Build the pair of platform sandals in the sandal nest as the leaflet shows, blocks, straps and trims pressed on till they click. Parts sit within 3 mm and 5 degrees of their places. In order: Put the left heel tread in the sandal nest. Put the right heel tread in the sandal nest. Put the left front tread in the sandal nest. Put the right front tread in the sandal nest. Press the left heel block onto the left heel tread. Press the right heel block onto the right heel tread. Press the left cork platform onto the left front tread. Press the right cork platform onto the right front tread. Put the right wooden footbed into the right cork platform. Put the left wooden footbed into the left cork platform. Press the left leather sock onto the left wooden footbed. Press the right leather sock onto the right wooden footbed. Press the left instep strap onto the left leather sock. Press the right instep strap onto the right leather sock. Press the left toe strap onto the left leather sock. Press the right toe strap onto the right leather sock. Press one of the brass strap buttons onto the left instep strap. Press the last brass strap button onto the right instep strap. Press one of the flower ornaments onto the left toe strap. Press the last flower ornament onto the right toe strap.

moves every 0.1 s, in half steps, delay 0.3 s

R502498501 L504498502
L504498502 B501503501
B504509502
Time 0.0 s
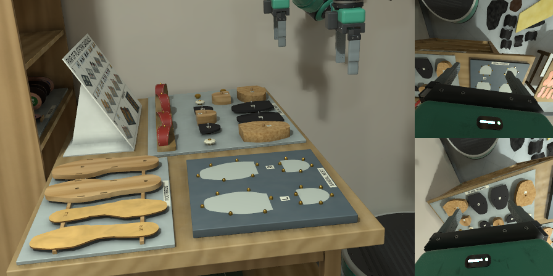C520 R551570631500600500496500400110e595551704 L573568530500600500496500400110e647506475

B508518504
R499500497 B512528506
B515536507
B518543509
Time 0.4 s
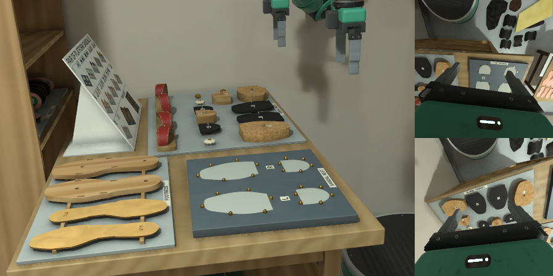C520 R549570627500600500497500400110e592551699 L572567526500600500497500400110e647506471

B520550511
B522554512
B524558513
B525560513
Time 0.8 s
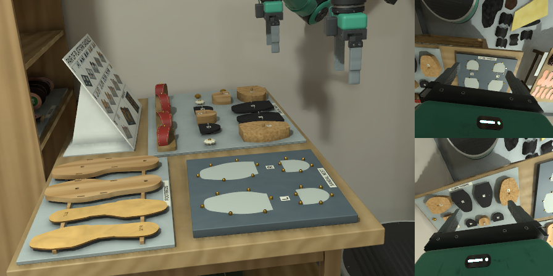C520 R540570604500600500500500400110e582551679 L566568504500600500500500400110e643506451

B525562513
B525561513
B525560513
B523555512
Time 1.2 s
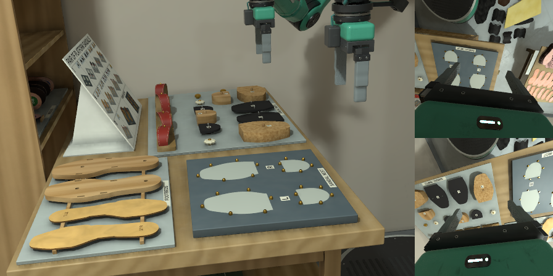C520 R530570572500600500504500400110e569551649 L560568474500600500504500400110e638506424

B521551512
B518544510
B515536508
B512530506
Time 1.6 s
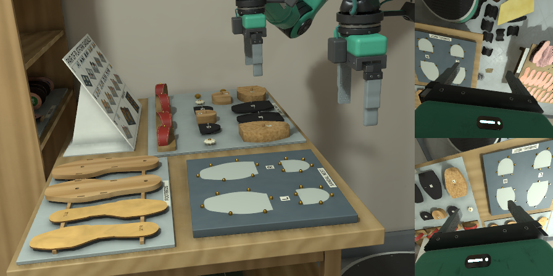C520 R521570542500600500508500400110e557551620 L555568444500600500508500400110e635506398

B509521504
B505511502
hold
hold
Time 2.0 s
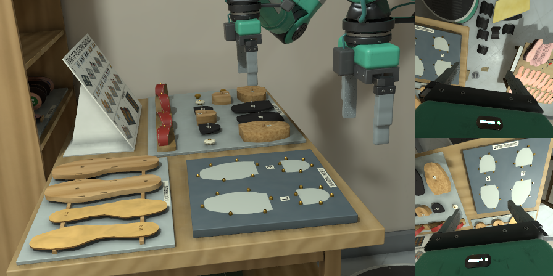C520 R517570526500600500510500400110e552551605 L553568429500600500510500400110e634506384

hold
hold
hold
hold
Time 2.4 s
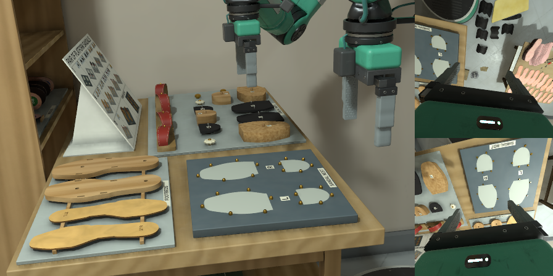C520 R517570526500600500510500400110e551551604 L553568429500600500510500400110e634506383

hold
hold
R503498504
hold
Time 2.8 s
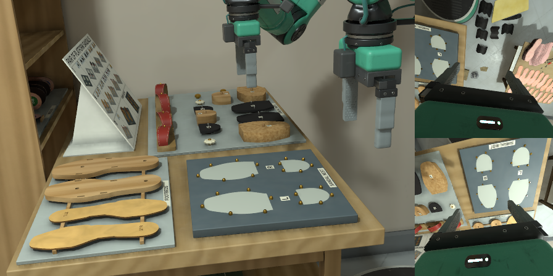C520 R517570525500600500510500400110e551551604 L552568428500600500510500400110e634506383

R502498501e492498502 L502498501e497508501
Re484498505 Le496510498
Re481500506 Le496512498
Re478500506 Le496514498
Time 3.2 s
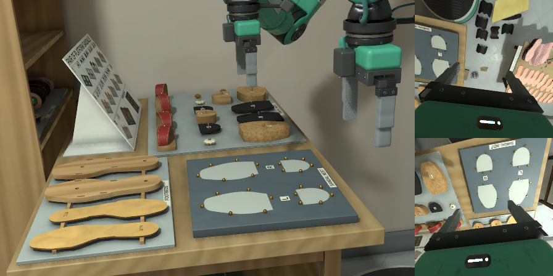C520 R517570525500600500510500400110e551550604 L553568428500600500510500400110e634506383

Re476498507 Le496516498
Re473500508 L502496501e496518498
Re471500507 Le495520497
R501496503e471500507 Le495524497
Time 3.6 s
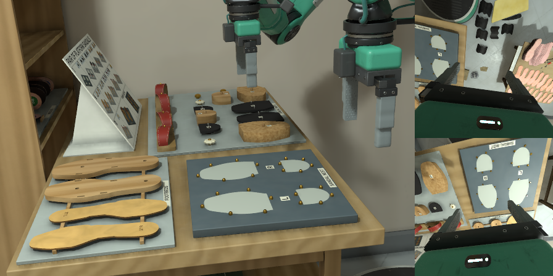C520 R517570525500600500510500400110e546551606 L553568428500600500510500400110e634508383

Re469500506 Le495526497
Re469500506 Le495526497
Re469500506 Le495528497
Re472500505 Le495530497
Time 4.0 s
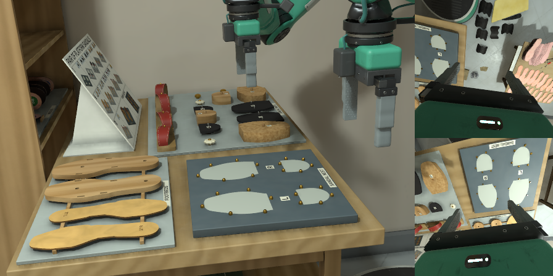C520 R517570525500600500510500400110e540551608 L552568428500600500510500400110e633512382

Re472500505 Le492532498
Re473500504 Le492534498
Re476500503 Le492536498
Re478500502 Le491536500
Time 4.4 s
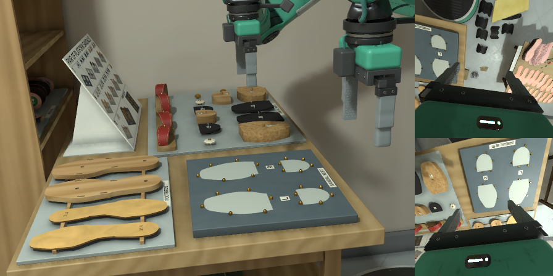C520 R517570525500600500510500400110e534551609 L552568428500600500510500400110e632517381

Re480500503 Le491538500
Re481502501 Le491540500
Re482502499 Le488540500
Re484504500 Le488544500
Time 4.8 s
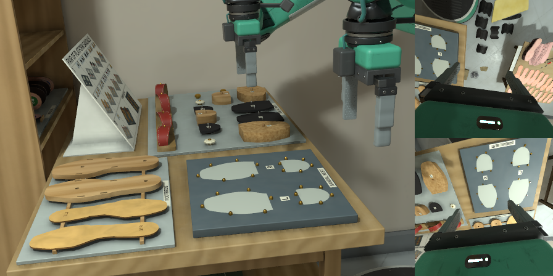C520 R517570525500600500510500400110e529551610 L552568428500600500510500400110e631524380

Re485506499 Le487546502
R502500501e487506500 L504500502e487544502
Re489502499 Le487538502
Re493502501 Le488530500
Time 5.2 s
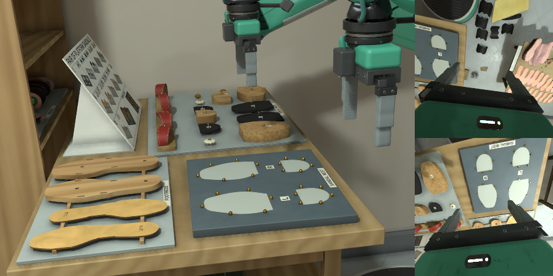C520 R517570525500600500510500400110e525552610 L552568428500600500510500400110e630531380

R503500504
Re497502501 Le492522502
hold
hold
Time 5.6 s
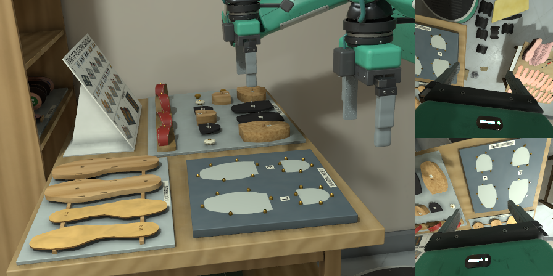C520 R517570525500600500510500400110e523553609 L552568428500600500510500400110e628537380

hold
hold
R494498531500502500500e495478538 L495472502e479504500
R487498561e493452576 L484446500e458506502
R483508577500504500500e500446596 L462444498500502500500e433524509
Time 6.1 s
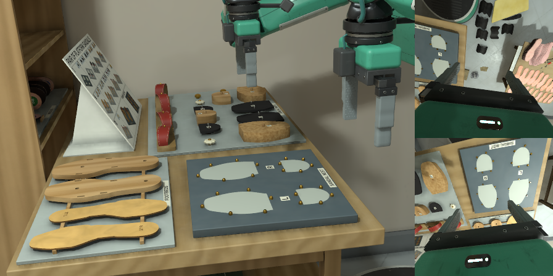C520 R517570525500600500510500400110e523553610 L552568428500600500510500400110e628538380

R480522583e510448599 L443456496500504500500e420520513
R478530586500504500468e517446603 L428466495500504500500e421494512
R478536599498506499500e529452609 L408480493500504500500e414486515
R475540616498508499500e545480613 L390490493499506502500e402492524
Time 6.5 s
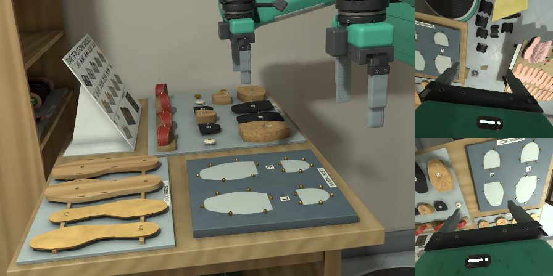C520 R514571538500600501507501400110e523542629 L546558428500600501509501400110e615541381

R475542621500506500500e554506602 L383496498499506502500e402490529
R474544618500506500500e557512592 L385498499499506502500e411472529
R475546621500506500500 L380498494499506502500e412456532
R475546621500506500500 L379496491499506502500e417444535
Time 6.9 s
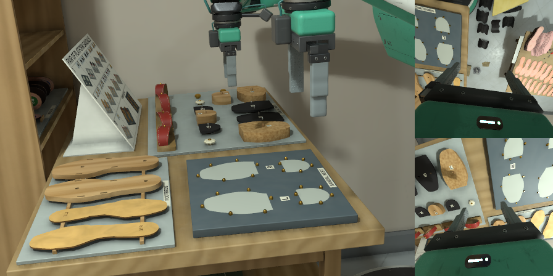C520 R508580561500600500503500400078e532536653 L524554426501600501505501400110e596537386

R475544621500506500500 L380498490500506504500e415448543
R474544623502508501500e566512563 L379500489500506504500e413466551
R472544619502508501500 L380504490498506504500
R471544616500506500500 L381504488498506504500
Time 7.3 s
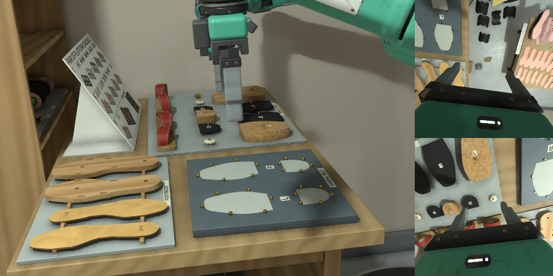C520 R502590588500600499498499400078e547538672 L497554424502600500500500400110e577526394

R473540613500506500500 L386502488501506503500
R477544613502506501500 L392502489501506503500
R477544613502506501500 L413500493498506504500
R479544609500506500500 L438502496
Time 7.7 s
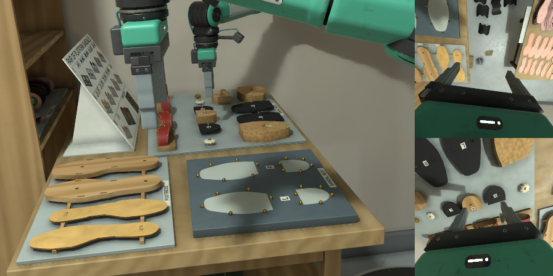C520 R495600614501600499493499400078e560539683 L471554422501600500496500400110e557522410

R485542583 L470502497
R492536553502504501500
R497518521
R500504504
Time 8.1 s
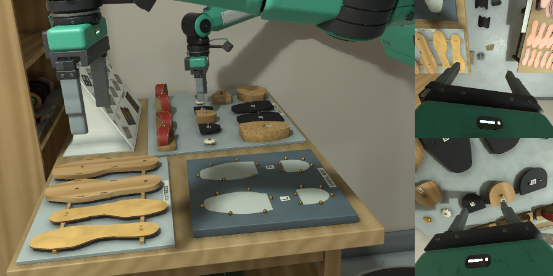C520 R490611639501600499489499401078e568540688 L453554421501600500492500400110e545517426

L503502499
hold
hold
hold
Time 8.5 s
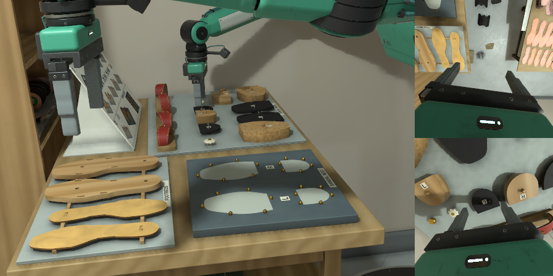C520 R489615644501600500488500401078e568541688 L453554420500600499492499400110e545517426

R504496497 L506500497
R505494496 L507500495
L506498497
R502496496
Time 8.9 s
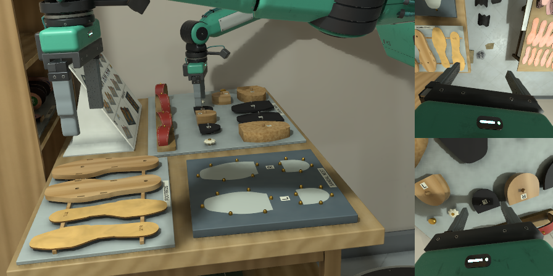C520 R489615644501600500488500401078e568541688 L453554421500600499492499400110e545517425

hold
hold
R500516496499498502500e491500495
R501534494
R501534494
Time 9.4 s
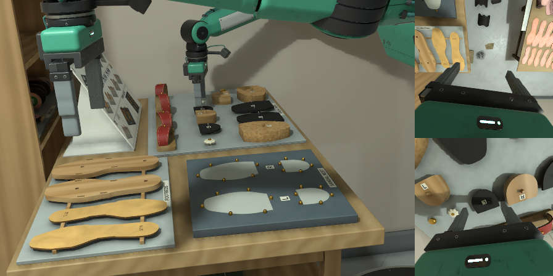C520 R489615643501600500488500401078e568541688 L453554420500600499492499400110e545517425

R502524496
R504512497
R504502497502500501480
hold
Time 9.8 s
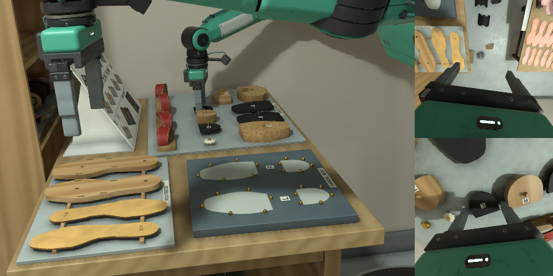C520 R489621642500600500488500401078e567542687 L453554420500600499492499400110e545517425

hold
hold
hold
hold
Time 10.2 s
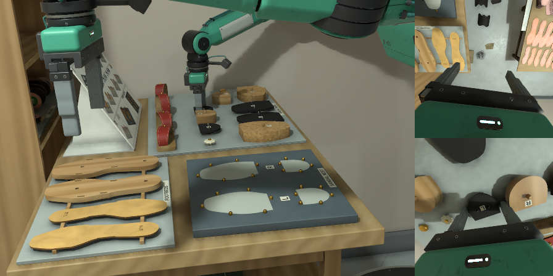C520 R489622642500600500488500401078e567542687 L453554420500600499492499400110e545517425

R503492499
R502466496
R504438489
R516428463
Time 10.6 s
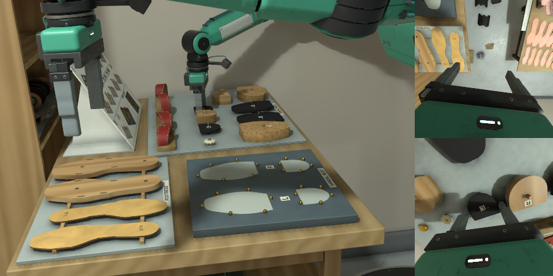C520 R489622642500600500488500401072e567542687 L453554420500600499492499400110e545518425

R527432433
R534462405
R536492388
R539508382e456518467
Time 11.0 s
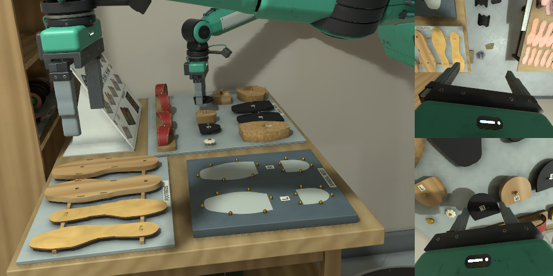C520 R491610637499600500488500401072e567539688 L453554420500600499492499400110e545517425

R541510383e451520460
R542508382e450526454
R544508382498502499500e447530446
R540506385e447530442
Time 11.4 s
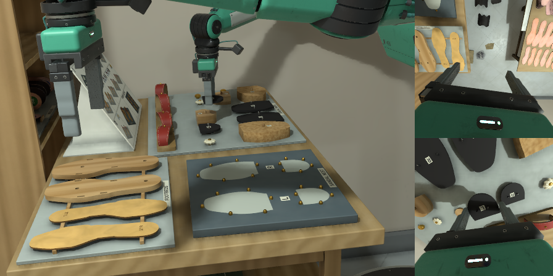C520 R499608613500600501488501401072e558543681 L453554420500600500492499400110e545517425

R542504386e445530434
R542504386
R541506388
R541508388
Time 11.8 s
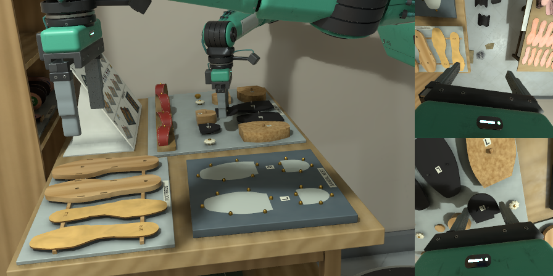C520 R508610587500600500487500401072e547549668 L453554420500600499492499400110e545517425

R542506386
R542504386500502500500e456526401
R543504387e461522397
R543506384e468524391
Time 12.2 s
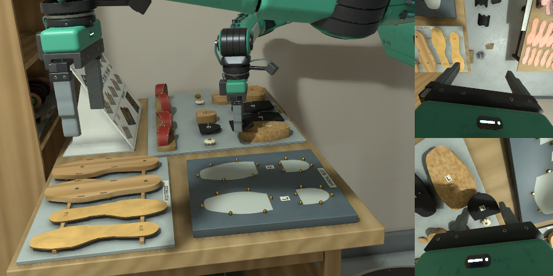C520 R516612562500600500487500401072e536557649 L453554420500600499492499400110e545517425

R543506384e476526389
R544506382e481522385
R542506382e489518382
R542504382e496516382
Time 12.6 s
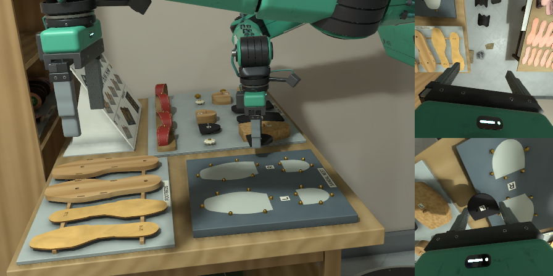C520 R525613536500600501486501401072e529562625 L453554420500600500492500400110e545517425

R543504384499502502500e505514382
R542504386e511510383
R542502386e518504387
R538502400e521502402
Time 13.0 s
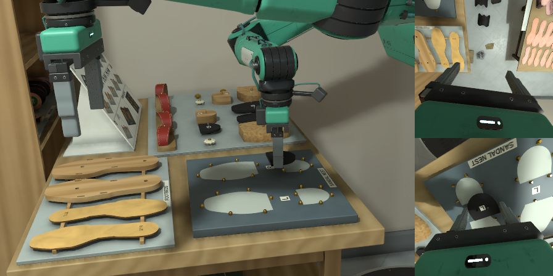C520 R535615510500600501486501401072e528565598 L453554420500600500492500400110e545517425

R531502421e521502425
R518508459e512502461
R505512491e505504491
R500510504
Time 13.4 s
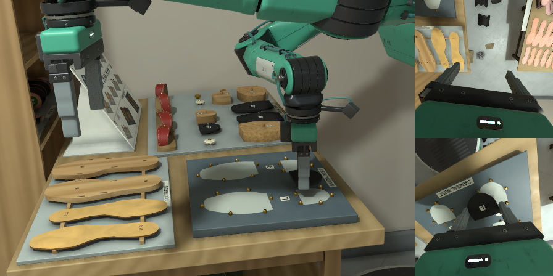C520 R543616486500600501485501401072e532566576 L453554420500600500492500400110e545517425

R502506505
hold
hold
hold
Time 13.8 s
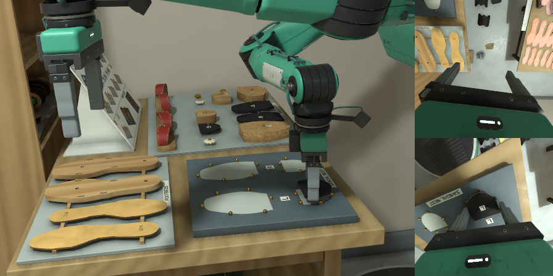C520 R544618483500600500485500401072e533567575 L453554420500600500492500400110e545517425

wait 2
R501498503
R500498504
R499498506
hold
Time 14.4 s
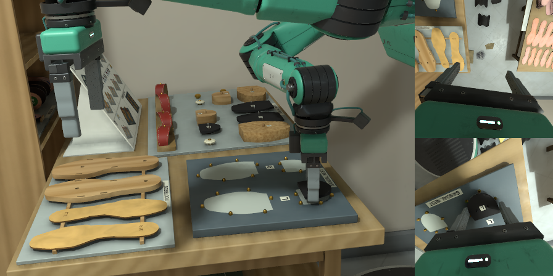C520 R544619483500600500486500401072e533567575 L453554420500600500492500400110e545517425

hold
R503498504
hold
R501500503
R501506503
R501510503499500502500
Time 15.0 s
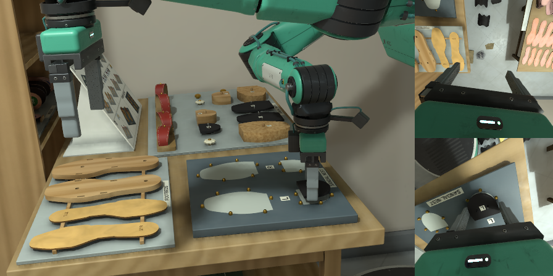C520 R544619484500600500486500401072e533567575 L453554420500600500492500400110e545517425

R501512503
R503514504
hold
hold
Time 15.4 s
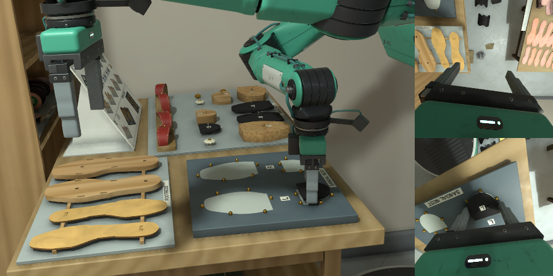C520 R544621484499600500486500401072e533568576 L453554420500600500492500400110e545517425

R501500503
R499500502
hold
R499502502498500499514
R499502502500500500508
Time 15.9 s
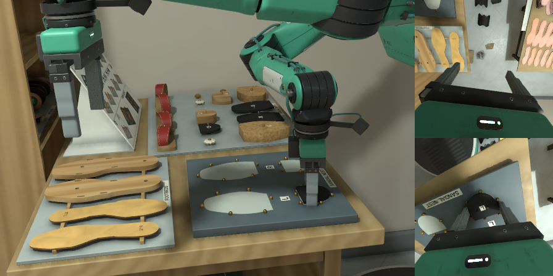C520 R544622484499600500485500401072e533568576 L453554420500600500492500400110e545517425

R499502502499500502500
hold
R502496505
R498474512
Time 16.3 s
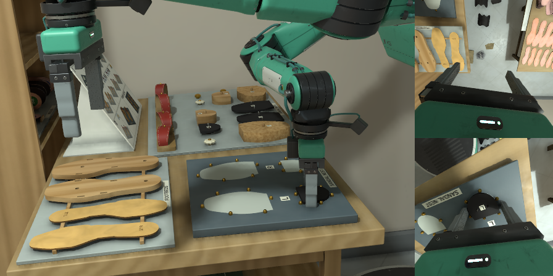C520 R544622484499600500485500401079e533568576 L453554420500600500492500400110e545517425

R492450523
R478452552500500500500
R462470582500502500503e474482577
R457484600
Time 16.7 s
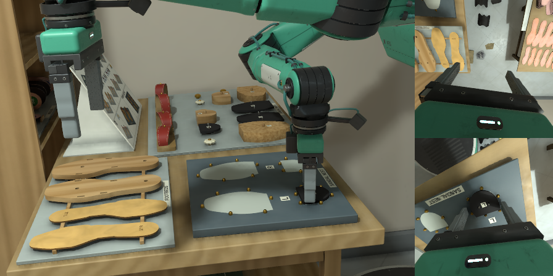C520 R543616486499600499485499401080e532567578 L453554420500600500492500400110e545517425

R455492608500500500496
R455498608
R454500609503502499500
R454498609e503482604
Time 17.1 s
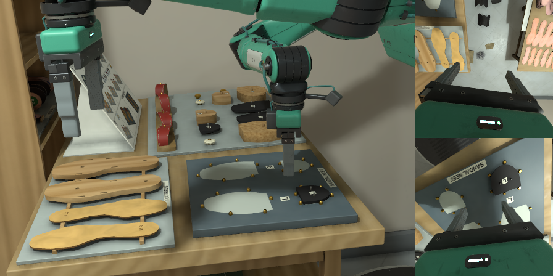C520 R533612507499600499485499401079e527564599 L453554420500600500492500400110e545517425

R450498612e508478607
R452498613e516480604
R454498614e522480601
R454498609502502501500e526478594
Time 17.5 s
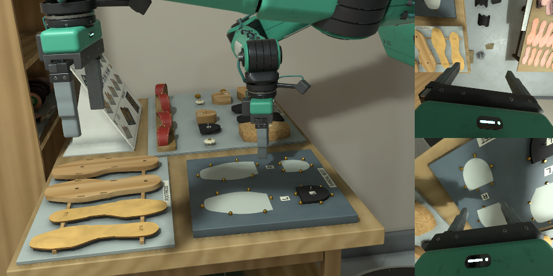C520 R522612531499600500484500401079e528561623 L453554420500600500492500400110e545517425

R453498611e532478592
R456498610e535478585
R456498610e537476579
R455498608
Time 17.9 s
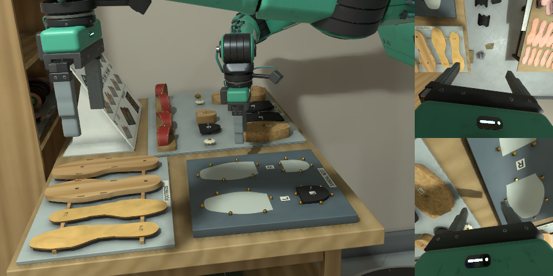C520 R511612556499600500483500401079e534556646 L453554420500600500492500400110e545517425

R456496606502502501500
R456496601
R456500597
R468512576
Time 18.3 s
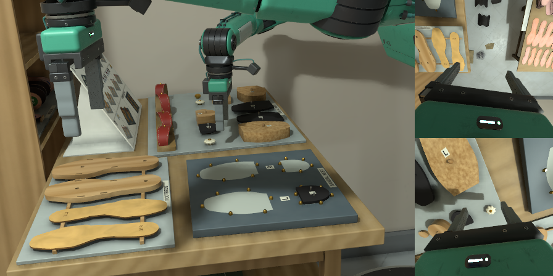C520 R501612580499600501482500402079e543551663 L453554420500600500492500400110e545517425

R481522547500502500500
R490516522
hold
R501498498502500501500
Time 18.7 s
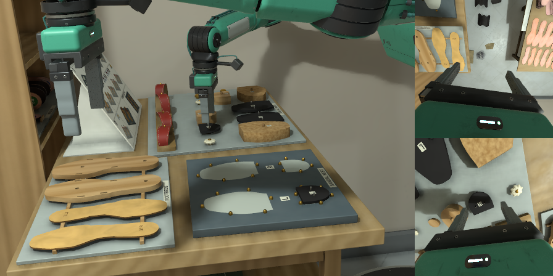C520 R493614597499600501482500402079e549549671 L453554420500600499492499400110e545517425

hold
R504502497
R504516497498498499500e495504493
R502530496e494508490
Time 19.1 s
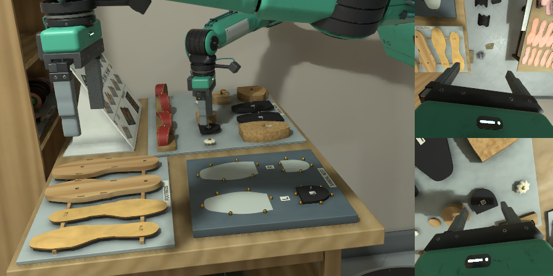C520 R493615598499600501481501402079e550549671 L453554420500600500492500400110e545517425

R502530496
R504522497
R504512500
R503502499500500500479
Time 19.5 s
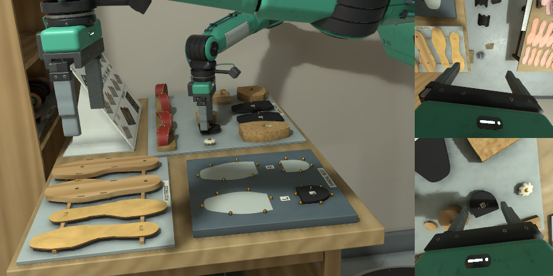C520 R493621597500600500482500402079e549551670 L453554420500600499492499400110e545517425

hold
hold
hold
R504494497
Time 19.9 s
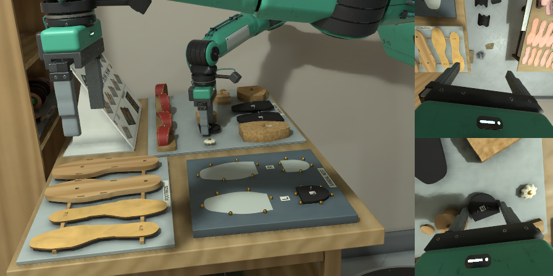C520 R493622597500600500482500402070e550552670 L453554420500600499492499400110e545517425

R507472490
R517448477
R537444449
R555454420
R563474405e463508455
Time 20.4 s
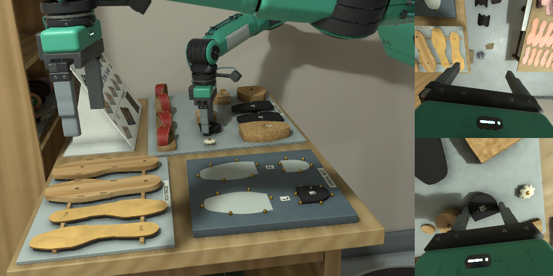C520 R494618596500600500482500402069e549550670 L453554420500600499492499400110e545517425

R565490401e462518445
R567498398498502499500e461522438
R567502398
R567502398
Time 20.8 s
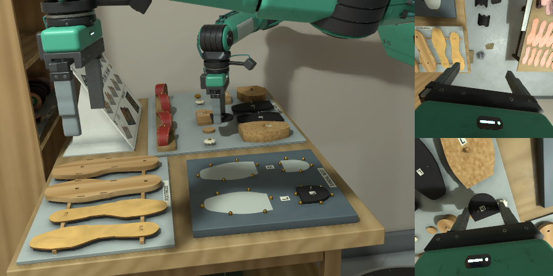C520 R506611579499600501482501402069e542552662 L453554420500600500492500400110e545517425

R566502399500500500500
R567502402
R567502402
R566502404498502499500e477524403
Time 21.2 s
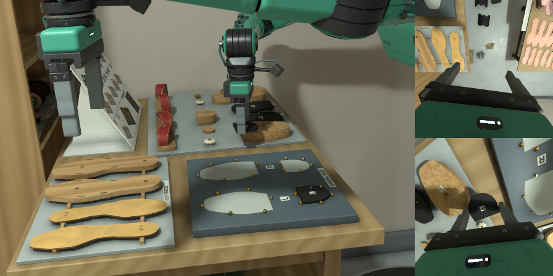C520 R520611556500600500481500402069e534558645 L453554420500600500492500400110e545517425

R565506406
R553514420
R540524440500500500500
R523522467
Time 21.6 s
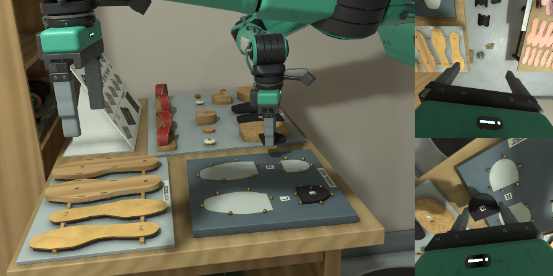C520 R535612534500600500480500402069e530564624 L453554420500600500492500400110e545517425

R508516489
R503510499
R502508501
hold
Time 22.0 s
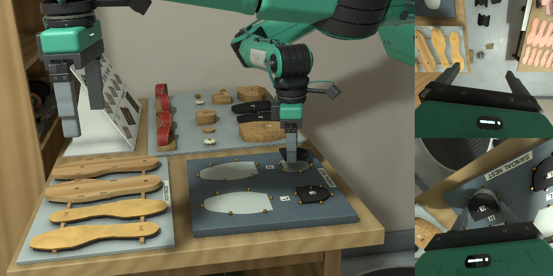C520 R542617523500600500480500402069e530569615 L453554420500600500492500400110e545517425

hold
hold
hold
hold
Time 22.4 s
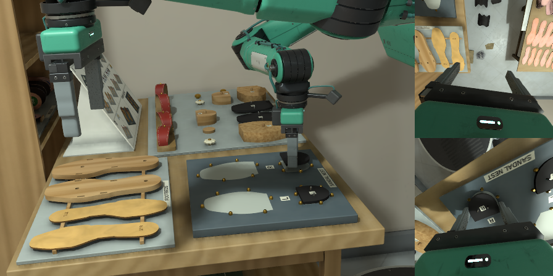C520 R542618523500600500480500402069e530569615 L453554420500600500492500400110e545517425

R503498499
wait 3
R500506500499500502500
R501512498
R501516498
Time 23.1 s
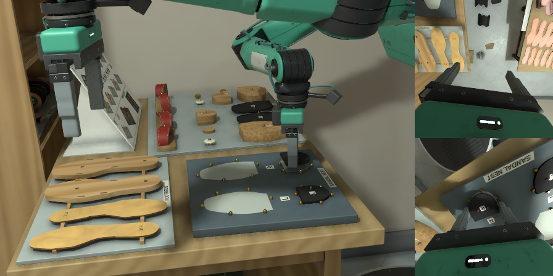C520 R542618523500600500480500402069e530569615 L453554420500600500492500400110e545517425

R500514500
R502508501
hold
hold
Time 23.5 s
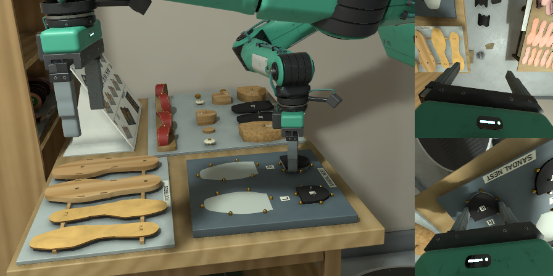C520 R542621522500600500480500402069e531571614 L453554420500600500492500400110e545517425

hold
hold
R504500502499502502500
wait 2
R504500500501500498514
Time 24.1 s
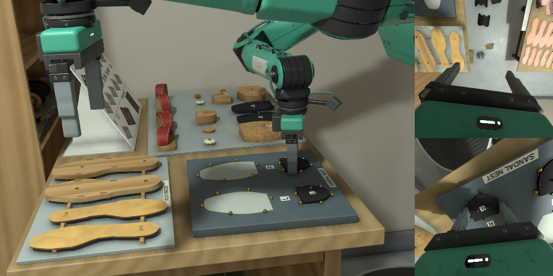C520 R542622522499600500480500402069e531571614 L453554420500600500492500400110e545517425

R504500500500500500510
R504500502
hold
R501496503
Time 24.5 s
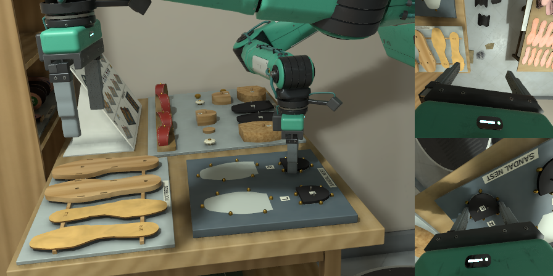C520 R542622522499600500480500402082e531571614 L453554420500600500492500400110e545517425

R500470513
R497444530500498500500e487468527
R494448565500494500500e492464564
R492466603500490500531e509468605
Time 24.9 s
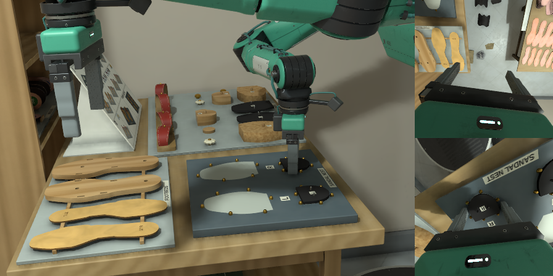C520 R542621523499600500479500402079e531570615 L453554420500600500492500400110e545517425

R491482625500488500500e526470628
R493488630500488500500e538466635
R494492629501488498500e549464631
R496494625501488498500e559462626
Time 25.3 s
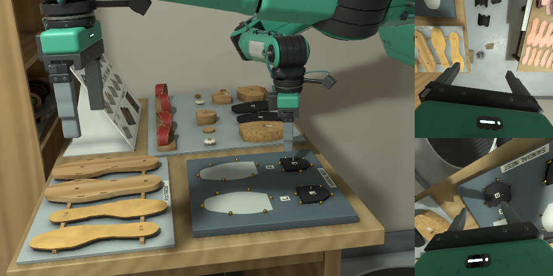C520 R540611540499600500485499401093e533562636 L453554420500600500492500400110e545517425

R493494626500486500500e571456621
R491492625500486500500e579452614
R491492625501488498500e588448607
R492494623503488499500e592450594
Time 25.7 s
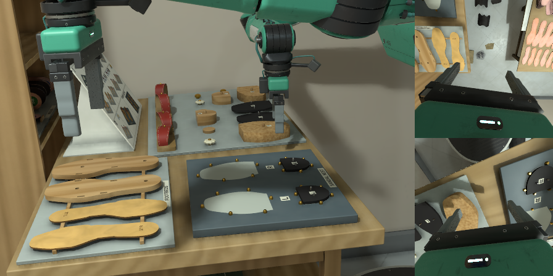C520 R538610568499600499495499400110e546554665 L453554420500600500492500400110e545517425

R490498627502488501500e600446584
R493506617500490500500
R495524584500492500500
R497538544
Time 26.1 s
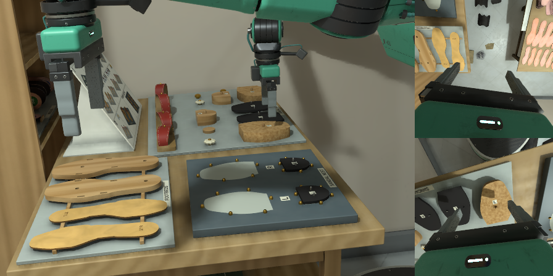C520 R536609597500600499505499400110e567542687 L453554420500600500492500400110e545517425

R498528517502498501500
hold
hold
hold
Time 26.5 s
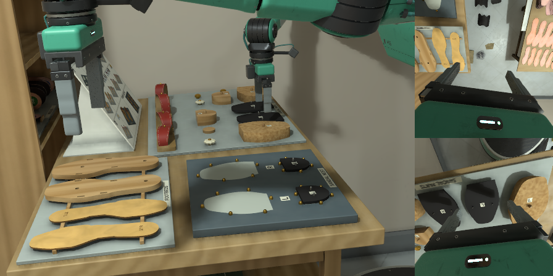C520 R534615613500600499510499400110e578538693 L453554420500600499493499400110e545517425

hold
hold
R500498496
R501498494
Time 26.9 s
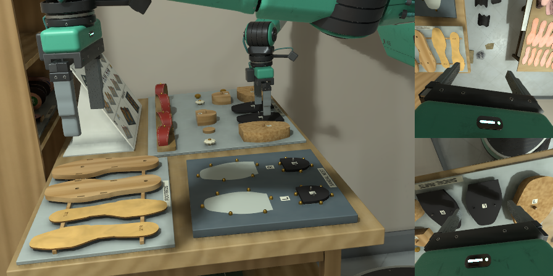C520 R535615613499600499510499401110e578538693 L453554420500600499492499400110e545517425

hold
hold
hold
R501516498501500498500
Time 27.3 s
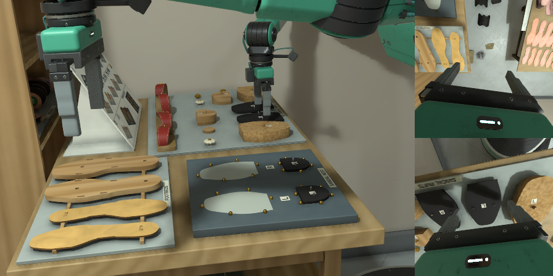C520 R534615612499600499510499401110e577539693 L453554420500600499492499400110e545517425

R499534497503502499500
R501532498
R502522501
R503510499
R504502497500500500473
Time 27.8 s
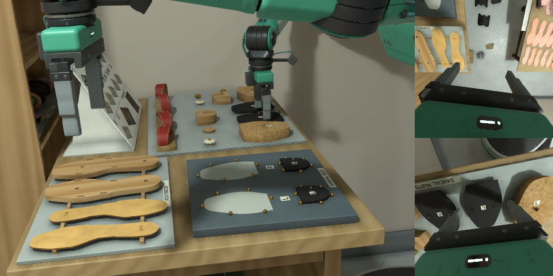C520 R534620612500600500509500400110e576541692 L453554420500600499492499400110e545517425

hold
R501498498
hold
R501494498
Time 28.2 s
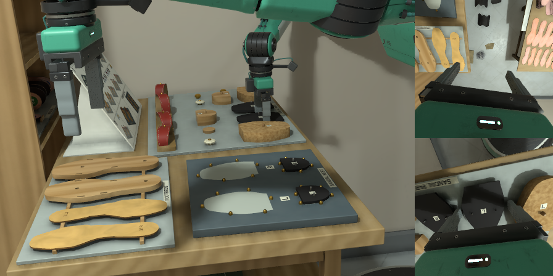C520 R534622612500600500509500400096e576542692 L453554420500600499492499400110e545517425

R499468493
R497440480
R491430445
R485440410e416514450
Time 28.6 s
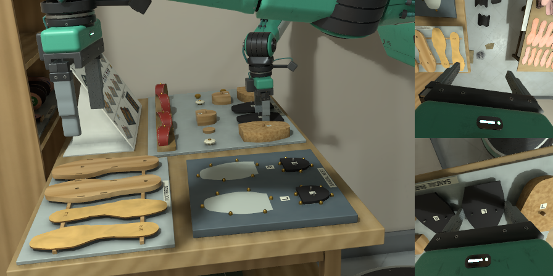C520 R534621612500600500509500400096e575541692 L453554420500600499492499400110e545517425

R478464386e393524426
R477488376
R479500372
R480504373499502502500
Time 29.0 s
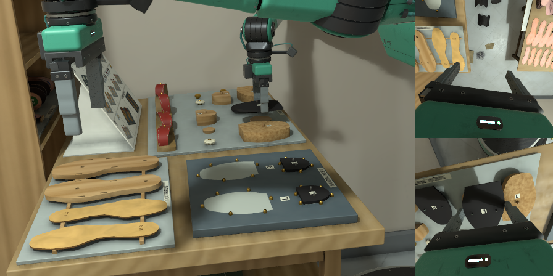C520 R531608598500600500509500400096e560543682 L453554420500600499493499400110e545517425

R480506373
R480508378
R478508381e441520386
R478506377e447514380
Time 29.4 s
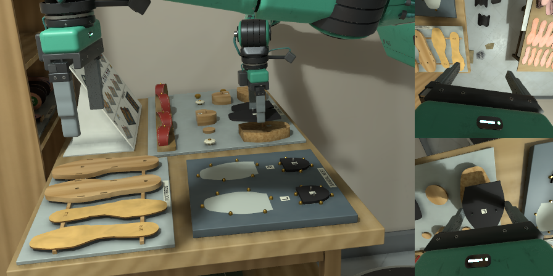C520 R526608570500600501508501400096e540553658 L453554420500600499492499400110e545517425

R477502376499502502500e457512379
R475502375e466510379
R476502377e475506379
R477504376e483504377
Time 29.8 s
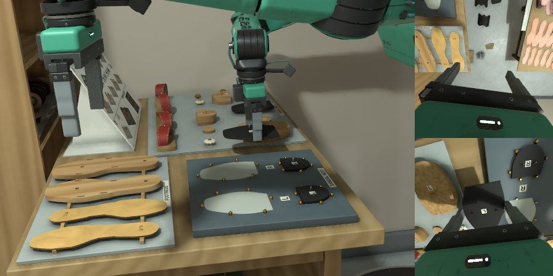C520 R521610543500600501508501400096e528557631 L453554420500600500492499400110e545517425

R478504377497502501500e492500377
R479502379e500498379
R476504380e506494376
R476508382e515492376
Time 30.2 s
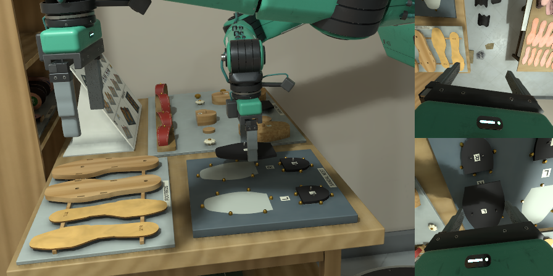C520 R515611515500600501507501400096e524557604 L453554420500600500492500400110e545517425

R479516400e521494391
R487522427
R493520462
R497516494
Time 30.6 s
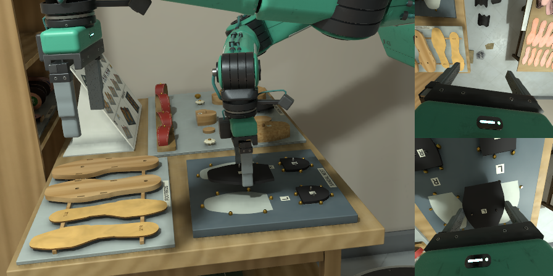C520 R510613488501600501506500400096e527555577 L453554420500600500492500400110e545517425

R497512505
R500506504
R501502503
hold
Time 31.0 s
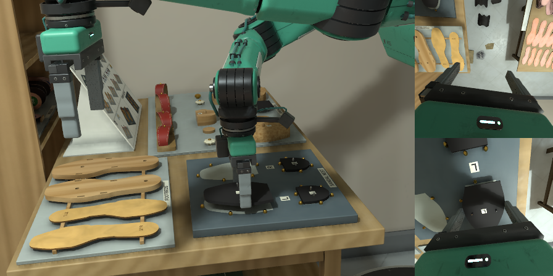C520 R509618480500600500506500400096e529557572 L453554420500600500492500400110e545517425

hold
R503498504
hold
R502504505500502500500
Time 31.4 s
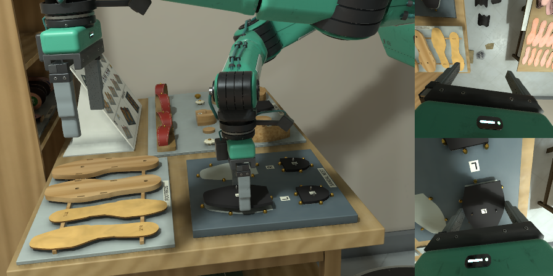C520 R509618480500600500506500400096e529557571 L453554420500600500492500400110e545517425

R502510508
R502514508
R502514505
hold
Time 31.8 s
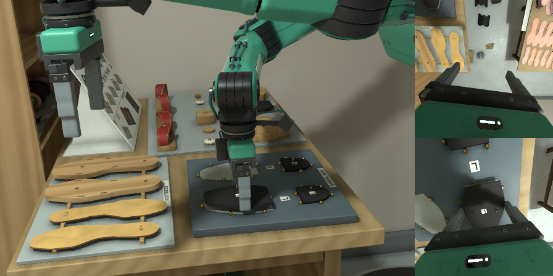C520 R509619481500600500506500400096e530558572 L453554420500600500492500400110e545517425

hold
R502500501500500500500
hold
hold
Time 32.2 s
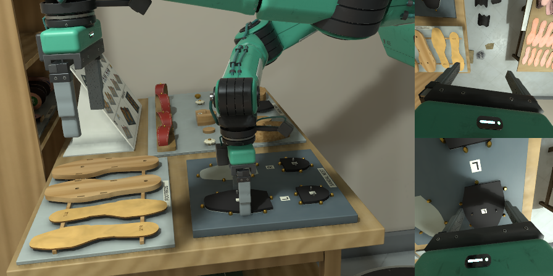C520 R509622482500600500506500400096e530559572 L453554420500600500492500400110e545517425

R501502503500500500514
R501502503500500500510
hold
hold
R503494504
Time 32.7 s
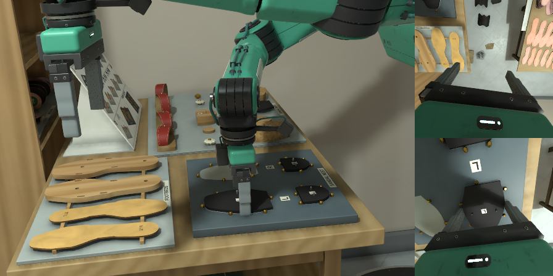C520 R509622482500600500506500400109e530559572 L453554420500600500492500400110e545517425

R505468512
R506442526
R511446568500496500500e473482570
R517466607500494500497e473494608
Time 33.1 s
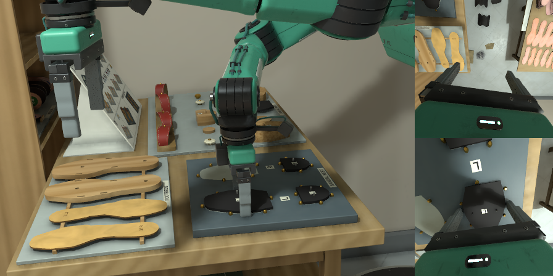C520 R509619482500600500506500400106e529558573 L453555420500600500492500400110e545517425

R519482629500494500507e481504626
R520490634501496498500e492504628
R520496634501494498500e501502628
R521498625501494498500
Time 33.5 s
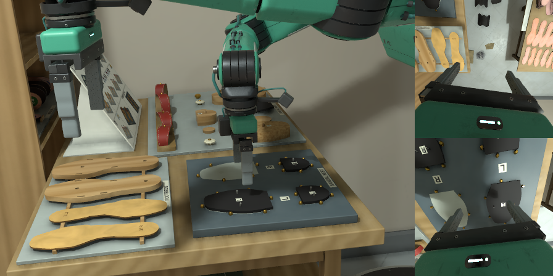C520 R512611502499600500509500400103e524556595 L453554420500600500492500400110e545517425

R519498624503494499500
R518498626503494499500
R522498626501494498500e533488618
R526498628501494498500e541482620
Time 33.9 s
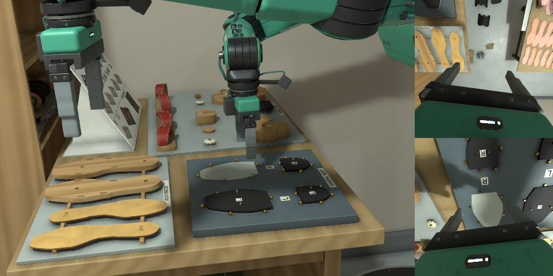C520 R516610531499600500514500401103e526556623 L453554420500600500492500400110e545518425

R523496629e551480619
R521498628502496501500e559476617
R521498628502494501500
R523498629501494498500
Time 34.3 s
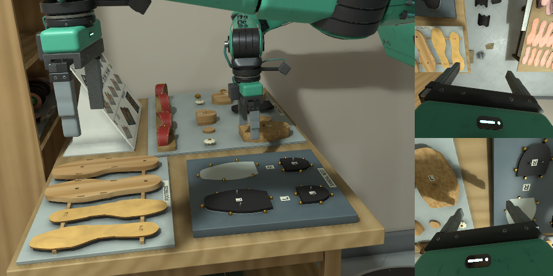C520 R520609559500600500517500402103e535553651 L453554420500600500492500400110e545517425

R521498628501494498500
R519498629503494499500
R517494628500494500500
R517490623500494500500
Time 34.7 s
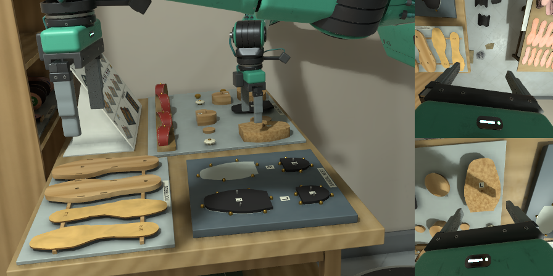C520 R525609588499600500522500402103e553546676 L453554420500600500492500400110e545517425

R518492621502494501500
R520494622502496501500
R520498622500496500500
R517508616500494500500
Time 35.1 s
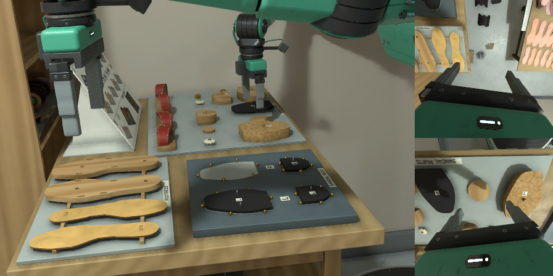C520 R528608616499600500527500404103e577536693 L453554420500600500492500400110e545517425

R511528584
R506542547
R503528520503500499500
R503508504
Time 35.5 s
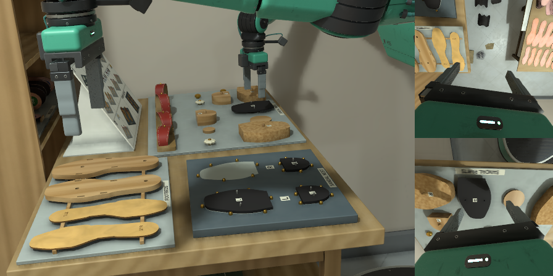C520 R532611640499600499530500405103e597527701 L454554420500600499493499400110e545517425

hold
hold
hold
R501514498
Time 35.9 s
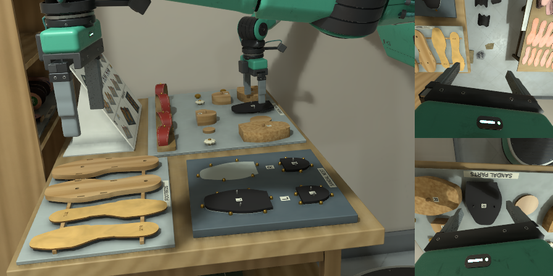C520 R532615643499600500530501405103e597527701 L453554420500600499492499400110e545517425

R499532497
R501532498
R504522497498500499500
R502510496
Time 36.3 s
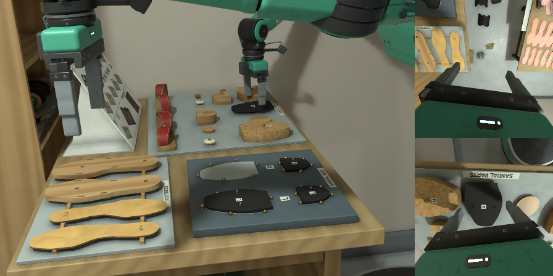C520 R531618643499600501530501405103e596529701 L453554420500600499492499400110e545517425

R504502497500500500480
R503498499
hold
hold
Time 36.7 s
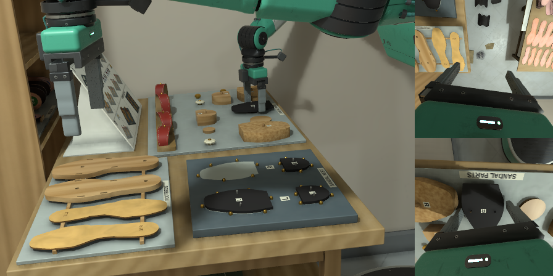C520 R532622642500600500530500405095e595530700 L453554420500600499492499400110e545517425

R502492496
R499470486
R495446468
R487444432e453510486
R481456396e420524475
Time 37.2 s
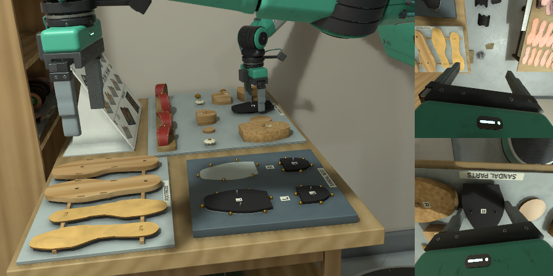C520 R532621642500600500530500405095e595529700 L453554420500600499492499400110e545517425

R476474380
R475488375500502500500
R474494372
R477496371
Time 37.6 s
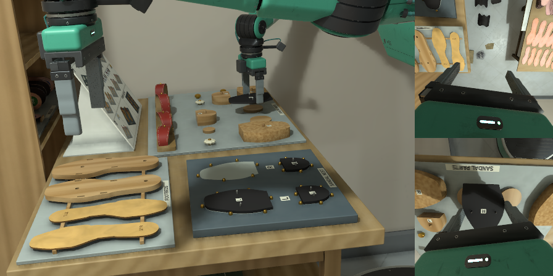C520 R528610625500600500530500405095e580534695 L453554420500600499493499400110e545517425

R480496373e394536415
R479494370
R477494371500502500500
R475496375
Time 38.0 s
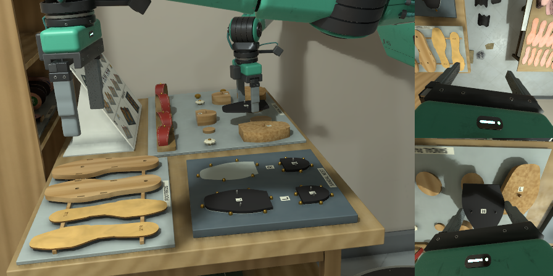C520 R522610597500600500529500404095e556544679 L453554420500600499492499400110e545517425

R473498374
R474500372e432518383
R475500375499502502500e442512382
R477500376e453512381
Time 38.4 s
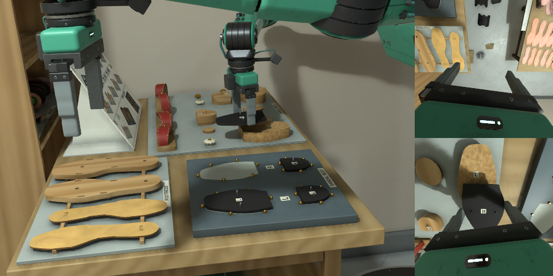C520 R516609569501600500528500404095e537551655 L453554420500600499492499400110e545517425

R477504376e463514380
R476510380e472512380
R482528404e485514403
R488540434
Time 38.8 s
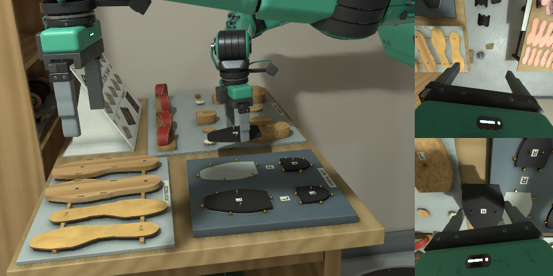C520 R511610540501600501527500404095e526554628 L453554420500600500492500400110e545517425

R493534467
R497520494
R500510504
R503506504
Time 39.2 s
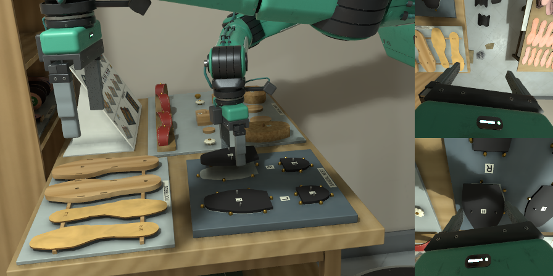C520 R507616521500600501527500404095e524557612 L453554420500600500492500400110e545517425

R504502502500502500500
hold
hold
hold
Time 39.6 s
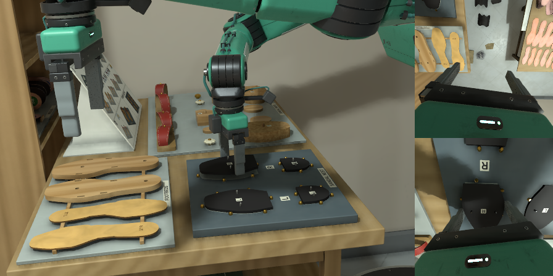C520 R507619521500600500527500404095e525558612 L453554420500600500492500400110e545517425

hold
hold
R503498504
R502498505
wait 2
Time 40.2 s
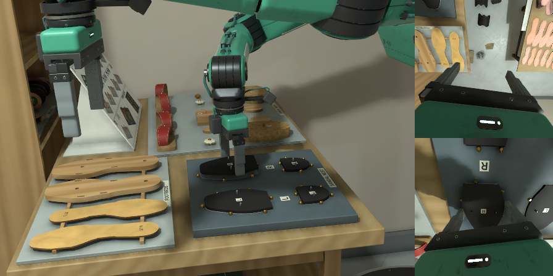C520 R507619521500600500526500403095e525558612 L453554420500600500492500400110e545517425

hold
R501502498499498502500
R502508496
R503512499
R502512501
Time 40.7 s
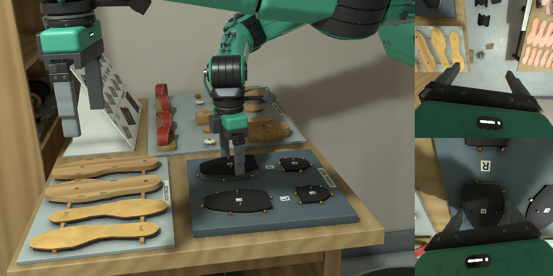C520 R507619521500600500527500404095e525558612 L453554420500600500492500400110e545517425

R502508501
hold
hold
R500500500
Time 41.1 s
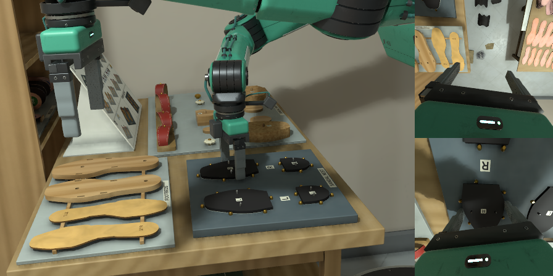C520 R507621521499600500527500404095e525559612 L453554420500600500492500400110e545517425

hold
R498500499
R498500499500498500514
R500500500500498500510
R503500499
hold
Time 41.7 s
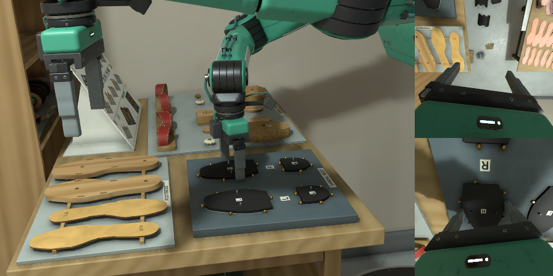C520 R506622521499600500527501404108e525559612 L453554420500600500492500400110e545517425

R504494502
R503468511500496500500
R502444526500486500500
R501448564500464500500
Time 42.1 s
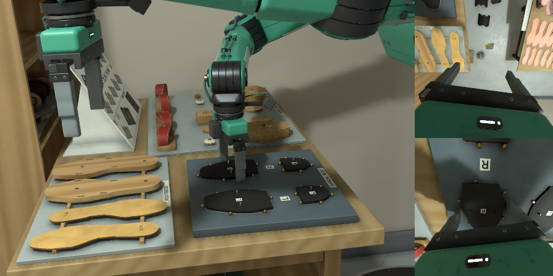C520 R507621521500600500528500404105e525559612 L453554420500600500492500400110e545517425

R503466604500442500478e507464600
R501480624500432500500e517464614
R502490626500428500500e528470616
R504494627501428498500e537472611
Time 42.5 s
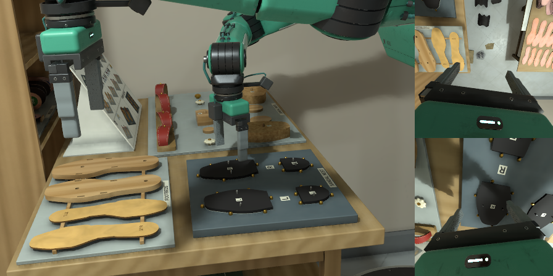C520 R506611534499600500552500415095e525552626 L453554420500600500492500400110e545517425

R504494627501428498500e545470609
R505496625501428498500e553472604
R504494627500428500500e558468598
R502494626502428501500
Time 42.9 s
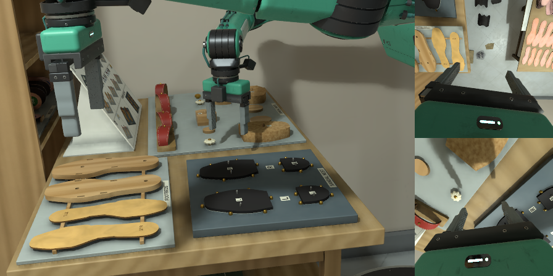C520 R507610562500600499589500455083e533545652 L453554420500600500492500400110e545517425

R503498629502428501500
R504498627501428498500
R504494630501428498500
R504496630502428501500
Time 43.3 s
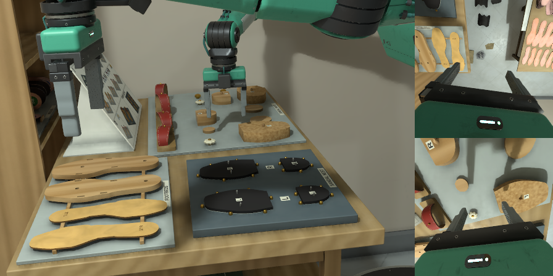C520 R507609591500600499600500509083e548538673 L453554420500600500492500400110e545517425

R506498624502428501500e575472555
R505498625500426500500e574472547
R500496625500426500500e570480538
R502496626502428501500e565484531
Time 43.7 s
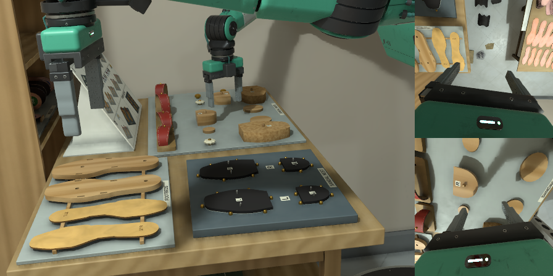C520 R508609620500600500580500560083e567532689 L453554420500600499492499400110e545518425

R502496626502428501500e563484527
R502496626500426500500e554482522
R501498619500430500500
R499510593502446501500
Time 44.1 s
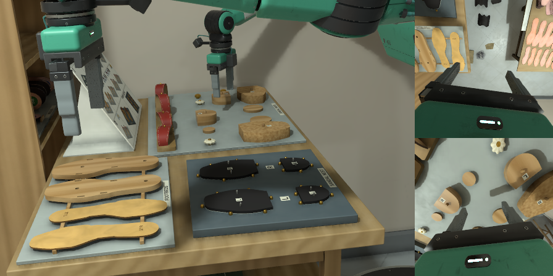C520 R507609649500600500536500593083e583528697 L453554420500600499492499400110e545517425

R501522560502464501500
R501516528502480501500
R501502507
hold
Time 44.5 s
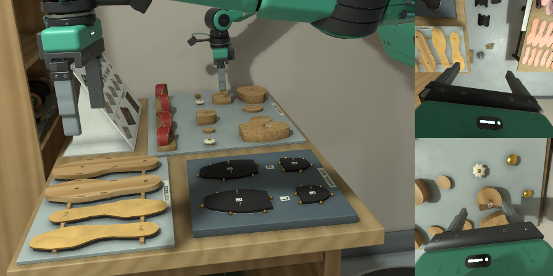C520 R507611669501600500495500600083e591526699 L453554420500600499492499400110e545518425

hold
hold
hold
R502498496
R501498494
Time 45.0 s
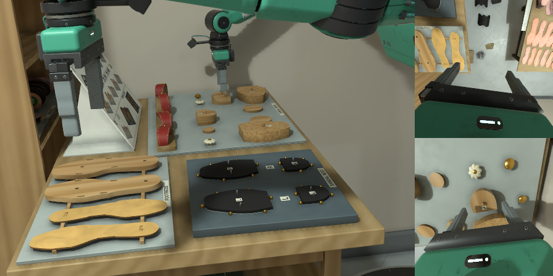C520 R507612671500600500493500600083e591526699 L453554420500600499492499400110e545518425

hold
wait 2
R503514499500502500500
R502530501
R502532501
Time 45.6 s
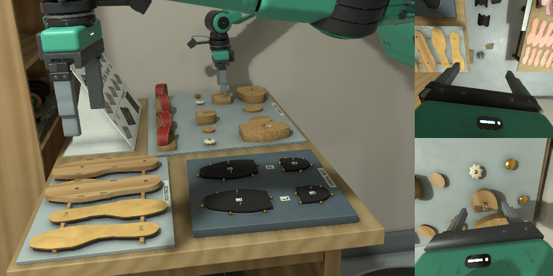C520 R507612670500600500493500600083e590526699 L453554420500600499492499400110e545518425

R503526499
R504520497
R501516498
R501508498
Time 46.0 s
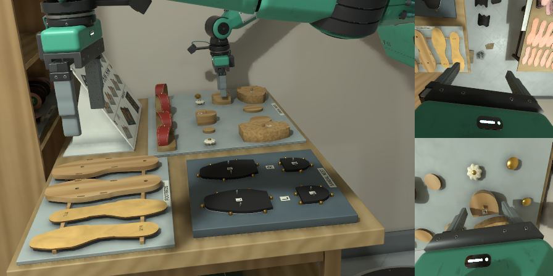C520 R507618671501600500493500600083e589528699 L453554420500600499492499400110e545518425

R503500499500500500473
R503498499
hold
hold
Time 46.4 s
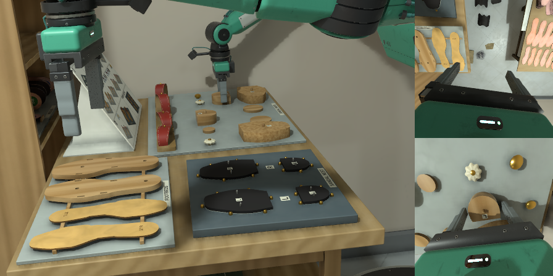C520 R507621670500600500493500600083e588528698 L453554420500600499492499400110e545518425

R502494496499502502500
R504470489499506502500
R507444474500514500500
R514438437500530500500
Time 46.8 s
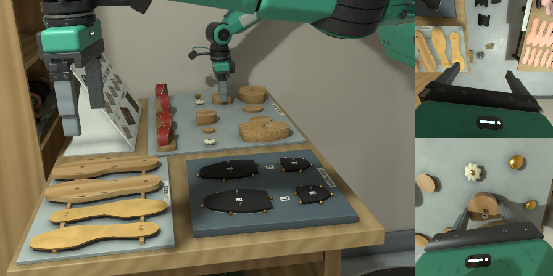C520 R507621670500600500494500600069e588528699 L453554420500600499492499400110e545518425

R517448402500546500500
R523468383501556498500
R526484377501558498500
R527492376500558500500e445510479
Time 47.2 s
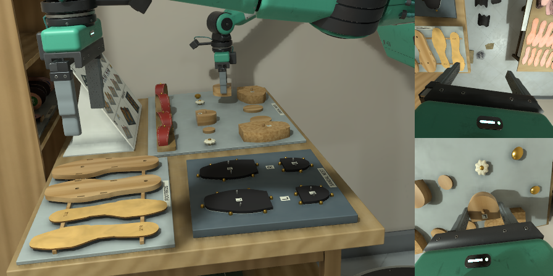C520 R509610657499600500517500599069e589527699 L453554420500600499492499400110e545518425

R527496376500560500500e438512475
R525496375500560500500e426520464
R525496375500560500500e424522461
R526496373498562499500e418524451
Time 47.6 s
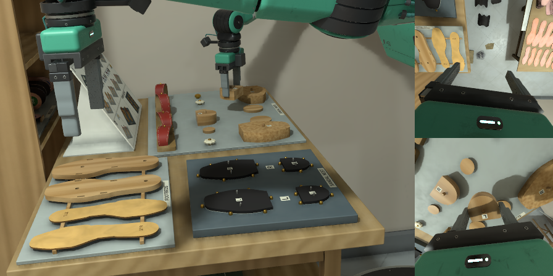C520 R515608630500600500558500581069e578529695 L453554420500600499492499400110e545517425

R528496374500560500500e415530442
R528496374500560500500e412530432
R526496377500560500500
R527496376500562500500
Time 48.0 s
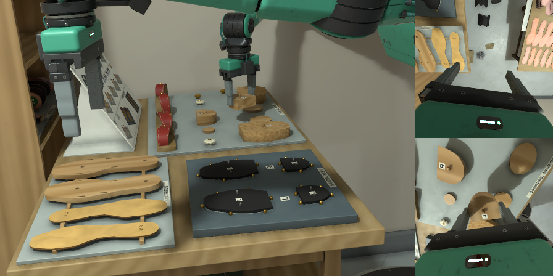C520 R520607602500600501588499547069e560535684 L453554420500600499492499400110e545517425

R526496377500560500500
R526496377499560502500
R526494382499560502500e436530397
R528492377498562499500e441530383
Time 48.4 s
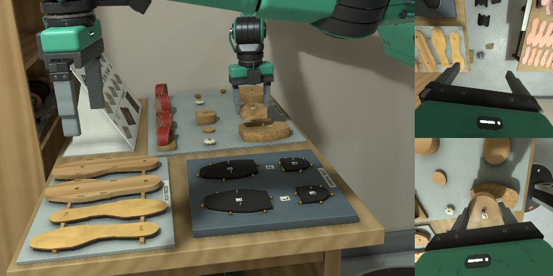C520 R526607575501600501600499502069e542543665 L453554420500600499492499400110e545517425

R527492371498560499500e449532376
R527496376500560500500
R528498378500560500500
R528498377497560501500
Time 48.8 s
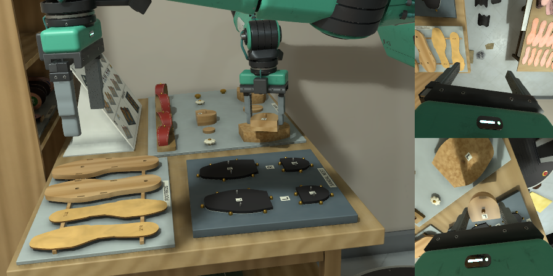C520 R531606547501600500590500457069e529550640 L453554420500600500492499400110e545517425

R529496375499560502500
R528494377499560502500
R526494377497560501500e506518376
R525498379497560501500e513512380
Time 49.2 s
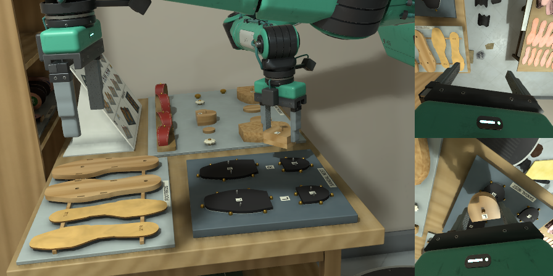C520 R537605520501600501562500421069e525557611 L453554420500600500492500400110e545517425

R526506385497558501500
R521526407499546502500
R512540440499532502500
R505534473497518501500
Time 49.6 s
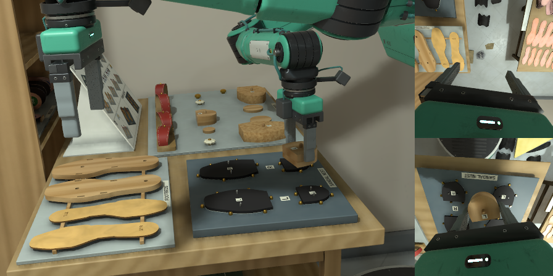C520 R543606492501600500520500402069e528561583 L453554420500600500492500400110e545517425

R500520496
R500512504
R502508505
hold
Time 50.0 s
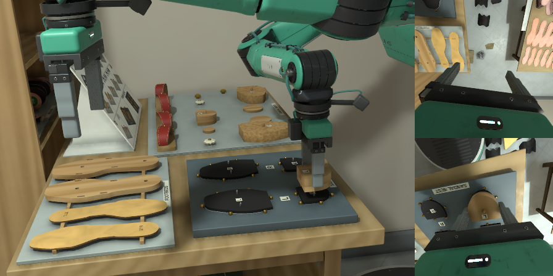C520 R545613484500600499505499400069e532565576 L453554420500600500492500400110e545517425

hold
R502498501
hold
hold
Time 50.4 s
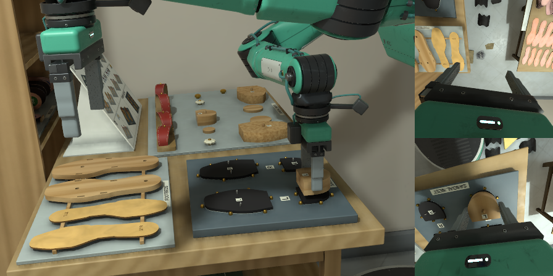C520 R545614484500600499505499400069e532566576 L453554420500600500492500400110e545517425

hold
R500498504
R501498507
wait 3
R501502498500498500500
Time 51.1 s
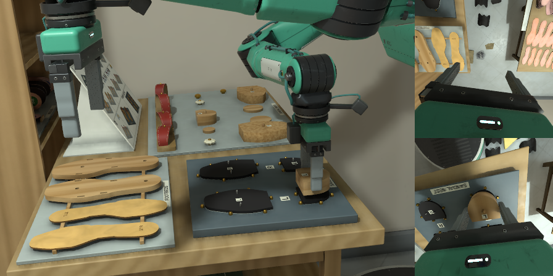C520 R544614485500600499505499400069e532566577 L453554420500600500492500400110e545517425

R501506498501496503500
R500510500
R499514502
R501520503
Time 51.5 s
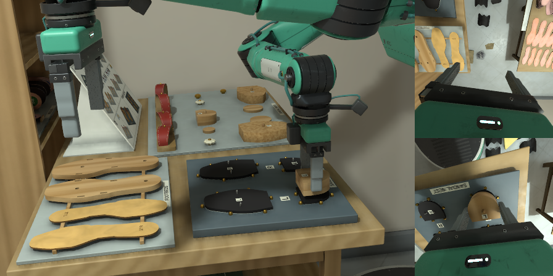C520 R544615484500600500507500400069e532566576 L453554420500600500492500400110e545517425

R501520503
R501518503
R501516503
R503508504
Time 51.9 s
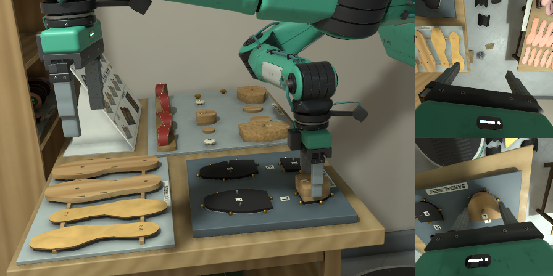C520 R544617484499600500507500400069e533567576 L453554420500600500492500400110e545517425

R503502504
hold
R503502504
hold
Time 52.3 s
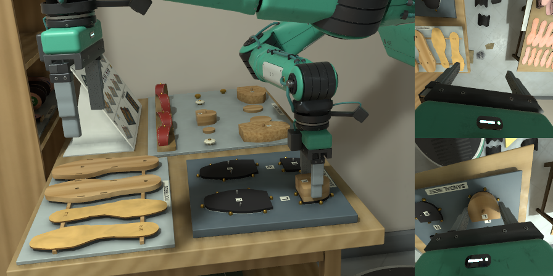C520 R544617484499600500507500400069e533567576 L453555420500600500492500400110e545518425

hold
R503502504501500498514
R503502504499500497513
hold
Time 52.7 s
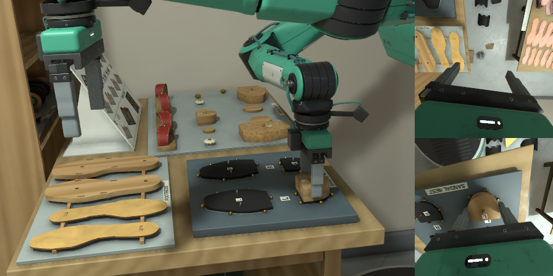C520 R544617484499600500507500400069e533567576 L453554420500600500492500400110e545517425

R502498501500500500500
R504492502
R502466505
R496440516e481470510
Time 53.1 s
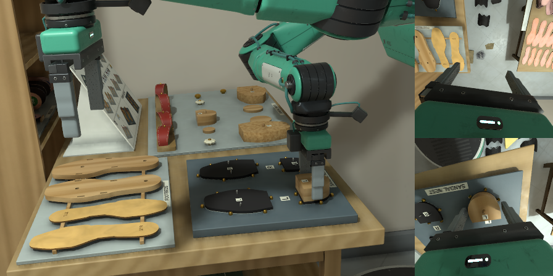C520 R544618484500600499507499400082e533568576 L453554420500600500492500400110e545517425

R481440551
R467454589500500500505
R458476611
R456492619500500500497
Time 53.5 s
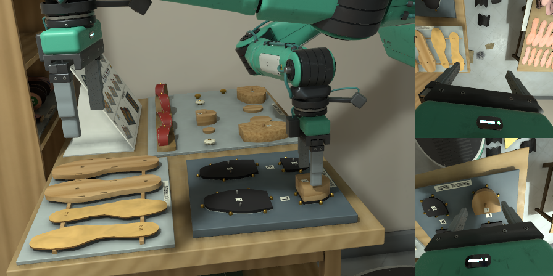C520 R542608489499600500507500400082e529563581 L453554420500600500492500400110e545518425

R457498620e493490621
R458498623503500499500e499484623
R456500622e509486621
R455502621e519486620
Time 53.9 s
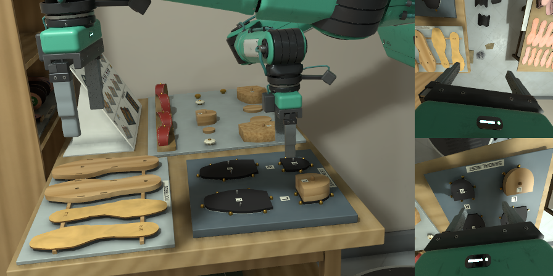C520 R532605514499600499507499400084e526562607 L453554420500600500492500400110e545517425

R455502621e526484619
R457502620e533484611
R456504619e537480607
R454502618e542476598
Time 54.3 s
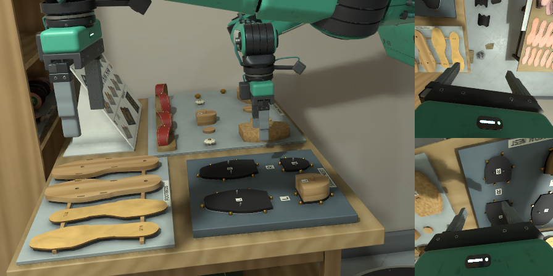C520 R522605541500600499507499400084e530558634 L453554420500600500492500400110e545517425

R454502618e545472593
R455502617
R456500615
R456498615
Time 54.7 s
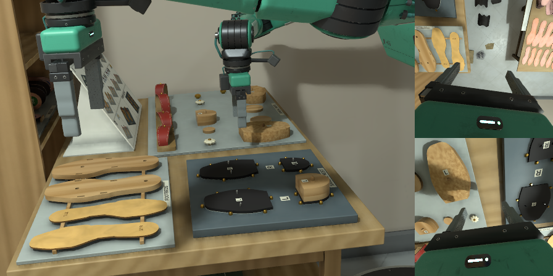C520 R512606568500600500507500400084e539553657 L453554420500600500492500400110e545517425

R457502616
R458506614502498501500
R458504614
R460506610e534478534
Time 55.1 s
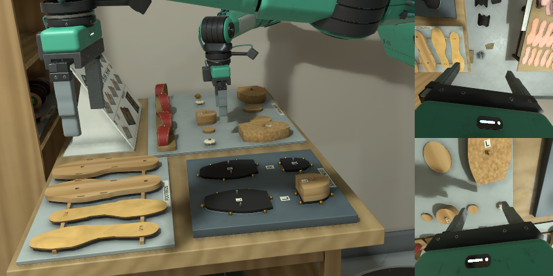C520 R501607594500600500507500400084e551548673 L453554420500600500492500400110e545517425

R468514583
R479522555
R491516525
R499504506
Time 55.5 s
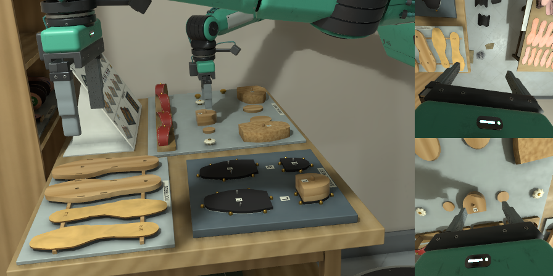C520 R492609617500600500508500400084e559544681 L453554420500600499492499400110e545517425

hold
hold
hold
hold
R503496495
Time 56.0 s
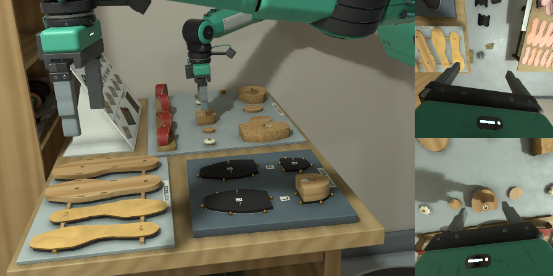C520 R491611621500600500508500400084e560544682 L453554420500600499492499400110e545517425

R501496494
hold
hold
R504498497
R504500497
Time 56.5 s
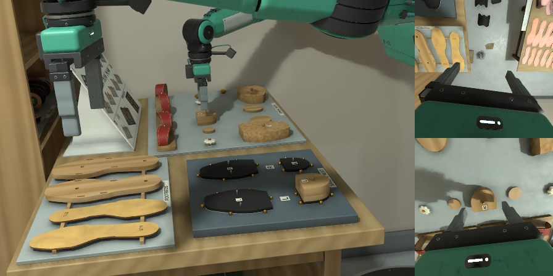C520 R491611620499600500508500400084e560544682 L453554420500600499492499400110e545517425

R504516500500498500500
R504534500
R503538499500498500500
R503532499
R502522496
R504516497
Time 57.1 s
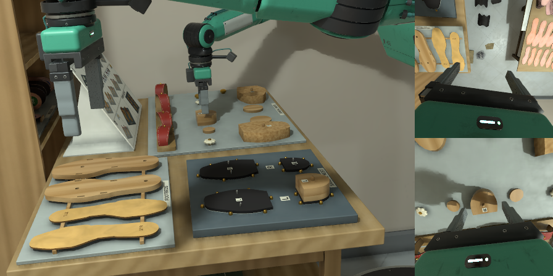C520 R491616620500600500509500400084e560546681 L453554420500600499492499400110e545517425

R503508499
R501502498500500500473
R501498498
hold
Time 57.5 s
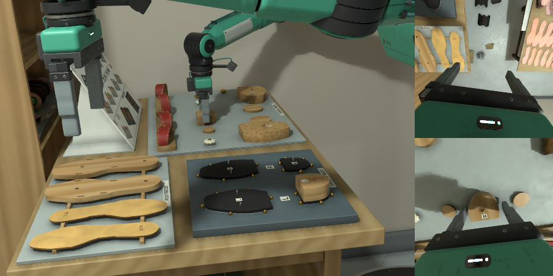C520 R492622620500600500509500400084e560548681 L453554420500600499492499400110e545517425

hold
R503494499
R507470490
R513444475
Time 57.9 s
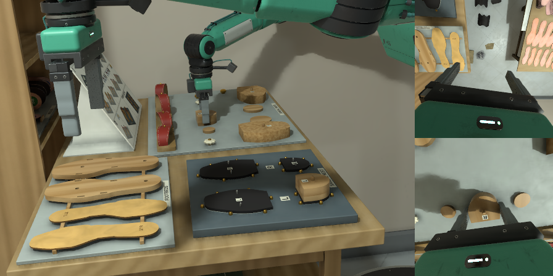C520 R491622620500600500509500400069e560548681 L453554420500600499492499400110e545517425

R529438443e481486489
R548450408e468496476
R557468392501502498500e460510465
R560484389e458522456
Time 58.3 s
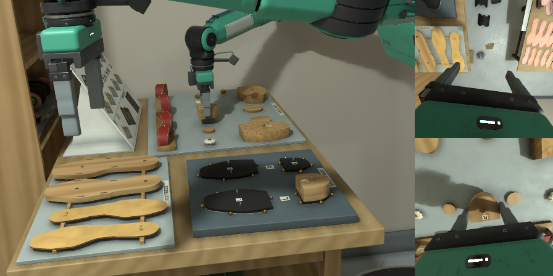C520 R495613614500600500509500400069e559546681 L453554420500600499492499400110e545517425

R559494391e456526451
R559500391e454528443
R559500387e450530432
R560498385498502499500e449532422
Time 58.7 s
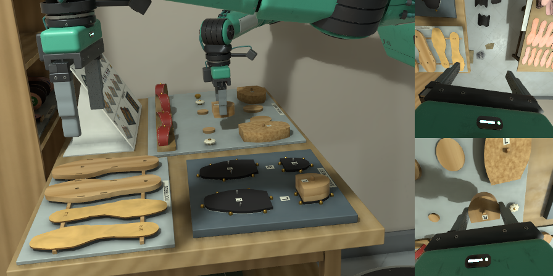C520 R507609590500600501508500400069e550549672 L453554420500600500492500400110e545517425

R561496383e449534413
R560496385e451530405
R563494384
R562496386500502500500
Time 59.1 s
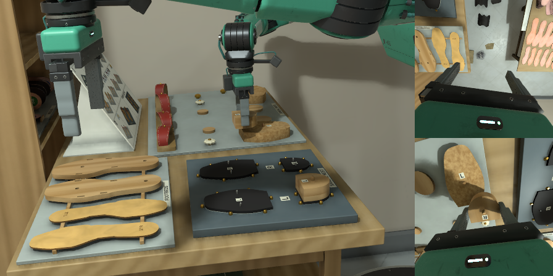C520 R520609565501600500507500400069e539556656 L453554420500600500492500400110e545518425

R560500389
R559502391
R553512406498500499500
R542522427
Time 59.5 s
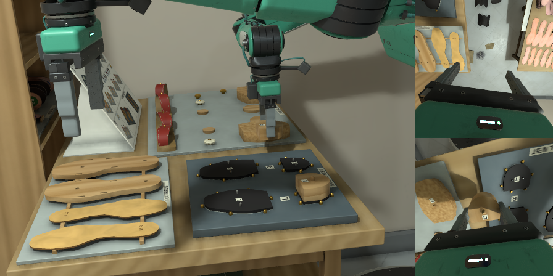C520 R533608539501600501506500400069e531563631 L453554420500600500492500400110e545517425

R524522461e500512459
R509516487
R500510500
hold
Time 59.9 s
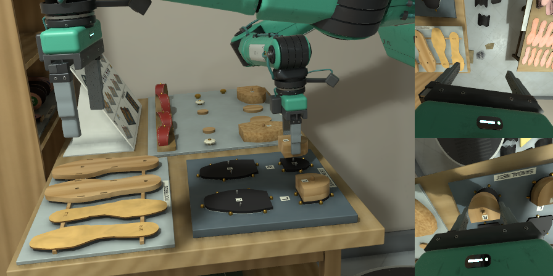C520 R542612523501600500506500400069e530568614 L453554420500600500492500400110e545517425

R501502503500502500500
R502500501
hold
hold
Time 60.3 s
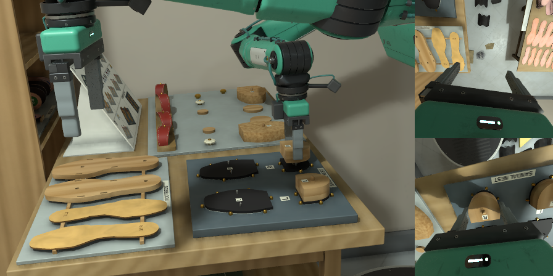C520 R542614523501600500506500400069e530568614 L453554420500600500492500400110e545517425

hold
hold
hold
R503498504
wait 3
R500506500
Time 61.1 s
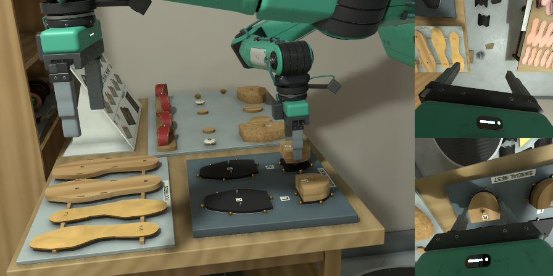C520 R542614523501600500506500400069e530568615 L453554420500600500492500400110e545517425

R498510499501500503500
R498512499
R500514500
R503518499
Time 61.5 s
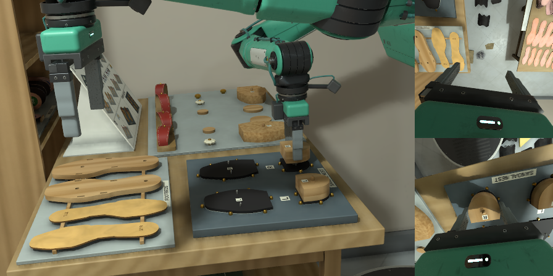C520 R542615523501600500505500400069e530569615 L453554420500600500492500400110e545517425

R504520500
R504516502
hold
R502508501
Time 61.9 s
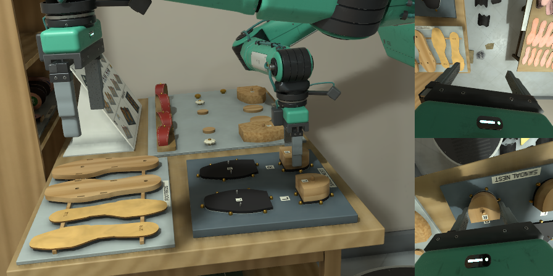C520 R542618523500600500506500400069e531570614 L453554420500600500492500400110e545517425

R502502501
R502500501
hold
hold
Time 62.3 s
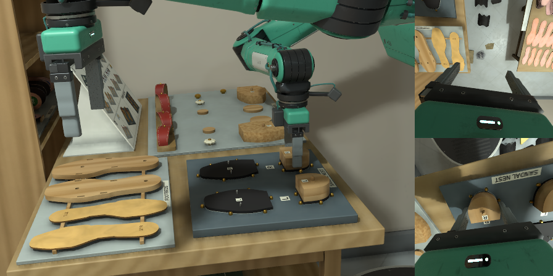C520 R542618523500600500505500400069e531570615 L453554420500600500492500400110e545518425

R502500501500500500514
R502500501500500500512
hold
R503500499
R502484501500498500500
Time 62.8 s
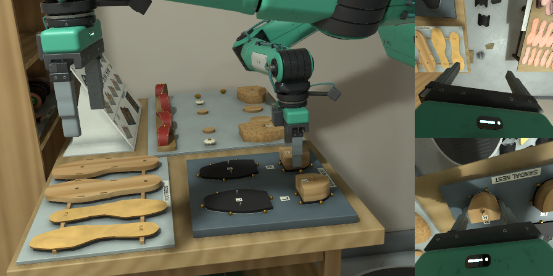C520 R542618523500600500505500400082e531570615 L453554420500600500492500400110e545517425

R500456504500494500500
R496442516500478500500
R494446531500452500500
R495462543500434500530
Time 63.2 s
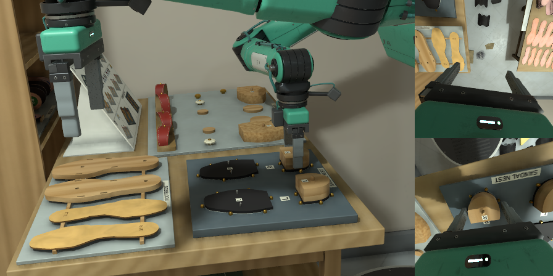C520 R542616523500600500507500400081e530568615 L453554420500600500492500400110e545517425

R492480548500428500500e490456547
R490492547500428500500
R491496545500428500500
R493500546502428501500
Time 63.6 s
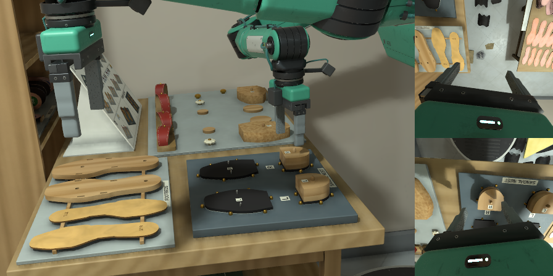C520 R540606530500600500544500410101e527559623 L453554420500600500492500400110e545518425

R495500547502428501500
R495500547500428500500
R495502547500428500500
R495502547500428500500
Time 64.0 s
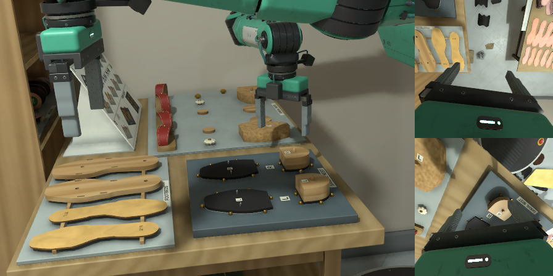C520 R538606540500600500585500447110e527553633 L453554420500600500492500400110e545517425

R496500545500428500500e511468542
R494500545502428501500
R494502545502428501500
R494502545501430498500
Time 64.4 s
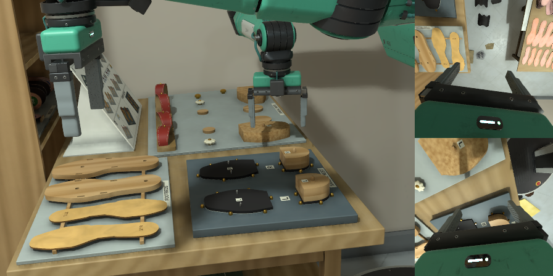C520 R536606551500600500600500500110e530547644 L453554420500600500492500400110e545517425

R493500546500430500500
R493498546500428500500
R492498544500428500500
R492500544500430500500
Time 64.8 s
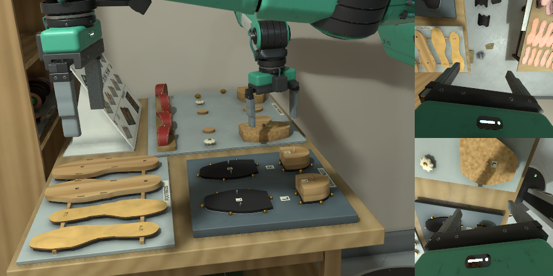C520 R535607561500600500585500553110e534542654 L453554420500600500492500400110e545517425

R493502546500428500500
R494506545500428500500e524478536
R494508545502428501500e521476532
R495510538502440501500
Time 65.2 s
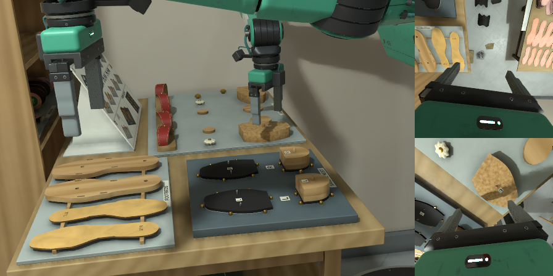C520 R532607571500600500544500590110e540537664 L453554420500600500492500400110e545517425

R495518529500454500500
R498518517500470500500
hold
hold
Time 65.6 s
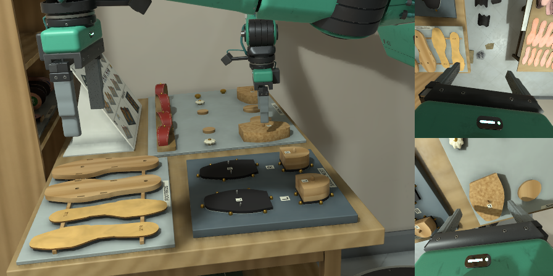C520 R531609580500600500496500600110e544534670 L453554420500600500492500400110e545517425

hold
hold
hold
hold
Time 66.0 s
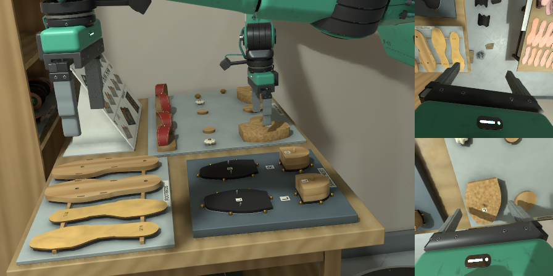C520 R531611582500600500487500599110e545534671 L453554420500600500492500400110e545517425

hold
R501516498
R501534498
R501538498
R501532498
R503526499
R503518499
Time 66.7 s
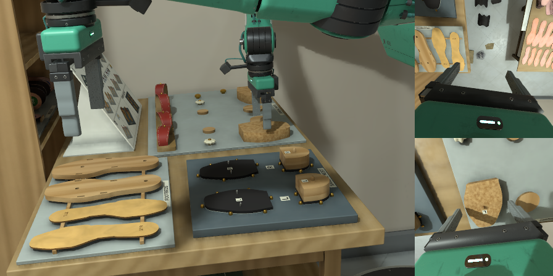C520 R530616582500600500487500599110e544537670 L453554420500600500492500400110e545517425

hold
R503502499500500500473
hold
hold
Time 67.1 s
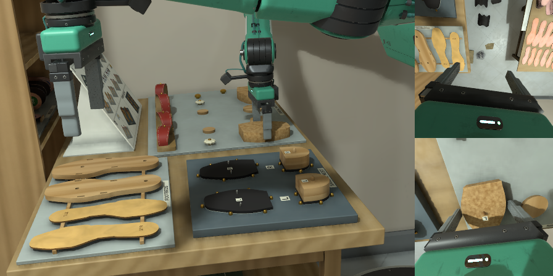C520 R530622581500600500487500599110e544539669 L453554420500600500492500400110e545517425

hold
R501492498499502502500
R498466492499508502500
R495438479500518500500
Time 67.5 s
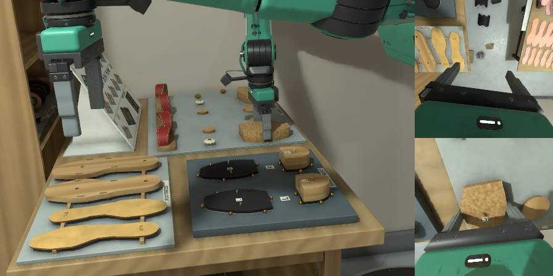C520 R530622581500600500487500599096e544540669 L453554420500600500492500400110e545517425

R491428454500542500500
R485438431500564500500e452488442
R483460418501574498500e444496426
R484480416501574498500e451512423
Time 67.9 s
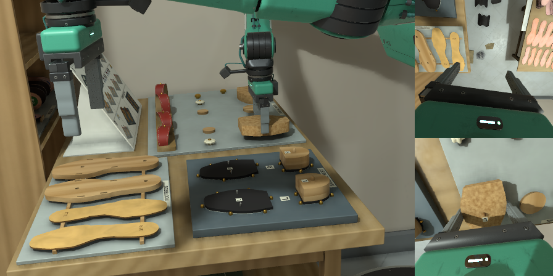C520 R529613578500600500499500600096e542537666 L453554420500600499492499400110e545517425

R484490416500576500500
R486496417499576502500
R488498418499576502500
R485496414500578500500
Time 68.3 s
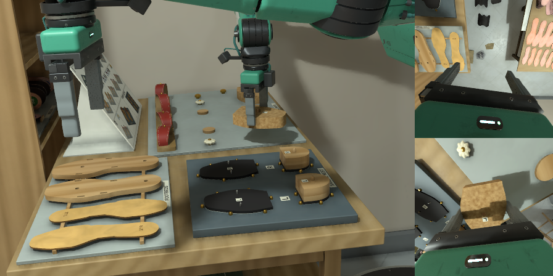C520 R525605560501600500553499585096e531538650 L453554420500600500492500400110e545517425

R485498414500576500500
R485498414499576502500e478516415
R484498416499578502500e482514415
R483496418500578500500e488516418
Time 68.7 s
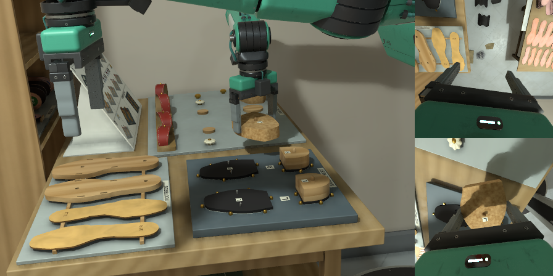C520 R522605542501600500591499541096e524544632 L453554420500600500492500400110e545517425

R483496418500576500500
R482498420499574502500
R482498420499576502500
R484500421499576502500
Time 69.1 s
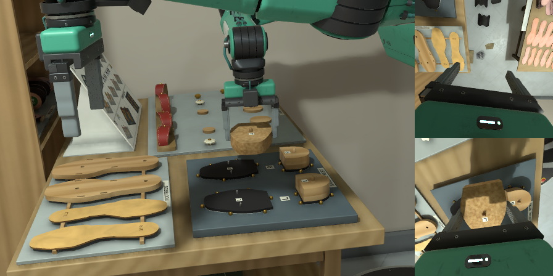C520 R518605523501600501598499482096e521547613 L453554420500600500492500400110e545517425

R484500421499576502500
R486500422499576502500e510508419
R486502422499576502500e514506416
R484508421499576502500e520510417
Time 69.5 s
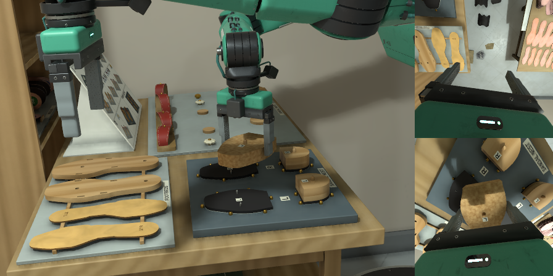C520 R514605504501600500572500431096e522551595 L453554420500600500492500400110e545517425

R486526433499564502500e523516428
R491540450498548504500e523520444
R496532475498526504500
R498518495
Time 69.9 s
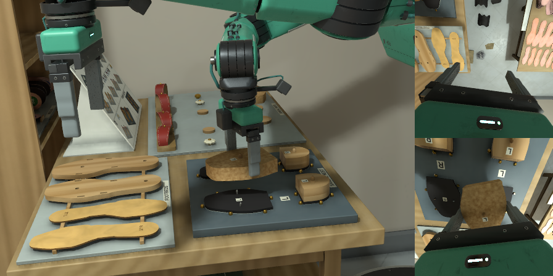C520 R510607487501600501523500403096e526553577 L453554420500600500492500400110e545517425

R501508503
R503504504
R501502503500500500500
R501500503
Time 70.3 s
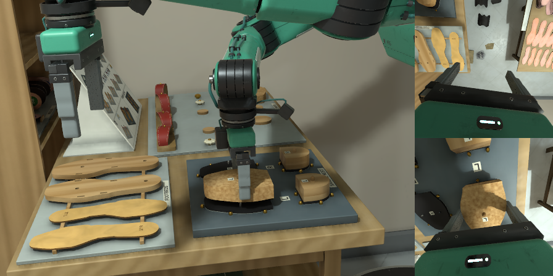C520 R509614481500600500506500400096e528555573 L453554420500600500492500400110e545517425

hold
hold
hold
hold
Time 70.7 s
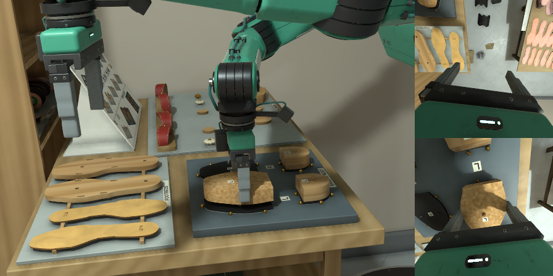C520 R509614482500600500506500400096e529556573 L453554420500600500492500400110e545517425

R503496504
R502496505
hold
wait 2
R502502501498500499500
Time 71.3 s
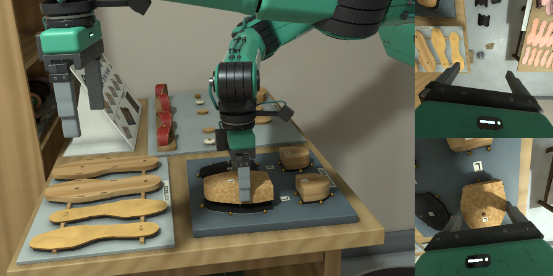C520 R509614482500600500506500400096e528556573 L453554420500600500492500400110e545517425

R500508500
R499512502
R502514501
R504518502
R504520502
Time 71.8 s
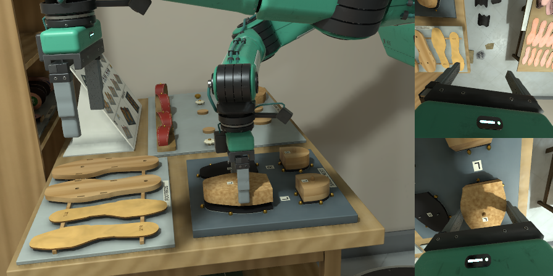C520 R508616482500600499506499400096e529557573 L453554420500600500492500400110e545517425

R503516504
R503514504
R503508504
R503500504
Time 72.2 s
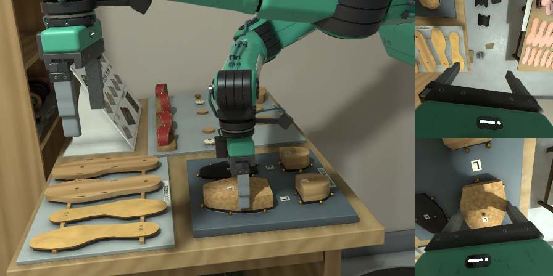C520 R509618482500600499506499400096e529558573 L454554420500600500492500400110e545517425

hold
hold
hold
hold
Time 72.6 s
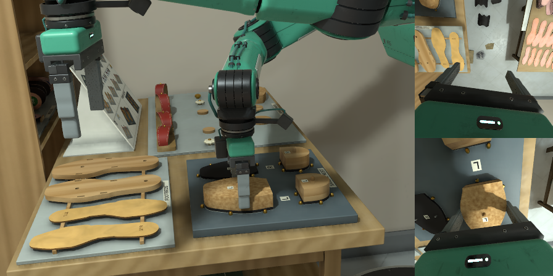C520 R509618482500600499506499400096e529558573 L453555420500600500492500400110e545517425

R503500504500500500514
R503500504500500500512
hold
hold
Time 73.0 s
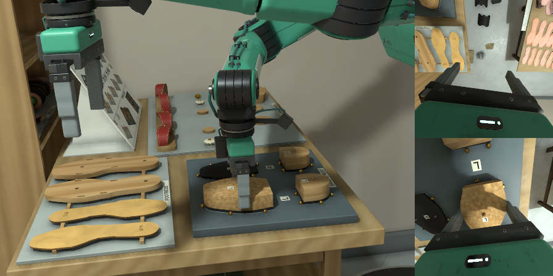C520 R509618482500600499506499400096e529558573 L453554420500600500492500400110e545517425

R504492502
R503466504
R502440513500496500500e484472512
R506438547500488500500e476474548
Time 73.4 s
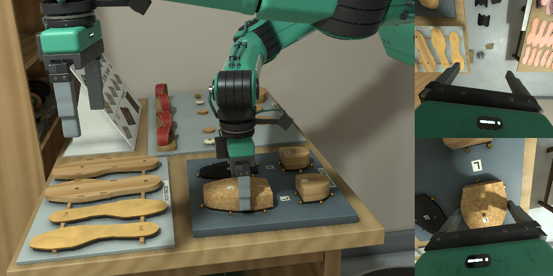C520 R509618482500600499506499400108e529558573 L453554420500600500492500400110e545517425

R512454586500480500500e473486588
R517476612500476500500e478498611
R516494621501474498500e489506617
R517502623501472498500e497504619
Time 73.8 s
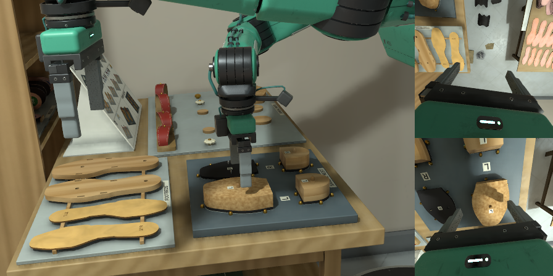C520 R510606492500600499515499401108e524553584 L453554420500600500492500400110e545517425

R517504623501472498500e503500620
R516504629501470498500e512498625
R517504632501470498500e520494627
R518502630501472498500
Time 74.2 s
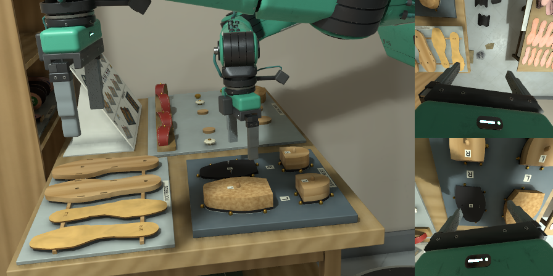C520 R513606518500600499535499406108e523553611 L453554420500600500492500400110e545517425

R516502625503472499500
R514502624503472499500
R514506621501472498500
R515506622500472500500e558476611
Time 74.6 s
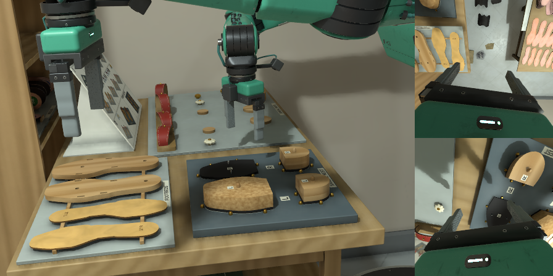C520 R516606547500600499555499416108e529551639 L453554420500600500492500400110e545517425

R516504621502472501500e563472602
R515504622503472499500e572474598
R517504623501472498500e581472594
R517502619500472500500e585468587
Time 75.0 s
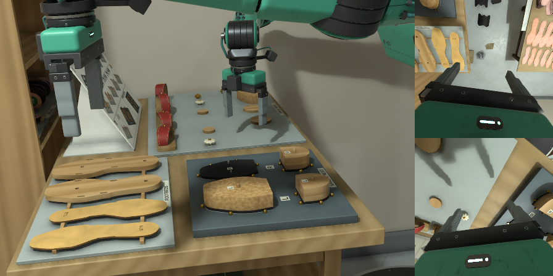C520 R519607574500600499572500430108e542546664 L453554420500600500492500400110e545517425

R519500620502472501500e589466578
R517500619502472501500e593464571
R517500619500472500500
R519502620500472500500
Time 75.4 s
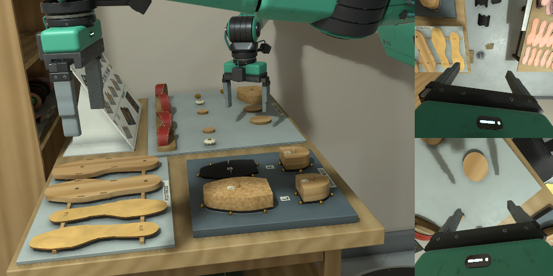C520 R523608601500600500585500448108e562539684 L453554420500600500492500400110e545517425

R519502620502472501500
R519502620502472501500
R519504620503472499500
R517504619501472498500
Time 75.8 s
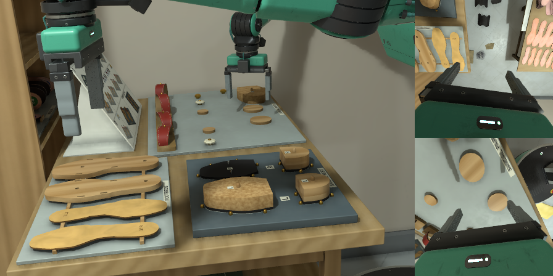C520 R526609628500600499595500467108e585531697 L453554420500600500492499400110e545517425

R516502618500472500500
R514500621501472503500
R513502614502474501500
R510502594502478501500
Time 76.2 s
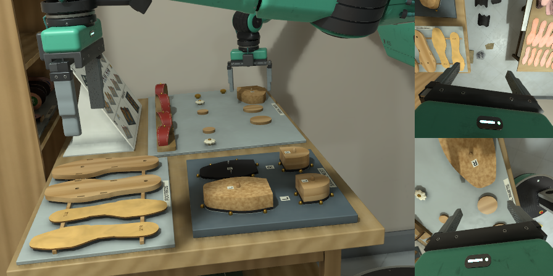C520 R530610655500600500599500489108e604523702 L453554420500600500492500400110e545517425

R508502566500484500500
R505500532
R502498508502498501500
R503498499
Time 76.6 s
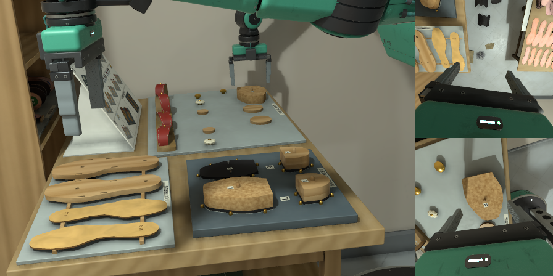C520 R532611676500600499600500505108e613518703 L453554420500600499492499400110e545517425

hold
hold
R501498498
R500498496
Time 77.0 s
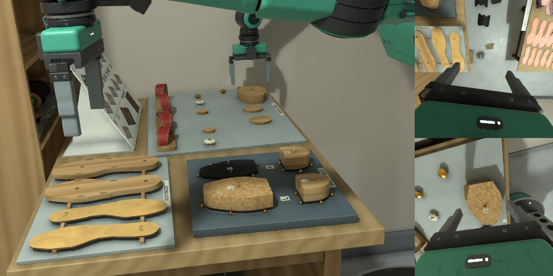C520 R532611678500600500600500506108e614518703 L453554420500600499492499400110e545517425

R501498494
hold
R501498498
hold
hold
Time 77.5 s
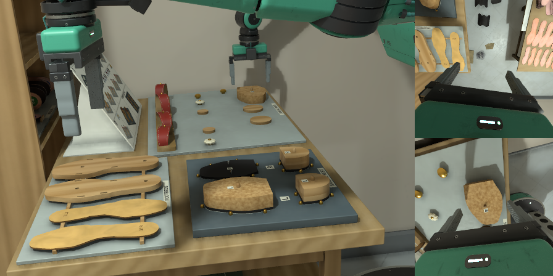C520 R532611677500600500600500506108e613518703 L453554420500600499492499400110e545517425

R504514497
R505530496
R504536497
R503532499
R504526497500500500500
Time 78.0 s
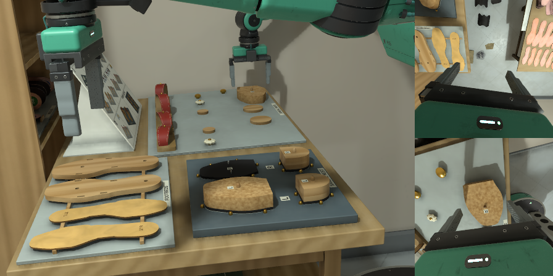C520 R532615677500600500600500506108e612519703 L453554420500600499492499400110e545517425

R504518497
hold
R503500499500500500475
hold
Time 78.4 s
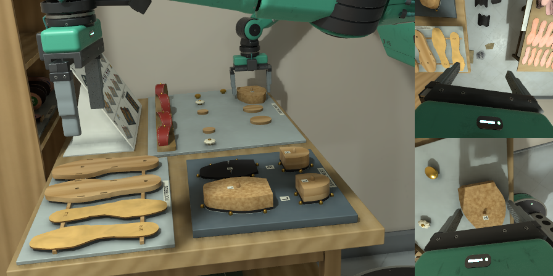C520 R532621677500600500600500506108e609520703 L453554420500600499492499400110e545517425

hold
hold
R500492496500502500500
R500472484500504500500
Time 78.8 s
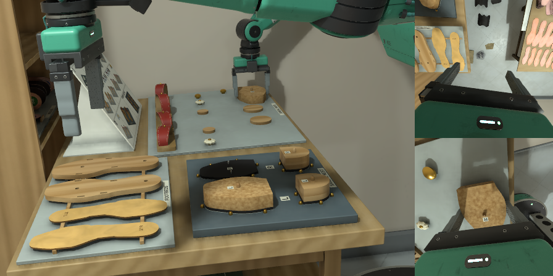C520 R532621677500600500600500506096e609520703 L453554420500600499492499400110e545517425

R497452464500510500500
R490452431500520500500
R483464402500528500500
R481480385501532498500
R483490381501534498500
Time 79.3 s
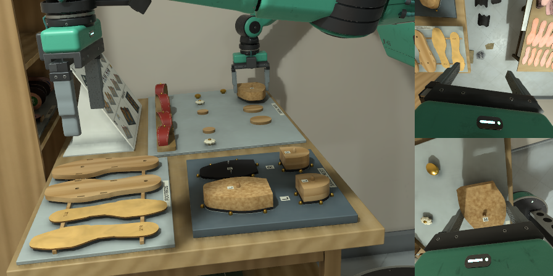C520 R531615671500600500600500500096e609520703 L453554420500600499492499400110e545517425

R483494377500534500500e416532484
R484494375497534501500
R481492380499534502500
R481496380500534500500
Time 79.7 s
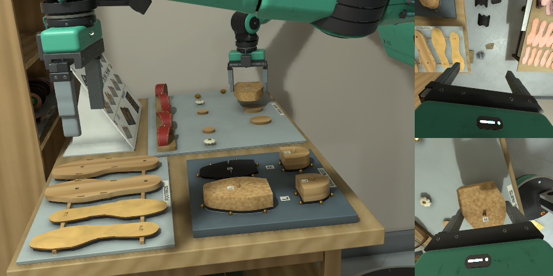C520 R527611646501600500597499475096e593528700 L453554420500600499492499400110e545517425

R479494379498534499500
R483492381498534499500
R484494382500534500500e403532436
R484496382500534500500e403528427
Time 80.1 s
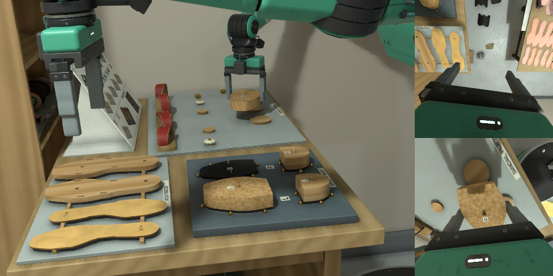C520 R522610619500600500587500451096e572536691 L453554420500600499492499400110e545517425

R482496383500534500500
R479496384499534502500
R481496385499534502500
R483496384499534502500
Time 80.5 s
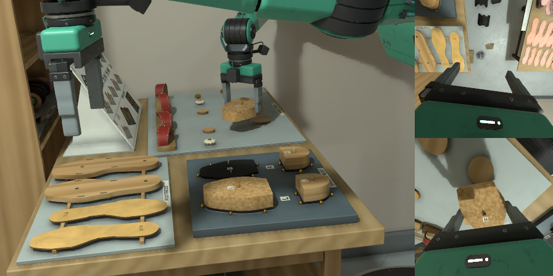C520 R518610593501600500571499430096e551543675 L453554420500600499492499400110e545518425

R484496382500534500500e434522396
R484498382498532499500e442518393
R483496381497532501500
R483494381499534502500
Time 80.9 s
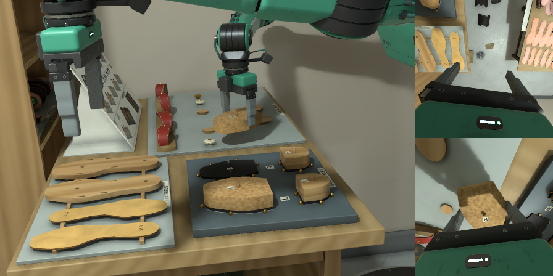C520 R513609567500600500550500413096e536549654 L453554420500600499492499400110e545517425

R483496384499534502500
R483502388499534502500
R485512406499528502500e484512405
R491518425499522502500e491510425
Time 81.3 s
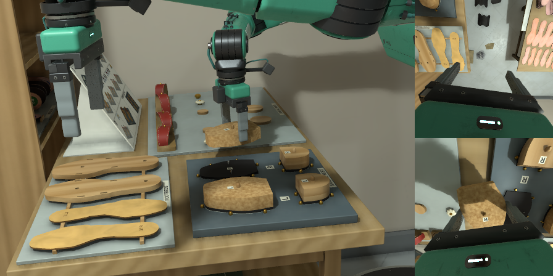C520 R509609540501600499526499403096e526554629 L453554420500600500492500400110e545517425

R495516459
R499512490
R501508503
R503506504
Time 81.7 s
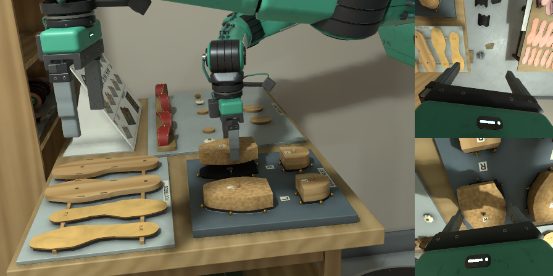C520 R506612521500600500506500400096e524556612 L453554420500600500492500400110e545517425

R503504504500502500500
hold
hold
hold
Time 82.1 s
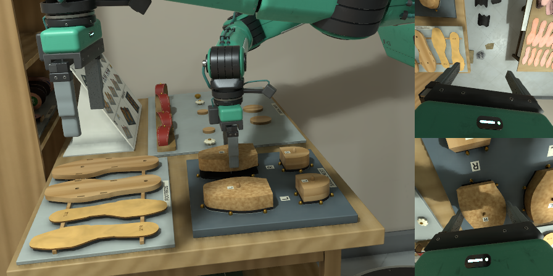C520 R506614521500600499506499400096e524557612 L453554420500600500492500400110e545517425

hold
hold
R503498504
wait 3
R504500502500498500500
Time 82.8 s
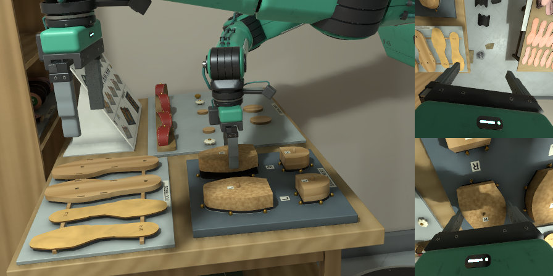C520 R506614521500600499506499400096e524557613 L453554420500600500492500400110e545517425

R504504502
R502510501
R502514501
R502518501
R502518501
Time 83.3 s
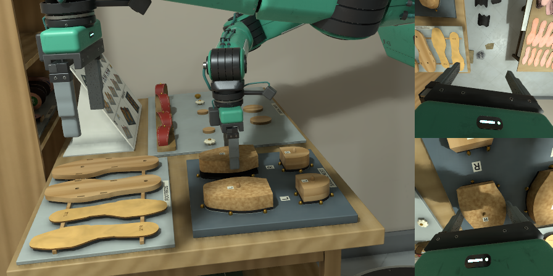C520 R506616521500600499507499400096e525558613 L453554420500600500492500400110e545517425

R504516502
R504514502500500500500
R504508502
R503502499
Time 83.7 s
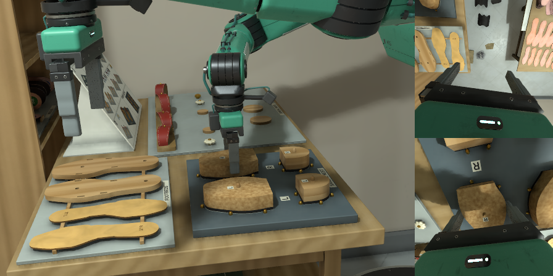C520 R506617521500600500507500400096e525559612 L454554420500600500492500400110e545517425

R503500499
hold
hold
hold
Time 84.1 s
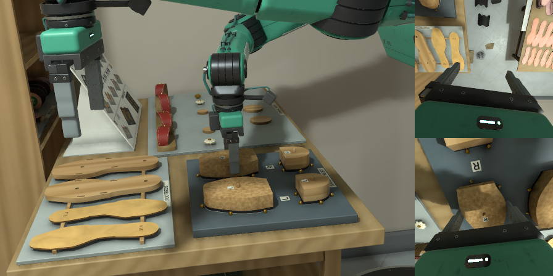C520 R506617521500600500507500400096e525559612 L453554420500600500492500400110e545518425

R502500501500500500514
R502500501500500500513
hold
hold
R503494499
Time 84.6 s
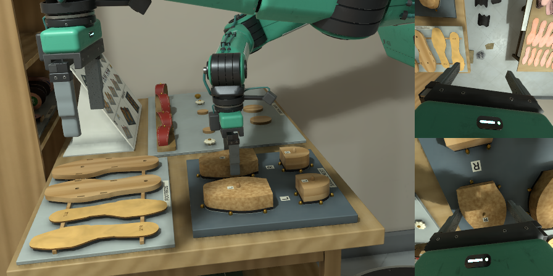C520 R506618521500600500507500400109e525559612 L453554420500600500492500400110e545517425

R502470501
R492444502
R459442512499502502500
R423456520500502504472e487464502
R402484526501502507500e491472500
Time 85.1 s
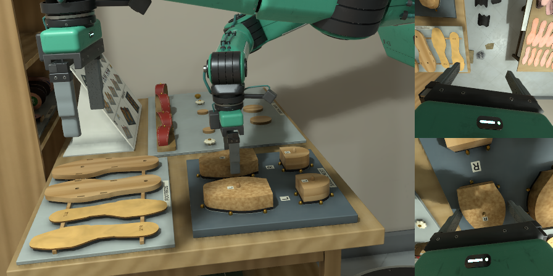C520 R506613521500600500507500400109e524556613 L453554420500600500492500400110e545517425

R393508528501504507500e496484495
R391518532499504506500
R390520531500504509500
R389520533500504509500
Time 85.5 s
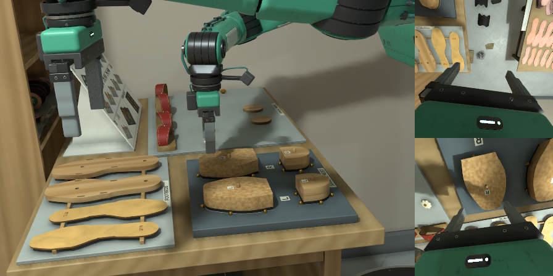C520 R488607525496600500505500400081e522550613 L453554420500600500492500400110e545517425

R389518533500504509500
R389516533500504509500e495490450
R395516529500504509500e495486438
R416512525501502507500
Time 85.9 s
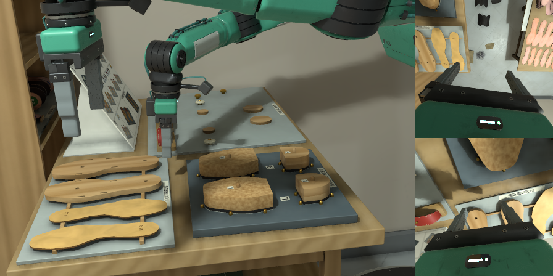C520 R463611532492600500502500400081e522549608 L453554420500600500492500400110e545517425

R442510519502502505500
R469504511500502504500
hold
hold
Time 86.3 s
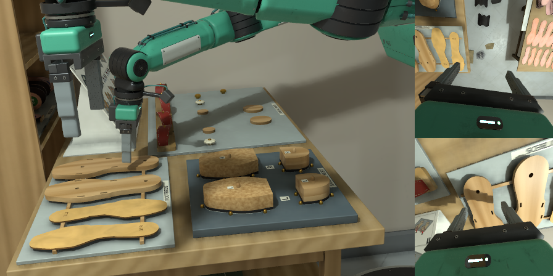C520 R442615538488599500499500400081e521547596 L453554420500600500492500400110e546517425

R504498500
hold
hold
hold
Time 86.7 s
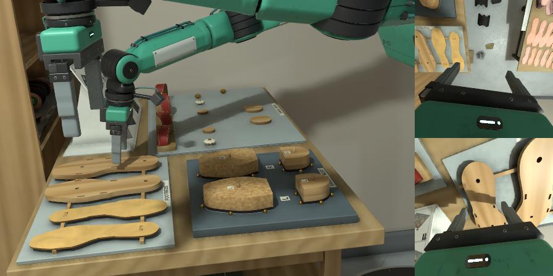C520 R440615539486599500499500400081e521547595 L453554420500600500492500400110e546517425

R504498500
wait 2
R500516500
R500534500
R502534501
R501522503
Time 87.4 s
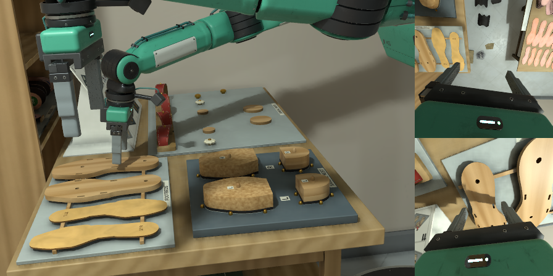C520 R440616539486599500499500400081e521547594 L453554420500600500492500400110e546517425

R504510502
R504500500501500503471
hold
R504498502500500500500
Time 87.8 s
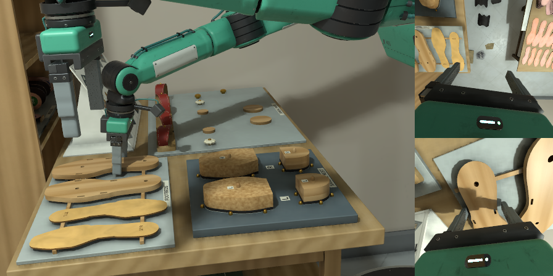C520 R439623539487599500499500400081e522550591 L453554420500600500492500400110e546517425

hold
R504492500
R512468500
R523442499
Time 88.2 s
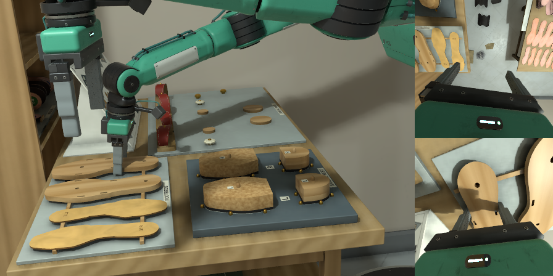C520 R439623539486599501499501400064e522550591 L453554420500600500492500400110e546517425

R556430494
R587432486e496484575
R607454483e501492569
R619476483499502497500e504504555
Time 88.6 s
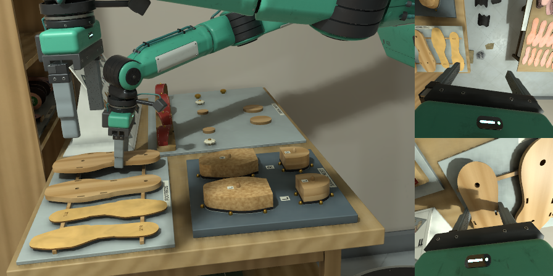C520 R443615538486599501498500400064e521548601 L453554420500600500492500400110e546517425

R627490480e507512545
R625494479
R624494477501502498500
R624494477
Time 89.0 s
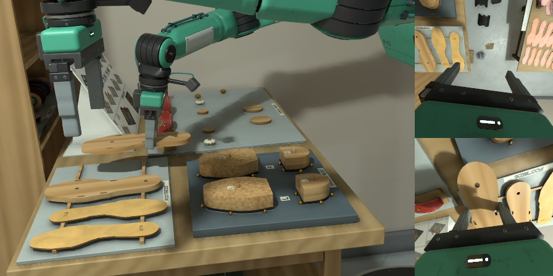C520 R467606534485599500498500400064e522547616 L453554420500600500492500400110e545517425

R622494477e505514503
R623496478e504514497
R622498480500502500500e505518491
R621500479e504522484
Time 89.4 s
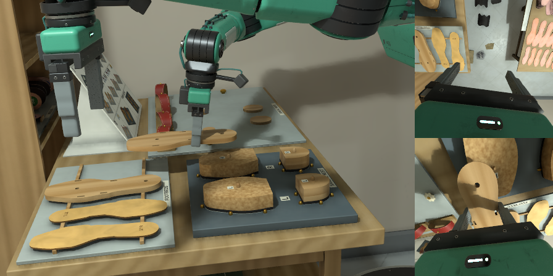C520 R493605529486599501497500400064e523551620 L453554420500600500492500400110e545517425

R605508480e505524478
R582520483e507528479
R547520489e505520487
R518514496
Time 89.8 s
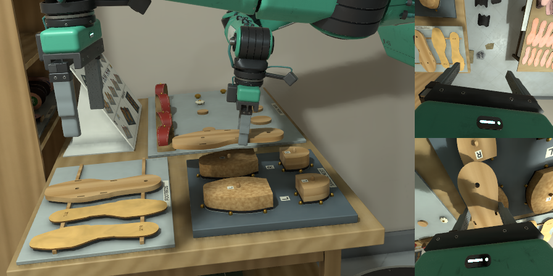C520 R519605525485599501496500400064e524555617 L453554420500600500492500400110e545517425

R504508500
R502504501
R502502501
hold
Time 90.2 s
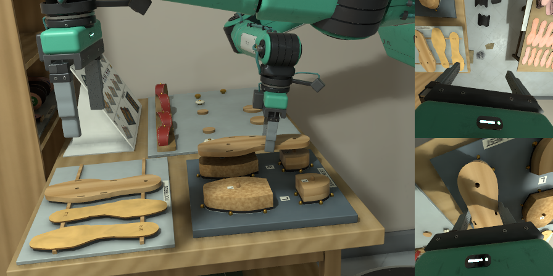C520 R527609523486599501496500400064e525558615 L453554420500600500492500400110e545517425

hold
hold
hold
hold
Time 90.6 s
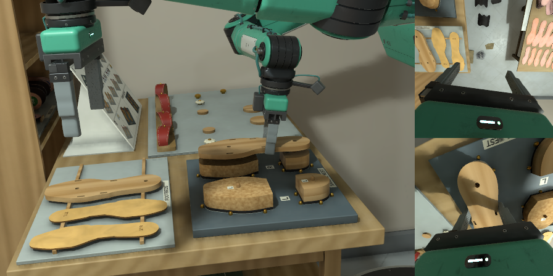C520 R528610523486599501496500400064e525558615 L453554420500600500492500400110e545517425

R501496503
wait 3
R500504500
R501510498
R503514499
R504514502
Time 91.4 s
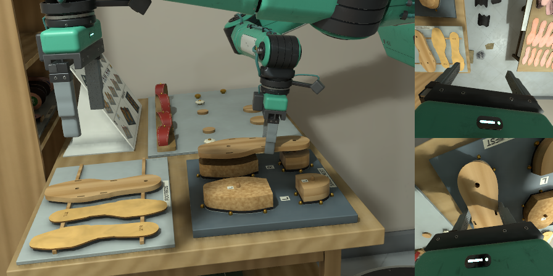C520 R527610523486599501496500400064e525558615 L453554420500600500492500400110e545517425

R504512502
R502512501498500499500
hold
hold
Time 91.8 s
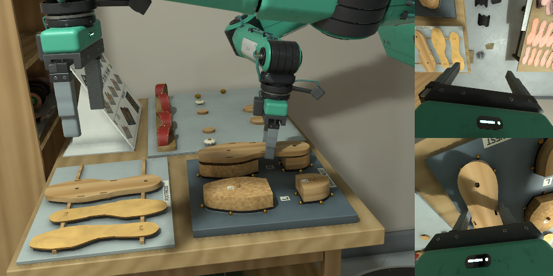C520 R527613523485599501496500400064e526560615 L453554420500600500492500400110e545517425

R503504499500500500514
R503504499500500500513
hold
R500498500
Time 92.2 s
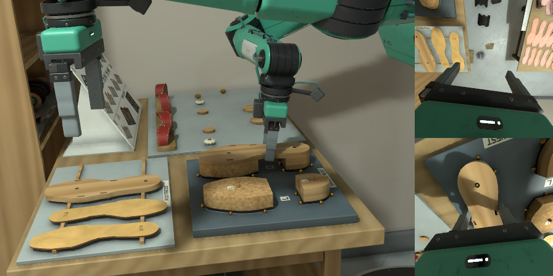C520 R527614523486599501495501400064e526560615 L453554420500600500492500400110e545517425

R502492501 L503498506
R503466504 L501504528502498501500
R499440511 L496514553501496503500
R486432538498500499500e491460538 L495536577500494504500e492522511
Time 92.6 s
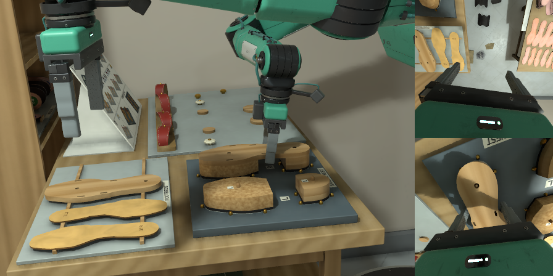C520 R527614523486599501496500400077e526561615 L453554420500600500492500400110e545518425

R469436570 L492558594500492504471
R455462596499498497500 L490566597500490504500
R446488612502496496500 L491568595500490504500
R447500614502496496500 L493566596500492504500
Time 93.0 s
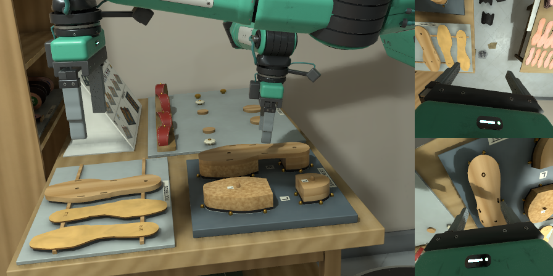C520 R524601531486599500496499400077e525553623 L451562435497600500497500400105e545523426

R450498612e539476603 L493566596502492505500
R451498610499498497500e542474594 L492568598502492505500
R452498608500498496500e545480584 L493570596500490504500
R451498610502498496500e546480575 L494570595500490504500
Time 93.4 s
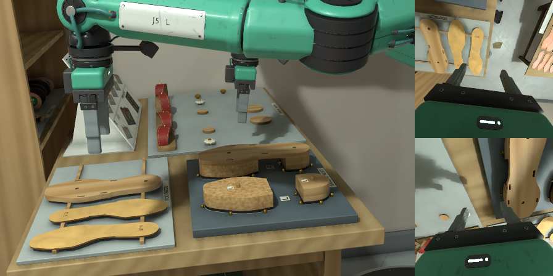C520 R512599556489599500498500400077e532548648 L449578457494600499504499400081e542533432

R450498612501498498500e548476571 L494568595502492505500
R449494611501498498500 L494570595502492505500
R447490610501498498500 L493570592500490504500e482528575
R446494612501498498500 L492568589500492504500
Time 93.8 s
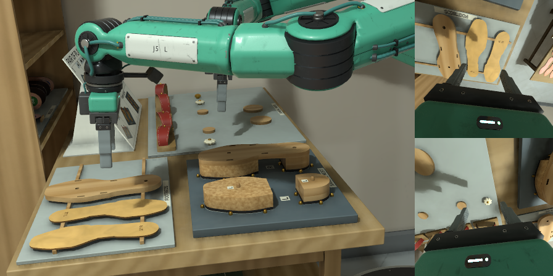C520 R500599581491600500500500400077e543543666 L446594479491600499511500401081e538541443

R446498612501496498500 L491566584500492504500
R451500607502496496500 L494554570500494504500
R453500607502498496500 L497536551500496504500
R452498608501498498500e516488516 L501518523
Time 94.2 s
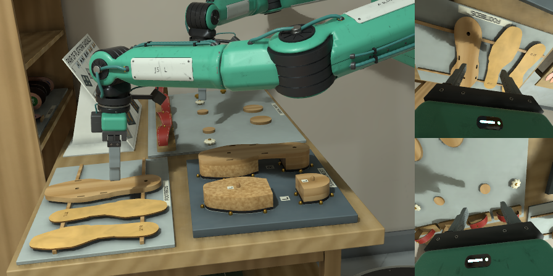C520 R488598606493600499503499400077e552539677 L444610499488599497518500402081e535547460

R448496613501498498500e509488509 L503504506
R447496610501498498500e503490504
R450496605501498498500
R450496609501498498500
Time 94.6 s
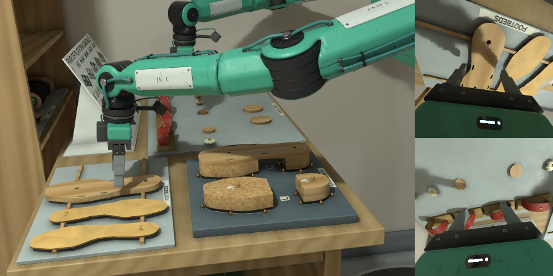C520 R476598631496600499505500400077e557537681 L443615507487599497520500402081e534549467

R451498610501498498500
R454500609503498499500
R453502607503498499500
R463512580503498499500
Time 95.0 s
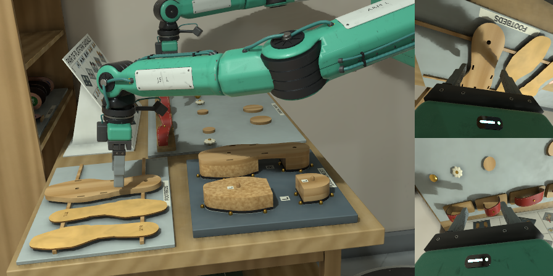C520 R465598656499600499506499400077e556536680 L443615507486599497520500402081e534549466

R478522549503498499500
R490516522e477502479
R498504504
R502496496
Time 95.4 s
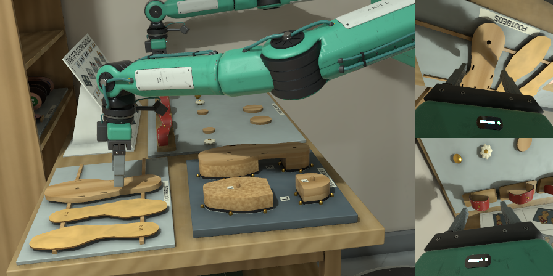C520 R456602675500600499508499400077e550537675 L443615507486599497520500402081e534549466

hold
hold
hold
R501498494 L501498498
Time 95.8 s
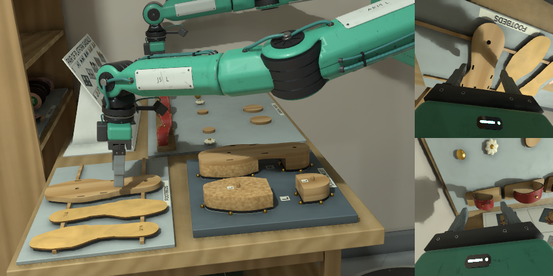C520 R456602676500600500508500400077e549537675 L443615507486599497520500402081e534549466

L501496498
R503496495
hold
hold
L504518502500498500500
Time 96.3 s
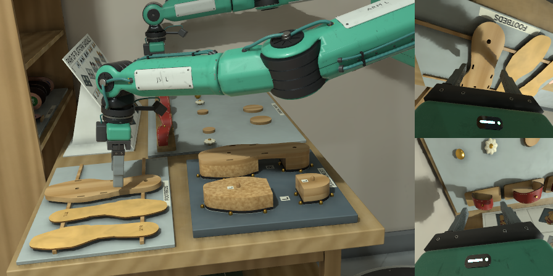C520 R456603675500600500508500400077e549537675 L443615507487599497520500402081e534549467

L503536504
L504536502
L505524498
L505510498
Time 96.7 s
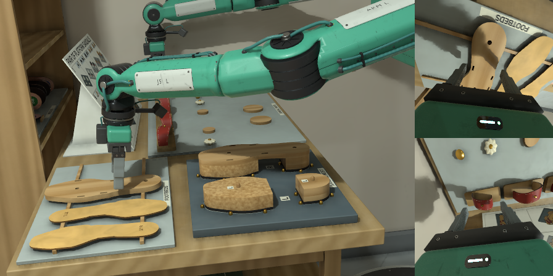C520 R456602675500600500508500400077e549537675 L443619507487599497521500402081e534551469

L504502497501500503470
hold
L503498499500500500500
hold
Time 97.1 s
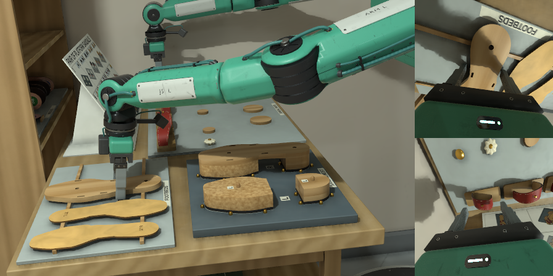C520 R456602675500600500508500400077e549537675 L443623507486599497521500402080e535553470

L505492498
L511466497
L518438496
L545422488e503474428
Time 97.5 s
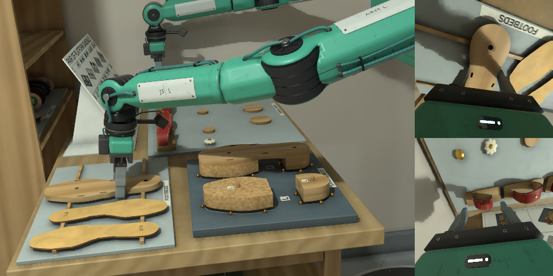C520 R456603675500600500508500400077e549537675 L443623507486599497521500402064e535553470

L573424478
L599444469501502498500
L614468466
L620486463501502498500
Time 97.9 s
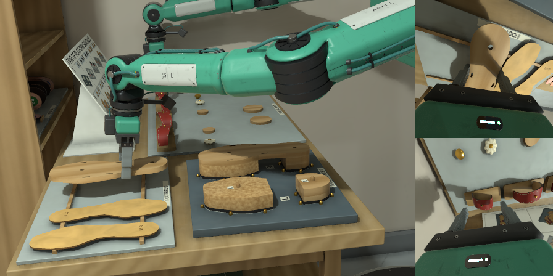C520 R456603675500600500508500400077e549537675 L452608505485599497521500402064e537549452

L620496463e551512411
L621500461499502497500e551506419
L626500461e556508421
L628500461501502498500e562508424
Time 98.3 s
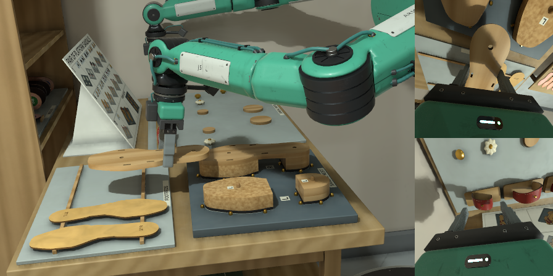C520 R456602675500600500508500400077e549537674 L477603498485599497519500402064e548551429

L628502461e566506429
L624504460501502498500e567504436
L621504461e567500441
L607512467e561500451
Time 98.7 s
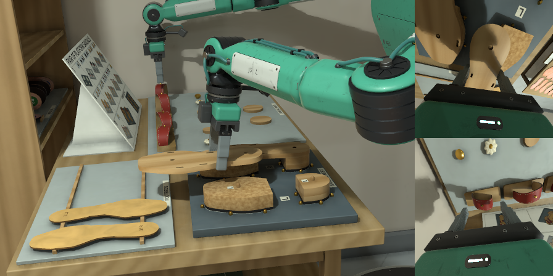C520 R456602675500600500508500400077e549537674 L505604490485599498518500402064e562552411

L585524473498502499500
L554524484
L521518495
L504512500
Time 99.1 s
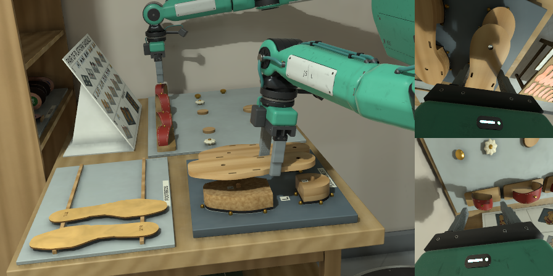C520 R456602675500600500508500400077e549537674 L527607483486599497517500401064e576553400

L503508499
hold
L504500497502500501500
hold
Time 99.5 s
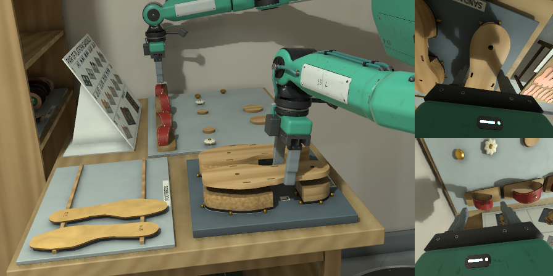C520 R455603675500600500508500400077e549537674 L530610482486599497517499401064e578554400

hold
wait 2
L503504499
L503510499
L502512501
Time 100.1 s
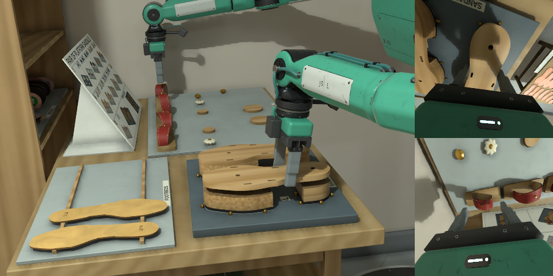C520 R456602675500600500508500400077e549537674 L530610482486599498517500401064e578554399

L502512501
L503512499
L504514500
L503506499
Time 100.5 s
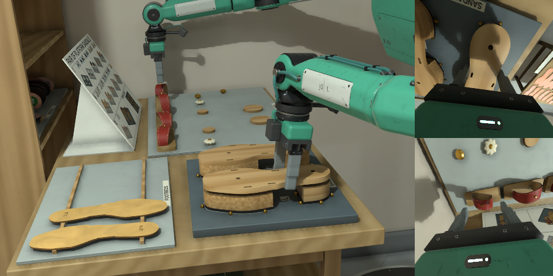C520 R456602675500600500508500400077e549537674 L530612482486599497517500401064e578555400

hold
hold
L503506499500500500514
L503506499500500500513
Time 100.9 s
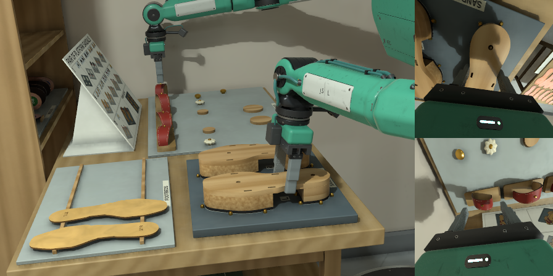C520 R456602675500600500508500400077e549537674 L530614482486599497517500401064e579556400

hold
L503498499
L503482499500502500500
L499454497500504500500
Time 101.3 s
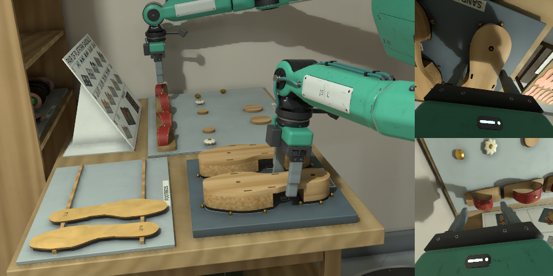C520 R456603675500600500508500400077e549537674 L530615482486599497517500401077e579556400

L485442499500520500500
L465446501501546498500
L450462500500562496515
L445480500499566497500e472474510
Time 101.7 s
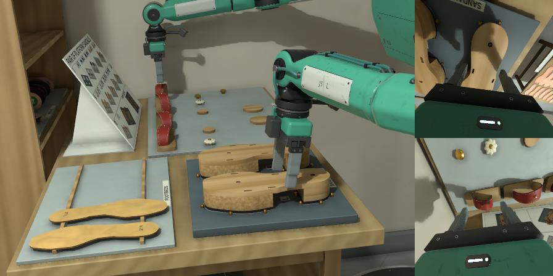C520 R456602675500600500508500400077e549537674 L529607482486599498510500400077e577553399

L446494503499568497500e474482511
L447500501499568497500e473490517
L447502501499568497500e472492519
L446502498498568499500e469494524
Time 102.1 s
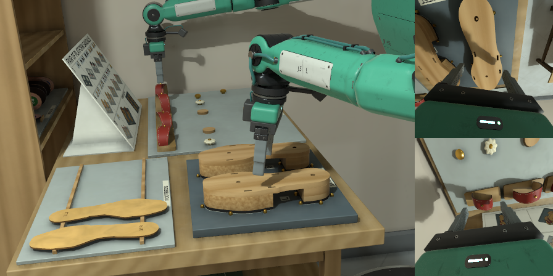C520 R456603675500600500508500400077e549537674 L517602483489599504461500408092e572547401

L447502501498568499500e465490527
L448500499498566499500
L446502498497568501500
L447504496497568501500
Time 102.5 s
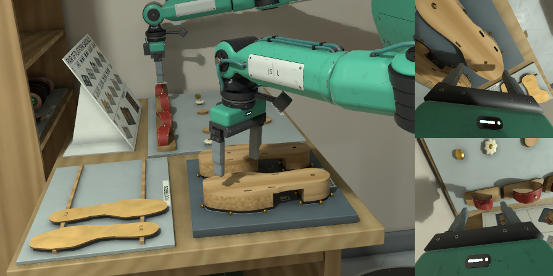C520 R456602675500600500508500400077e549537674 L505603483495600508420501440092e565545406

L447504496497568501500
L446502498497568501500
L445500500497568501500
L445500500496568503500
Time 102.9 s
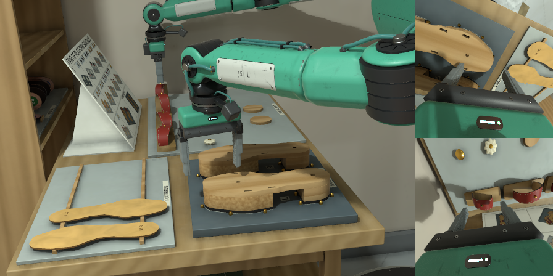C520 R456602675500600500508500400077e549537674 L492604483500600507401500488092e558544412

L446502498496568503500e465488543
L447504496496568503500e463486546
L447502496498568504500
L447502496498568504500
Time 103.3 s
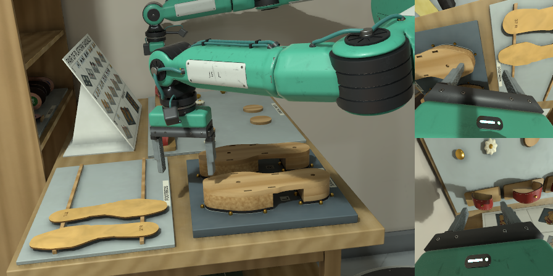C520 R456602675500600500508500400077e549537674 L480604483503600504408501540092e550542421

L446502498498568504500
L447502501498568504500
L444512502500568504500
L444526502499566506500
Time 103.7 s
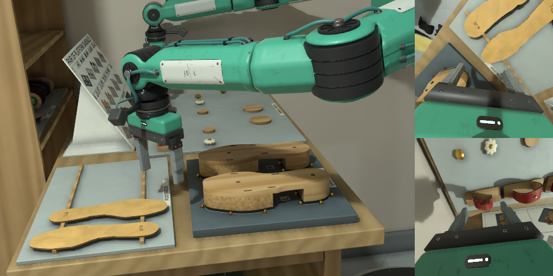C520 R456602675500600500508500400077e549537674 L467605483503600502441500580092e544540431

L457542499500554504500
L476554498499532502500
L491546495499514502500
L499522497
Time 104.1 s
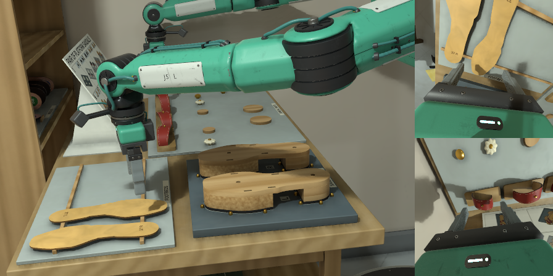C520 R456603675500600500508500400077e549537675 L455611483501600500485500599092e539542443

Le497496510
hold
hold
hold
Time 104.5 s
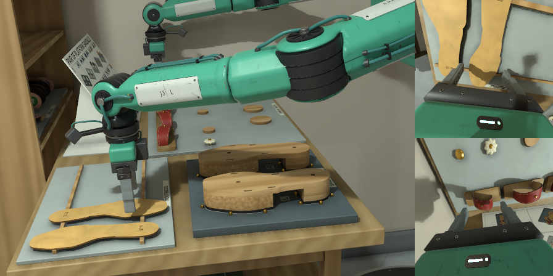C520 R456602675500600500508500400077e549537675 L454617483501600500491500600092e538545446

L504512497
L505524498501500503500
L505524498
L504516497
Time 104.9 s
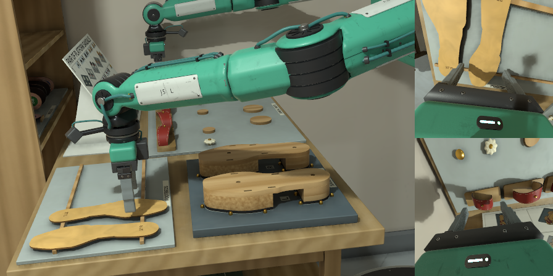C520 R456602675500600500508500400077e549537675 L454618483501600500491500600092e538545446

hold
L503500499500500500471
hold
hold
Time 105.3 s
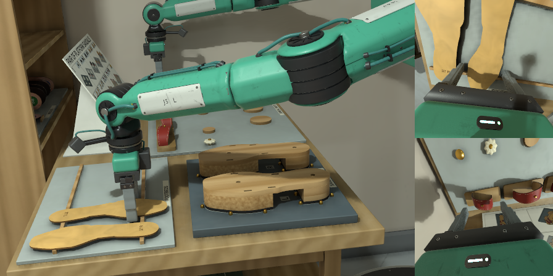C520 R456602675500600500508500400077e549537675 L454622483500600500491500600092e538547446

hold
L504494497500498500500
L508470498500490500500
L514444499500478500500
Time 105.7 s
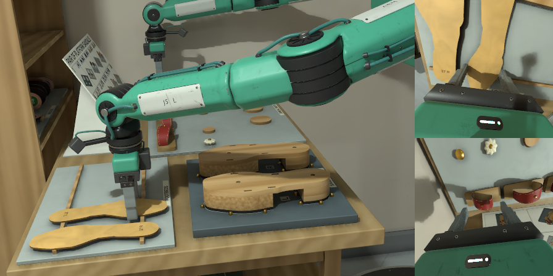C520 R456602675500600500508500400077e549537675 L454622483500600500491500600075e538547447

L529438497500456500500
L540446497500438500500
L547460498500430500500e515486460
L547472498501428498500e517490464
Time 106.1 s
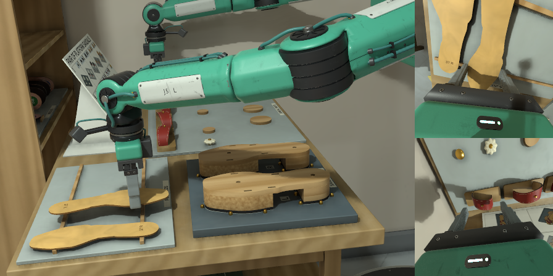C520 R456602675500600500508500400077e549537675 L457613483499600500472500596075e540543440

L548482499503426499500e515498467
L551488498501426498500e520502468
L551490498501426498500e517504473
L549490497500428500500
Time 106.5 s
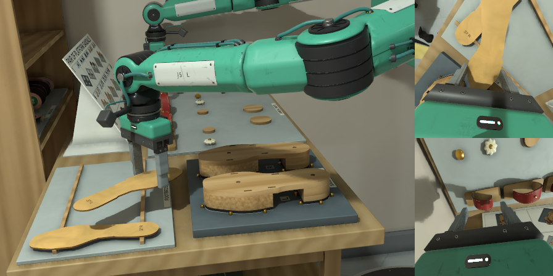C520 R456602675500600500508500400077e549537674 L467606483499600500425499567075e544541430

L549494497500428500500
L548496496501426498500
L548496496501426498500
L547494498500428500500
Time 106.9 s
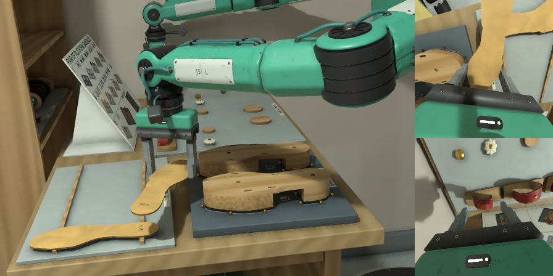C520 R456602675500600500508500400077e549537674 L478605483499600499401499517075e549542423

L549496497500426500500e519504478
L549496497501426498500
L548496496501426498500
L548498496500428500500
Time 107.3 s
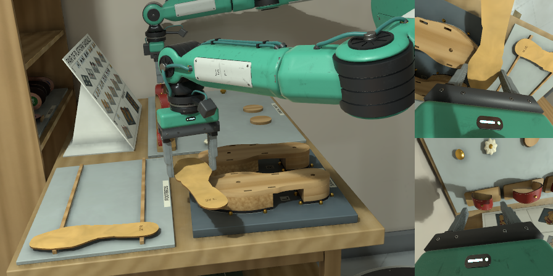C520 R456602675500600500508500400077e549537674 L488604483499600499408499461075e554544417

L548498496500428500500
L549500497500428500500
L548502496500426500500e519508483
L546504495501428498500
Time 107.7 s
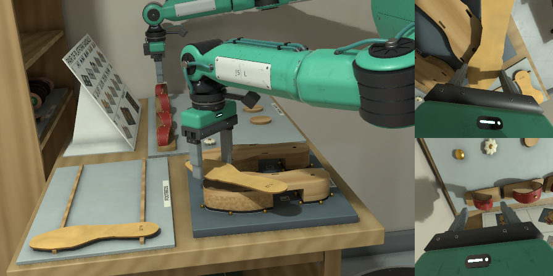C520 R456602675500600500508500400077e549537674 L498604482500600499443499418075e560546412

L539508496501438498500
L533514498500450500500
L522518498500472500500
L507514499
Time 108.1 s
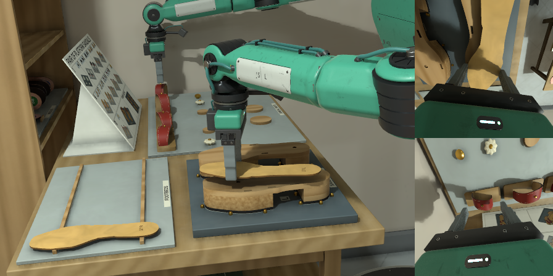C520 R456602675500600500508500400077e549537674 L508605482500600500493500400075e565549408

L503510499
L501506498
hold
L503498499
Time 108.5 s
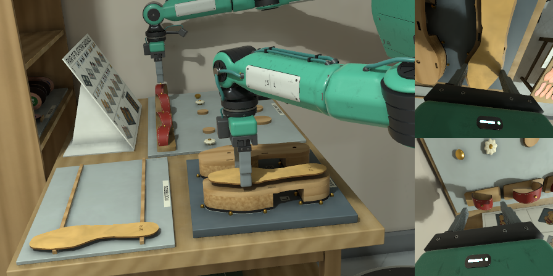C520 R456602675500600500508500400077e549537674 L510608482500600499506499400075e566551407

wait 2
L500504500
L498510499
L498508499
L501504498
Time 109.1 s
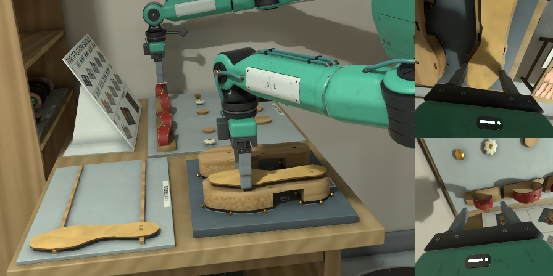C520 R456602675500600500508500400077e549537674 L510609482500600500506500400075e566551407

hold
hold
hold
L501500498
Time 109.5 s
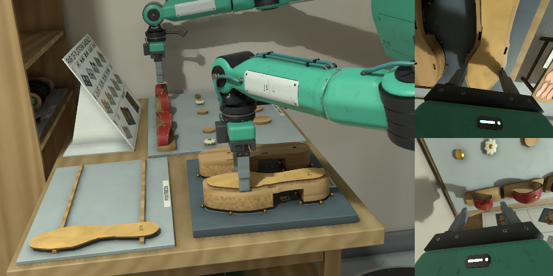C520 R456602675500600500508500400077e549537674 L510610482500600500505500400075e566552408

L501500498501498498514
hold
L503500499500500500500
hold
L497484496
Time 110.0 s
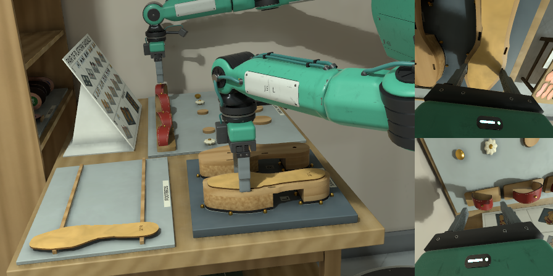C520 R456602675500600500508500400077e549537674 L509610482501600500506500400088e566552408

L485456494
L453450486
L412470473500502500500e466476525
L386498463500504500473e456484540
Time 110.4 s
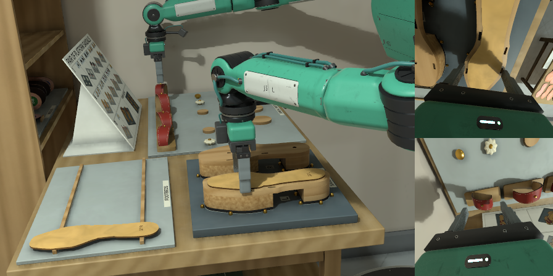C520 R456602675500600500508500400077e549537674 L509608482501600500506500400089e565550408

L379522459499504502500e455498549
L379536459499504502500e452504558
L383538459501504503500
L386536458
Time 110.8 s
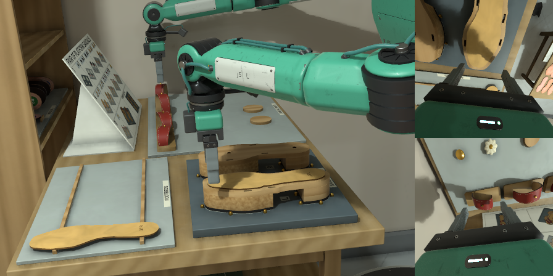C520 R456603675500600500508500400077e549537674 L488604475501600500504500400072e557547415

L394534460498502504500
L405530464498504504500
L422526471
L444518481
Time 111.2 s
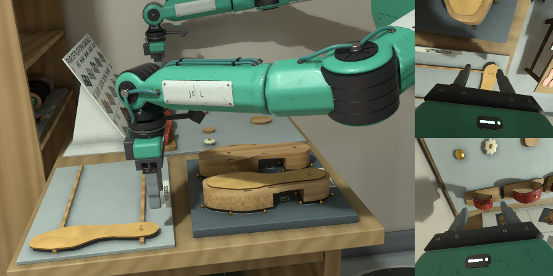C520 R456602675500600500508500400077e549537675 L462612467501600501502501400062e546548431

L475508491
hold
hold
hold
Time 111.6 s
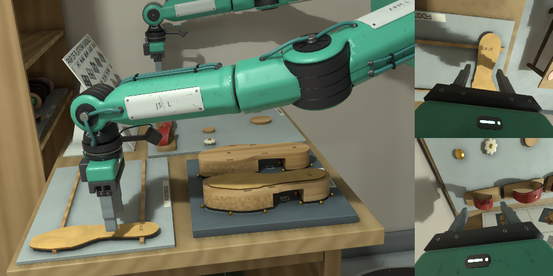C520 R455603675500600500508500400077e549537675 L447617462501600500501500400062e538547448

hold
hold
L504498500
hold
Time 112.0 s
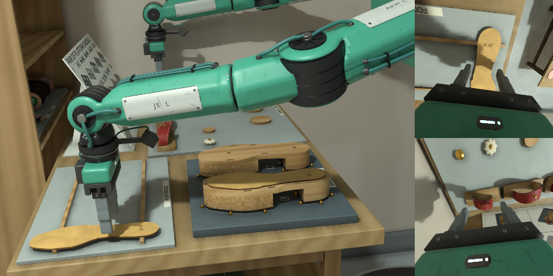C520 R456602675500600500508500400077e549537675 L447617461500600500500500400062e538547447

hold
hold
L504510497500502500500
L504522497
L503522499
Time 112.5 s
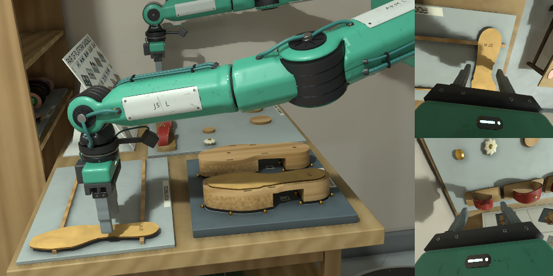C520 R456602675500600500508500400077e549537675 L447617462500600500500500400062e538547447

L503514499
L504506500
L505502498500500500471
hold
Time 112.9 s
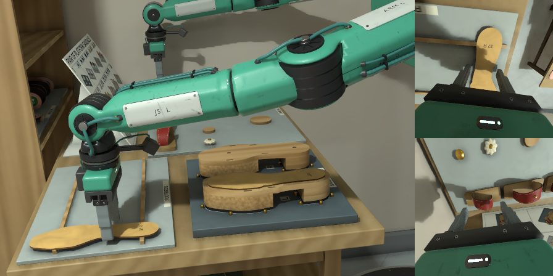C520 R456602675500600500508500400077e549537675 L446622461500600500500500400062e538549450

hold
hold
L504492500
L508466502
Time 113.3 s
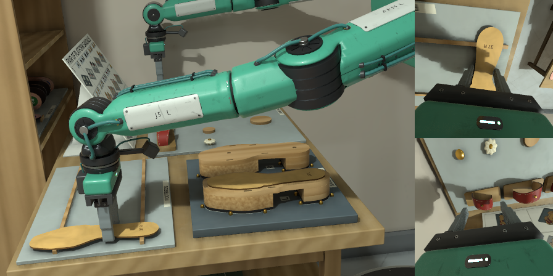C520 R456602675500600500508500400077e549537675 L446623461500600500500500400044e538549450

L514438508e507472465
L538422523
L562420541
L582440558
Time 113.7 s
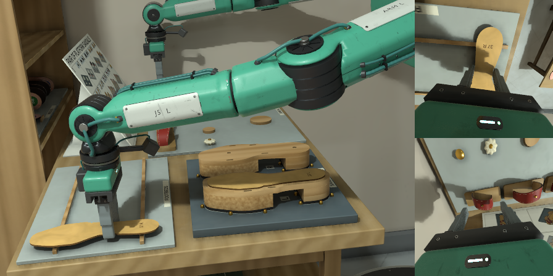C520 R455603675500600500508500400077e549537675 L447618462500600500500500400044e539547445

L593468571
L598488576501502498500
L599496577e517512477
L600500575e513510484
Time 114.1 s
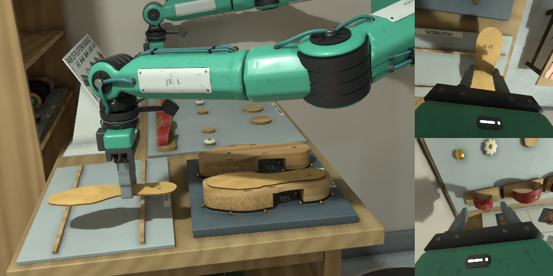C520 R456602675500600500508500400077e549537675 L461604473499600499500499400044e546545429

L599498577
L600498575
L603500574501502498500
L604500577
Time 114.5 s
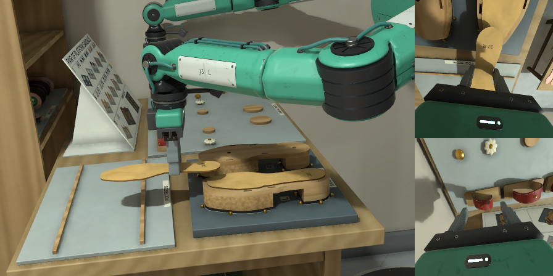C520 R456602675500600500508500400077e549537674 L482603490499600499499499400044e550548424

L605500580e493518521
L605502580e489520528
L599502574e486522534
L583512561501502498500e488524534
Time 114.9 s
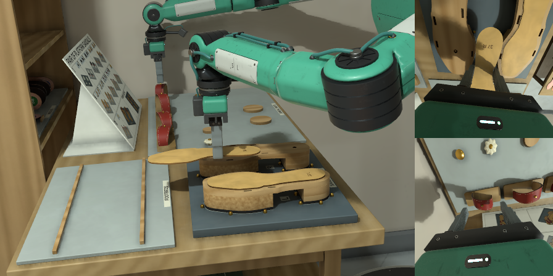C520 R456602675500600500508500400077e549537674 L505603506500600499498499400044e550552426

L565520549
L538520527
L514516508
L503512499502500501500
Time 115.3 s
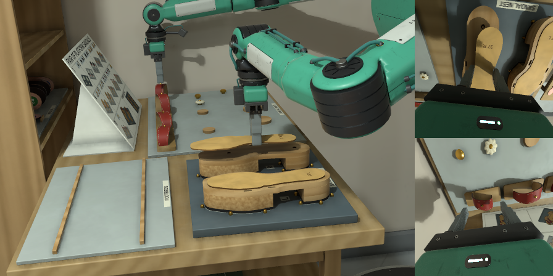C520 R456602675500600500508500400077e549537674 L524605522500600499497499400044e548557433

L501508498
hold
hold
hold
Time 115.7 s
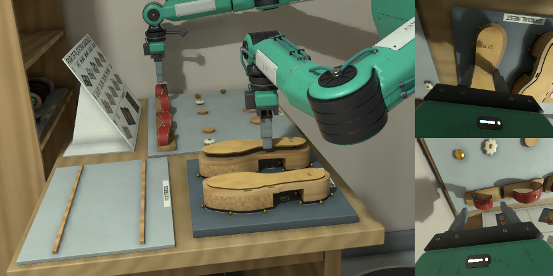C520 R456602675500600500508500400077e549537674 L527608524500600500497500400044e549559433

hold
hold
hold
L499498497
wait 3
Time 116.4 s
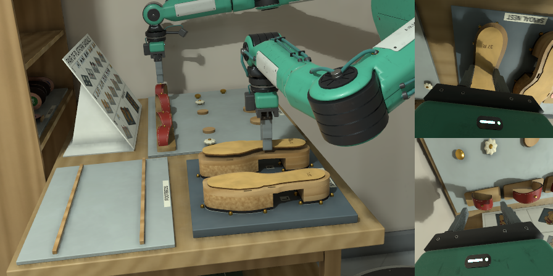C520 R456602675500600500508500400077e549537674 L527609524500600500497500400044e549559433

L505504496500502500500
L503510495499502497500
L502510496
hold
L501502498
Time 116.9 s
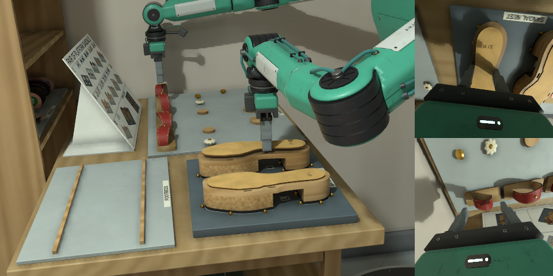C520 R456602675500600500508500400077e549537674 L527610523501600500496500400044e549559433

hold
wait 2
L501500498500500500514
L501500498500500500513
hold
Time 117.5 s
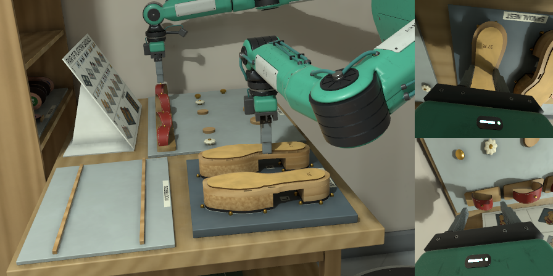C520 R456602675500600500508500400077e549537674 L527610523501600500496500400044e549560433

hold
R502512501 L504484497
R501542503500502500500 L504456497
R501560503500504500500 L503424499
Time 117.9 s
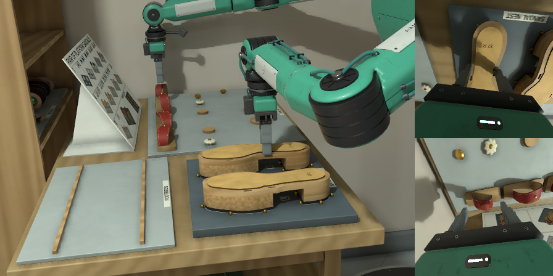C520 R456602675500600500508500400077e549537674 L526610523501600500496500400057e549560433

R502562501 L500398500
R503550499 L500384500e470418504
R503536499 L504380502e468396505
R503522499 L499378497e474382502
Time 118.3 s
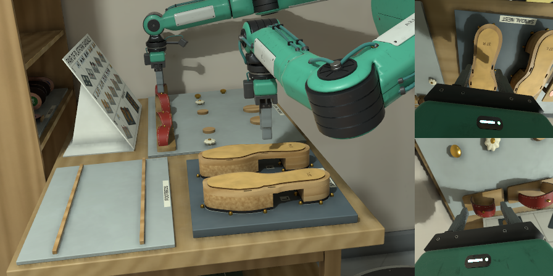C520 R455614676500600500506500400077e547542671 L526595523501600500496500400057e546553433

L491384491500500500500e485394499
R503498499500500500471 L480394471e502412480
Re494508490 L465410442e518412462
Re495496493 L451434419e530432448
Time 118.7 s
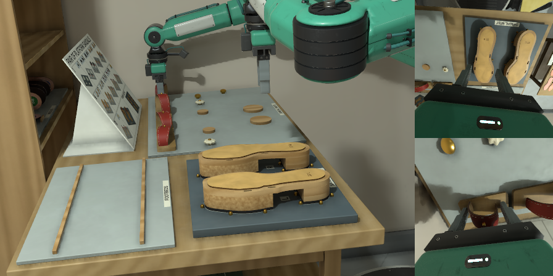C520 R455620676500600500506500400077e547545670 L525569523501600500496500400057e541529433

L440464406500502500500e536470447
L435486398
L429494395
R504486497 L432498399
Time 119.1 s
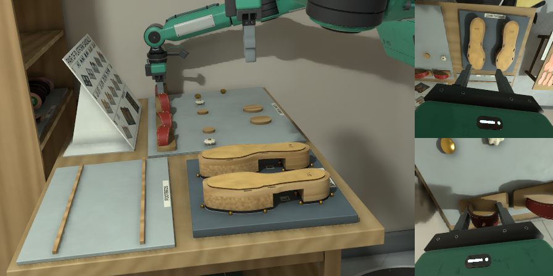C520 R455620676500600500506500400060e547545670 L515555507501600500495500400057e548516422

R504472497e498484499 L432498399499502502500
R505448496 L433498397
R507420490 L435500398
R514406471 L436500397
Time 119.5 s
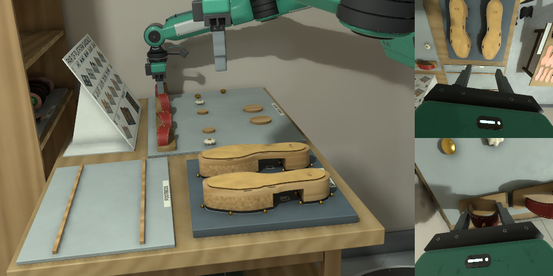C520 R455618676500600500506500400060e547543671 L499554485501600500494500400057e555517412

R520406438 L436500397
R530426412 L435502398499502502500e499494502
R540456392e511486513 L431500401
R544484382e504492505 L429496404
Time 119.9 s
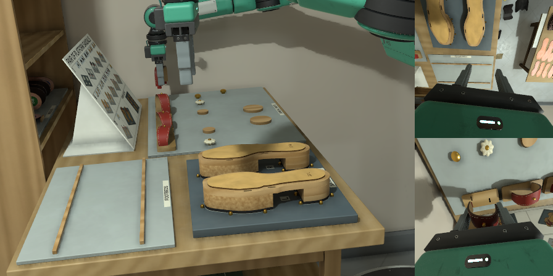C520 R458600669500600500506500400060e551536676 L484554462501600500494500400057e558517409

R545498376 L427498403
R544504374 L429500404
R546506370 L431500405498502504500
R546506370 L439502415
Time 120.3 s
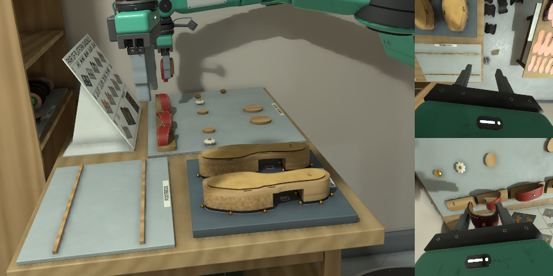C520 R466594645500600501506501400060e553534679 L468553440501600501493501400057e555515412

R547504373e471510470 L454500434
R548502374e466508466 L472498460
R546502377e463514459 L491498484
R546502377e459518450
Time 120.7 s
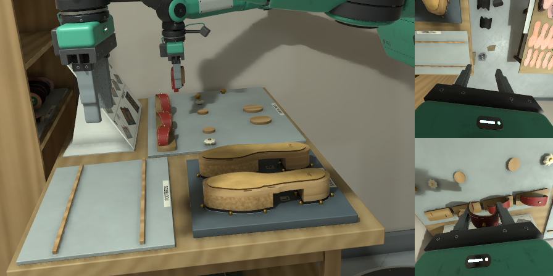C520 R476595617500600500506500400060e549537675 L455554422501600501492501400057e547513422

R547502375e457518445
R544502378e453516436
R545502376e452518429 L502500501
R545500372e451516419
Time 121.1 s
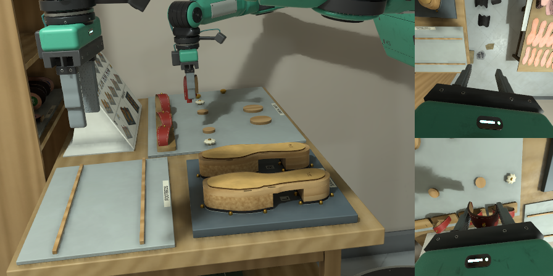C520 R486596590500600500506500400060e541540665 L453553420500600500492500400057e546512424

R544500374
R546498377
R549500381
R549500381
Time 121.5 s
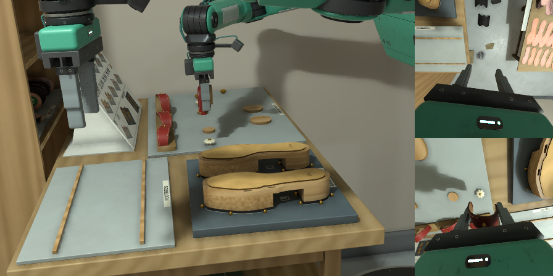C520 R495597562500600500506500400060e531543648 L453554420500600500492500400057e546512425

R547500380e471510398
R547502380e476506394
R544502381e484510391
R534502409e492510414
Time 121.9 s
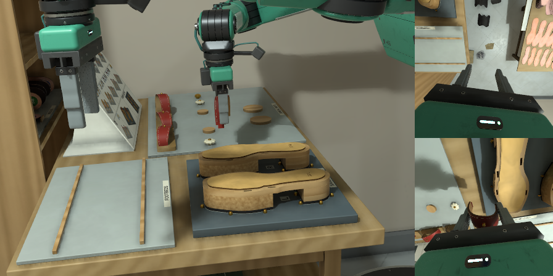C520 R506597535500600500506500400060e523547626 L453554420500600500492500400057e546512425

R517500457e497502460
hold
hold
hold
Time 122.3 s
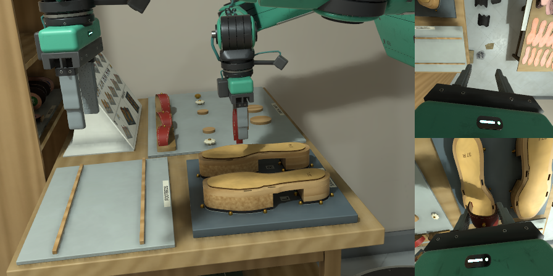C520 R513598516500600501506501400060e521548608 L453554419500600500492500400057e546513425

hold
hold
R503500504 L506498501
L507498504
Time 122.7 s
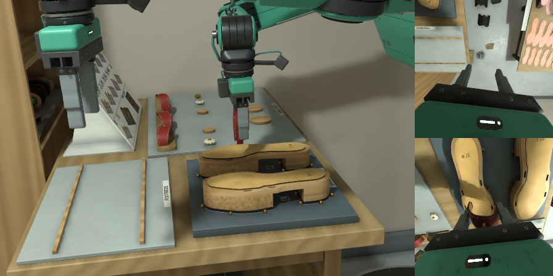C520 R512598516500600500506500400060e521548609 L453554420500600500492500400057e546513425

hold
hold
hold
R519498449
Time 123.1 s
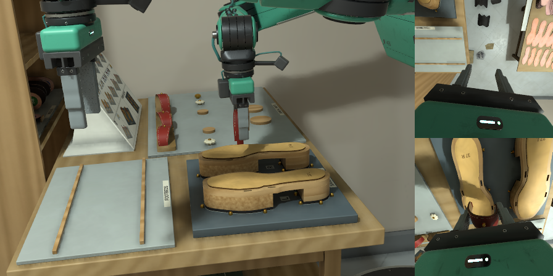C520 R513598517500600500506500400060e521548609 L453554420500600500492500400057e546513424

R537500395
R547506373
R547512380
R540520401e520504404
R530528423
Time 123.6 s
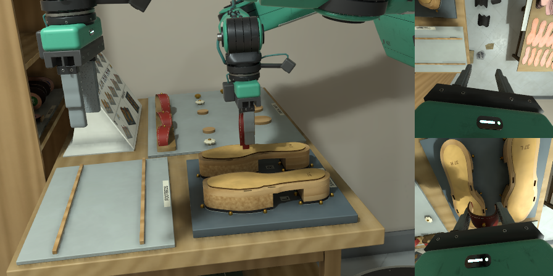C520 R517598502501600500506500400060e522549590 L453554420500600500492500400057e546513424

R516524458
R506514489
R501508503
R501506503
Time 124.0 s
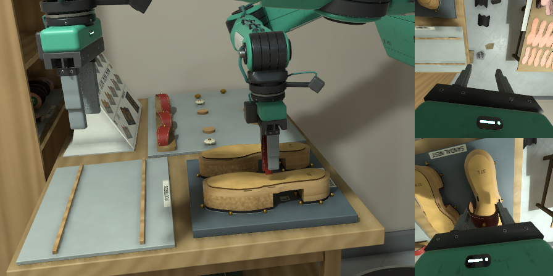C520 R525603481501600501506501400060e526550574 L453554420500600500492500400057e546513424

hold
R502500501
hold
hold
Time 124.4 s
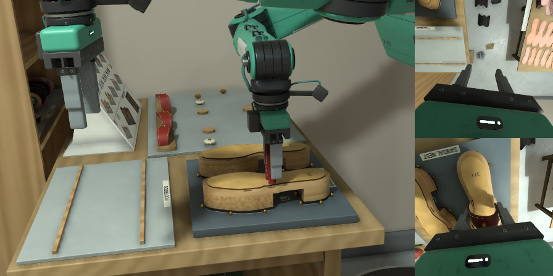C520 R525606481500600500506500400060e527551574 L453554420500600500492500400057e546513424

hold
hold
R503498504 L504496505
L503496506
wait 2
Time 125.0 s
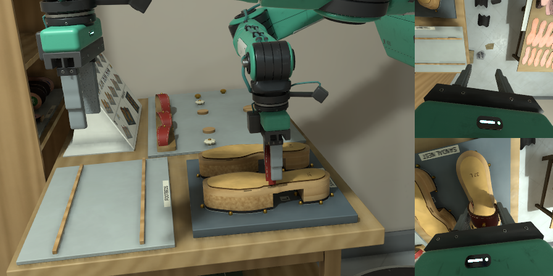C520 R525606481500600500506500400060e527551574 L453554420500600500492500400057e546513424

hold
R501502503500502500500
R499506502500504500500
R501510503
R501514503
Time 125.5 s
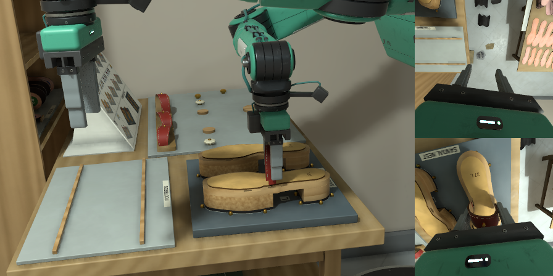C520 R525606481500600500506500400060e527552574 L453554420500600500492500400057e546513424

R501516503
R501518503
R501512503
hold
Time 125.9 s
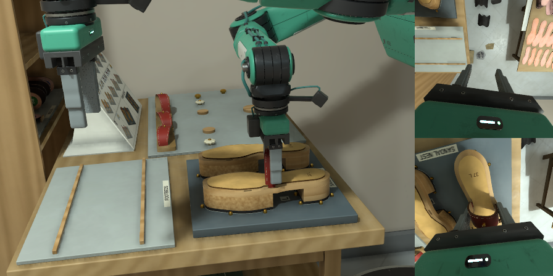C520 R525609481500600500505500400060e527553574 L453554420500600500492500400057e546513424

R501504503
R501500503
hold
hold
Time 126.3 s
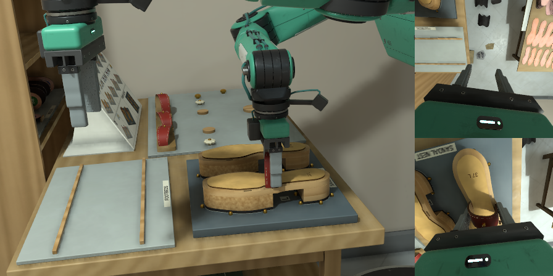C520 R525609481500600500505500400060e527554574 L454553420500600500492500400057e546513424

hold
hold
R501500503500500500514
R501500503500500500513
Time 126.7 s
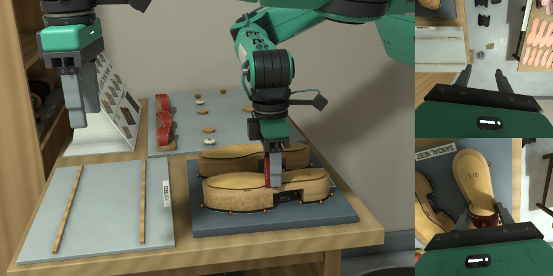C520 R525609481500600500505500400060e527554574 L453554420500600500492500400057e546513424

hold
hold
R504492502
R504466502
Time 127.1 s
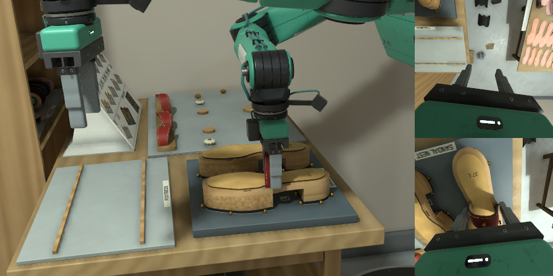C520 R524610481500600500505500400073e527554574 L453554420500600500492500400057e546513424

R502432501
R500402504e485450499
R499388515e482442508
R484410550e478458540
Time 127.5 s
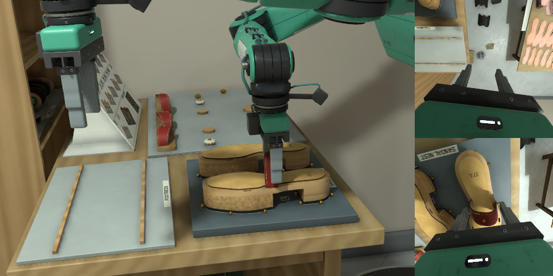C520 R525602481500600500505500400073e526550574 L453554420500600500492500400057e546513424

R469448586500500500504e476478578
R461482609 L502498505
R457504620
R457514620
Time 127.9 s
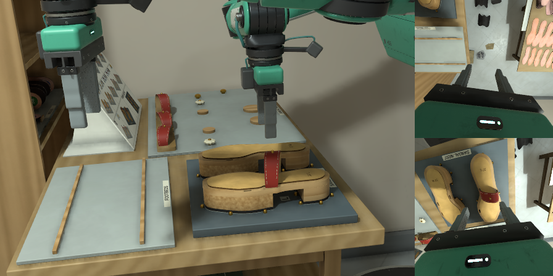C520 R521584491500600500505500400078e521541583 L454554420500600500492500400057e546513424

R456516619
R456514619
R455512617502498501500e513498605
R452512617e518494601
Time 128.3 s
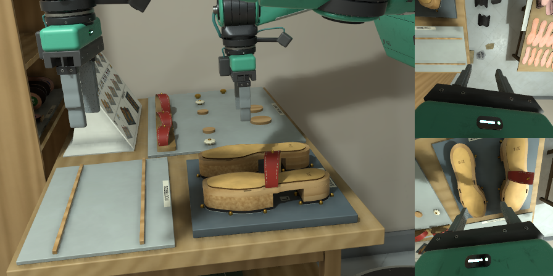C520 R511586517500600499505499400077e520544609 L453554420500600500492500400057e546513424

R450514621e525496600
R453514620
R455512621
R454512618
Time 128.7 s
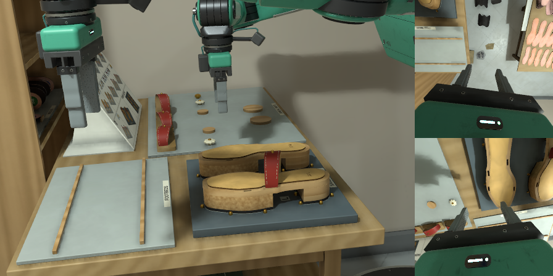C520 R500589543500600500506500400077e524543633 L453554420500600500492500400057e546513424

R450512616500498500500
R453514616e535490565
R457514613
R457512616
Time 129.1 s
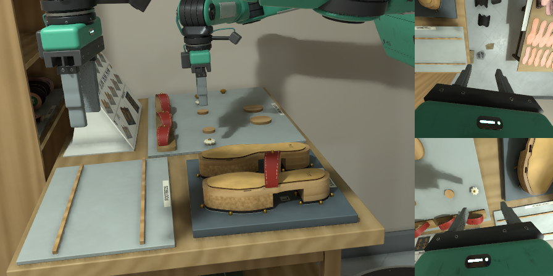C520 R488592570500600499507499400077e533543652 L453553421500600500492500400057e546513424

R456514618
R456514615
R456512615e524490531
R457510616e520486527
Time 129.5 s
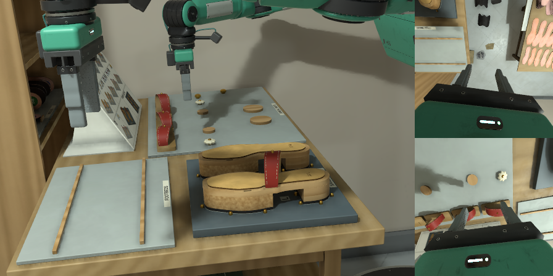C520 R478595596500600499507499400077e542541665 L453553421500600500492500400057e546513424

R454510618
R454512618502498501500
R459514612
R466512591
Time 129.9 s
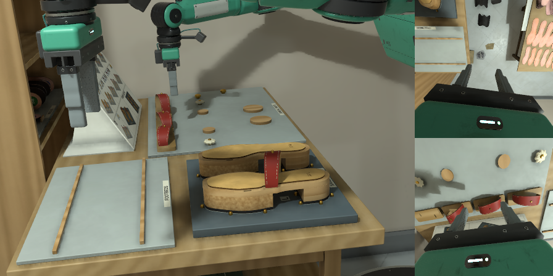C520 R468599622500600499507499400077e547539672 L453553421500600500492500400057e546513424

R475508564
R486502529
R496498507
hold
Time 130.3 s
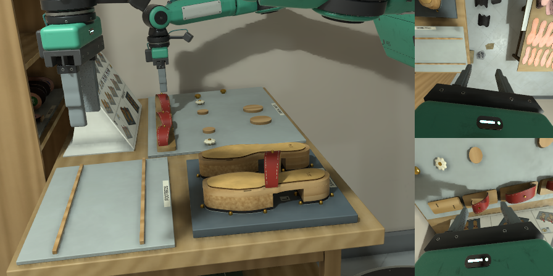C520 R460602643500600499508499400077e548540673 L453553421500600500492500400057e546513424

hold
hold
hold
R503498495
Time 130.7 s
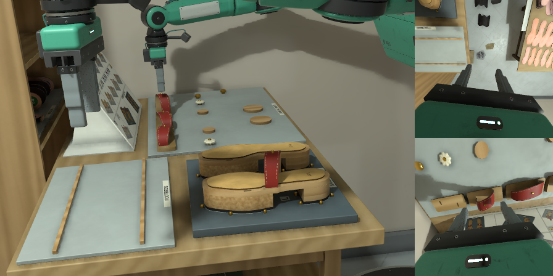C520 R459602644500600500508500400077e548540673 L453553421500600500492500400057e546513424

R502496492
hold
hold
hold
R504532497500498500500
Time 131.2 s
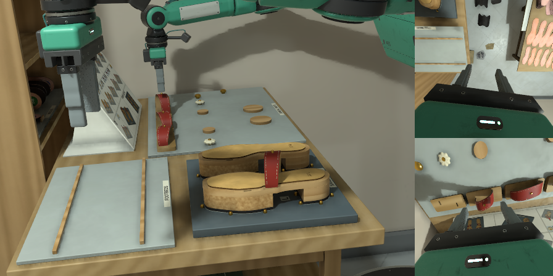C520 R459602644500600500508500400077e548540673 L453553421500600500492500400057e546513424

R504564497e494524485
R503568499500498500500e491522484
R500556500
R501544498
R501530498
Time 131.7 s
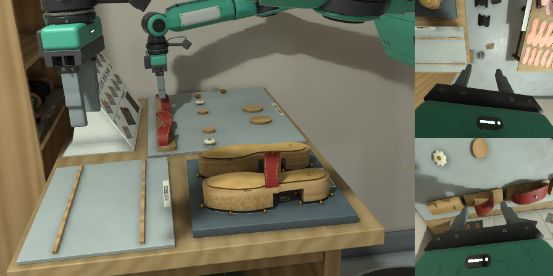C520 R459611644500600500509500400077e547543671 L453553421500600500492500400057e546513424

R501514498
R501502498500500500471
hold
hold
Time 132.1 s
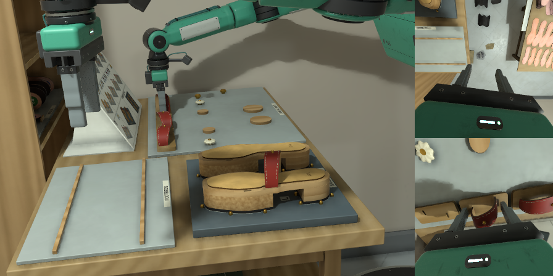C520 R458620644500600500509500400077e547546669 L453554421500600500492500400057e546513424

R503498499
R503494499
R503482499
R502464496
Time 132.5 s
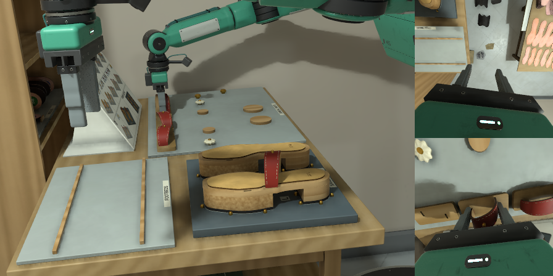C520 R458621644500600500509500400060e547546669 L453553421500600500492500400057e546513424

R509442484
R518426467
R534432434
R549452406e502484505
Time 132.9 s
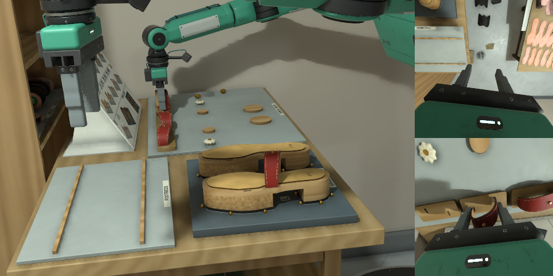C520 R459613642500600500509500400060e547544671 L453553421500600500492500400057e546513424

R556474396
R558486393500502500500
R559496387
R560500385
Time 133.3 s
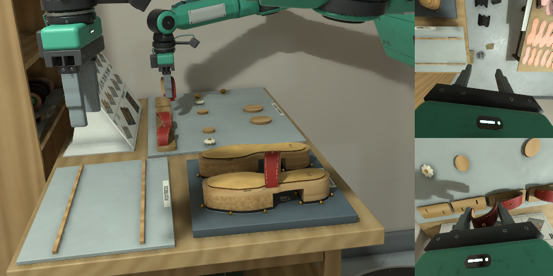C520 R468602625500600500509500400060e548540673 L453554421500600500492500400057e546513424

R560498385e474512468
R560496385e469510460
R561496388e468514455
R563496389498502499500e466518450
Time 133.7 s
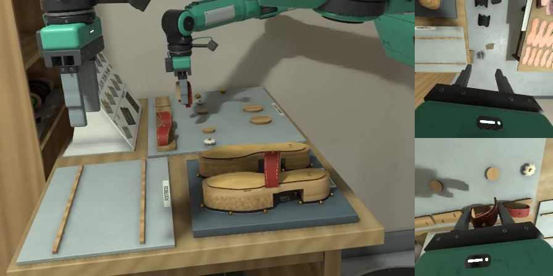C520 R481602600499600500508500400060e545543668 L453553421500600500492500400057e546513424

R560494394e464516444
R559494391e462516436
R558494390e461516426
R558496390
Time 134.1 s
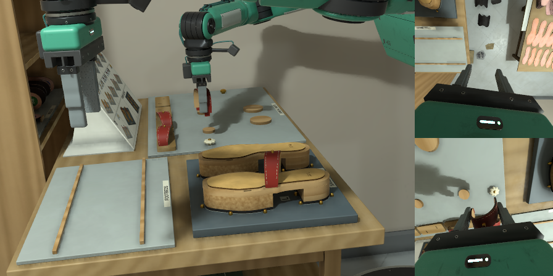C520 R494601575500600500507500400060e538546658 L453554421500600500492500400057e546513424

R559496391500502500500
R561496392
R561498388
R557502395e476512402
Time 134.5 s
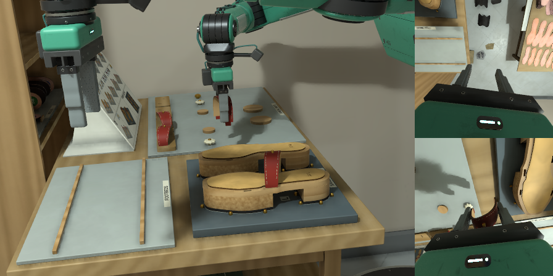C520 R507601551500600500506500400060e530550641 L453554421500600500492500400057e546513424

R551510407
R538518430
R523520462
R507514490
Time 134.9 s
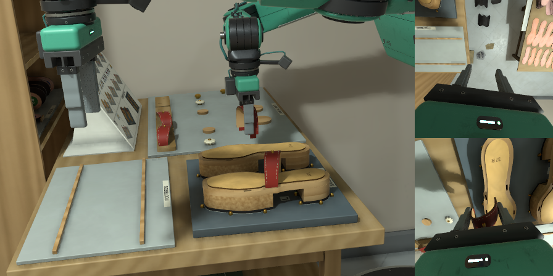C520 R519602528500600501506501400060e524553620 L453554420500600500492500400057e546513424

R503508504
R503504504
hold
hold
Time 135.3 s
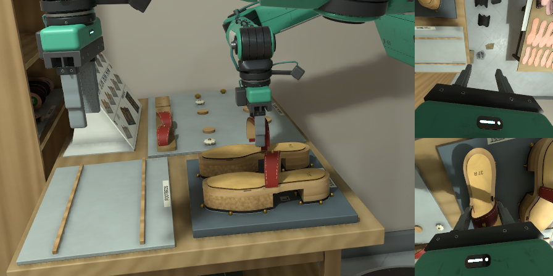C520 R522605523500600500506500400060e525556616 L453554420500600500492500400057e546513424

hold
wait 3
R503500504
R502500505
hold
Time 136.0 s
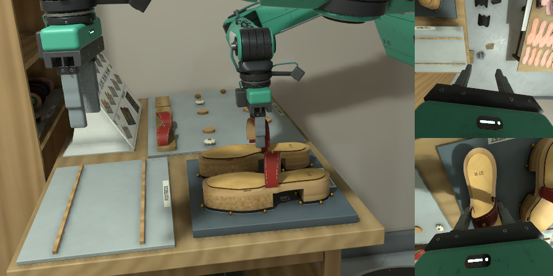C520 R522606523500600500506500400060e525556616 L453554420500600500492500400057e546513424

hold
hold
R504502502500502500500
R504506502
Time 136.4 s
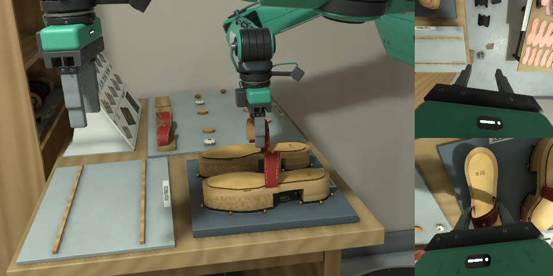C520 R522606524500600500506500400060e525556616 L453554420500600500492500400057e546513424

R504508502
R502512501
R502516501
R504518502
hold
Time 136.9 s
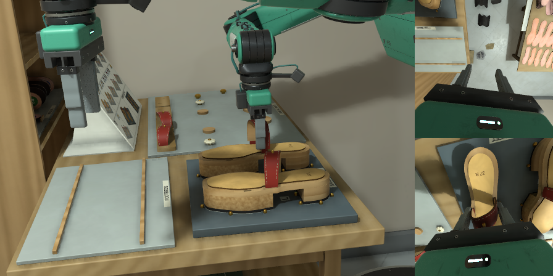C520 R522608524500600500505500400060e525558617 L453554420500600500492500400057e546513424

hold
R504502502500500500500
R504498502
hold
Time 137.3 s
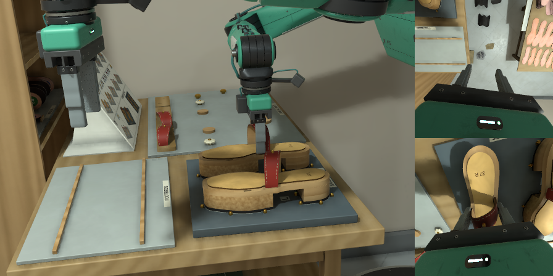C520 R522609524500600500505500400060e526558617 L453553420500600500492500400057e546513424

hold
R504496502500500500514
R502496501500500500513
hold
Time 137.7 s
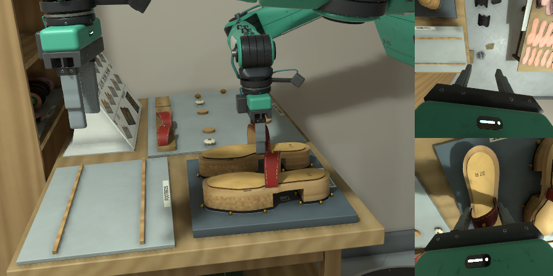C520 R522609524500600500505500400060e526558617 L453554420500600500492500400057e546513424

hold
R502494501
R502468501
R501434503
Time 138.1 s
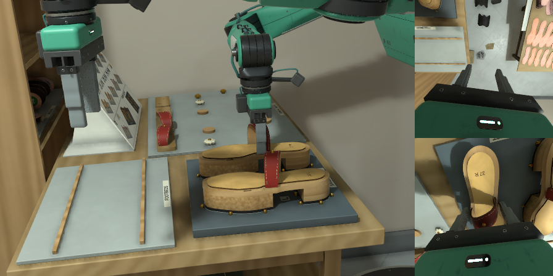C520 R522609524500600500505500400073e526558617 L453554420500600500492500400057e546512424

R496404507e483452502
R489396519e483442511
R464432553
R439482587500500500530
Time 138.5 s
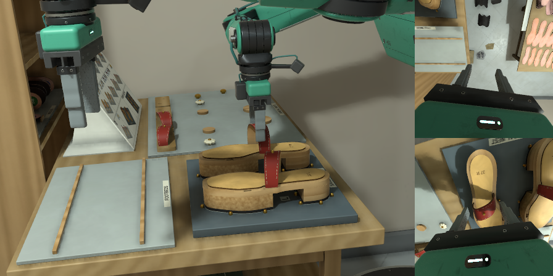C520 R522596525500600499505499400073e523552617 L453554420500600500492500400057e546513424

R428512607
R429524609
R430526608
R432526604502498501500e531492574
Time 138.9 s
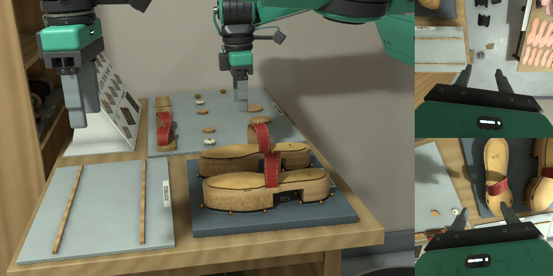C520 R510589541500600499505499400098e525546632 L453554420500600500492500400057e546513424

R434526601
R433526598
R431528601
R433528602
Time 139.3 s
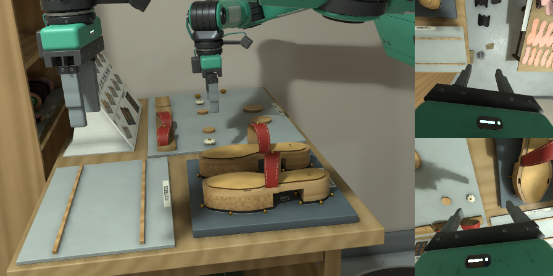C520 R494595564500600499506499400103e532546649 L453553421500600500492500400057e546512424

R432526600
R432526595e512494520
R434528596502498501500
R436526597
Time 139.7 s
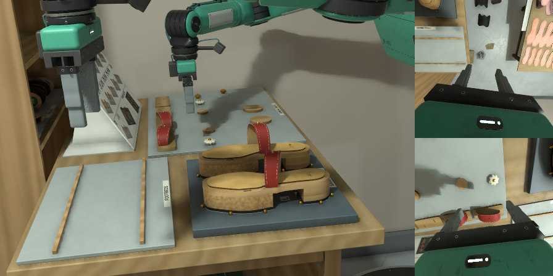C520 R478601587500600500506500400103e538546659 L453553421500600500492500400057e546513424

R447518580
R461510559
R481504531
hold
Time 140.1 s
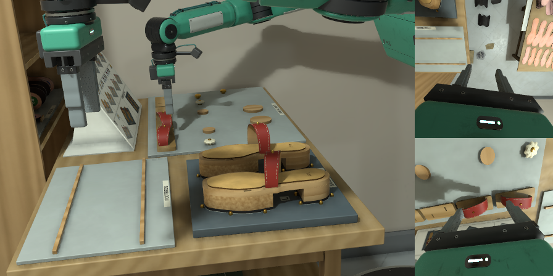C520 R464607607501600500507500400103e540545662 L453553421500600500492500400057e546513424

hold
hold
hold
hold
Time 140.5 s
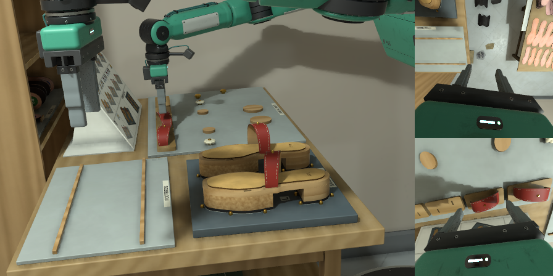C520 R462608612500600500507500400103e540545662 L453553421500600500492500400057e546513424

R502498496
R503498495
hold
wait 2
R501518498500498500500
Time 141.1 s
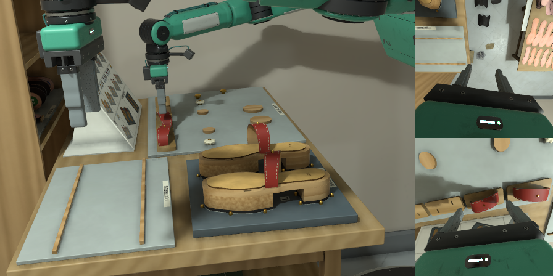C520 R462608611500600500507500400103e540545662 L453553421500600500492500400057e546513424

R499538497500496500500
R501542498500496500500
R504536497
R505528498e498508492
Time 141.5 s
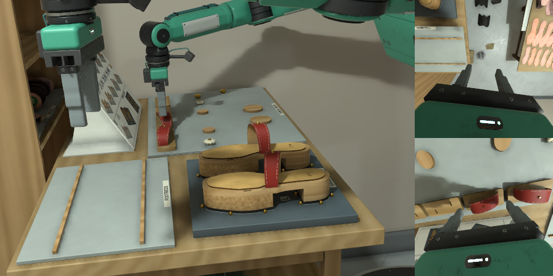C520 R461613611500600500509500400103e540547661 L453553421500600500492500400057e546513424

R503518499
R500506500
R503502499500500500471
R503498499
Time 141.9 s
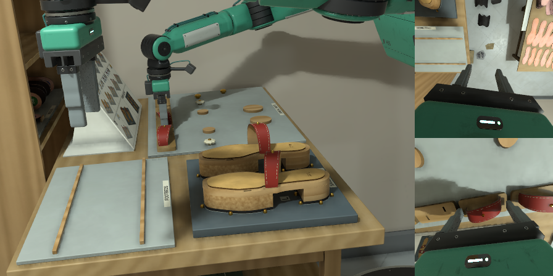C520 R462619611500600500510500400103e540549660 L453553421500600500492500400057e546513424

hold
R501496498
R501494498
R503482499
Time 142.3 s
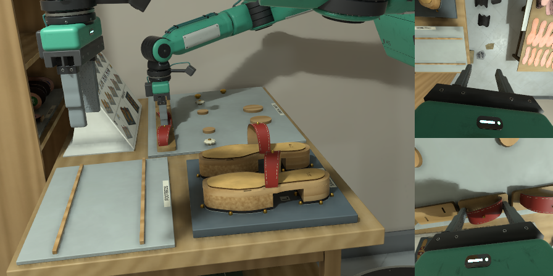C520 R462620611500600500510500400086e540550660 L453553421500600500492500400057e546513424

R504464497
R507438488
R513422468
R526426435
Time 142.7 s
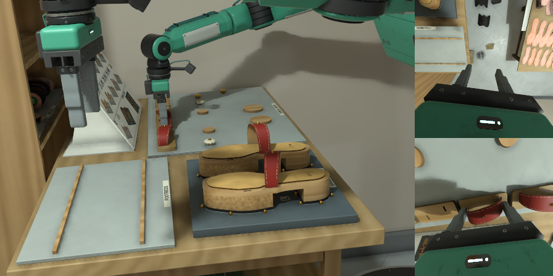C520 R461616611500600500510500400086e540548660 L453554421500600500492500400057e546513424

R538444405500502500500e476484473
R541468388
R542488382
R543498380
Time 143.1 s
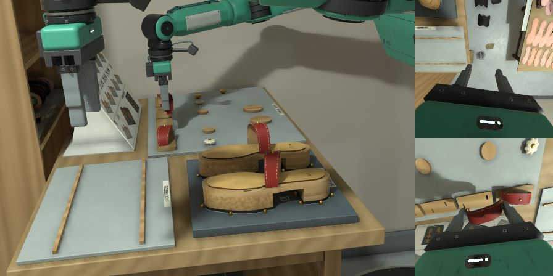C520 R467602598499600500509500400086e537544659 L453553421500600500492500400057e546513424

R542500382e467512434
R542498382e467508427
R543496380498502499500e468510421
R543496380e471512416
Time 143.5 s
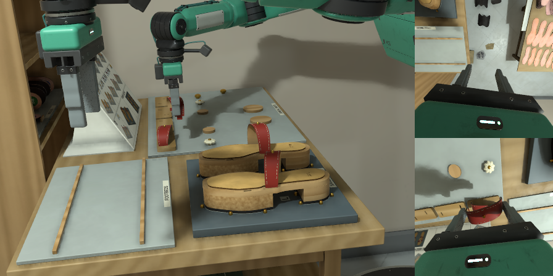C520 R475600571500600500509500400086e531546647 L453554421500600500492500400057e546513424

R543496380e474510410
R544494381
R548494378
R548498383500502500500
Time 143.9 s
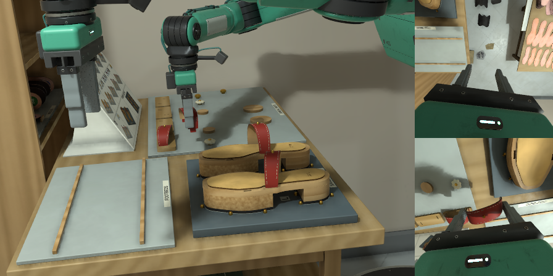C520 R485600545500600500508500400086e525548629 L453554420500600500492500400057e546513424

R545500383
R544500385e496500398
R546498386e502496396
R550498384e509498391
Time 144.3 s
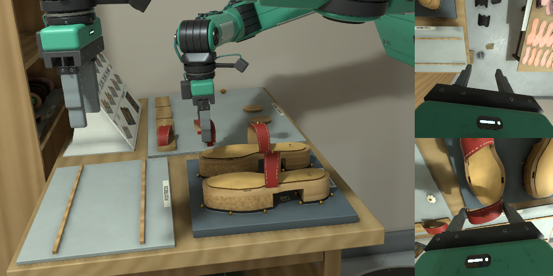C520 R495600518501600500507500400086e522550607 L453554420500600500492500400057e546513424

R550502388
R542512402499502502500
R531520426
R518518459
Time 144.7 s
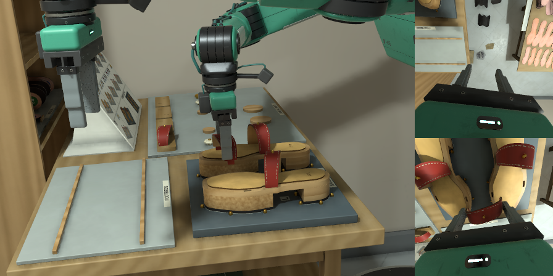C520 R505600492501600500507500400086e524549583 L453554420500600500492500400057e546513424

R505514491
R500510504
R501506503
R502502501
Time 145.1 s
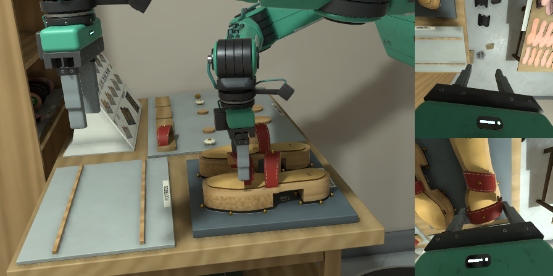C520 R509604481500600500506500400086e527551573 L453554420500600500492500400057e546513424

hold
hold
hold
hold
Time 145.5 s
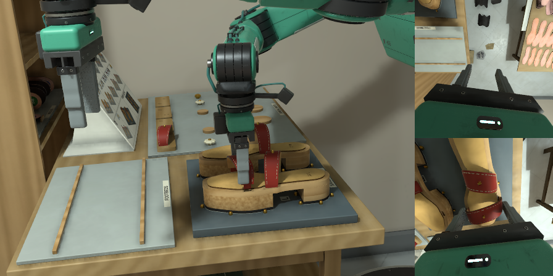C520 R509605481500600500506500400086e527552573 L453554420500600500492500400057e546513424

hold
R503498504
R503498506
R502498505
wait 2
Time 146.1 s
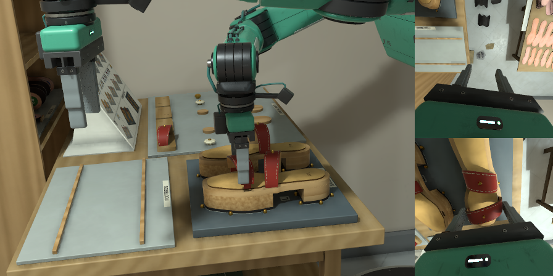C520 R509605482500600500506500400086e527552573 L453554420500600500492500400057e546513424

hold
R502502501500498500500
R502506501
R504510502
R503512504
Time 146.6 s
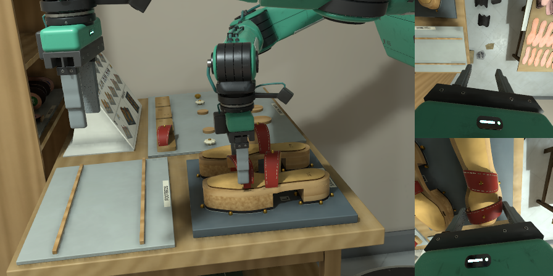C520 R509606482500600500506500400086e527552573 L453554420500600500492500400057e546513424

R503516504
R504518502
R504510502
hold
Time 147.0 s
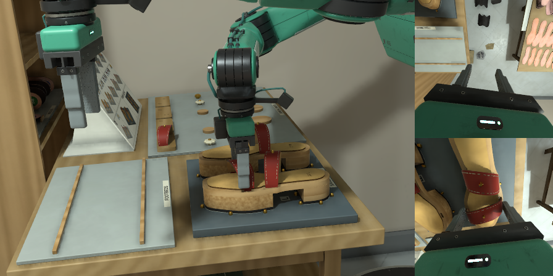C520 R509609482500600500507500400086e528554573 L453554420500600500492500400057e546513424

R503506504
R503502504
R503500504
hold
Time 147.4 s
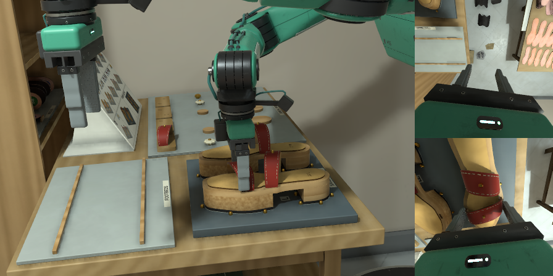C520 R509609482500600500507500400086e528554573 L453554420500600500492500400057e546513424

hold
R503500504500500500514
R503500504500500500513
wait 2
R502480501e496486498
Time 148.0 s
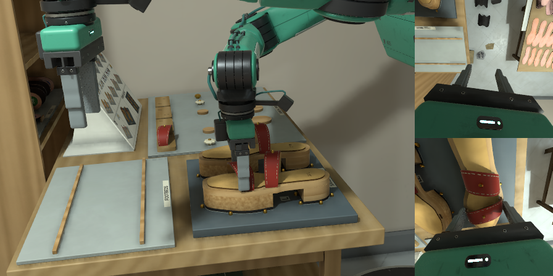C520 R509609482500600500507500400099e528554573 L453554420500600500492500400057e546513424

R502450501e490470497
R499418506
R496394516
R484410542
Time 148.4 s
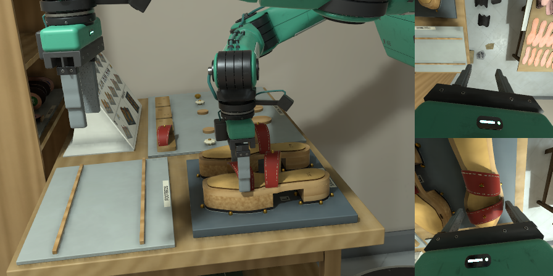C520 R509606482500600500507500400099e527551573 L453554420500600500492500400057e546513424

R467460582
R452500608500500500504e481502594
R449516615e487506600
R450522612501498498500e494510595
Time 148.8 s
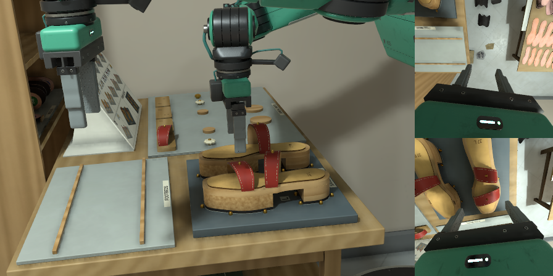C520 R506588488500600500507500400099e522544582 L453554420500600500492500400057e546513424

R452524613e500512596
R453526616e506512594
R451528619e511512593
R450528616e516510588
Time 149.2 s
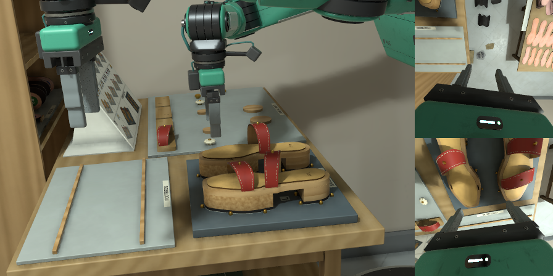C520 R494592513500600500508500400103e520546605 L453554420500600500492500400057e546513424

R448528617e518508580
R447526614500498500500e519502574
R448524608
R451524607
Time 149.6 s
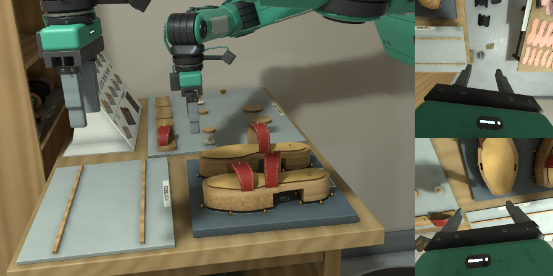C520 R483598539500600500508500400103e524548626 L453554420500600500492500400057e546513424

R451526610
R459524601
R467518578
R479510548e504494514
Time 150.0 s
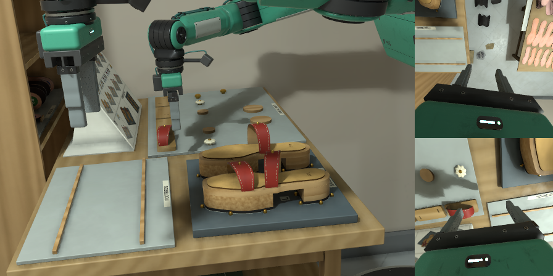C520 R471604564500600500509500400103e528548640 L453554420500600500492500400057e546513424

R492502519
hold
R503498499
hold
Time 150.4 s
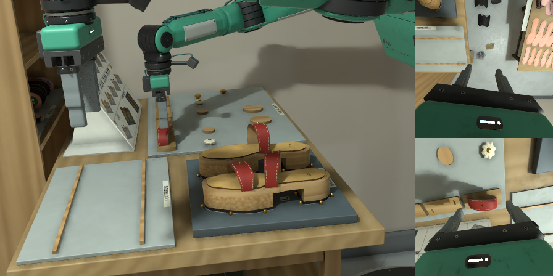C520 R464608579500600499509499400103e530548645 L453554421500600500492500400057e546513424

hold
hold
R503498495
hold
hold
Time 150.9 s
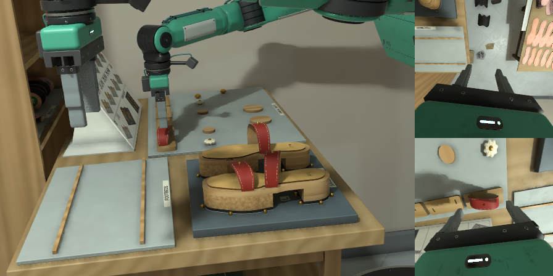C520 R464608579500600500509500400103e530548645 L453553421500600500492500400057e546513424

hold
R504520502
R503542504500498500500
R504546502
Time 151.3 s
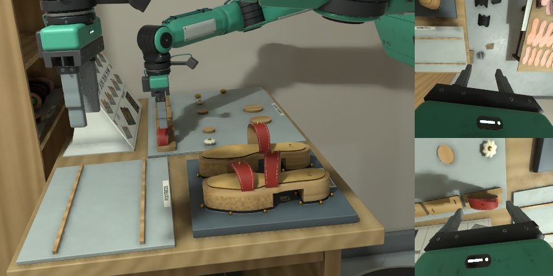C520 R464608578500600500509500400103e530548644 L453554421500600500492500400057e546513424

R504538500
R504528500501500503500
R504520500
R503510499
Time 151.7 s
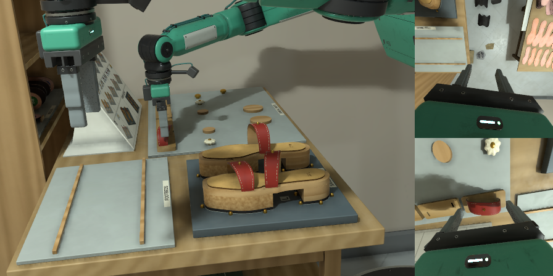C520 R465616579501600500509500400103e531552644 L453554421500600500492500400057e546513424

R502502501500500500471
hold
hold
hold
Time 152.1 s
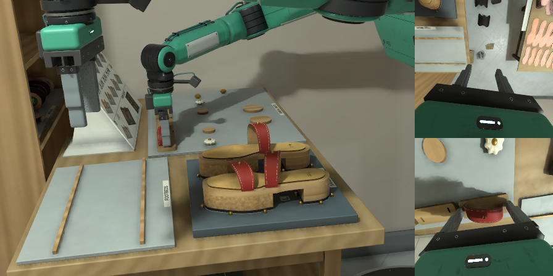C520 R465620579499600500509500400101e532553643 L453553421500600500492500400057e546513424

R503494499
R503482499
R504464497
R513440484
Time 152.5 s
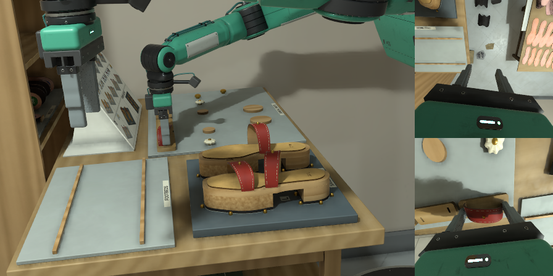C520 R465620579500600500510500400086e532553643 L453554421500600500492500400057e546513424

R528422465e489470496
R548430437500502500500e485474485
R568450412
R577474401
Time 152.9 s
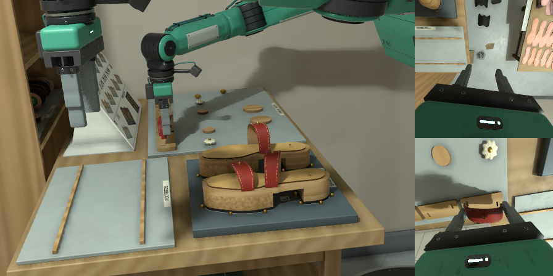C520 R467608575499600500509500400086e531549645 L453553421500600500492500400057e546513424

R580488395499502497500
R578494394
R576494393500502500500e481510430
R576494393e482508424
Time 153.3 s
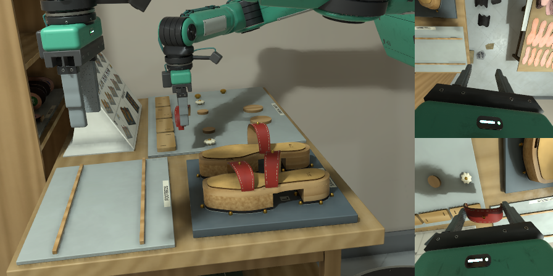C520 R483601554500600500508500400086e527549637 L453554420500600500492500400057e546513424

R573494396500502500500e485512419
R566508408e491518425
R553518428e498518442
R533518461
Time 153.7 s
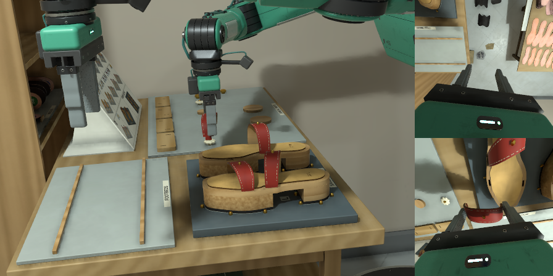C520 R500600531500600500506500400086e524551620 L453554420500600500492500400057e546513424

R512514491
R503510504
R500506504
hold
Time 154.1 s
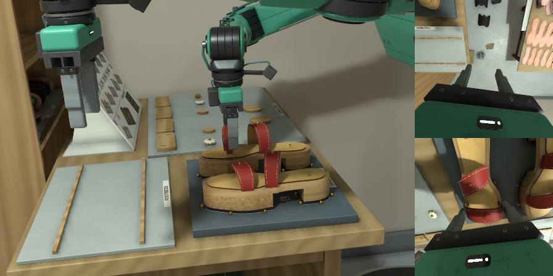C520 R507604521500600500506500400086e524554612 L453554420500600500492500400057e546513424

hold
hold
hold
hold
hold
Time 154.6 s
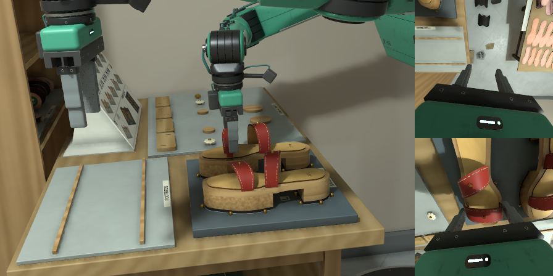C520 R507605521500600500506500400086e524555612 L453554420500600500492500400057e546513424

hold
R501498503
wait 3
R504504500
R504510500
R503514499
R500514500
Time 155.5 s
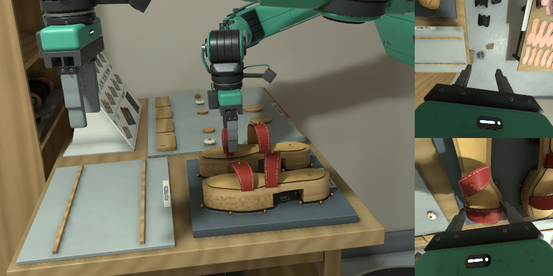C520 R507605522500600500506500400086e524555613 L453554420500600500492500400057e546513424

R502516501497500501500
R502518501
hold
hold
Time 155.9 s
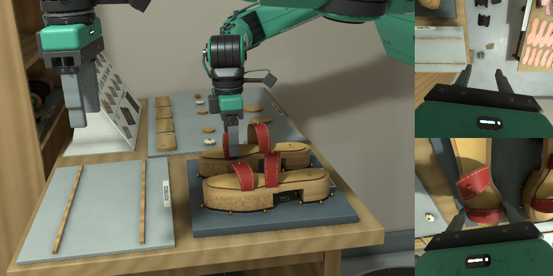C520 R507609521500600500506500400086e525557613 L453554420500600500492500400057e546513424

R502506501
R502502501
R502500501
hold
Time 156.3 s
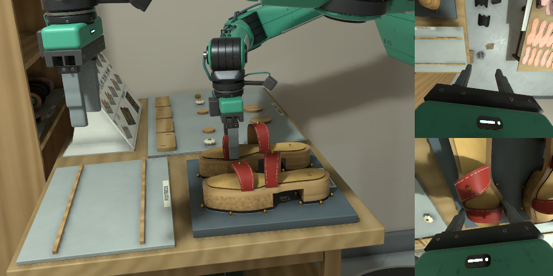C520 R507609521500600500506500400086e525557613 L454554420500600500492500400057e546513424

hold
R502500501500500500514
R502500501500500500513
hold
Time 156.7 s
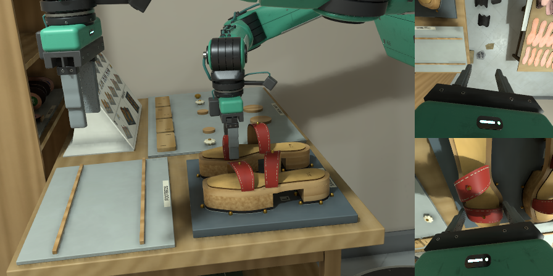C520 R507609521500600500506500400086e525557613 L453554420500600500492500400057e546513424

hold
R504482502
R502452501
R502418505
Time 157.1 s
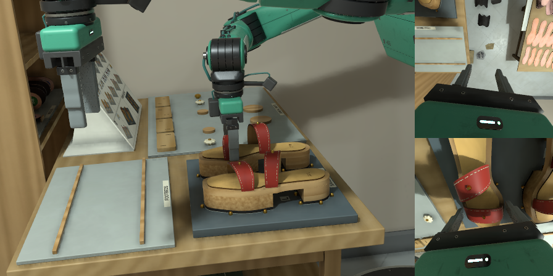C520 R507610521500600500506500400099e525557613 L453554420500600500492500400057e546513424

R502394517e484448512
R502406547e490450543
R504454589
R504496618501500498460
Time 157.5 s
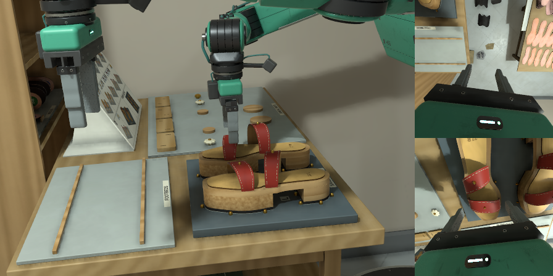C520 R507593523499600500506500400099e522549614 L453554420500600500492500400057e546513424

R504514630501500498460
R505522628500500500460
R505524625500500500471
R505526625e559496609
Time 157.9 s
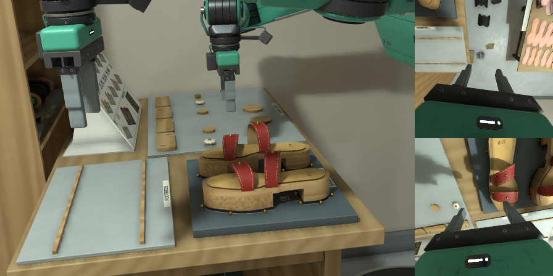C520 R507589546500600500506500400068e527547636 L453554421500600500492500400057e546513424

R504524623501498498500
R502522626
R500518625
R503518624
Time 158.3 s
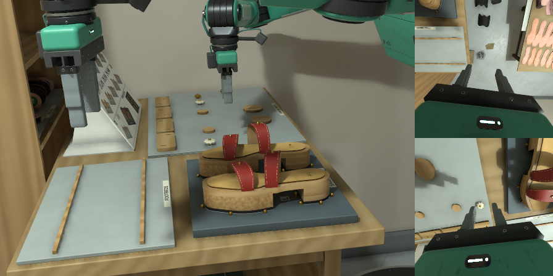C520 R507595574500600499507499400039e540547661 L453554421500600500492500400057e546513424

R504518623
R503520624e579472568
R501520624e577466560
R502522626502498501500
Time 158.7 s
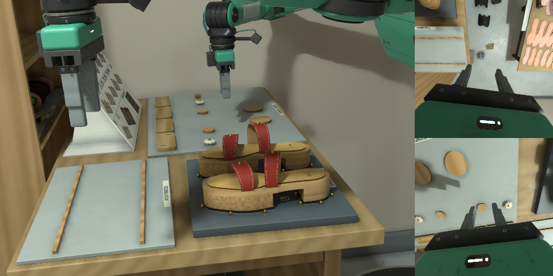C520 R507599602500600499507499400039e558544681 L453553421500600500492500400057e546513424

R503524624
R504522623
R505520621
R506518622
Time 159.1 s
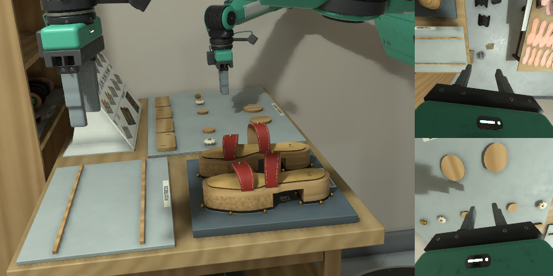C520 R507604630500600500508500400039e576537693 L453553421500600500492500400057e546513424

R505516625
R505516625
R505516625
R503518620500498500500
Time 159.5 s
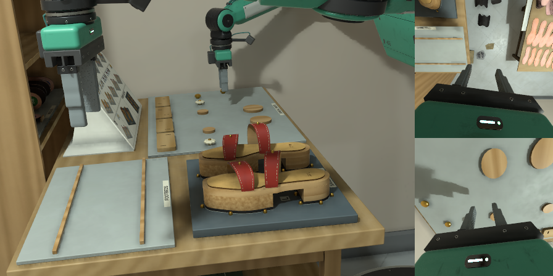C520 R508609658500600500508500400039e589531699 L453553421500600500492500400057e546513424

R499518615
R499516606
R501512585502500501500
R503508554
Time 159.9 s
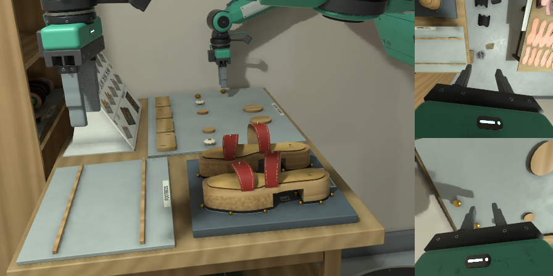C520 R508614686500600499509499400039e595528700 L453553421500600500492500400057e546513424

hold
R502498501
hold
hold
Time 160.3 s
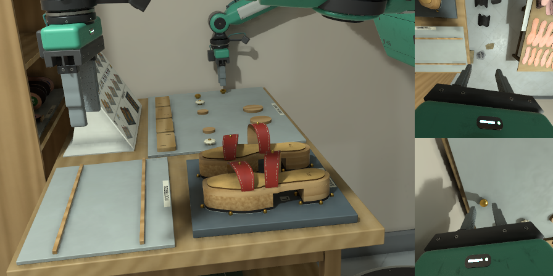C520 R508616699500600499509499400039e596529701 L453553421500600500492500400057e546513424

hold
hold
R502496496
R501496494
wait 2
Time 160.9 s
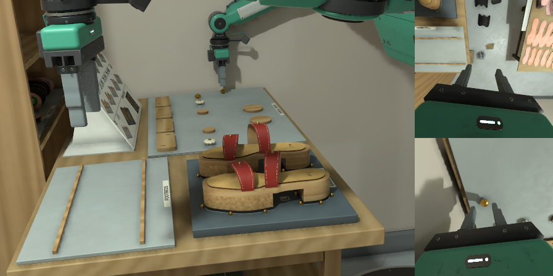C520 R508616699500600500509500400039e596528701 L453553421500600500492500400057e546513424

hold
R504516500
R505534498
R505534498
R504524500
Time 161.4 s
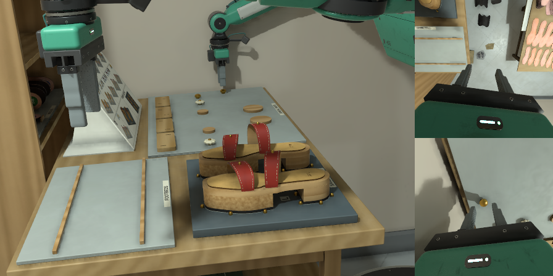C520 R508616698500600500509500400039e596529700 L453553421500600500492500400057e546513424

R503510499502500501500
R504500497502500501471
hold
hold
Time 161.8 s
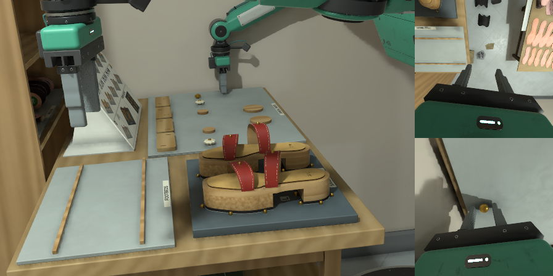C520 R508623699500600500509500400039e594531700 L453553421500600500492500400057e546513424

hold
R503492499
R503464499
R502430496
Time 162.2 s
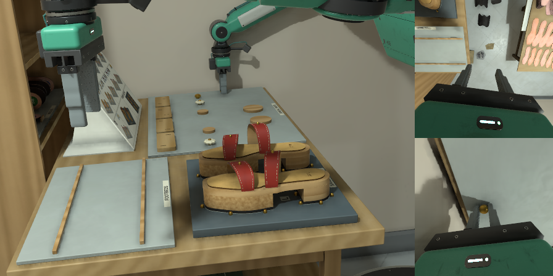C520 R509623698500600500509500400021e595531700 L453553421500600500492500400057e546513424

R503400490
R503382477
R504388447498502499500
R506410419498506499500
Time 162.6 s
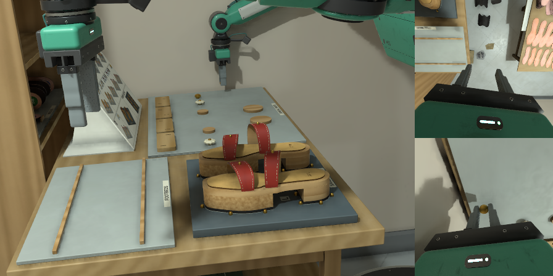C520 R509610698499600500509501400021e598526701 L453553421500600500492500400057e546513424

R505440395500508500500
R506468380500508500500
R510486373499508497500
R511496376498508499500e457516490
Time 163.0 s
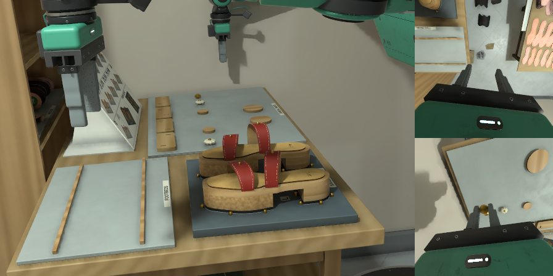C520 R510590682499600500505500400021e601523702 L453553421500600500492500400057e546513424

R512500374500508500500e451516489
R513498375500510500500
R514496373498510499500
R513494372498508499500
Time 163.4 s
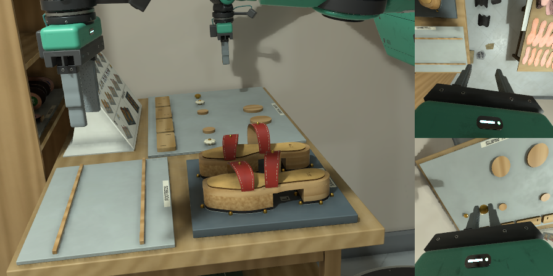C520 R512589654500600501499501400021e593527700 L453553421500600500492500400057e546512424

R513494372500508500500
R513496372500508500500
R511496372497508501500e409532446
R509496371497508501500e406530438
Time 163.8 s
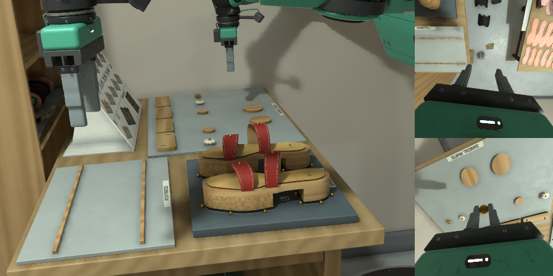C520 R514588626500600501492501400021e577534694 L453553421500600500492500400057e546513424

R510496373500510500500e405532428
R511496376500510500500e409532421
R513496371500508500500e408530409
R514496369500508500500
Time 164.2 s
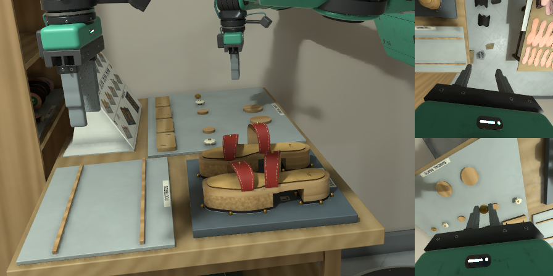C520 R516588598500600500485500401021e557541681 L453553421500600500492500400057e546513424

R515494367499508502500
R513494371497508501500
R512498374498508499500
R512500374500510500500e442494382
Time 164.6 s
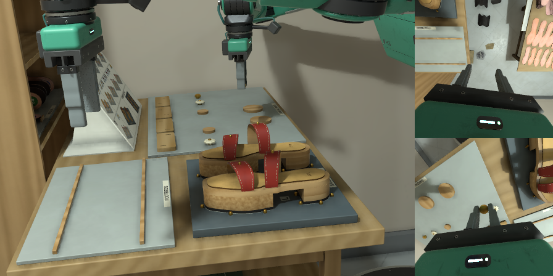C520 R519587569500600501478501402021e538547658 L453554421500600500492500400057e546513424

R512498374499510502500e447472384
R510496373499508502500e459484382
R511498372497508501500e471500373
R511500372497508501500e482502374
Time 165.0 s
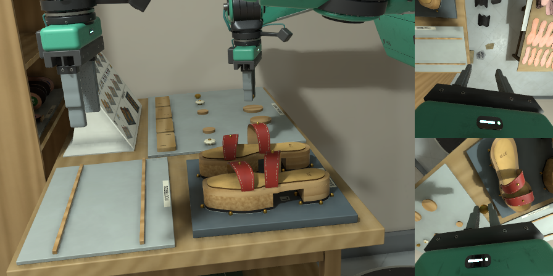C520 R521587541500600501471501404021e525546632 L453554421500600500492500400057e546513424

R511500372499508502500e490500376
R511496376499508502500e499498376
R511496376497508501500e507494379
R509500379497508501500
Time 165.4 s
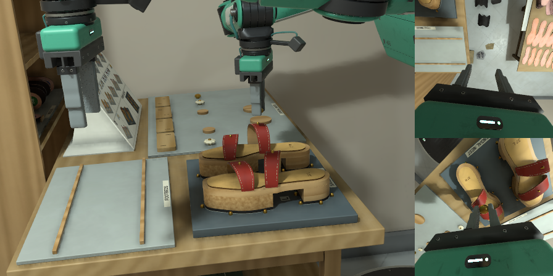C520 R523587512500600501465501406021e520545603 L453554420500600500492500400057e546513424

R507510395497508501500
R505518421497506501500
R501518460
R499514493
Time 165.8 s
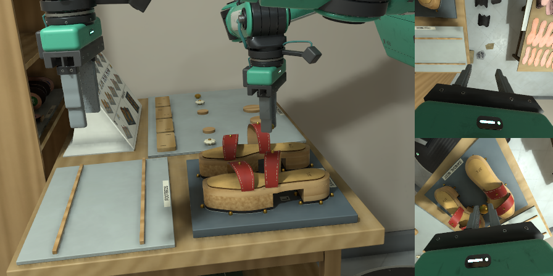C520 R525588485500600500459501409021e524544578 L453554420500600500492500400057e546513424

R499510506
R499506506
hold
hold
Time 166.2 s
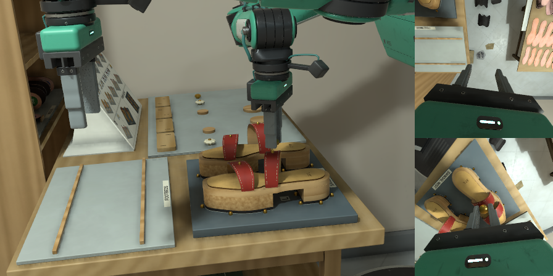C520 R525592480500600499458500409021e525546573 L453554420500600500492500400057e546513424

hold
hold
hold
hold
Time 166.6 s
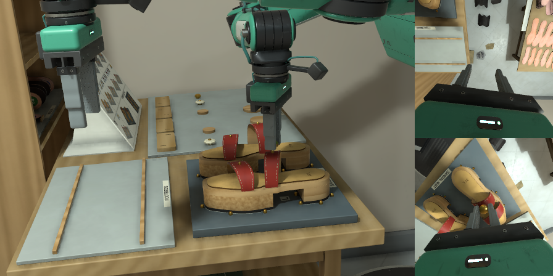C520 R525592480500600500459500409021e525546573 L453554420500600500492500400057e546513424

R502498505
R503500506
hold
R503498504
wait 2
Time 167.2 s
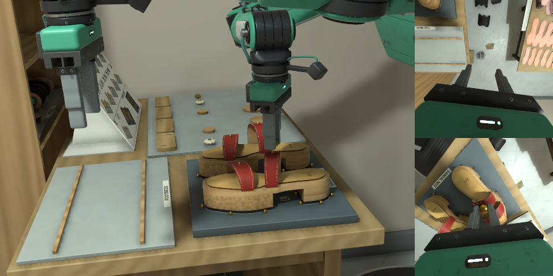C520 R525592481500600499458500409021e525547574 L453554420500600500492500400057e546513424

R501502503502502501500
R498506504
R501508503
R501510503
R501514503
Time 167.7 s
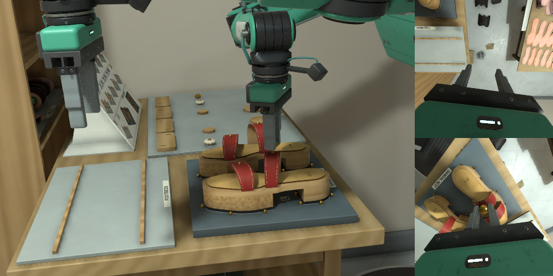C520 R525593481500600500458500409021e525547573 L453554420500600500492500400057e546513424

R501516503
R500512504
hold
R500506504
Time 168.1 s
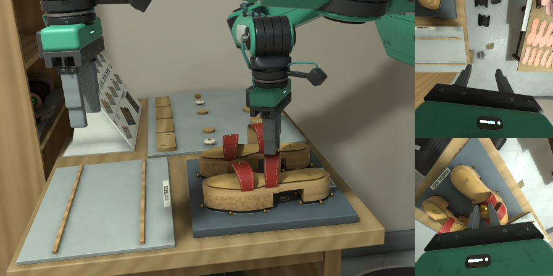C520 R525595481500600500458500409021e526548573 L454553420500600500492500400057e546513424

R500502504
hold
R500500504
hold
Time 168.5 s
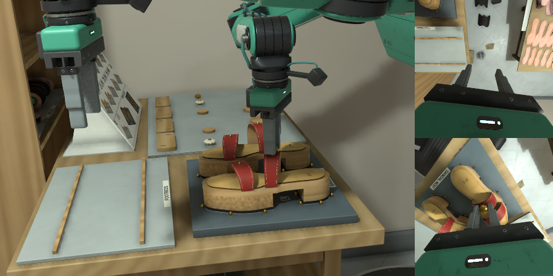C520 R525595481500600500458500409021e526548573 L453554420500600500492500400057e546513424

hold
R501500503
R501500503502500501515
R501500503500500500513
hold
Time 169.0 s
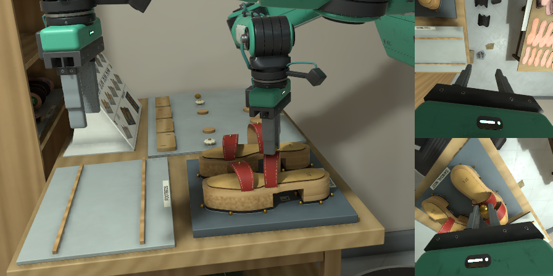C520 R525595481500600500458500409021e526548574 L453554420500600500492500400057e546513424

R504498502
R504494502
R502468508e493478501
R499440518500498500500
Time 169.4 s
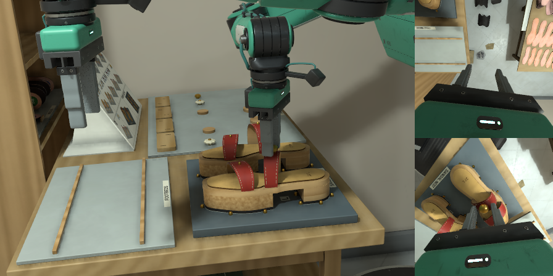C520 R524595481500600500458500409034e526548574 L453554420500600500492500400057e546513424

R491430550499496502500
R485438583500494500500
R480466608500492500500
R479496623500490500504
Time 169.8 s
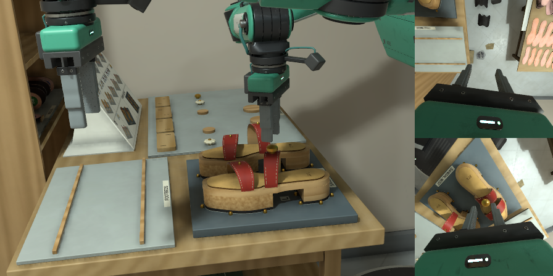C520 R524585486499600500459500409034e523542578 L453554420500600500492500400057e546513424

R482514625501490498500e495510622
R482522625501492498500
R481524622503492499500
R480524621502490501500
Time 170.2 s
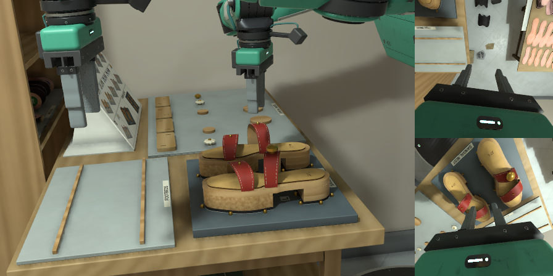C520 R519582511499600500465499406038e520543603 L453554420500600500492500400057e546513424

R479522618500490500500
R478522620501492498500e533500616
R478524620501492498500
R481524619500492500500
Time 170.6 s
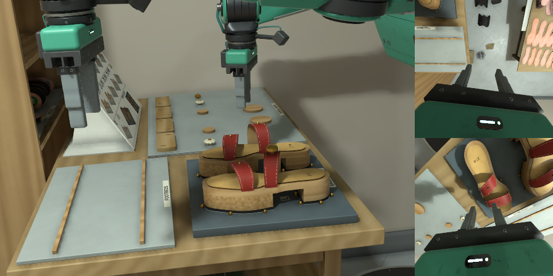C520 R514587538499600500472499404038e524546629 L453554420500600500492500400057e546513424

R482522620500492500500
R484520621502492501500
R481522622503492499500
R479522623503490499500e561482581
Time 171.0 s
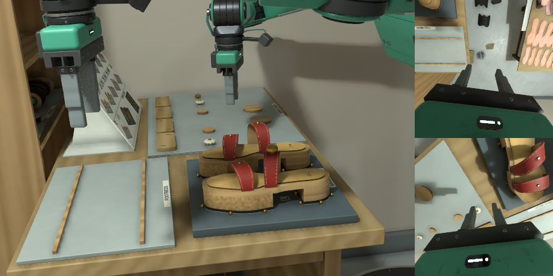C520 R509592564499600499478499402038e535545654 L453554421500600500492500400057e546513424

R476520619500490500500
R477520617500492500500
R478522620500492500500
R478522620502492501500
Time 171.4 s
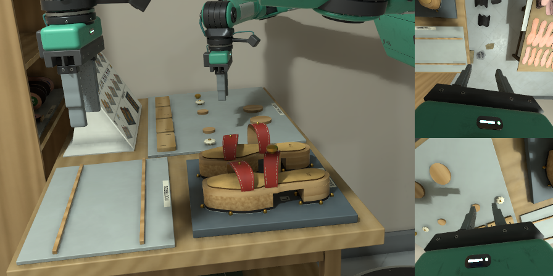C520 R504597591500600500485500401038e549542673 L453553421500600500492500400057e546513424

R479522618502492501500
R480522621500492500500e551484537
R481520619500492500500e545482531
R481520619502490501500e539488524
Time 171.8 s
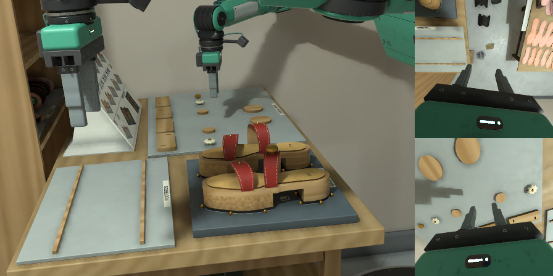C520 R498603619500600500492500400038e563540685 L453553421500600500492500400057e546513424

R482522617502490501500e533494518
R480522621502492501500e526494514
R481522619502492501500e518496510
R482522617500492500500e511498506
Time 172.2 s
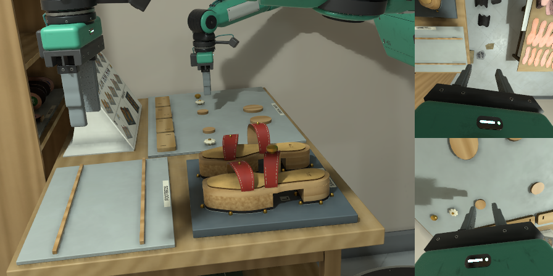C520 R494608646500600500499500400038e573536692 L453553421500600500492500400057e546512424

R483522616500492500500
R483518611502492501500
R488512589502492501500
R491508566
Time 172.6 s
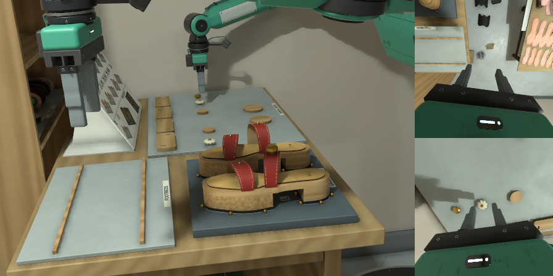C520 R489614673500600499505499400038e577535694 L453554421500600500492500400057e546513424

R498504533502498501500
hold
hold
R501498498
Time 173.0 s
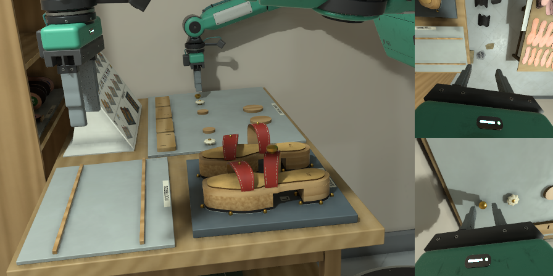C520 R487616688500600500509500400038e577536693 L453553421500600500492500400057e546513424

hold
R501500498
R499514497
R497528496
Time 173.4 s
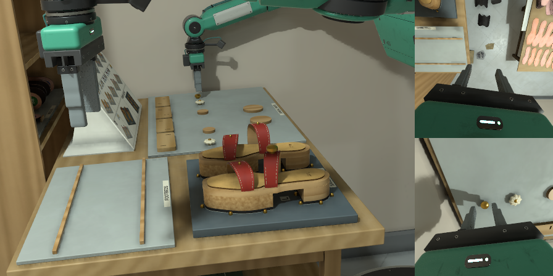C520 R487617688500600500509500400038e577537693 L453553421500600500492500400057e546513424

R497528496
R501522498
R503510499
R503500499501500503472
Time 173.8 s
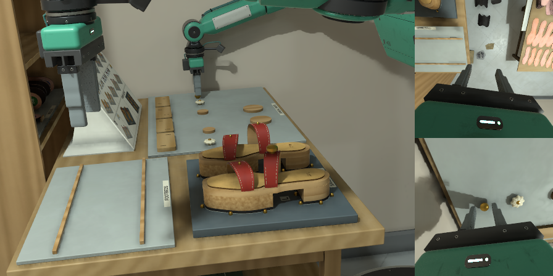C520 R486622688500600500509500400038e575539692 L453554421500600500492500400057e546513424

R501496498
R501496498500500500500
hold
R501492498
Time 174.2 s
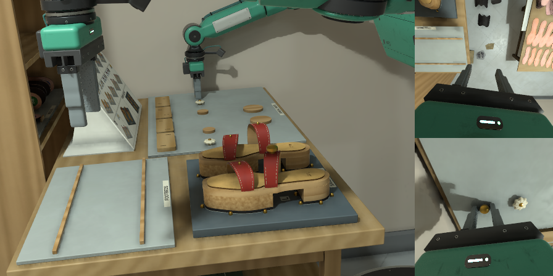C520 R486623688499600500509500400021e575539692 L453553421500600500492500400057e546513424

R503468499
R503436499
R504406493e507468508
R507388483
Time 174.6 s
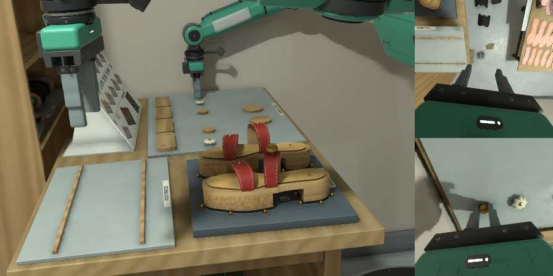C520 R486621688500600500509500400021e576538692 L453554421500600500492500400057e546513424

R512390461500504500500
R518406433500506500500
R523432408501508498500
R525460388499510497500
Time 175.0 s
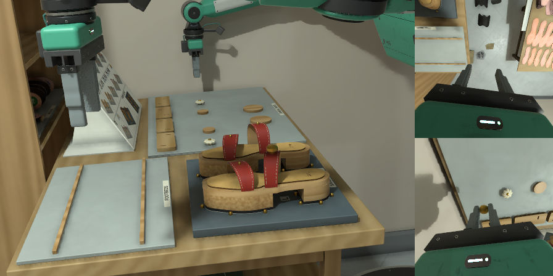C520 R487599684499600500508500400021e580531695 L453553421500600500492500400057e546513424

R526484377498510499500
R528494374498510499500
R528498377498512499500e466508484
R528496378498512499500e459508480
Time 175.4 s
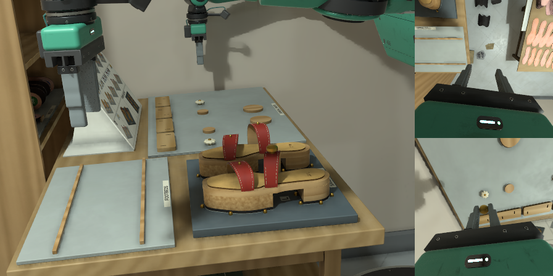C520 R492589661499600501501501400021e579530695 L453554421500600500492500400057e546513424

R530494378498510499500e455508478
R531492380498510499500
R530492382500512500500
R528494381500512500500
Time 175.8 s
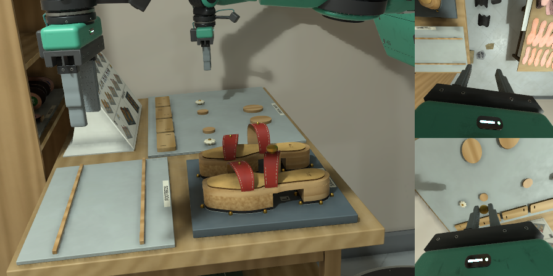C520 R498588634500600500492500400021e572532691 L453554421500600500492500400057e546513424

R527498380498510499500
R524498381498510499500
R528496378500510500500
R529494379500510500500e427516429
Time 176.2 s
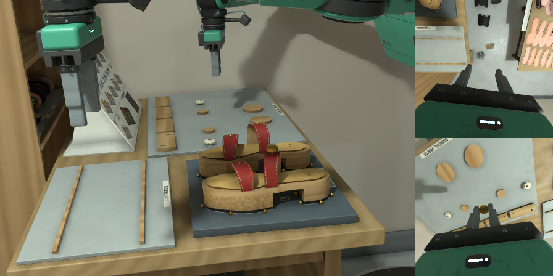C520 R504587608500600500484500401021e559536683 L453553421500600500492500400057e546513424

R531496380500512500500e430516423
R529498384500512500500e433516418
R531498380497510501500e436518408
R530496378497510501500e438514400
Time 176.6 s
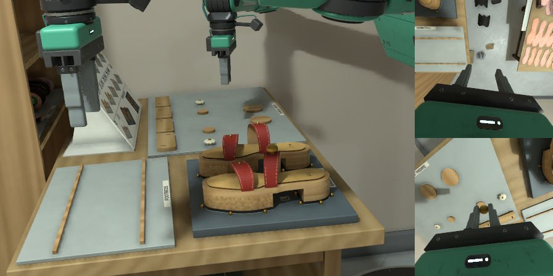C520 R509587582500600501475501403021e543540668 L453553421500600500492500400057e546513424

R528496377500512500500
R526496377500512500500
R527498376499510502500
R527502380499510502500
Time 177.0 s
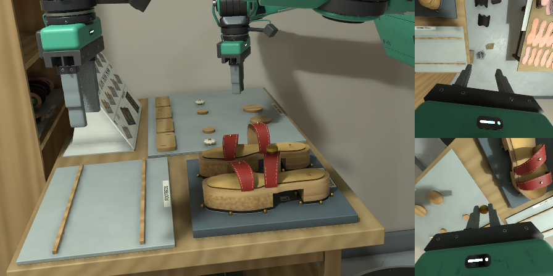C520 R516586555500600501467501406021e530543646 L453554421500600500492500400057e546513424

R526512398498508499500
R521522423498506499500
R513520459499504502500
R504514489499502502500
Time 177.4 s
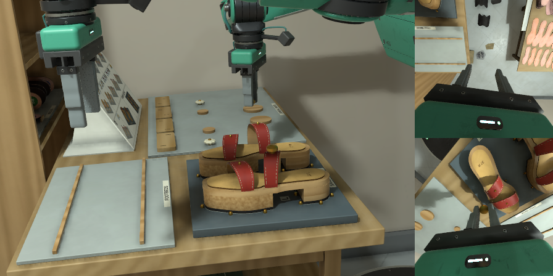C520 R521588529500600501460501408021e522546621 L453554420500600500492500400057e546513424

R501510503
R503508504
hold
hold
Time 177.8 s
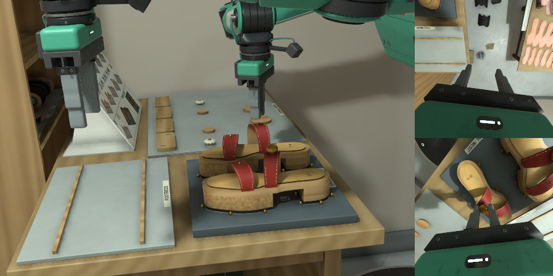C520 R522591524500600500458500409021e522549616 L453554420500600500492500400057e546513424

hold
hold
R501504503
R501510503
R501512503e501500503
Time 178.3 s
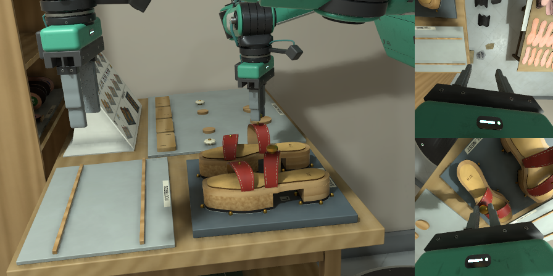C520 R522592524500600500458500409021e522549616 L453554420500600500492500400057e546513424

R501510503
R499512502
R499516502
R499512502
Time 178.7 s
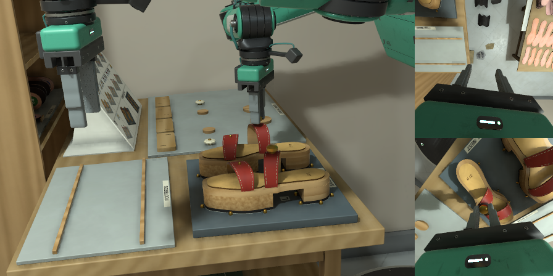C520 R522594524500600500458500409021e522549616 L453554420500600500492500400057e546513424

hold
R499508502
R499502502
hold
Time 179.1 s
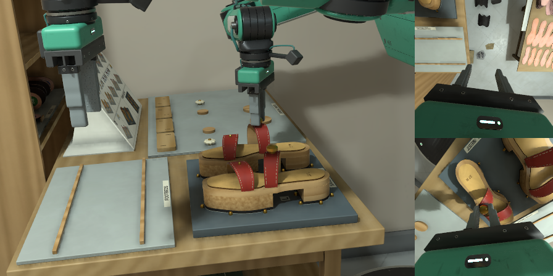C520 R522595524500600500458500409021e522549616 L454553420500600500492500400057e546513424

hold
hold
R502502501500500500515
R500502500500500500513
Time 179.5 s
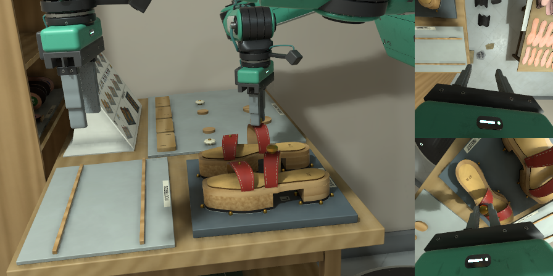C520 R522595524500600500458500409021e522549616 L453554420500600500492500400057e546513424

hold
R502498501
R504482502
R503452504
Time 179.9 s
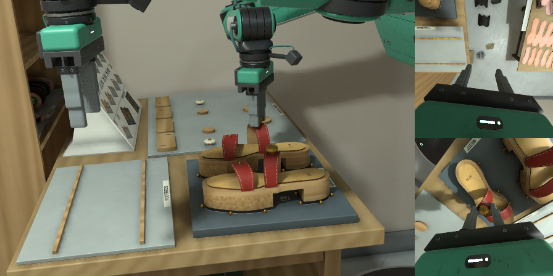C520 R522595524500600500458500409034e522550616 L453554420500600500492500400057e546513424

R496442528
R486454568500498500500
R480478596500496500512
R478504611500496500500e528492607
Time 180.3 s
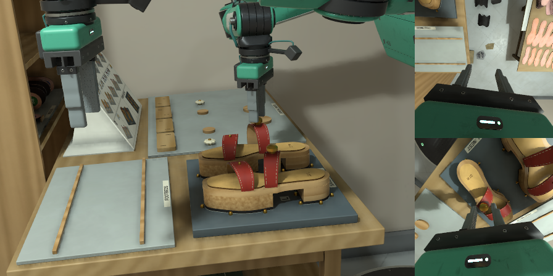C520 R522589525500600500458500409034e522546618 L453554420500600500492500400057e546513424

R477524613500496500500
R475528612500496500500
R474528611502496501500
R473526613502496501500
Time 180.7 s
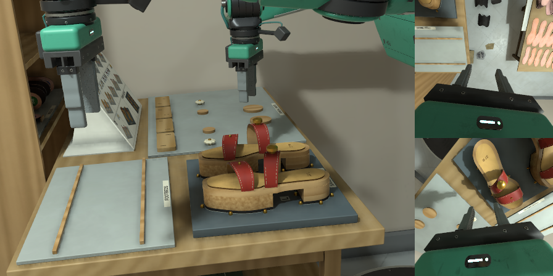C520 R517586546500600500461499408046e528544641 L453554421500600500492500400057e546513424

R474524615501496498500
R474524615501496498500e560486583
R474526615502496501500
R474528615502496501500
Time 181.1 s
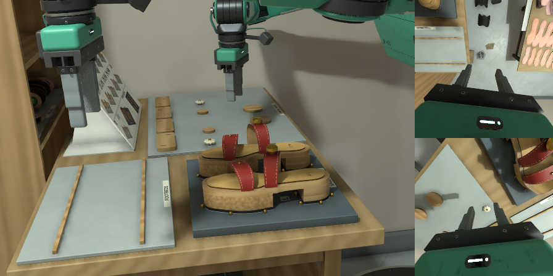C520 R511593571499600500464500407046e540544663 L453554421500600500492500400057e546513424

R475528614500496500500
R475526612500496500500
R475526612
R475528612502496501500e548484537
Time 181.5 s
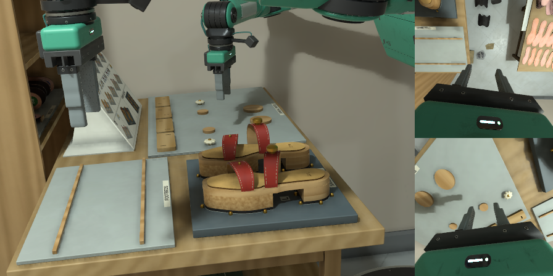C520 R504599598500600500467500406046e555542679 L453553421500600500492500400057e546513424

R475526612
R476524610500496500500
R477524608500496500500
R476526607502496501500
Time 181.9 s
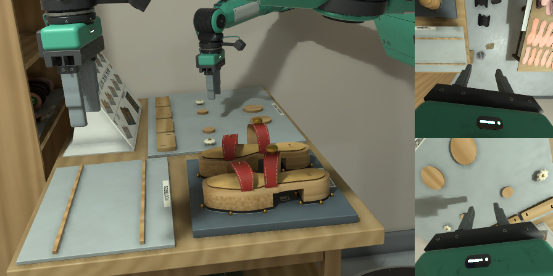C520 R498606623500600500470500405046e567538688 L453553421500600500492500400057e546513424

R476524607
R478522607502496501500
R481518597e507496504
R486514572e500498500
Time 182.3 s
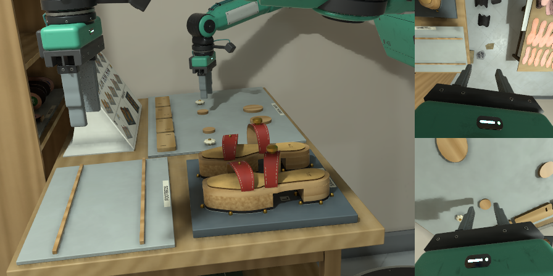C520 R492612648500600500473500404046e574538692 L453553421500600500492500400057e546513424

R491508545502498501500e495502497
R496502516
hold
hold
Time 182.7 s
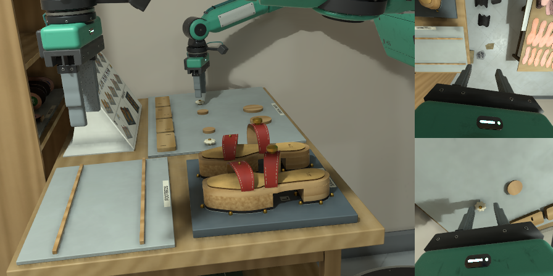C520 R488616667500600500474500403046e575537692 L453553421500600500492500400057e546513424

hold
hold
hold
R503498495
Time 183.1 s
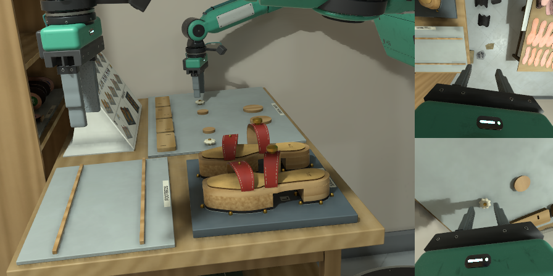C520 R488616668500600500475500403046e575537692 L453553421500600500492500400057e546513424

hold
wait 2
R502514496500498500500
R501532494
R500532496500498500500
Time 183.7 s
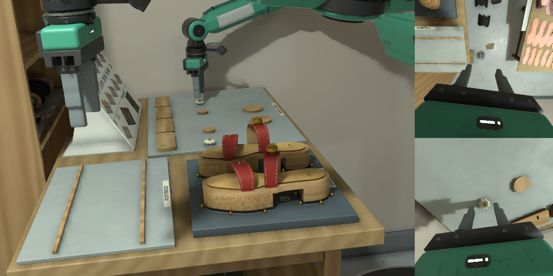C520 R488616668500600501475500403046e575537692 L453553421500600500492500400057e546513424

R498522499
R502510501
R503502499500500500471
hold
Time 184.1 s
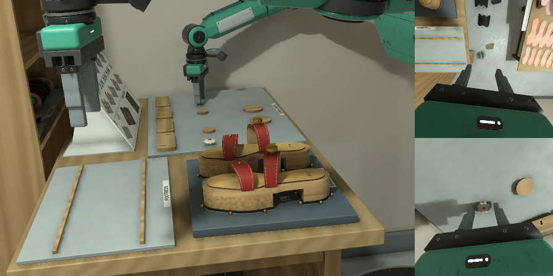C520 R487622667500600500476500403046e573539691 L453554421500600500492500400057e546513424

hold
R503496499
R503492499
R503468499
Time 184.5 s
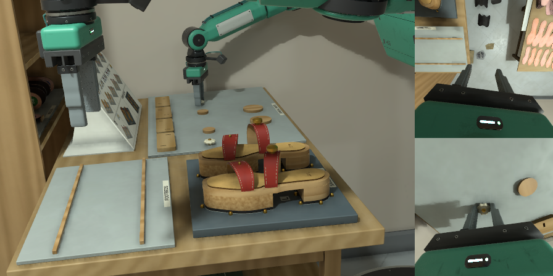C520 R487624667500600500476500403029e573540691 L453553421500600500492500400057e546513424

R505438496
R505408482
R508394464
R510408435
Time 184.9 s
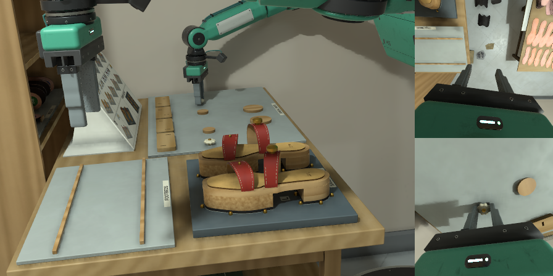C520 R488619668500600500476500403029e575538692 L453554421500600500492500400057e546513424

R511432408e478490490
R512460390e464496483
R515480381
R518490375
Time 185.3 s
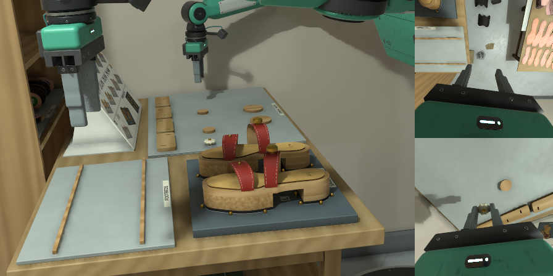C520 R489599657500600500476500403029e574533692 L453553421500600500492500400057e546512424

R516492374
R514492373498502499500
R512494377e434514450
R513496380
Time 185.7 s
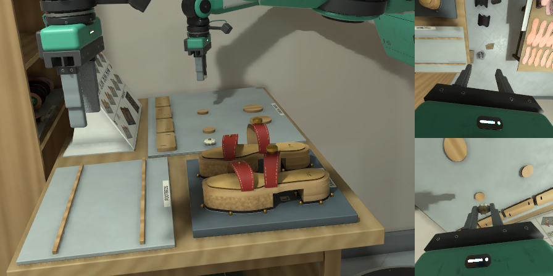C520 R492595631500600501476501403029e564536687 L453554421500600500492500400057e546513424

R513496380499500502500
R515494381
R516494383
R513494380e435512419
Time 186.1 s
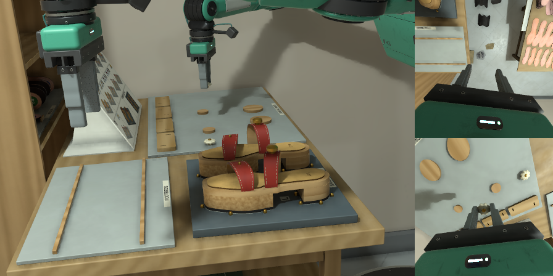C520 R495594603500600500475500403029e550540675 L453554421500600500492500400057e546513424

R511496376e435510410
R512498374e439512403
R515498372e444516394
R517496373500502500500e451512394
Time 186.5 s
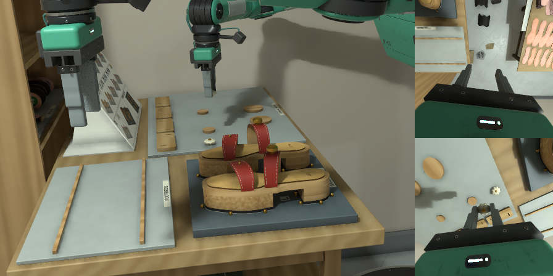C520 R497593577500600500475500403029e537543658 L453553421500600500492500400057e546513424

R519496381e459506396
R520496383
R518496383
R517496382
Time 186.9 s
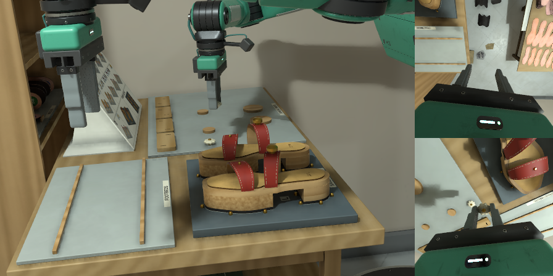C520 R500593549500600501474501403029e526545635 L453554420500600500492500400057e546513424

R518496380
R519494378e491492383
R519494378
R515498381
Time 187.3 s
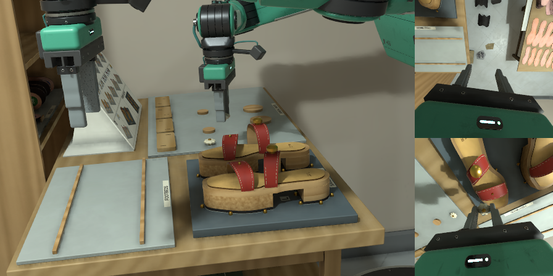C520 R504593522501600501474501403029e521546610 L453554420500600500492500400057e546513424

R512502386497502501500
R512510399
R512518424
R508520461
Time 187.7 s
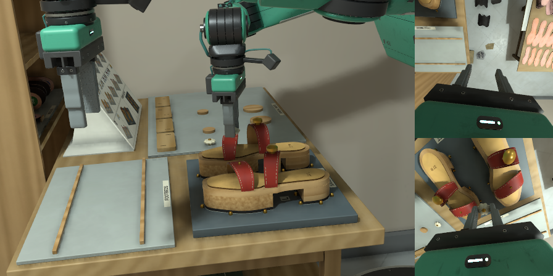C520 R507592495501600501474501403029e522544583 L453554420500600500492500400057e546513424

R502516492
R499510506e498498499
R499506506e498496499
hold
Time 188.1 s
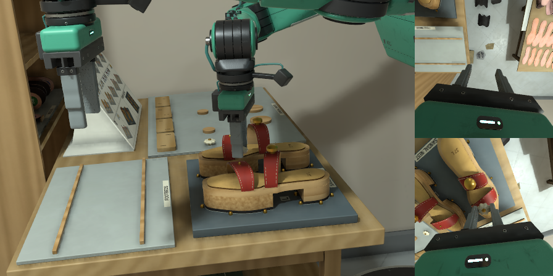C520 R509596481500600500473500404029e525546573 L453554420500600500492500400057e546513424

hold
hold
hold
hold
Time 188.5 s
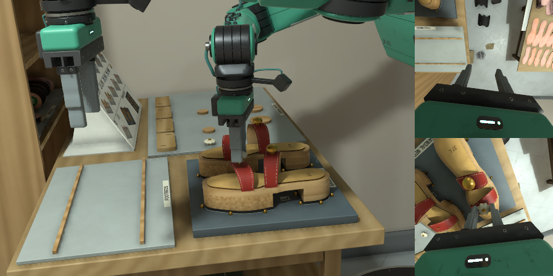C520 R509597481500600500473500404029e525545573 L453554420500600500492500400057e546513424

hold
R503498504
R502498505
hold
R503498504
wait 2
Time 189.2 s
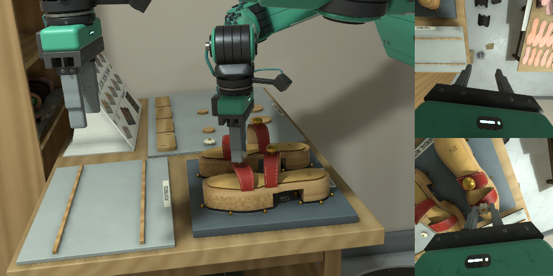C520 R509597482500600500473500404029e525545574 L453554420500600500492500400057e546513424

R501504503501498503500
R500510504
R501512503
R501510503
R502510501
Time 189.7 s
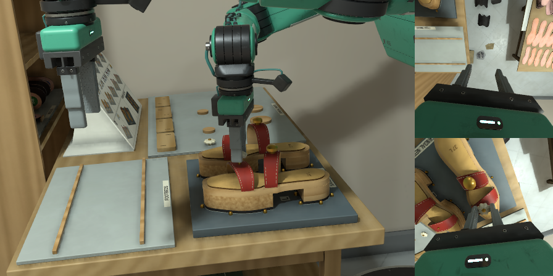C520 R509598482499600500474500403029e525546574 L453554420500600500492500400057e546513424

R501512503
R501512503
R501510503
R501506503
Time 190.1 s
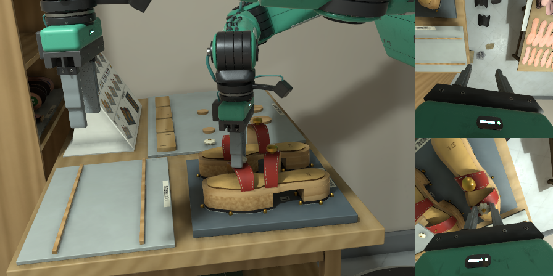C520 R509600482499600500474500403029e525547573 L453554420500600500492500400057e546513424

R500502504
R500500504
hold
hold
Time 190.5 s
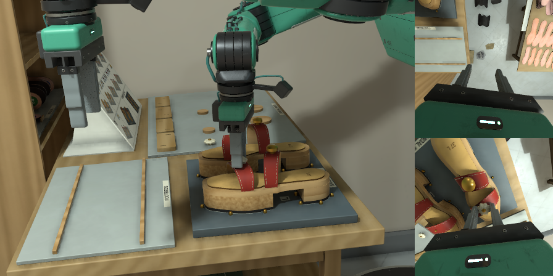C520 R509600482499600500474500403029e525547574 L453554420500600500492500400057e546513424

R501500503501500503515
R501500503501500503513
R501500503500500500500
hold
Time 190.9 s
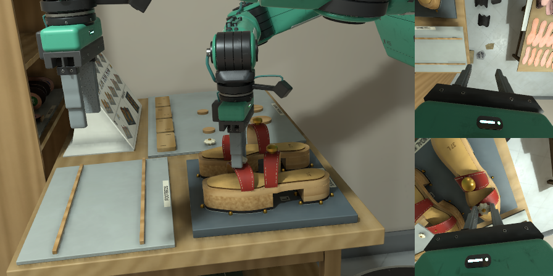C520 R508600482499600500474500403039e525547574 L453554420500600500492500400057e546513424

R503480504
R502450505
R499424522
R496412553e479462548
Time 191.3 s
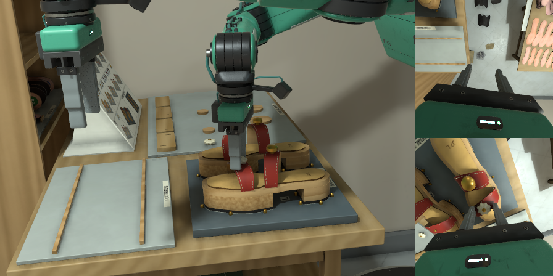C520 R508599482499600500474500403042e525546574 L453554420500600500492500400057e546513424

R491430584e476470578
R484472610e481494601
R480508624501500498504e490514615
R479530627501500498500e498522620
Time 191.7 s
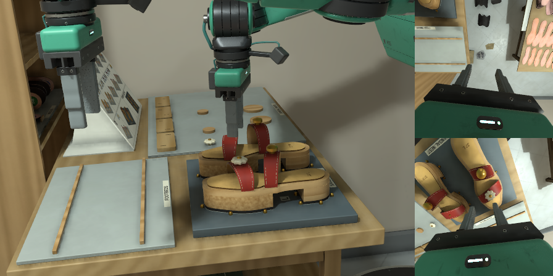C520 R507583492499600500474500403042e521539584 L453554420500600500492500400057e546513424

R479538627
R482538625
R484538626
R486540627
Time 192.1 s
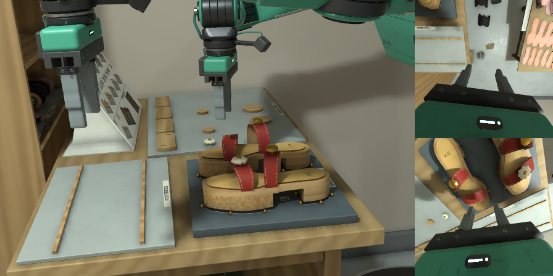C520 R502587520499600500475500403046e520543610 L453554420500600500492500400057e546513424

R486540627e535510608
R485542624e539506603
R485548615e543512589
R483562607e545518577
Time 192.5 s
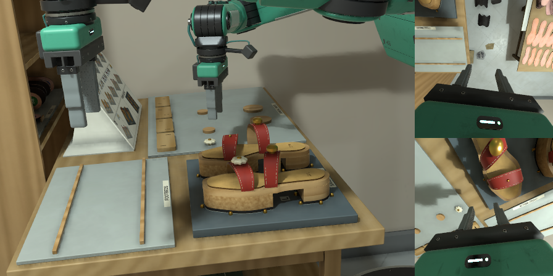C520 R498596547499600500475500403046e527547636 L453554420500600500492500400057e546513424

R486566584e537518554
R494566549
R498548520500500500500
R500520504
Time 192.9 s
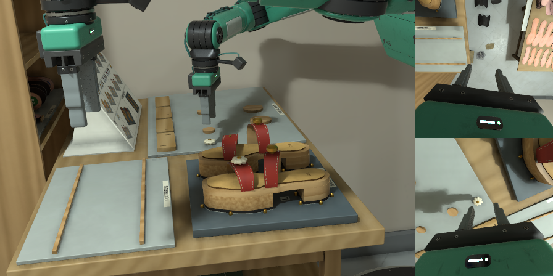C520 R494609570499600500475500403046e536550654 L453553421500600500492500400057e546513424

hold
hold
hold
R503498499
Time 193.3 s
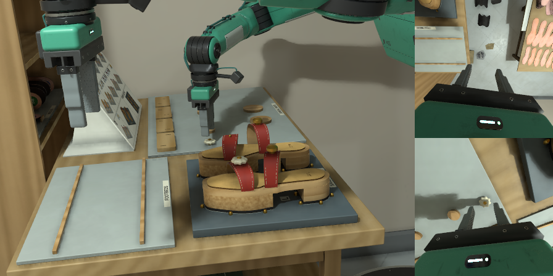C520 R494616573500600500475500403046e538552655 L453554421500600500492500400057e546513424

R502498496
hold
hold
R503498499
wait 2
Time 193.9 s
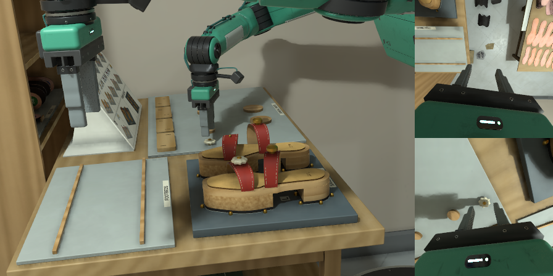C520 R494616573500600500475500403046e538552655 L453554421500600500492500400057e546513424

R504518497500492500500
R505534496500484500500
R505534496
R501524498
R503512499
R503502499500500500471
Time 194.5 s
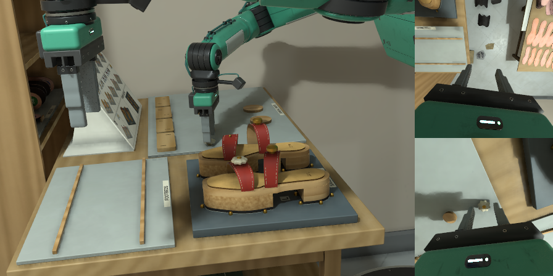C520 R494622572500600500481500402046e538555654 L453554421500600500492500400057e546513424

hold
hold
hold
R503492499
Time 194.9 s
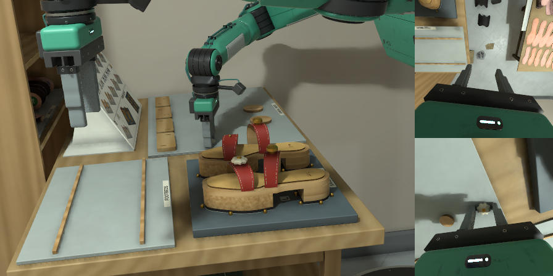C520 R494624572500600500481500402029e538556653 L453554421500600500492500400057e546513424

R503466499
R504434497
R506408485e482460495
R511392467500502500500e472454480
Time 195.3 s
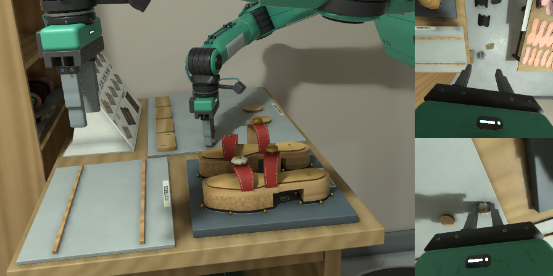C520 R494620572500600500481500402029e538555654 L453554421500600500492500400057e546513424

R520404438501504498500
R525428411501506498500
R527454392500508500500
R529476384500508500500
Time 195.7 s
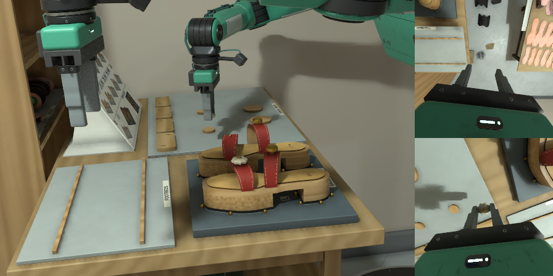C520 R497600564500600500480500402029e533546650 L453553421500600500492500400057e546513424

R530486378500508500500e464500391
R528492377499508502500e470500388
R525504395499506502500e482508404
R520516422499506502500e492514427
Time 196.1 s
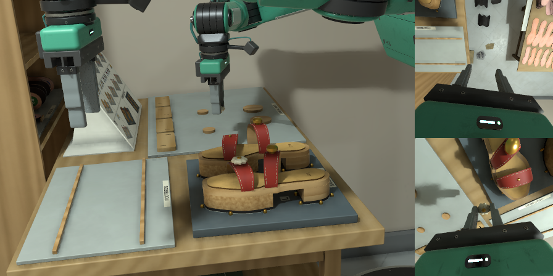C520 R502593539500600500474500404029e524546629 L453554421500600500492500400057e546513424

R511518458
R504516489
R502512501498500499500
R501508503
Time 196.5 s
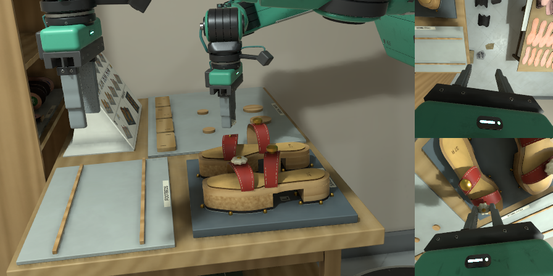C520 R506595521499600501470500405029e521548613 L453554420500600500492500400057e546513424

hold
hold
hold
hold
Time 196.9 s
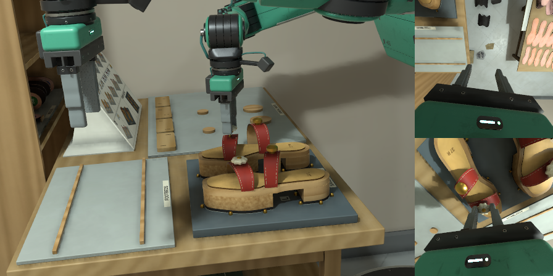C520 R506597521500600500470500405029e522549613 L453554420500600500492500400057e546513424

hold
hold
hold
R503498504
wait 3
R502504501
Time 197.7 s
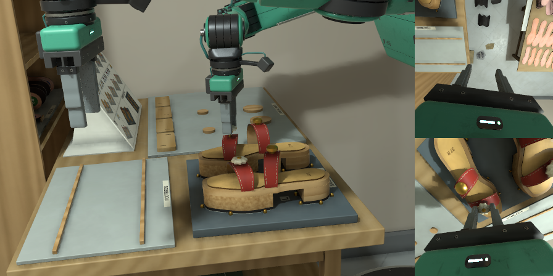C520 R506597521500600500470500405029e522549613 L453554420500600500492500400057e546513424

R502510501
R500512500
R500510500
R502512501
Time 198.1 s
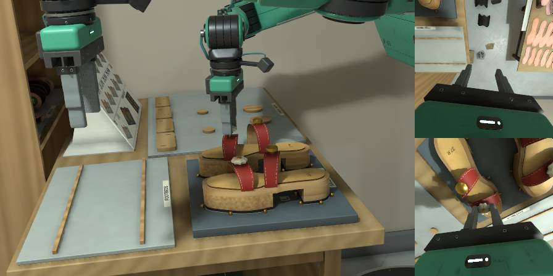C520 R506599521500600500470500405029e522549613 L453554420500600500492500400057e546513424

R502514501
hold
hold
R502506501
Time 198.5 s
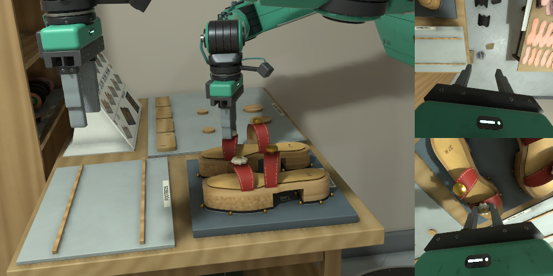C520 R506600521500600500470500405029e522550613 L454553420500600500492500400057e546513424

R502502501
hold
hold
R502502501500502500514
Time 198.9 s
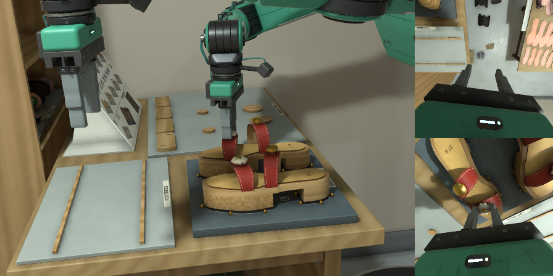C520 R506600521500600500470500405029e522550613 L453554420500600500492500400057e546513424

hold
hold
hold
R502492501
R502470501
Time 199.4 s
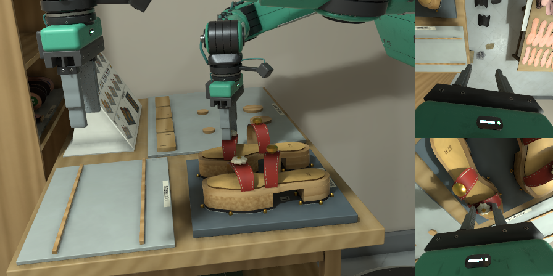C520 R506601521500600500469500405043e522551613 L453554420500600500492500400057e546513424

R503444504
R505420503e488456500
R512402502
R534400505e487438502
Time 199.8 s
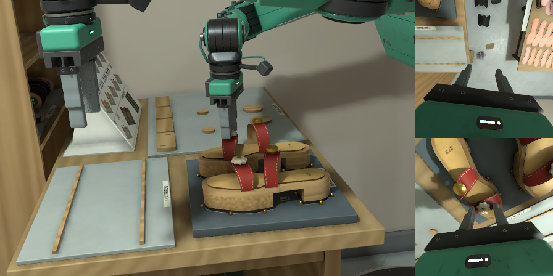C520 R506596521500600500469500405043e522548613 L453554420500600500492500400057e546513424

R553410506e489428508
R556434506e494448503
R549456502e496462503
R527480501e497476496
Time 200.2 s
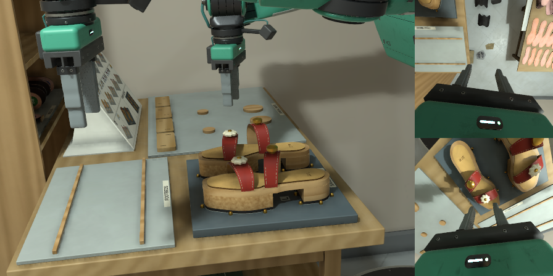C520 R511576522500600500469500405043e519534614 L453554420500600500492500400057e546513424

R509492500
R502500501500500500500
hold
hold
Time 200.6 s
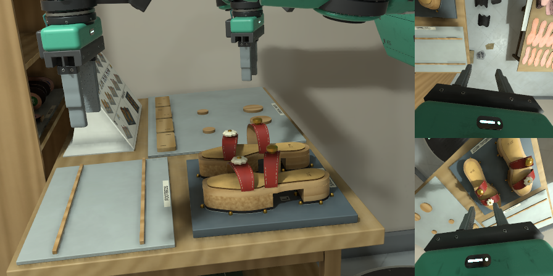C520 R519568523500600500469500405043e518528614 L453554420500600500492500400057e546513424

hold
hold
hold
hold
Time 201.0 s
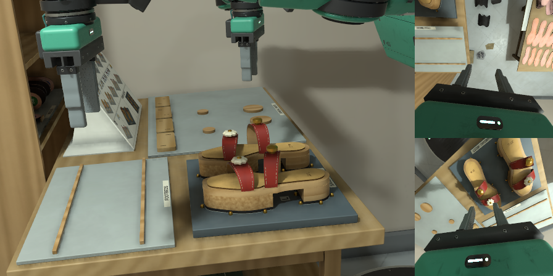C520 R519568523500600500469500405043e518528614 L453553420500600500492500400057e546513424

hold
hold
hold
hold
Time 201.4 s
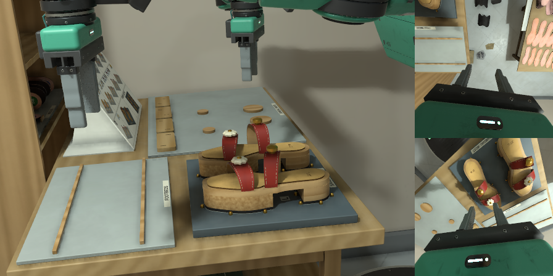C520 R519568523500600500469500405043e518528614 L453554420500600500492500400057e546513424

hold
hold
hold
hold
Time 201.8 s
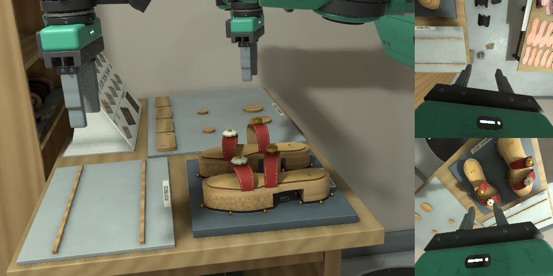C520 R519568523500600500469500405043e518528614 L453554420500600500492500400057e546513424

done
